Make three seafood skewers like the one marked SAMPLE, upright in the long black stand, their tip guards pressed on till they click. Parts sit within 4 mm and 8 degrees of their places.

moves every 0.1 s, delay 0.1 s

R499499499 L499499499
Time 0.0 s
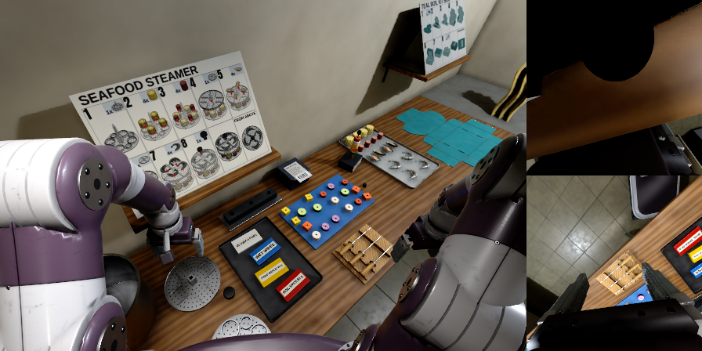C546 R605662330500600500400500494094e575551294 L449659331500600501600500506094e450546288 E496545

B500498501
B498494503
B496489505
L502499498 B495483508
B493477511
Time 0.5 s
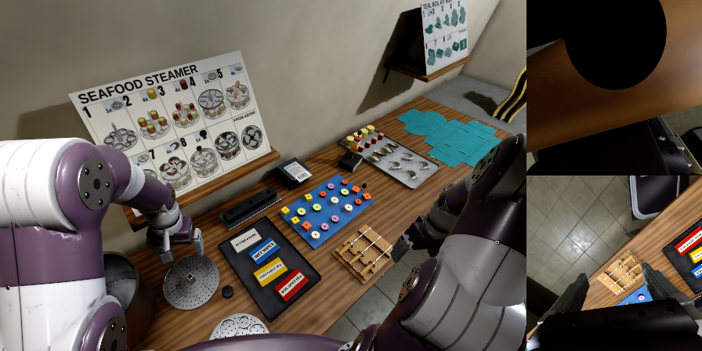C546 R605662330500600500400500494094e576551294 L449659331500600501600500506094e452546288 E496545

B491472513
R502500499 B490467515
B488461518
B487456521
B486452523
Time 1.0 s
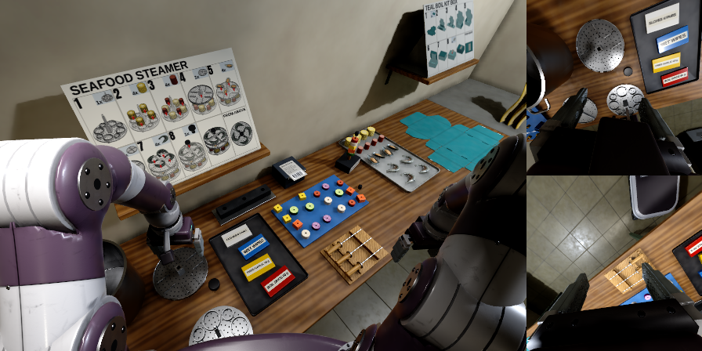C546 R605662330500600500400500494094e576551294 L449659331500600501600500506094e451546288 E496545

B485447525
B483444526
B482440527
B482438529
B482435531
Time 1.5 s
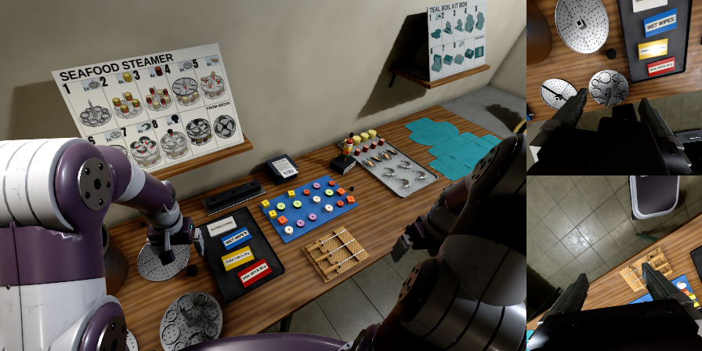C546 R605662330500600500400500494094e576551295 L449659331500600501600500506094e451546289 E496545

B481432532
B480431532
B480431532
B480429533
B480429533
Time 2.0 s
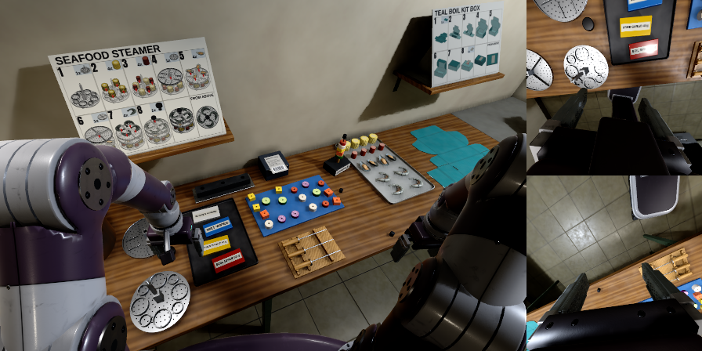C546 R605662330500600500400500494094e575551295 L449658331500600501600500506094e451546289 E496545

B479429533
B479430533
B480431532
B481432532
B482435531
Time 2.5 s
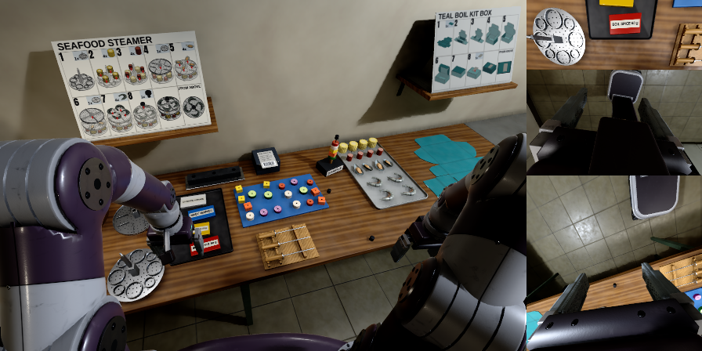C546 R604662330500600500400500494094e575551295 L449658331500600501600500506094e450546289 E496545

B482438529
B482440528
B483443527
B485448524
B486452522
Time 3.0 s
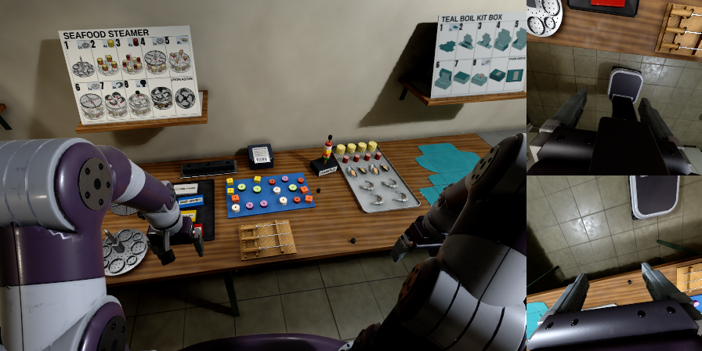C546 R604662330500600500400500494094e575551295 L449658331500600501600500506094e450546289 E496545

B487457520
B489462518
B490466516
B491471514
B493477511
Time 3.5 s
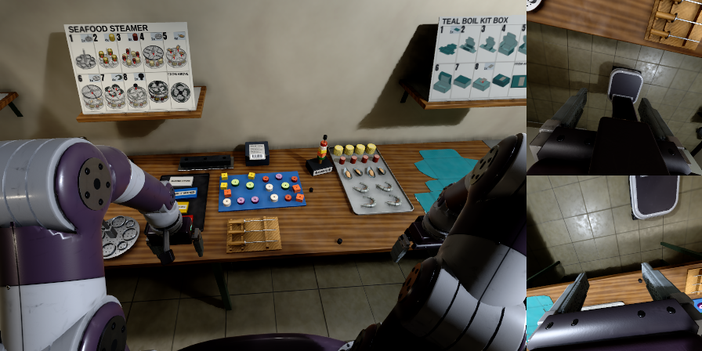C546 R604662330500600500400500494094e575551295 L448658331500600501600500506094e450546289 E496545

B495483508
B496488505
hold
B504498501
B517500500
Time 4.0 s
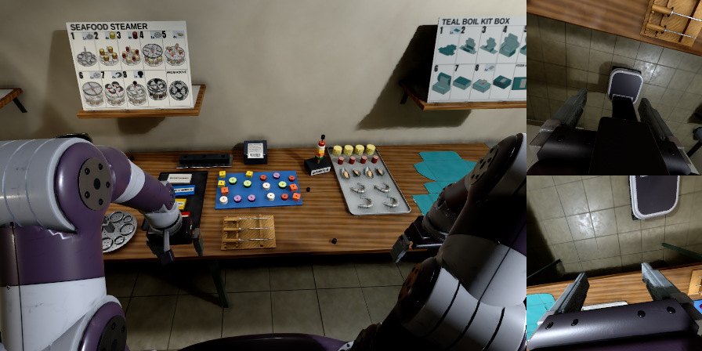C546 R604662330500600500400500494094e575551295 L448658331500600501600500506094e450546290 E496545

B532500500
B543500499
B548500499
B547500499
B541500500
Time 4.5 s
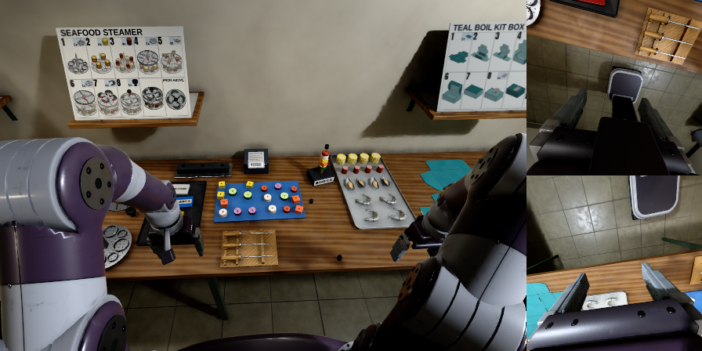C546 R604663329500600500400500494094e575551293 L449659330500600500600500506094e450546287 E496545

B528500500
hold
hold
hold
hold
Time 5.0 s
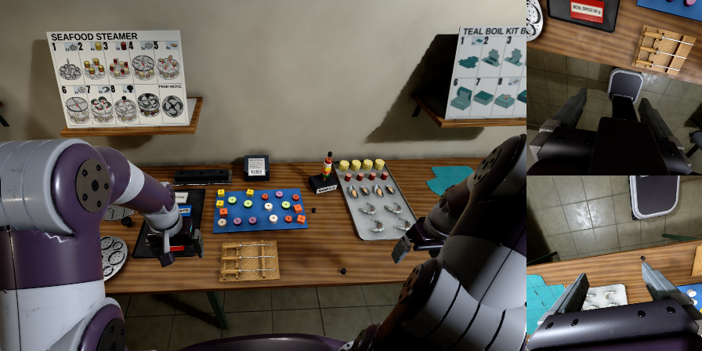C546 R605662329500600501400500494094e575551295 L449658330500600501600500506094e450546289 E496545

hold
hold
hold
hold
hold
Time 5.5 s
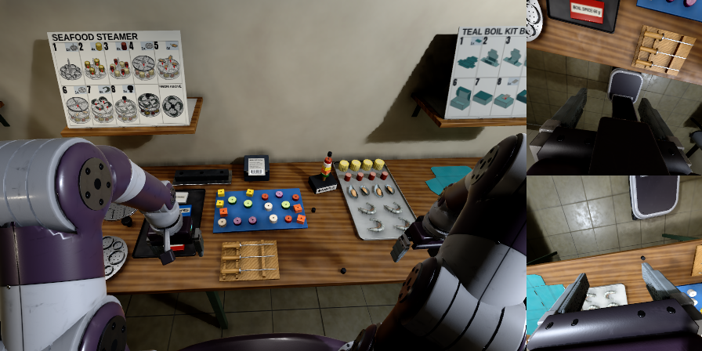C546 R605662330500600500400500494094e575551294 L449659331500600500600500506094e451546288 E496545

hold
E501502
E505517
E511539
E515555
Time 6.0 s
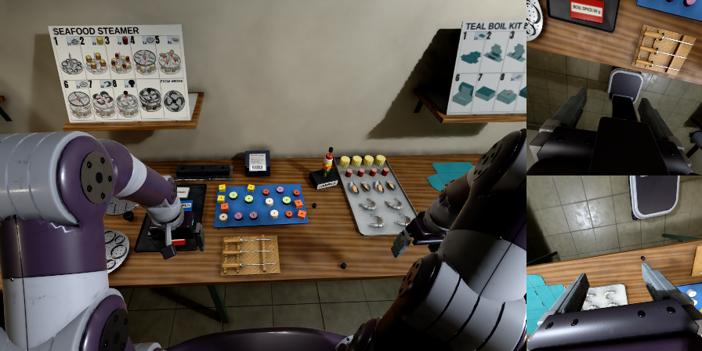C550 R606661329500600500400500495094e577550294 L451657332500600501600500504094e452545290 E497549

E514552
hold
hold
hold
hold
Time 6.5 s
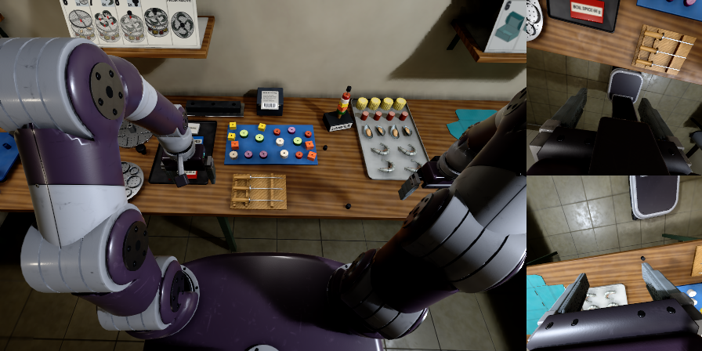C560 R611657326500600500400500500094e580546293 L456653337500600501600500500094e455541295 E500559

hold
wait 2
R487504501498505502494
R473510503496510504486
R463513505495513505500
R458515506494515506491
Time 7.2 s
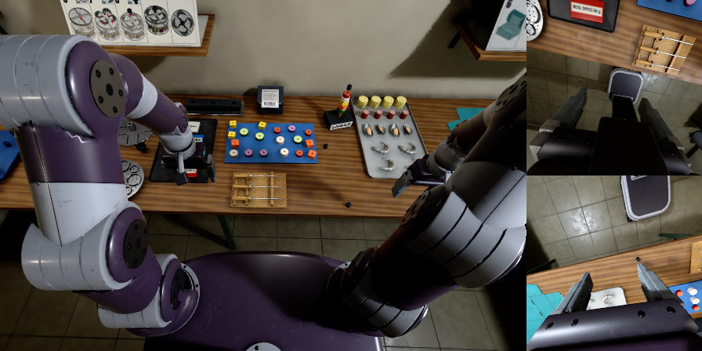C560 R601661328495600495401496513080e578548297 L456653337500600501600500500094e455541295 E500559

R457516507494516507500
R456516507494516507492
R456516506494516508500
R456516507494516508491
R456516507494516507500
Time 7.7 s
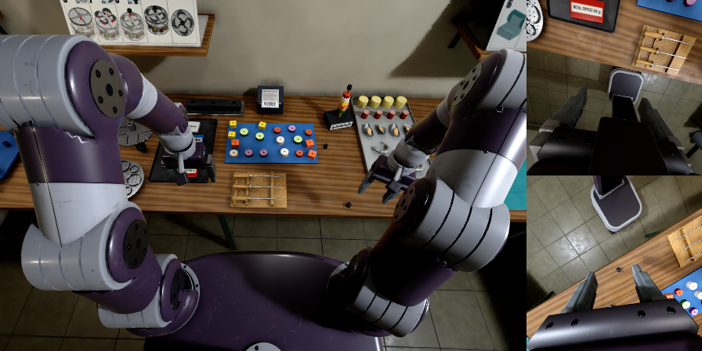C560 R578671332480597487410487543054e573554308 L456653337500600501600500500094e455541295 E500559

R456516508494516507492
R456516508494517508500
R456515508494517508496
R456515509494517508500
R456515508495516508500
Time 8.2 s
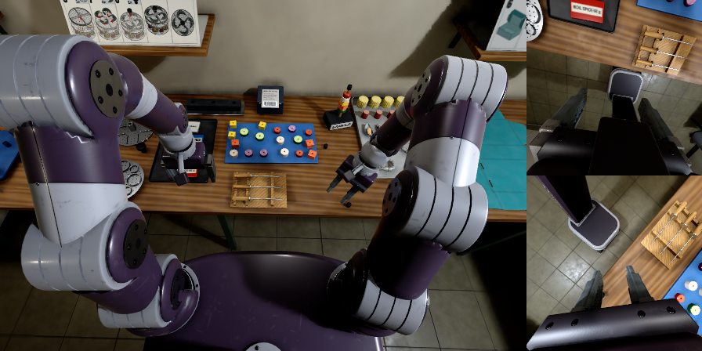C560 R555680336464592483429485569042e567563318 L456653337500600501600500500094e455541295 E500559

R455516509495517507500
R456516509494517507500
R457515509494517508500
R457515510495516508500
R457515510495516508500
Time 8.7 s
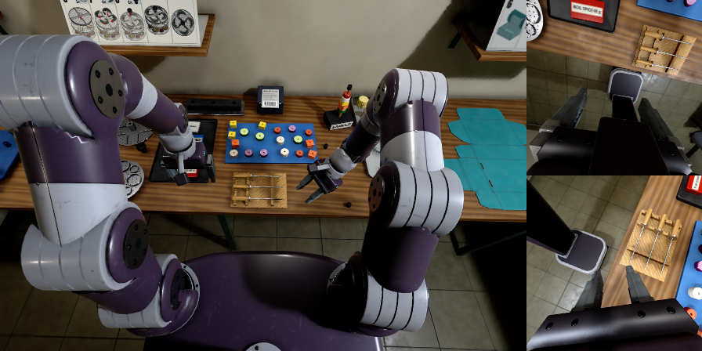C560 R531689341448584486455487589042e558574326 L456653337500600501600500500094e455541295 E500559

R457515510495517508500
R457515510495517507500
R457515510494517507500
R457515510494517508500
R459514511495517507500
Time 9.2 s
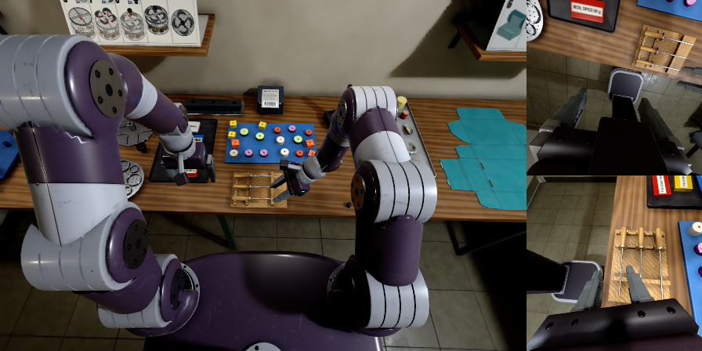C560 R507698347435575494485496599042e546587331 L456653337500600501600500500094e455541295 E500559

R466512509496514506500
R474509506497511505500
R486504503499506503500
hold
hold
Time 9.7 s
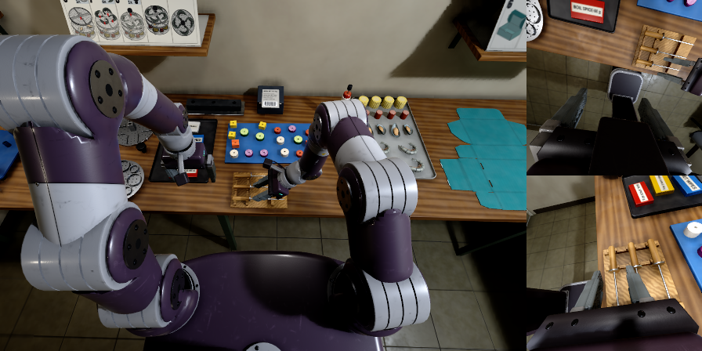C560 R496702350430571500501501600042e540593332 L456653337500600501600500500094e455541295 E500559

R501499500
hold
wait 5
R501498498
hold
R500499499
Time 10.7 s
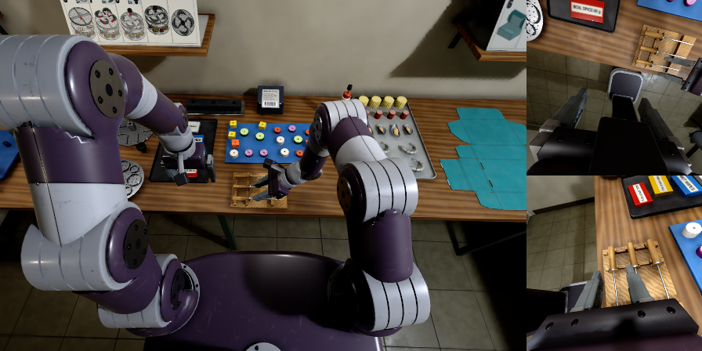C560 R496702350429571501501500600042e540593331 L456653337500600501600500500094e455541295 E500559

hold
R500501499500500500480
R499507498500501500500
R497514497
R497517496
R497517497
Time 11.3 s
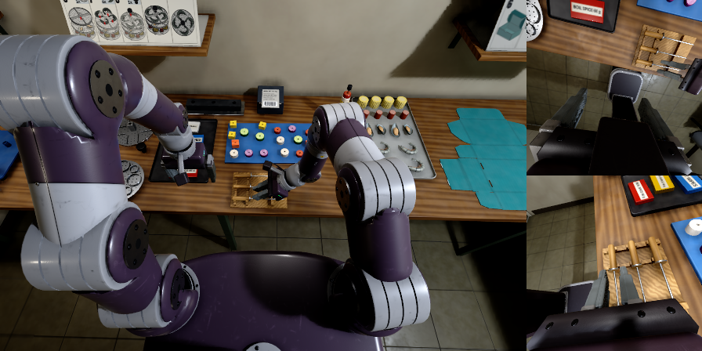C560 R495706349429571501502500600022e539598332 L456653337500600501600500500094e455541295 E500559

R499514498
R500510499
R500506500
R500503499
hold
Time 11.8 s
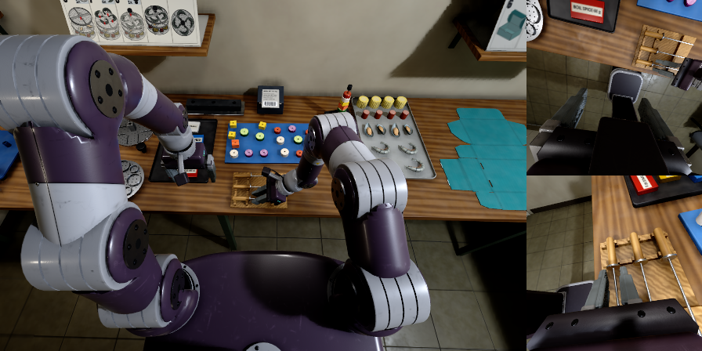C560 R495712349429571501502500600022e538603333 L456653337500600501600500500094e455541295 E500559

hold
hold
R500500499500501500478
hold
hold
R501499499
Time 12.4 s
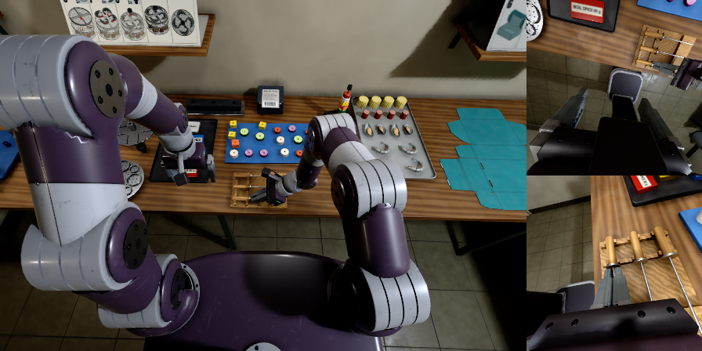C560 R495713349429571502503500600003e538604332 L456653337500600501600500500094e455541295 E500559

hold
hold
hold
R500486499 L489493498502498500500
R499472499501499500500 L477486497505495501500
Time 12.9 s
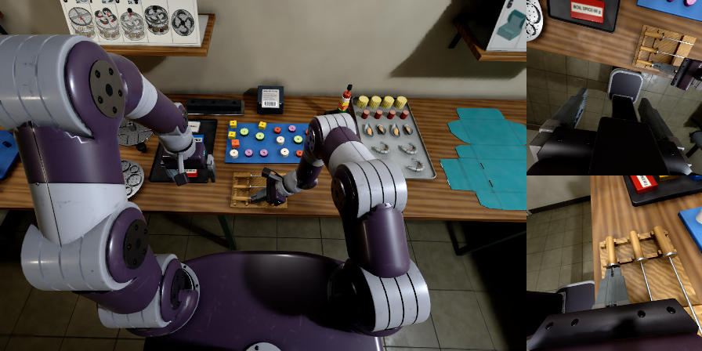C560 R495711348429571502503500600002e538601332 L454653337500600502600500501094e454540293 E500559

R497461499503497498500 L466480495507493502500
R494455500505494496500 L458476494508492502500
R490452502509490493500 L454475493509492502500
R487452504513486491500 L454474494509491502500
R486451505515484489500 L454474495509491503500
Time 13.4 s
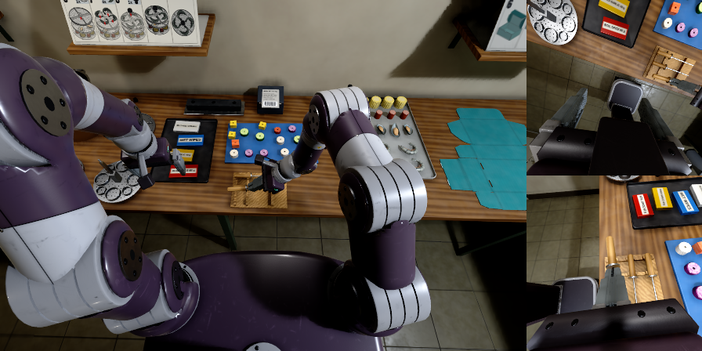C560 R491688350437577503489486598002e534577325 L433641335497599517599500515094e449535279 E500559

R486451506516482487500 L454474495509491503500
R487451507519480486500 L454474494509491503500
R487452507521478484500 L457475494508491503500
R488452507523476483500 L465480495506493502500
R489454508524476482500 L475485496505495502500
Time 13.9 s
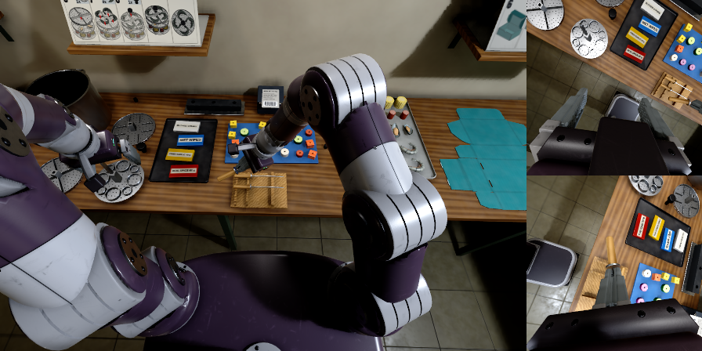C560 R484662355457589514447463576002e527554309 L410628334491595530595499530094e448533271 E500559

R490456508524475482500 L487491498
R490457509525475481500
R490460510525475481500 L500499499500499501500
R488463511525475482500
R483477512525476482500
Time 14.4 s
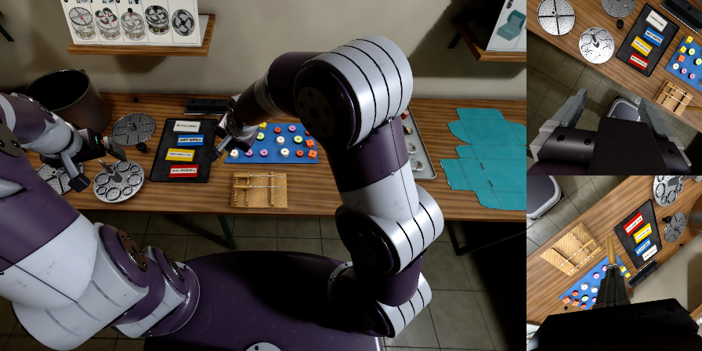C560 R477640360476589538410465524002e524543295 L406626333489594533595500533094e448533270 E500559

R478491514525476483500
R475500515524477484500
R473504514524477484500
R477504511520481487500
R483502507514486492500
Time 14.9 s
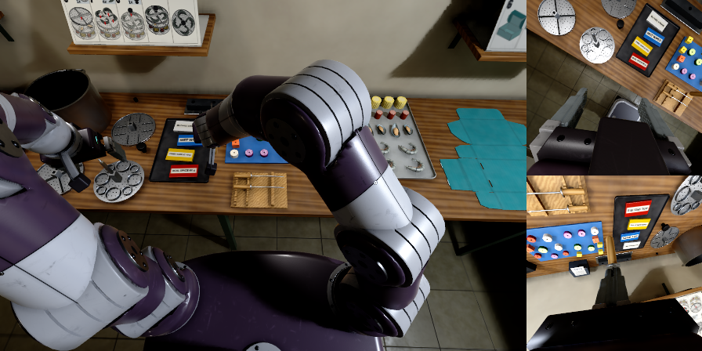C560 R465641367480574564403495475002e514551294 L406626333489594532595500533094e448533270 E500559

R492500502508492496500
hold
R501499499
hold
hold
hold
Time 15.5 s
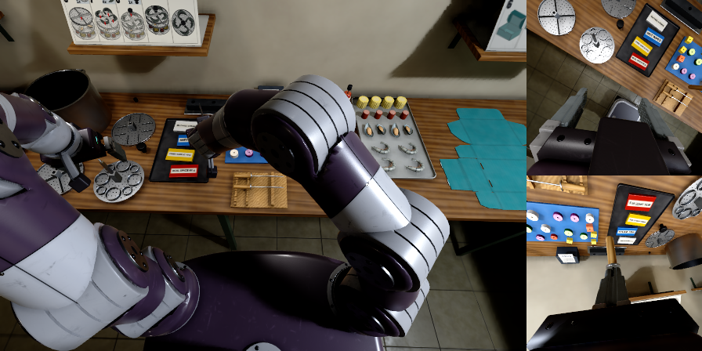C560 R462641368478571567405500468002e513553294 L406626333489594533595500533094e448533270 E500559

L502499498
R503499500 L503498498
hold
hold
hold
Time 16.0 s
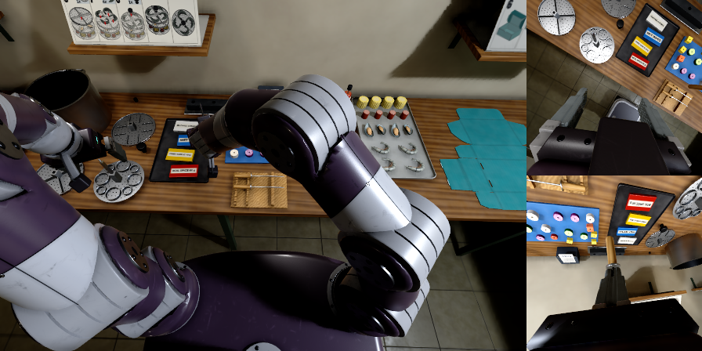C560 R463641368478571567405500468002e513553294 L407626333489594533595500533094e448533269 E500559

hold
B505499500
B513496500
R502500501 B523493500
B533490501
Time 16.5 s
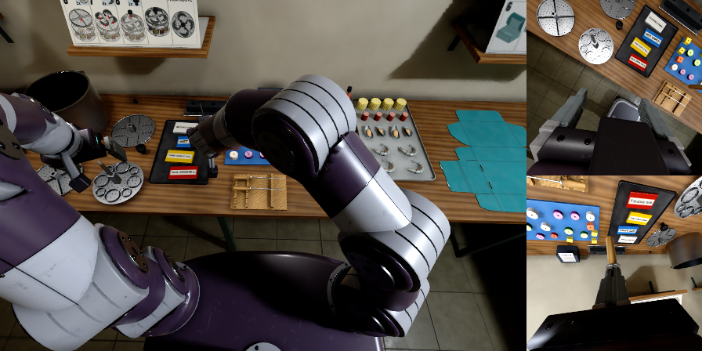C560 R463641369478570567405500468002e514553296 L407626334489594533595500533094e449533271 E500559

B542487501
B549485501
B555483501
B560481501
B562481501
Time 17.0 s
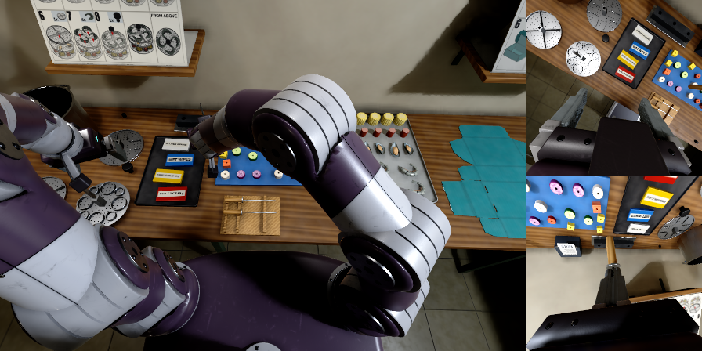C560 R463641368478571567405500468002e514553294 L407626333489594533595500533094e449533270 E500559

B565480501
B564480501
B563481501
B559482500
B554483500
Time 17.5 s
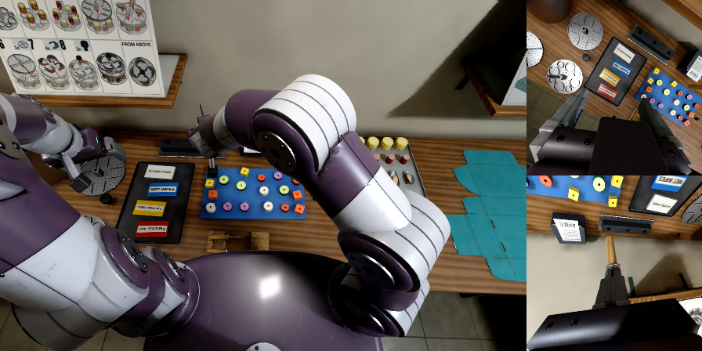C560 R463641367478571567405500468002e513553293 L407626333489594532595500533094e448533268 E500559

B548485501
B540488501
B532490501
B522493500
B511496500
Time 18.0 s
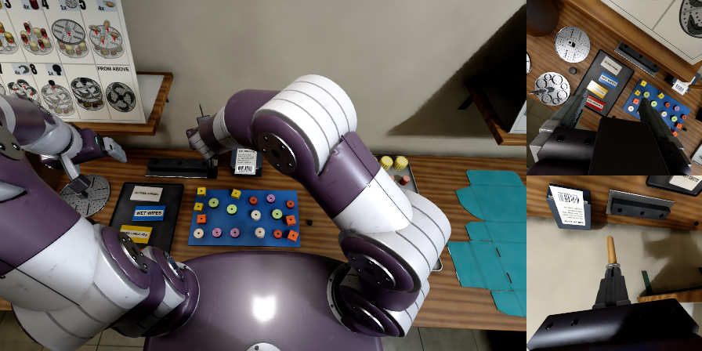C560 R463641367478571567405500468002e513553292 L407626332489594532594500533094e448532267 E500559

hold
hold
hold
hold
hold
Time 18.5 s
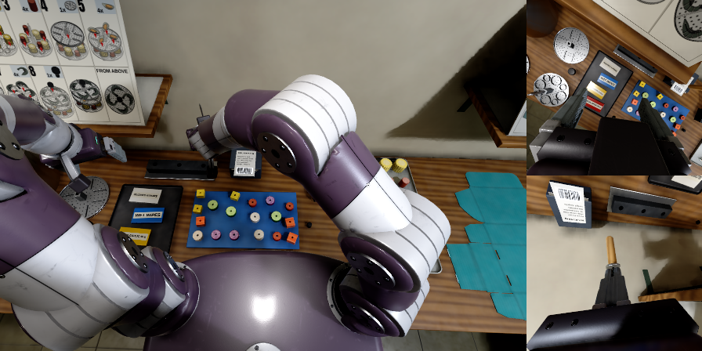C560 R463641368478571567405500468002e514553294 L407626333489594533595500533094e448533270 E500559

hold
hold
hold
R497510501
R493524506
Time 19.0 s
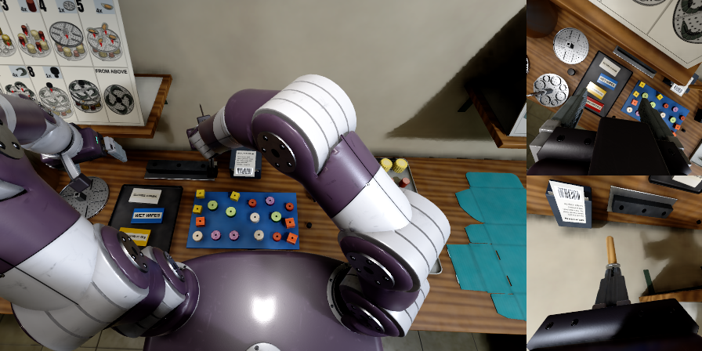C560 R462643368478571567405500468002e512554295 L407626333489594533595500533094e448533270 E500559

R490535511
R487542513
R486546513
R486546512
R487545512
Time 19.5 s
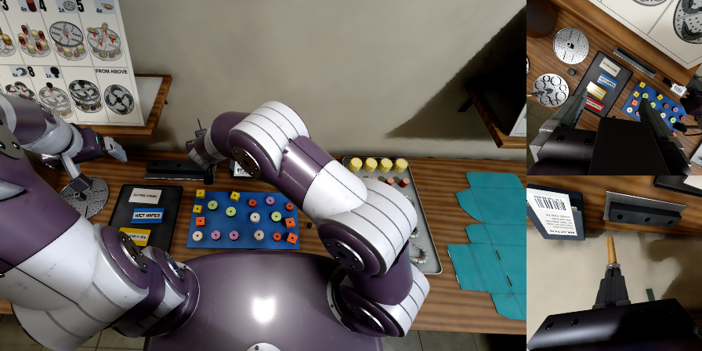C560 R455666375478571567405501469002e503574303 L407626333489594533594500533094e448533269 E500559

R487543512
R490535509
R493525506
R497512502
R500502500
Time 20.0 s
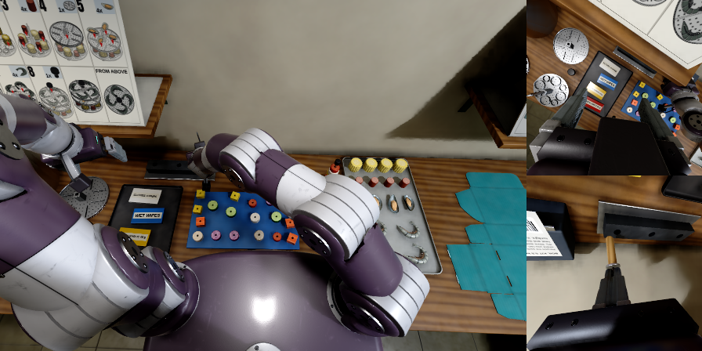C560 R450683380478571567405500468002e498590308 L407626333489594533595500533094e449533269 E500559

hold
hold
hold
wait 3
R495500501
R490501504
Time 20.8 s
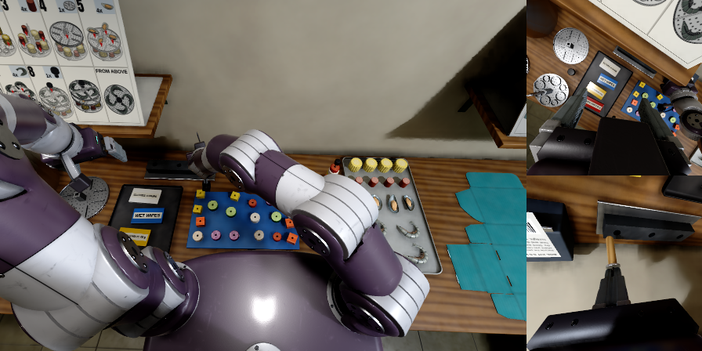C560 R450683380478571567405500468002e497591308 L407626333489594533595500533094e448533269 E500559

R489503505
R490505505
R493508502
R497509500
R500507499
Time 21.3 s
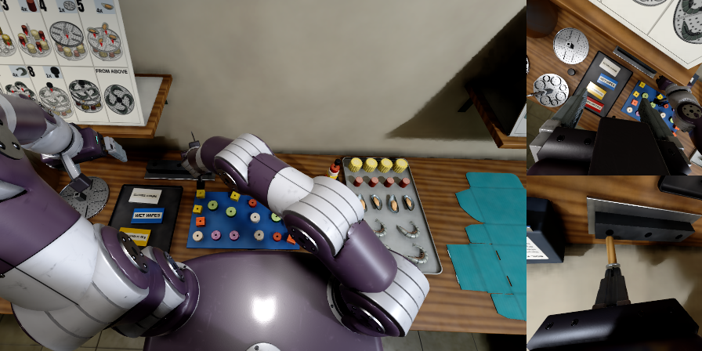C560 R445686382478571567405500468002e495597310 L407626333489594533595500533094e449533269 E500559

R501505499
R501506499
R501507499
R501504499
hold
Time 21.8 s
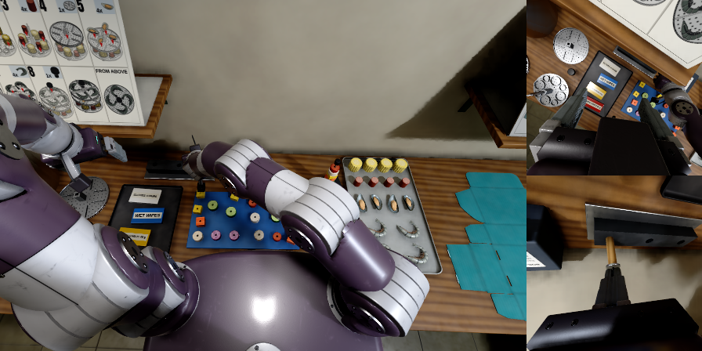C560 R445690383478571567405500468002e494600310 L407626333489594533595500533094e449533269 E500559

R501499499
hold
R501500499
R501504499
R501510499
R501512499
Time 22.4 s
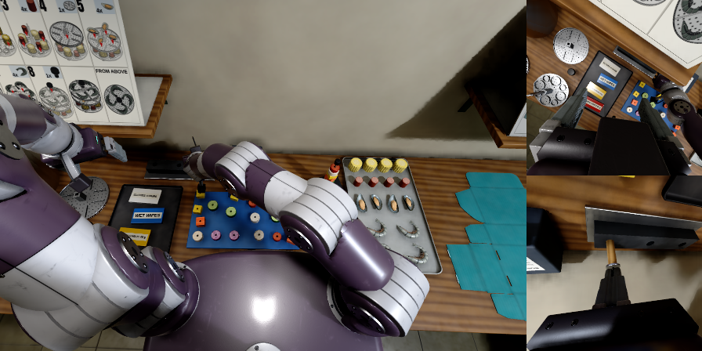C560 R445693383478571567405500468002e494602310 L407626333489594533595500533094e449533269 E500559

R501511499e498511502
R501507499e498507502
R501503499500500500522e498503501
R501500499
hold
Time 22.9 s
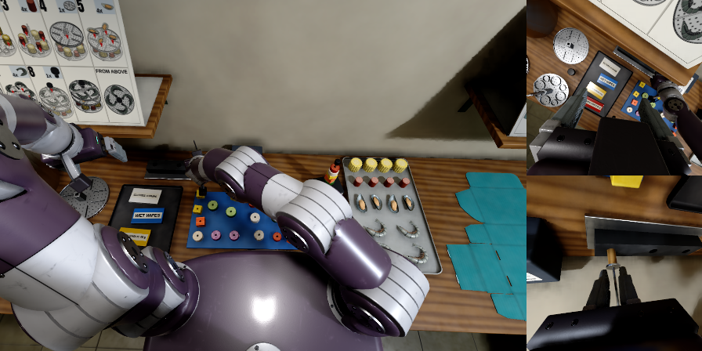C560 R445697383478571567405500468024e493606311 L407626333489594533595500533094e448533269 E500559

R501499499
hold
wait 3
R504489489
R508480479499502501506
R511483471490508505500
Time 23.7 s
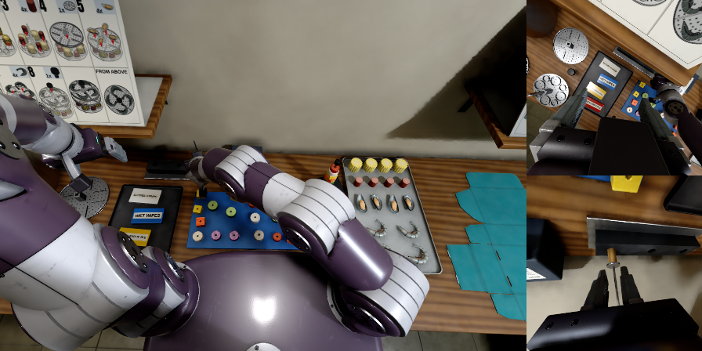C560 R446693378478571567405500469031e494600308 L407626333489594532595500533094e449533269 E500559

R514493468480515508507
R513503472476518509500
R510510478475518509500
R508512481476517509506
R507511482478516508500
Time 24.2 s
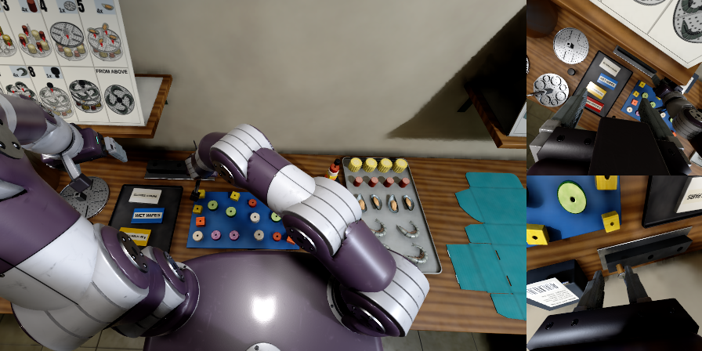C560 R451694366481589541402478503044e494588311 L407626333489594533595500533094e448533269 E500559

R506509482479515508500
R506509481479515508503
R506510480476517510500
R505511477472521512500
R504511475469523513500
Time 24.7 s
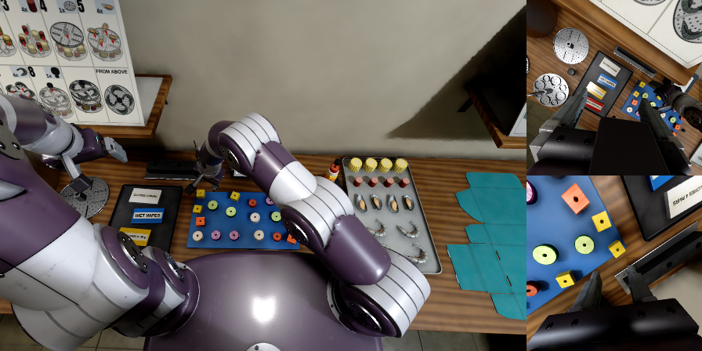C560 R454700356474596508415473545047e498590318 L407626333489594533595500533094e448533269 E500559

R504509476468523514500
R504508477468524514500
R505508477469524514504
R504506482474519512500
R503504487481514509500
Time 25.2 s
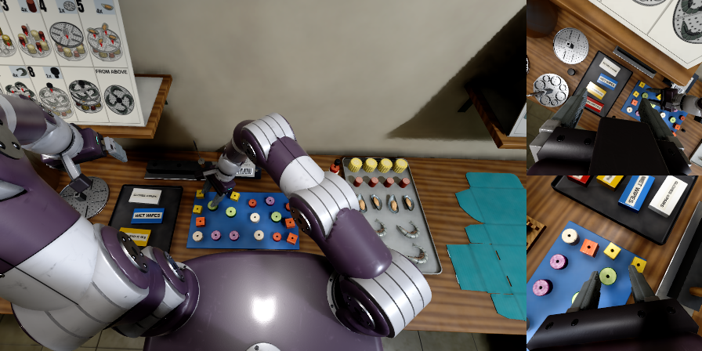C560 R456705344449582474447493585051e507600326 L407626333489594533595500533094e448533269 E500559

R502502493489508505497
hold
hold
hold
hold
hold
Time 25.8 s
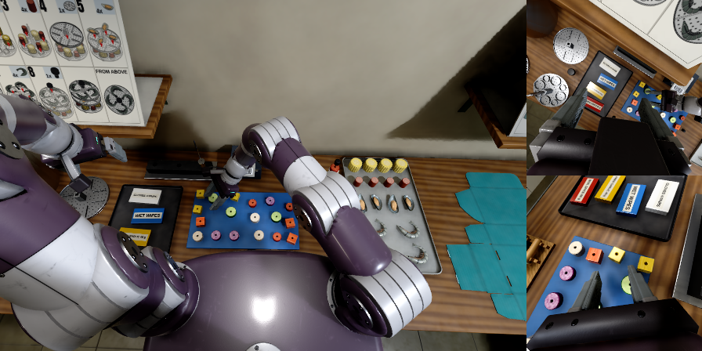C560 R456706343443577470453500588048e508603328 L407626333489594533595500533094e448533269 E500559

hold
R500499501500507500500
R499499505500515500500
R499499508500523501500
R499498511500529501500
R500498512500532500500
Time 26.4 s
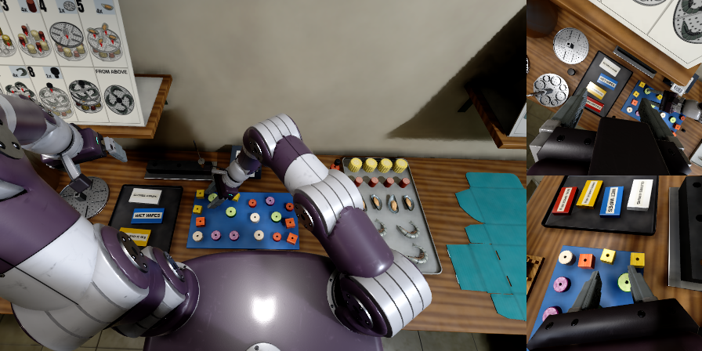C560 R455706346436576489484500599048e508599327 L407626333489594532595500533094e448533269 E500559

R501499512500530500500
R502500509501523500500
R502500506501516500500
R501499503500509500500
R501499501500503500500
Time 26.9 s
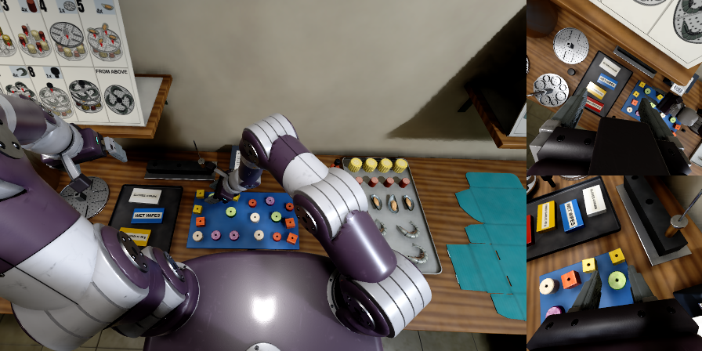C560 R456706351437577513521500598048e506596323 L407626333489594532595500533094e448533269 E500559

hold
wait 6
R500498499
hold
hold
hold
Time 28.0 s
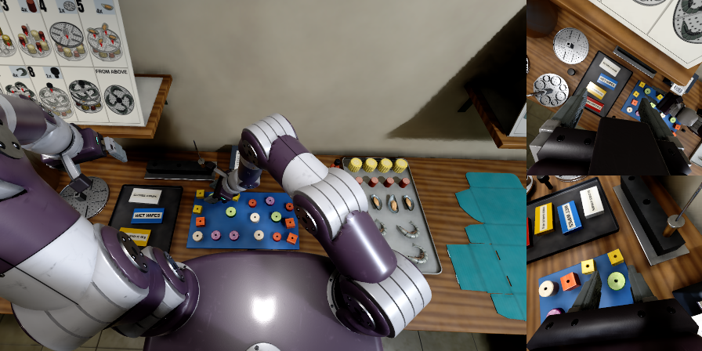C560 R455706351437577514521500598048e506596323 L407626333489594533595500533094e448533269 E500559

R501508498
R501516498
R501516499
R501513499
R501508499
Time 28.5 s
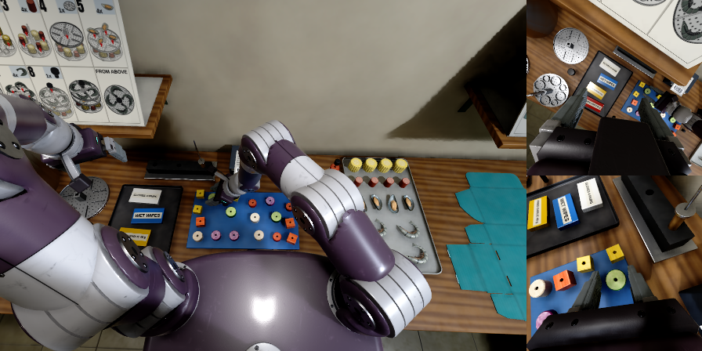C560 R455713351437577513521500598048e505602324 L407626333489594533595500533094e448533269 E500559

R501504499
hold
hold
hold
R501499499500500500486
hold
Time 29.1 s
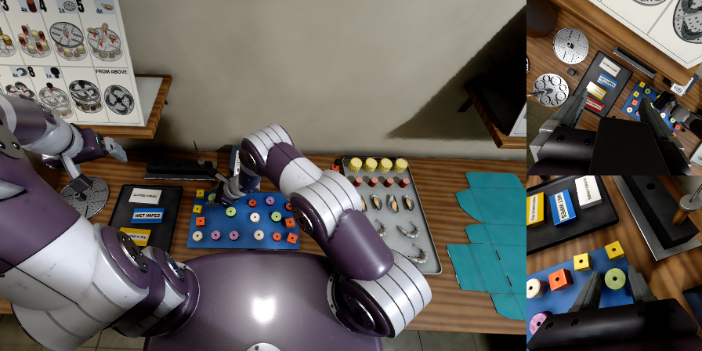C560 R455714351437577514521500598040e505603324 L407626333489594533595500533094e448533269 E500559

hold
hold
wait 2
R501485499
R501470501
R499460509
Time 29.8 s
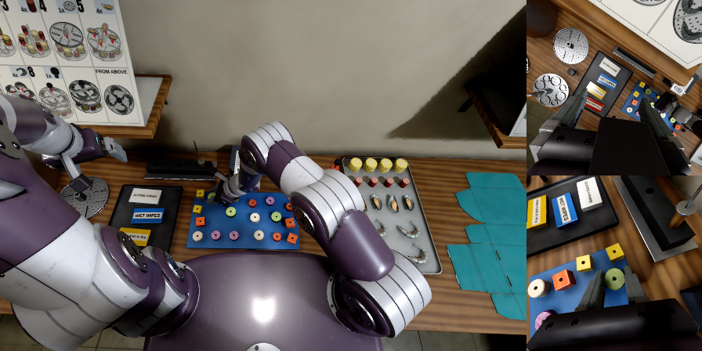C560 R456708351437577514521500598035e506598323 L407626333489594532595500533094e448533269 E500559

R497456519
R497454527
R497455530
R496454533
R496455532
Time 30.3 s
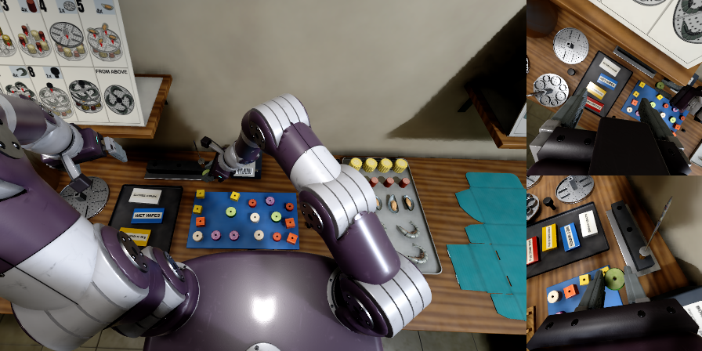C560 R453684365437576514521500598035e511582323 L407626333489594532595500533094e448533269 E500559

R496455532
R497458530
R498466524500500499500
R499476517
R500487509
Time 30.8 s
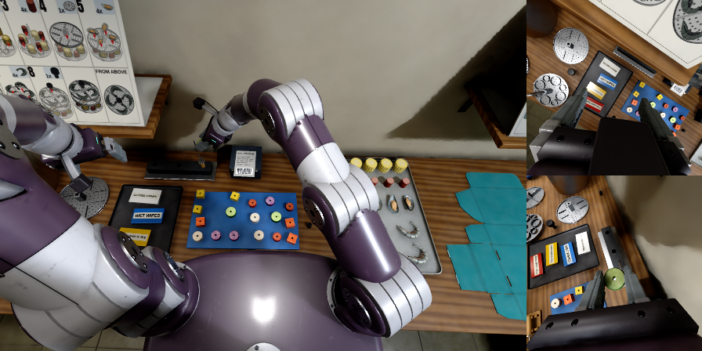C560 R451665380438577514521500598035e514577324 L407626333489594533595500533094e448533269 E500559

R500495502
hold
hold
hold
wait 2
R493499501
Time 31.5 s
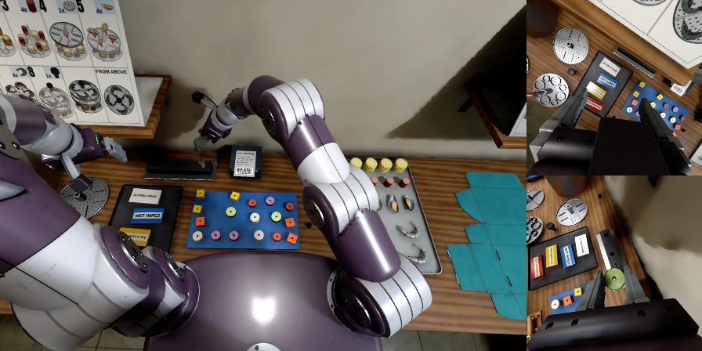C560 R451664381437577514521500598035e514577324 L407626333489594533595500533094e448533269 E500559

R486499504
R484500504
R486500503
R491501502
R496502501
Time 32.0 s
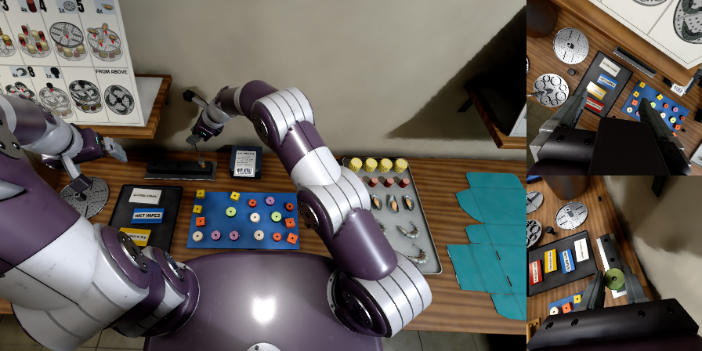C560 R444665383438577514521500598035e511583325 L407626333489594533594500533094e449533269 E500559

R500503500
R501507499
R501512499
R501517499
R501523499
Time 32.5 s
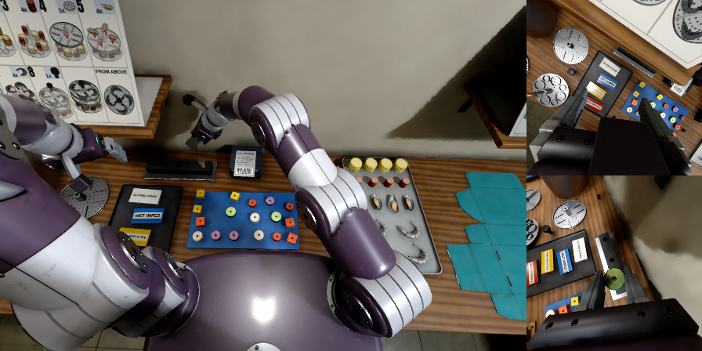C560 R443670383437577514521500598035e510587326 L407626333489594533595500533094e448533269 E500559

R501529499
R501531500
R501531500
R501530499
R501530499
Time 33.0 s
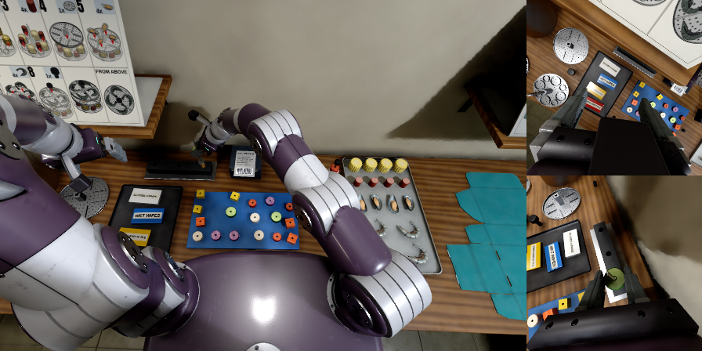C560 R443687383438577514521500598035e508600328 L407626333489594533595500533094e448533269 E500559

R501526499
R501520499
R501512499
R501505499500500501522
R501501500
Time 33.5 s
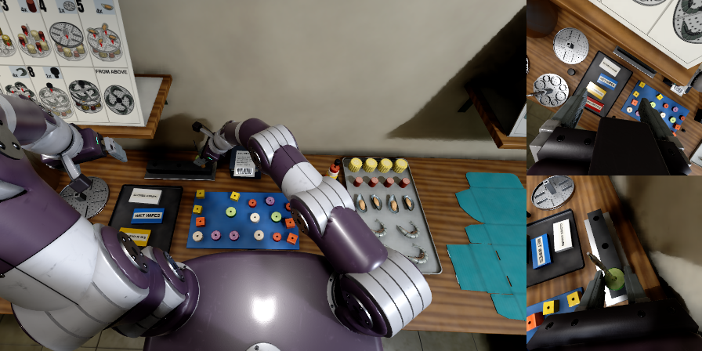C560 R443697383437577514521500598037e508610328 L407626333489594533595500533094e448533269 E500559

hold
R501499499
hold
hold
R513493496
R526487493500500500503
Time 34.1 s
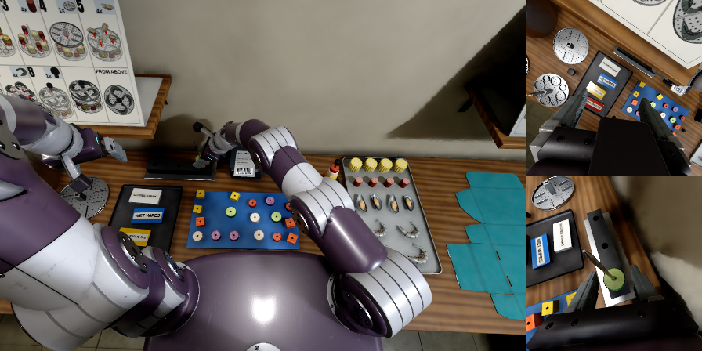C560 R445697383437576514521500598057e509608329 L407626333489594532595500533094e449533269 E500559

R536483488
R541484481500501500492
R542486473500502500500
R541489466500502500496e515461497 Le499501501
R539491462499502500500
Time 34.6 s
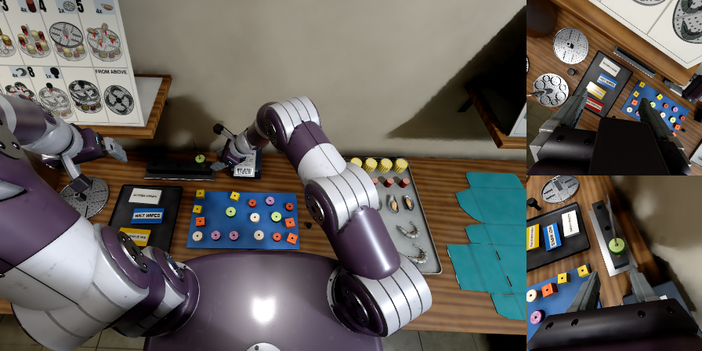C560 R465690372437576516524499597049e518586329 L407627333489594532595500533094e448533269 E500559

R539492461499503499497
R539496461499503499500
R539499461500503500500
R540503462500503500500
R539507462499503500497
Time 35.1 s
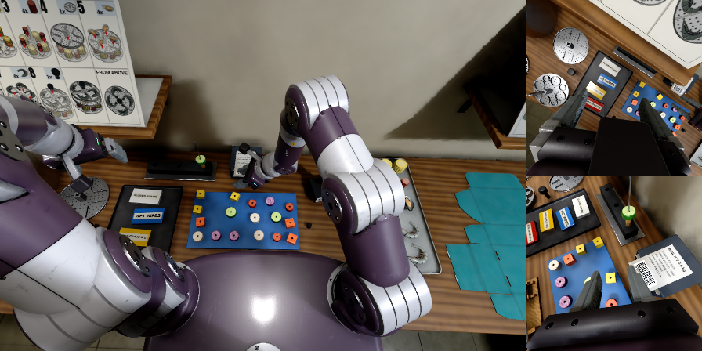C560 R486688352439576520530499595046e527576326 L407627333489594532595500533094e448533269 E500559

R538511462499503500500
R538515463500503500500
R537517464500503500500
R537517464500503500500e528522511 Le500501500
R537517465499503499500
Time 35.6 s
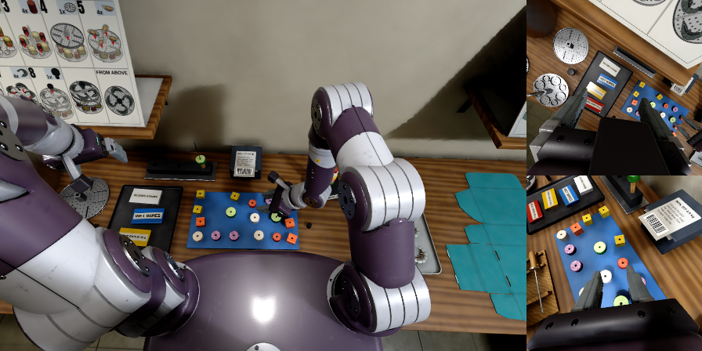C560 R506696333439576523535499593043e540583330 L407627333489594533595500533094e448533269 E500559

R538518465499503499503e541527503 Le500501500
R538519465500503500500e549528493 Le500501500
R535517466500503500500e552526484 Le499501500
R528513472500503499495e544518482 Le499500500
R520510479e533512485
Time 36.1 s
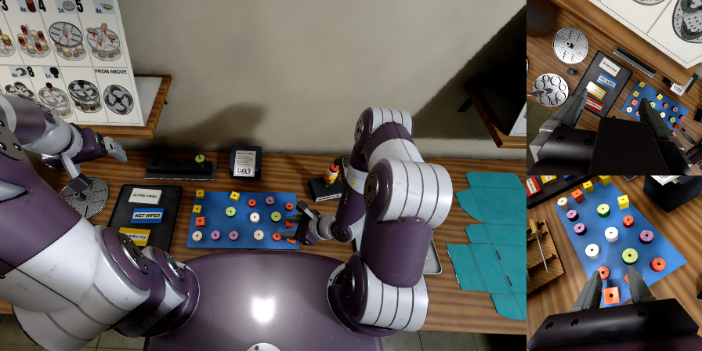C560 R524704315441576527541500591041e564596326 L406626333489594533595500533094e448533269 E500559

R510505489e517505490 Le501501499
hold
hold
hold
R501500500
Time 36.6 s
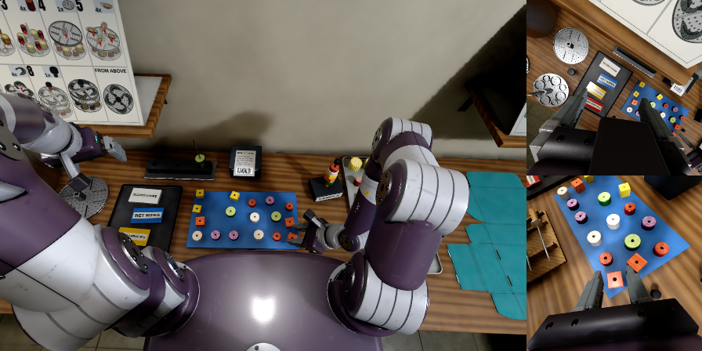C560 R526705312441577527541500591041e569597323 L407626333489594533595500533094e448533269 E500559

hold
hold
hold
R499507498
R498515497
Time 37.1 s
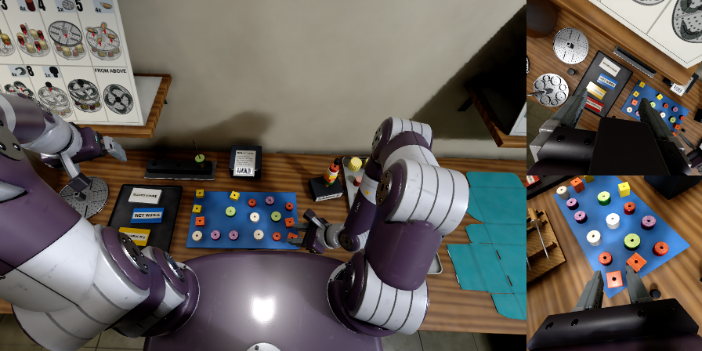C560 R526707312442577527541500591041e568599323 L407626333489594533595500533094e448533269 E500559

R499517497
R500514498
R500508499
R500503500
R500501499
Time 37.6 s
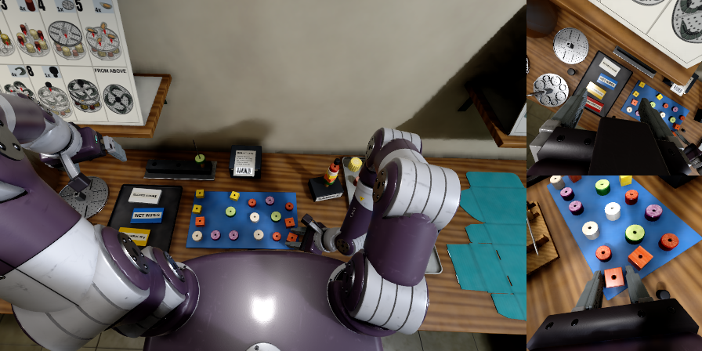C560 R526713312441577526541500591041e568605324 L407625333489594533595500533094e448533269 E500559

hold
hold
R500499500500500500486
hold
hold
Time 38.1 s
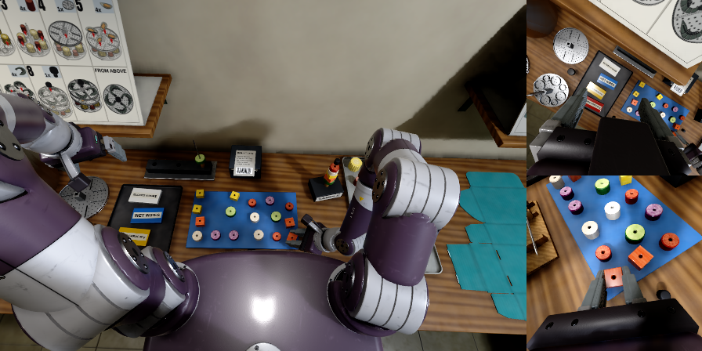C560 R526713312442577526541500591029e568605324 L407626333489594533595500533094e448533269 E500559

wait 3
R500486499
R498472501500499500500
R487467511500498500500
R475470521500496501500e457460501
R466474529500495501500
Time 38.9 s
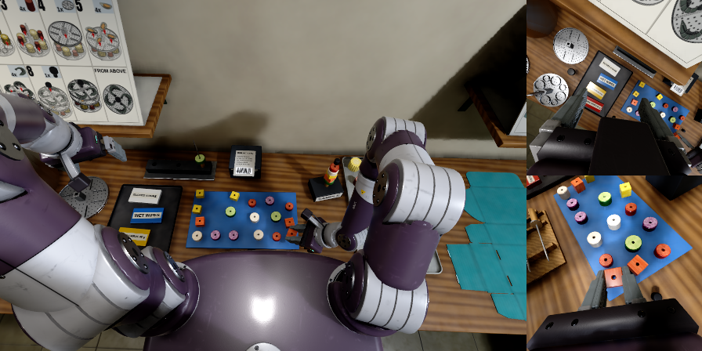C560 R522703316441577525539500592029e558591324 L406625333488594533594500533094e448532269 E500559

R462477533500495501500
R461478534500494501500
R462478535500494501500
R462478535500494501500
R463479534500495501500
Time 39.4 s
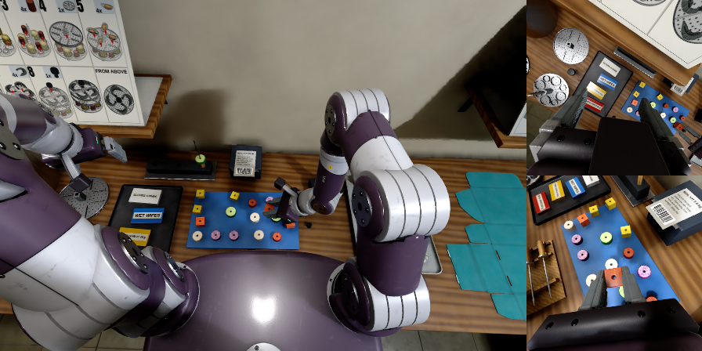C560 R503691334439577519530500596029e537576322 L407626333489594532594500533094e448533269 E500559

R462478534501495500500
R463478534501494500500
R463478535500494501500
R463479535500495501500
R463479534500495500500
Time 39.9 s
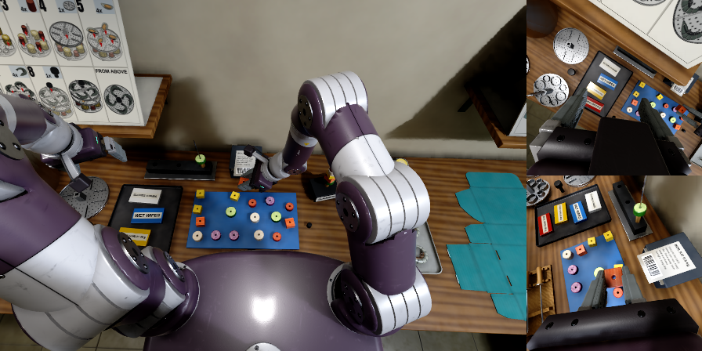C560 R482680353437577512520501598029e527571322 L407626333489594533594500533094e448533269 E500559

R464479534501495500500
R464478534501495501500
R464478533500495501500
R464479534500494500500
R465480533501495500500
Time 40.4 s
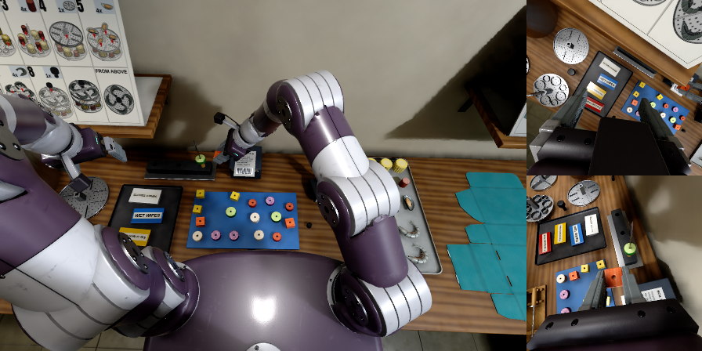C560 R462670372436577506510501600029e519576325 L407626333489594533594500533094e448533269 E500559

R472483526501496501500
R481488518
R491493509500499501500
hold
R501499500
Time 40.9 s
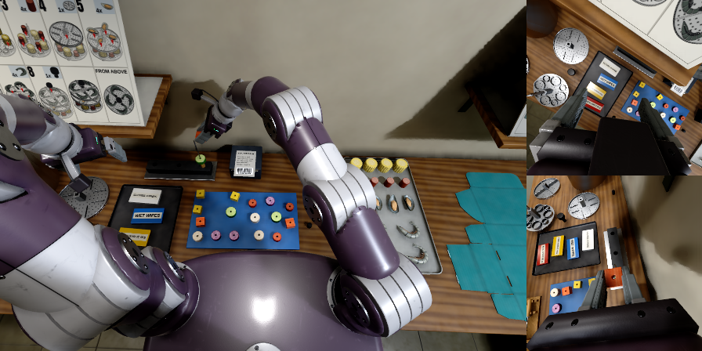C560 R451663383436577502504501600029e515584327 L407626333489594533595500533094e449533269 E500559

hold
hold
hold
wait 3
R502499498
hold
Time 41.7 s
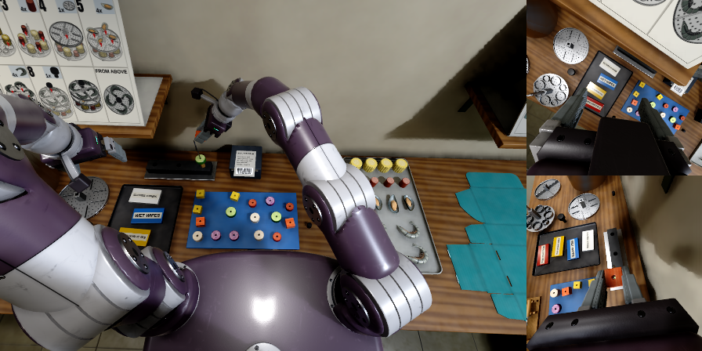C560 R451664383436577502504500600029e515584328 L407626333489594533595500533094e448533269 E500559

hold
hold
R494499499
R487499499
R486500499
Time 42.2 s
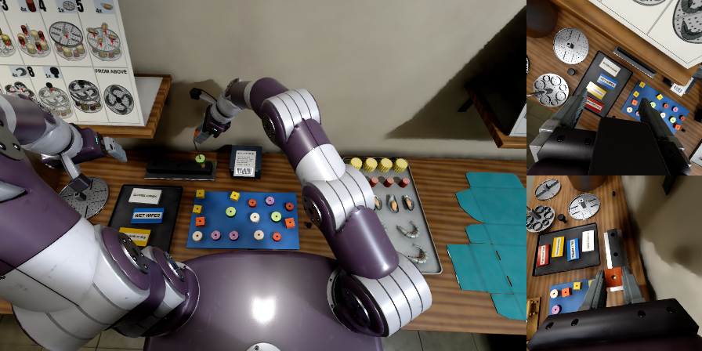C560 R448664383436577502504500600029e514586327 L407626333489594533595500533094e448533269 E500559

R488500499
R492501500
R497503500
R500505499
R501507499
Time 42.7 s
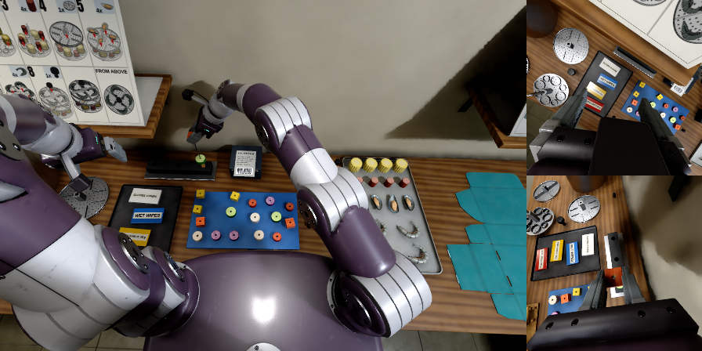C560 R444666383436577502504500600029e512590327 L407626333489594533595500533094e449533269 E500559

R501513499
R501519499
R501527499
R501533499
R501534499
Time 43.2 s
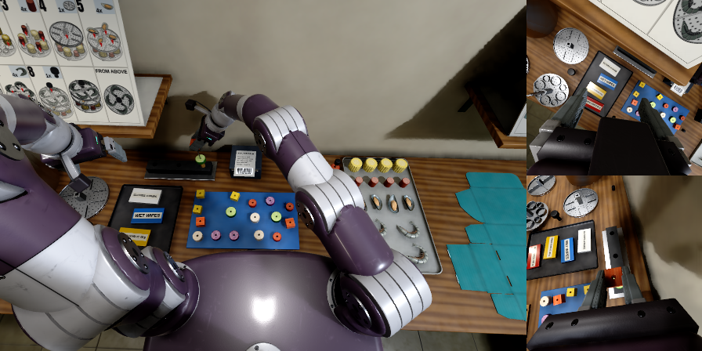C560 R444678383436577502504501600029e511599329 L407626333489594533595500533094e449533269 E500559

R501534499
R501530500
R501523500
R501514499
R501505499501500500520
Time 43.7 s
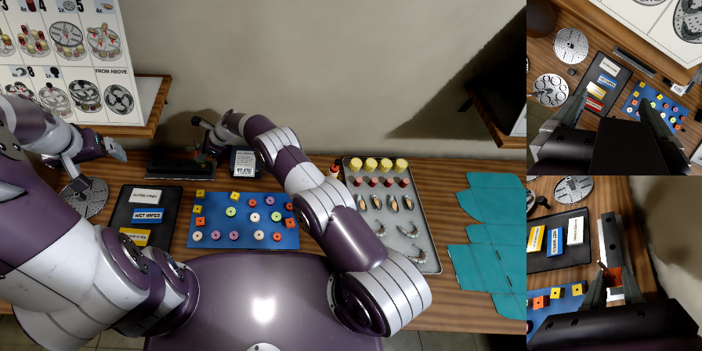C560 R444693383436577502504501600029e510613329 L407626333489594533595500533094e449533269 E500559

R501501499
hold
hold
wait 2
R513493498
R524487496500500500503
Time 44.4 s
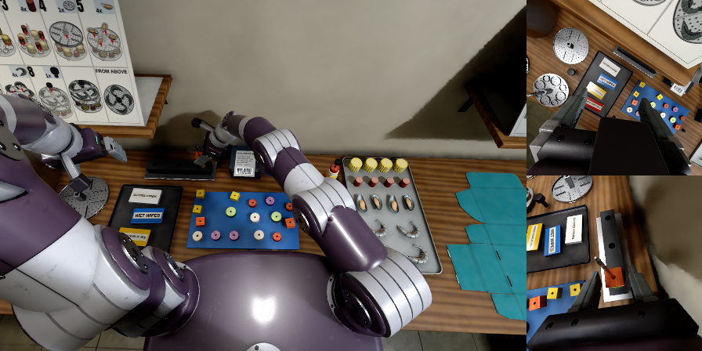C560 R444693383436577502504500600049e511610330 L407626333489594533595500533094e449533269 E500559

R527480490
R524477480500499500490
R507483468500498500500
R490494460499497500496
R483514461499497500500
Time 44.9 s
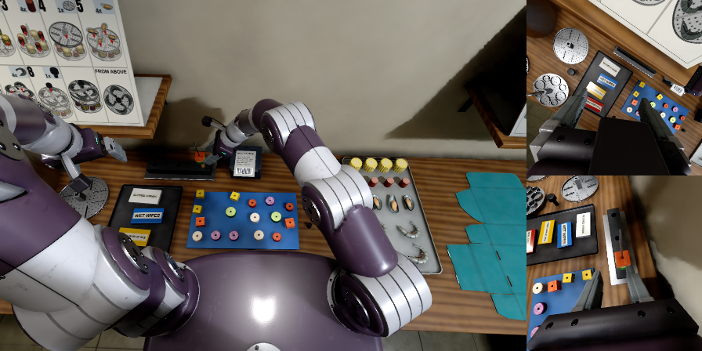C560 R452685373436576502503499600040e512591327 L407626333489594532595500533094e448533269 E500559

R484530465500497500500
R486538469500497500500
R488537473500497500500
R491529478
R494520484500499500503
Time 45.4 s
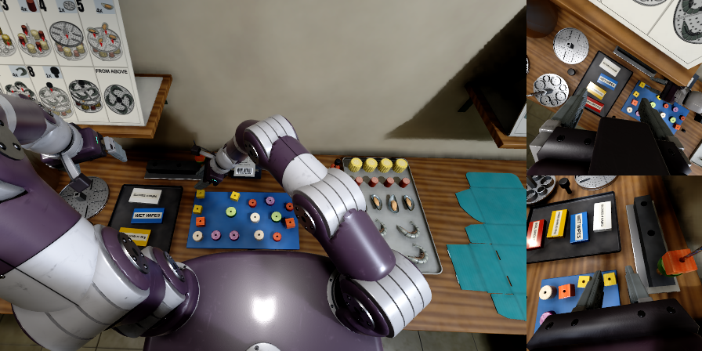C560 R444702357436577498497500600040e505601323 L407626333489594532595500533094e449533269 E500559

R497510490
R500502497500500501495
hold
hold
hold
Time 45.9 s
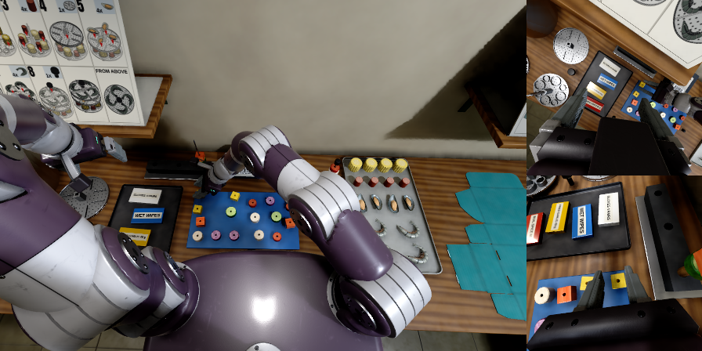C560 R443706354436576498497500600038e504604323 L407626333489594533595500533094e448533269 E500559

hold
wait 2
R501507501
R502514502
R503516501
R502514500
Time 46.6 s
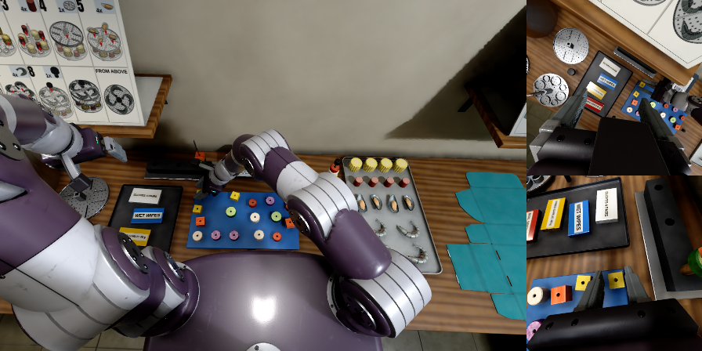C560 R443711355436576498497500600038e504609323 L407626333489594533595500533094e449533269 E500559

R501509499
R501504499
hold
hold
R501498499500499500487
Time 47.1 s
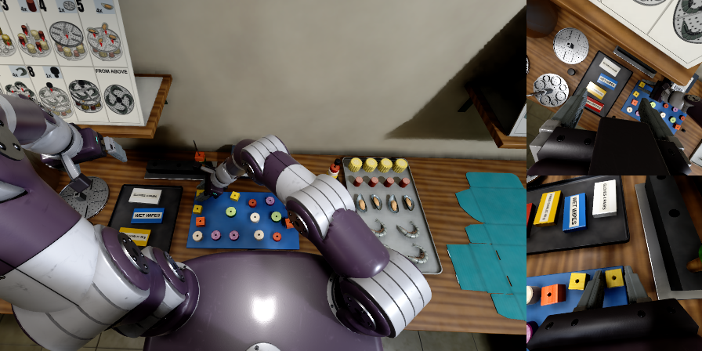C560 R443714355436576498497500600038e504612324 L407626333489594533595500533094e449533269 E500559

hold
R501499499501500500500
hold
R500499499
hold
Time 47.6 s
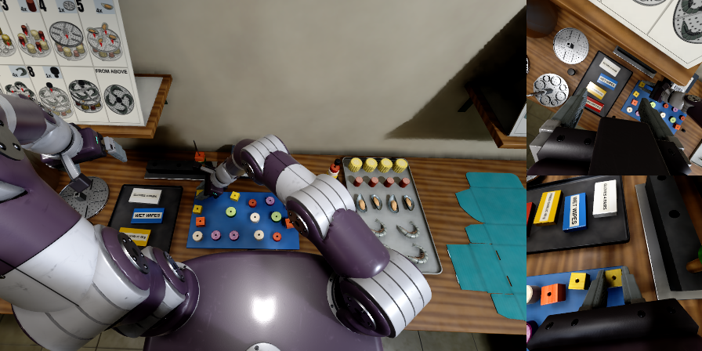C560 R443714355436577498496500600028e504612323 L407626333489594533595500533094e449533269 E500559

hold
hold
R502485499
R502470501
R503458508500501500500
R505452515
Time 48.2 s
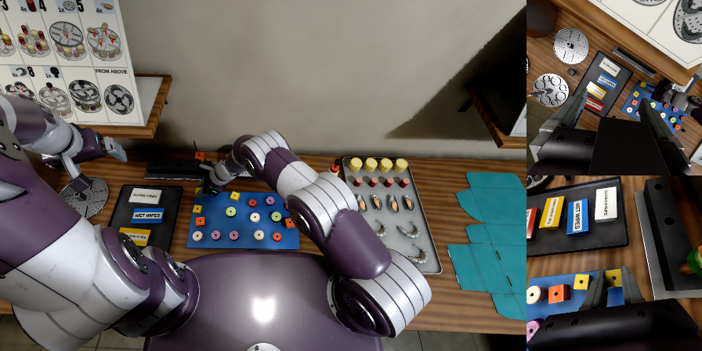C560 R444706355436577498497499600028e505602323 L407626333489594532595500533094e449533269 E500559

R507449521499502500500
R508451525499502500500
R508450526500502500500
R508449527500502499500
R508450527500502499500
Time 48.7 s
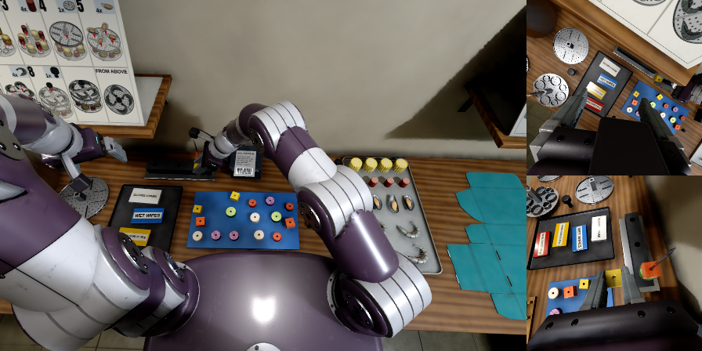C560 R447679368435576501501500600028e511585325 L407626333489594532595500533094e448533269 E500559

R508455527500502500500
R508470526500502500500
R508487524
R504496515
R502498505
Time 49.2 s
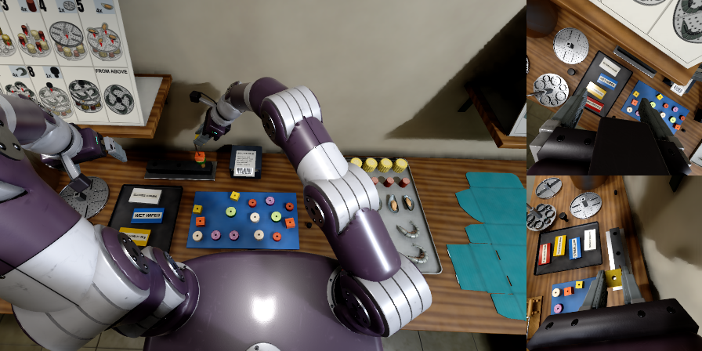C560 R450664382436577502504500600028e515584327 L407626333489594533595500533094e448533269 E500559

hold
hold
hold
hold
hold
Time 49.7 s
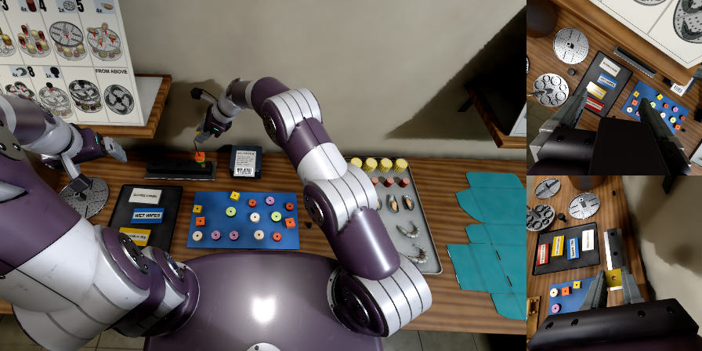C560 R450663383436577503504500600028e515584328 L407626333489594533594500533094e448533269 E500559

hold
R494499499
R487499499
R485500500
R487501500
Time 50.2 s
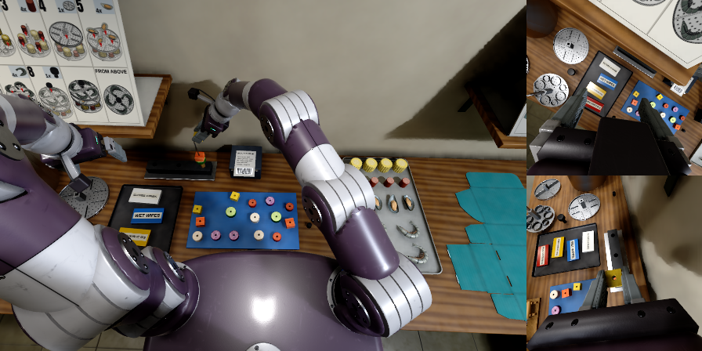C560 R447664383436577502504500600028e513587327 L407626333489594533595500533094e448533269 E500559

R492501500
R497501499
R500503499
R501507499
R501511499
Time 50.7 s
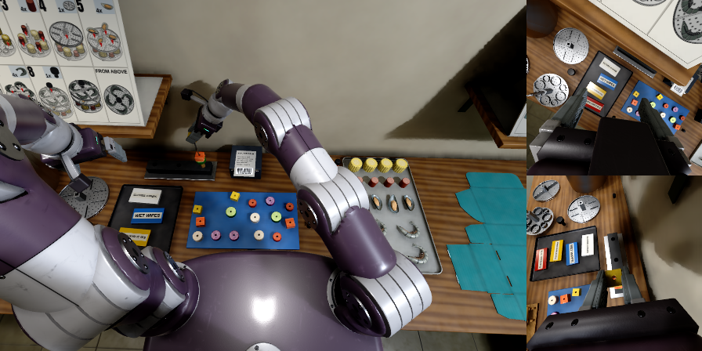C560 R443666383436577502504500600028e511591328 L407626333489594533595500533094e448533269 E500559

R501515499
R501521499
R501525499
R501527499
R501527500
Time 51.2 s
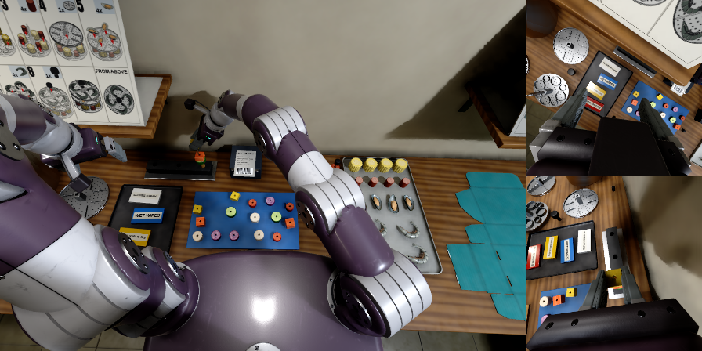C560 R443677383436577502504500600028e511600329 L407626333489594533595500533094e449533269 E500559

R501523500
R501517499
R501510499
R501504499500501501519
R501501499
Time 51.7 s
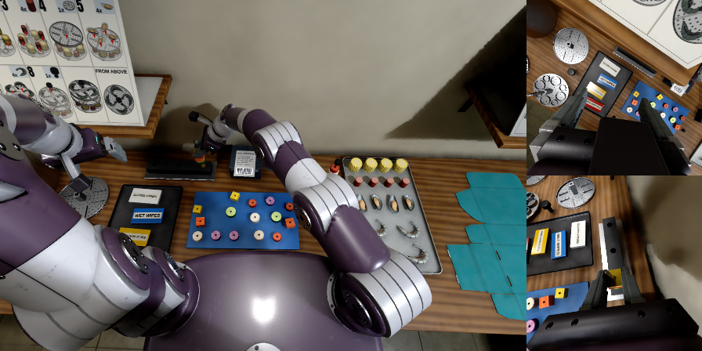C560 R443687383436577502504500600028e510608329 L407626333489594533595500533094e449533269 E500559

R501500499
hold
hold
hold
R514493498
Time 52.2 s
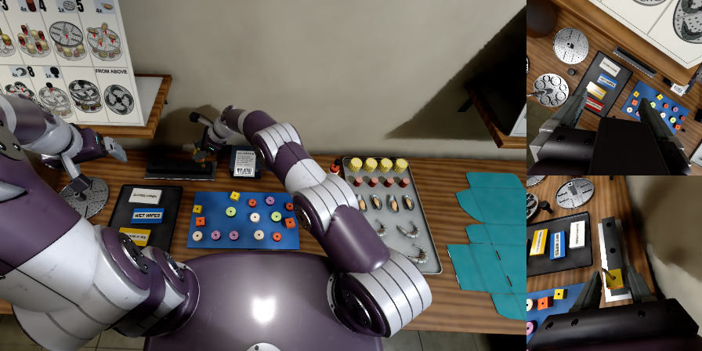C560 R443687383435576503504500600047e510608329 L407626333489594533595500533094e449533269 E500559

R527487496
R537484490
R542486482
R540494470
R536503460e513467495 Le499501501
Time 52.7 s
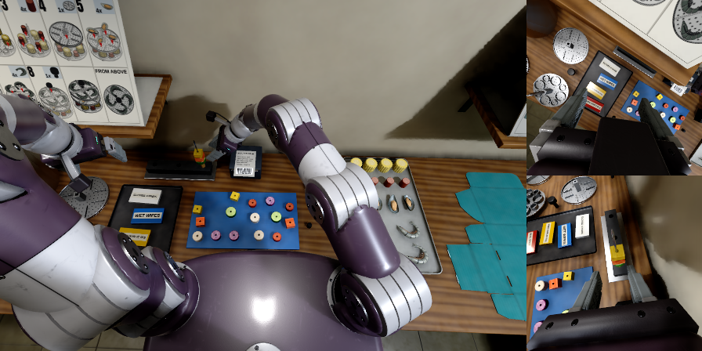C560 R461682376435576504505500600047e519588329 L407626333489594532595500533094e448533269 E500559

R532513457
R531519458500499500503
R531523458
R531523459499500500495
R531523458
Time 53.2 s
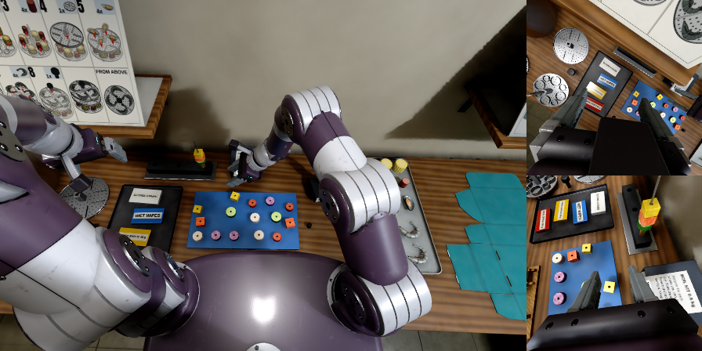C560 R478692354435576503505500600044e525584327 L407626333489594532595500533094e448533269 E500559

R530523459
R529523459
R528522462
R523517469500500499500
R517512477
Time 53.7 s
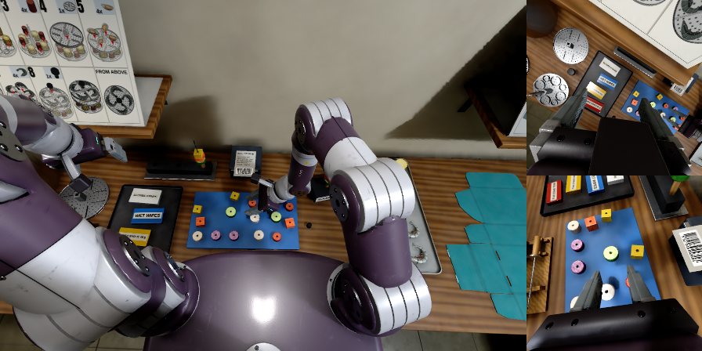C560 R492704334435576503505500600045e531590327 L407626333489594532595500533094e448533269 E500559

R509506487
R503502495
hold
hold
R501499499
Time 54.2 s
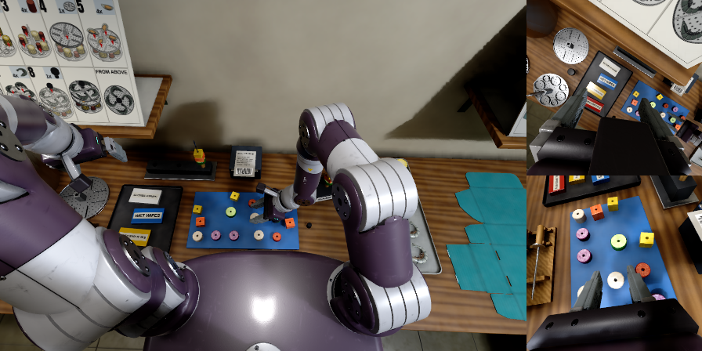C560 R494706331436577503504500600045e532592327 L407626333489594532595500533094e448533269 E500559

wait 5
R500500500
hold
hold
hold
R500507498
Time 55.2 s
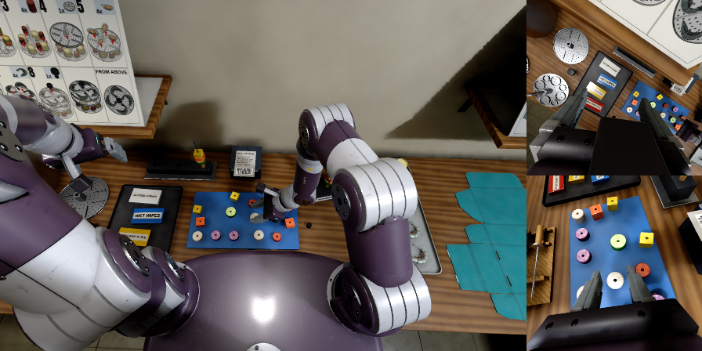C560 R494706331436577503504500600045e532592327 L407626333489594532595500533094e448533269 E500559

R500516498
R501517499
R501513499
R501508499
R501504499
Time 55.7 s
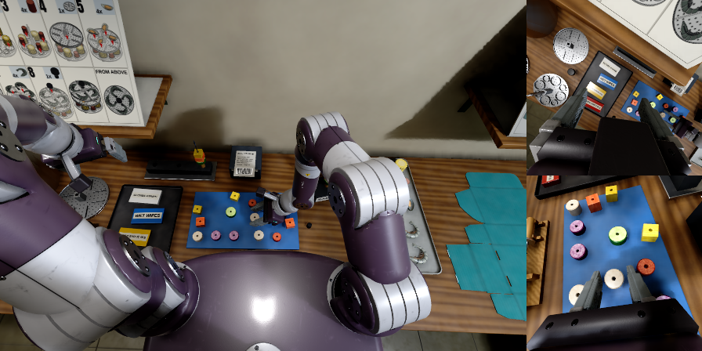C560 R494714331436577503504500600045e532599328 L407626333489594532595500533094e448533269 E500559

hold
hold
R501499499500500500485
hold
hold
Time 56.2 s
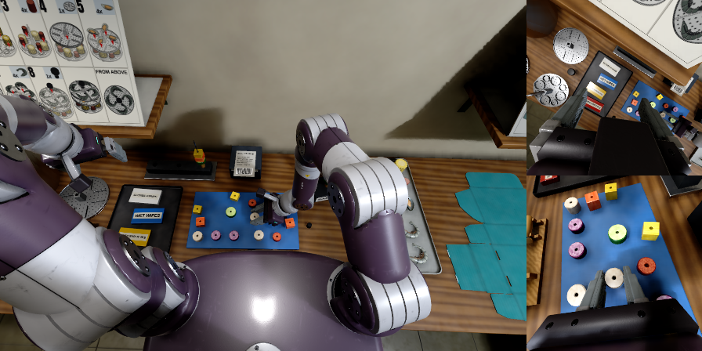C560 R494714331436577503504500600032e532600329 L407626333489594532595500533094e448533269 E500559

R500499499
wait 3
R501487499
R499474501
R492467509
R484467517
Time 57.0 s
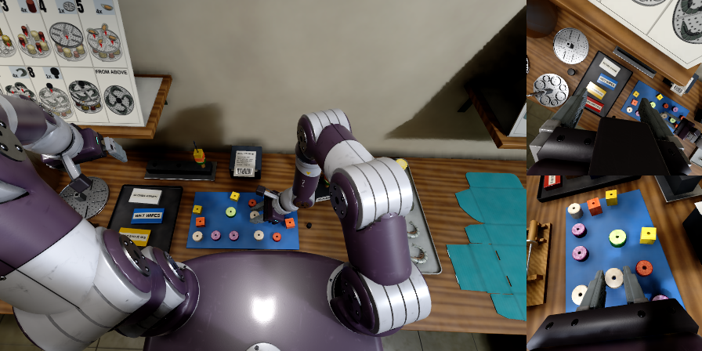C560 R494707332436577503505500600032e531591327 L407626333489594532595500533094e448533269 E500559

R478468526
R474471531
R472473532
R473474532
R473473533
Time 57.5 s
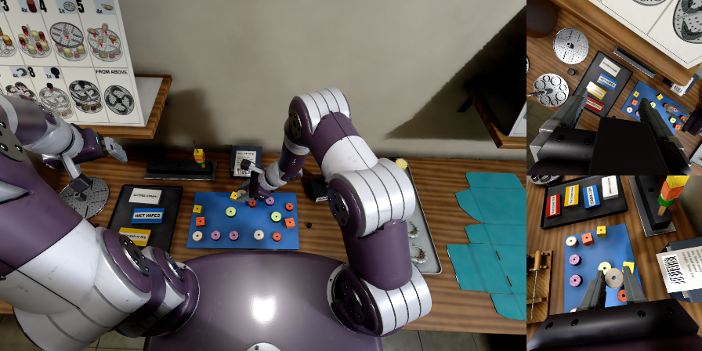C560 R481692347436577503505500600032e525580325 L407626333489594532595500533094e448533269 E500559

R473472533
R472472532
R473473532
R473473533
R474473532500500500500
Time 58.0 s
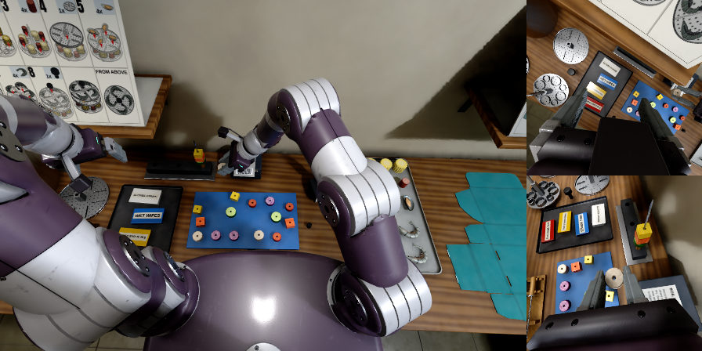C560 R465677366436577503504500600032e520578325 L407626333489594533594500533094e448533269 E500559

R473473532
R475475531
R480480524
R486485516
R494492508
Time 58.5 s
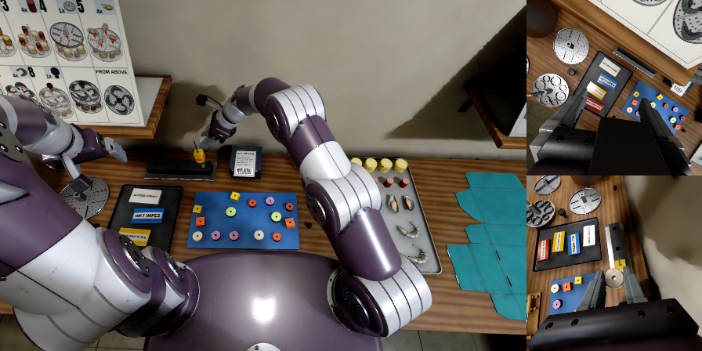C560 R452665381436577502504500600032e516584327 L407626333489594533594500533094e449533269 E500559

R499496502
hold
hold
hold
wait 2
R493499499
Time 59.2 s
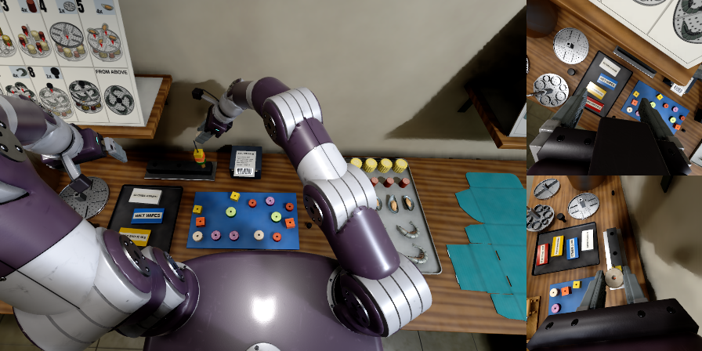C560 R451664383436577503504500600032e516584328 L407626333489594533595500533094e448533269 E500559

R486500499
R484501499
R486500499
R491501499
R497502499
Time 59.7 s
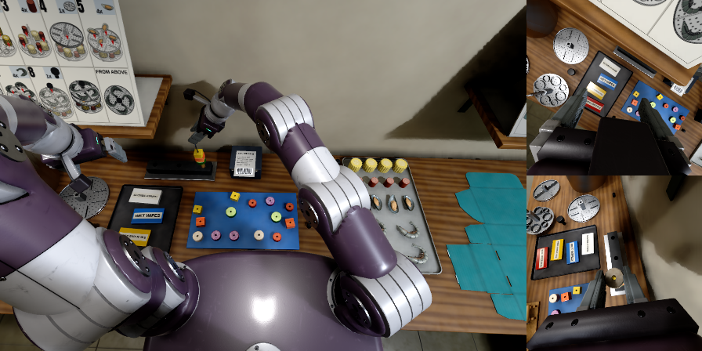C560 R444665383436577503504500600032e512589327 L407626333489594533594500533094e449533269 E500559

R500504499
R501507499
R501512499
R501517499
R501523499
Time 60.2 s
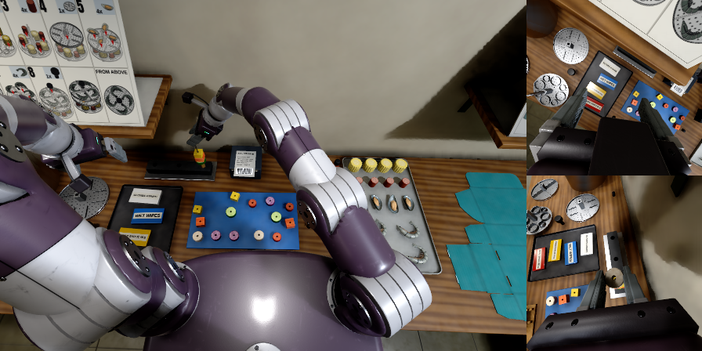C560 R443670383436577503504500600032e511593328 L407626333489594533595500533094e448533269 E500559

R501526499
R501524500
R501519499
R501511499
R501505499500500500521
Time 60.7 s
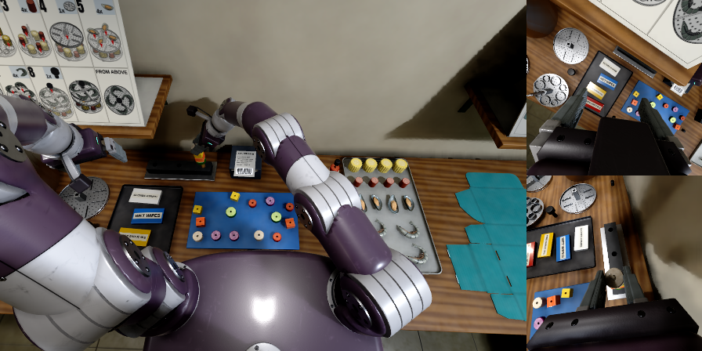C560 R443682383436577502504500600032e510603329 L407626333489594533595500533094e449533269 E500559

R501501499
hold
hold
hold
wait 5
R513493498
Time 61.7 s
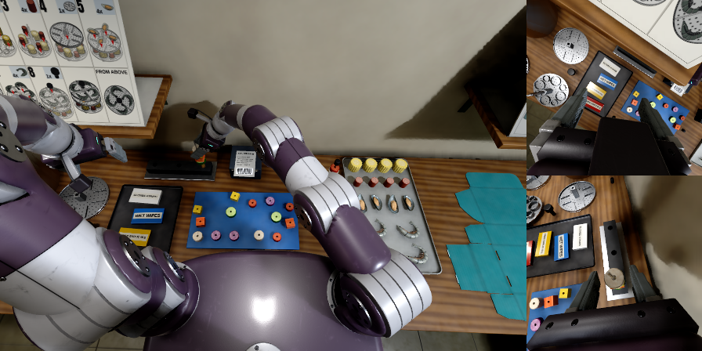C560 R443683383436577502504500600053e510604329 L407626333489594533595500533094e449533269 E500559

R526488497500500501503
R536485493
R541486486500500500493
R542489475
R540495466500499500492
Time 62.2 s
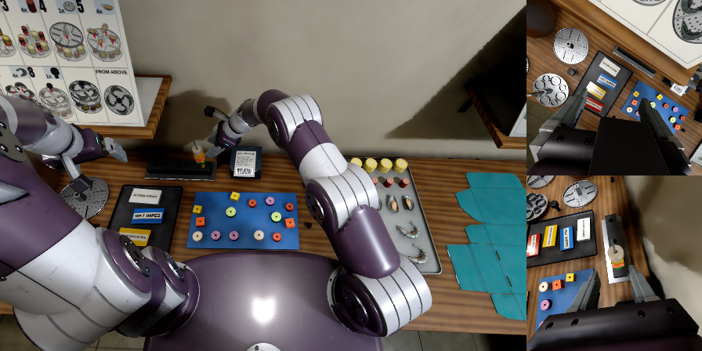C560 R461677377435576503505500600048e519585329 L407626333489594532595500533094e448533269 E500559

R537501462
R536507462
R534515464
R532523466499500499497
R529531470499500500507e510512507 Le500501500
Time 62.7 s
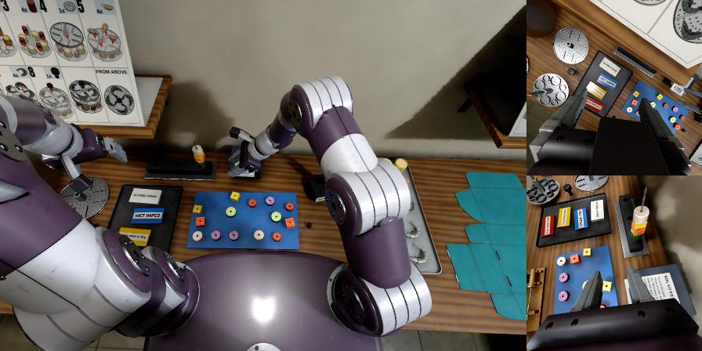C560 R479683359436576503505500600041e527577326 L407626333489594532595500533094e448533269 E500559

R525537474
R522540476
R520538478
R516531482
R512522487
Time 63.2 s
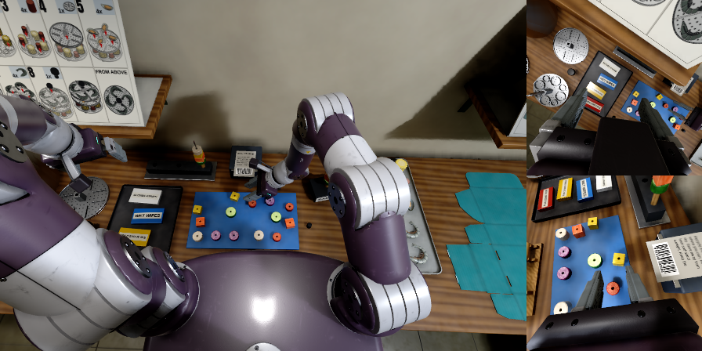C560 R490703347435576502504500600041e532591330 L407626333489594533595500533094e448533269 E500559

R507510494
R503503497
hold
hold
hold
hold
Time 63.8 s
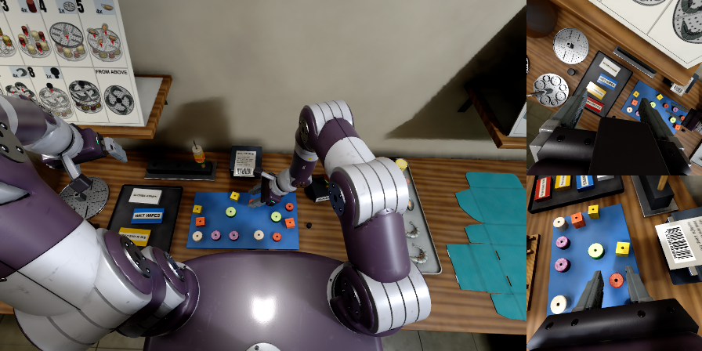C560 R492706345436576502504500600041e533593331 L407626333489594533595500533094e448533269 E500559

hold
hold
hold
R500499500
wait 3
R501508499
R501516499
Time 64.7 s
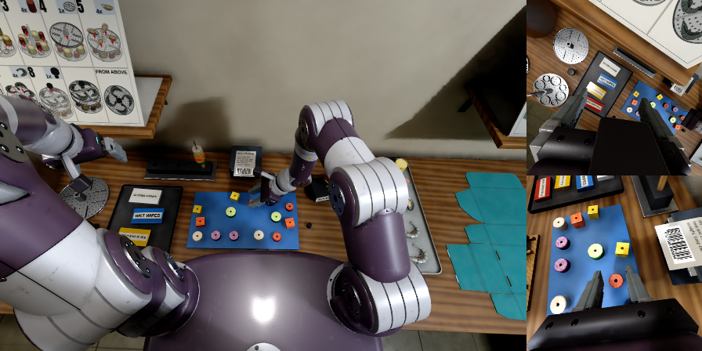C560 R492707345436576502504500600041e533595331 L407626333489594533595500533094e448533269 E500559

R501517499
R501513500
R501508499
R501504499
hold
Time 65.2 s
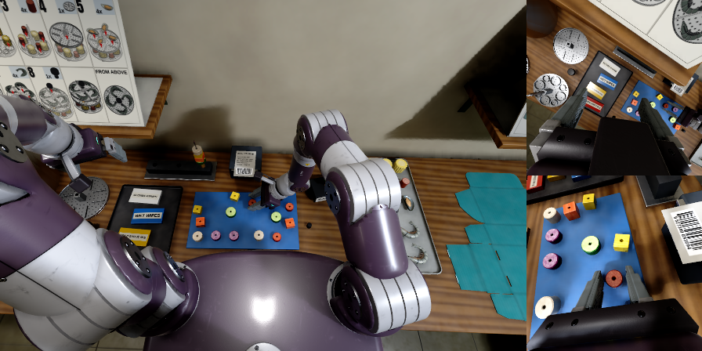C560 R492714345435576502504500600041e532601332 L407626333489594533595500533094e448533269 E500559

hold
R500499499501500500485
hold
hold
hold
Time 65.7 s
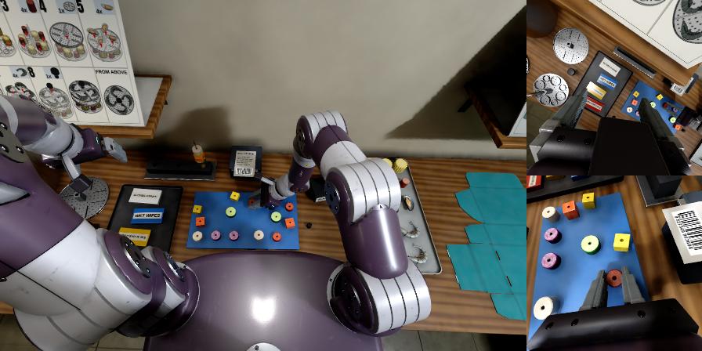C560 R492714345436576503504500600028e532601332 L407626333489594533595500533094e448533269 E500559

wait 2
R501487499
R499474501
R491466507
R482464514
R475465521
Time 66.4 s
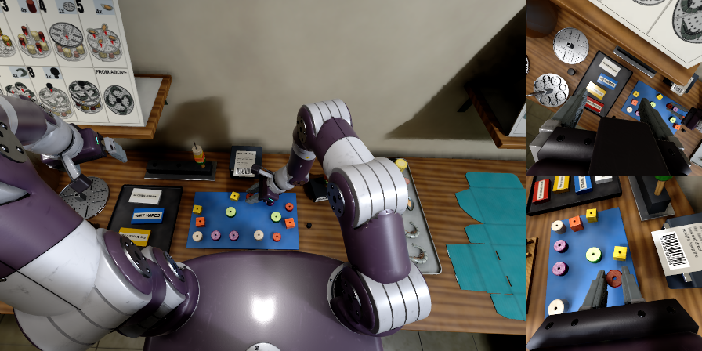C560 R488701349436576503504499600028e530589330 L407626333489594533594500533094e448533269 E500559

R471468525499500500500
R470469527
R469469527
R470469526
R470468527
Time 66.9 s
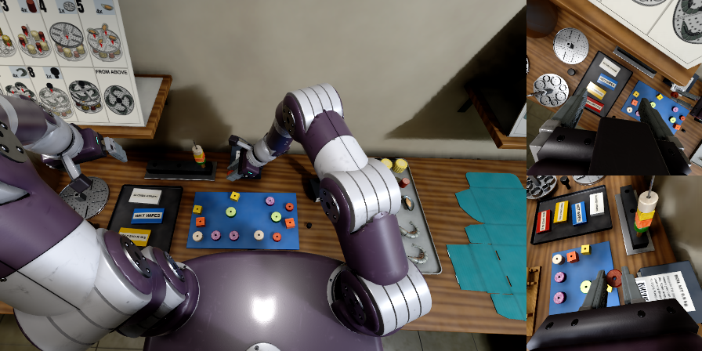C560 R471684364436577503504500600028e523581327 L407626333489594533595500533094e448533269 E500559

R470469527500500500500
R469469527
R470469526
R472470525
R478476521
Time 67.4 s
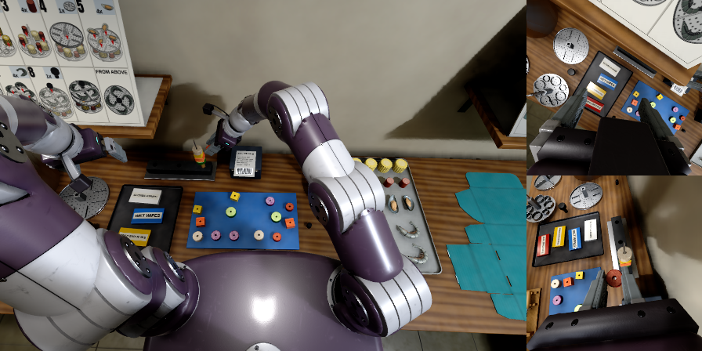C560 R455668379436577502504500600028e517582327 L407626333489594533594500533094e449533269 E500559

R486484514
R493491506
R498496501
hold
hold
hold
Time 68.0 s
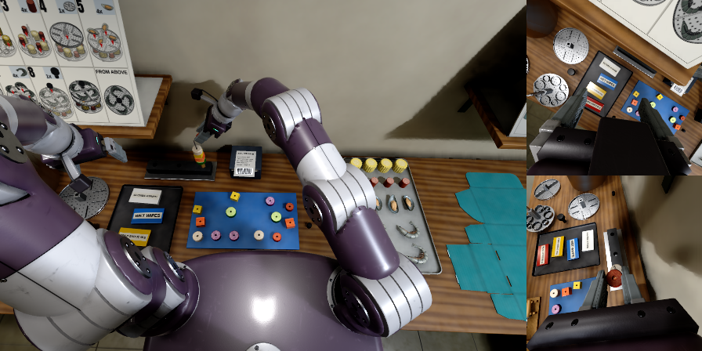C560 R450664383436576503504500600028e515584328 L407626333489594533595500533094e449533269 E500559

hold
hold
R494499499
R487499500
R486500500
R488500500
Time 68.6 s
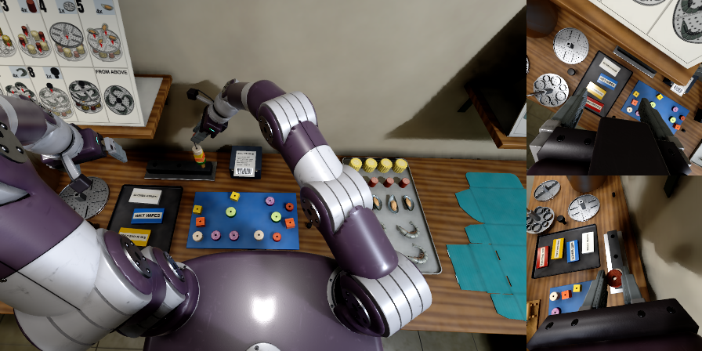C560 R446664383436577503504500600028e513587327 L407626333489594533595500533094e449533269 E500559

R492502499
R497503499
R500504499
R501506499
R501509499
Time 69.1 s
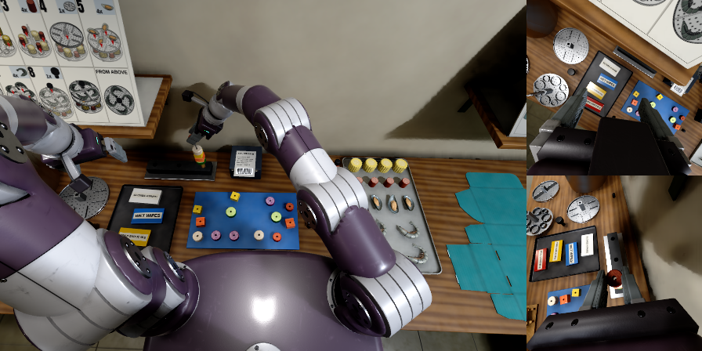C560 R443667383436576503504500600028e511591328 L407626333489594533595500533094e449533269 E500559

R501511499
R501515499
R501517499
R501517499
R501512499
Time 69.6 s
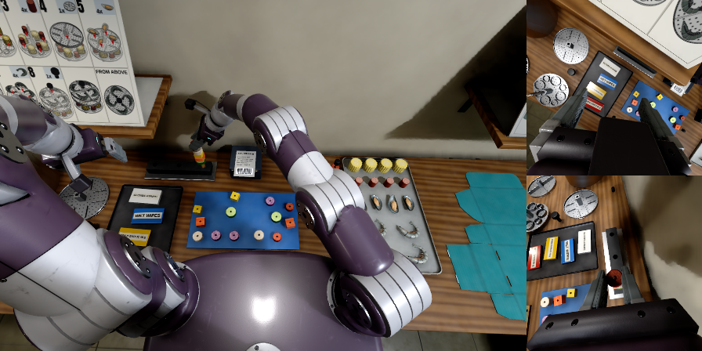C560 R443675383436577503504500600028e511597329 L407626333489594533595500533094e449533269 E500559

R501508499
R501504499501500500522
R501501499
R501499499500500500500
hold
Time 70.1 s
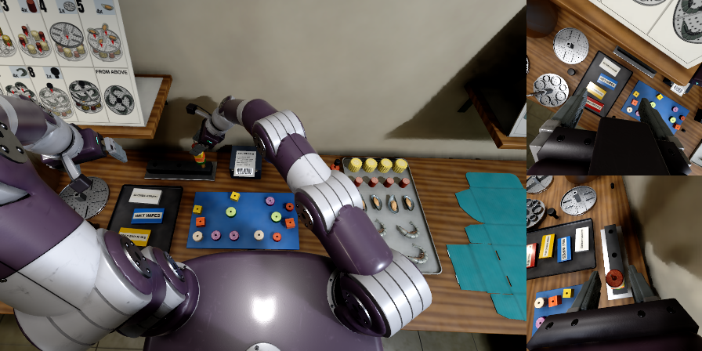C560 R443678383436577503504500600050e511599329 L407626333489594533595500533094e449533269 E500559

hold
hold
R513494498
R526488497
R537485494
R544486488
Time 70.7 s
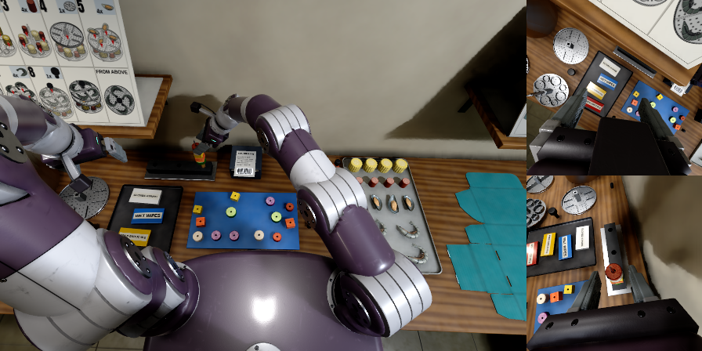C560 R450675383436576503505500600050e516590329 L407626333489594532595500533094e449533269 E500559

R546490480500499501500
R545496474
R545503471499500501500
R544509470
R543514470499499501500
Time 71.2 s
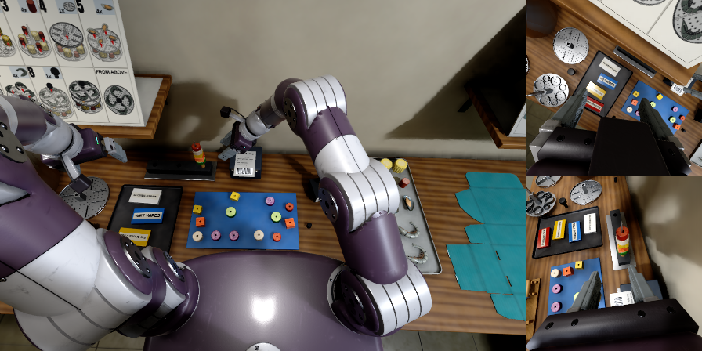C560 R474673372434575504505499600050e528575327 L407626333489594532595500533094e448533269 E500559

R542518471500499501504
R542520472
R542521472499500501497
R541521471e526508508 Le500501500
R541521472500499501500
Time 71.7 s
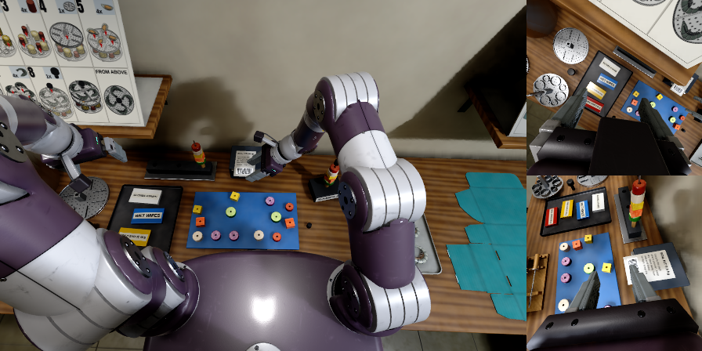C560 R496684357433574503505500600051e541577329 L407626333489594533595500533094e448533269 E500559

R541521472
R541521472500500501500
R541521471
R541521472499500501504
R541521472
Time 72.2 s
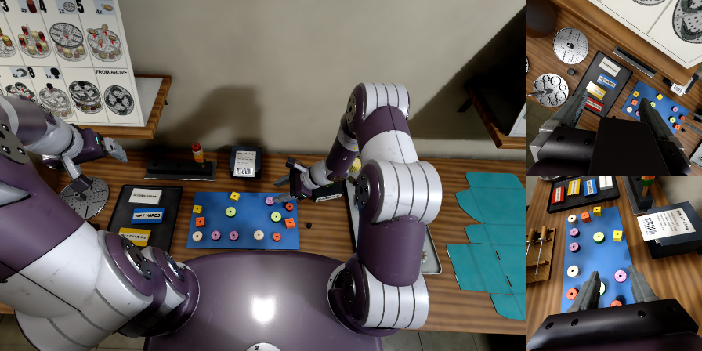C560 R518695342431572503504499600052e559585330 L407626333489594533595500533094e448534269 E500559

R541521472500500501497
R541521472
R538520474
R530517478500499500500
R522512484
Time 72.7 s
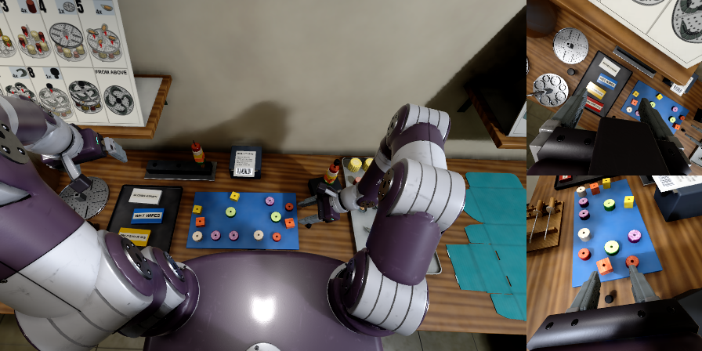C560 R538706328429571504505500600052e581596326 L406626333489594533595500533094e448534269 E500559

R511505491
R503501496
hold
hold
hold
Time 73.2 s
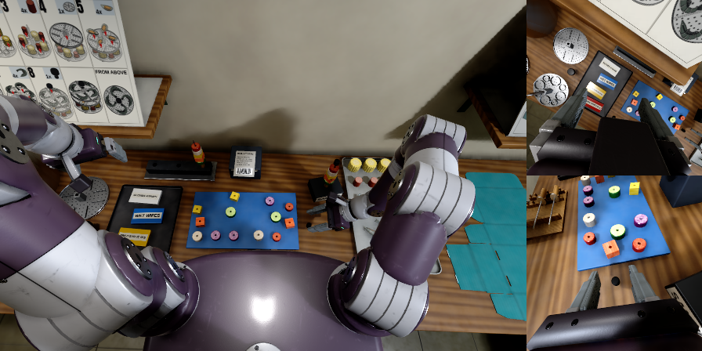C560 R542708325429571503504499600052e584598324 L407626333489594533595500533094e448534269 E500559

hold
hold
R500508499500500500480
R500516498
R500517498
R500514499
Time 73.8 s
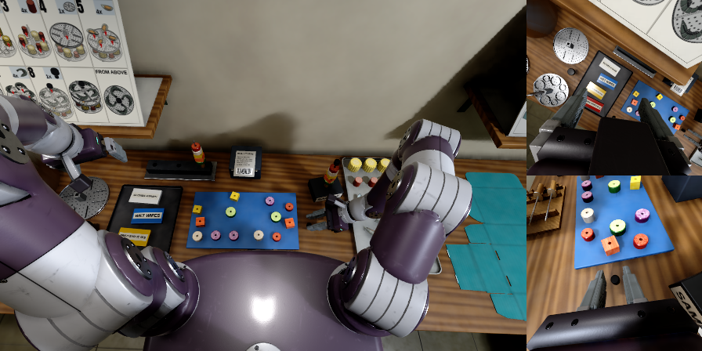C560 R542714325429571503504500600032e585603325 L407626333489594533595500533094e448534269 E500559

R500509499
R500504499
hold
hold
R500499499500500500468
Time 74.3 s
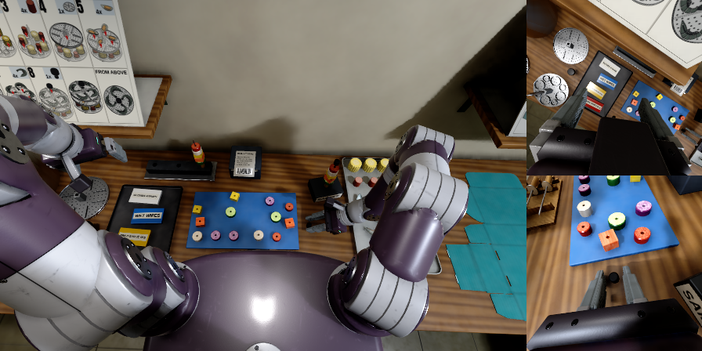C560 R542716325429571503504500600032e585606325 L407626333489594533595500533094e448534269 E500559

hold
hold
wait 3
R500487499
R497474500
R486468507
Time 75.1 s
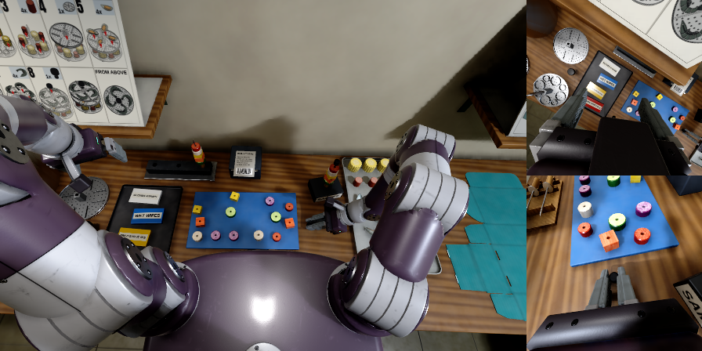C560 R542713325430571503504500600016e584600324 L406626333489594532595500533094e448534269 E500559

R473469515
R463474521
R458478524
R457479524
R457479525
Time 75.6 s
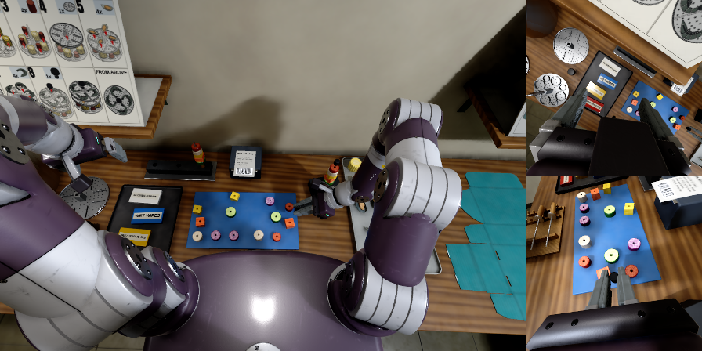C560 R526699335430571502504500600016e563587329 L407626333489594532594500533094e448534269 E500559

R458479525
R458479525
R458479525
R458479526
R457479526
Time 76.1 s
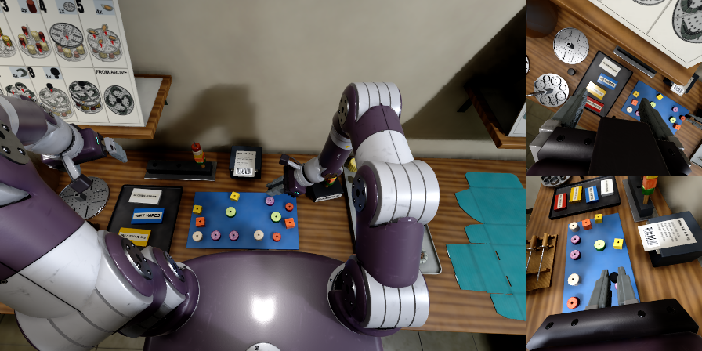C560 R503689349430571503504500600016e544579329 L407626333489594532594500533094e448534269 E500559

R458480525500500501500
R458479525
R459479525
R458479526
R458479526
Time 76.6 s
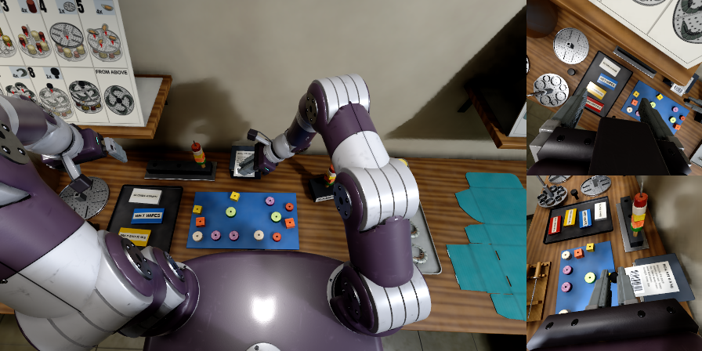C560 R481678363430571502504500600016e530577328 L407626333489594533594500533094e448534269 E500559

R458480525
R458480525
R459479525
R462480524
R469484520
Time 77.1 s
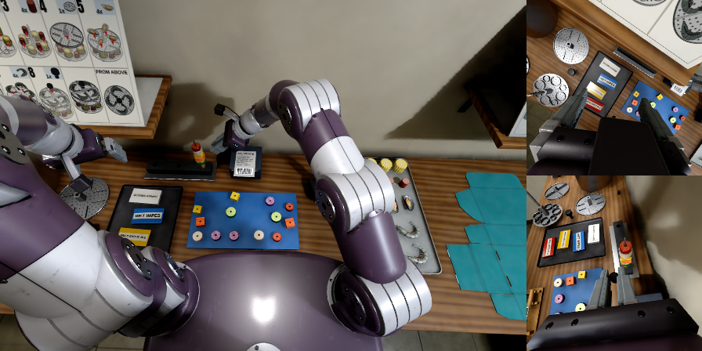C560 R458668377430571502504500600016e519582328 L407627333489594533594500533094e449534269 E500559

R478488514
R488493507
hold
R501499499500500500500
hold
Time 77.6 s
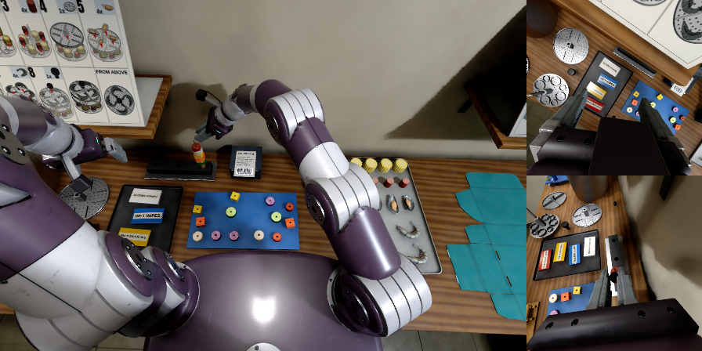C560 R450664383429571503504500600016e517585328 L407627333489594533595500533094e449534269 E500559

hold
hold
hold
R495499499
R489499500
R487500500
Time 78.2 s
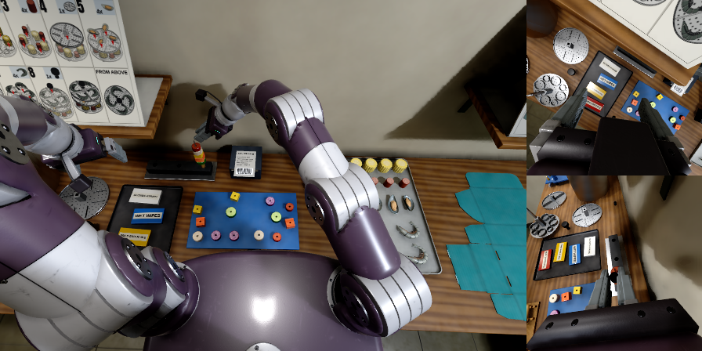C560 R448664383429571503504500600016e515587328 L407626333489594533595500533094e448534269 E500559

R489501499
R494502499
R498504500
R500506499
R501506499
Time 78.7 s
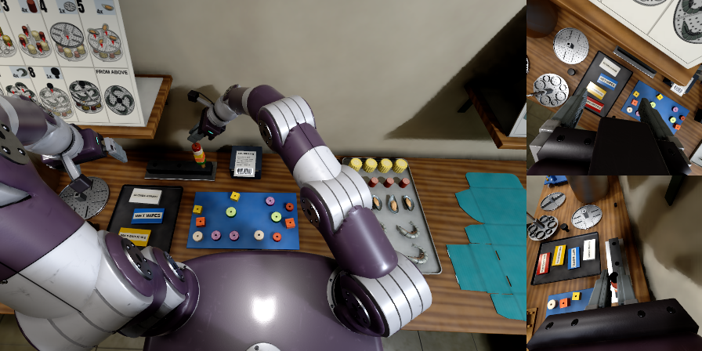C560 R444666383429571503504500600016e513590328 L407627333489594533595500533094e449534269 E500559

R501507499
R501508499
R501506499
R501505499
R501505498
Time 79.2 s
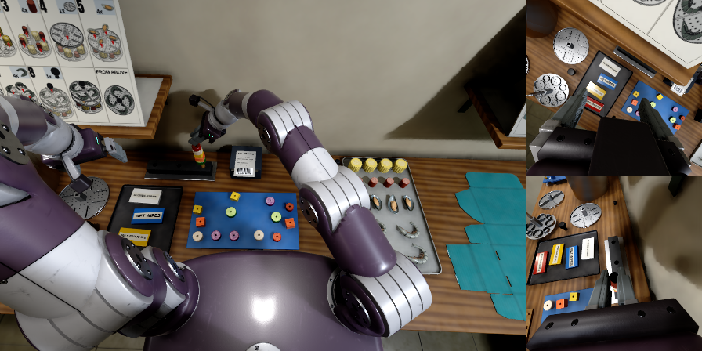C560 R444669384429570503504500600016e513593329 L407626333489594533595500533094e449534269 E500559

R501506498
hold
hold
R502502498
R502498498
R501494499
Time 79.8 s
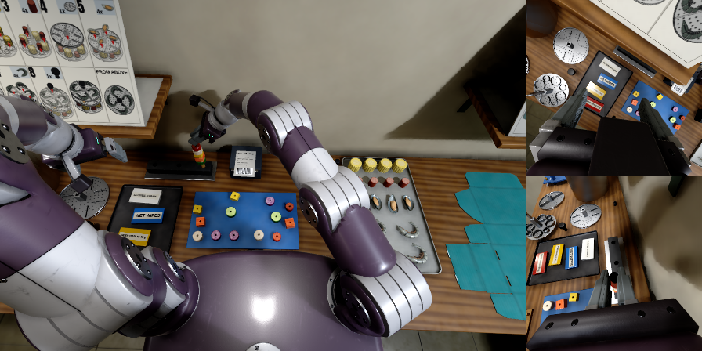C560 R444669384429570503504500600016e513593329 L407627333489594533595500533094e448534269 E500559

R500490499
R499489498
R498492498
R499495499
R500497499
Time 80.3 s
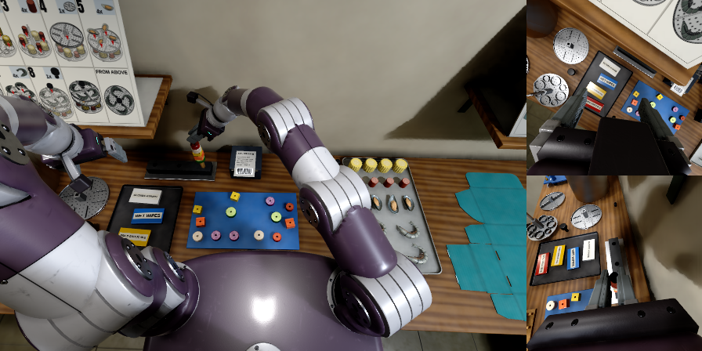C560 R443666383430571503504500600016e513591328 L407626333489594533595500533094e449534269 E500559

hold
hold
hold
R503501499
R505505499
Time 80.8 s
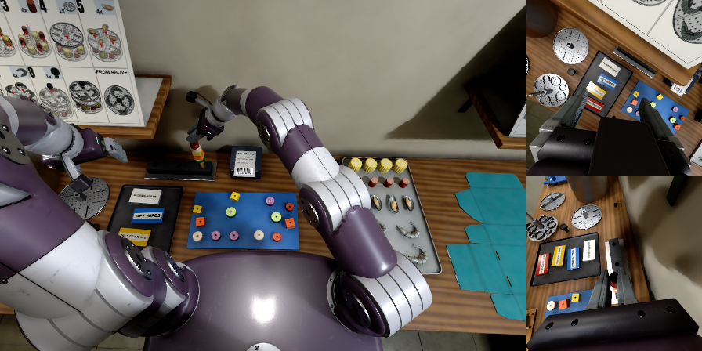C560 R443666383430571503504500600016e513591328 L407626333489594533595500533094e449534269 E500559

R504507499
R502506499
R501504499
R501503498500500500523
hold
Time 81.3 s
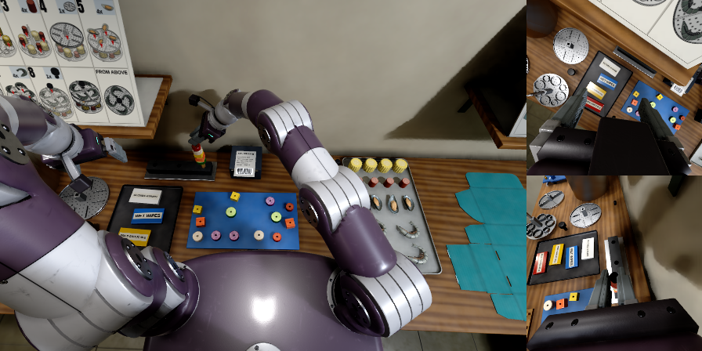C560 R444669383429571503504500600033e513593329 L407627333489594533595500533094e449534269 E500559

hold
hold
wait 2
R514493499 L501493499
R528487497 L501488499
R539485494 L502487498
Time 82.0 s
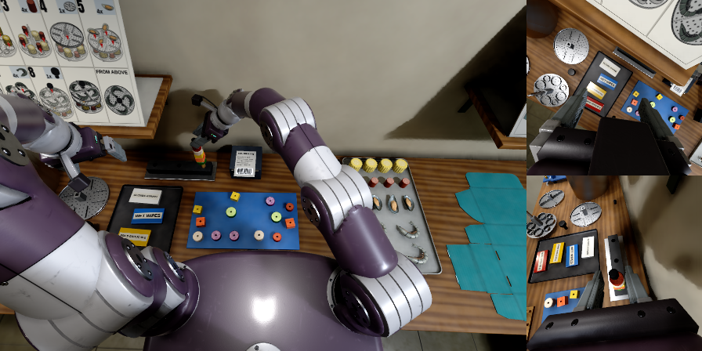C560 R449667383429571503504500600039e516588329 L407624333489594533594500533094e450533267 E500559

R546486489500500499500 L502489498
R550491483500500497500
R551496477
R550498474499499497500
R551499473499499496500 L501498499
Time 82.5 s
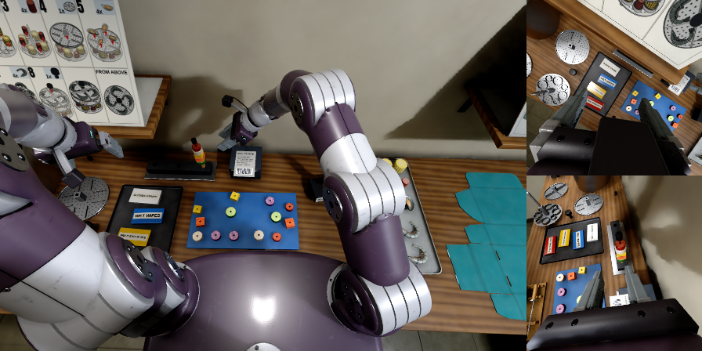C560 R474663374431573504505499600039e529571325 L407622333489594532595500533094e450533267 E500559

R551500473499499496500
R551500473499499496500
R551499474499499496500
R551500473499499496500
R551500473499499496500
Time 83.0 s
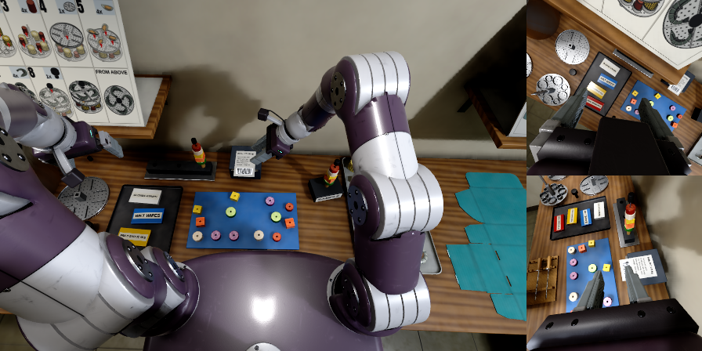C560 R501663360436577503504500600039e543561320 L407621333489594532595500533094e450533267 E500559

R551500473500500496500e526484492 Le500501500
R550500473500500496500e526487490
R550500474499499496500e527489489
R550500474499499496500
R550499473499499496500
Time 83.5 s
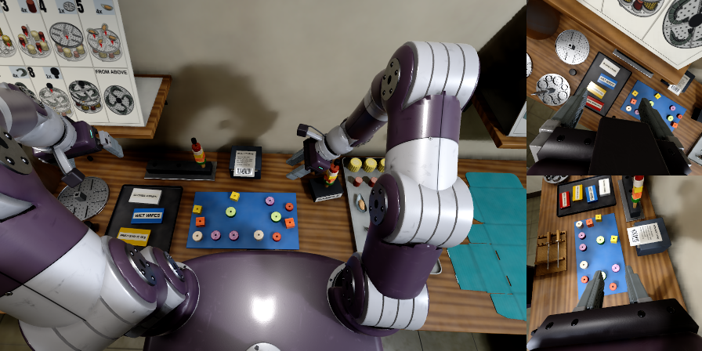C560 R528663347441581503504499600039e558554314 L407622333489594533595500533094e450534267 E500559

R550500473499500496500
R550500474499500495500
R550500473499499495500
R550500473499499496500
R550500474499499496500
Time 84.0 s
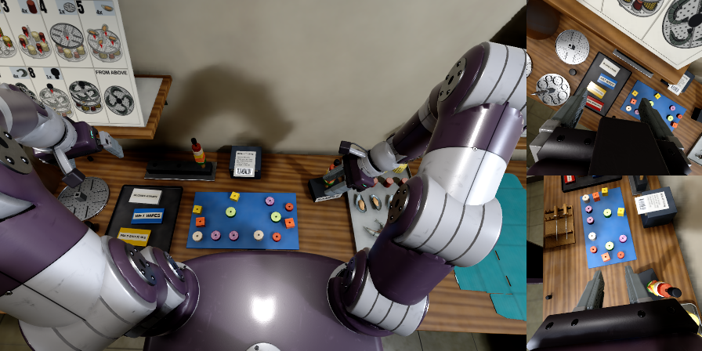C560 R555663333446584503503499600039e573551305 L407622333489594533595500533094e450534267 E500559

R550499474499500496500
R550499474499500495500
R550499474499499495500
R549500474499499496500
R548500475499499496500
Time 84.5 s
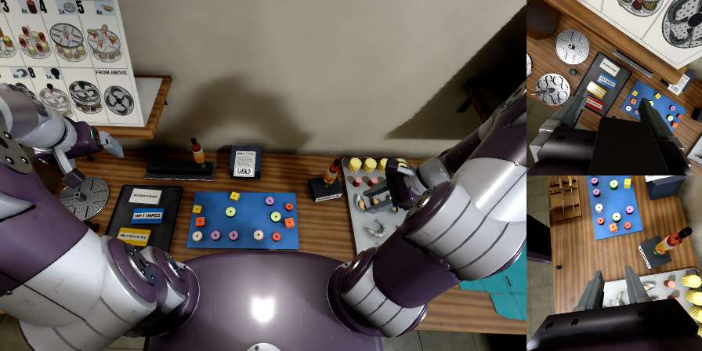C560 R581663319451587502503499600039e586551295 L407622333489594533595500533094e450534267 E500559

R539500480499500496500
R528500485499500497500
R514499492
R504499497
hold
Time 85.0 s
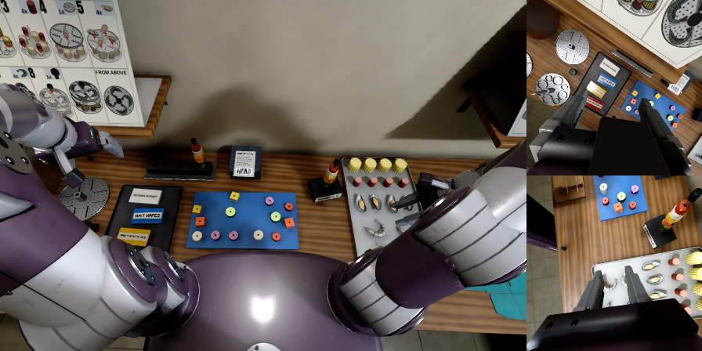C560 R594663313454589502503500600039e591551291 L406621333489594533595500533094e449534267 E500559

hold
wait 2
L499500499
R499500500 L498500499
hold
L499500500
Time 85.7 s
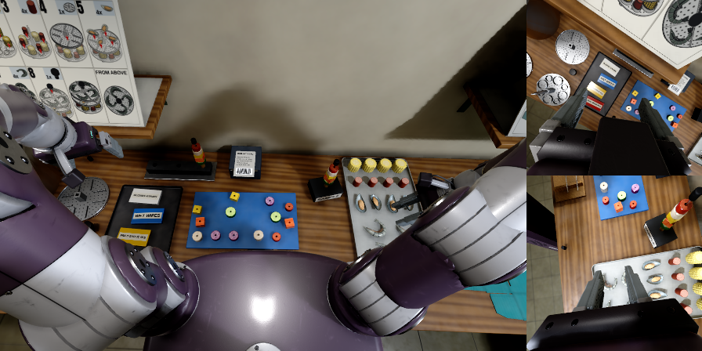C560 R594663313454589501503500600039e591551291 L406622333489594533595500533094e449534267 E500559

hold
hold
B497498500
B488491500
B476482500
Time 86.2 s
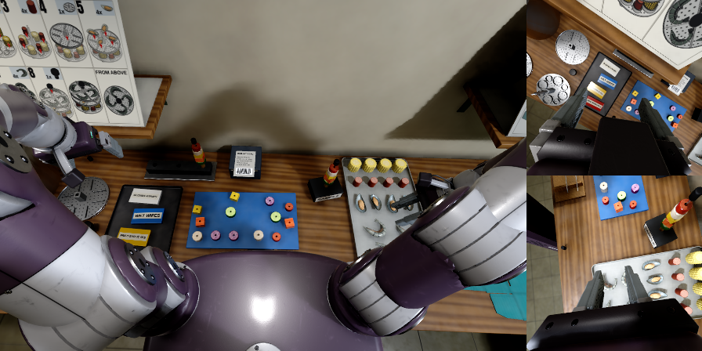C560 R594663313455589501503500600039e593551289 L406622333489594532595500533094e451534265 E500559

B465474500
B458469500
B455466499
B457467499
B463472500
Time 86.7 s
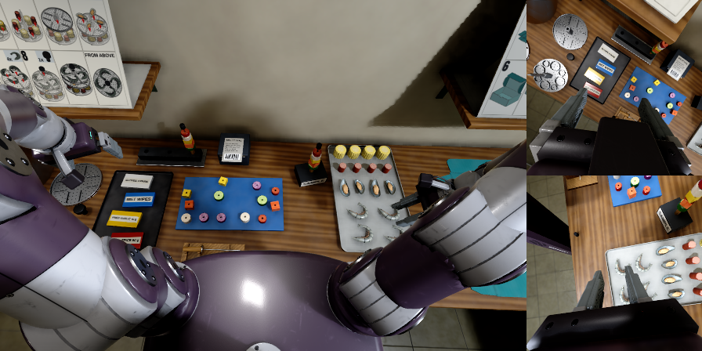C560 R594663313454589502503500600039e592551290 L406621333488594533594500533094e450534266 E500559

B471479500
B483488500
hold
hold
hold
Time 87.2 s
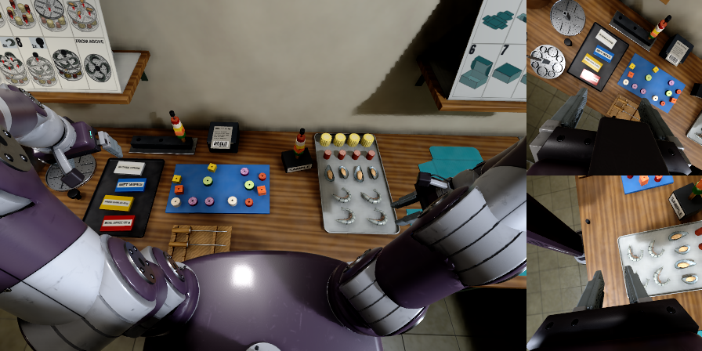C560 R593663314454589502503500600039e590551293 L405621334488594533594500533094e448534269 E500559

hold
hold
hold
hold
hold
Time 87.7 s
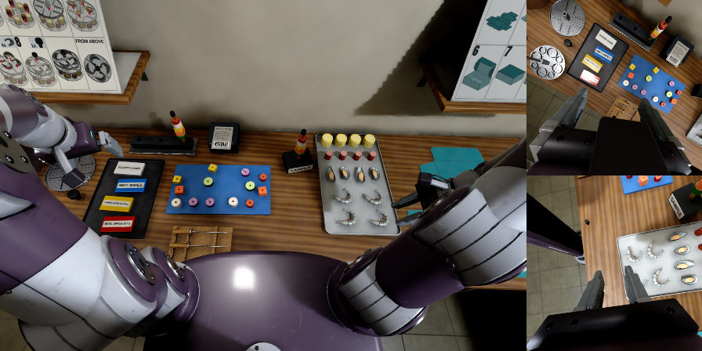C560 R594663313454589501503500600039e591552291 L406622333488594533595500533094e449534268 E500559

hold
hold
L502499513504501501492
Re499500500 L504500528508503501481e494498511
L506505540512505502500e490501516
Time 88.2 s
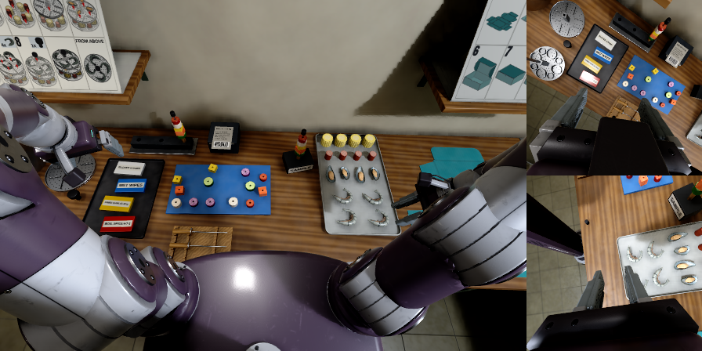C560 R594663313454589501503500600039e591552291 L407622337488592536595500532076e448533270 E500559

L507512547515506502495e489506521
Re500500499 L508521548516506502500e488516524
L507529544517506502494
L506532540517506503500
L506532537516506503495
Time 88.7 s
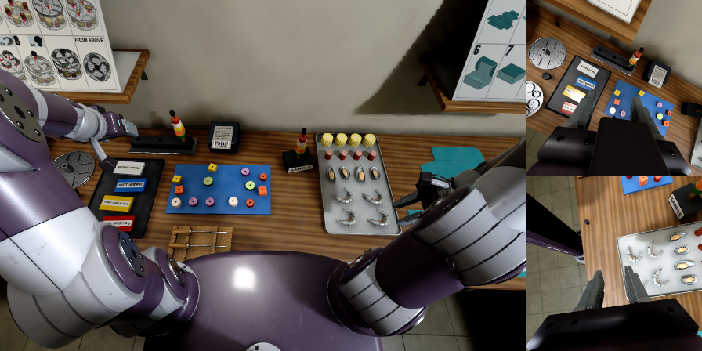C560 R594662313454589501503500600039e591551290 L411632361491580560598496521064e442544281 E500559

L507532537516506503500
Re501500500 L507532537517506502494e495552515
L507533538517506502500
Re501500500 L505532538517505503495e492549522
Re501500500 L506532537517505503500e490545528
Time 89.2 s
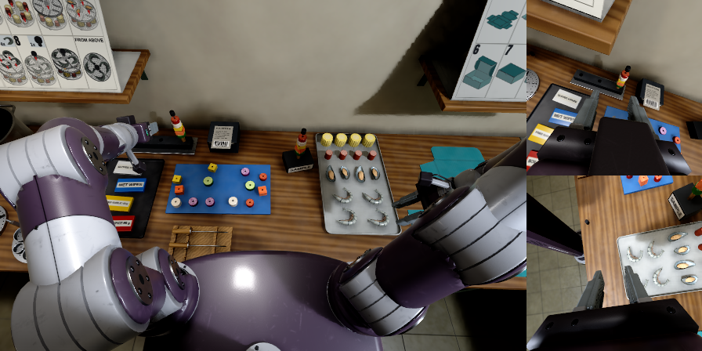C560 R594662313454589501503500600039e591551291 L415650383496560580600495508048e439572291 E500559

L506532536517505503495
Re501500500 L506532536517505503500e488547534
L506530533516505503497
L505525526513504502500
L504517517509503502500
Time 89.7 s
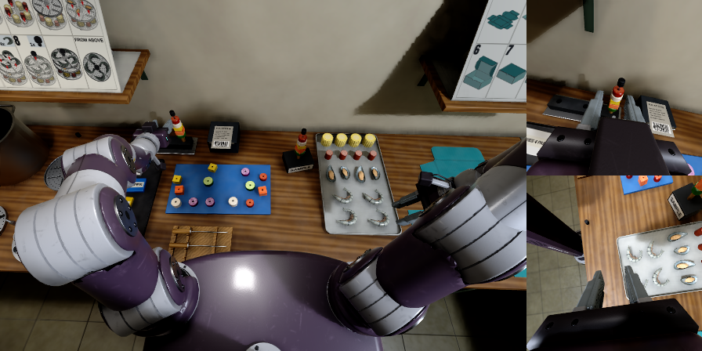C560 R594662313454589501503500600039e591551291 L419668402502535594600499498040e434597307 E500559

L502507507505501501500
L501501501
L500499499501500500500
hold
hold
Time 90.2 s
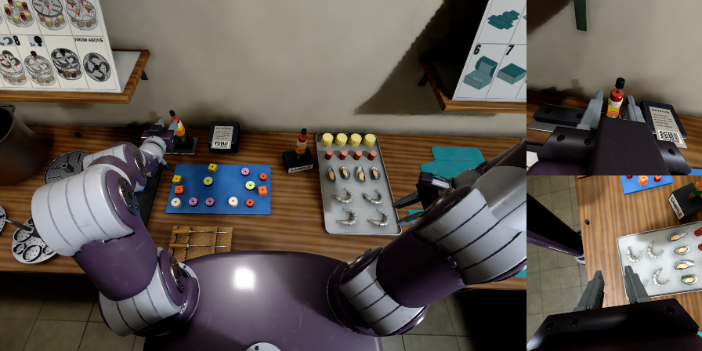C560 R594662313454589501503500600039e591551291 L420671406504529596600500496040e433601309 E500559

hold
L500499499
hold
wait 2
L503497507
Re501500500 L505495515e506507503
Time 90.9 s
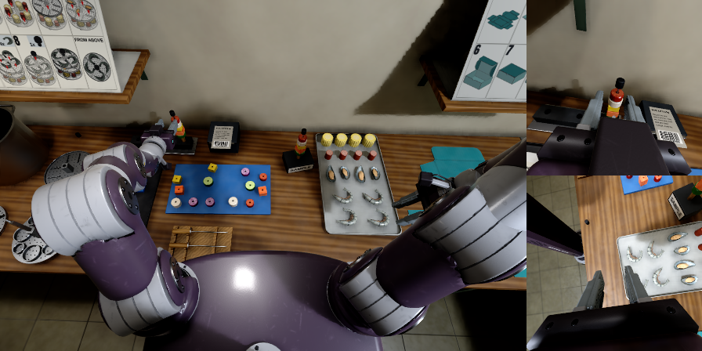C560 R594662313454589501503500600039e591551291 L420671406504529596600500496040e434601310 E500559

Re502500501 L505495518e506509504
Re502500501 L504496518e504509505
Re502500501 L502498516e503510505
L500499513
L499499508
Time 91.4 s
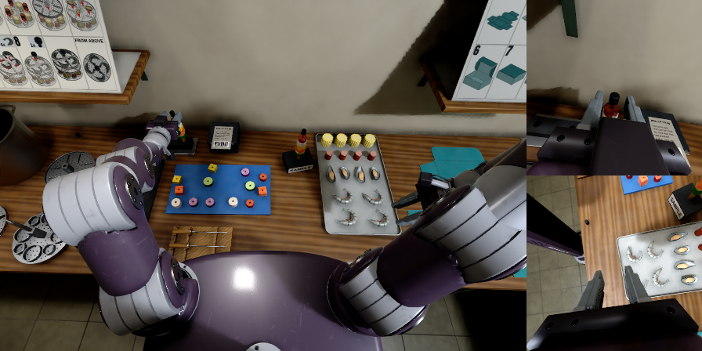C560 R594663313454589501503500600039e592551291 L422670416504529596600500496040e436607312 E500559

L500499503
L500499500
hold
L499499499500500500460
hold
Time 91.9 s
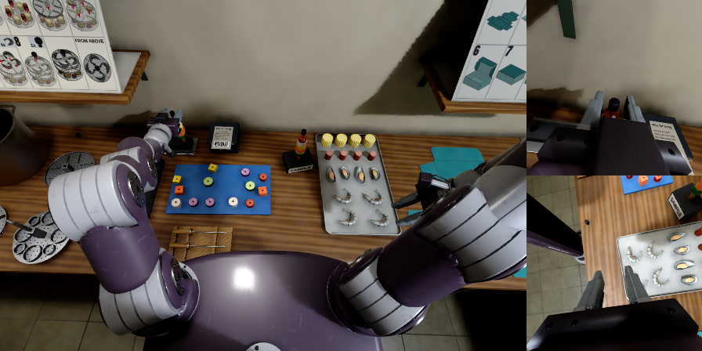C560 R594663313454589501503500600039e592551291 L422670418504529596600500496040e436608313 E500559

hold
L500499499
hold
hold
L500490499
L500481499
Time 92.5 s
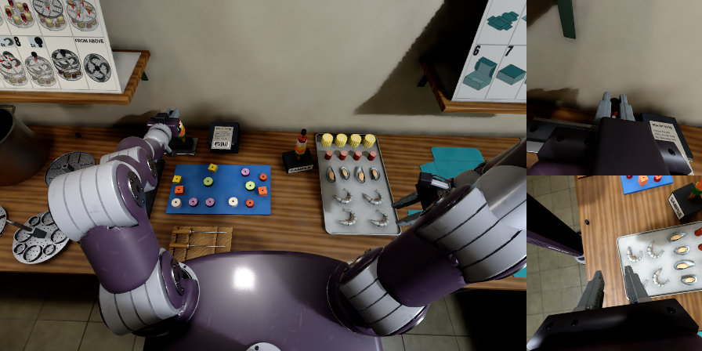C560 R594663313454589501503500600039e592551291 L422668418504529596600500496016e436606312 E500559

L499475499
L496476499
L483482500
L469490500
L461497500
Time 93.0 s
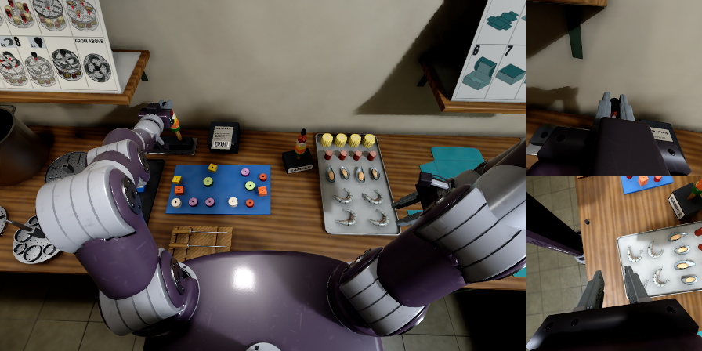C560 R594663313454589501503500600039e592551291 L415659418504529596600500496016e432600312 E500559

L458498500
L458499499
L458499499
L459498499
L459498499
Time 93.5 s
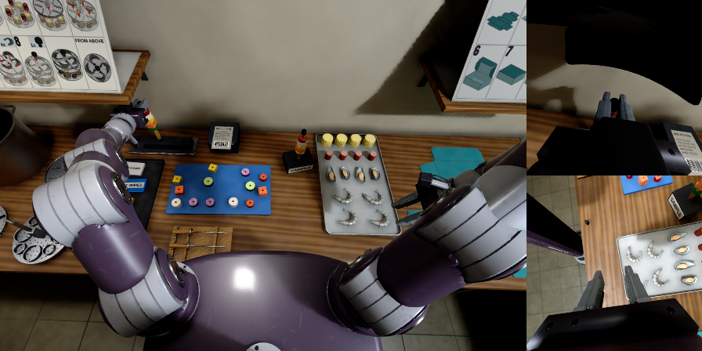C560 R594663313454589501503500600039e592551291 L393659419504529596600500496016e420604314 E500559

L459499500
L460500500
L469501499
L480502499
L491501499
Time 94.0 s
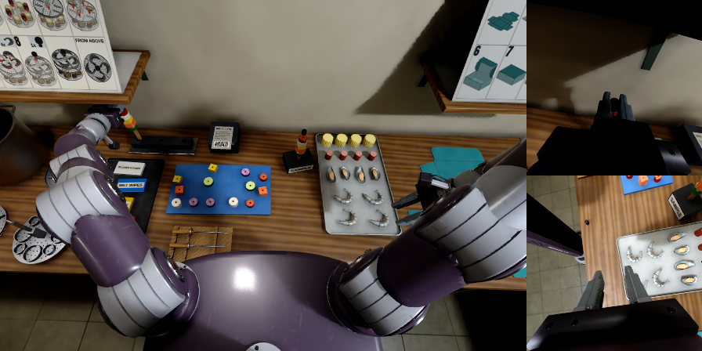C560 R594663313454589501503500600039e593551291 L376660420504529596600500496016e410611315 E500559

hold
hold
hold
hold
hold
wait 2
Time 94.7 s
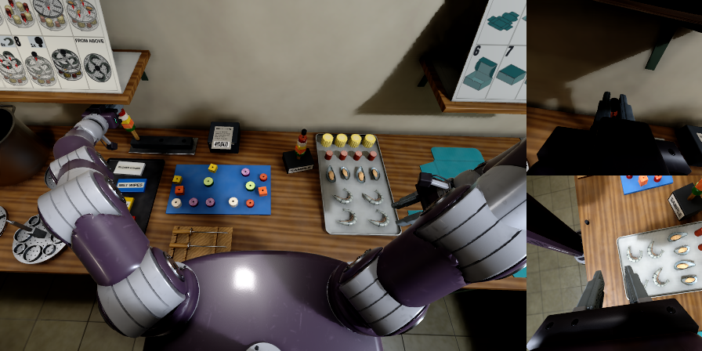C560 R594663313454589501503500600039e592551291 L375660420504529596600500496016e410612315 E500559

hold
L501498498
hold
L501498499
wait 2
L500499500
L499500500
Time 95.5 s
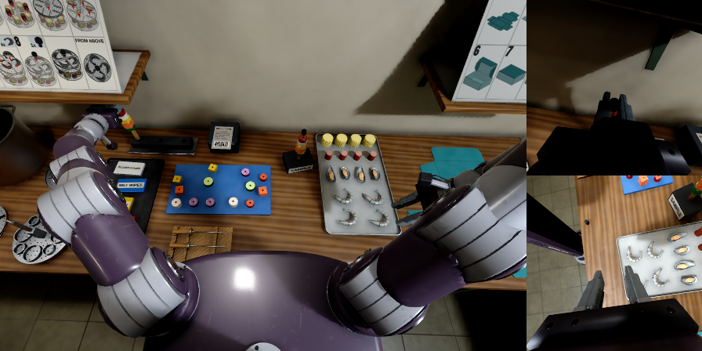C560 R594663313454589501503500600039e592551291 L375660420504529596600500496016e410612315 E500559

L499501500
L500501499
L501502499
L501503499
L500505499
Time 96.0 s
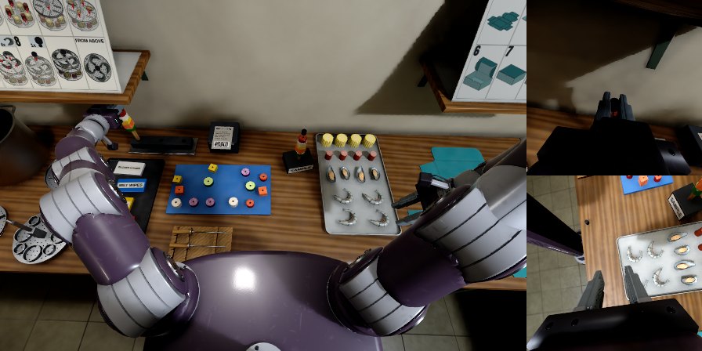C560 R594663313454589501503500600039e592551291 L375662420504529596600500496016e410613316 E500559

L500505499
hold
hold
hold
L501504498
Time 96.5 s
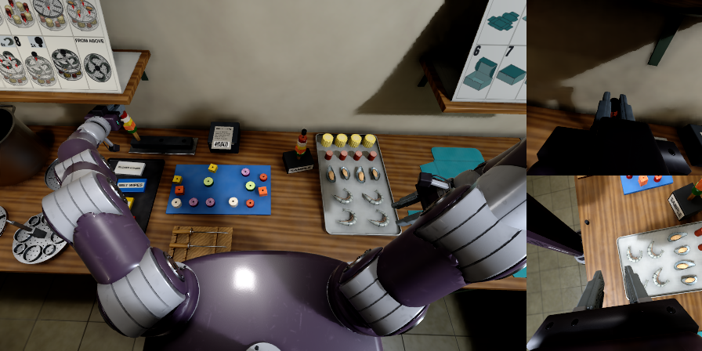C560 R594663313454589501503500600039e592551291 L375663421504529596600500496016e410615316 E500559

L500510498
L500512499
L500512499
L501507499
L501503498500500500524
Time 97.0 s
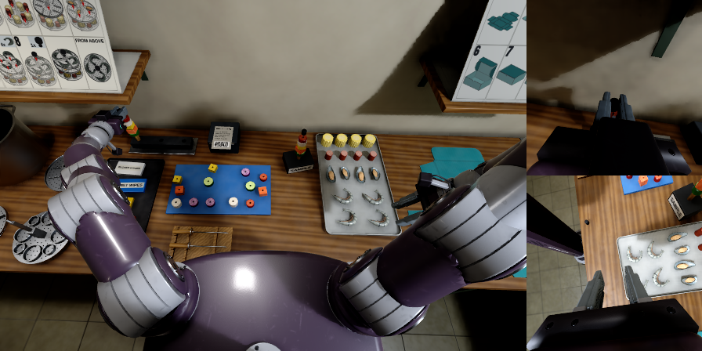C560 R594663313454589501503500600039e592551291 L375669420504529596600500496016e409620316 E500559

hold
hold
L500499499
hold
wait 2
L500499485
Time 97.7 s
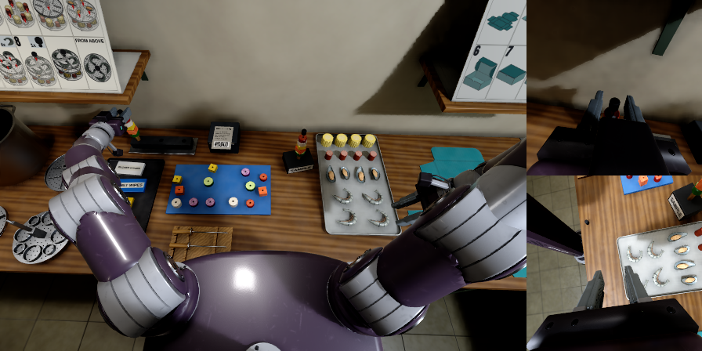C560 R594663313454589501503500600039e592551291 L375670420504529596600500496040e409621316 E500559

Re500500501 L500498472499500502500e500479487
L500497465494499508500
L500497464487498515500
L501498469483498519500
L501497475481498521504
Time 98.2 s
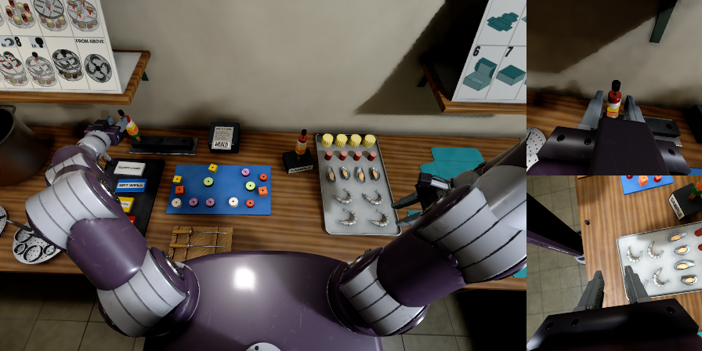C560 R594663313454589501503500600039e592551291 L374669405496541591599515498040e413604308 E500559

L500497479480498522500
L499497479480498522497
L499497477480498522500
L499495477480498521500
L499494477479497521500
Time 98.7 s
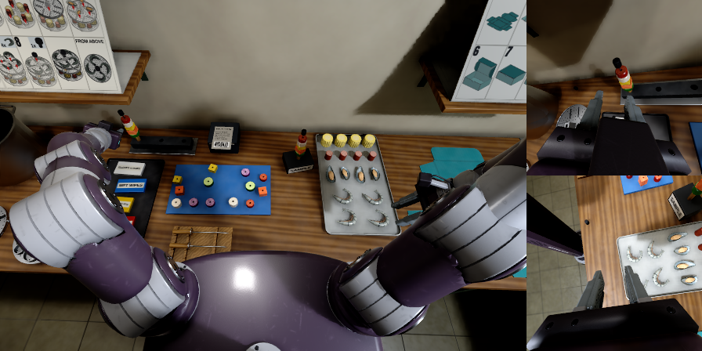C560 R594663313454589501503500600039e592551291 L374668394471563572585551489041e423591305 E500559

L499494477479497521500
Re499500500 L499495477478498521500e513476510
Re498500500 L499494477478498521500e511477514
Re498500500 L500493476478498520500e511480515
Re498500500 L503494474478498520500e511485514
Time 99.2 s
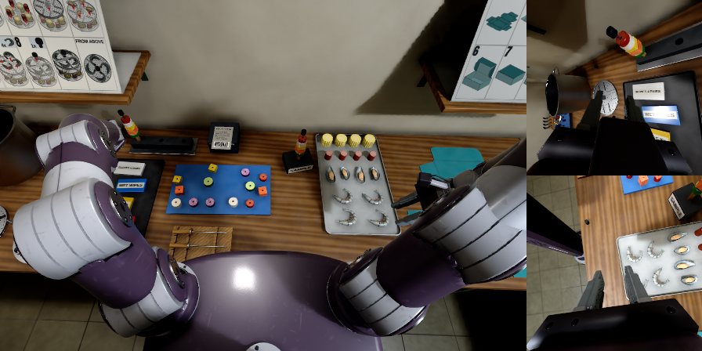C560 R594663313454589501503500600039e592551291 L373665382443569545561572468041e430580309 E500559

L508497471477500519500
L513501468477501517500
L523508465479504513500
L532515463482506507500
L536519463485507503500
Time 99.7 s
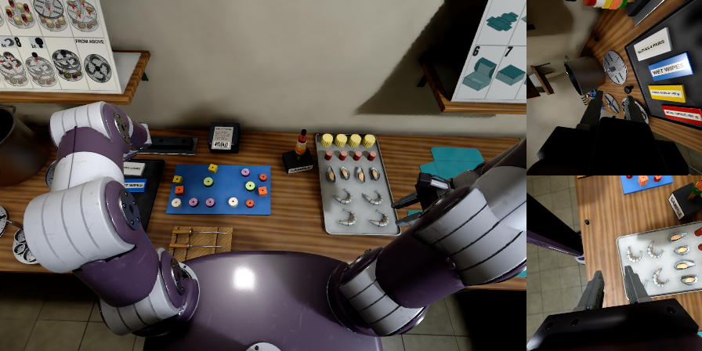C560 R594663313454589501503500600039e592551291 L381667365424561522537569438041e438577311 E500559

L538521464486507501500
L538522464486507500500e519502497
L538523464486507500500e519505496
L538523464486507499500
L538522465486508499504
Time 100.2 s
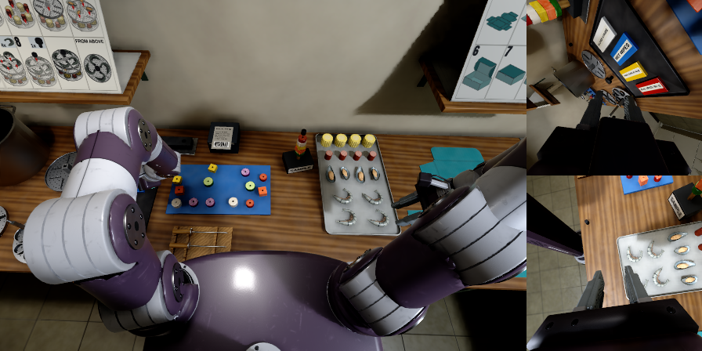C560 R594663313454589501503500600039e591551291 L401678346426565517526551418041e448578309 E500559

L538523464486508499500
L537523464487507499500
L537522464487507499497
L538522464486508499500
L538522464486508499500
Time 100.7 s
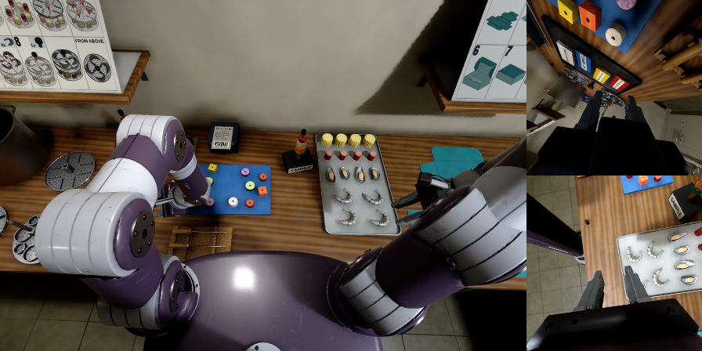C560 R594663313454589501503500600039e591551291 L421690328428568511513529405042e463583311 E500559

L537522464486507499500
L537522464487507499500e543519501
L535521465487507499500e545519500
Re500499501 L529517471489506499500e540517500
L520513480492504498500e529512499
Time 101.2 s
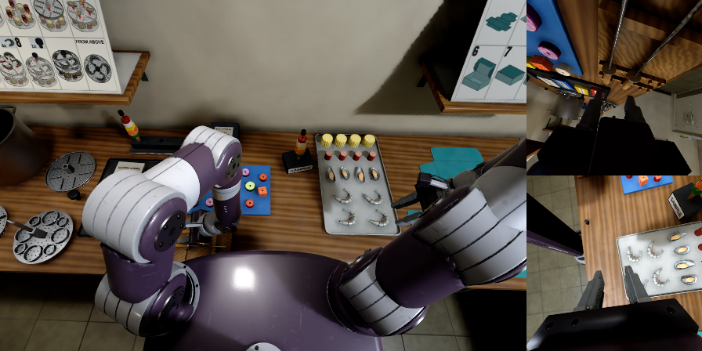C560 R594664313454589501503500600039e591552291 L441702309428570504499505400042e486594311 E500559

L510507488e514506499
L502503495498501499500e504502500
Le500500501
hold
hold
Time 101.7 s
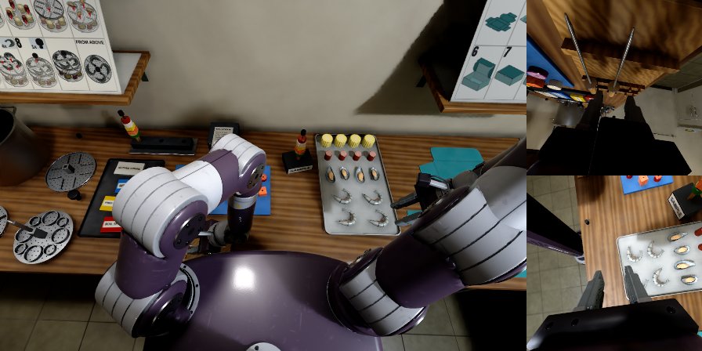C560 R594663313454589501503500600039e591552291 L445705305429570503496500400042e490596311 E500559

hold
hold
hold
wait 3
L498500500
hold
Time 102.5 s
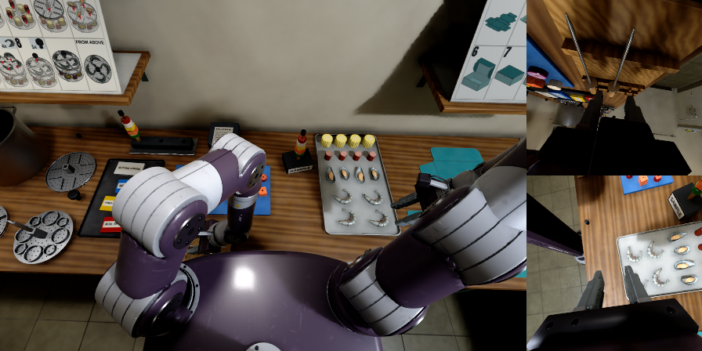C560 R594664313454589501503500600039e591552291 L445705306429571502496500400042e490596311 E500559

L499500499
hold
hold
L498508499500500500480
L497515500
L498515500
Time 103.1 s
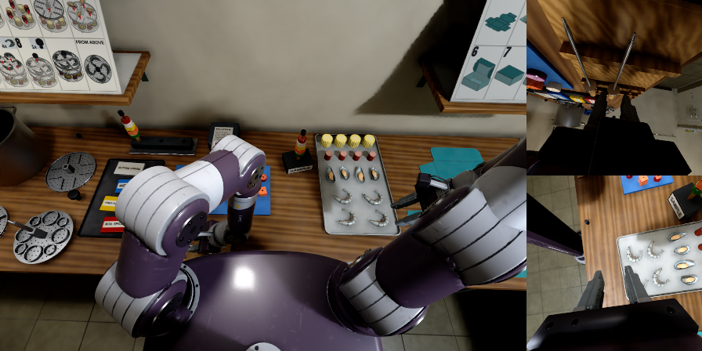C560 R594664313454589501503500600039e591552291 L444708306429570502497500400022e490599312 E500559

L499512499
L500508499
L500504499
hold
L499500499
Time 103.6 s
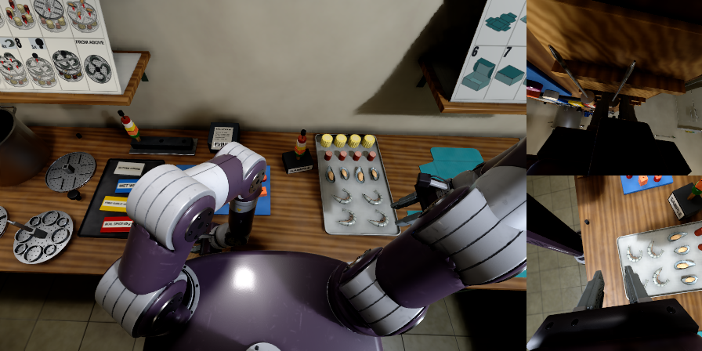C560 R594664313454589501503500600039e591552291 L444712306429570502496500400022e490603312 E500559

hold
L499500499500500499478
hold
hold
hold
hold
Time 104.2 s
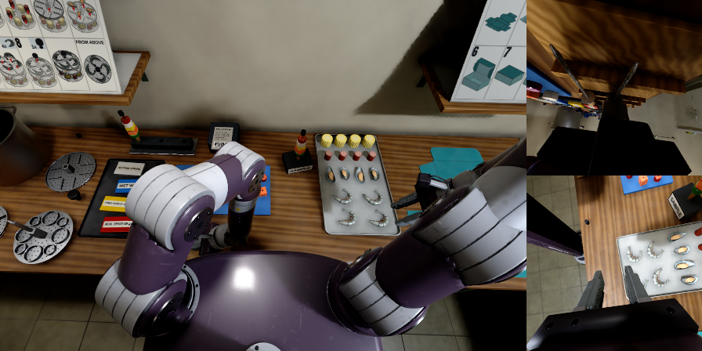C560 R594664313454589501503500600039e591552291 L444712306430571502496500400003e490603312 E500559

hold
L499488499
L499476499
L499466499
L499460500500499501500
Re499500500 L499455500e500457499
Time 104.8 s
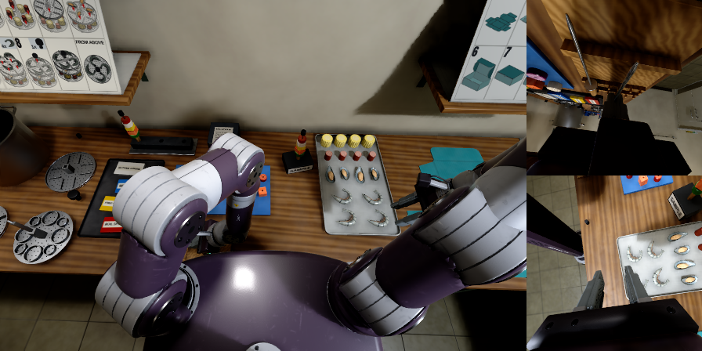C560 R594664313454589501503500600039e591552291 L444701306430572503496500400003e488589310 E500559

L498453499
L498452499
L498455499
L498464499
L498475499
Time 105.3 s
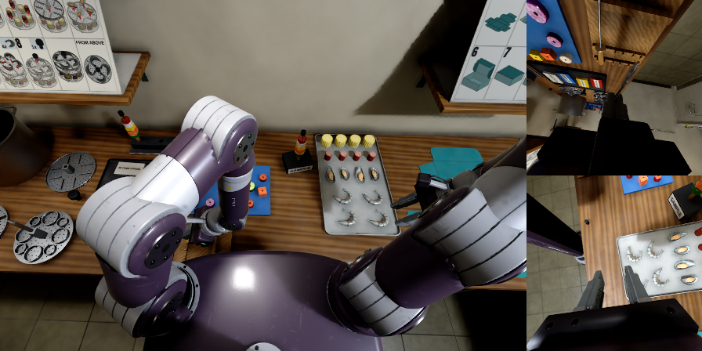C560 R594664313454589501503500600039e591552291 L444677306430572502497500400002e485566305 E500559

L498486499500500501500
L499495500
hold
hold
L495501511507495499500e494500507
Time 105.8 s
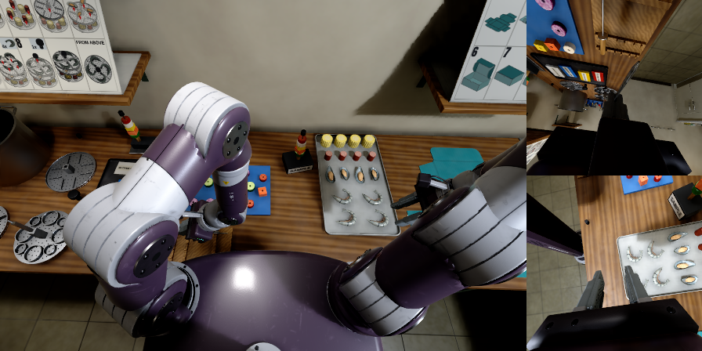C560 R594664313454589501503500600039e591552291 L444672306429571502497500400002e484563304 E500559

L491503525516490498500e487501512
L488505538523485496500
L487506548529482495500
L485505552532480493500
L485504552532479492500
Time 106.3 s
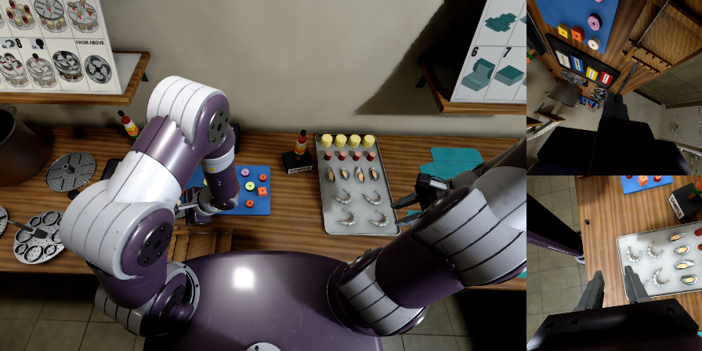C560 R594664313454589501503500600039e591552291 L439675324433573511523535409002e473565310 E500559

L485504552532479491500
L485505553531479490500
L485505553531479489500
L485505553530479487500
L485504553530479486500
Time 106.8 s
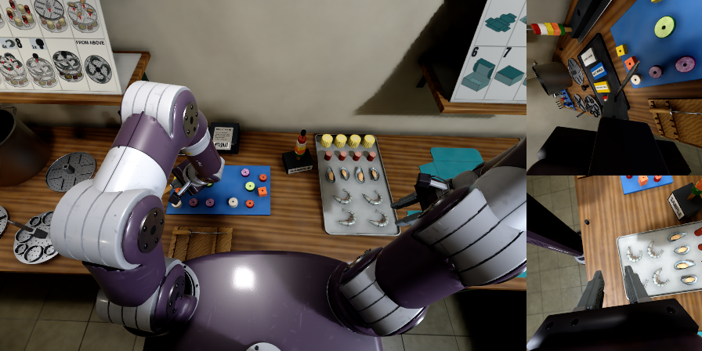C560 R594664313454589501503500600039e591552291 L432678353439575527561566456002e462571315 E500559

Re501500500 L485504552529478485500e483519505
L486504552528478484500
L486504552528479483500
L485504553528479481500
L485504552527480480500
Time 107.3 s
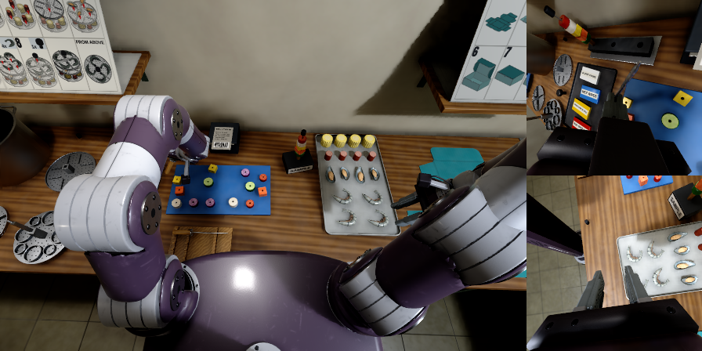C560 R594664313454589501503500600039e592552291 L425682381447574542585550519002e453582320 E500559

L486503551525480480500
L487503548523481480500
L490502538519486484500
L492500526514490489500
L496499513507495494500
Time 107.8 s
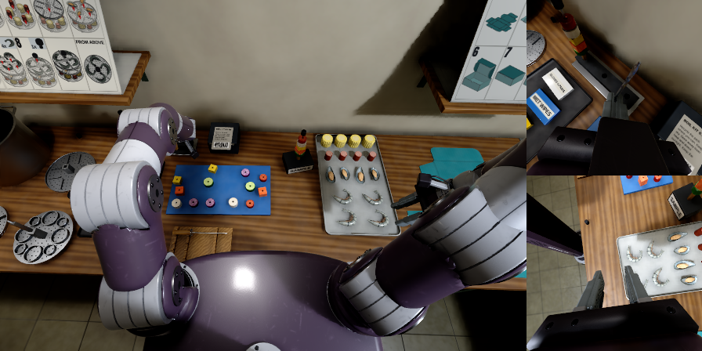C560 R594664313454589501503500600039e592552291 L419684405456571554581506559002e448594325 E500559

hold
L500498500501500499500
hold
hold
hold
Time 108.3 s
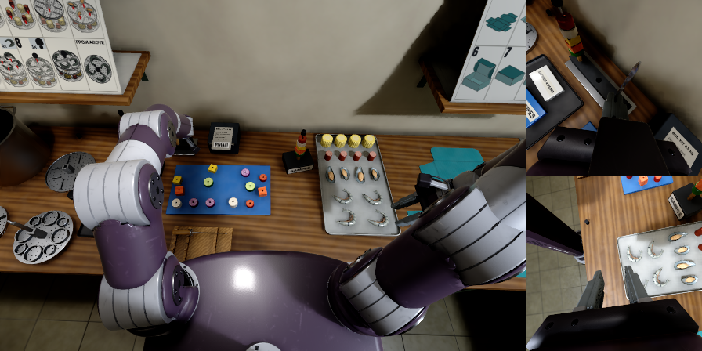C560 R594664313454589501503500600039e592552291 L418684408457571556579500561002e447595326 E500559

hold
L503500506
L506501512
L508503514
L507504512
L504504508
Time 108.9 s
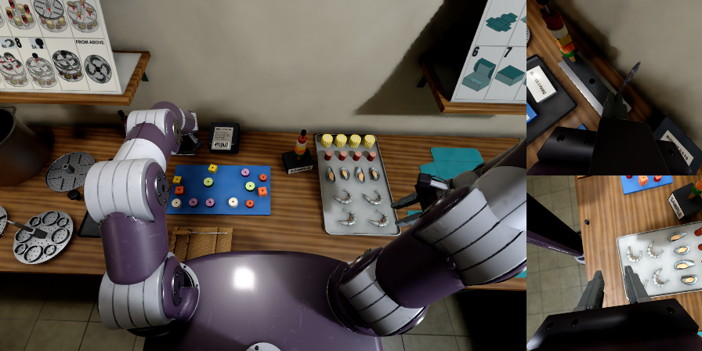C560 R594664313454589501503500600039e592552291 L421686414457571555579500561002e449598330 E500559

L502504503
L501504500
L500505499
Re501500501 L499507499e500511498
L499507499
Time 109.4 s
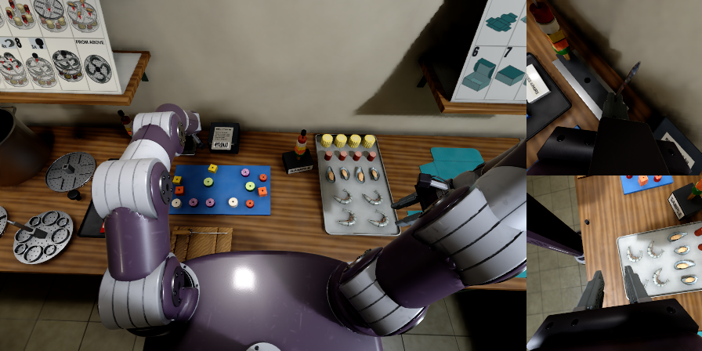C560 R594664313454589501503500600039e592552291 L422689415457571556579500561002e449602331 E500559

L499504499
L499501499
hold
hold
Re497503498 L500505499
L500511499
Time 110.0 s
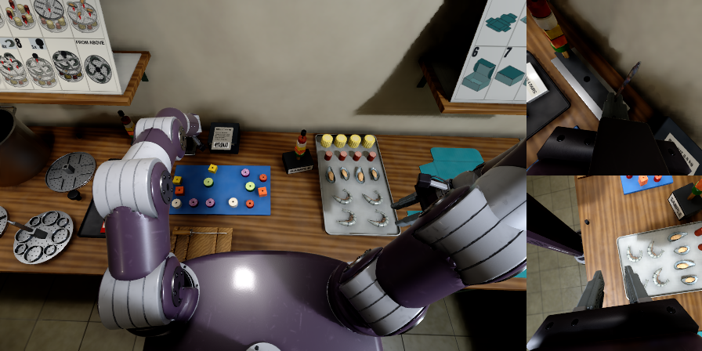C560 R594663313454589501503500600039e591551291 L422690415457571556579500561002e449604331 E500559

L499513499
L499510499
L500507499501500500500
L500504500501500500522
L500501500500500500500
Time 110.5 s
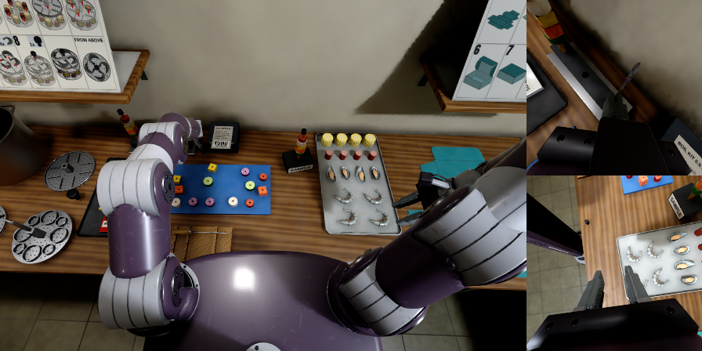C560 R594662313454589501503500600039e591551290 L422695415457571556579500561017e449608331 E500559

L499500499
hold
hold
hold
hold
R485498502500502502504 L505490492
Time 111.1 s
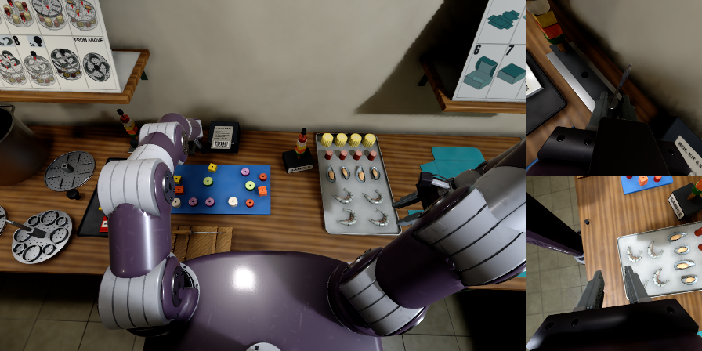C560 R594662313454589501503500600039e591551290 L422695415457571556579500561024e449608331 E500559

R469497505501504505509 L510481483
R457496507501506508500 L509475472
R449495509502508509500 L505474464
R444494511502509510500 L496476456
R446494511502508510500 L487481452
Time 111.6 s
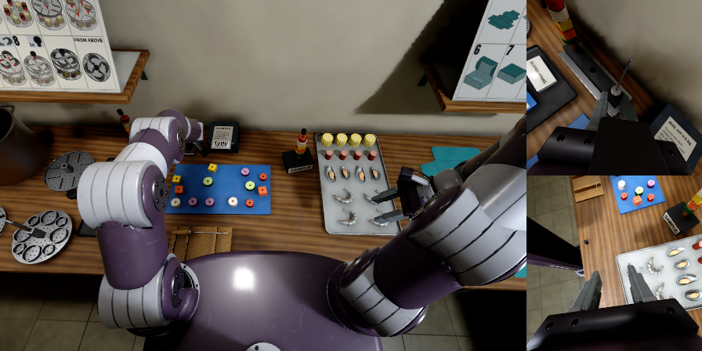C560 R574661317445583508513500599048e584549293 L425684402457570557579500561024e451592319 E500559

R455494509501506508500 L484483450e493476462
R469496506501505506500 L484484450e494478462
R484497502e498501502 L484484449e494475465
R495498500501501502500e500500500 L484483449e494472469
Re501501501 L485483450
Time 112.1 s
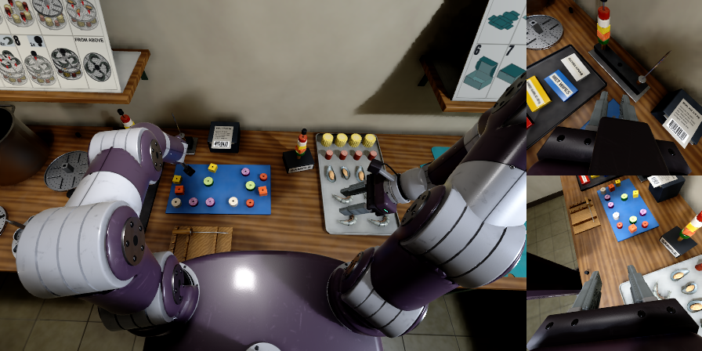C560 R557660321438577513521500598048e580549296 L417675376457570557580499561024e448579299 E500559

L484484450
L484484450
L483483449
L484483450
L485485453
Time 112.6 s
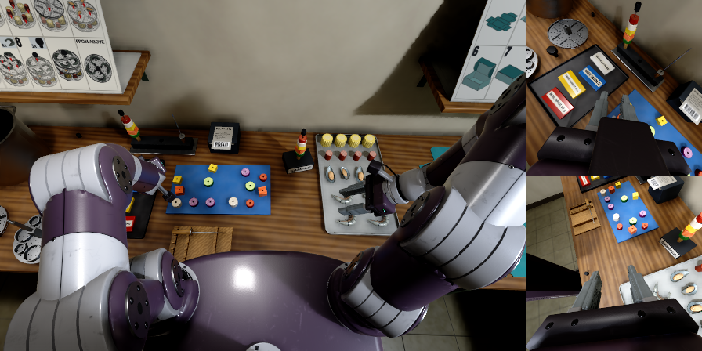C560 R557660321437576514521500598048e580550297 L409666350457570557580500560024e445564285 E500559

L488488462
L491491472
L495495485
hold
hold
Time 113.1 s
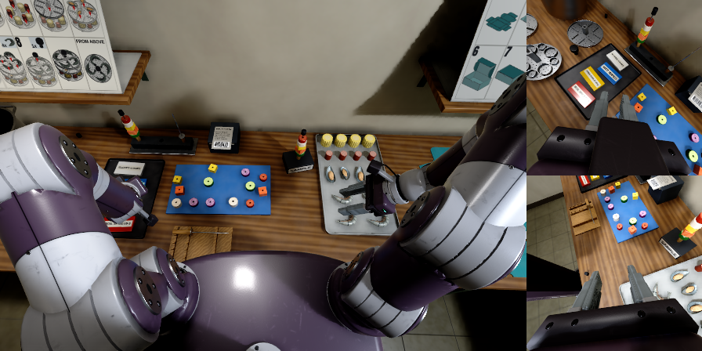C560 R557660321437576514521500598048e580550297 L404662336457571556579500561024e442557281 E500559

hold
hold
B507505500
B518514500
B529523500
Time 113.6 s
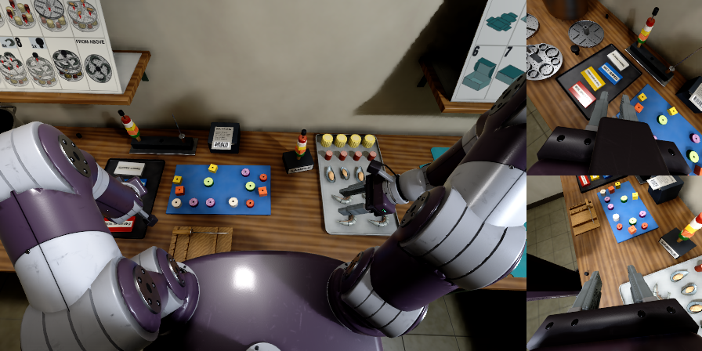C560 R556660322437576514521500598048e577550300 L404661336456570556579500561024e439557285 E500559

B538530500
B544535500
B544535500
R501500498 B541532500
B533526500
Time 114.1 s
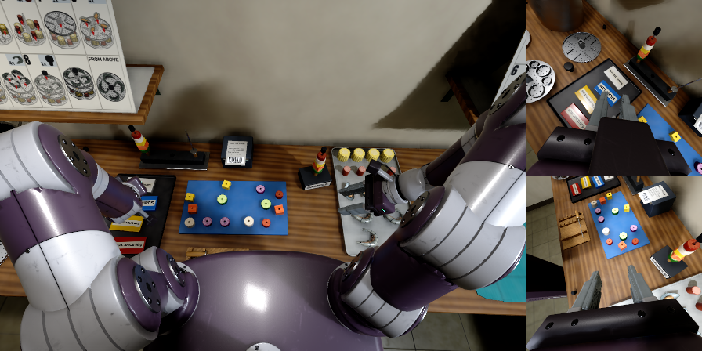C560 R557660321437577513521500598048e579550297 L405662335457571556579500561024e441557282 E500559

B523518500
hold
hold
hold
hold
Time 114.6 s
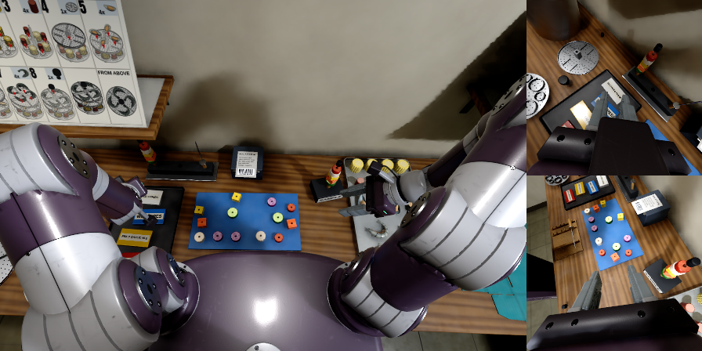C560 R557660320437577514521500598048e580550296 L405662335457571556579500561024e442556281 E500559

hold
hold
hold
hold
hold
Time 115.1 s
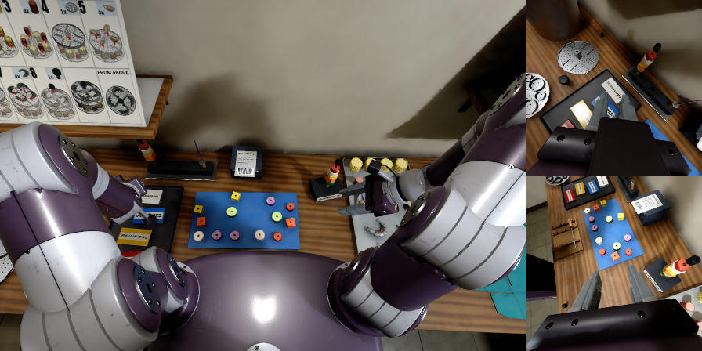C560 R557660321437577514521500598048e580550296 L404662335457571556579500561024e442557281 E500559

hold
R488506502
R474514505
R462520507
R455523508
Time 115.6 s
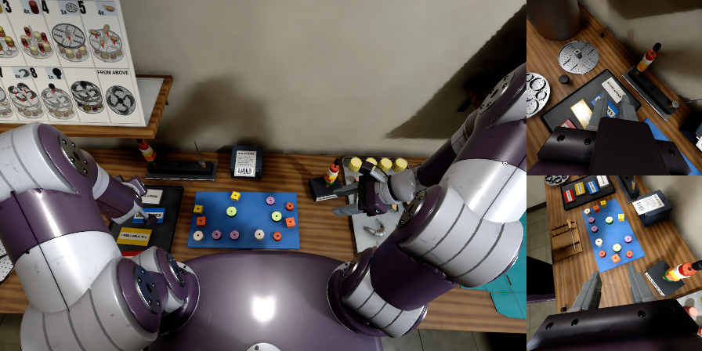C560 R550664323437577513521500598048e576553303 L404662336457571556579500561024e442557281 E500559

R453525508
R453525507
R452525507
R453525508
R453525508
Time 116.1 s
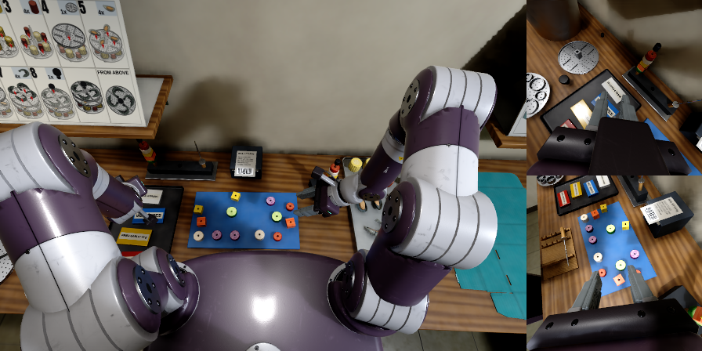C560 R524679328437577513521501598048e557566316 L404662335457571556579500561024e442557281 E500559

R453525508
R453525508
R453525508
R452525508
R452525507
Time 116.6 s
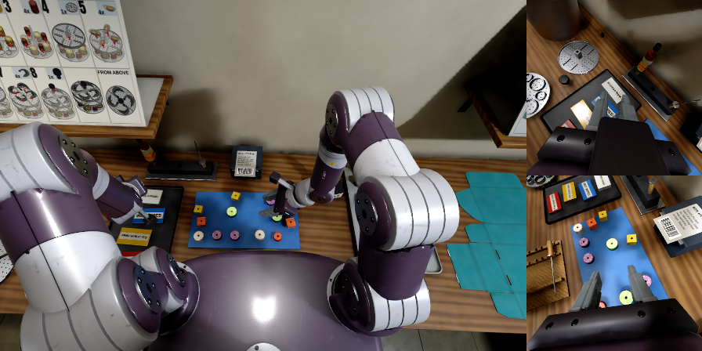C560 R498693333438577513521501598048e534580320 L404662335457571556579500561024e442557281 E500559

R453525508
R455523508
R463519506
R474513504501500501500
R487506502
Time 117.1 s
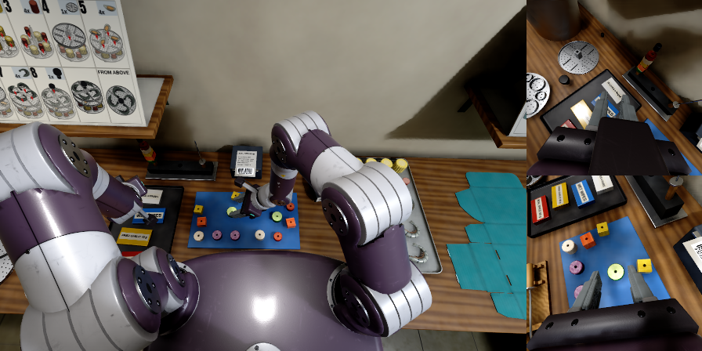C560 R476706337438577513521501598048e517593319 L405662335457571556579500561024e443557281 E500559

hold
hold
hold
hold
hold
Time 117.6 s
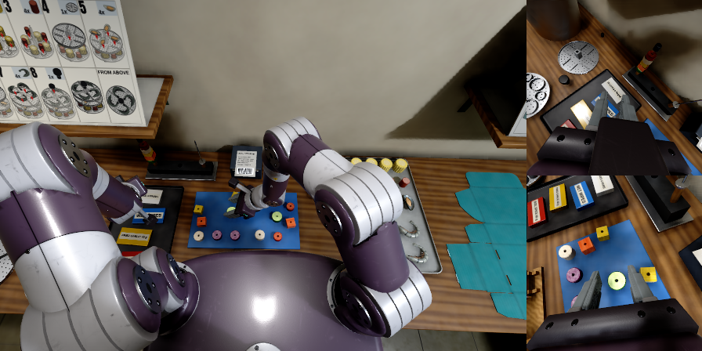C560 R473707337437576513521500598048e516594319 L404662335457571556579500561024e442557281 E500559

hold
hold
hold
R502499499
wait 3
R502508499
R502516499
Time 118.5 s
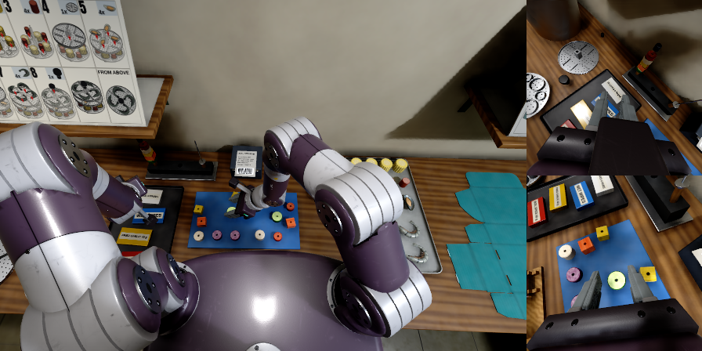C560 R474708337437576513521500598048e516595319 L404662335457571556579500561024e442557281 E500559

R502517499
R501513499
R501508499
R501504499
hold
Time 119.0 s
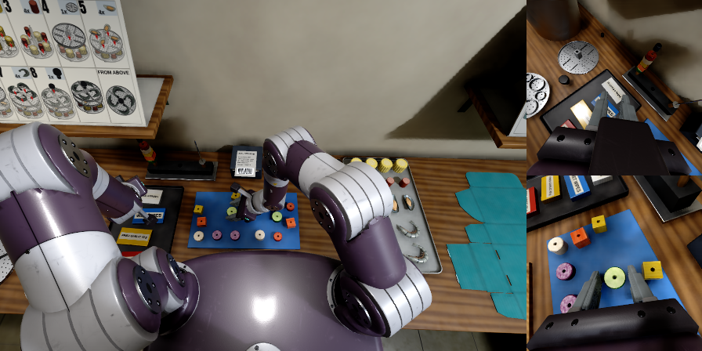C560 R474715337437576513521500598048e516601320 L404662335457571556579500561024e442557281 E500559

hold
R501499499500500500486
hold
hold
hold
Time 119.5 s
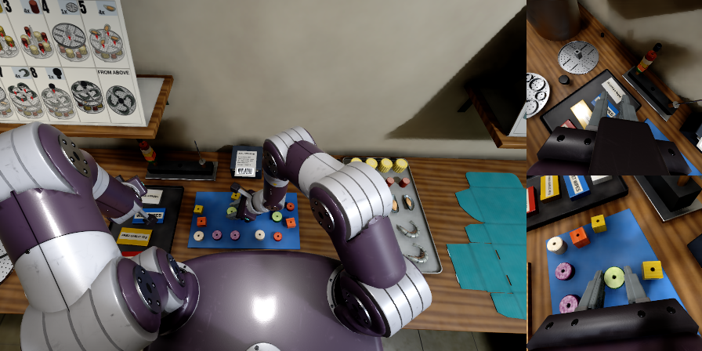C560 R474715337437577513521500598035e516601320 L404662335457571556579500561024e442557281 E500559

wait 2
R501485499
R500471502
R494463512
R488460523
R484461532
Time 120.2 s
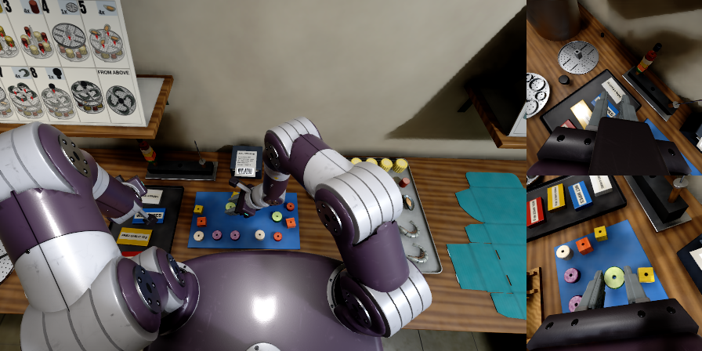C560 R472703341437577514521500598035e517589319 L404662336457571556579500561024e442557281 E500559

R482462537
R482464538
R482464538
R482464538
R481463538
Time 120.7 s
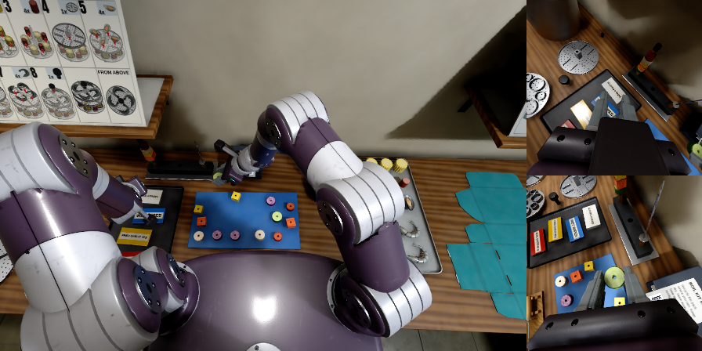C560 R462683361437577513521500598035e516579322 L405662335457571556579500561024e442557281 E500559

R482464537500500500500
R483465536
R487472530
R491480520
R496488510
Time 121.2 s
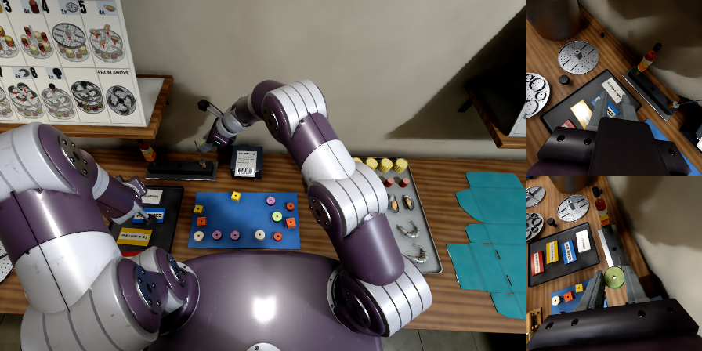C560 R453667380437577513521500598035e515578324 L405662335457571556579500561024e443556281 E500559

hold
hold
R501499499
hold
hold
hold
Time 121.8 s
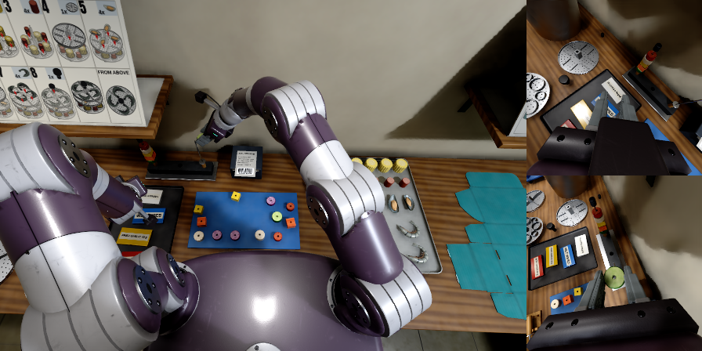C560 R452665382437576514521500598035e515578325 L405662335457571556579500561024e443557281 E500559

R492499500
R485499502
R483500503
R486500503
R492502501
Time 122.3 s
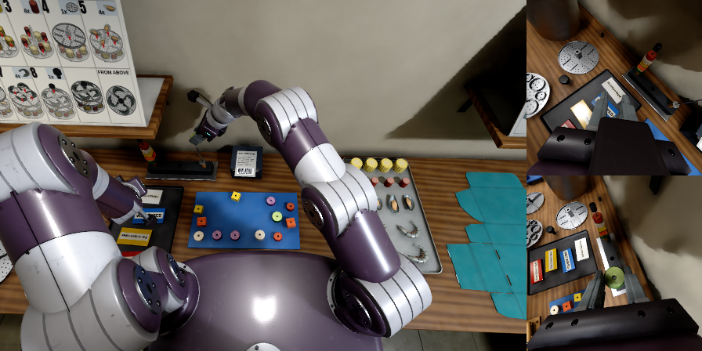C560 R446665383437576513521500598035e512583325 L405662335457571556579500561024e443556281 E500559

R496502500500500500500
R499504499
R501507499
R501512499
R501517499
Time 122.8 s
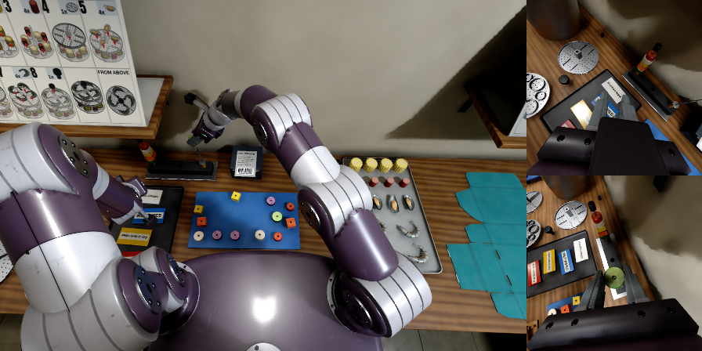C560 R444669384437577513521500598035e511587326 L405662335457571556579500561024e443556281 E500559

R501524499
R501528500
R501531499
R501531499
R501531499
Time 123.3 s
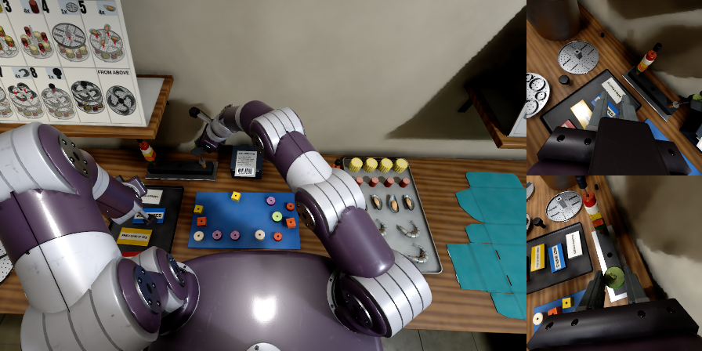C560 R444685384437577513521501598035e509599328 L405662335457571556579500561024e443556281 E500559

R501530499
R501525499
R501520499
R501511500
R501505500501501500522
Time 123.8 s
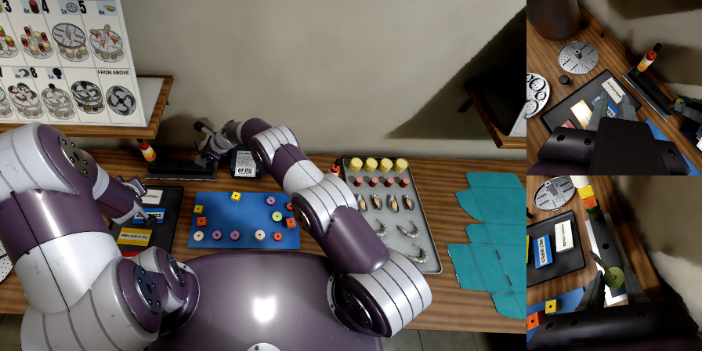C560 R444698383437577513521501598035e509611328 L405662335457571556579500561024e443556281 E500559

hold
R501500498500500500500
hold
hold
hold
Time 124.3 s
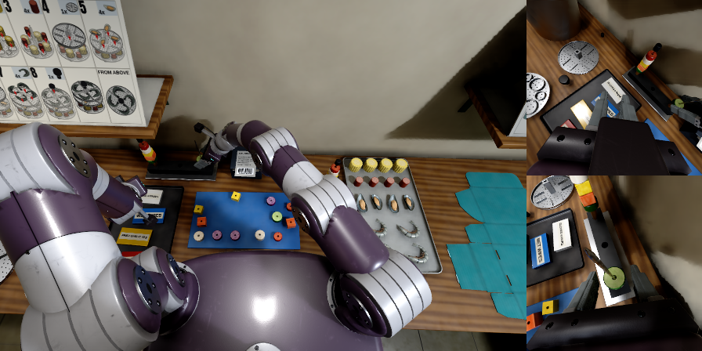C560 R444698384437577514521500598057e509611328 L405662335457571556579500561024e443556281 E500559

hold
R513493496
R526487493500500501503
R537483488500499501500
R543483482500498500491
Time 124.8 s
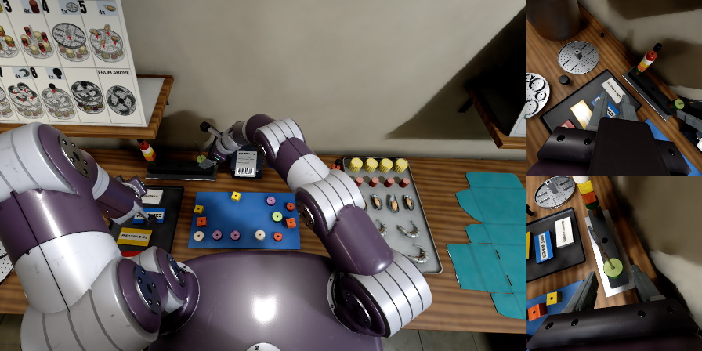C560 R454694381437576514521500598060e514601329 L405662335457571556579500561024e443556281 E500559

R544485475500495499500
R544488469500493499496
R543491466499493500500
R543493465499493500497e523476500 Le500499500
R544498464499492500500
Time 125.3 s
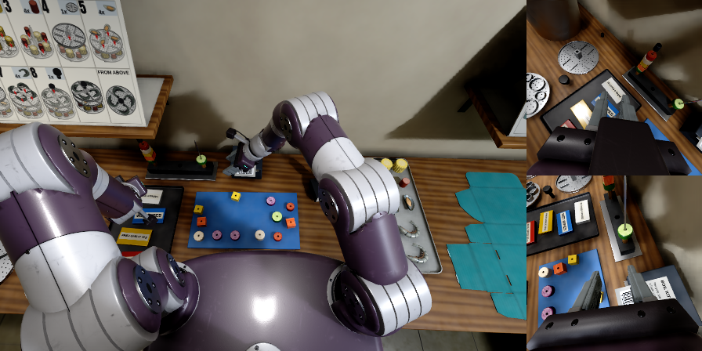C560 R476688366436576508512499599044e526584328 L404662335457571556579500561024e442557281 E500559

R544502464499492500500
R544508465499492500500
R542512466500493500500
R542516466500493499500
R541518466499492499497
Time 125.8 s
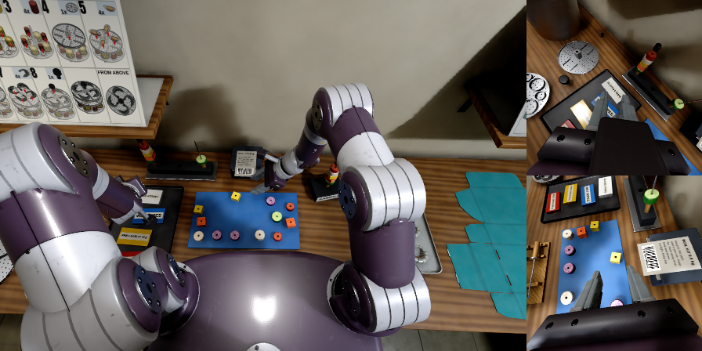C560 R499693348435576500499499600044e540582328 L404662335457571556579500561024e442557281 E500559

R541520466499492500507
R541521466500493500500
R541520467500493499500
R539519469500493499500
R532516474499495499500
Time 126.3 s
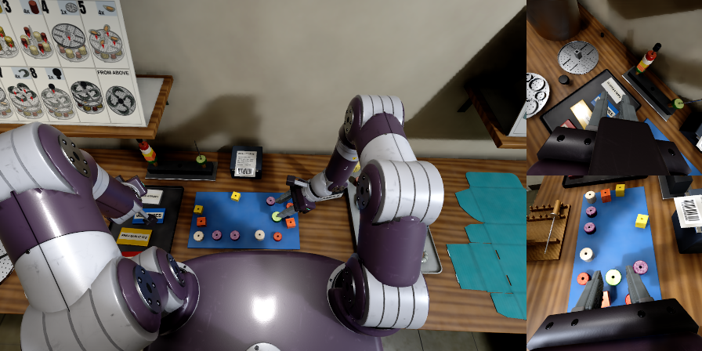C560 R520704331436576491486499599041e557590329 L404662335457571556579500561024e442557281 E500559

R523511481499496499500
R512506490
hold
hold
hold
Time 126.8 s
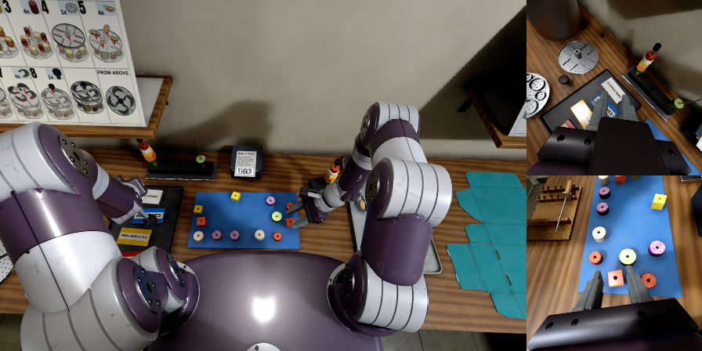C560 R526707326437577488482500598041e563593329 L404662335457571556579500561024e442557281 E500559

hold
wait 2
R499507499
R498515498500499500500
R498517498
R500513499
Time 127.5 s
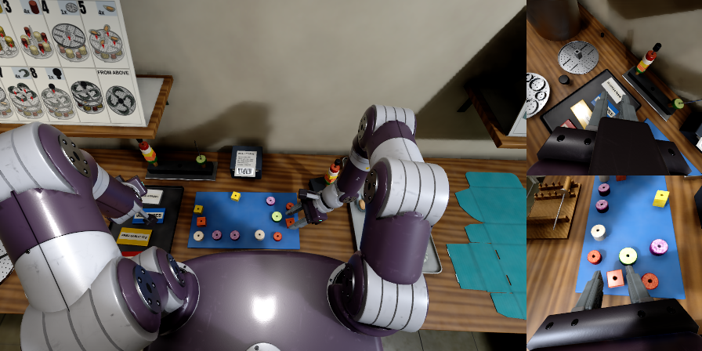C560 R526711326437577487481501598041e562598330 L404662335457571556579500561024e442557281 E500559

R500508499501500500500
R500504499
hold
hold
R500499499500500500485
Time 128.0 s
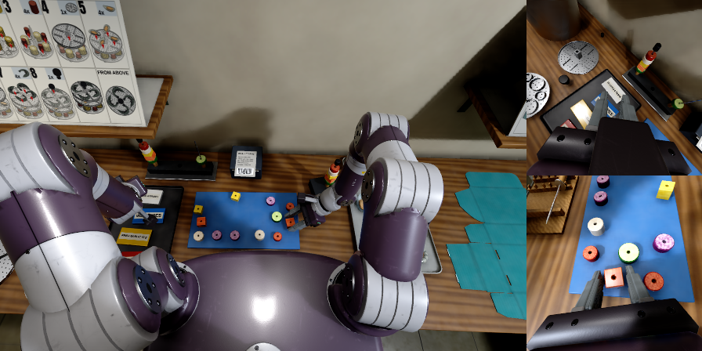C560 R526715326437577488481500598041e562601331 L404662335457571556579500561024e442557281 E500559

hold
hold
hold
hold
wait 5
R499485499
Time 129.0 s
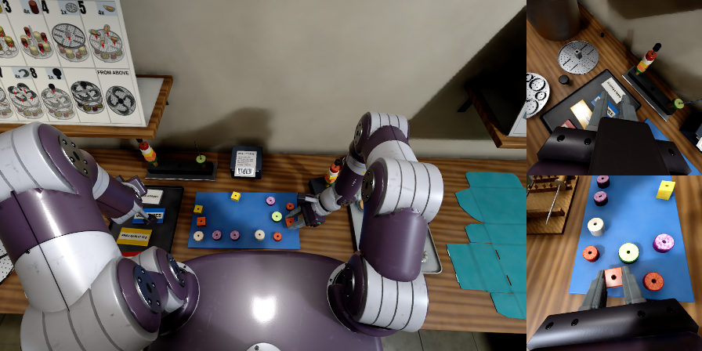C560 R525715326437577488481500598029e562601330 L404662335457571556579500561024e442557281 E500559

R496471501
R485467510500501500500
R472468519500502500500
R463472526500503501500
R459475530500504501500
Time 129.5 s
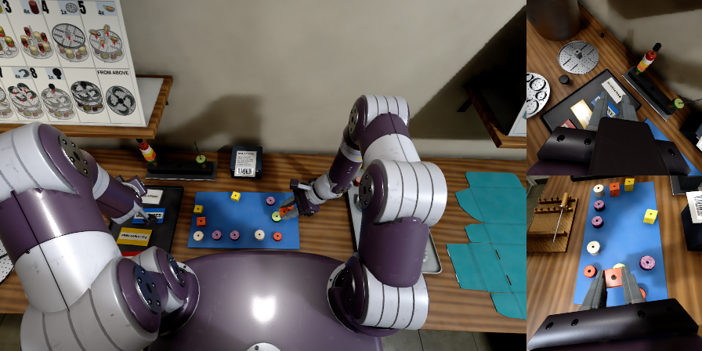C560 R515699334437577490484500599029e552586329 L404662336457571556579500561024e442557281 E500559

R458476531500504501500
R459476531500503501500
R459476531500503501500
R459476530500504501500
R459477531501504501500
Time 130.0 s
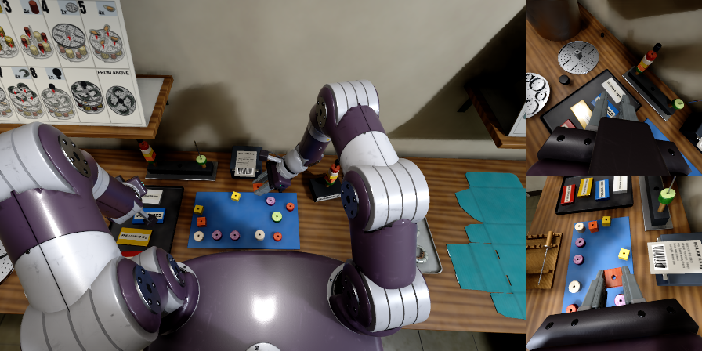C560 R493687351436577494491501600029e536578328 L404662335457571556579500561024e442557281 E500559

R459477531501504500500
R458476531500504500500
R459476531500504501500
R459476531501504501500
R459476532501504501500
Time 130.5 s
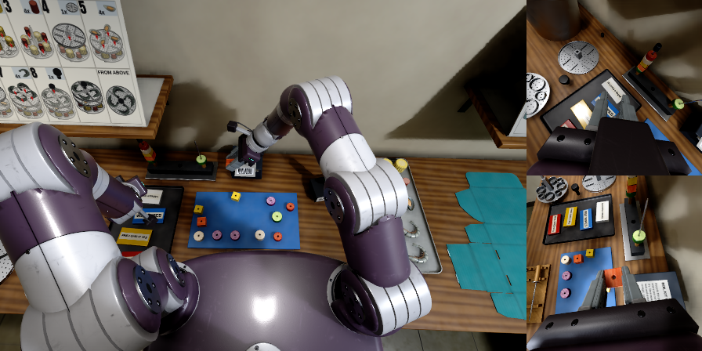C560 R470675368436577498498501600029e524578326 L404662335457571556579500561024e442557281 E500559

R459476532501504500500
R461477530501504500500
R469482524501503501500
R478486517501502501500
R489492510
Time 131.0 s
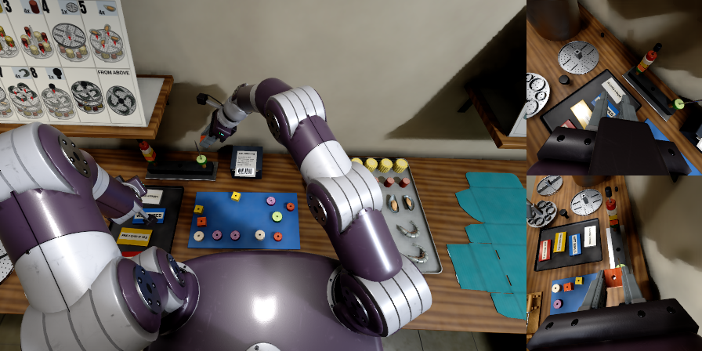C560 R452665382436577502503501600029e516584327 L405662335457571556579500561024e443557281 E500559

hold
hold
R501499499
R501499499500501500500
hold
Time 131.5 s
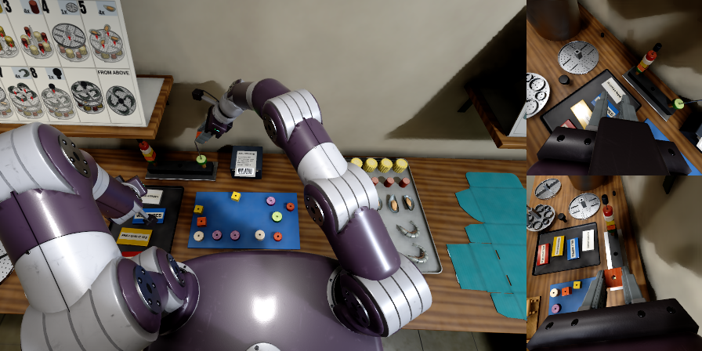C560 R451665383436577502504500600029e515585328 L405662335457571556579500561024e442557281 E500559

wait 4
R502498499
hold
hold
R501499499
hold
R497499499
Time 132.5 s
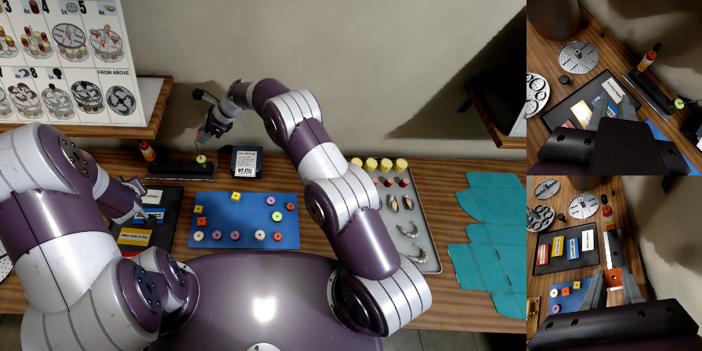C560 R451665383436577503504500600029e516585328 L405662335457571556579500561024e443557281 E500559

R490499499
R487500499
R487500500
R490501499
R495501499
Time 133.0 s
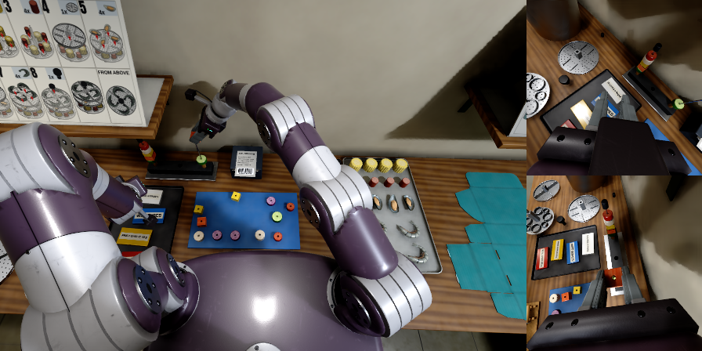C560 R445665383436577502504500600029e512589327 L405662335457571556579500561024e443557281 E500559

R499503499
R500505499
R501510499
R501516499
R501523500
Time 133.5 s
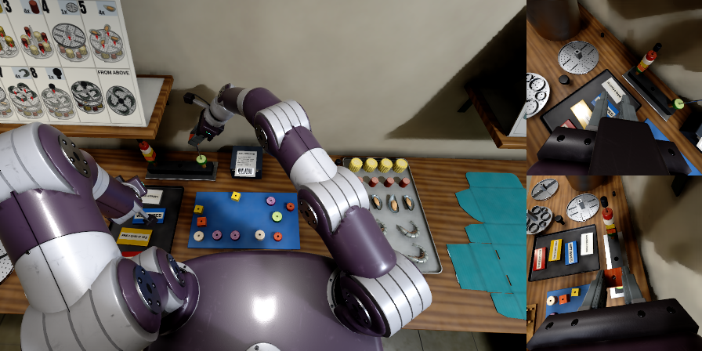C560 R444670383436577502504500600029e512593328 L405662335457571556579500561024e443557281 E500559

R501530500
R501534499
R501535499
R501532499
R501526499
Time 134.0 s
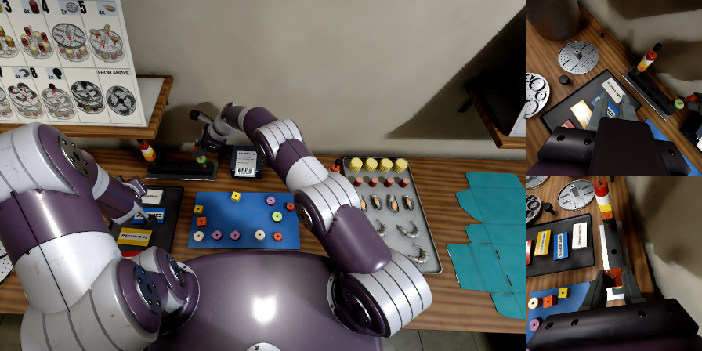C560 R444688383436577502504501600029e511609329 L405662335457571556579500561024e443557281 E500559

R501518500
R501509500
R501503499500500501520
R501500499
hold
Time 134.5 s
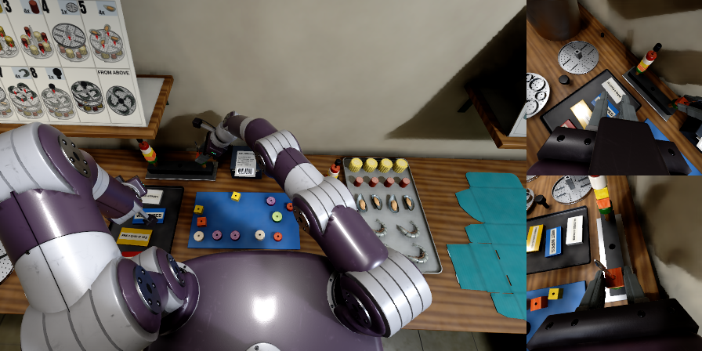C560 R444694383435576502504501600049e511615330 L405662335457571556579500561024e443557281 E500559

hold
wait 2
R511494498
R523489497
R533485493500501500500
R537484486500502500495
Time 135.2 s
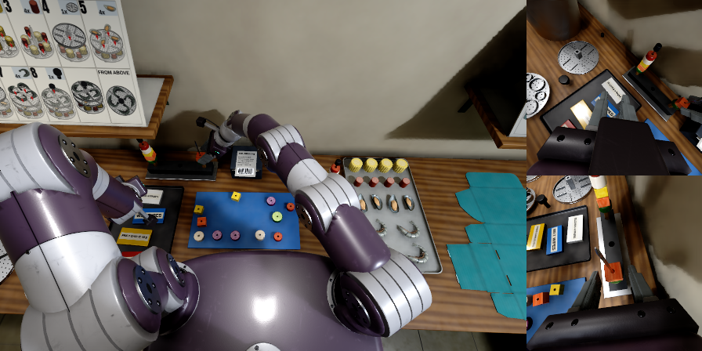C560 R450691383435576503504500600049e515604331 L405662335457571556579500561024e443557281 E500559

R534487475500504500500
R531491465500506500493
R528495459500508499500
R526500458499508499500
R524511461499509500500e504488488
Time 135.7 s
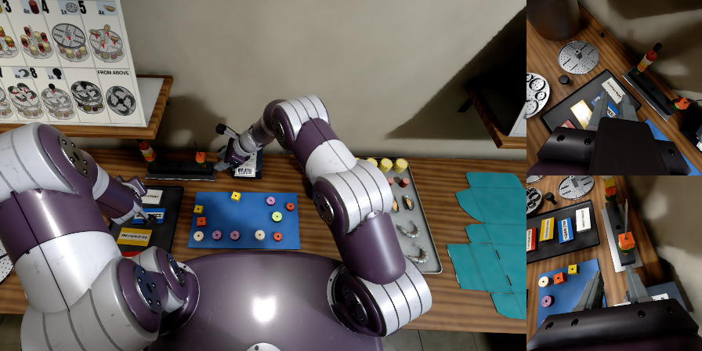C560 R467687368436576511516499599040e521584324 L404662335457571556579500561024e442557281 E500559

R521523467499510500500e501503493
R516535475499509499500
R511539483500508499503
R508533488500506500500
R506522492500504500495
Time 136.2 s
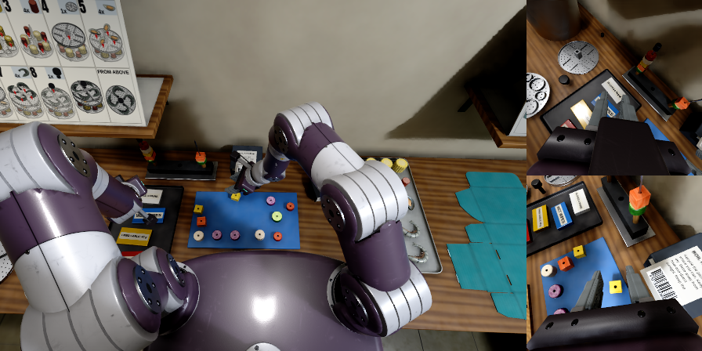C560 R475702354439577520531500595043e520592322 L404662335457571556579500561024e442556281 E500559

R504512495
hold
hold
hold
hold
hold
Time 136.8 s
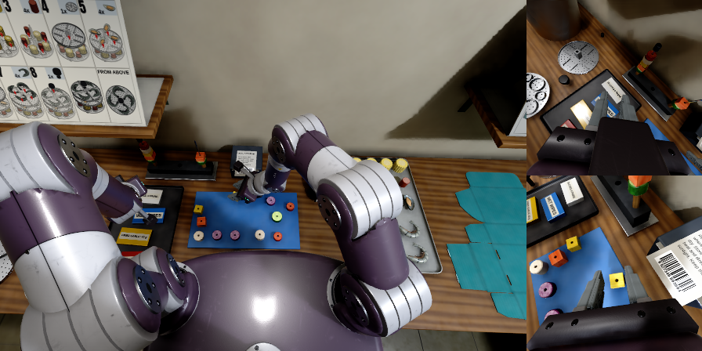C560 R476706353440577521534500594038e520595322 L404662335457571556579500561024e442556281 E500559

hold
R501507500
R502515500500501500500
R502517500
R501514499
R501508499
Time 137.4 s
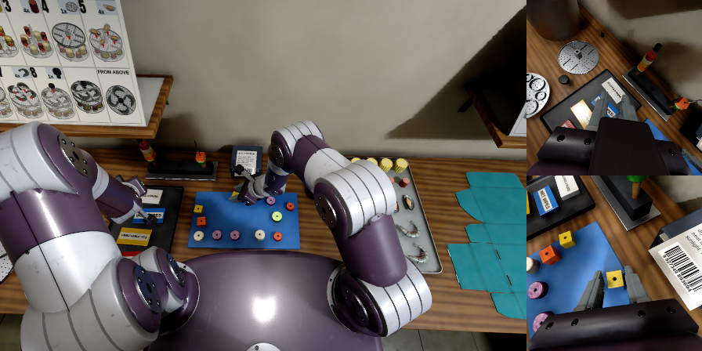C560 R477713353440577522534500594038e520601323 L404662335457571556579500561024e442556281 E500559

R501503499
hold
hold
R500499499500500500486
hold
R501499499
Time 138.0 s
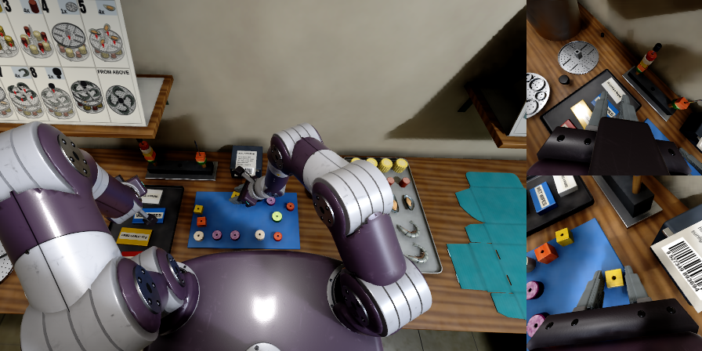C560 R476714353440577522534500594027e519602324 L404662335457571556579500561024e442556281 E500559

hold
hold
hold
R501485499
R500471500
R495460505500497500500
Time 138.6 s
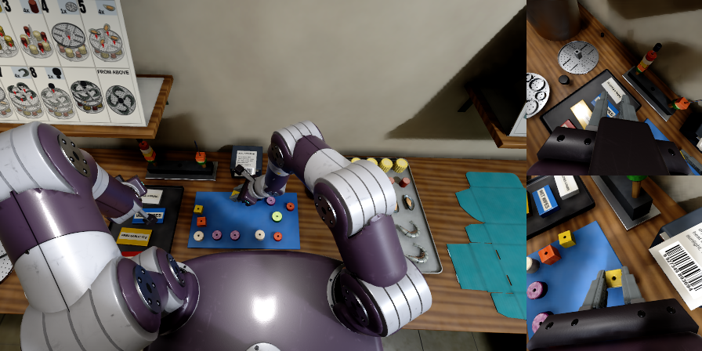C560 R477708353440577522535500594027e520597322 L404662335457571556579500561024e442556281 E500559

R489454511500495501500
R485452516500493501500
R484452519500492500500
R483451520500491500500
R482452520500492500500
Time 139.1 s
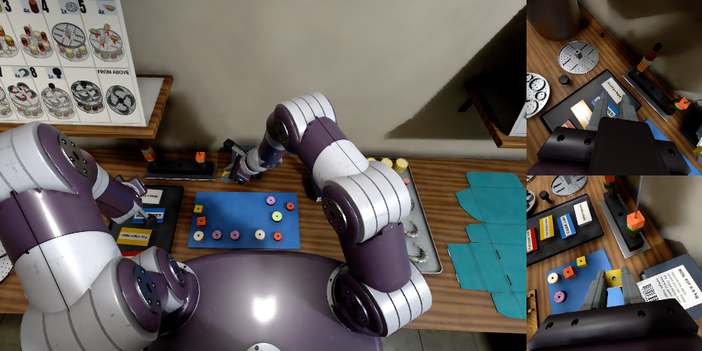C560 R469684362437577515523500597027e520579322 L404662335457571556579500561024e442556281 E500559

R482453521500492500500
R480456523500492500500
R475468529500491500500
R473482533500492500500
R476491530500494501500
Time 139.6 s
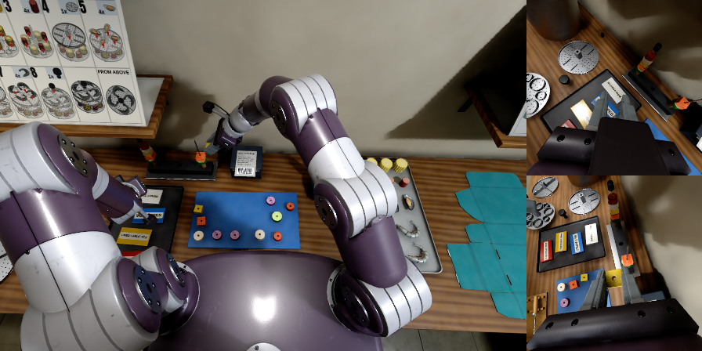C560 R456665377436577505508500600027e517577325 L404662335457571556579500561024e442556281 E500559

R482497522500496501500
R491499511
hold
hold
hold
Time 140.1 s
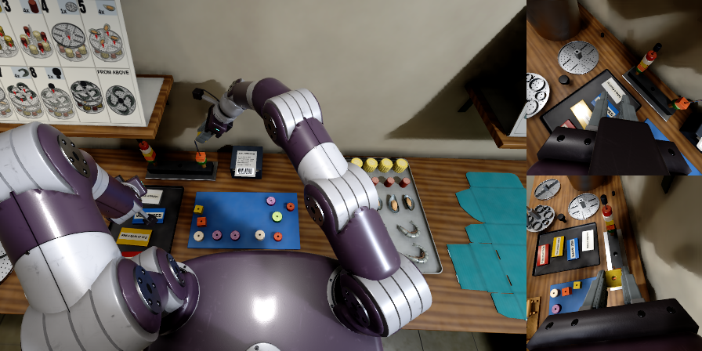C560 R451664383436577503504500600027e516585328 L405662335457571556579500561024e443556281 E500559

hold
hold
R500499499
hold
hold
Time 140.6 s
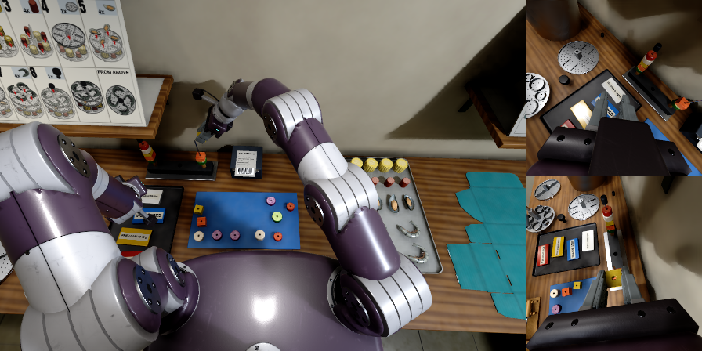C560 R451664383436577502504500600027e516585328 L405662335457571556579500561024e443556281 E500559

hold
R494499499
R488499499
R486500499
R488500499
R492501499
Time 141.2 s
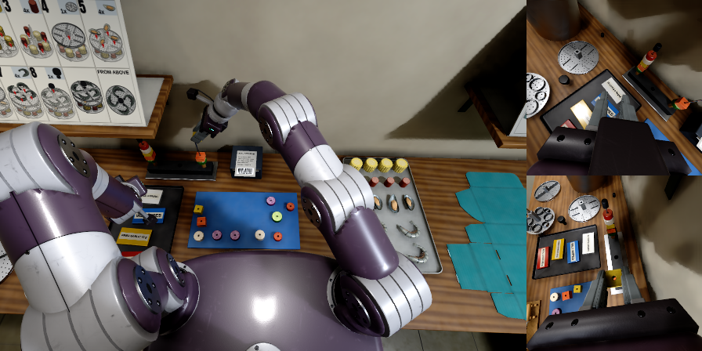C560 R446665383436577502504500600027e513589327 L405662335457571556579500561024e443556281 E500559

R497502499
R499504499
R501506499
R501511499
R501516499
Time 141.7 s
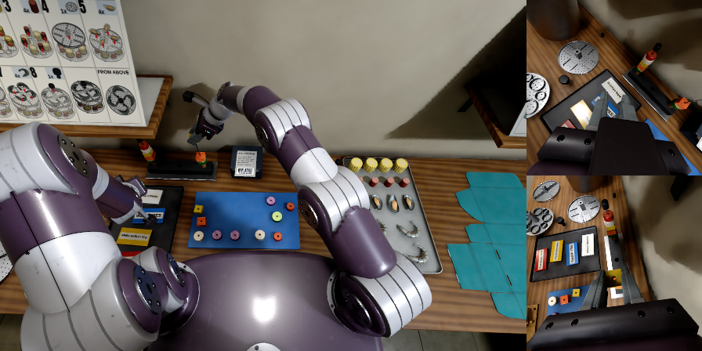C560 R444668383436576502504500600027e512592328 L405662335457571556579500561024e443556281 E500559

R501521499
R501525499
R501527500
R501526500
R501523499
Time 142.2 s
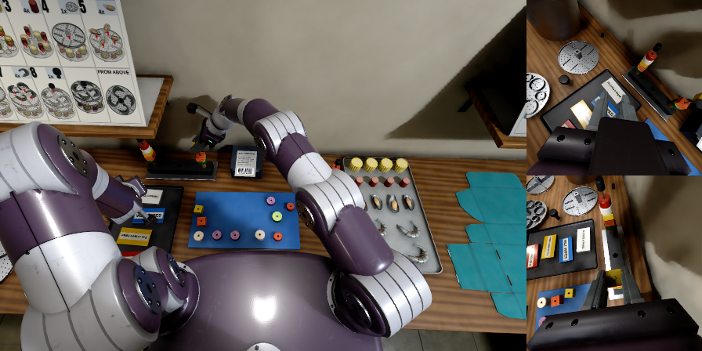C560 R444681383436577502504501600027e511603329 L405662335457571556579500561024e443556281 E500559

R501517499
R501510499
R501505499501500500520
hold
R501500499500500500500
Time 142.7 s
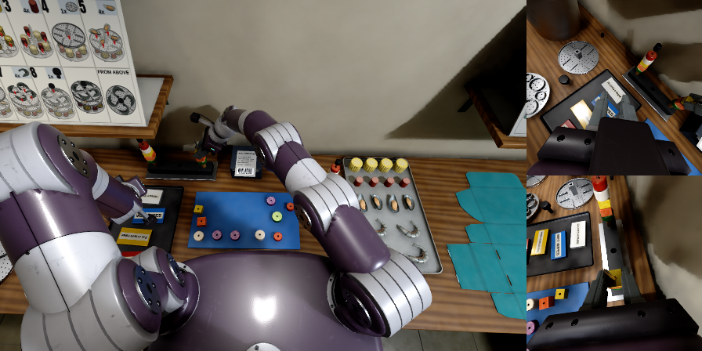C560 R444688383436577503504500600047e511608329 L405662335457571556579500561024e443556281 E500559

hold
hold
hold
R514493498
R528487496
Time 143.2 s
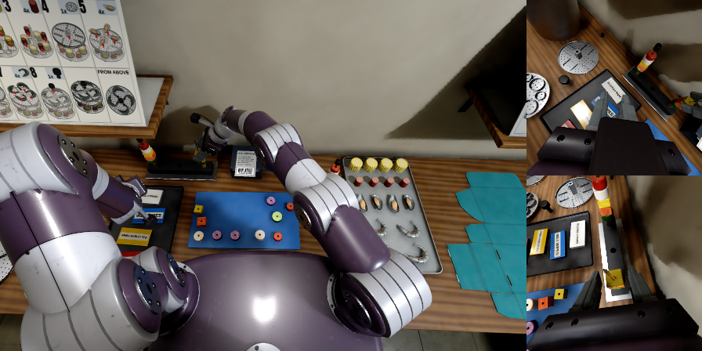C560 R446688383436577503504500600047e512606330 L405662335457571556579500561024e443556281 E500559

R537487489
R542492479500500500503
R538501467
R533510458499499500495
R529515454
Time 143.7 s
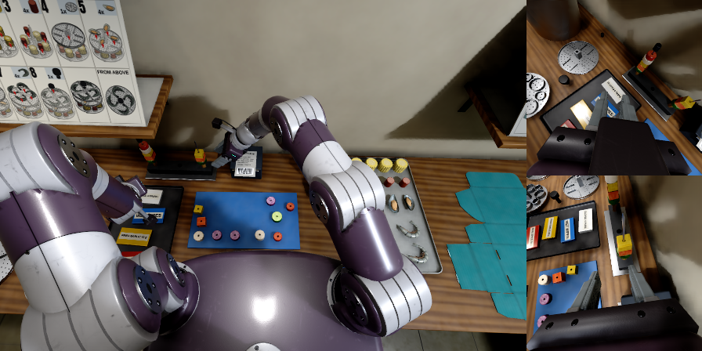C560 R465686371435576503504500600045e520588328 L404662335457571556579500561024e442556281 E500559

R529516453
R529516453500500500500
R529516453
R530516453
R529516453499499500503e511502495
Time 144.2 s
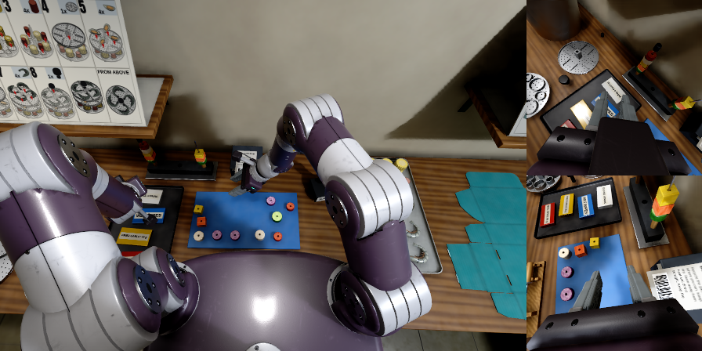C560 R480695346435576503505499600046e526585324 L404662335457571556579500561024e442556281 E500559

R529516453e510505497
R529516454500500499500e511508497
R528516455500500500496
R527515456
R522512464
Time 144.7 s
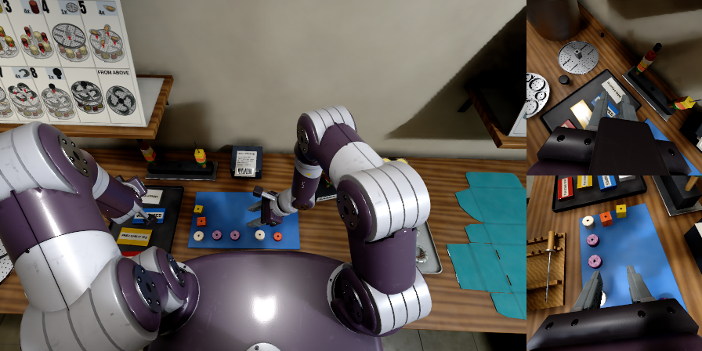C560 R495704322435576503504500600045e532590322 L404662335457571556579500561024e442557281 E500559

R516508475
R508504487
R502501495
hold
hold
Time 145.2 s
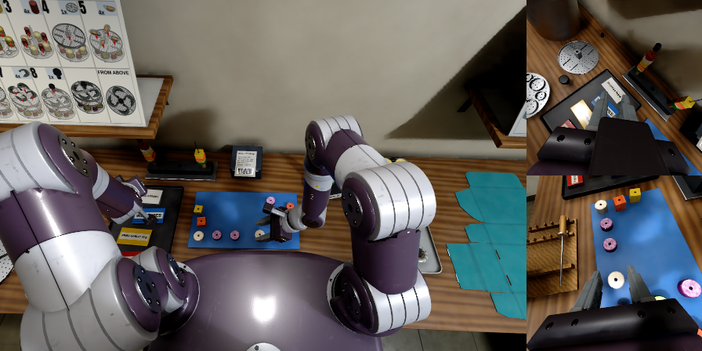C560 R499706315435576502504500600045e535593321 L404662335457571556579500561024e442557281 E500559

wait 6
R500500499
hold
hold
hold
R501508500
R501516500
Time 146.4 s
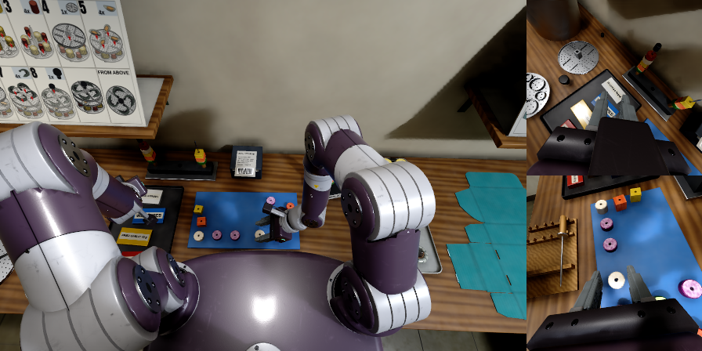C560 R499708315435576502504500600045e535595322 L404662336457571556579500561024e442557282 E500559

R501517499
R501514499
R501508500
R500503500
R500501499
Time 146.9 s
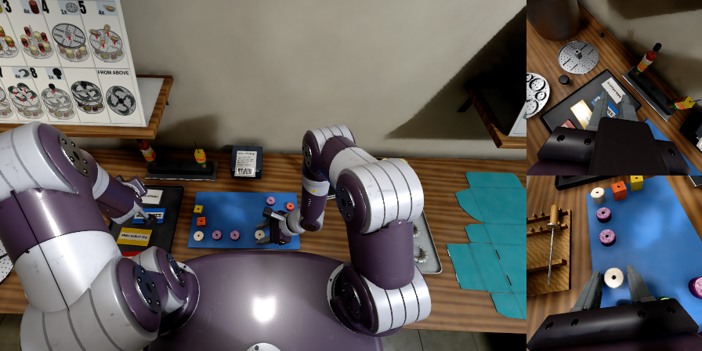C560 R499715315435576502504500600045e535601322 L404662335457571556579500561024e442557281 E500559

hold
hold
R501499499500500499485
hold
hold
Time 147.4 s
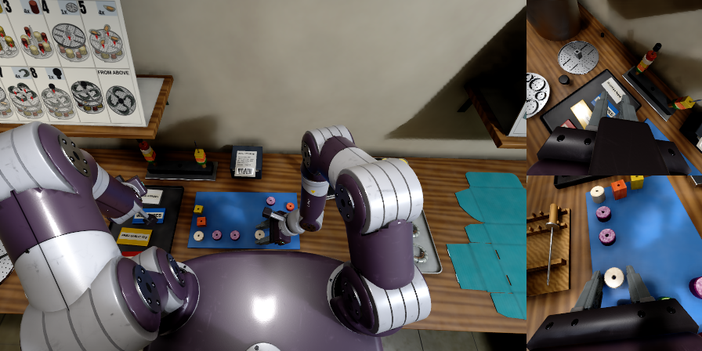C560 R499715315436577502504500600031e534601322 L404662335457571556579500561024e442557281 E500559

hold
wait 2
R500487500
R499474502
R492468511
R484468521
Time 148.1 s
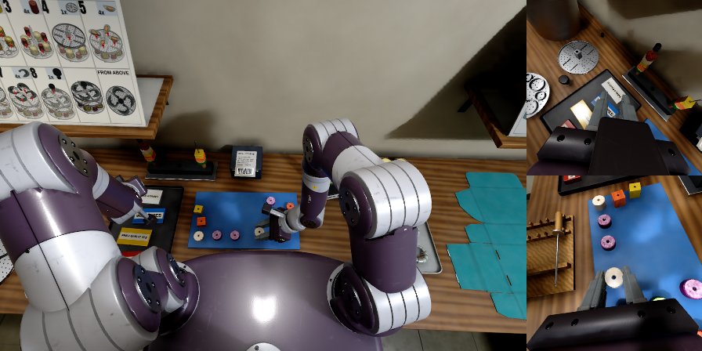C560 R497706318436577503504500600031e533592321 L404662336457571556579500561024e442557281 E500559

R478471530500500501500
R475475534
R474476537
R474476538
R474477536
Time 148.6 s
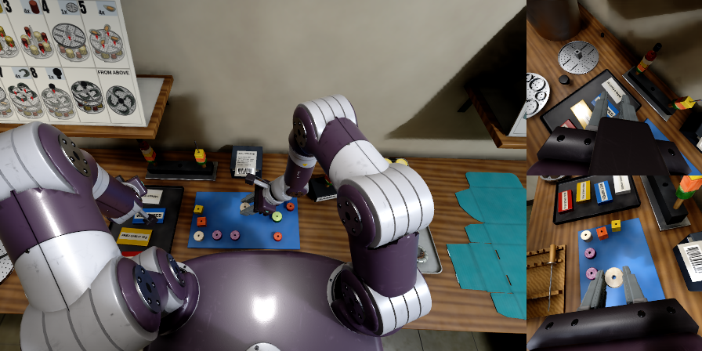C560 R484692336436577503504500600031e527580320 L404662335457571556579500561024e442557281 E500559

R474477536
R473476537500500500500
R474476537
R474476537
R474476538
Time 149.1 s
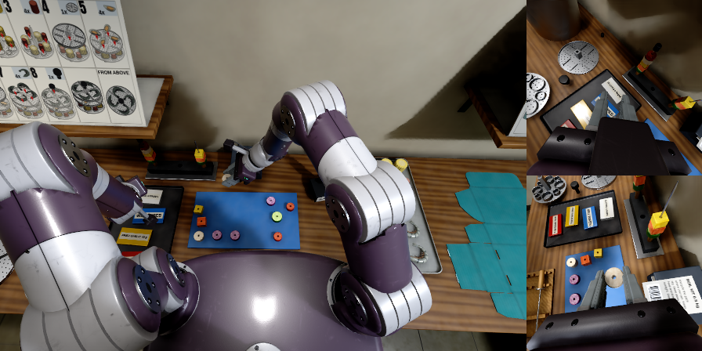C560 R470680357436577502504500600031e522576323 L405662335457571556579500561024e442557281 E500559

R474476538
R475476536
R475476536
R476477535
R481482528
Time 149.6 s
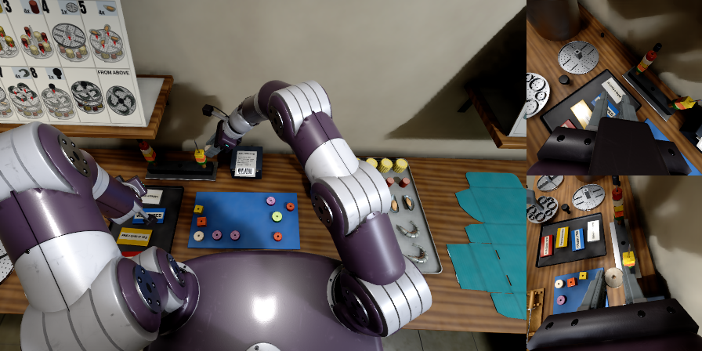C560 R455668377436577502504500600031e517581326 L405662335457571556579500561024e442556281 E500559

R487487519
R494493509
R499497502500500500500
hold
hold
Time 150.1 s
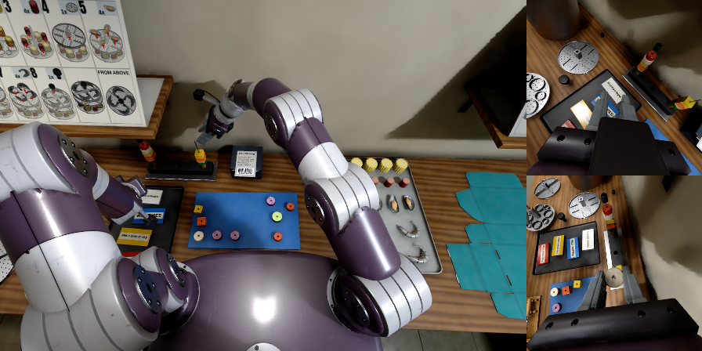C560 R452665383436577502504500600031e516585328 L405662335457571556579500561024e442556281 E500559

hold
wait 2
R493499499
R485499500
R484500500
R487500500
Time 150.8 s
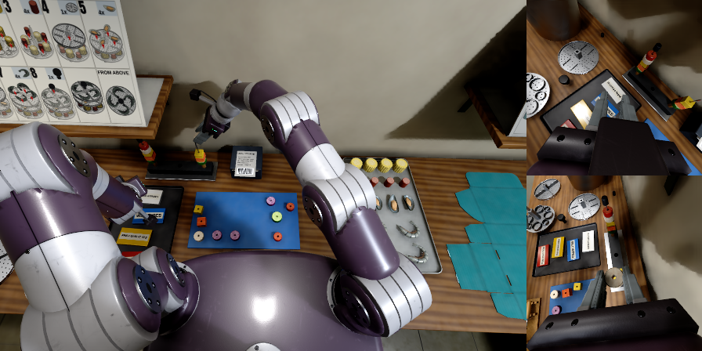C560 R447665383436577502504500600031e513588328 L405662335457571556579500561024e442556281 E500559

R492501500
R497503500
R500504499
R501506499
R501511499
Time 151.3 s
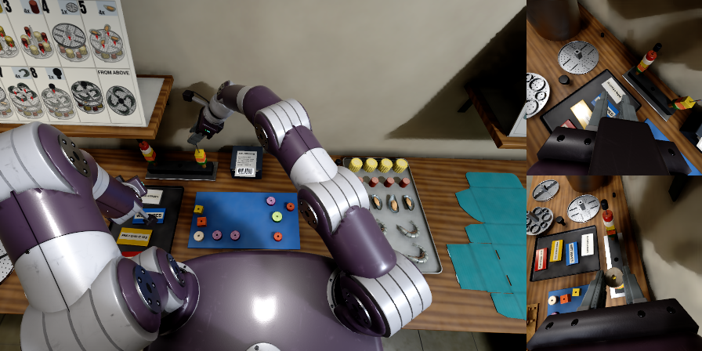C560 R444667383436577502504500600031e512592328 L405662335457571556579500561024e442556281 E500559

R501517499
R501524499
R501527500501500501500
R501525499
R501519499
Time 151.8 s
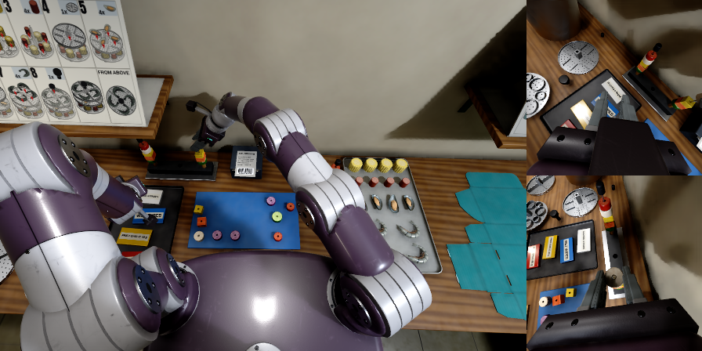C560 R444679384436577502504500600031e511601329 L405662335457571556579500561024e443556281 E500559

R501511499
R501505499500500500522
hold
hold
hold
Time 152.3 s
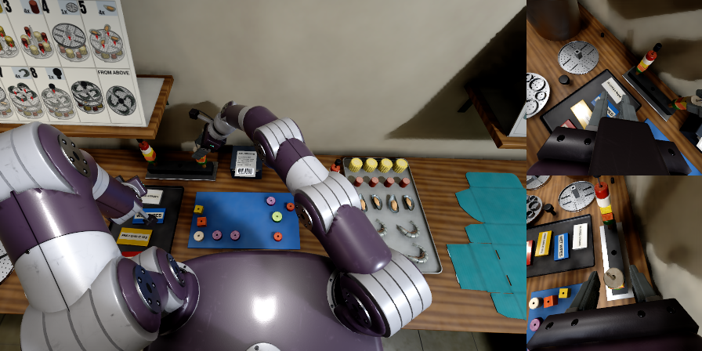C560 R444684384436577502504500600053e511605329 L405662335457571556579500561024e443556281 E500559

hold
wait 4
R502498498
hold
R501498499
hold
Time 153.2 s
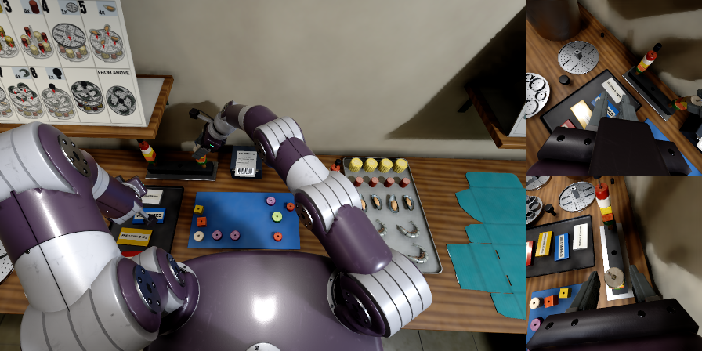C560 R444684383436577502504500600053e511604329 L405662335457571556579500561024e442556281 E500559

R503498499
R514494498
R526489497500500500503
R537488490
R543492482500500500496
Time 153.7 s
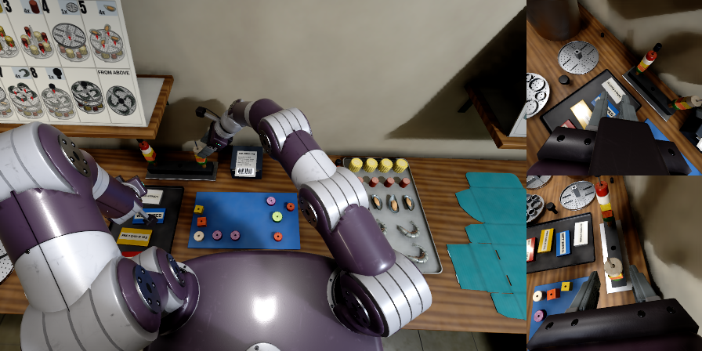C560 R454680382436577503504500600056e516594330 L405662335457571556579500561024e443556281 E500559

R541502471
R537511462499500500497
R536515458
R535516458
R535517458500499500500
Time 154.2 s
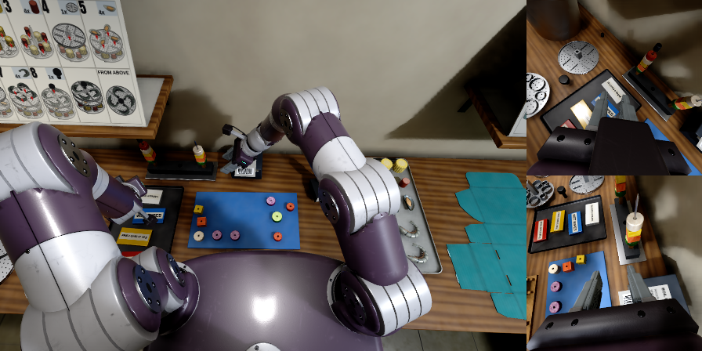C560 R474685364436576503505500600045e525582327 L404662335457571556579500561024e442557281 E500559

R535518458500499500496
R535517458
R534517457
R534517458e517506499
R535517458e520508500
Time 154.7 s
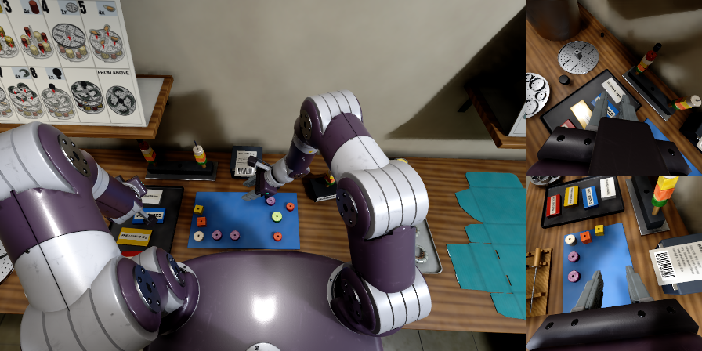C560 R492695342436576503504500600041e533583324 L404662335457571556579500561024e442557281 E500559

R534517459e521511501
R534518458500500500503
R534516459
R532516461500500499496
R526513468
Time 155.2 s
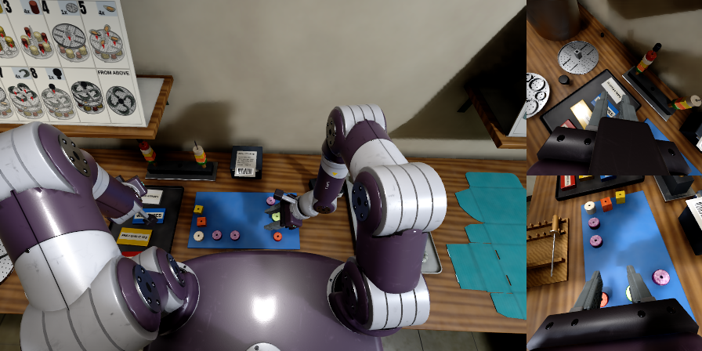C560 R510704320435576503504499600043e547591324 L404662335457571556579500561024e442557281 E500559

R519509477
R509505487
hold
R500500499
hold
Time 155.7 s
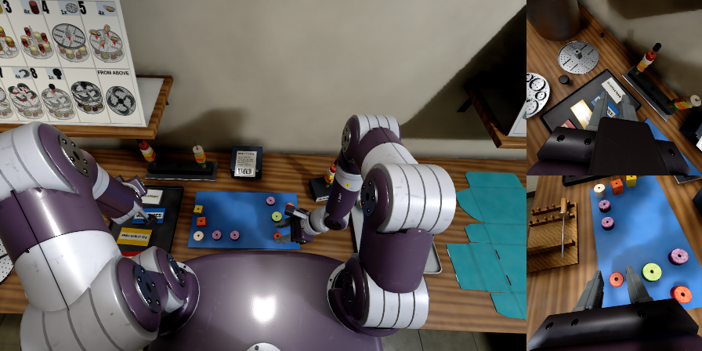C560 R514707314436577503504500600040e552594323 L404662335457571556579500561024e442557281 E500559

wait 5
R500500500
hold
hold
hold
R500508499
R499516499
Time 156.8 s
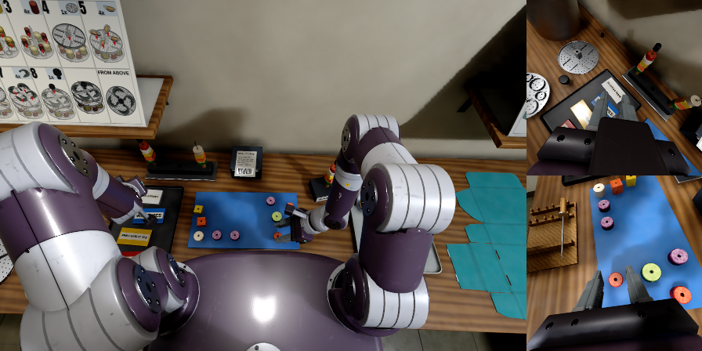C560 R514708314436577503504500600040e552595323 L404662336457571556579500561024e442557282 E500559

R499517499
R500513500500500500500
R501508500
R501504500
hold
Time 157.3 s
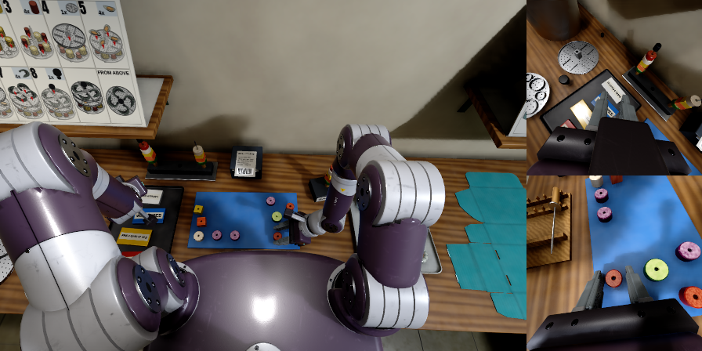C560 R514715314436576502504500600040e552602324 L404662335457571556579500561024e442557281 E500559

hold
R500499499500500500486
hold
hold
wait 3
R500485499
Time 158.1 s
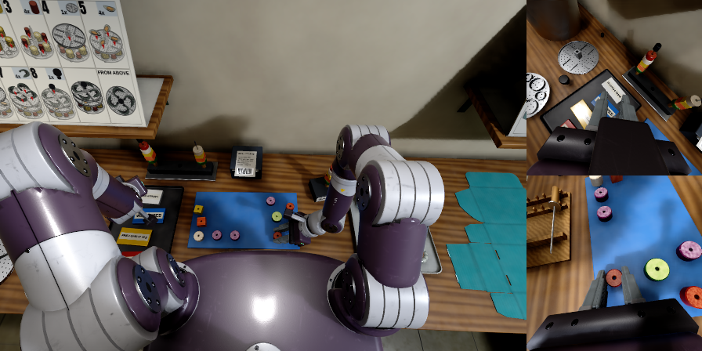C560 R514715314436577502504500600028e552602324 L404662335457571556579500561024e442557281 E500559

R498471502
R488467512
R476469524
R468472532
R465475536
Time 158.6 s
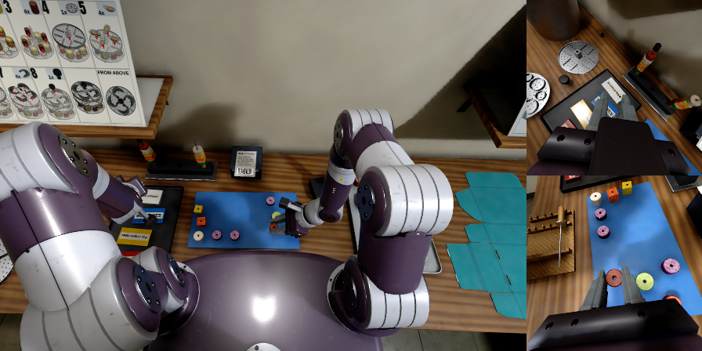C560 R507701322436577503504500600028e542585323 L404662336457571556579500561024e442557282 E500559

R465476538
R466477537
R466477537
R465476537500500501500
R466477536
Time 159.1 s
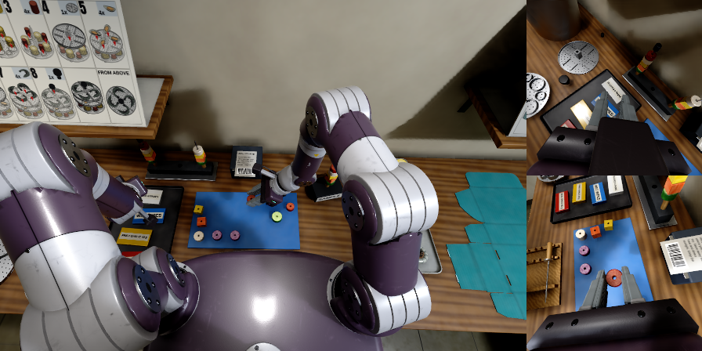C560 R488689343436577502504500600028e530577323 L404662335457571556579500561024e442557281 E500559

R466477537
R466476537
R466476537
R466477537
R466477537500500500500
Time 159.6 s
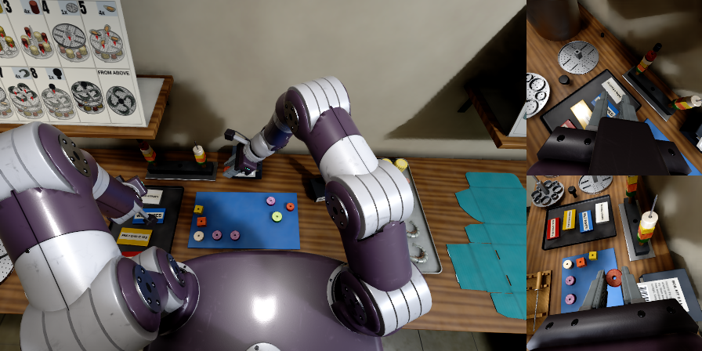C560 R469677363436577502504500600028e522576324 L404662335457571556579500561024e442557281 E500559

R467477537
R469478536
R474482529
R482486521
R491492510
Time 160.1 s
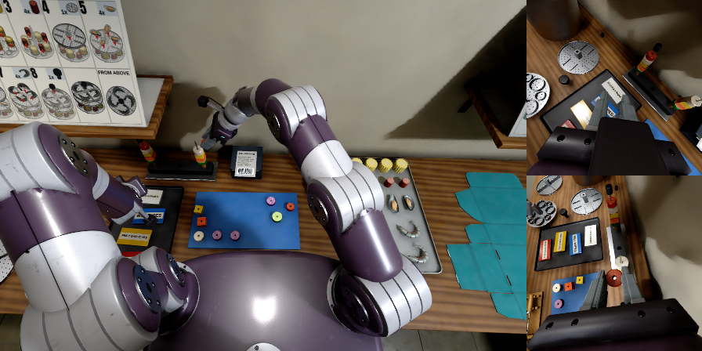C560 R453666381436577502504501600028e516585328 L405662335457571556579500561024e443557281 E500559

hold
hold
hold
hold
hold
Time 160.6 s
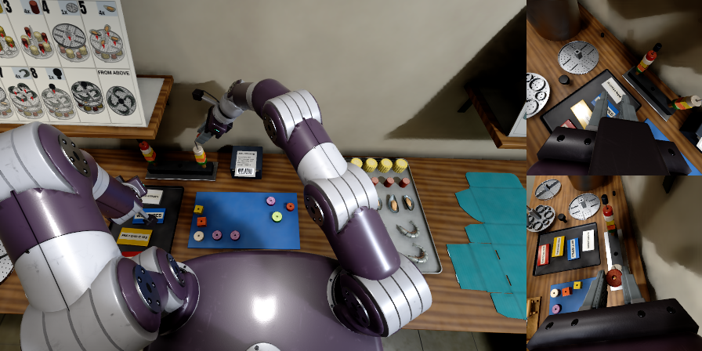C560 R451665383436576502504500600028e516586328 L405662335457571556579500561024e442557281 E500559

hold
R501499499
R500499499
R494499500
R488499500
R487500500
R489500500
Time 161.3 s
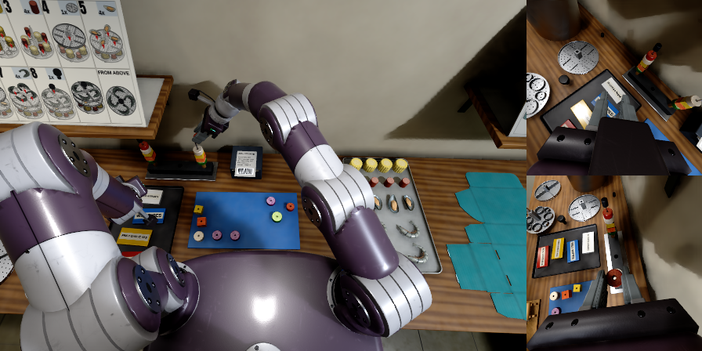C560 R447665383436577502504501600028e513589328 L405662335457571556579500561024e442557281 E500559

R492501499
R497502499
R500504500
R501506499
R501509499
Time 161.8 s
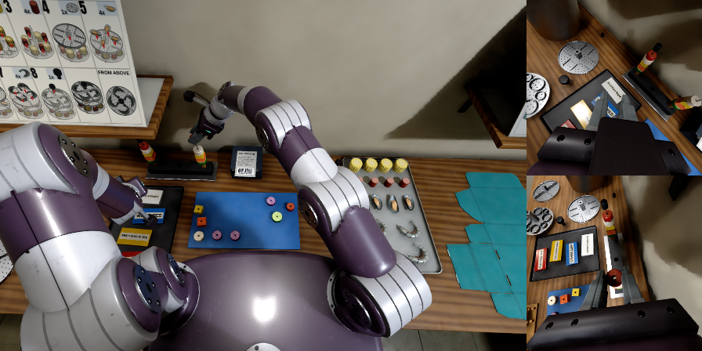C560 R444668384436577502504501600028e512592328 L405662335457571556579500561024e442557281 E500559

R501511499
R501515499
R501518499
R501515499
R501512499
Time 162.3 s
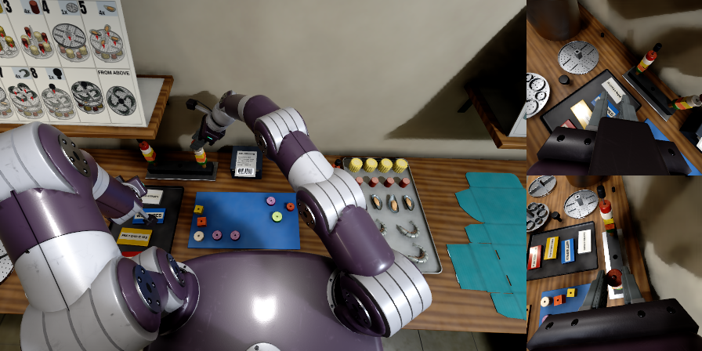C560 R444676384436577502504501600028e511598329 L405662335457571556579500561024e442557281 E500559

R501508499
R501505499501500500521
hold
hold
hold
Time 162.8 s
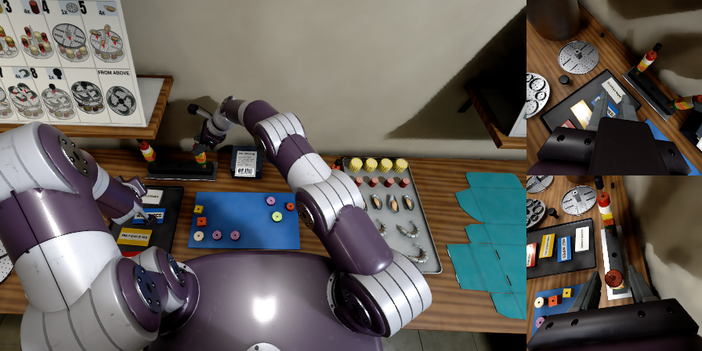C560 R444679384436577503504500600049e511600329 L405662335457571556579500561024e442557281 E500559

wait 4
R502498498
hold
hold
hold
R513493499
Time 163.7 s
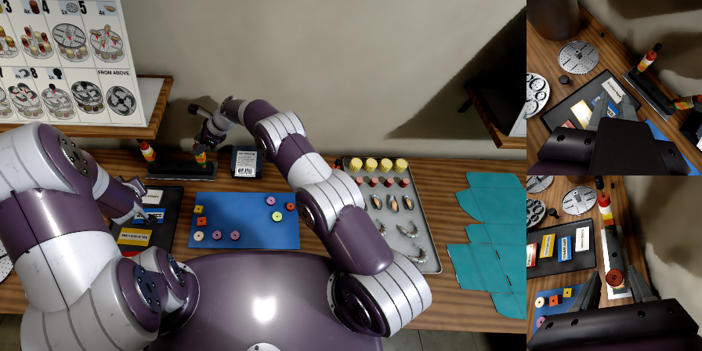C560 R444679384436577503504500600049e511600329 L405662335457571556579500561024e442557281 E500559

R526488497
R536487492500501500500
R542490486499503501504
R541498476499505501500
R539506468500507501500
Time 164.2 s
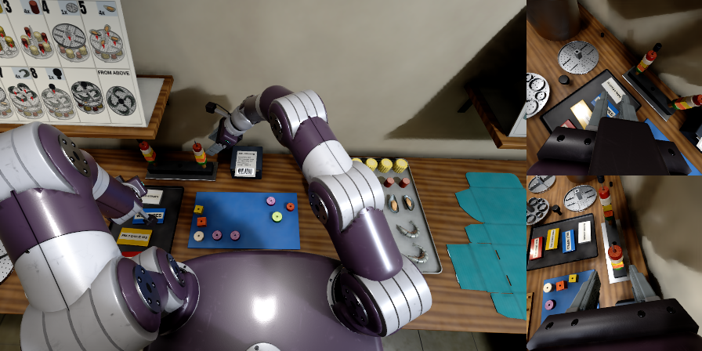C560 R462675378435576506509500600053e520583328 L404662335457571556579500561024e442557281 E500559

R538511464500508501500
R537513463500509501500
R537513463500509501500
R537513463500509501500
R537513463500509501500e515497492
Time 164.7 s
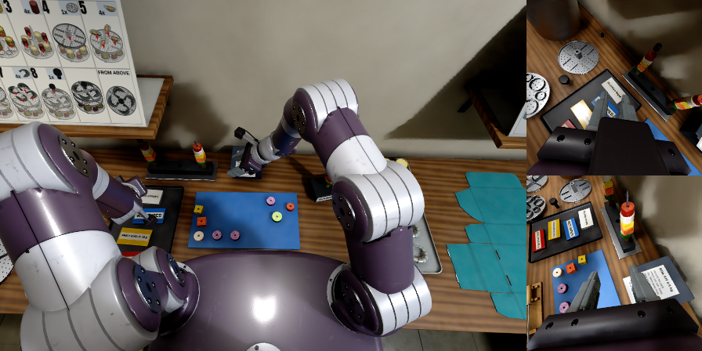C560 R482681359435574518526499597053e529575321 L404662335457571556579500561024e442557281 E500559

R536513464500508501500e516499494
R537513464500508501500e517503495
R537513464500509501500
R537513464500509501500
R537513464500509501500
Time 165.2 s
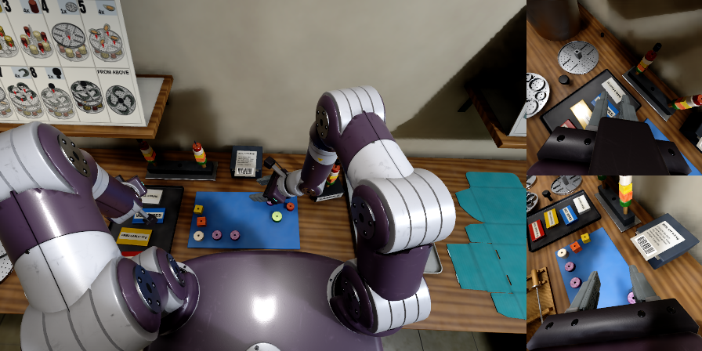C560 R501688341437572528541500591053e539576319 L404662335457571556579500561024e442556281 E500559

R536513464500509501500
R534512466501509501500
R528510472501507501500
R519507480500505501500
R510504488
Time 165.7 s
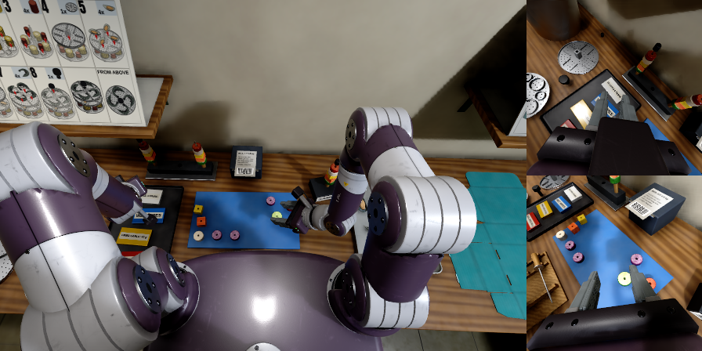C560 R516693325440570538553500585053e552584315 L404662335457571556579500561024e442556281 E500559

Re503499483 Le500500501
hold
hold
hold
hold
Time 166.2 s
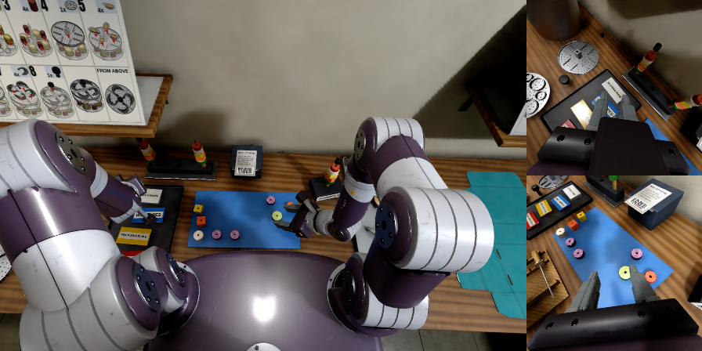C560 R517693324440570538554500584053e553583311 L404661336457571556579500561024e442555282 E500559

hold
R500500500
hold
R501500500
hold
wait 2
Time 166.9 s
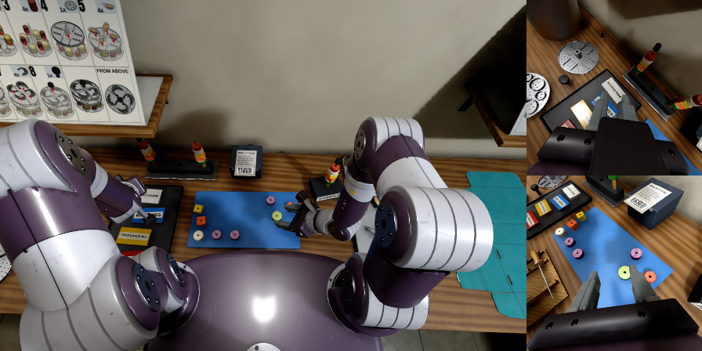C560 R518693324440571538554500584053e553583311 L404661335457571556579500561024e442556281 E500559

B496500500
B484501500
B468501500
B457501499
B453501499
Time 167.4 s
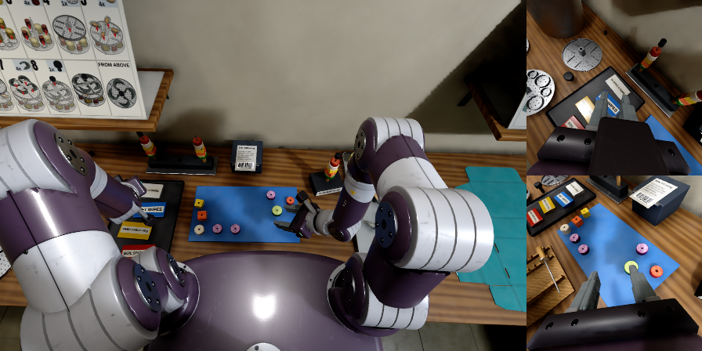C560 R518693323440571538553500585053e553583309 L404661334457571556579500561024e442555279 E500559

B457501500
B470501500
B487500500
hold
hold
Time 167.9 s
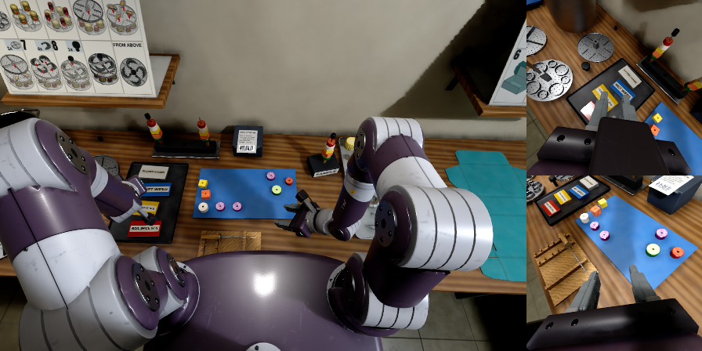C560 R518693326440571538554500584053e553584313 L404661337457571556579500561024e442556283 E500559

R500500500
hold
hold
hold
hold
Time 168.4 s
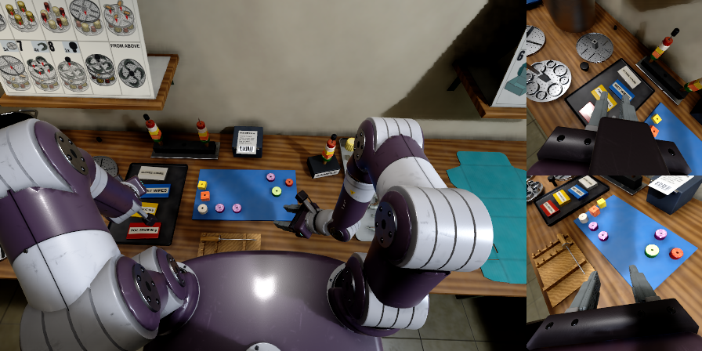C560 R517693325440570538554500584053e553584312 L404661336457571556579500561024e442556282 E500559

hold
R512500497e514500494
R526499492e531500490
R538499489e545500488
R546500487
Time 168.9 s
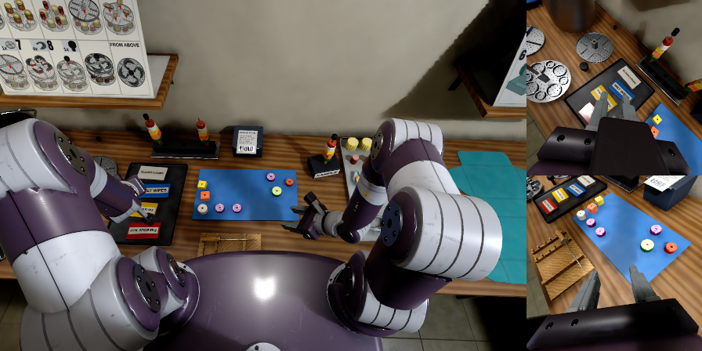C560 R527692322440570538554500584053e565583308 L404660336457571556579500561024e442555281 E500559

R549503484
R546505480
R540509472
R533513465
R525517459
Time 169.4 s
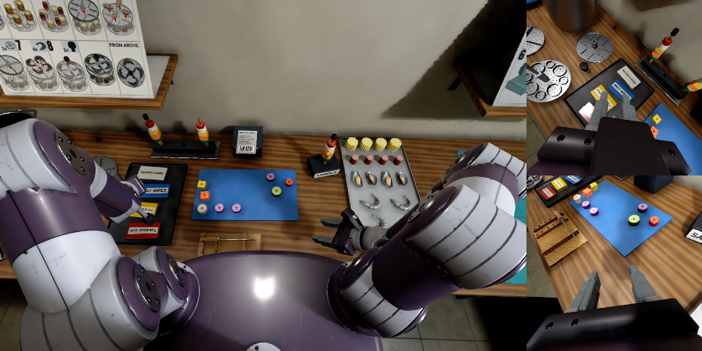C560 R549696309440570539554500584053e594587292 L404660336457571556579500561024e442555281 E500559

R517520456499500499500
R512521455
R510520457
R508516465
R505511475
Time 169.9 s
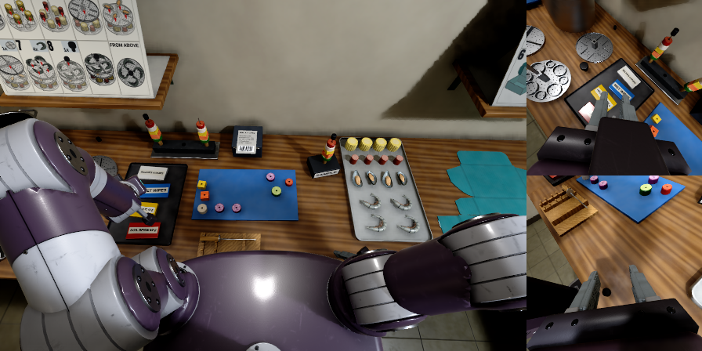C560 R556706287440569539554499584053e609599265 L404660336457571556579500561024e442555282 E500559

R502506487
hold
hold
hold
hold
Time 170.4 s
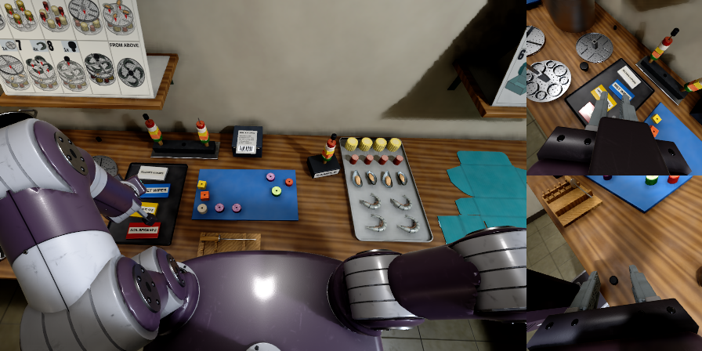C560 R557708284440570538554500584053e610600262 L404660336457571556579500561024e442555281 E500559

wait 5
R499499500
hold
hold
hold
R497507499500500500478
R495515498
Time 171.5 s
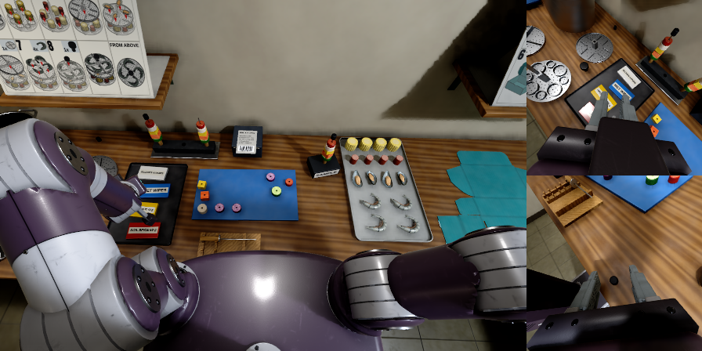C560 R556708284440570538554500584052e610601262 L404660336457571556579500561024e442555281 E500559

R496517498
R498514499
R499509499
R500504500
R501501500
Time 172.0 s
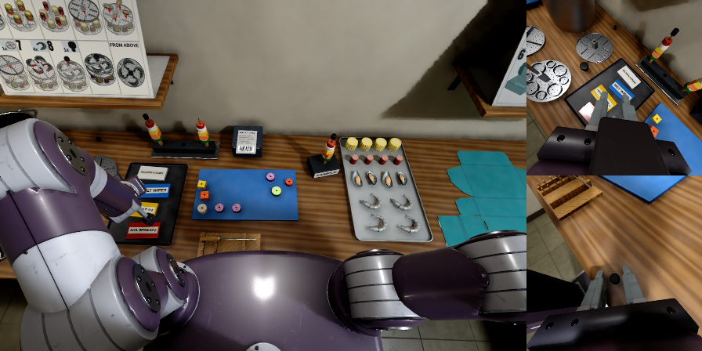C560 R555715283440570538554500584031e610608261 L404660336457571556579500561024e442555281 E500559

R500500500
R500500500500500499469
hold
hold
hold
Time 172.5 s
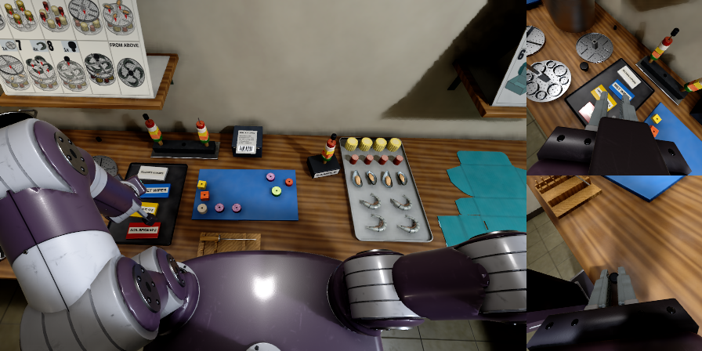C560 R555715283440571538554500584016e610608261 L404660336457571556579500561024e442555281 E500559

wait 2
R499485500
R497471503
R490466516
R482466530
R477469539
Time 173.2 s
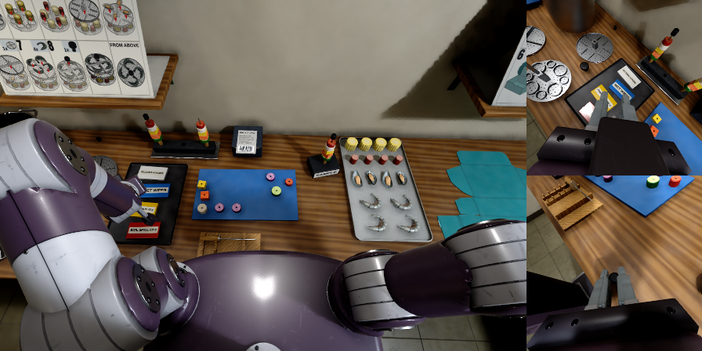C560 R552702290441572537553500585016e604594272 L404660336457570556579500561024e442555282 E500559

R475472543
R475473544
R475473544
R475472544502501502500
R475472543
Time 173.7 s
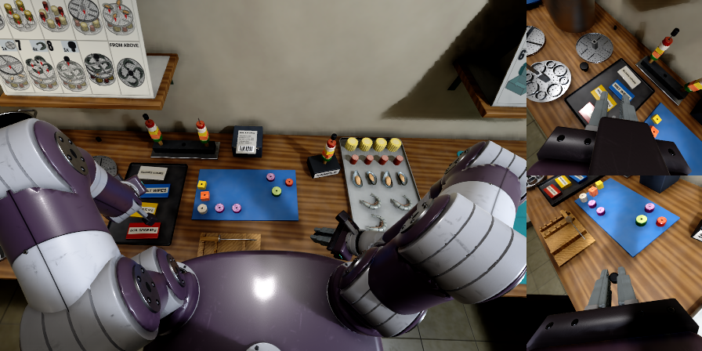C560 R540688313441572537553500584016e579578298 L404660335457571556579500561024e442555281 E500559

R475472543
R475473544
R475473544
R475472544
R474473543
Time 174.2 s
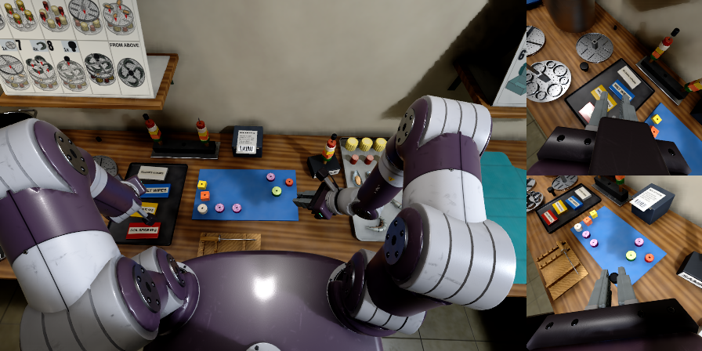C560 R527674337441571538554500584016e559564304 L404660335457571556579500561024e442555281 E500559

R473475543
R470478543
R466481542
R463485540
R460490538
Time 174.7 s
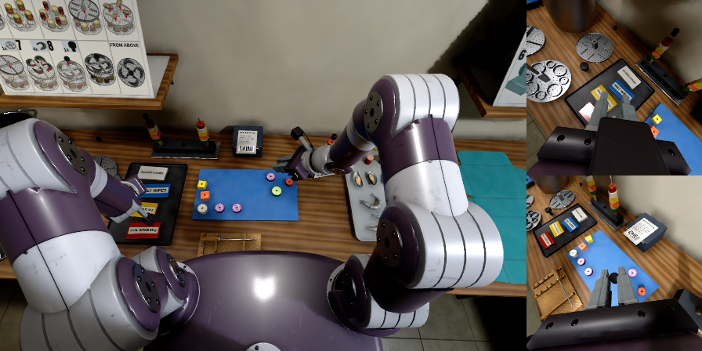C560 R510664360441571538554500584016e546560308 L404660335457571556579500561024e442555281 E500559

R457494536
R456496535
R455497534
R455498533
R455498533
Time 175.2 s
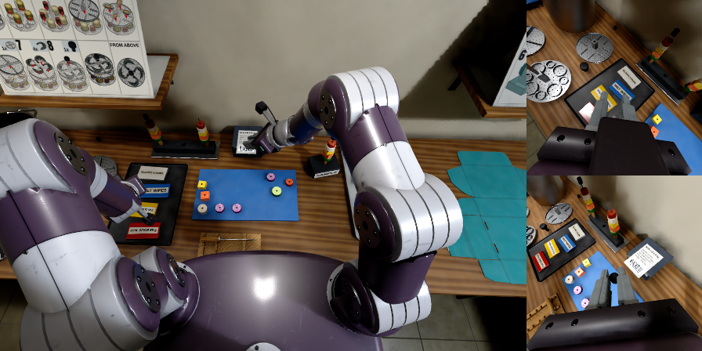C560 R486663379441571538554500584016e533566317 L404660335457571556579500561024e442555281 E500559

R455497533500500501500
R455498533
R455498533
R455498533
R457498532501500500500
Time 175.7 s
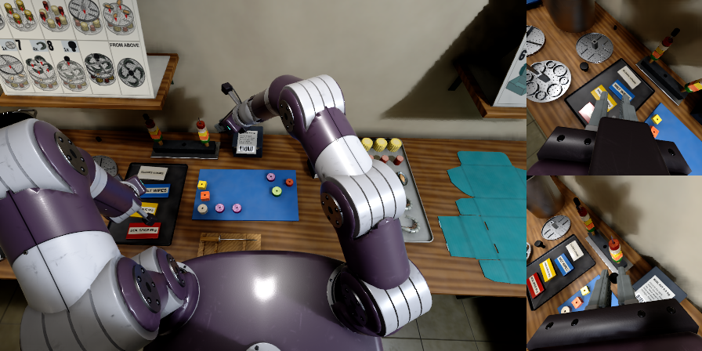C560 R462663397440571537554501584016e520578326 L405660335457571556579500561024e443555281 E500559

R465498527
R475498520
R487498509
R497498502
hold
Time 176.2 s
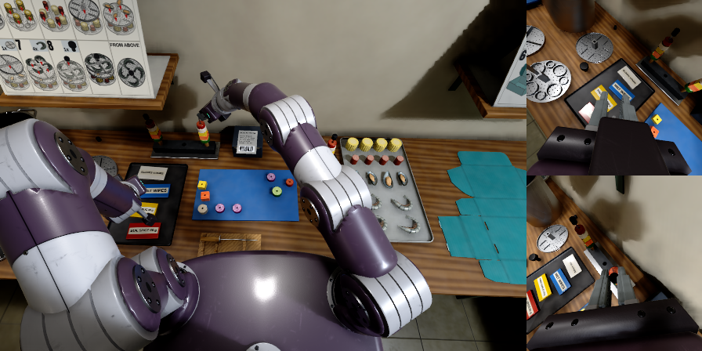C560 R451663406440571538554500584016e514590329 L405660335457571556579500561024e443555280 E500559

hold
hold
hold
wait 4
R502498498
hold
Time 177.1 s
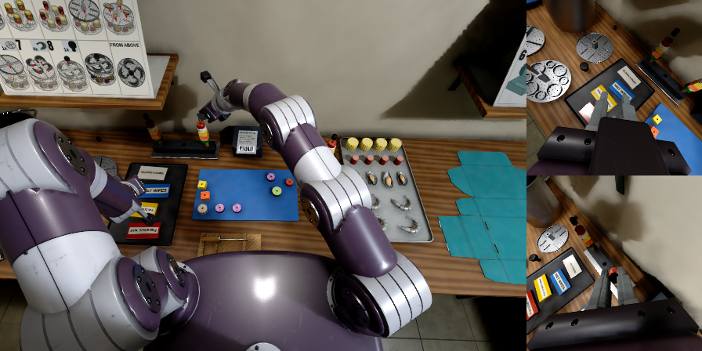C560 R451663406440571538554500584016e514590329 L405660335457571556579500561024e443555281 E500559

R502499498
hold
hold
R495499501
R490499504
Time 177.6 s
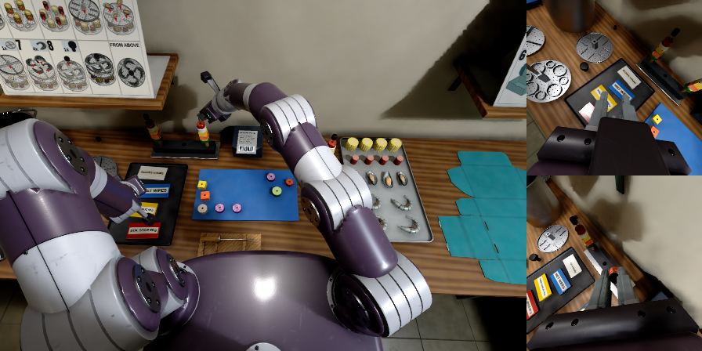C560 R450663406440571538554500584016e514590329 L405660335457571556579500561024e443555281 E500559

R488500505
R490501504
R493503502
R497505501
R500506500
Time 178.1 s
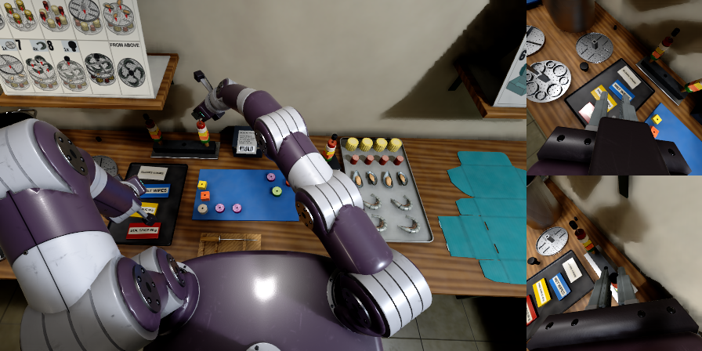C560 R445665408440571538553500585016e511599329 L405660335457571556579500561024e443555281 E500559

R501506499
R501507499
R501507499
R501506499
R502505498
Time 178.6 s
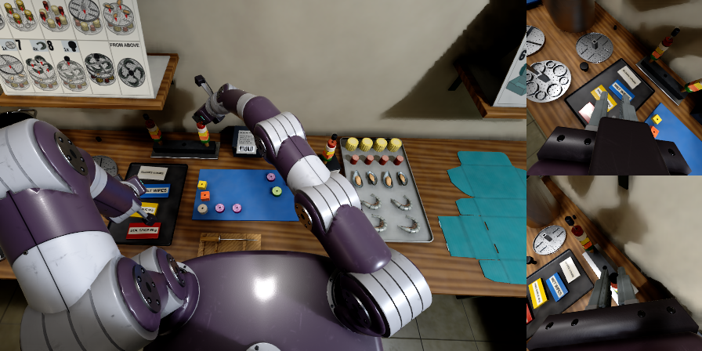C560 R445668409440570538554500584016e511602330 L405660335457571556579500561024e443555281 E500559

R502505498
hold
hold
R501501498
R501497498
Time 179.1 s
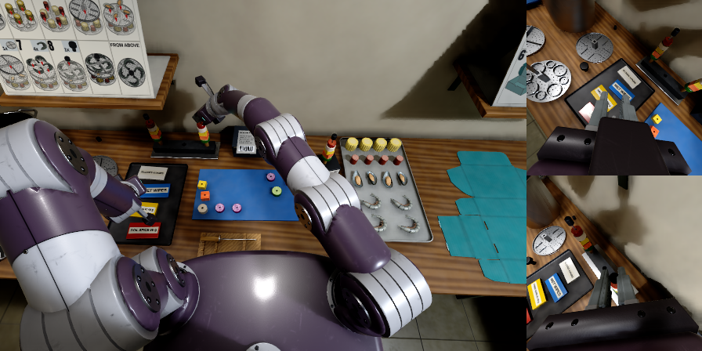C560 R445668409440570538554500584016e511602330 L404660336457571556579500561024e442555281 E500559

R501493498
R501490498
R500489498
R499491500
hold
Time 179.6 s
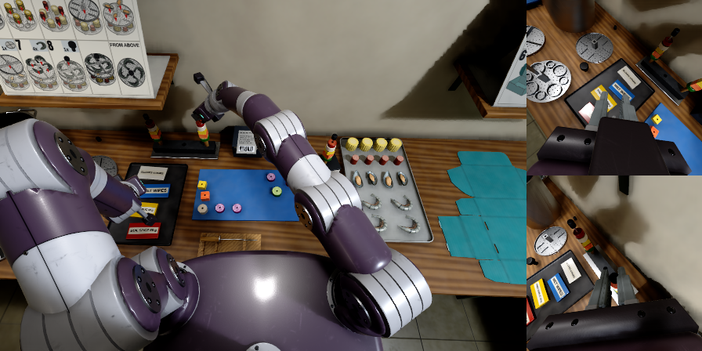C560 R444665409440571538554500584016e511600330 L405660335457571556579500561024e443555281 E500559

hold
R501498499
hold
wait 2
R503502498
R504505497
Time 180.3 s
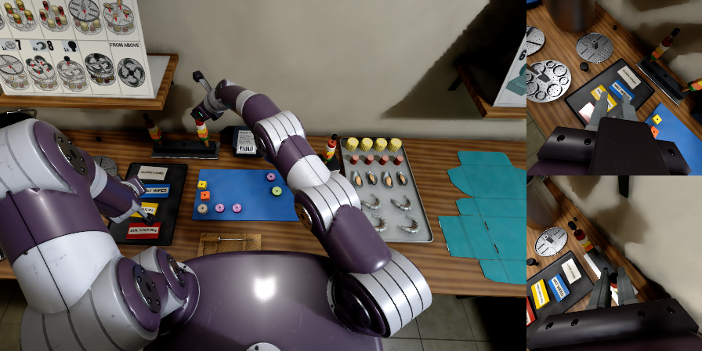C560 R444665409440571538554500584016e511600329 L405660335457571556579500561024e443555281 E500559

R503506497
R502505498
R501504498
R501503498500500500523
hold
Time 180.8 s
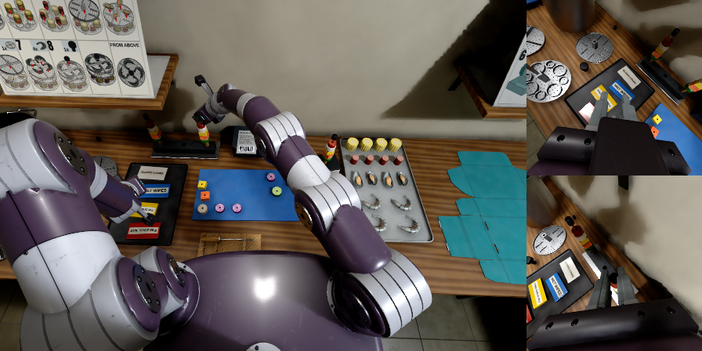C560 R445668408440571538554500584016e511602330 L405660335457571556579500561024e443555281 E500559

hold
hold
hold
hold
R511493492 L508500512504505501503e496503512
R523487485 L516502526507509502507
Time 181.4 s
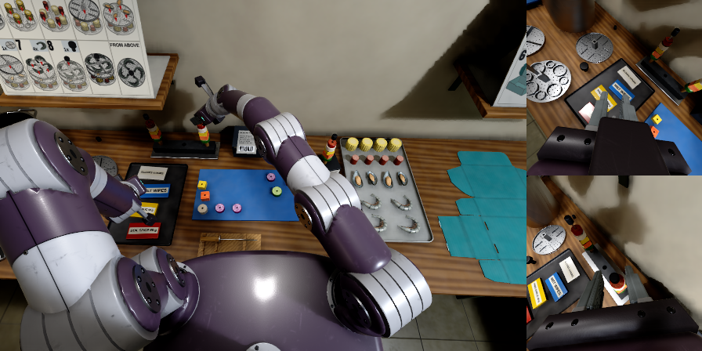C560 R445669408440571538553500584039e512598329 L405660336457570557580500560026e442556282 E500559

R534484479 L522504535510513502500
R540488473500498499500 L526504539511515502504
R545490471499496498500e512474495 L527503541512516503500e488516542
R546495469498495497500e524467491 L527503541512516503500e489508533
R547499469499495497500e524470492 L527505543512516502500e495525529
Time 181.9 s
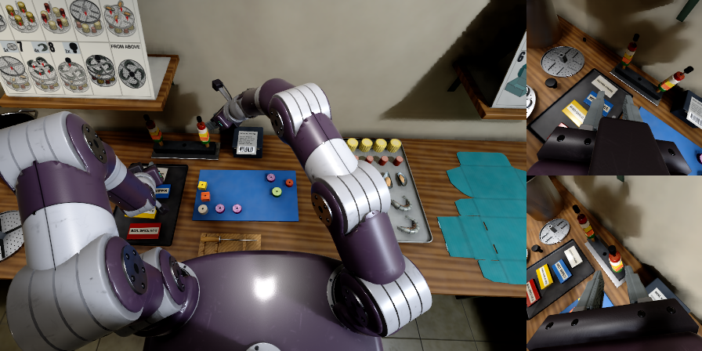C560 R465663396440572536551499586039e522576325 L417663356471557577592495538035e439565298 E500559

R547498468499495497500e524473492 L527503541513516503504e497527526
R548500467498494497500 L528504540513517503500
R548499468498494497500 L528503540513517502500
R547500469498494496500 L527503539512516502500
R547500469498494496500 L527503539512516503500
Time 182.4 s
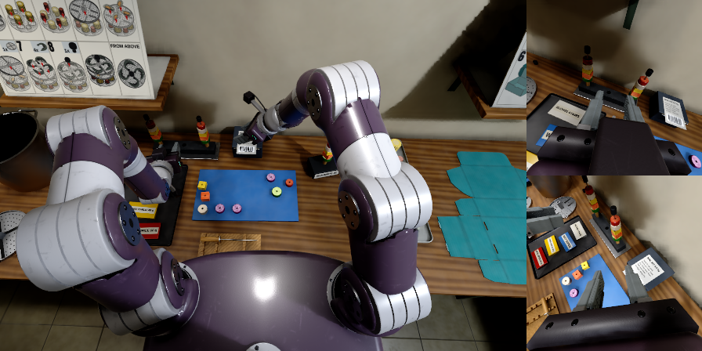C560 R490663380441575530543498590039e536564319 L431666379494537593599494509039e438580310 E500559

R547500468498494497500 L528503539512516503500
R547500468498494497500 L527503537512516502500
R548500468499494496500 L523502531510514502500
R547500469499494496500 L517502523507510502500
R546500469498495497500 L510500511504506501500
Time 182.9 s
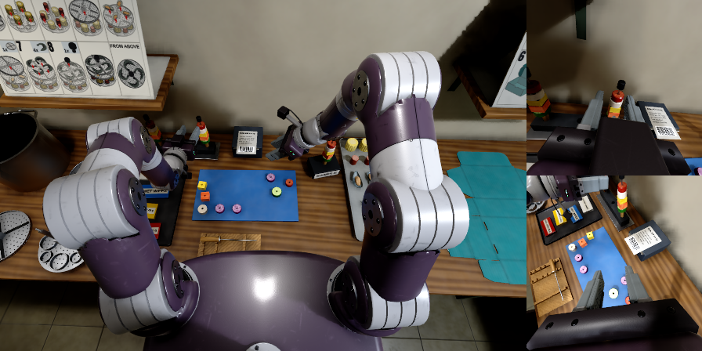C560 R515663363443579523533497594039e550557313 L444668398518518597598499482039e439595319 E500559

R546500469498495497500 L504499502
R547500469498494496500
R547500469498494496500
R547500469498494496500
R546500469499494496500
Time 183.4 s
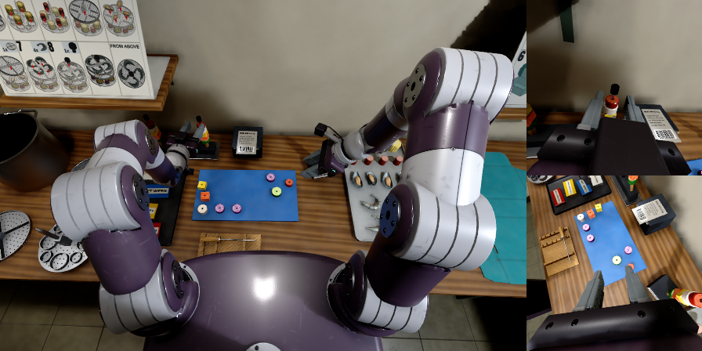C560 R540663347445582516524497597039e564553306 L445668400522516596598500478039e438596320 E500559

R546500470499495496500
R547500469498495496500
R547499469498494496500
R547499469498494496500
R547500470498494496500
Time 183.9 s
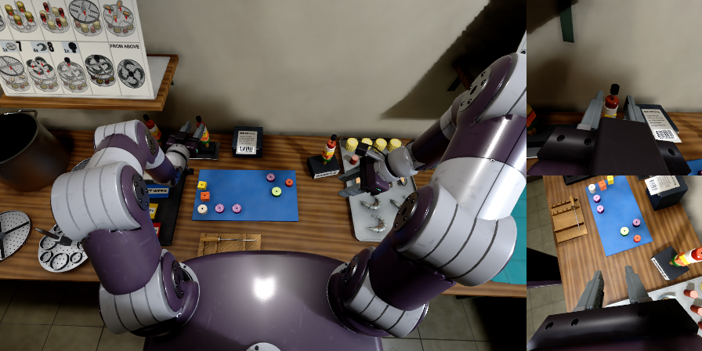C560 R565662331449585510514497599039e577551298 L445668401522516596598500478039e438596320 E500559

R547500470498494496500
R547500470498494496500
R545500471498495496500
R536500476498496497500
R525499482498497497500
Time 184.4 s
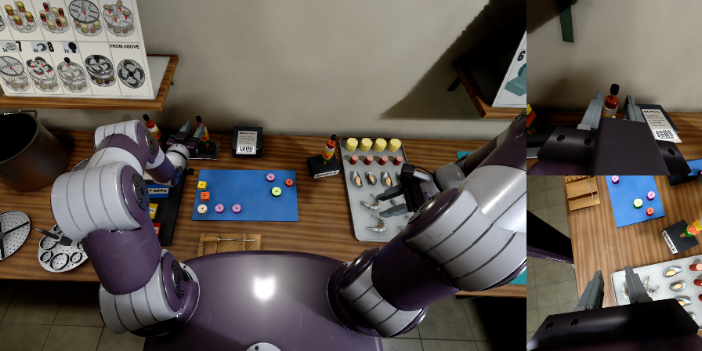C560 R589662316453588504505499600039e588552291 L445668401522516596598500478039e438596320 E500559

R514499490499498498500
hold
hold
hold
hold
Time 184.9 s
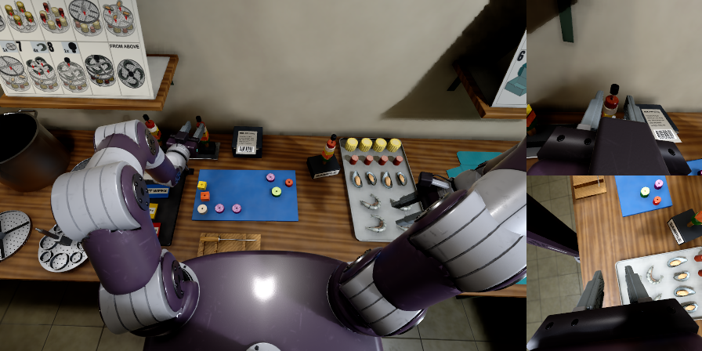C560 R594662313454589501503500600039e590552290 L445668401521516596598500478039e438596320 E500559

hold
R499500500
R498500500 L500498499
hold
L499499499
hold
L500499500
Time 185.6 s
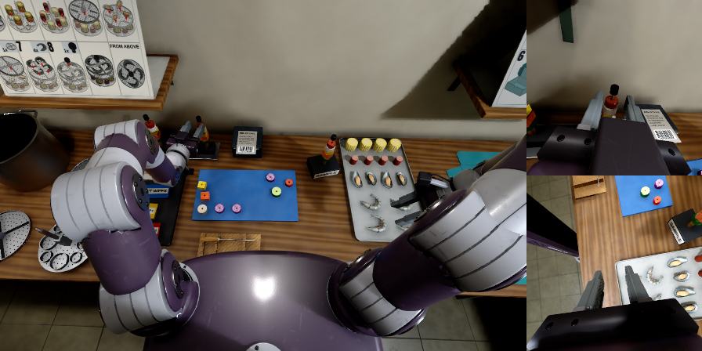C560 R593662313454589501503500600039e590552290 L445668401521516596598500478039e438595320 E500559

L501498507
L502498514
L502498517
L502498516
L502498513
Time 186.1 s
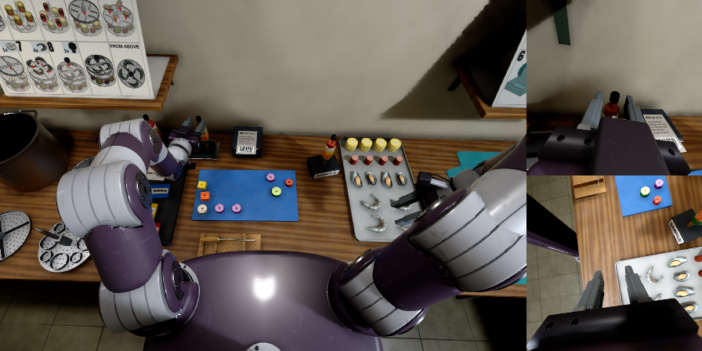C560 R593662313454589501503500600039e590552290 L447668408522516596598500478039e439597322 E500559

L502499510
L501499507
L500499503
L500499500
hold
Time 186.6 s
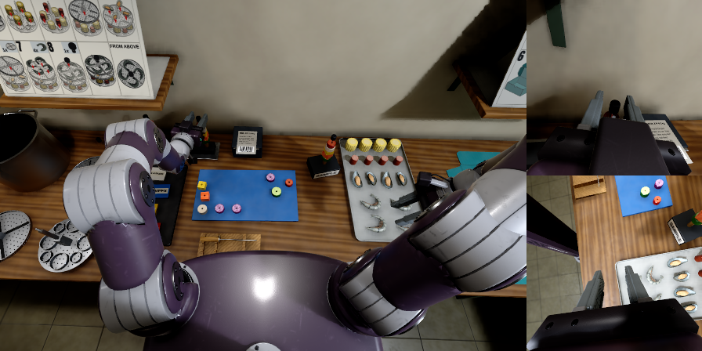C560 R593662313454589501503500600039e590552290 L447668412522516596598500478039e440598323 E500559

L500499499500500500461
hold
hold
hold
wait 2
L499489499
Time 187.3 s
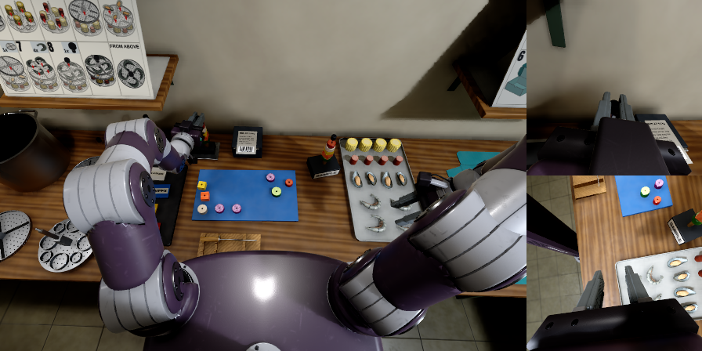C560 R593662313454589501503500600039e590552290 L447668412521516596598500478016e440598323 E500559

L499479499
L498474499
L494475499
L479483500
L464492501
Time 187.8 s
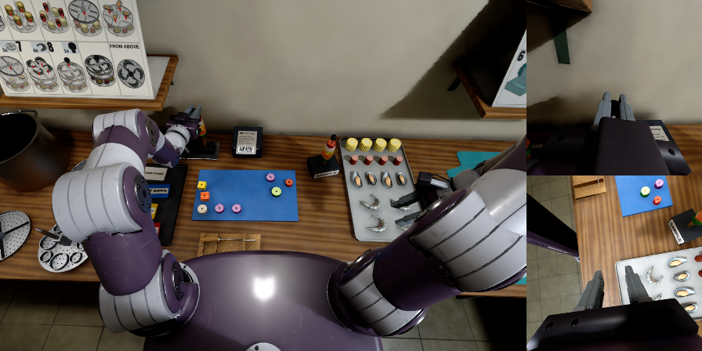C560 R593662313454589501503500600039e589552290 L443657412521516596598500478016e438589321 E500559

L456498501
L455499500
L466502499
L478503499
L489501499
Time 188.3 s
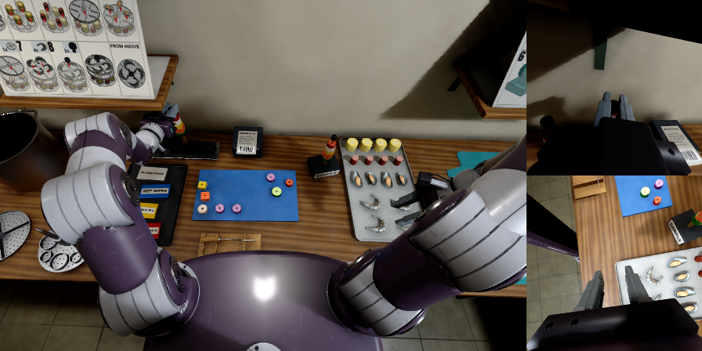C560 R593662313454589501503500600039e590552290 L425658413522516596598500478016e427592320 E500559

hold
hold
R500499499
L500499499
hold
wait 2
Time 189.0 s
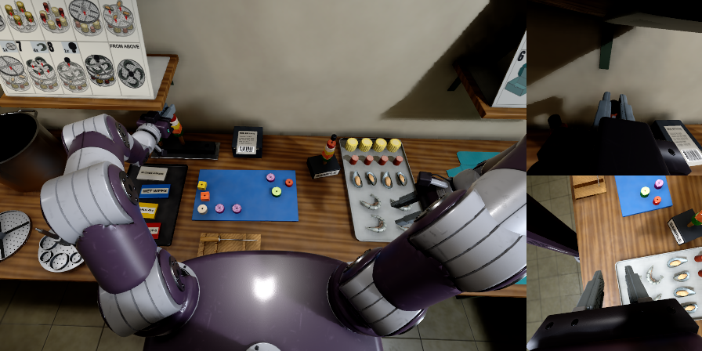C560 R593662313454589501503500600039e590552290 L424658413522516596598500478016e426593320 E500559

L500499499
L500500499
L500501500
L500502499
L500503499
L500504499
L500504499
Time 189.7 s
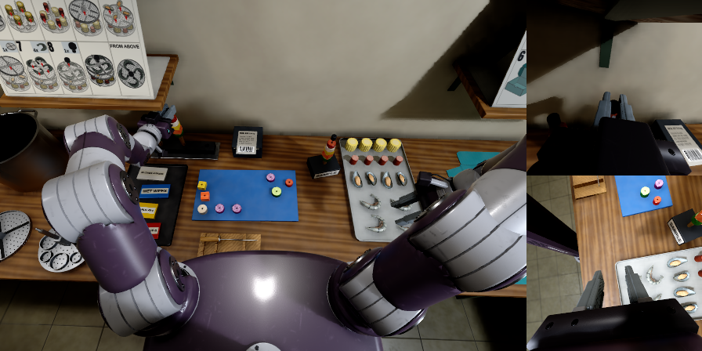C560 R593662313454589501503500600039e590552290 L424659413522516596598500478016e426594320 E500559

L500504499
hold
L500500498
hold
hold
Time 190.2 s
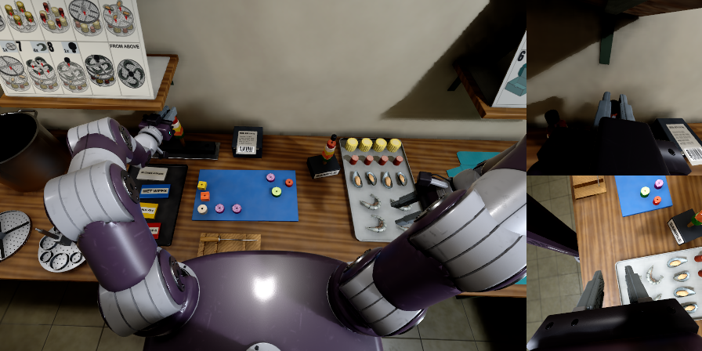C560 R593662313454589501503500600039e590552290 L424661413522516596598500478016e426596320 E500559

L500505499
L500511499
L500512499
L500511499
L500507499
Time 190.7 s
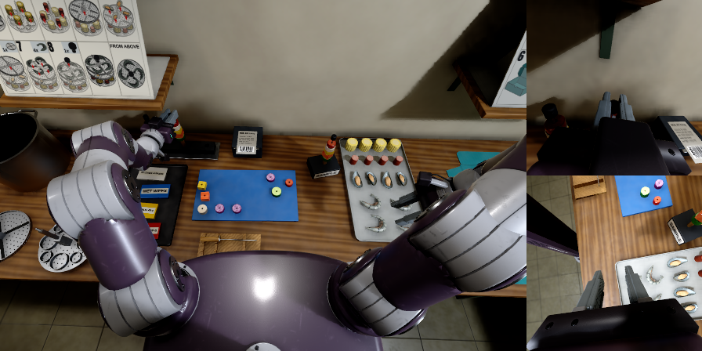C560 R593662313454589501503500600039e590552290 L424666413522516596598500478016e426600321 E500559

L500503499501500500524
hold
L499500498
hold
hold
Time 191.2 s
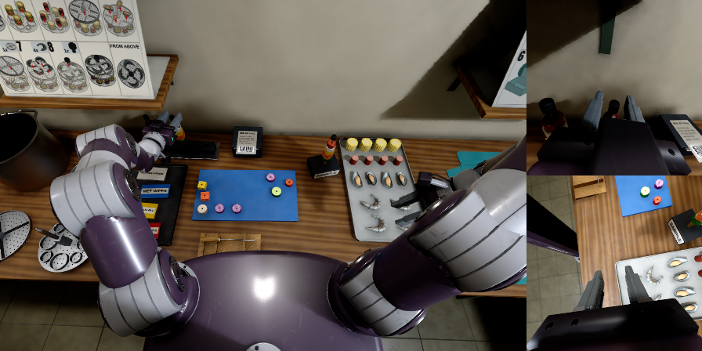C560 R593662313454589501503500600039e590552290 L424668413522515596598500478040e425602322 E500559

hold
R487504499500500501500 L498499486
R473509498499500502500 L495498473
R460513498498500502500 L492494463
R452515499498501503504 L491488458500500500500
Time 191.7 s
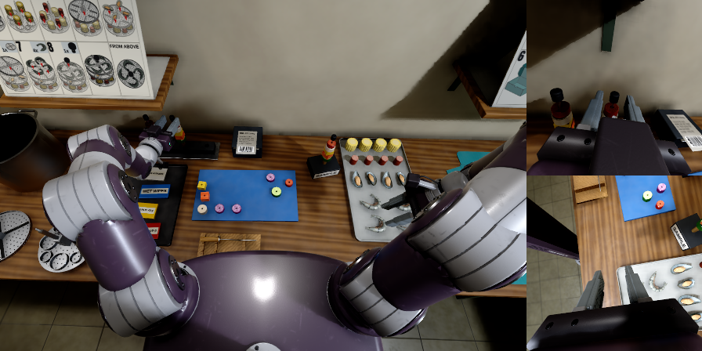C560 R583666313452588500503502600039e587553293 L422667403521516596598500478040e423598317 E500559

R449516499498501504500 L491479456
R449517498498500504500 L493472457
R449517498498501504500 L493468458
R449517499499501505500 L493466458
R449516499499501505500 L493466458
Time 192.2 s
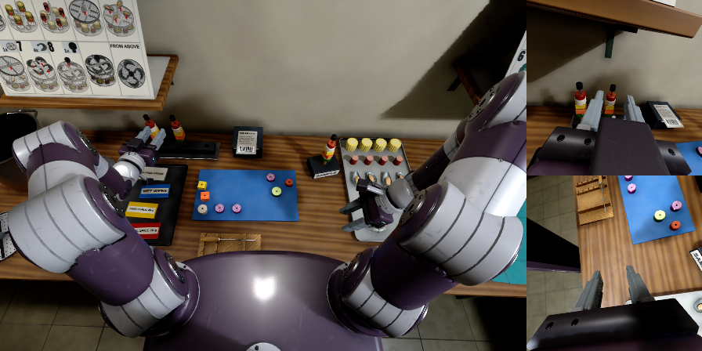C560 R555676313446584496503507600043e579559304 L417653380520516597598501479040e420580303 E500559

R449516499499501504500 L493467457
R448517499499501504503 L492466457
R448517499498501505500 L492466458
R449516499498501505496 L493466458
R450516500499501505500 L493466458
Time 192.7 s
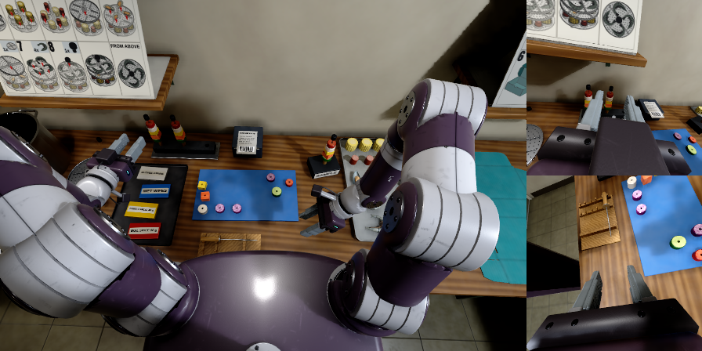C560 R527686313441580492503512599042e561570314 L413636357520516597598501479040e421563285 E500559

R449516500499501505500 L493466458
R449516500499501504500e456523510 L494468460
R450516500499501504500e456522507 L496474468
R449516500499501505500e456524504 L497481477
R448517501498502505500e475514500 L498490488e498492494
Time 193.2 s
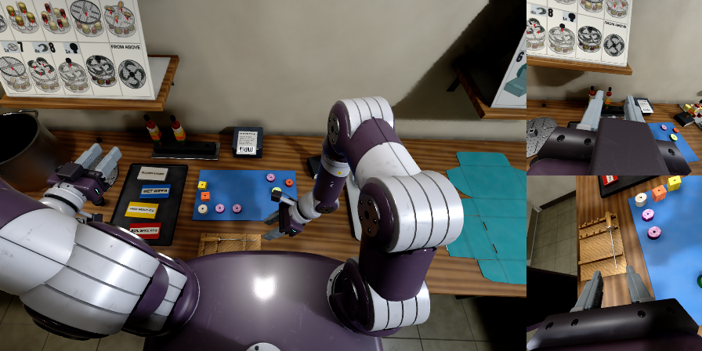C560 R499696313435576489503516599042e537582319 L409621339521516597598501479040e427552271 E500559

R449516501498502505500e459524495 L500496496
R449516500499501505500e457524498
R452515500499501505500e462523495 Le500502499
R461511500499501504500
R472507500499501503500
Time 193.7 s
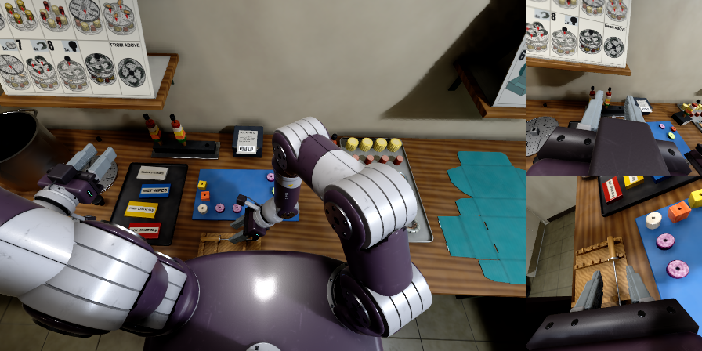C560 R474704313430571488503520598042e517593316 L409620338521516596598500478040e426550270 E500559

R486503500
hold
hold
hold
R500500500
hold
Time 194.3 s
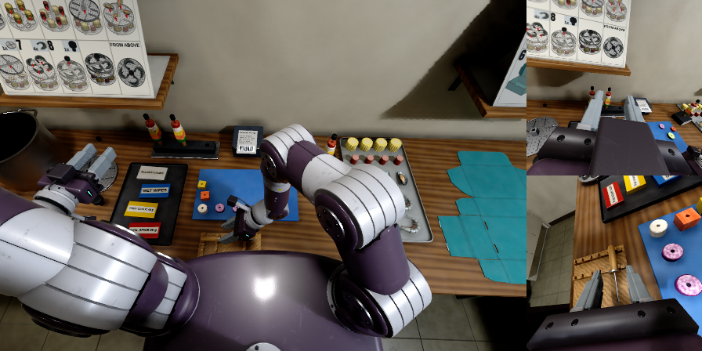C560 R470705313429569488504521598042e515595316 L409620338521516596598500478040e426550270 E500559

hold
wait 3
R502499500 L502499499
hold
hold
hold
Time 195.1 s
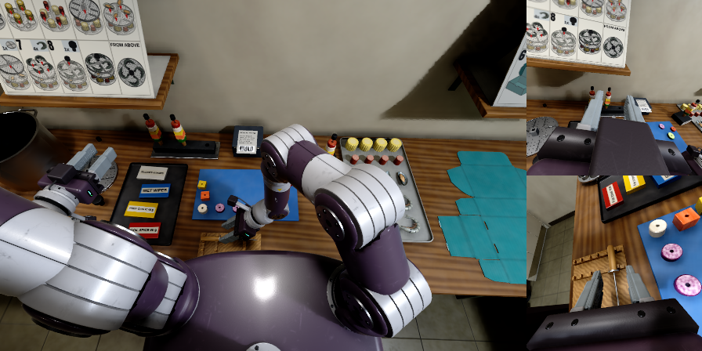C560 R470705313429569488504521598042e515595316 L410620338521516596598500478040e426550270 E500559

R503507497500499500480
R504514495
R502514495
R501512496
R501508498
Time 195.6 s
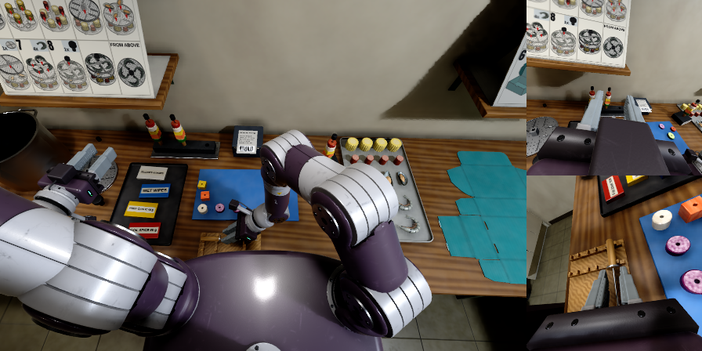C560 R471711312429569487503521598022e514601316 L410620338521516596598500478040e426550270 E500559

R501503499
R501501499
hold
R501499499500500501478
hold
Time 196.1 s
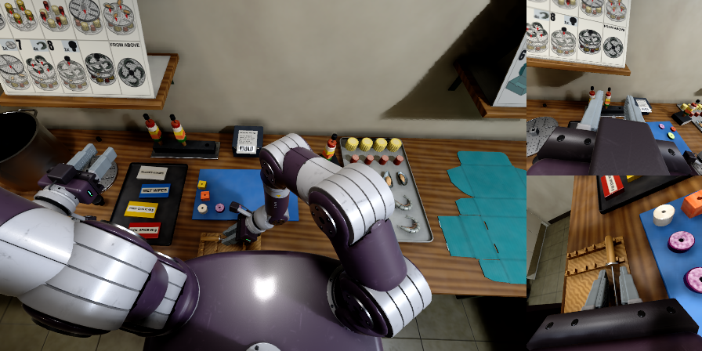C560 R471712312429569487503521598017e514602316 L410620338521516596598500478040e426550270 E500559

hold
hold
hold
hold
hold
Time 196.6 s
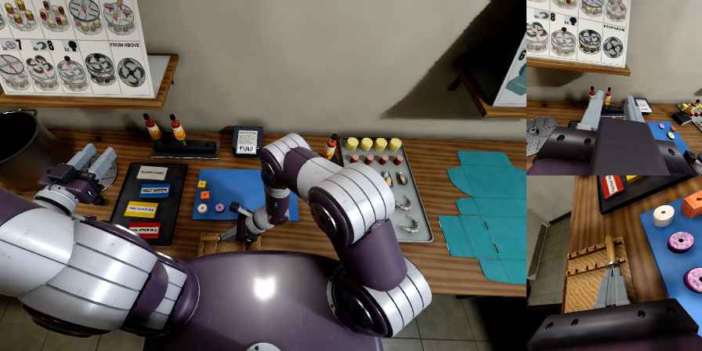C560 R471712312429569487503521598002e515602316 L410620338521516596598500478040e426550270 E500559

hold
R501486499
R501470500501500500500
R500458502502499499500 L502498499
R498452506504498500500
R496449511506497500500
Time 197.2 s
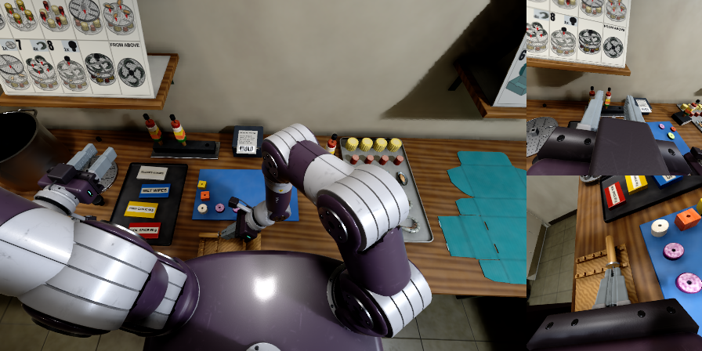C560 R471699313429570489503518598002e516586313 L410620338521516596598500478040e426550270 E500559

R495447515507496500500
R494446516509494499500
R495445517511494499500
R495445517513493498500
R495446518515492498500
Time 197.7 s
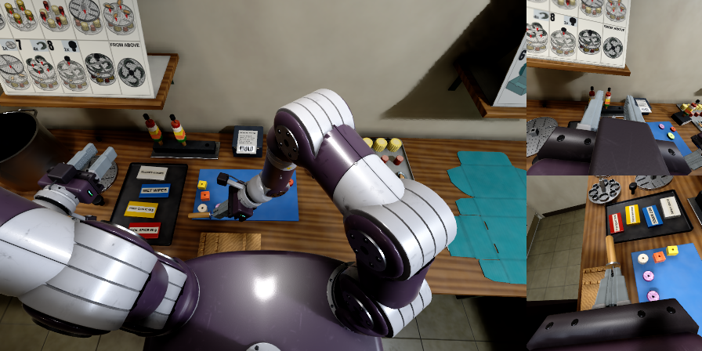C560 R468670321431573495494501600003e522561302 L410620338521516596598500478040e426550270 E500559

R493449522518491497500
R491453528520489496500
R488464538521488495500
R486477547523488494500
R484489553523487493500
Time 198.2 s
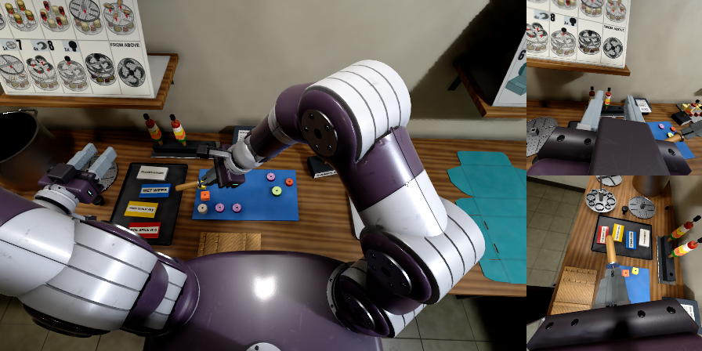C560 R463647338437577508474468591003e525549297 L410620338521516596598500478040e426550271 E500559

R483495554523487492500
R483498554523487491500
R484499552523487490500
R485499550522487490500
R486500547522487489500
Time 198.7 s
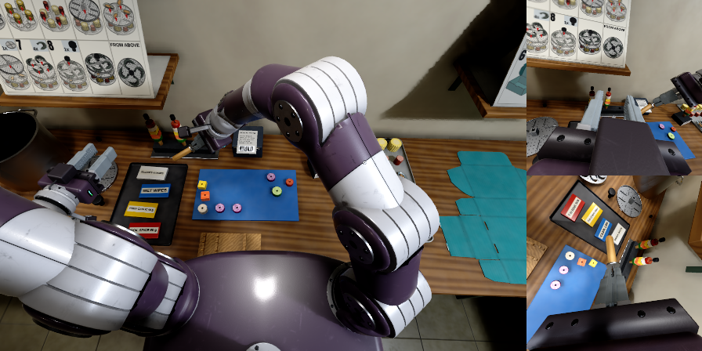C560 R454646366447580526445444562003e516557307 L410620338521516596598500478040e426550270 E500559

R488505543521487488500
R489511538521486487500
R491519532520486486500
R494527526519487485500
R496533521519487484500
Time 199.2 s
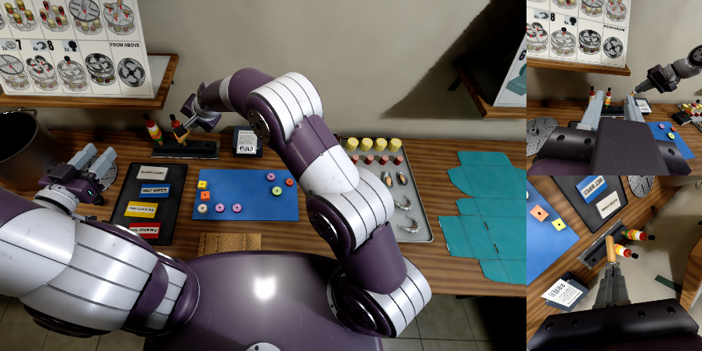C560 R448652387457580543420445523003e508571315 L410620338521516596598500478040e427550270 E500559

R497536518519487483500
R498536518518487483500
R498535518516487482500
R497534518516487481500
R497533517515488481500
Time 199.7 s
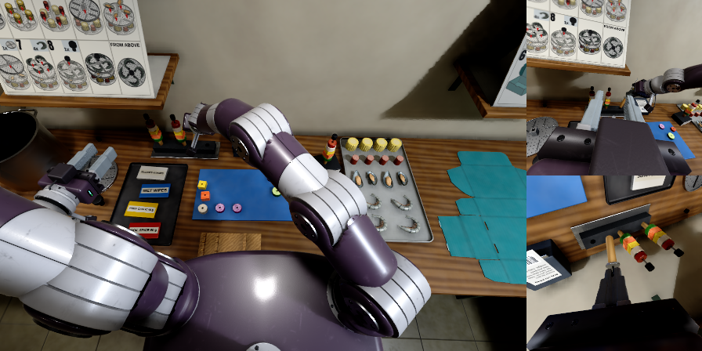C560 R445672398470576558405473486003e500593319 L410620338521516596598500478040e427550270 E500559

R498528514513490483500
R499522511511492487500
R500513506507495492500
hold
hold
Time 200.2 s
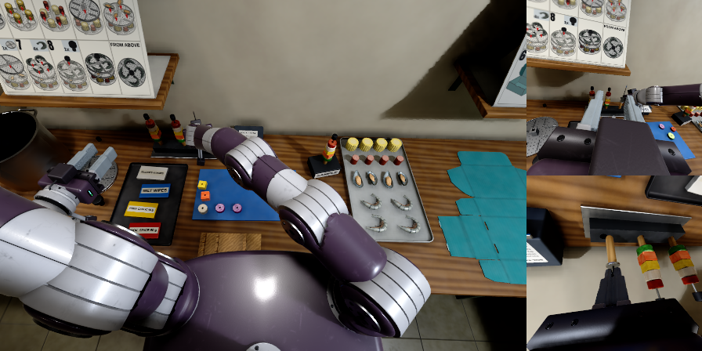C560 R444683404478571567405500469003e497609319 L410620338521516596598500478040e427549270 E500559

hold
hold
hold
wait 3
R502498498
hold
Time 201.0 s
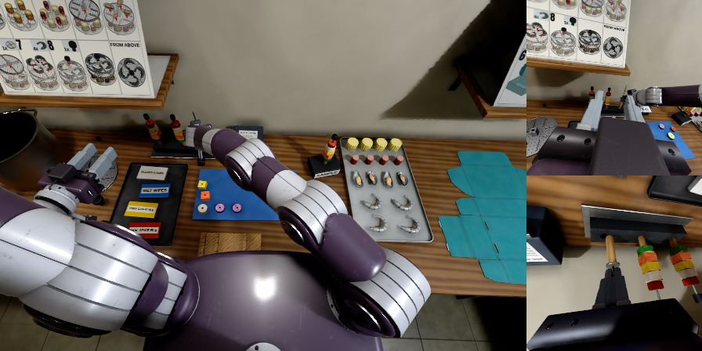C560 R444684404479571567405500469003e497609319 L410620338521516596598500478040e427550270 E500559

hold
hold
R503500502
R505501505
R506501506
R505502505
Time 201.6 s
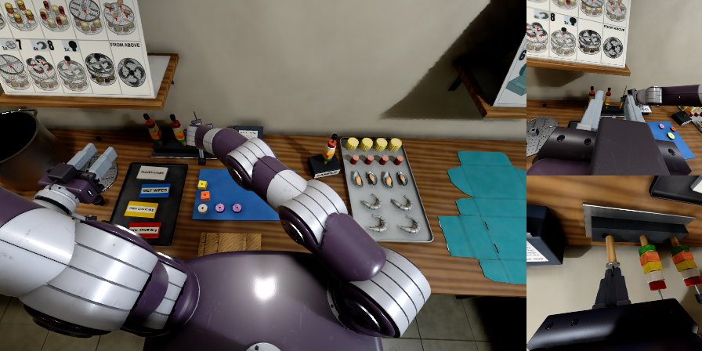C560 R445684405479571567405500470003e498610320 L410620338521516596598500478040e427550270 E500559

R503502503
R502502501
R501503500
R501504499
R501506499
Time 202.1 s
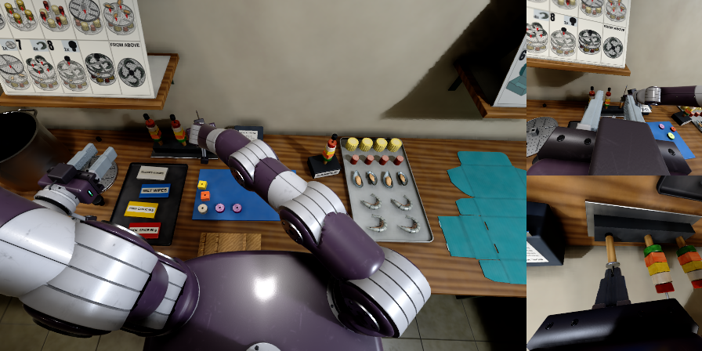C560 R446686407479571567405500470003e498613320 L410620338521516596598500478040e427550270 E500559

R501507499 L501499499
hold
hold
R502499498
R502499498
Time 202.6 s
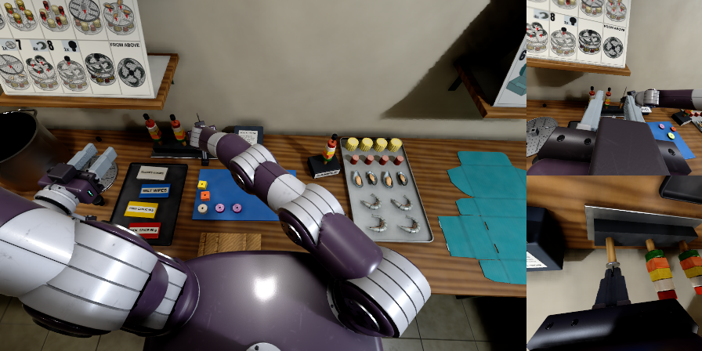C560 R446689407478570568405500470003e498616320 L410620338521516596598500478040e427550270 E500559

R502500498
R501504498
R501510498
R501512498
R501511498
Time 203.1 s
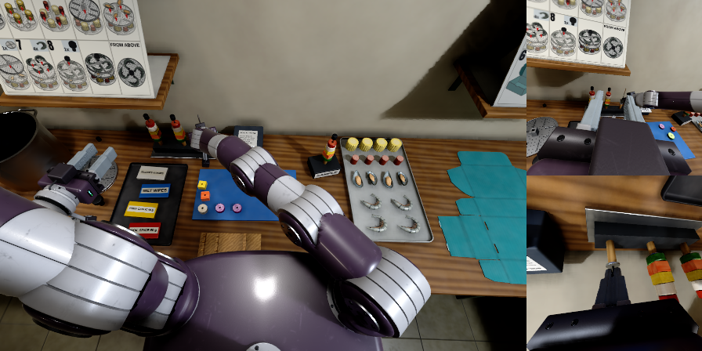C560 R446692407479570568405500470003e499621320 L410620338521516596598500478040e427550270 E500559

R501507498
R501503498500500500521
hold
hold
R501498499
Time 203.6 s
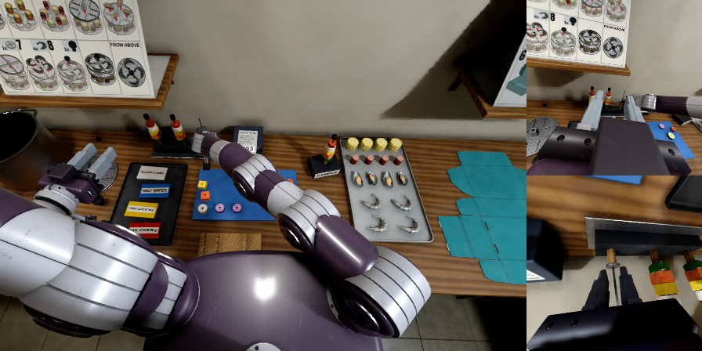C560 R446695407479570568405501470024e499624320 L410620338521516596598500478040e427550270 E500559

hold
hold
hold
hold
hold
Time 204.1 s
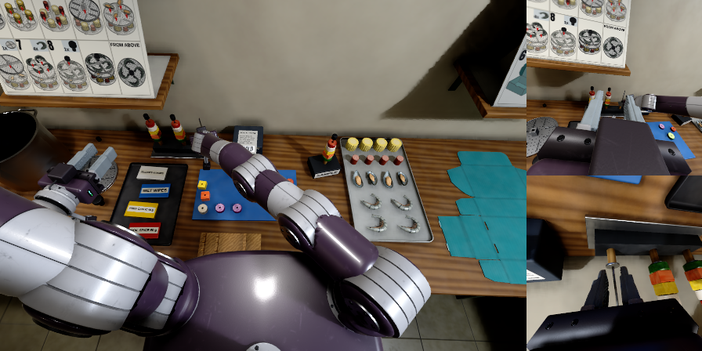C560 R446695407479570568405501470024e499624320 L410620338521516596598500478040e427550270 E500559

R504489490
R508480480499501501503
R516476470495503502500
R526479463489506502506
R535485460482509503500
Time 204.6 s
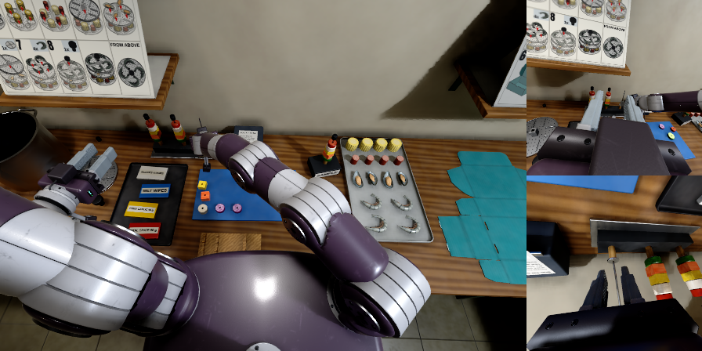C560 R450688398479573565404497472033e500601317 L410620338522516596598500478040e427550270 E500559

R542492458476512504506
R544494458473514504500
R544495457473514504505
R543499455473514505500
R540502456473514505500
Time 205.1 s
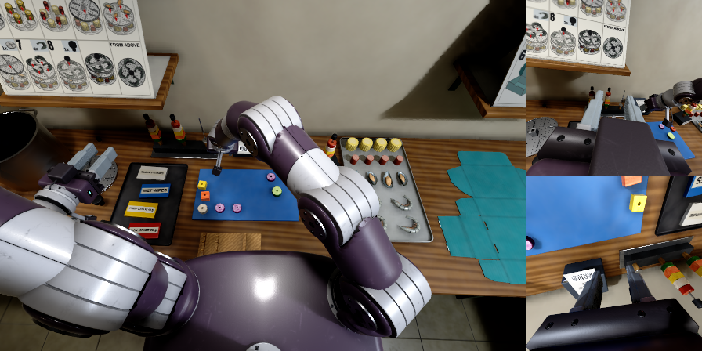C560 R471683377483593534402482500044e510576319 L410620338521516596598500478040e426550270 E500559

R539508458473514505500
R538513459473514506503
R538515460473514506500
R538516459473514506500
R537516459473514506500
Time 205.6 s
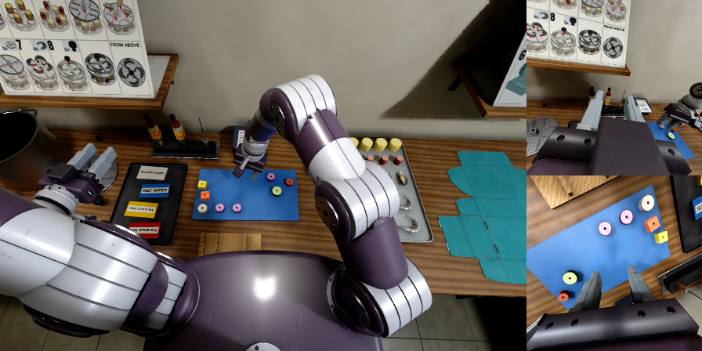C560 R492689355477597493408481535047e523575325 L410620338521516596598500478040e426550270 E500559

R537515459473514506500
R538514460474514505500
R536513463475513505504
R529511469479511505500
R521507477485508503500
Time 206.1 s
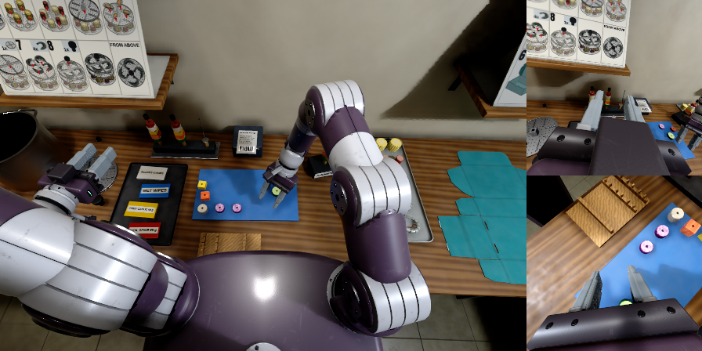C560 R510697335461582458422495563051e539586333 L409620338521516596598500478040e426550270 E500559

R511503487492504501497
hold
hold
hold
hold
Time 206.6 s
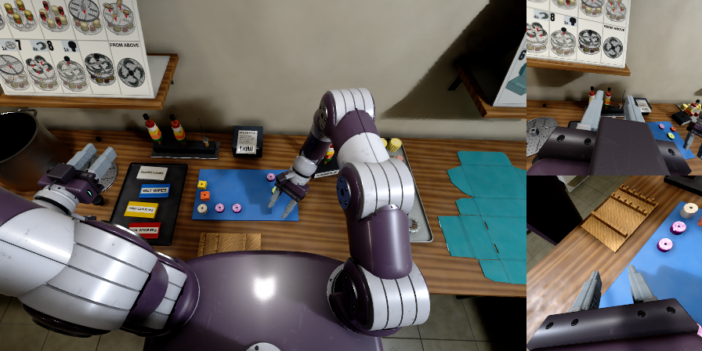C560 R514699331457577452426500567048e542589334 L410620338521516596598500478040e426550270 E500559

hold
hold
hold
R500500500
hold
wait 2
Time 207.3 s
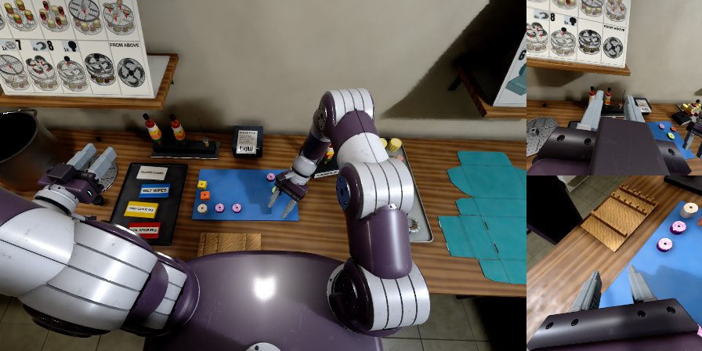C560 R514699331457577452426500567048e542589334 L409620338521516596598500478040e426550270 E500559

B501500500
B509500500
B523499500
B537499499
B545499499
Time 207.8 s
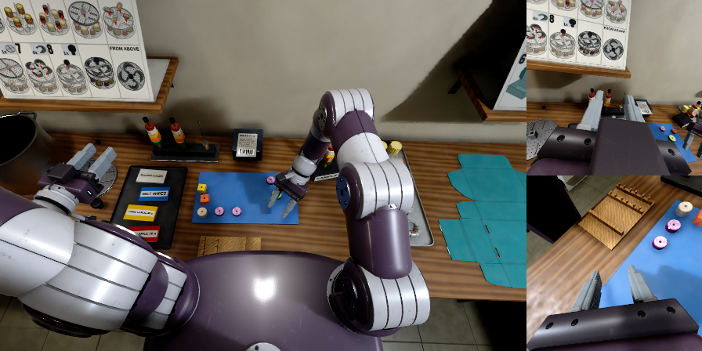C560 R514698332457577453426500567048e542589337 L409619339521515597598501478040e426550273 E500559

B546499499
R501500500 B538499500
B525500500
hold
hold
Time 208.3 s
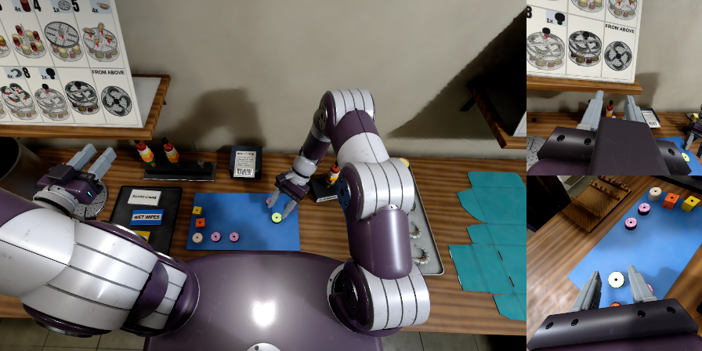C560 R514699329457577452426500567048e542588331 L409620336521516596598500478040e426549267 E500559

hold
hold
hold
hold
hold
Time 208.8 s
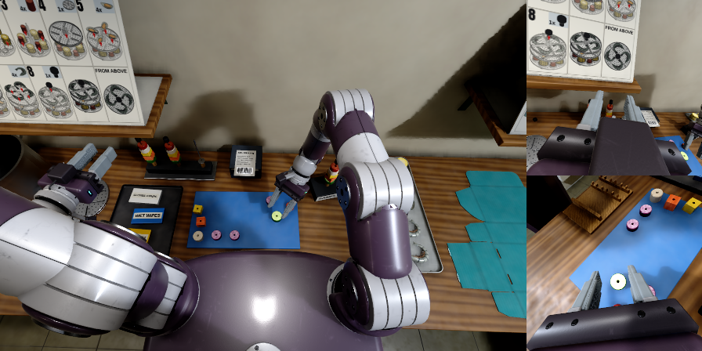C560 R514699330457577452426500567048e542589334 L410620338521516596598500478040e426550270 E500559

hold
R500501498500507500500
R500504499500515500500 L501499499
R500507500500523500500
R499508500501529500500
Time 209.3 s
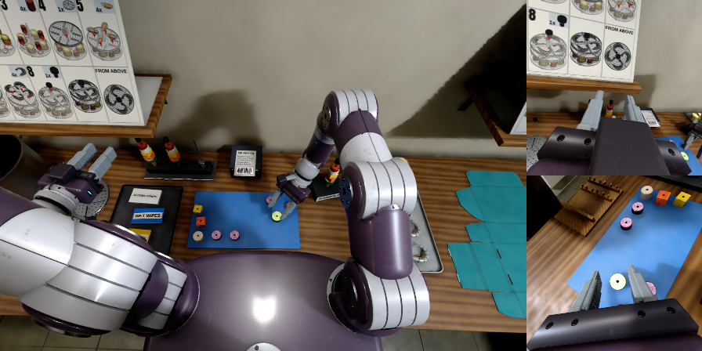C560 R514701331449577461441501580048e545589334 L410620338521516596598500478040e426550270 E500559

R500508500501532500500
R501507500500530500500
R501506500500524500500
R502504500501516500500
R501502499501508500500
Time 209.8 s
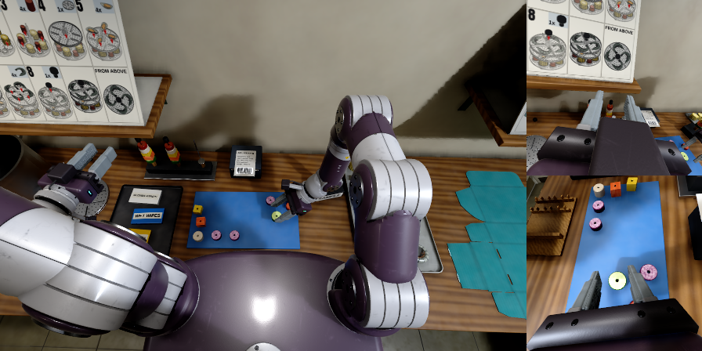C560 R514705331437577489484501599048e551591332 L409620338521516596598500478040e426550271 E500559

hold
hold
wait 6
R500499500
hold
R500499499
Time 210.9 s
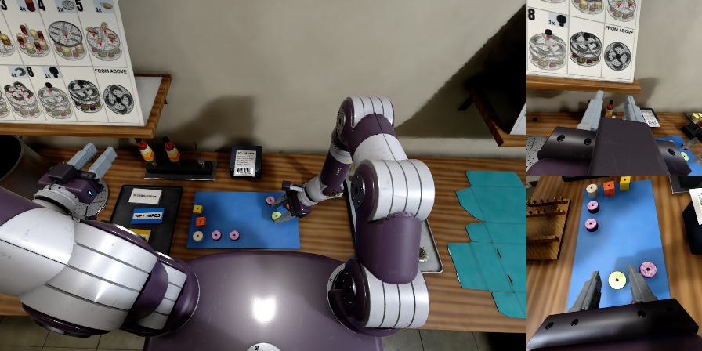C560 R514705331437577491486500599048e550591331 L410620338521516596598500478040e426550270 E500559

hold
hold
R501508500
R501516501
R501517501
R501514500
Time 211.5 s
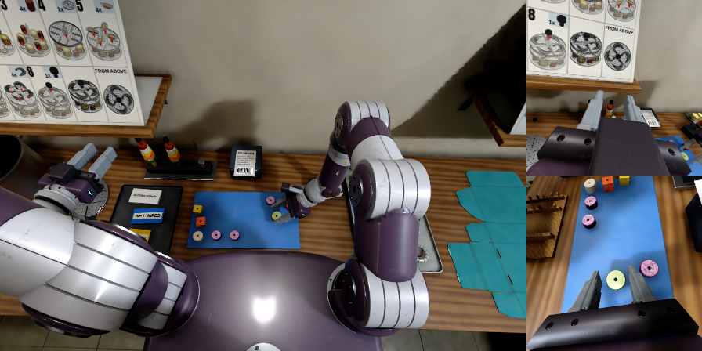C560 R514710332437577491486500599048e551596333 L410620338521516596598500478040e426550270 E500559

R501509499
R501504499
hold
hold
R500499499500500500486
hold
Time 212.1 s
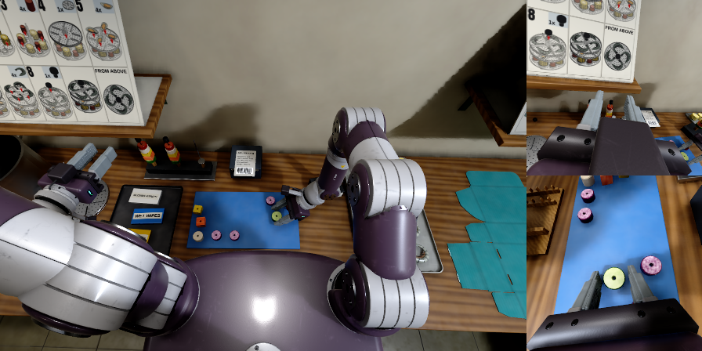C560 R514713332437577491486500599048e551599333 L410620338521516596598500478040e426550270 E500559

hold
hold
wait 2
R500486499
R498471501
R487466509500501501500
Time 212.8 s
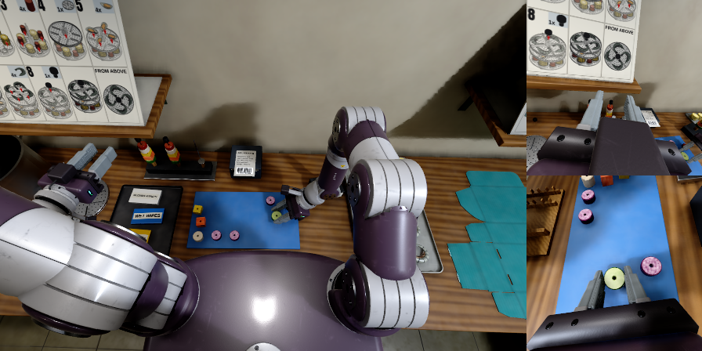C560 R513709332437577491486500599036e550593332 L409620338521516596598500478040e426550270 E500559

R474466519500502501500
R466469527500503500500
R463473529500503500500
R461474531500503501500
R462473531500503501500
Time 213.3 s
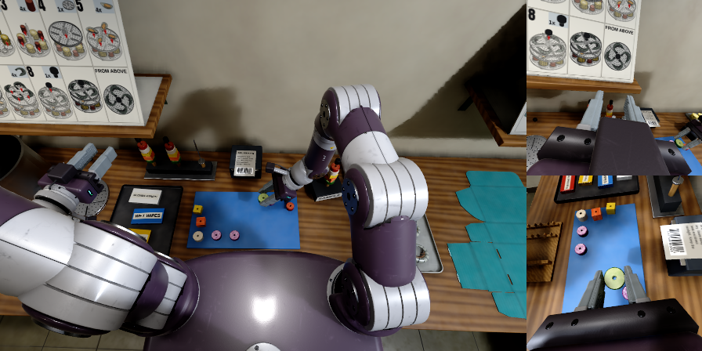C560 R498693345437577494491500600036e537580329 L410620338521516596598500478040e426550270 E500559

R462473530500503501500
R462473531500503501500
R462474531500503500500
R462474531501503500500
R462474531501503501500
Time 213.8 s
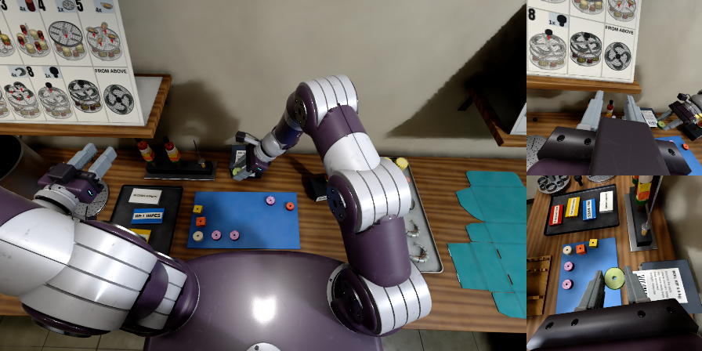C560 R476679362436577497496501600036e525576327 L410620338521516596598500478040e426550270 E500559

R463474531501504501500
R463474531501504500500
R464474530500503500500
R471479524500503501500
R480485517501502501500
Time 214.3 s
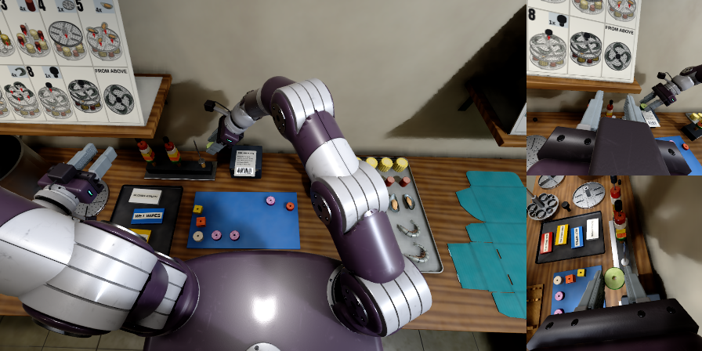C560 R456666379436577500502501600036e517581327 L410620338521516596598500478040e426550270 E500559

R491492509
hold
hold
hold
hold
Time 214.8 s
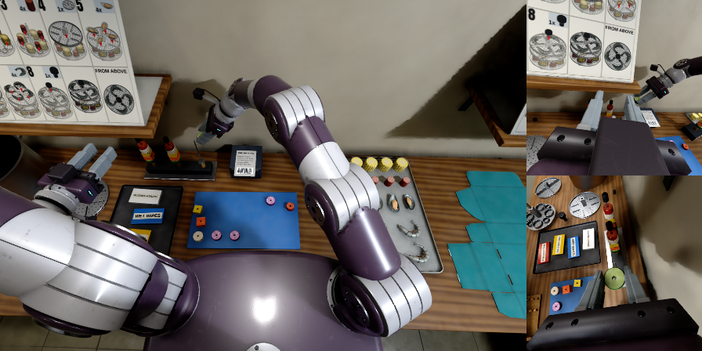C560 R452663382436577502503500600036e516583327 L410620338521516596598500478040e426550270 E500559

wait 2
R501499499
R500499499
R492499500
R485499500
R483500500
R486501501
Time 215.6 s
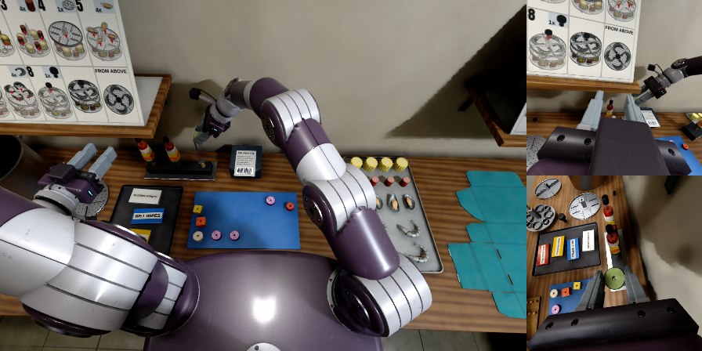C560 R448663383436577502503500600036e513586327 L410620338521516596598500478040e426550270 E500559

R491502500
R496502500
R499503499
R501507499
R501512499
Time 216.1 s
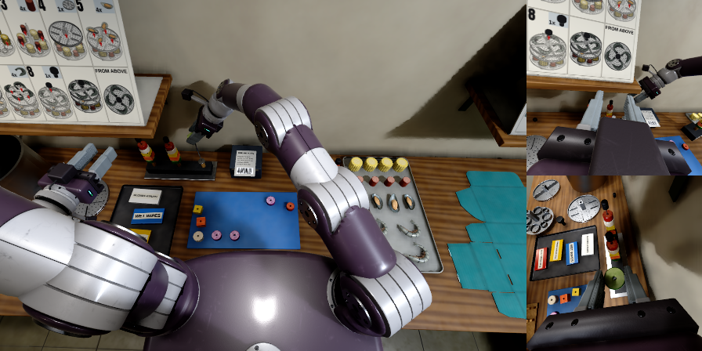C560 R444665383436577502503500600036e512590328 L410620338521516596598500478040e426550270 E500559

R501517499
R501523499
R501529499
R501531500
R501531499
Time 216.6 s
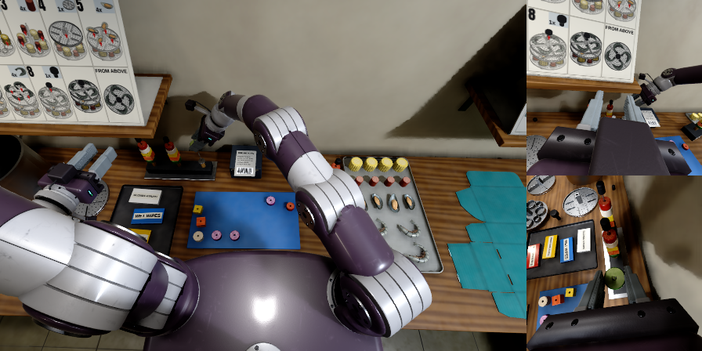C560 R444678383436577502503500600036e511601329 L410620338521516596598500478040e426550270 E500559

R501531499
R501530499
R501526499
R501519500
R501512500
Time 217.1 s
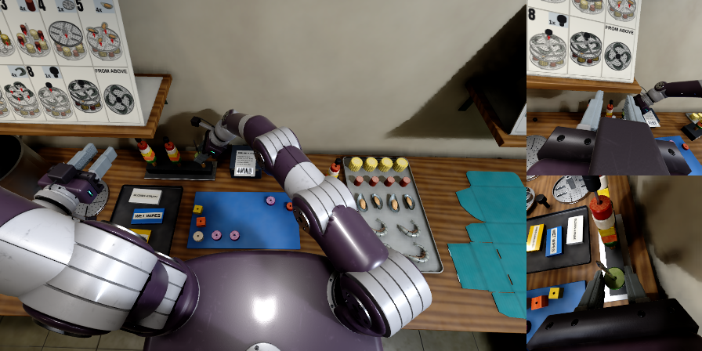C560 R444694383436577502503500600036e511616329 L410620338521516596598500478040e426550270 E500559

R501505499500501500521
R501501499
hold
hold
hold
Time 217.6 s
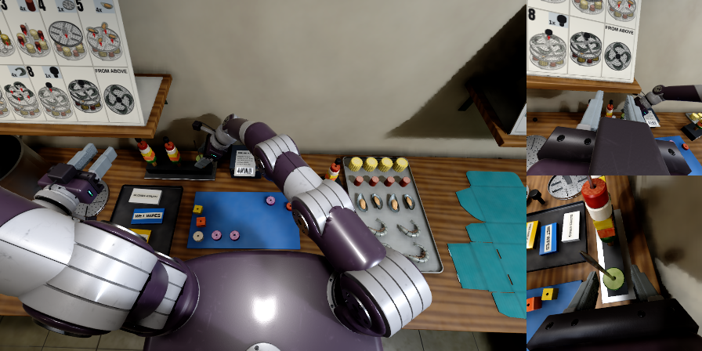C560 R444697383436577502504500600057e511618329 L410620338521516596598500478040e426550270 E500559

hold
hold
hold
R502498498
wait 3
R513493499
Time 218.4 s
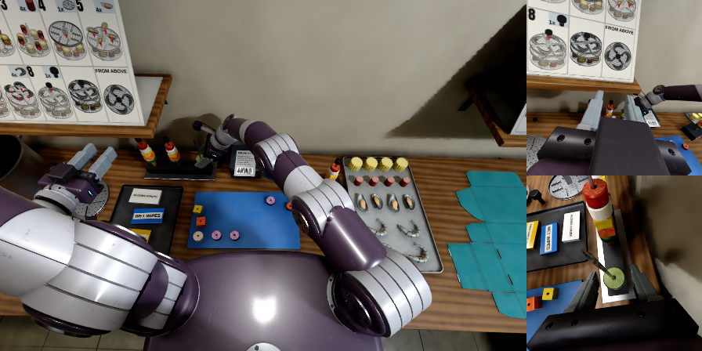C560 R444697383436577502504500600057e511617329 L410620338521516596598500478040e426550270 E500559

R526488497500500500496
R530484487500499501500
R527486473500498500494
R514494459500497500500
R499504449500496500497
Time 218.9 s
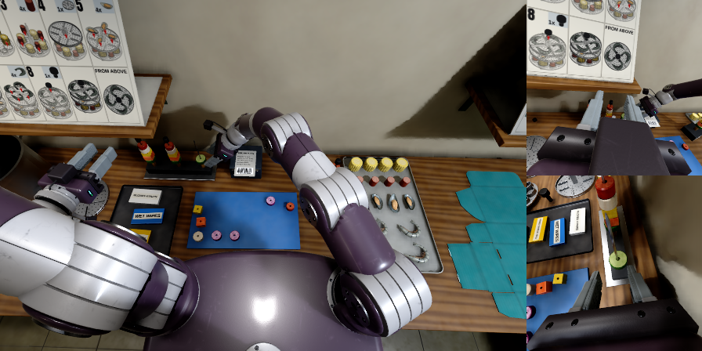C560 R455691376436576502503500600047e515596329 L410620338521516596598500478040e426550270 E500559

R492511446500496499500
R491514446499496499497
R492516446499496500500e483497486 Le501500500
R492516447499497500497
R493516447500497500500
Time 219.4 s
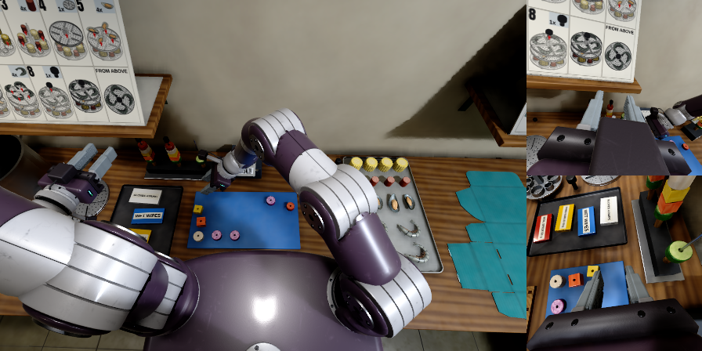C560 R451699348436577498496500600038e506593321 L410620338521516596598500478040e427550270 E500559

R493516449500496500500
R494512460
R496508471500498501500
R499504484
R500501494499499500503
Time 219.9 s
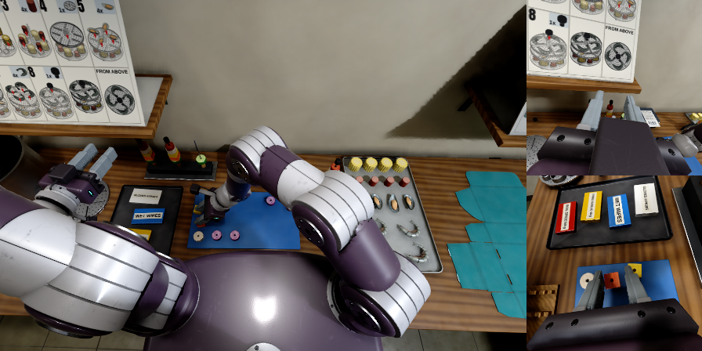C560 R448706327436577495492499600038e501595313 L410620338521516596598500478040e427550271 E500559

R500499500499500500500
R501499500500500500495
hold
hold
hold
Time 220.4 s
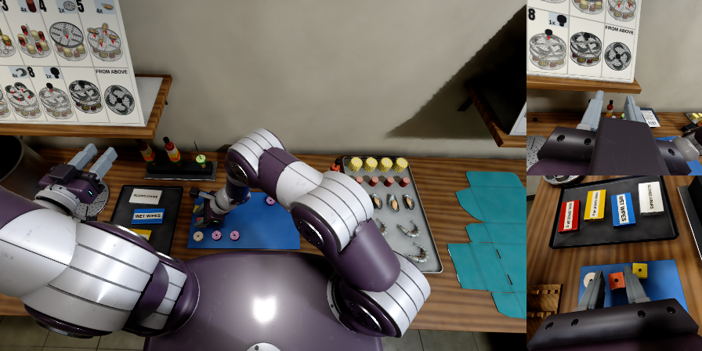C560 R447706327436577494491500600036e500595313 L410620338521516596598500478040e427550270 E500559

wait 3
R501507500
R502515501
R502516501
R501513500
R501508499
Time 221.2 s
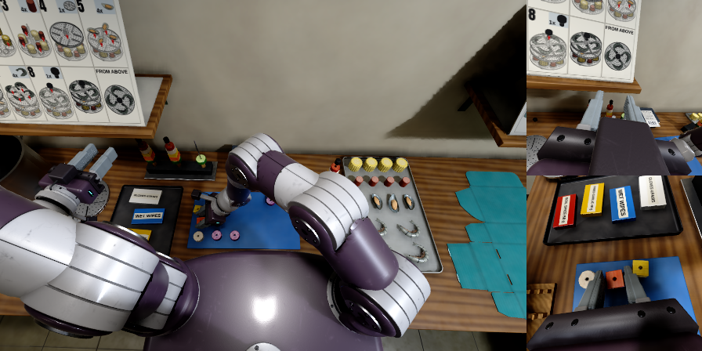C560 R448712327436577494491500600036e500601314 L410620338521516596598500478040e427550270 E500559

R501504499
hold
hold
R501499499500500500491
hold
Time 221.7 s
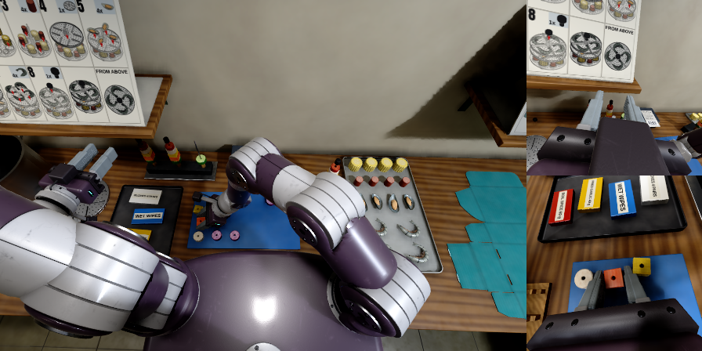C560 R448713327436577494491500600033e500603314 L410620338521516596598500478040e427550270 E500559

hold
hold
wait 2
R501486500
R501473502
R501466511
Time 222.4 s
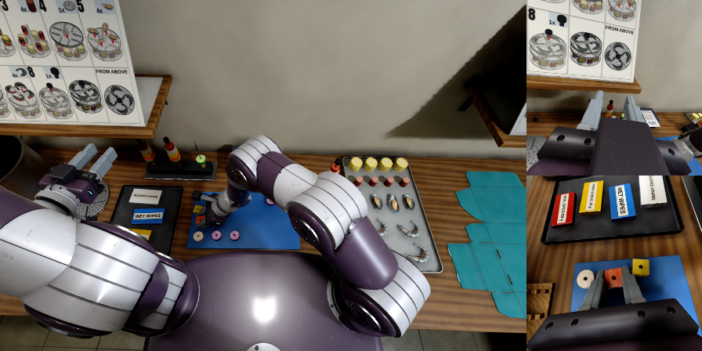C560 R448708327436577494491500600029e501598314 L410620338521516596598500478040e427550270 E500559

R502464522500501500500
R503465533500502500500
R504468539500503500500
R504469542500503500500
R503469542500502500500
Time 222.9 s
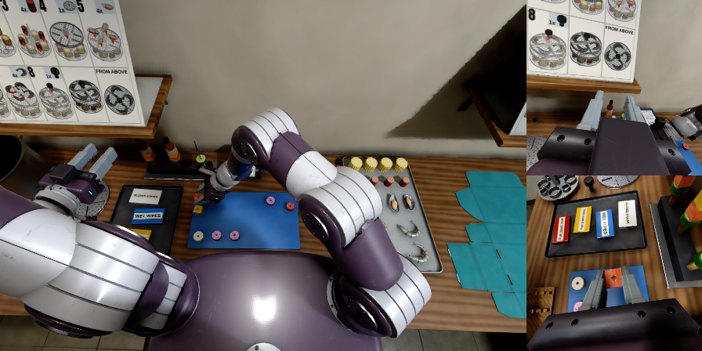C560 R449690345436577497495500600029e507585319 L410620338521516596598500478040e427550270 E500559

R503469541500502500500
R504469541500503500500
R503469541500503500500
R503469541500503500500
R503469540500503500500
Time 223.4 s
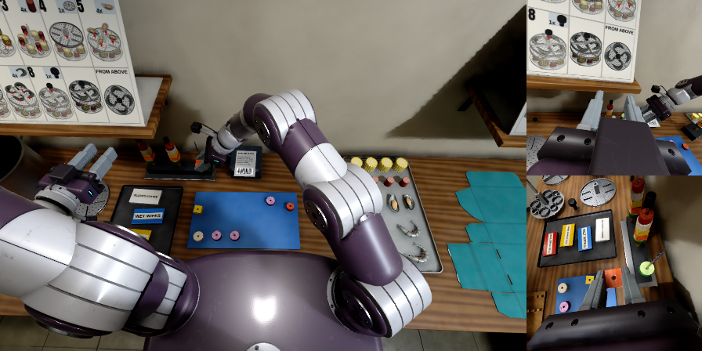C560 R450674368436577500500500600029e513582324 L410620338521516596598500478040e426550270 E500559

R504470539500503500500
R504477531
R502484521501502500500
R501491511
R501496502
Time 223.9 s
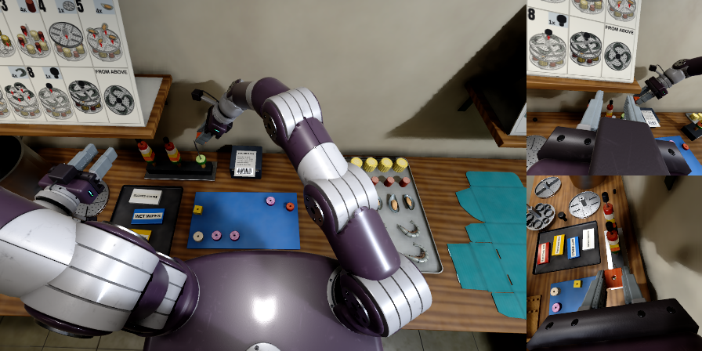C560 R451664383436577502503500600029e516584327 L410620338521516596598500478040e426550270 E500559

hold
hold
hold
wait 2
R493499499
R486499499
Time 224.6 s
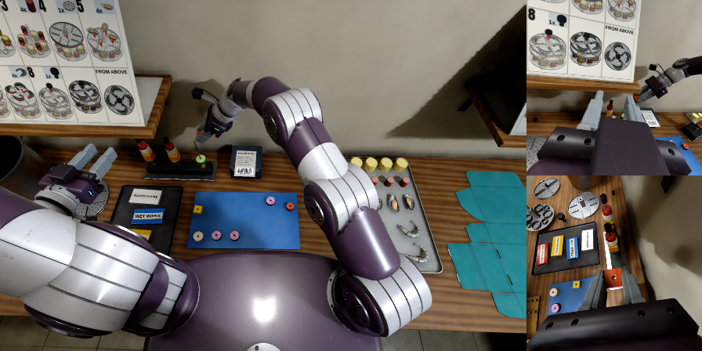C560 R451664383436577502504500600029e515585327 L410620338521516596598500478040e426550270 E500559

R484500499
R487500498
R492501498
R497502499
R500504500
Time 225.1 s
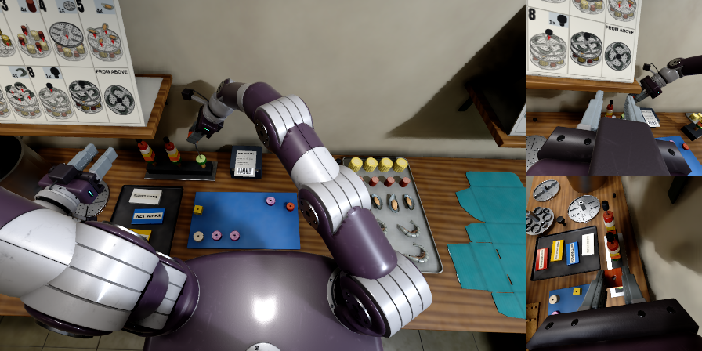C560 R444665383436577502503500600029e512589327 L410620338521516596598500478040e427550270 E500559

R501507499
R501513499
R501519499
R501527499
R501533499
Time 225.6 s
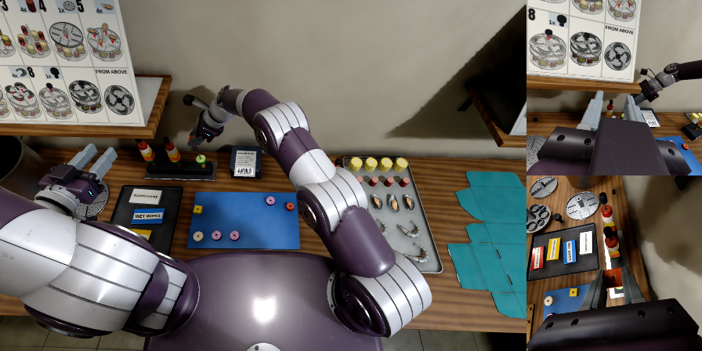C560 R444672383436577502503500600029e511596328 L410620338521516596598500478040e427550270 E500559

R501535499
R501533500
R501529500
R501522499
R501514499
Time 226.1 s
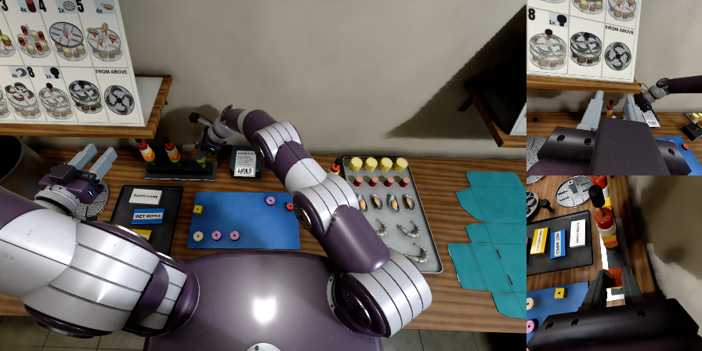C560 R444690383436577502503500600029e510611329 L410620338521516596598500478040e427550270 E500559

R501506499500500501520
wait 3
R501499499
hold
hold
R515493498
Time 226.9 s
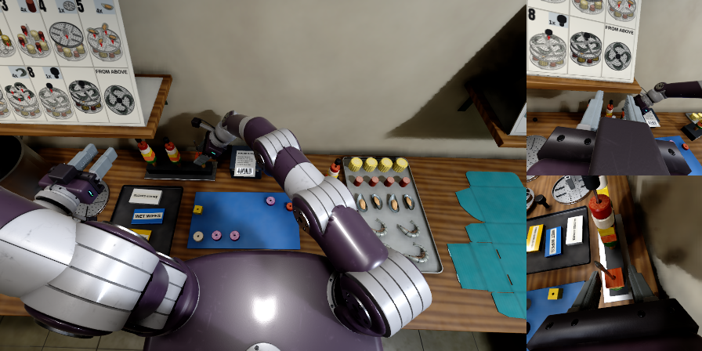C560 R444693383436576502503500600049e511613329 L410620338521516596598500478040e427550270 E500559

R527487496500500500497
R527484484500501500507
R521486468500502500496
R505494455500503500500
R491505448500504499495
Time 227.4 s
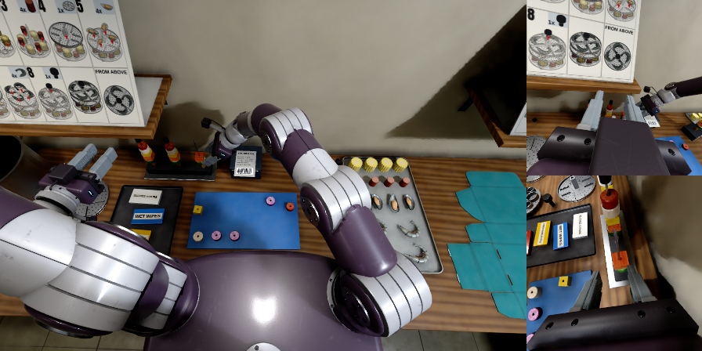C560 R454687374435576505506499600042e513592327 L410620338521516596598500478040e426550270 E500559

R485517448499504499500
R486524451499503500500
R488529454500503500500e480511482
R489529458500504500500e480514482
R491524464500504500500
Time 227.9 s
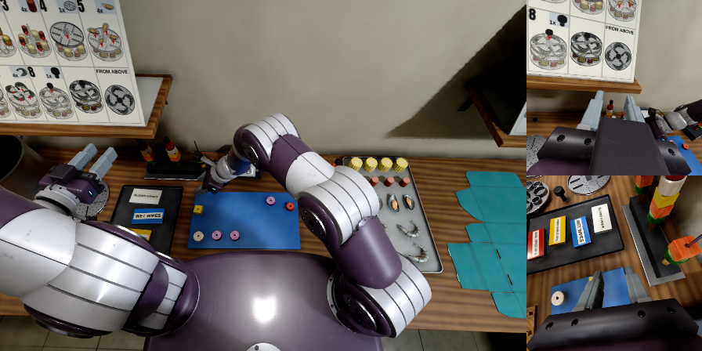C560 R446699348437577509513500599039e503594316 L410620338521516596598500478040e427551270 E500559

R494516474500502500503
R497507486500501500500
R500502495500500500496
R501499499500500501500
hold
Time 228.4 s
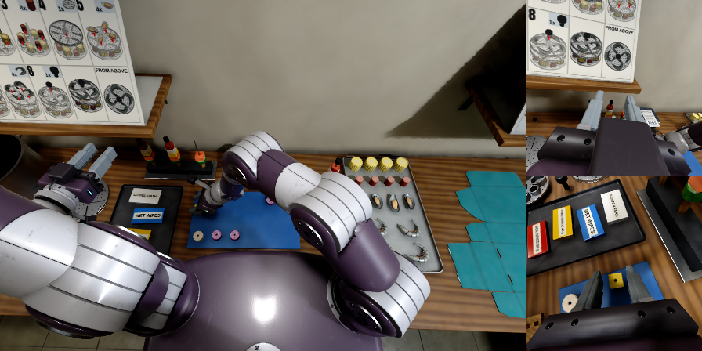C560 R444705339437577511516500599039e500596313 L410620338521516596598500478040e427550270 E500559

hold
hold
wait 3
R500500500
hold
hold
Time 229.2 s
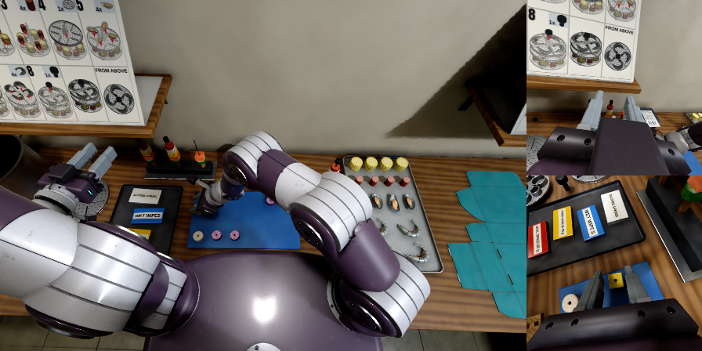C560 R443705339437577511517500599039e500597313 L410620338521516596598500478040e427550270 E500559

hold
R501507499
R501515499500499500500
R501517499
R501513499
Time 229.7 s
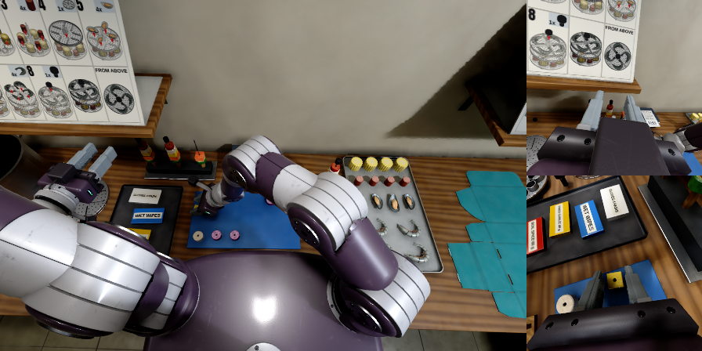C560 R443710339437577510516500599039e499602313 L410620338521516596598500478040e427550270 E500559

R501508499
R501503499
hold
hold
R501499499500500500486
hold
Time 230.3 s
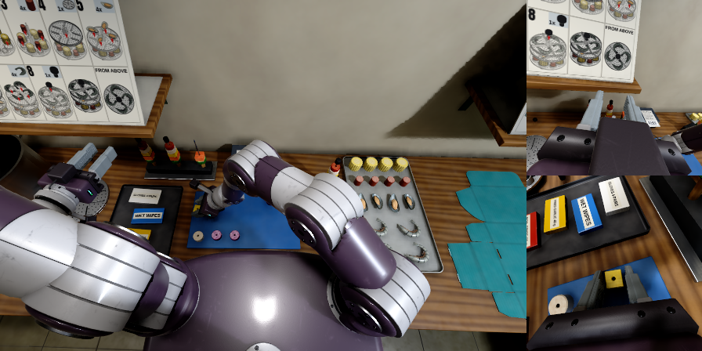C560 R443713339437577510516500599039e499604313 L410620338521516596598500478040e427550270 E500559

hold
hold
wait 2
R501486500
R502471502
R503461510500499500500
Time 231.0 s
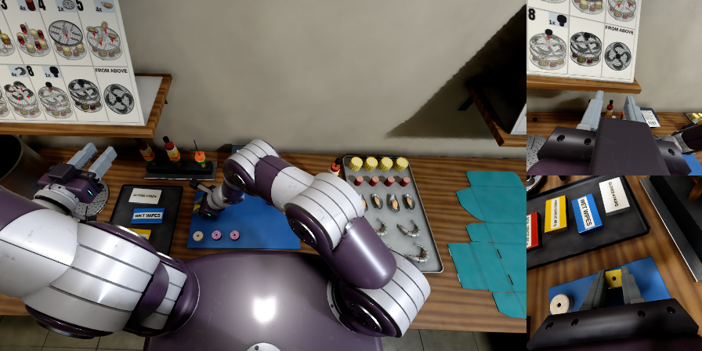C560 R443709339437577510516500599027e500599313 L410620338521516596598500478040e427550270 E500559

R504457520500498500500
R505456528500497500500
R507458533499497500500
R507458535499497500500
R507458535500496499500
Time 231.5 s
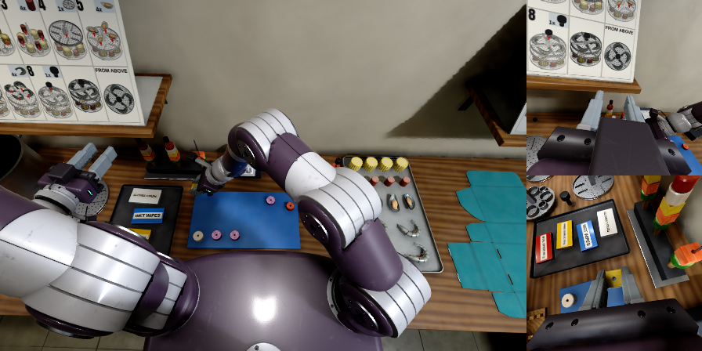C560 R446687353436577507512500599027e507583319 L410620338521516596598500478040e427550270 E500559

R507457535500496499500
R507459534500497500500
R507463537500497500500
R508469538500497500500
R507482534500498500500
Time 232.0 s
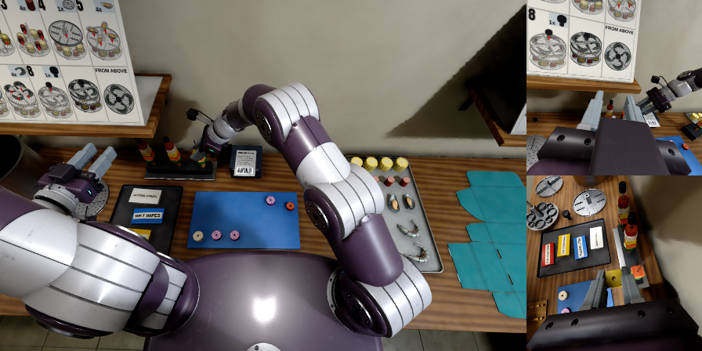C560 R449666373436577503505500600027e514579324 L410620338521516596598500478040e427550270 E500559

R506493527500498500500
R503499514
R502499504
hold
hold
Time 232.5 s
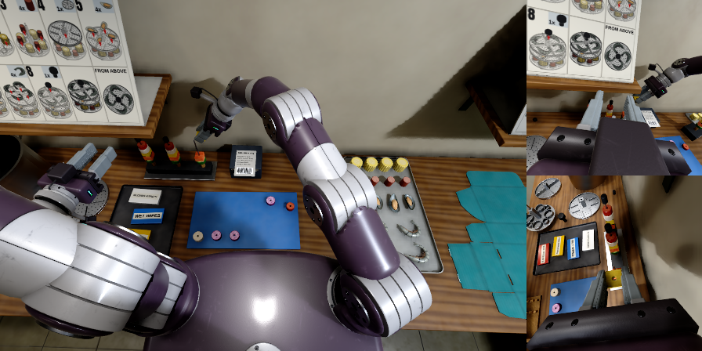C560 R451663383436577501503501600027e516584327 L410620338521516596598500478040e427550270 E500559

hold
hold
hold
hold
hold
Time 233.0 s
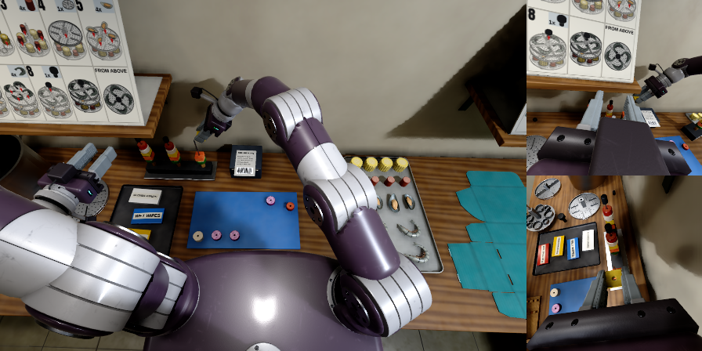C560 R451663383436577502503500600027e516584328 L410620338521516596598500478040e427550270 E500559

hold
hold
hold
R501499498
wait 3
R495498499
R488498499
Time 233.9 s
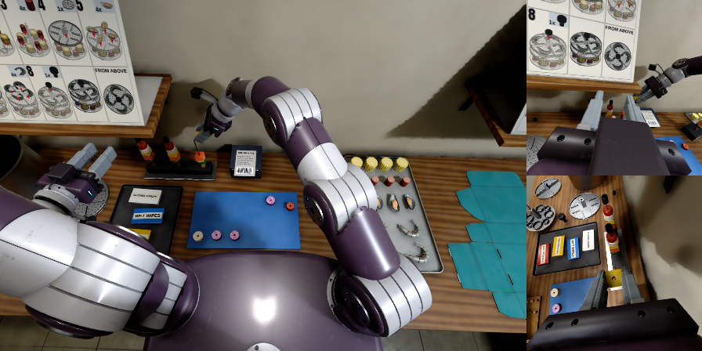C560 R449663382436577502503501600027e515584327 L410620338521516596598500478040e427550270 E500559

R486500499
R488501499
R492500499
R497502499
R500504500
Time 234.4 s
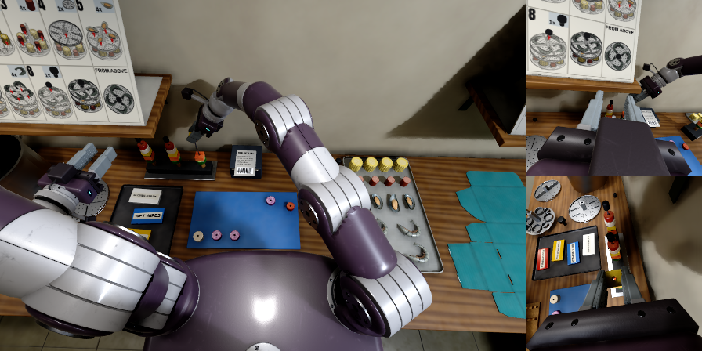C560 R444664383436577501503501600027e512588327 L410620338521516596598500478040e427550270 E500559

R501506499
R501511499
R501516499
R501521499
R501525499
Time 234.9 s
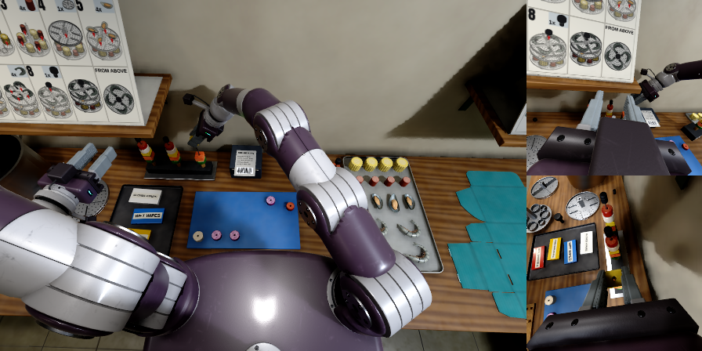C560 R444672383436577501503501600027e511594328 L410620338521516596598500478040e427550270 E500559

R501527499
R501526499
R501523499
R501517499
R501511499
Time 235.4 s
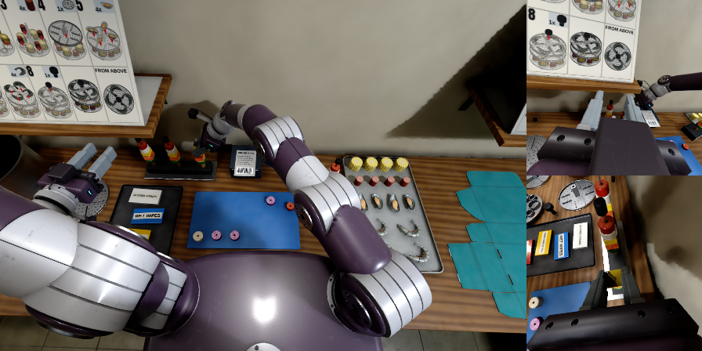C560 R444685382436577501503501600027e511605329 L410620338521516596598500478040e427550270 E500559

R501505500501500500520
hold
R501499499
hold
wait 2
R514493498
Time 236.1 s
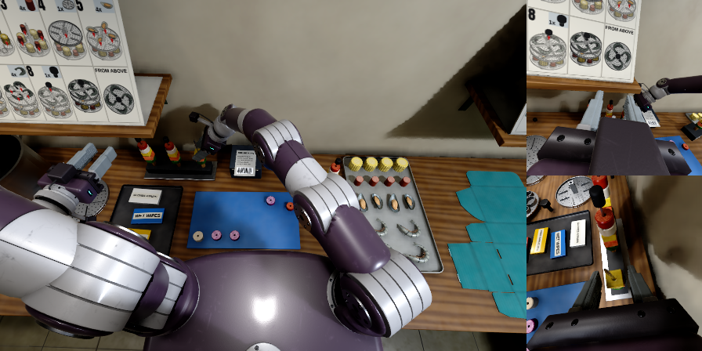C560 R444687383436577502503500600047e511606329 L410620338521516596598500478040e427550270 E500559

R527487496
R531484484
R526486469500500501503
R513495456
R500506447499500500495
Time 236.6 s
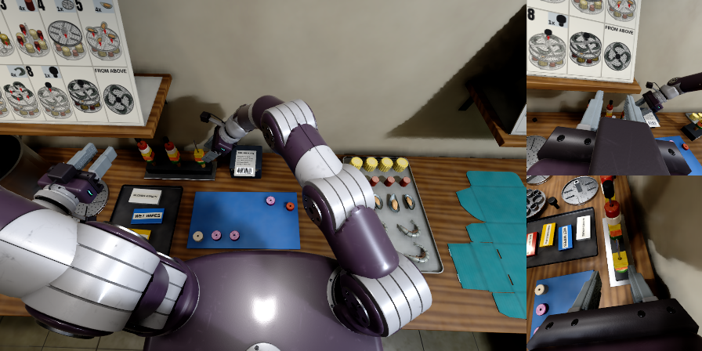C560 R455681374435576503504499600050e515587327 L410620338521516596598500478040e427550270 E500559

R493515445
R493520446
R494522447
R494521448
R494521448e482507481
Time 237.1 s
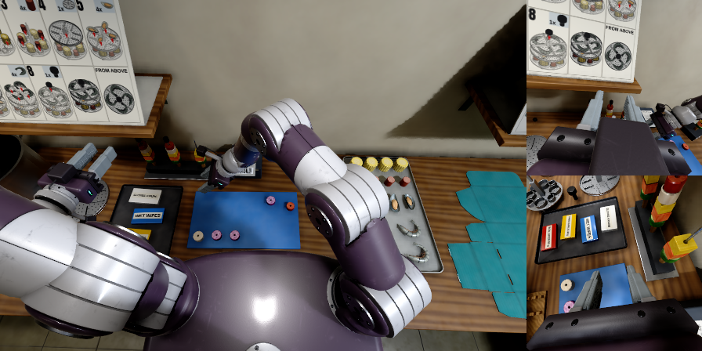C560 R452691346436577503504500600045e508585317 L410620338521516596598500478040e427550270 E500559

R494522448500499500503e480509481
R494522449
R494521451500500500496
R496516460
R497511471
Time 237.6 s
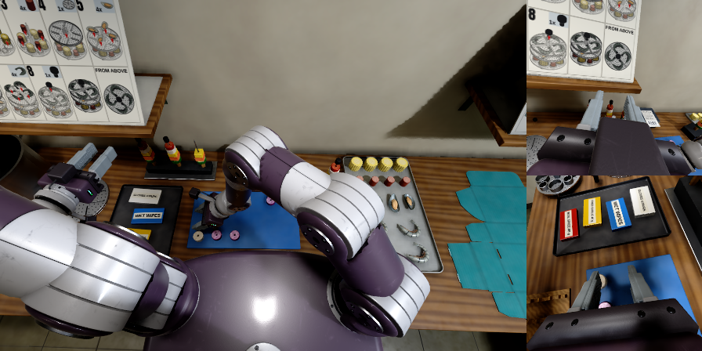C560 R448703319436577502503500600044e498591305 L410620338521516596598500478040e427550270 E500559

R499505485
hold
hold
R501500500
hold
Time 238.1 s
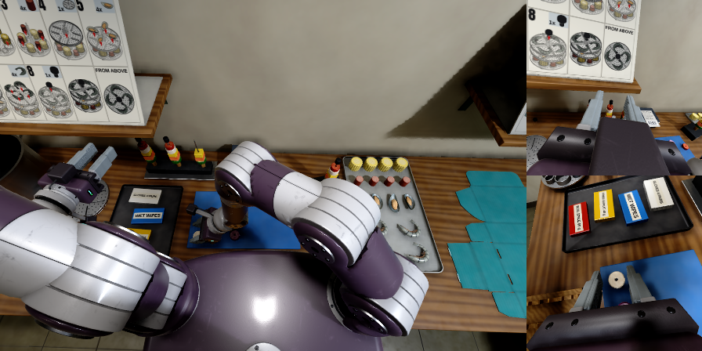C560 R447705314436577502503500600044e496592303 L410620338521516596598500478040e427550270 E500559

hold
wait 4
R500499500
hold
hold
hold
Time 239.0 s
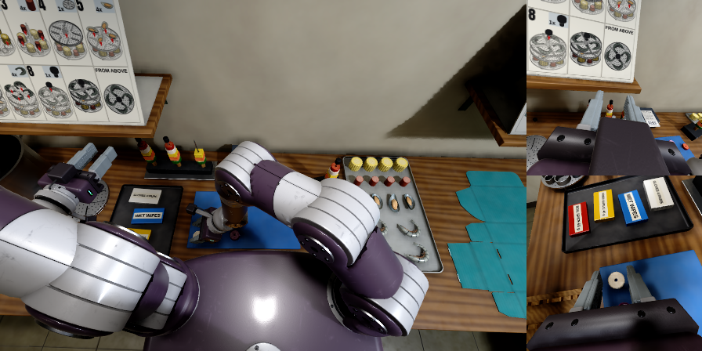C560 R447705314436577502503500600044e496592303 L410620338521516596598500478040e427550270 E500559

R501508500
R501516500
R501517500
R501514500
R501508500
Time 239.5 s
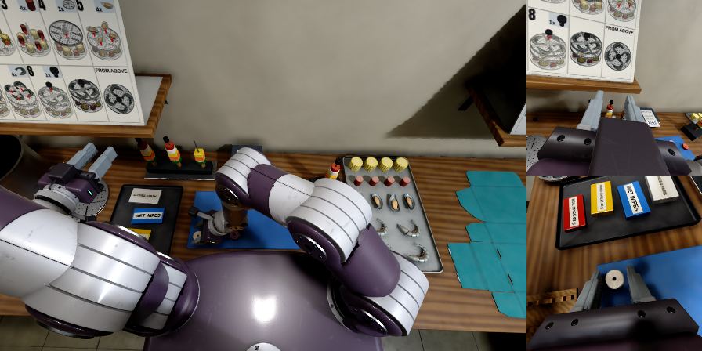C560 R447712314436577502503500600044e496599304 L410620338521516596598500478040e427550270 E500559

R501504500
hold
hold
R501499499500500500486
hold
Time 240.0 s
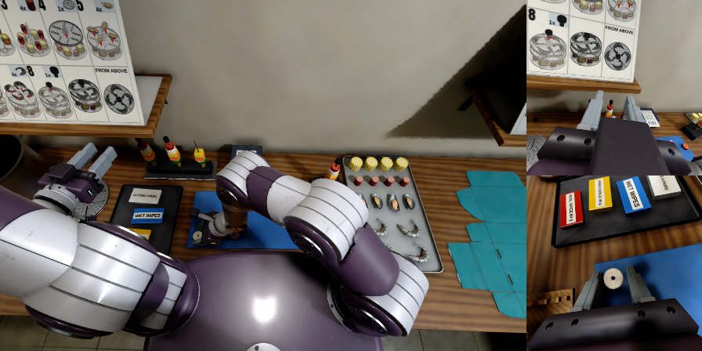C560 R447713315436577502503500600039e495600304 L410620338521516596598500478040e427550270 E500559

hold
hold
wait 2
R501486500
R501474502
R502467512
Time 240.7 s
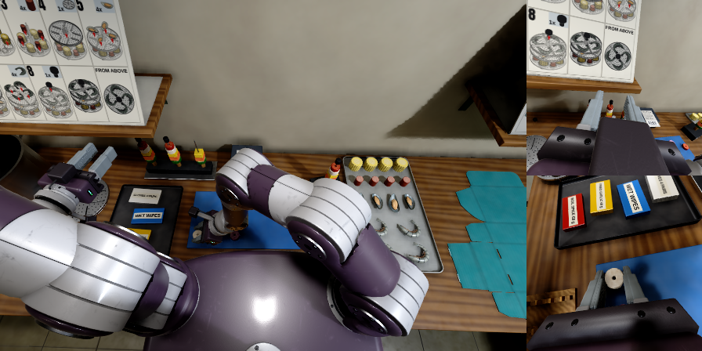C560 R447708315436577502503500600032e496595304 L410620338521516596598500478040e427550270 E500559

R502466524
R503469535
R503472542
R504473545
R504473544
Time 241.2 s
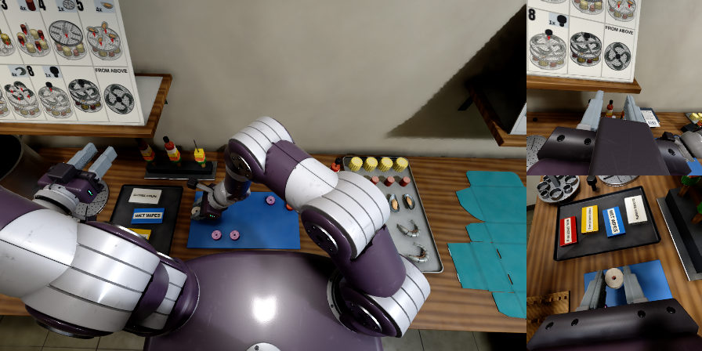C560 R448692334436577502503500600032e504583312 L410620338521516596598500478040e427550270 E500559

R504473543
R504473543
R504474543
R504473543
R504473544
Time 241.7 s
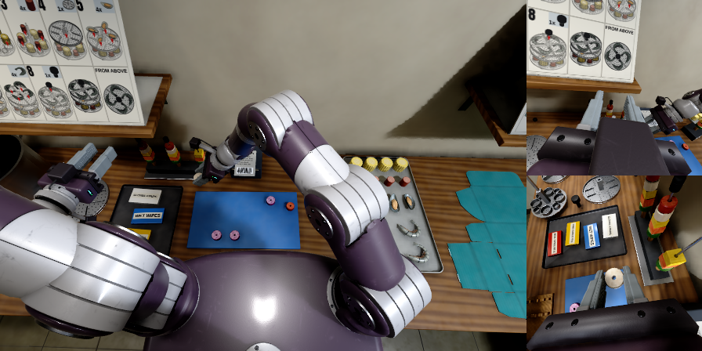C560 R450678358436577502503500600032e511578320 L410620338521516596598500478040e427550270 E500559

R504473543
R504474542500500500500
R504475540
R504480533
R502485522
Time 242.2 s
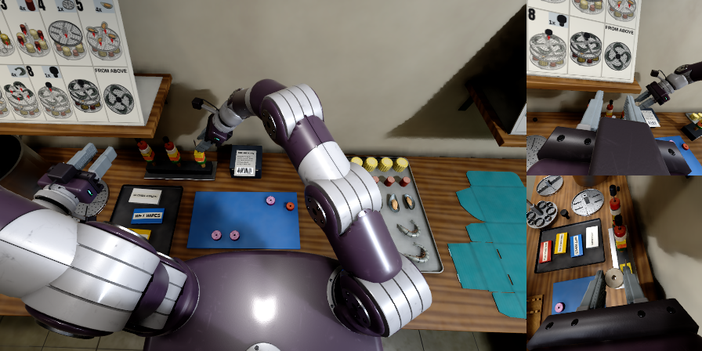C560 R451665380436577501503501600032e516582327 L410620338521516596598500478040e427550270 E500559

R501492511
hold
hold
hold
hold
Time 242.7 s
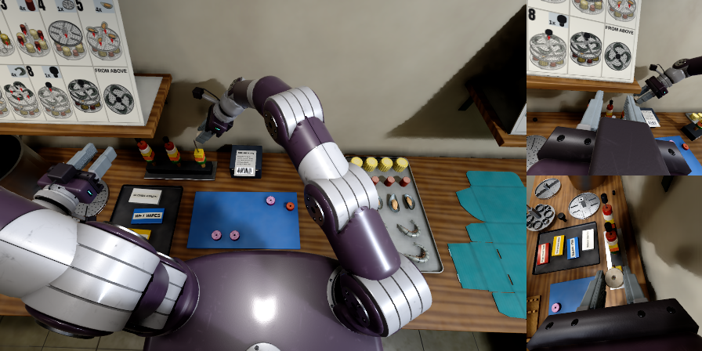C560 R452663383436577502503500600032e516584328 L410620338521516596598500478040e427550270 E500559

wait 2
R493499499
R486499499
R484500499
R486500499
R491501499
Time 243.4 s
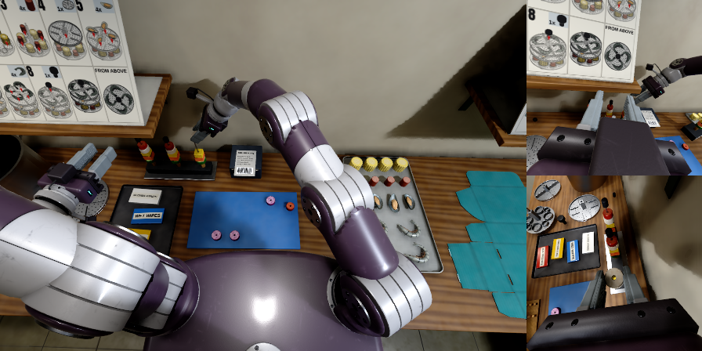C560 R446664383436577502503500600032e513588327 L410620338521516596598500478040e427550270 E500559

R497502499
R500503499
R501506499
R501512499
R501517499
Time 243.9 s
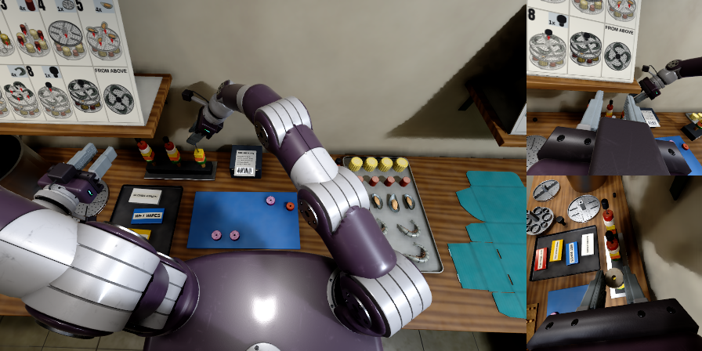C560 R444666383436577502503500600032e512591328 L410620338521516596598500478040e427550270 E500559

R501523500
R501527499
R501524499
R501519499
R501512499
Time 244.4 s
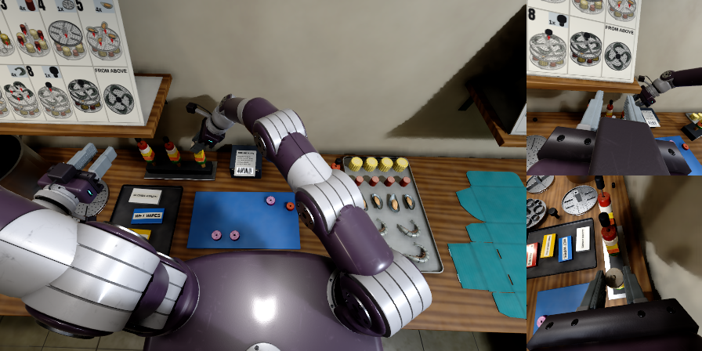C560 R444679383436577502503500600032e511601329 L410620338521516596598500478040e427550270 E500559

R501505499500500500521
hold
hold
hold
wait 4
R502499498
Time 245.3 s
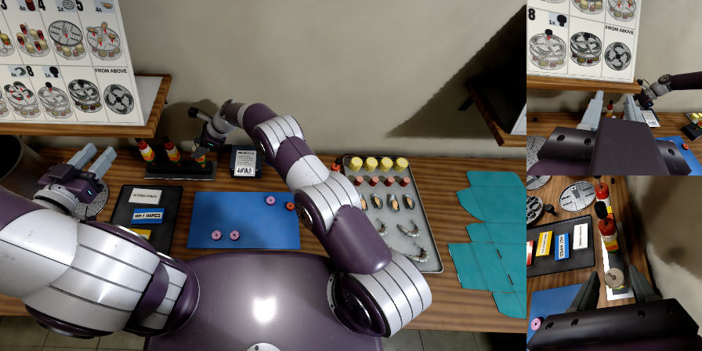C560 R444682383436577502503501600053e511603329 L410620338521516596598500478040e427550270 E500559

hold
hold
hold
R512493499
R525488498501500500503
R536485495
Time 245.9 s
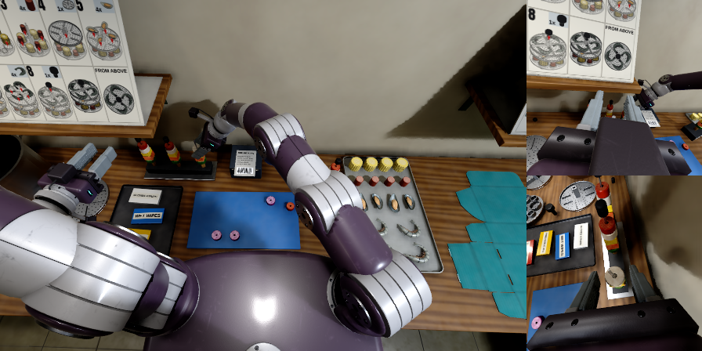C560 R447680383436577502503500600053e514597330 L410620338521516596598500478040e427550270 E500559

R543486490500501500493
R546491483499502500500
R546498477499502500500
R545506474500502500500
R544512474500502499497
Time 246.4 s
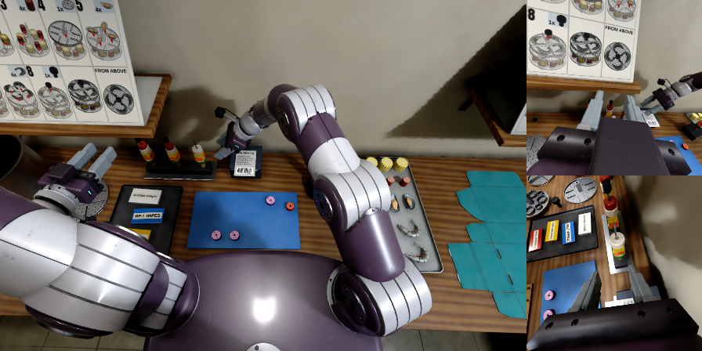C560 R470677375435576505507499600049e525580328 L410620338521516596598500478040e427550270 E500559

R544517475499503499507
R543520475499503500500
R543522475499503500500
R542521476500503500497e522504505 Le501500500
R542521475500503500507
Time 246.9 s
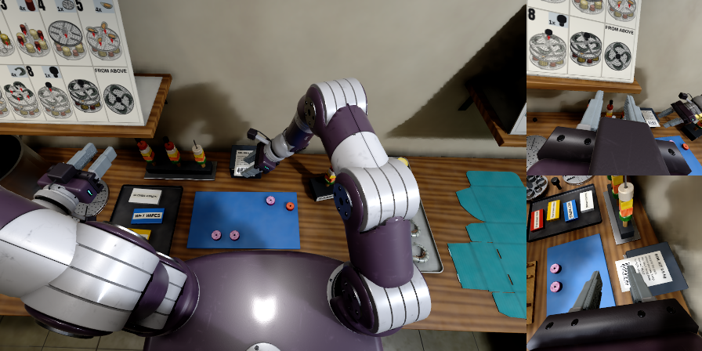C560 R492687362436576508512500599044e537580329 L410620338521516596598500478040e427550270 E500559

R542521475500503499500
R542521476500503499500
R542521476500503500500
R541521476499503500500
R539520477499502499497
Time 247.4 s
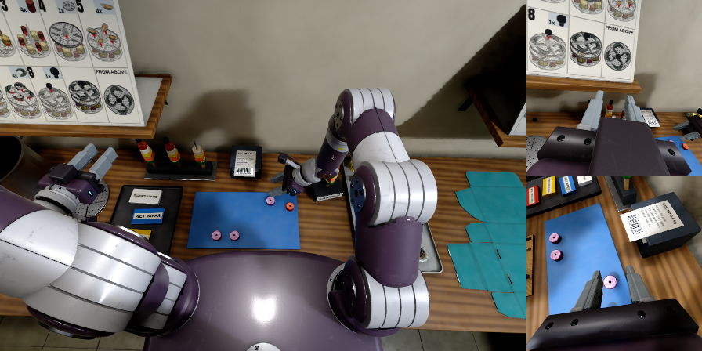C560 R515699350436576512518500598043e553587330 L410620338521516596598500478040e427551270 E500559

R532516481500502499507
R522511487
R511505493
hold
hold
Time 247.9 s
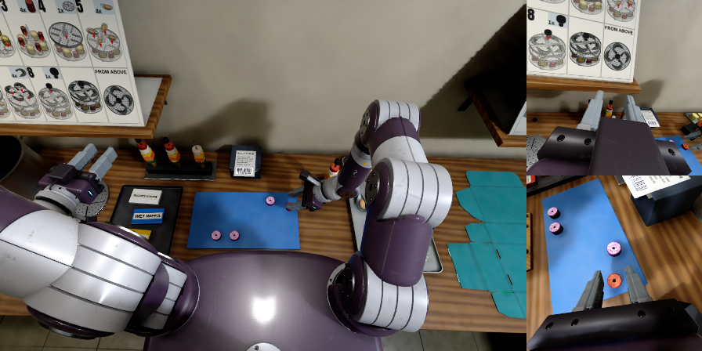C560 R526705343437577513520500598040e562591329 L409620338521516596598501478040e426551270 E500559

R500500499
hold
hold
hold
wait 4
R500508498
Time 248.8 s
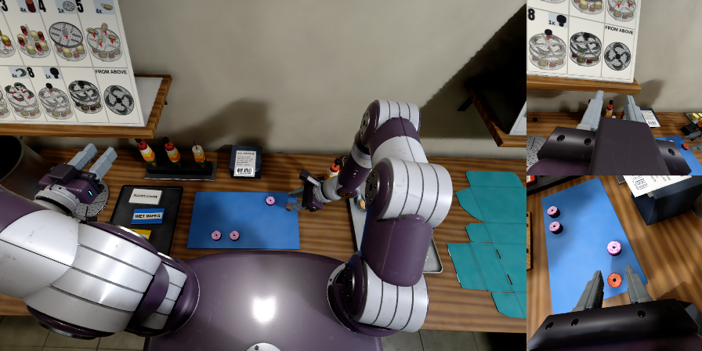C560 R526705342437577513520500598040e562591329 L409620338521516596598500478040e427551270 E500559

R499516497
R499517498
R500514499
R501509499
R501504499
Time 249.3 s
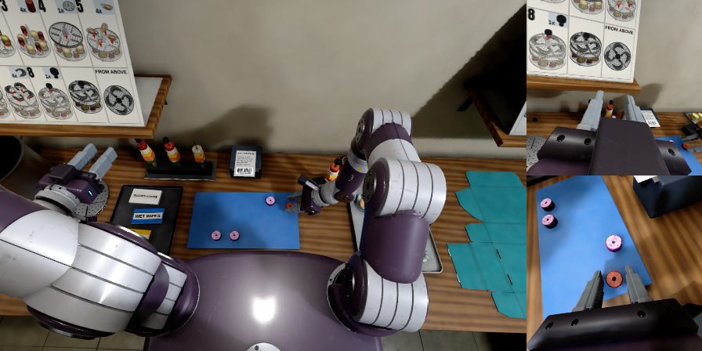C560 R526713342437577513520500598040e562599330 L409620338521516596598500478040e427551270 E500559

hold
R500500499
hold
R500499499500500500486
hold
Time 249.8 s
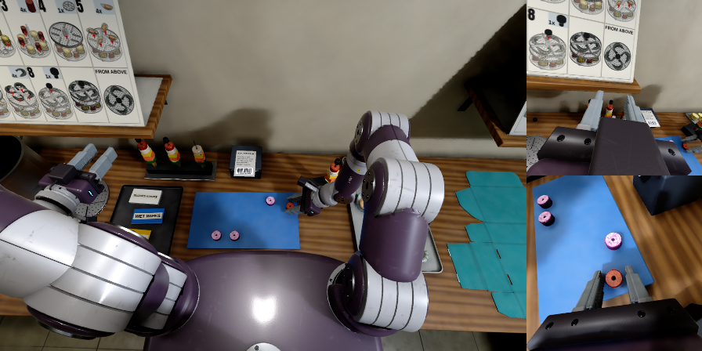C560 R526714342437577513520500598028e562600330 L409620338521516596598500478040e427551270 E500559

hold
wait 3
R500487499
R498473500
R487467506
R474468512
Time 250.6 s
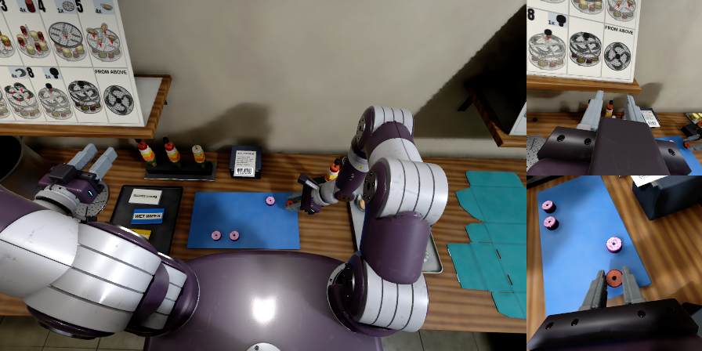C560 R525706342437577513520500598029e559591329 L409620338521516596598501478040e426551270 E500559

R464472517
R459475521
R457476521500500501500
R458476521
R458476521
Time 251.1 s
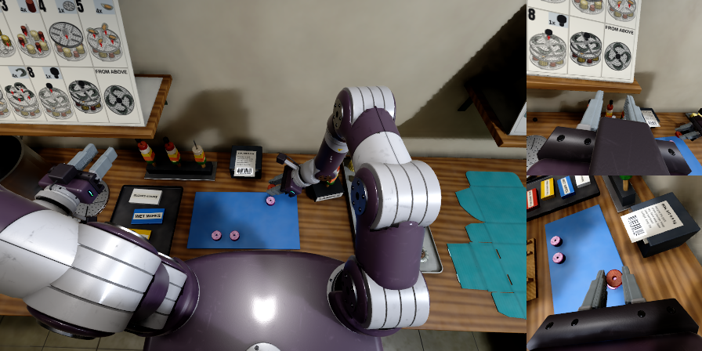C560 R505692353438577513520500598029e541580327 L410620338521516596598500478040e427551270 E500559

R458476521
R458476521
R459476521
R459476521
R459476521
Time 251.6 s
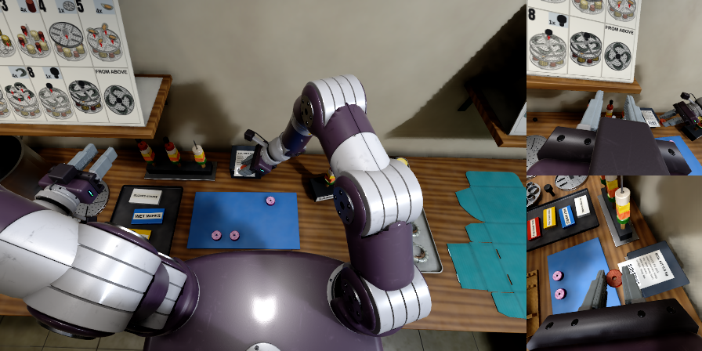C560 R482680365438577513521500598029e528574325 L410620338521516596598500478040e427551270 E500559

R459476520
R460476521
R460476521500500500500
R462478520
R470482516
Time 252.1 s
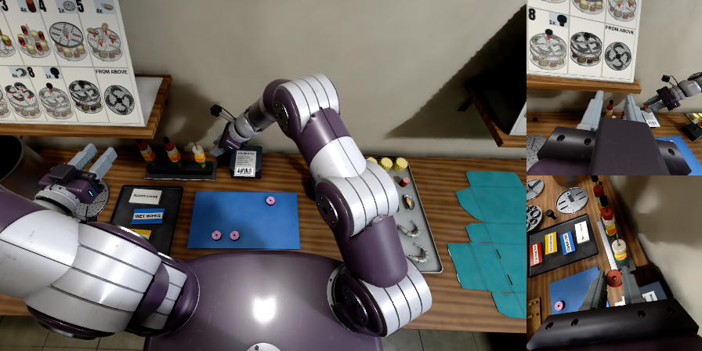C560 R459668377438577513520500598029e517576324 L410620338521516596598500478040e427551270 E500559

R479487512
R489492506
hold
hold
hold
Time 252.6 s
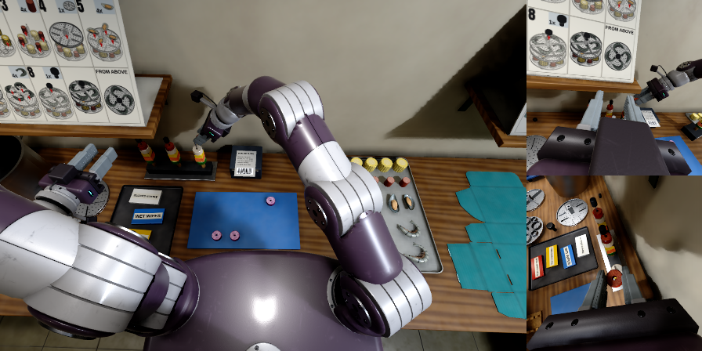C560 R451664381437577513520500598028e515578324 L410620338521516596598500478040e427551270 E500559

hold
hold
hold
R494499501
R488499503
R486501503
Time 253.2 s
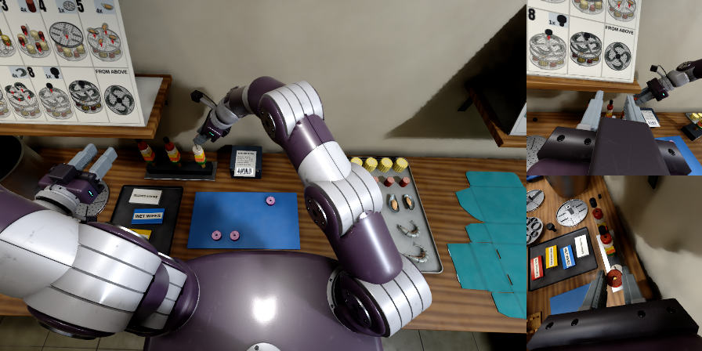C560 R448664382437577513520500598028e513580324 L410620338521516596598500478040e427551270 E500559

R488501502
R492501501
R497503500
R500505500
R501507499
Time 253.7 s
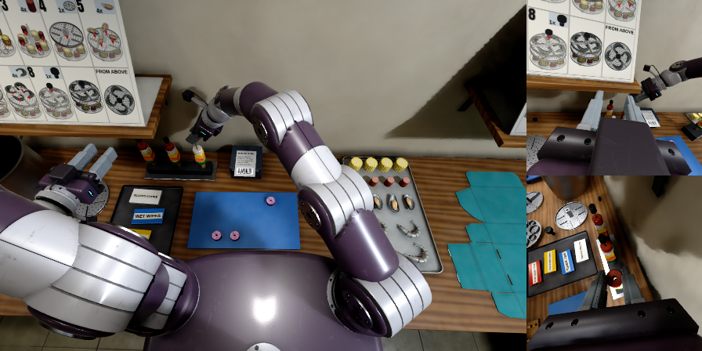C560 R444665383437577513520500598028e511584325 L410620338521516596598500478040e427550270 E500559

R501509499
R501511499
R501515499
R501517499
R501515499
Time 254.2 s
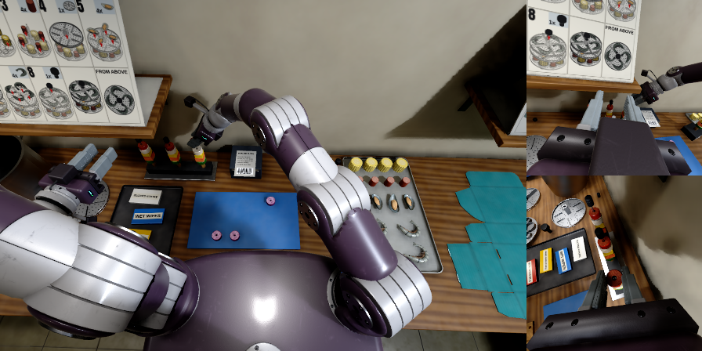C560 R444673383437577513520500598028e510590326 L410620338521516596598500478040e427550270 E500559

R502513499
R501508499
R501504499500500500521
hold
hold
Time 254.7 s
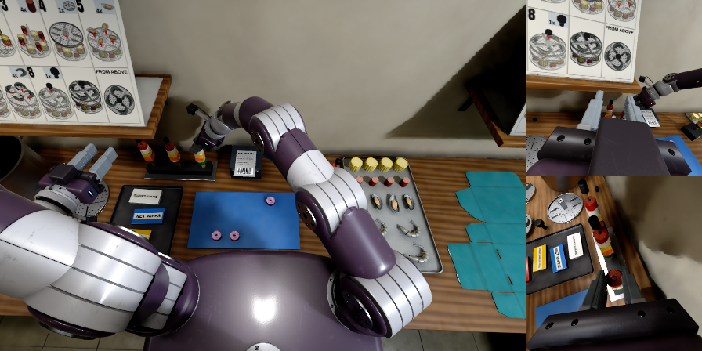C560 R444678383437577513520500598046e510593327 L410620338521516596598500478040e427551270 E500559

hold
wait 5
R502499499
hold
hold
hold
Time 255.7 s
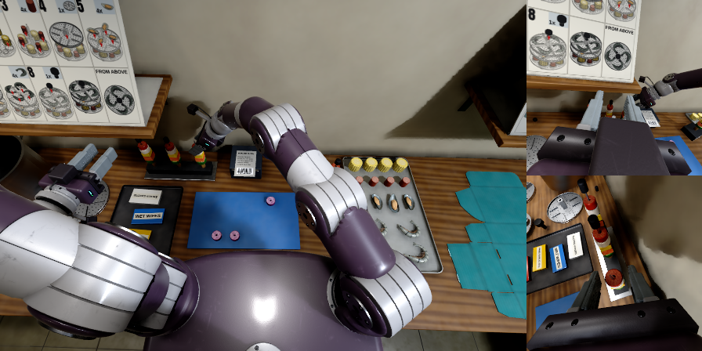C560 R444678383437577513520500598049e510593327 L410620338521516596598500478040e427551270 E500559

R505485498
R509470497501499500500
R512459495505495498500
R513458494509489495500
R511467495516481492500
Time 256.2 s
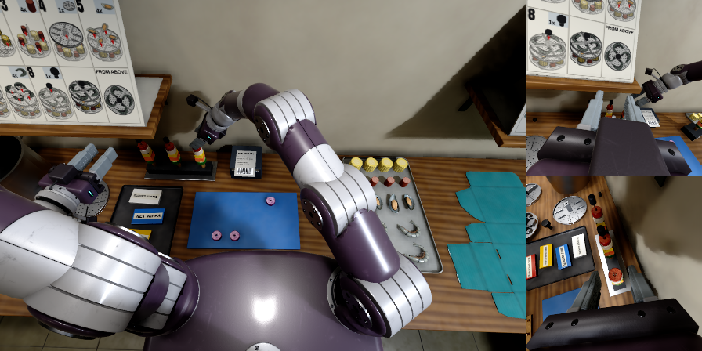C560 R448663382439578514513492599049e513579324 L410620338521516596598500478040e427551270 E500559

R508480496523474489500
R506489496526470487500
R505492497526470486500
R505494497525471486500
R505493497525471487500
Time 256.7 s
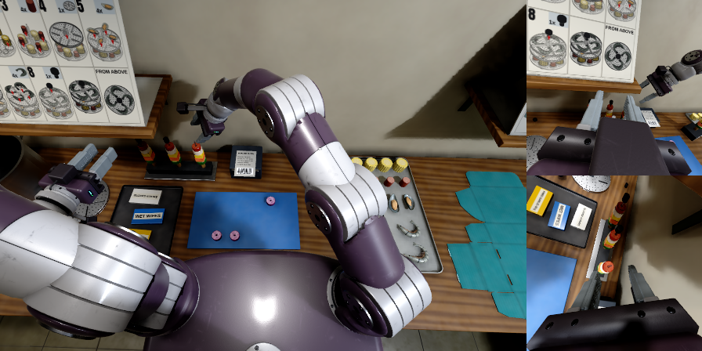C560 R451657381449583521457454578049e513571319 L410620338521516596598500478040e427551270 E500559

R505492497525470487500
R505492497525470487500
R505492497525471486500
R505491496524471485500
R506490495523470483500
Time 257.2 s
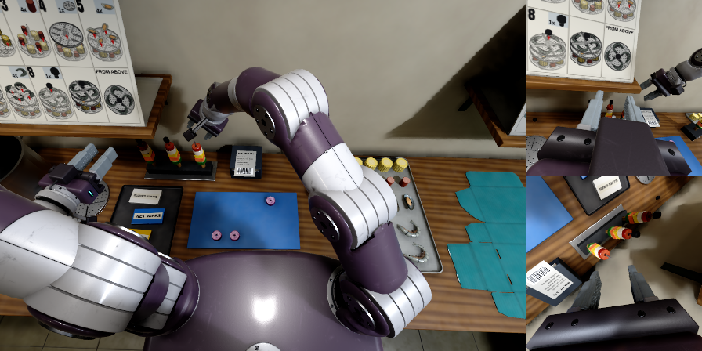C560 R453652380455583534416448516049e512565313 L410620338521516596598500478040e427551270 E500559

R507490494522470481500
R508489494520471481500
R509489494520471480505
R510491492519471479500
R511493490518470477497
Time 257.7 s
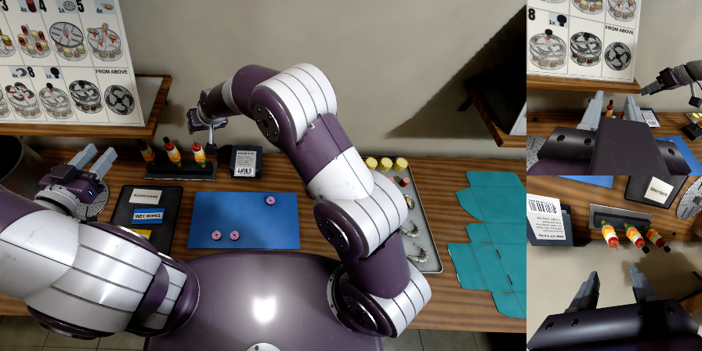C560 R457647377464583543413488451054e513558307 L410620338521516596598500478040e427551270 E500559

R512496489517471477500
R513497488516471477500
R514498486516471475500
R514499486515472475500
R514499486515472475500
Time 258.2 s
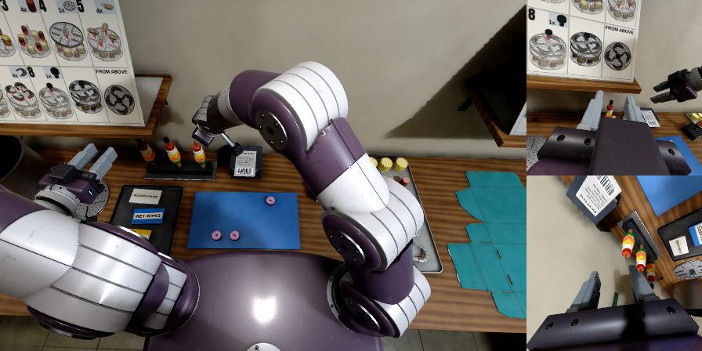C560 R463646370475582551458539418051e514554300 L410620338521516596598500478040e427551270 E500559

R514499485514471474500
R515498484513471473500
R515499484512472473500
R515499484511473472500
R515500484510473472500
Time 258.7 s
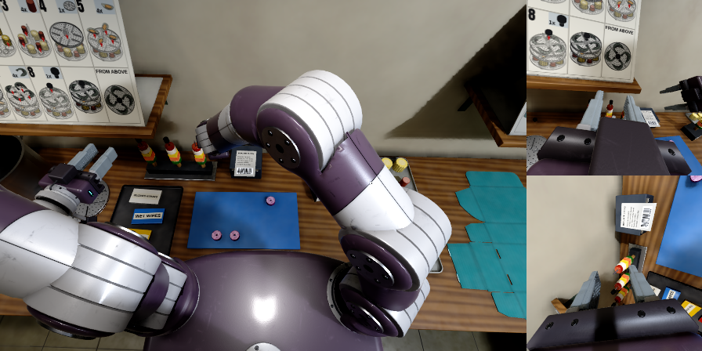C560 R470646362485579560530561427051e515551293 L410620338521516596598500478040e427551270 E500559

R514504485509473471500
R513509486509473470500
R512513488508473470500
R511517489507474470500
R511519490506476470500
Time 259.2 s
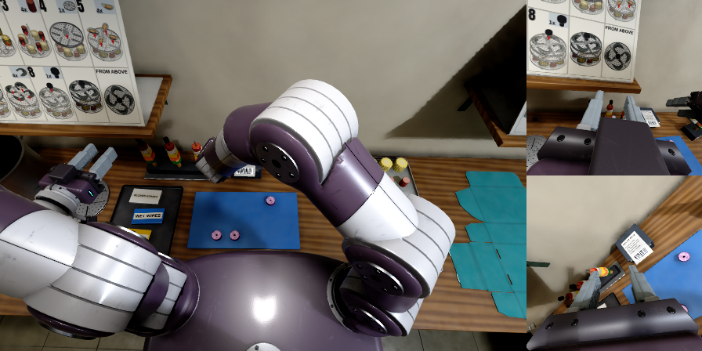C560 R476652355495574567587535467051e512553290 L410620338521516596598500478040e427551270 E500559

R510519490505477471500
R508514492503482477500
R506510494502487483500
R504505497502493491500
hold
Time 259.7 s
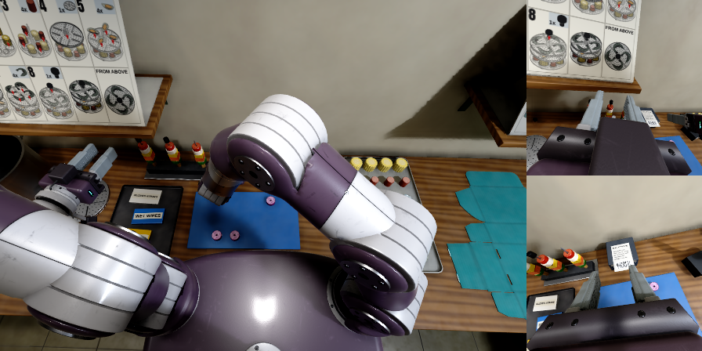C560 R480659352502571571600500497051e506557291 L410620338521516596598500478040e427551270 E500559

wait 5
R501500500
hold
hold
hold
B497501500
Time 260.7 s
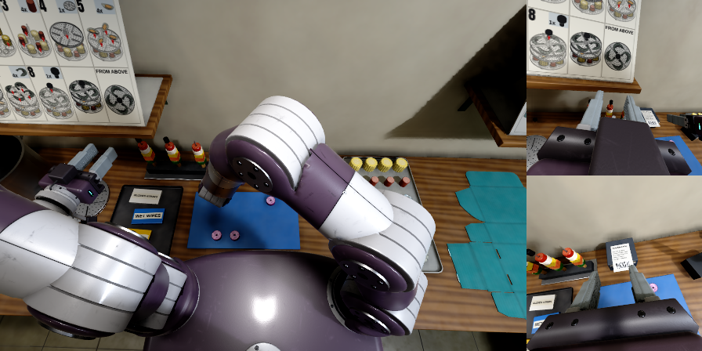C560 R480659352502570571600500497051e506557291 L410620338521516596598500478040e427551270 E500559

B486502500
B471504500
B458506500
R500496492 B449507501
B444507501
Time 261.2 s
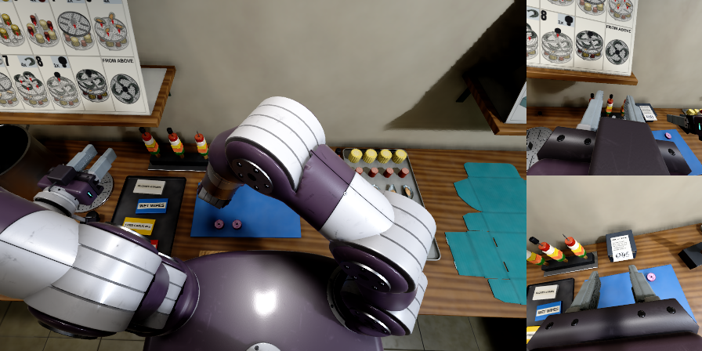C560 R480659350502570571600500497051e506557289 L410620337521516596598500478040e427550269 E500559

B444508501
B449507500
B458506500
B470504501
B484502501
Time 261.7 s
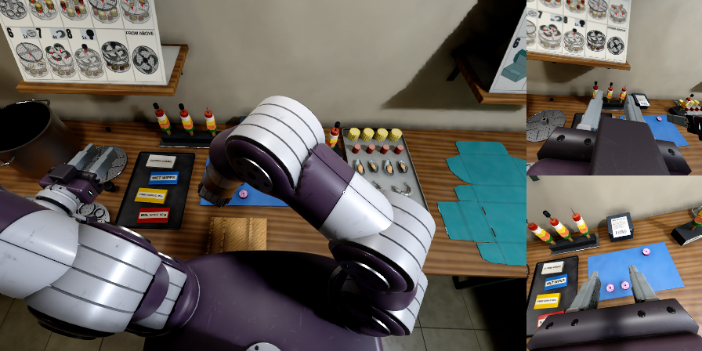C560 R480659353502570571600500497051e507557293 L410620339521515596598500478040e427551272 E500559

B496503500
R502501505499500500500 B501508499
R500501503 B501515500
B501522500
B501529500
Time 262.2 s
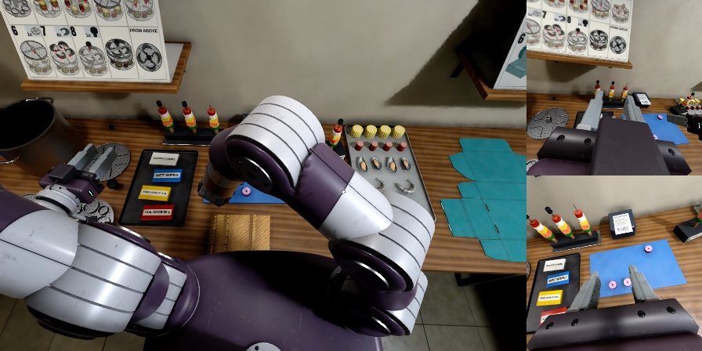C560 R479659351502571571600500497051e505557290 L409620338521516596598501478040e426551269 E500559

B500535499
B500542499
B501547500
B502552500
B502555499
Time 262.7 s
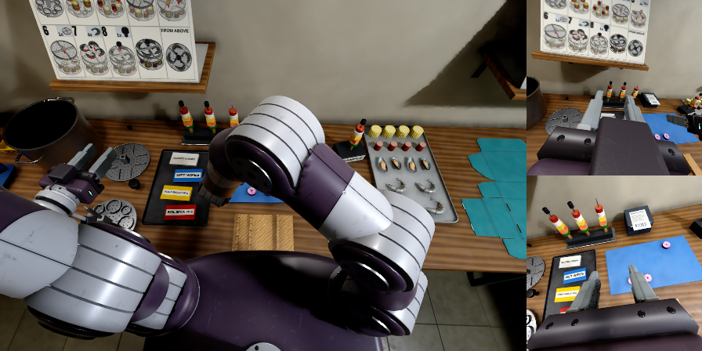C560 R479659352502571571600500497051e506557291 L409620338521516596598501478040e426551270 E500559

B502560499
B501563499
B501565499
B501566499
B502567500
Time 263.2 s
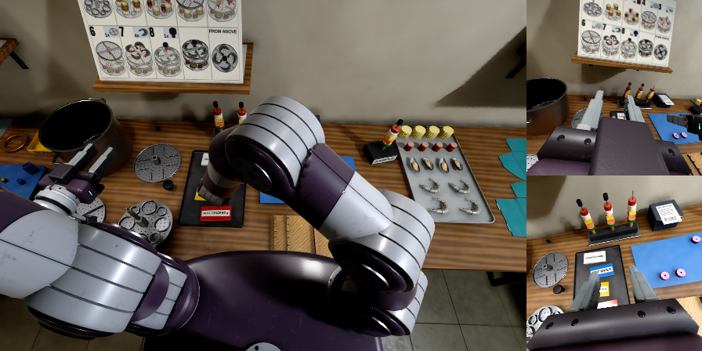C560 R480659352502571571600500497051e506557291 L410620338521516596598500478040e427551271 E500559

B502567500
B502566499
B501564499
B501562499
B501558499
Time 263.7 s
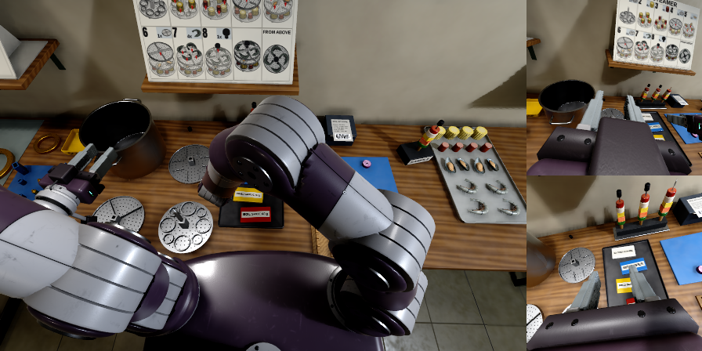C560 R480659352502571571600500497051e507557291 L410620338521516596598500478040e428550270 E500559

B501554500
B501550500
B502545499
B501539499
B501532500
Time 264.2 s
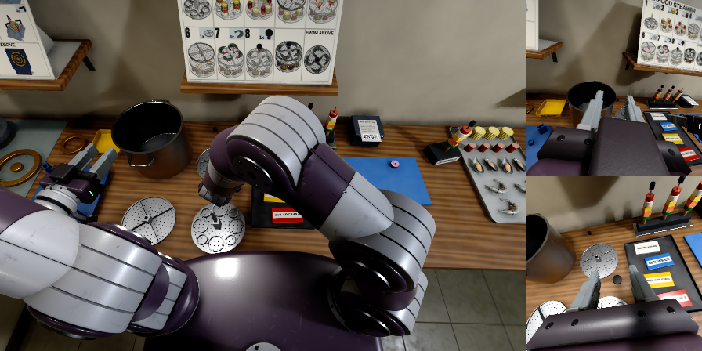C560 R480659352502571571600500497051e507557291 L410620338521516596598500478040e428550270 E500559

B501525500
B500519500
B500512500
B501506500
B507506500
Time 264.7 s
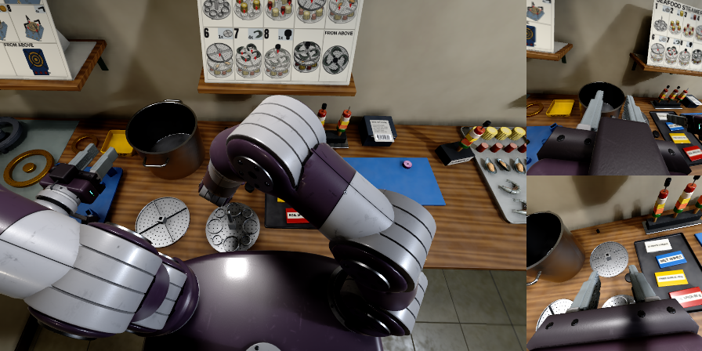C560 R480659352502571571600500497051e507557291 L410620338521516596598500478040e428550271 E500559

B518514500
B529525500
B537532500
B541534501
B539532501
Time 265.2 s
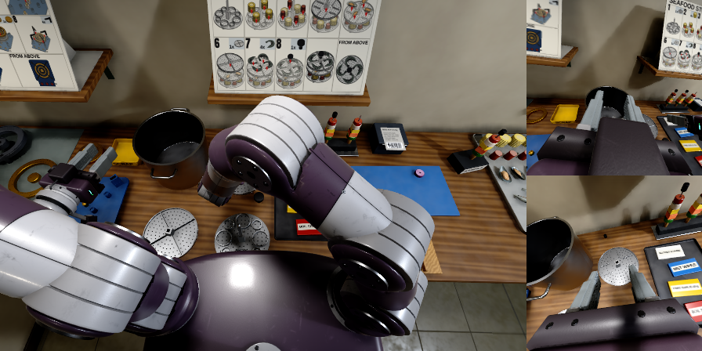C560 R480659352502571571600500497051e507557291 L410621339521516596598500478040e427551270 E500559

B531526500
B520518500
B508507500
hold
hold
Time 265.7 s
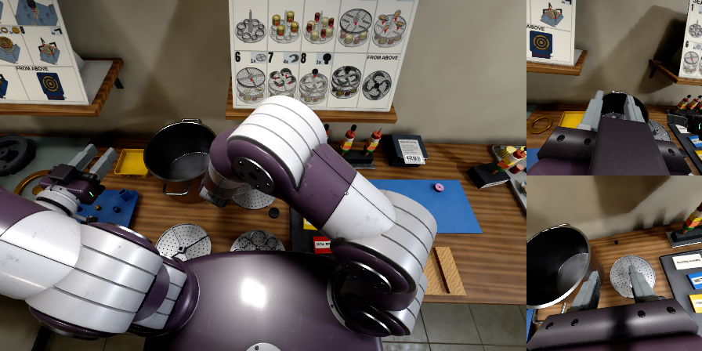C560 R480659351502571571600500497051e507557290 L411620338521516596598501478040e428550269 E500559

hold
hold
hold
hold
hold
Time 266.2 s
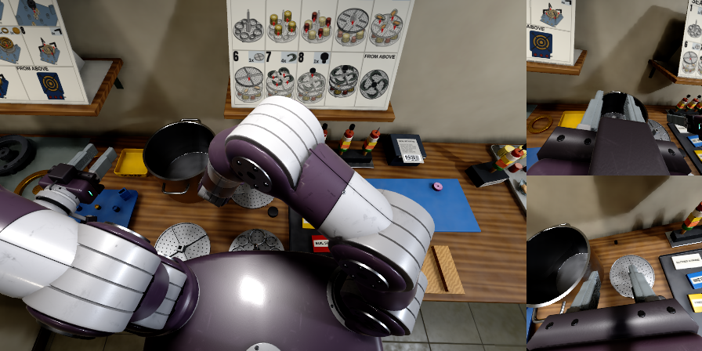C560 R480659352502571571600500497051e507557290 L410620338521516596598500478040e427551270 E500559

R502500500
R503508508
R504517517500499500500
R505526527500498500500
R506533533500497500500
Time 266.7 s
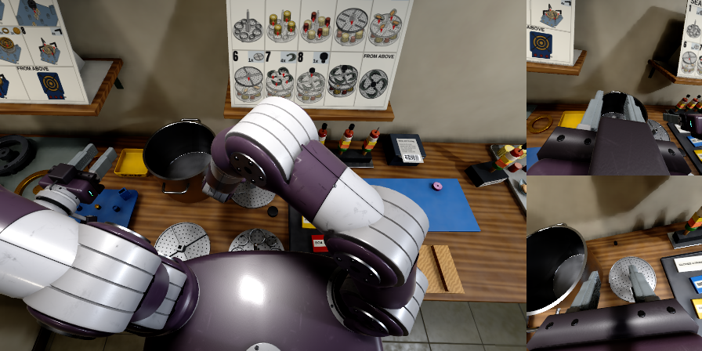C560 R481666359502571571600500498051e505563297 L410620338521516596598500478040e427551271 E500559

R508535535
R508535534500498501500
R508535535500497501500
R508535535501497500500
R507535535501497500500
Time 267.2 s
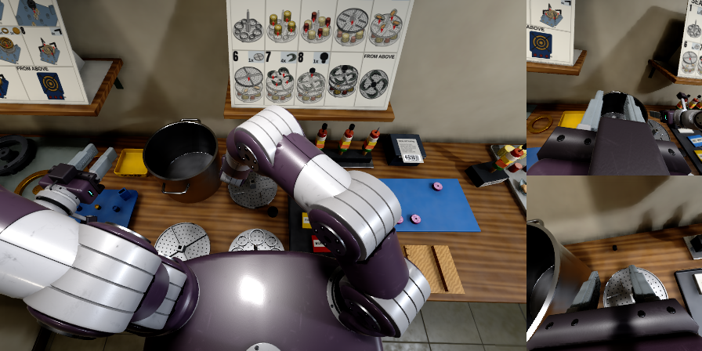C560 R485686378499571570600499502051e506583313 L410620338521516596598500478040e427550270 E500559

R506534535501497501500
R505532536500497501500 L501499499
R502530538
R497524541
R493520541
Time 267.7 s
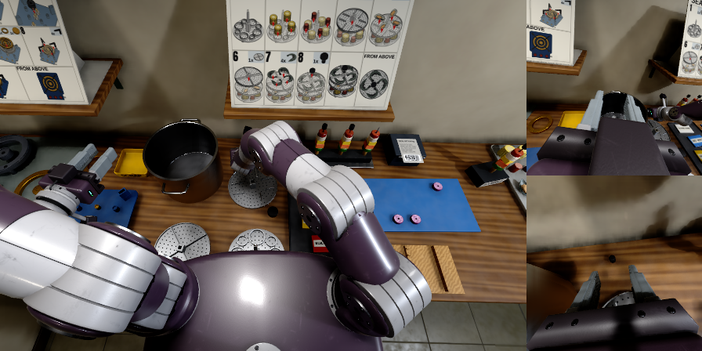C560 R485703399497571570600499505051e509605324 L410620338521516596598500478040e427550270 E500559

R493513534
R494508524
R497503512
hold
R500498500501499500500
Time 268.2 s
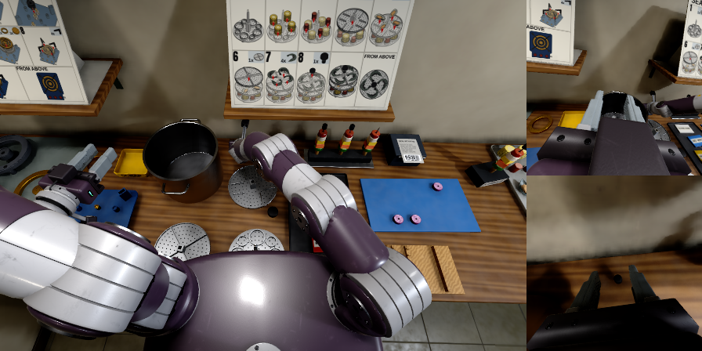C560 R483708410496571570600500506051e510616328 L410620338521516596598500478040e427551270 E500559

hold
hold
hold
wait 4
R501498498
hold
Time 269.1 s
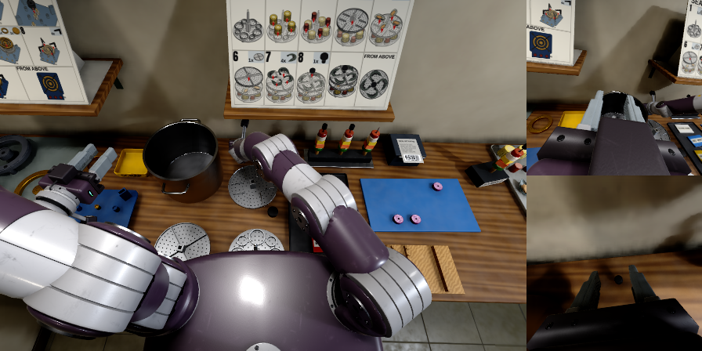C560 R483708410496571571600500507051e510616328 L410620338521516596598500478040e427551270 E500559

hold
hold
R503507500500500500480
R505515501
R504517501
R501514500
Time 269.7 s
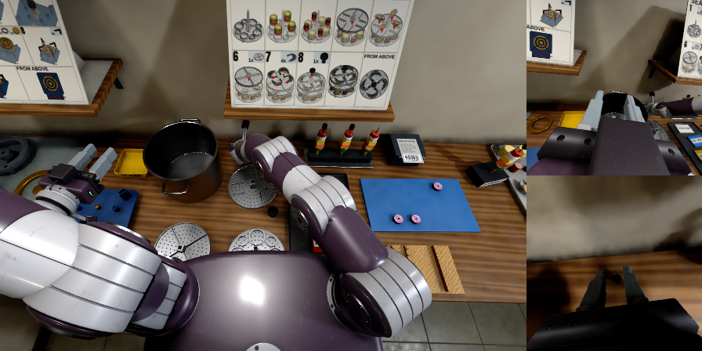C560 R484712411496571570600499506031e510621328 L410620338521516596598500478040e427551270 E500559

R500509499
R500503499
R501500499
hold
hold
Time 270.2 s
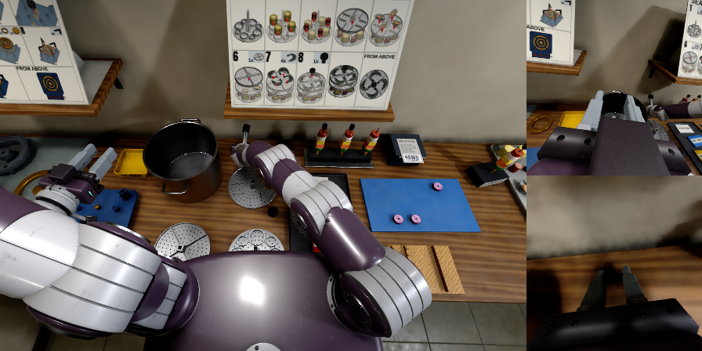C560 R484716411496571570600500507031e511625327 L410620338521516596598500478040e427551270 E500559

R501499499500500500469
hold
hold
hold
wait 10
R501489496498496500500
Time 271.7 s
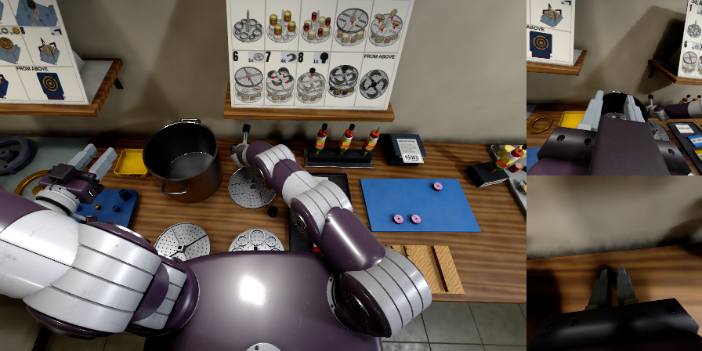C560 R484716411496571570600499507016e511625327 L410620338521516596598500478040e427551270 E500559

R503479492497491500500
R509477487496486500500
R516482482495483499500e536500470
R522485477495483499500
R525479470497480501500
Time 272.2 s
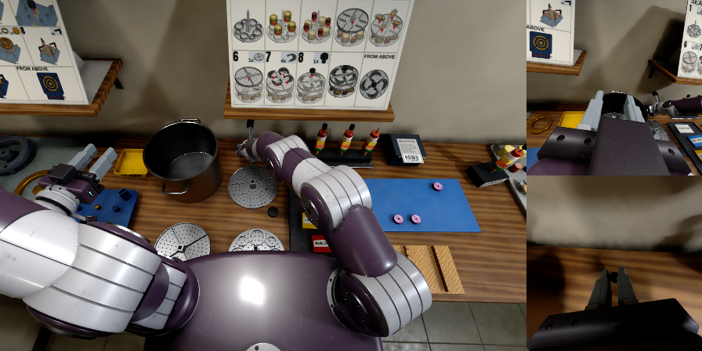C560 R489708404484576563596499527016e520616322 L410620338522516596598500478040e427551270 E500559

R533474465500483502500
R537480466500490501500
R531487473500495500500
R524490480500497500500
R522491484500498500500e512484489
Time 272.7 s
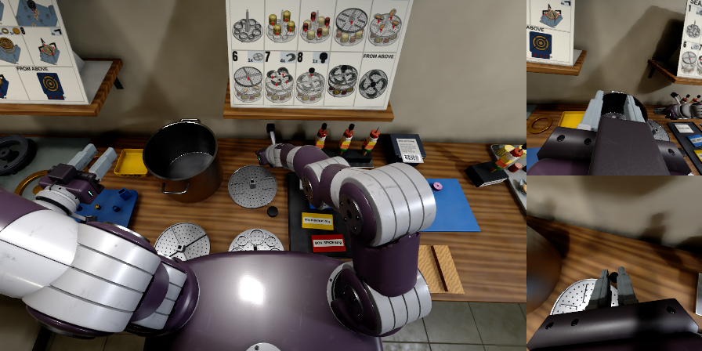C560 R504698390470575559589500545016e536607306 L409620338522516596598500478040e426551271 E500559

R524490483500498500500e511475498
R532487480501498501500
R542483476502498501500
R547482475502499501500
R549482477502500501500
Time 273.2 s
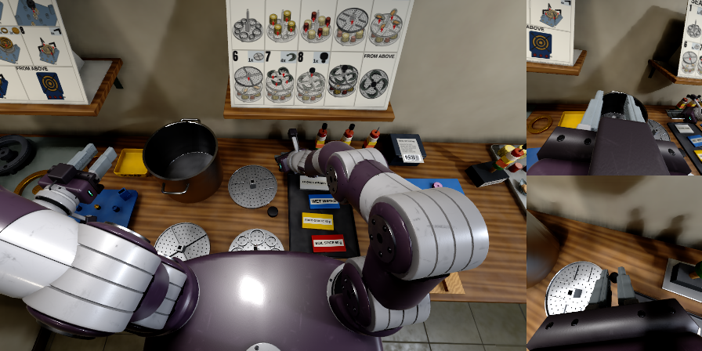C560 R523690379468572561588500547016e546591303 L409620338522516596598500478040e427551270 E500559

R549482479502500501500
R549482480502500502500
R550483482
R551483484501500501500
R552483486
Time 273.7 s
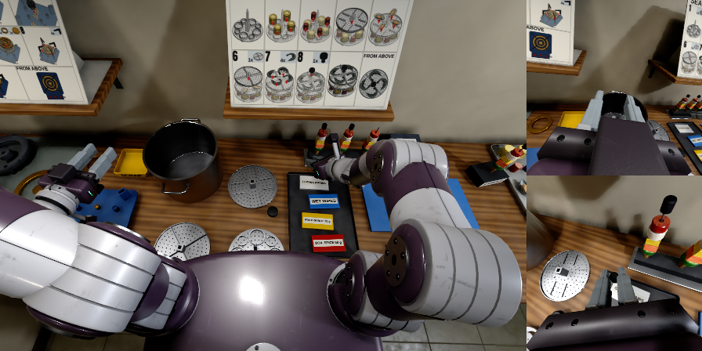C560 R549680369466568564588500547016e560581297 L409620338522516596598500478040e427551270 E500559

R553483489501500500500
R553484492
R553485495499500500500
R554485498498500500500
R554485499498500499500
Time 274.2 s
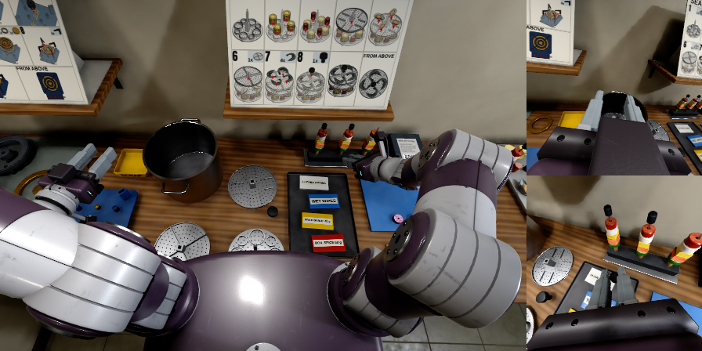C560 R577672366465568565588500547016e575575296 L409620338521516596598500478040e426551270 E500559

R555485500498500499500
R555485502498500499500
R553485506498500499500
R549486512
R534489525499500499500
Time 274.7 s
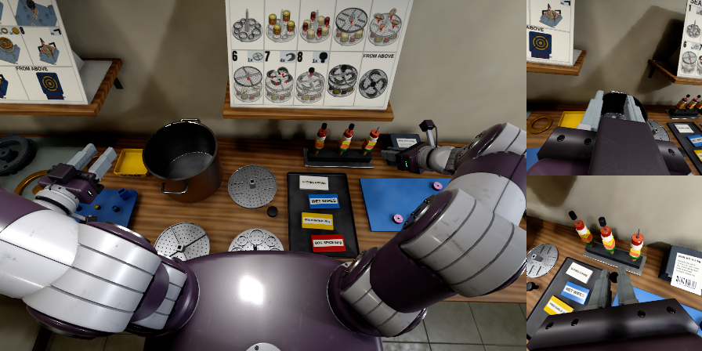C560 R605664369465570562587501548016e589575298 L409620338521516596598501478040e426551270 E500559

R518493537
R502497543
R494499543500501499500
R491499537
R492499527
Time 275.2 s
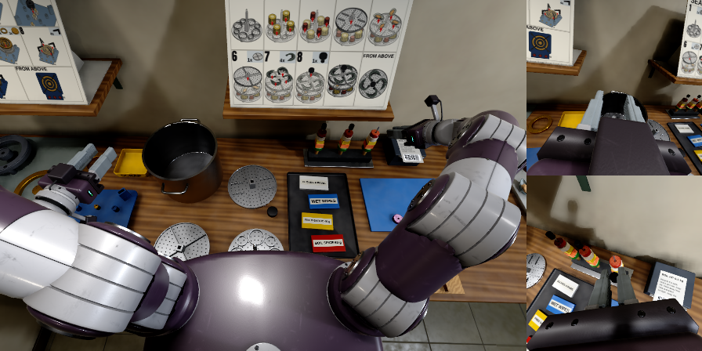C560 R608663389465571561587501549016e591582309 L409620338521516596598501478040e426550270 E500559

R496499514
R499499504
hold
hold
hold
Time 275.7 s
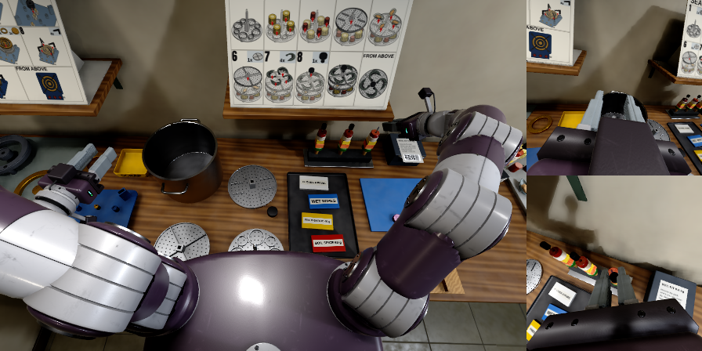C560 R607663393466571562588500548016e590584312 L409620338521516596598501478040e426550270 E500559

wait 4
R499499499
Re502490504
Re503490504 Le501500500
R499499498
hold
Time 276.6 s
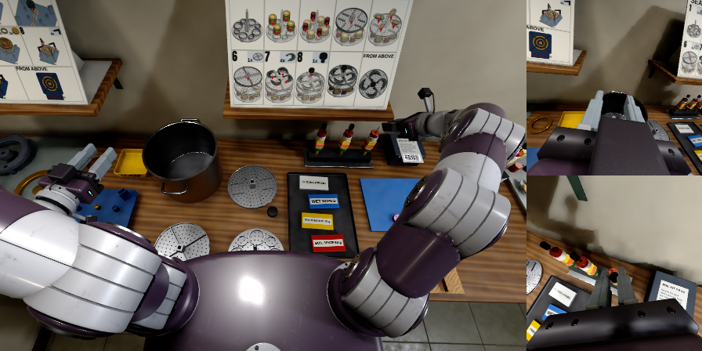C560 R607664393466571562588500548016e591582313 L409621338521516596598501478040e426551270 E500559

R499499499
R496499503
R492499507
R491500508
R492501506
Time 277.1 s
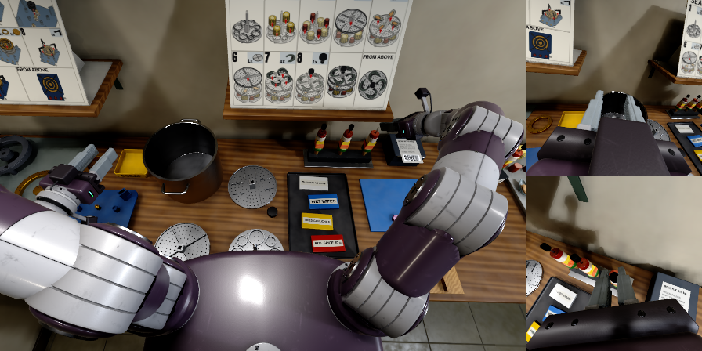C560 R604664395466571562588500548016e590583314 L409621338521516596598501478040e426551270 E500559

R495502503
R497504501
R499505500
R500507499
R500508499
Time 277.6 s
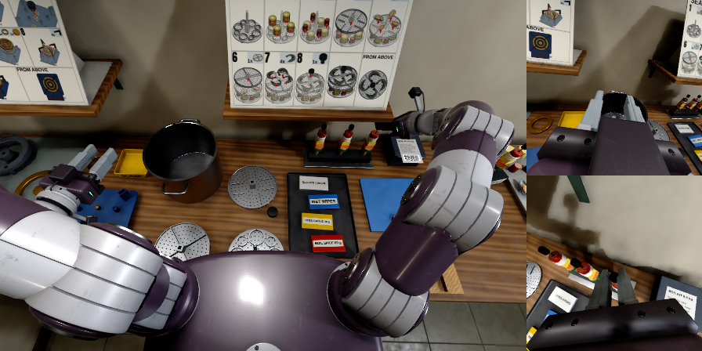C560 R603667397466571562588500548016e589585316 L409621338521516596598501478040e426551270 E500559

R500507499
R500506499
R499506498
R499507498
R499508499
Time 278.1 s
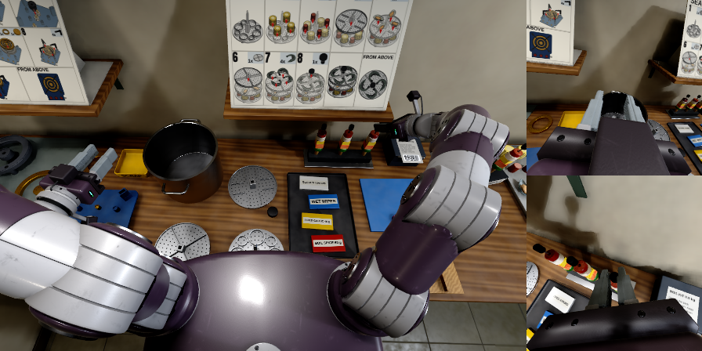C560 R603669398466570563588500548016e590587317 L409621339521516596598500478040e427551271 E500559

hold
hold
R499503499
R499498499
R500494499
R500491499500500500500
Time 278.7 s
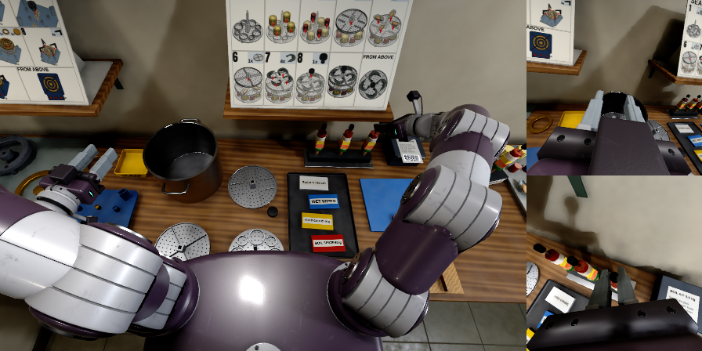C560 R603668397466571562588500548016e589585316 L409621338521516596598501478040e426551270 E500559

R499490500
R497491501
hold
R499497500
hold
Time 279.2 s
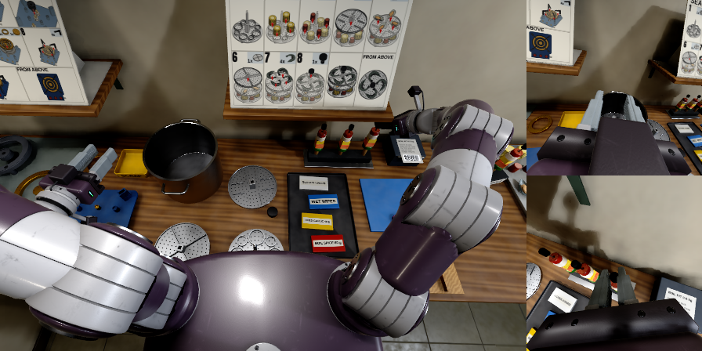C560 R602665398466571562588500548016e589584316 L409621338521516596598501478040e427551270 E500559

hold
hold
R501502497
R502505496
R501507497
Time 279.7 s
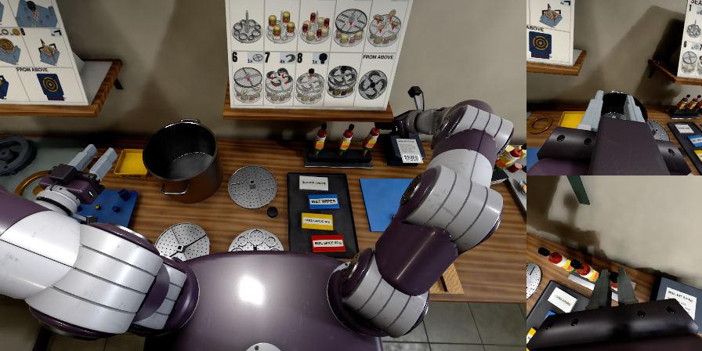C560 R603666397466571562588500548016e589584315 L409621338521516596598501478040e427551270 E500559

R500506498
R500504499
R500502499500500500523
hold
R499500498
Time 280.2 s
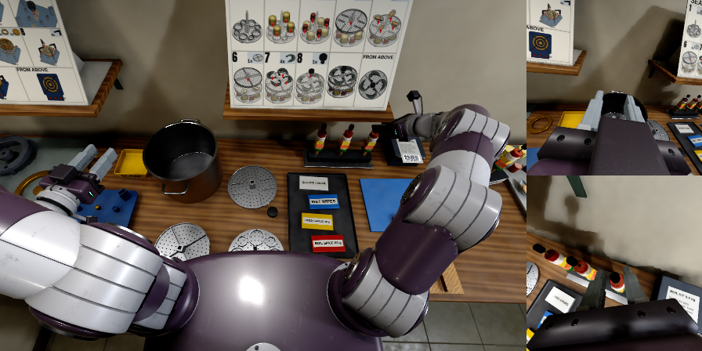C560 R603669397466570562588500548039e590586316 L409621338521516596598501478040e427551270 E500559

hold
hold
R500499499
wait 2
R504494490
R510489480500500500505
R514484472
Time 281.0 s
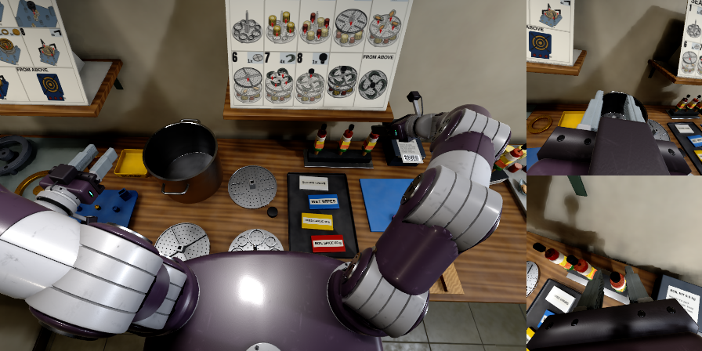C560 R604668394466571562588500548041e591584313 L409621338521516596598501478040e426551270 E500559

R517480468500500500507
R517475467
R517470468499500500503
R516468469
R514468471
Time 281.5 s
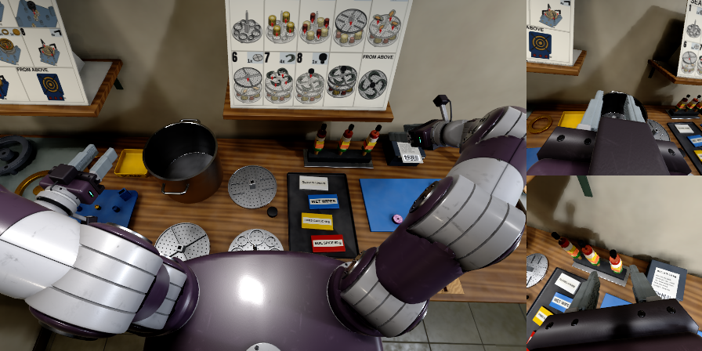C560 R613655379467571563588500547054e593571302 L409621338521516596598501478040e426551270 E500559

R511474477500499500500
R508482484
R504491491
hold
hold
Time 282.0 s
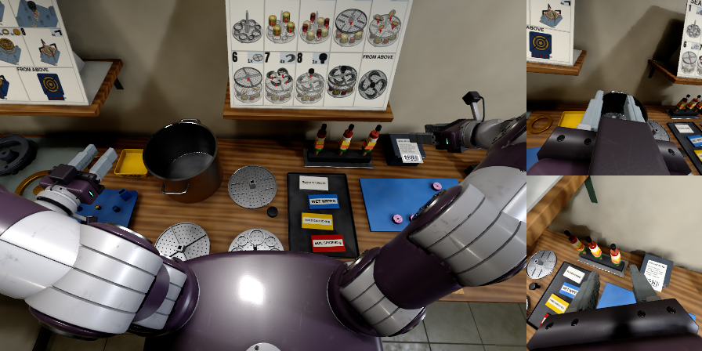C560 R618645370466570562588500548054e593566297 L409621338521516596598501478040e426551270 E500559

hold
hold
hold
hold
hold
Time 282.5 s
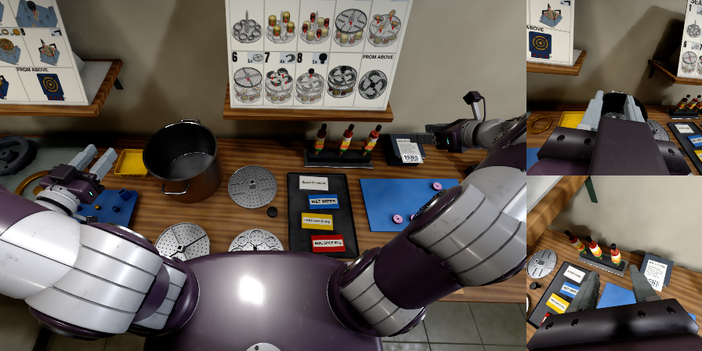C560 R618645370466571562588500548054e593566297 L409621338521516596598501478040e426551270 E500559

hold
hold
hold
hold
hold
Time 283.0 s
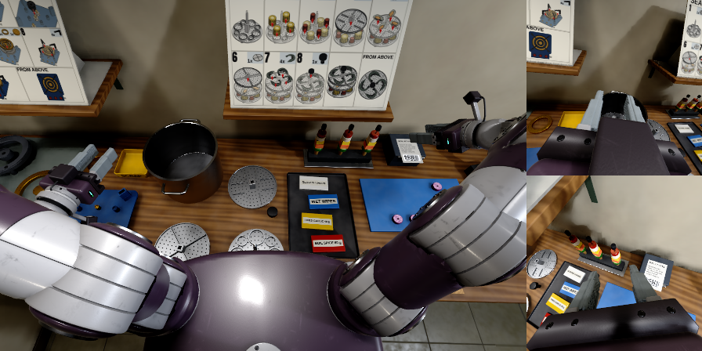C560 R618645370466571562588500548054e593566297 L409621338521516596598501478040e426551270 E500559

done
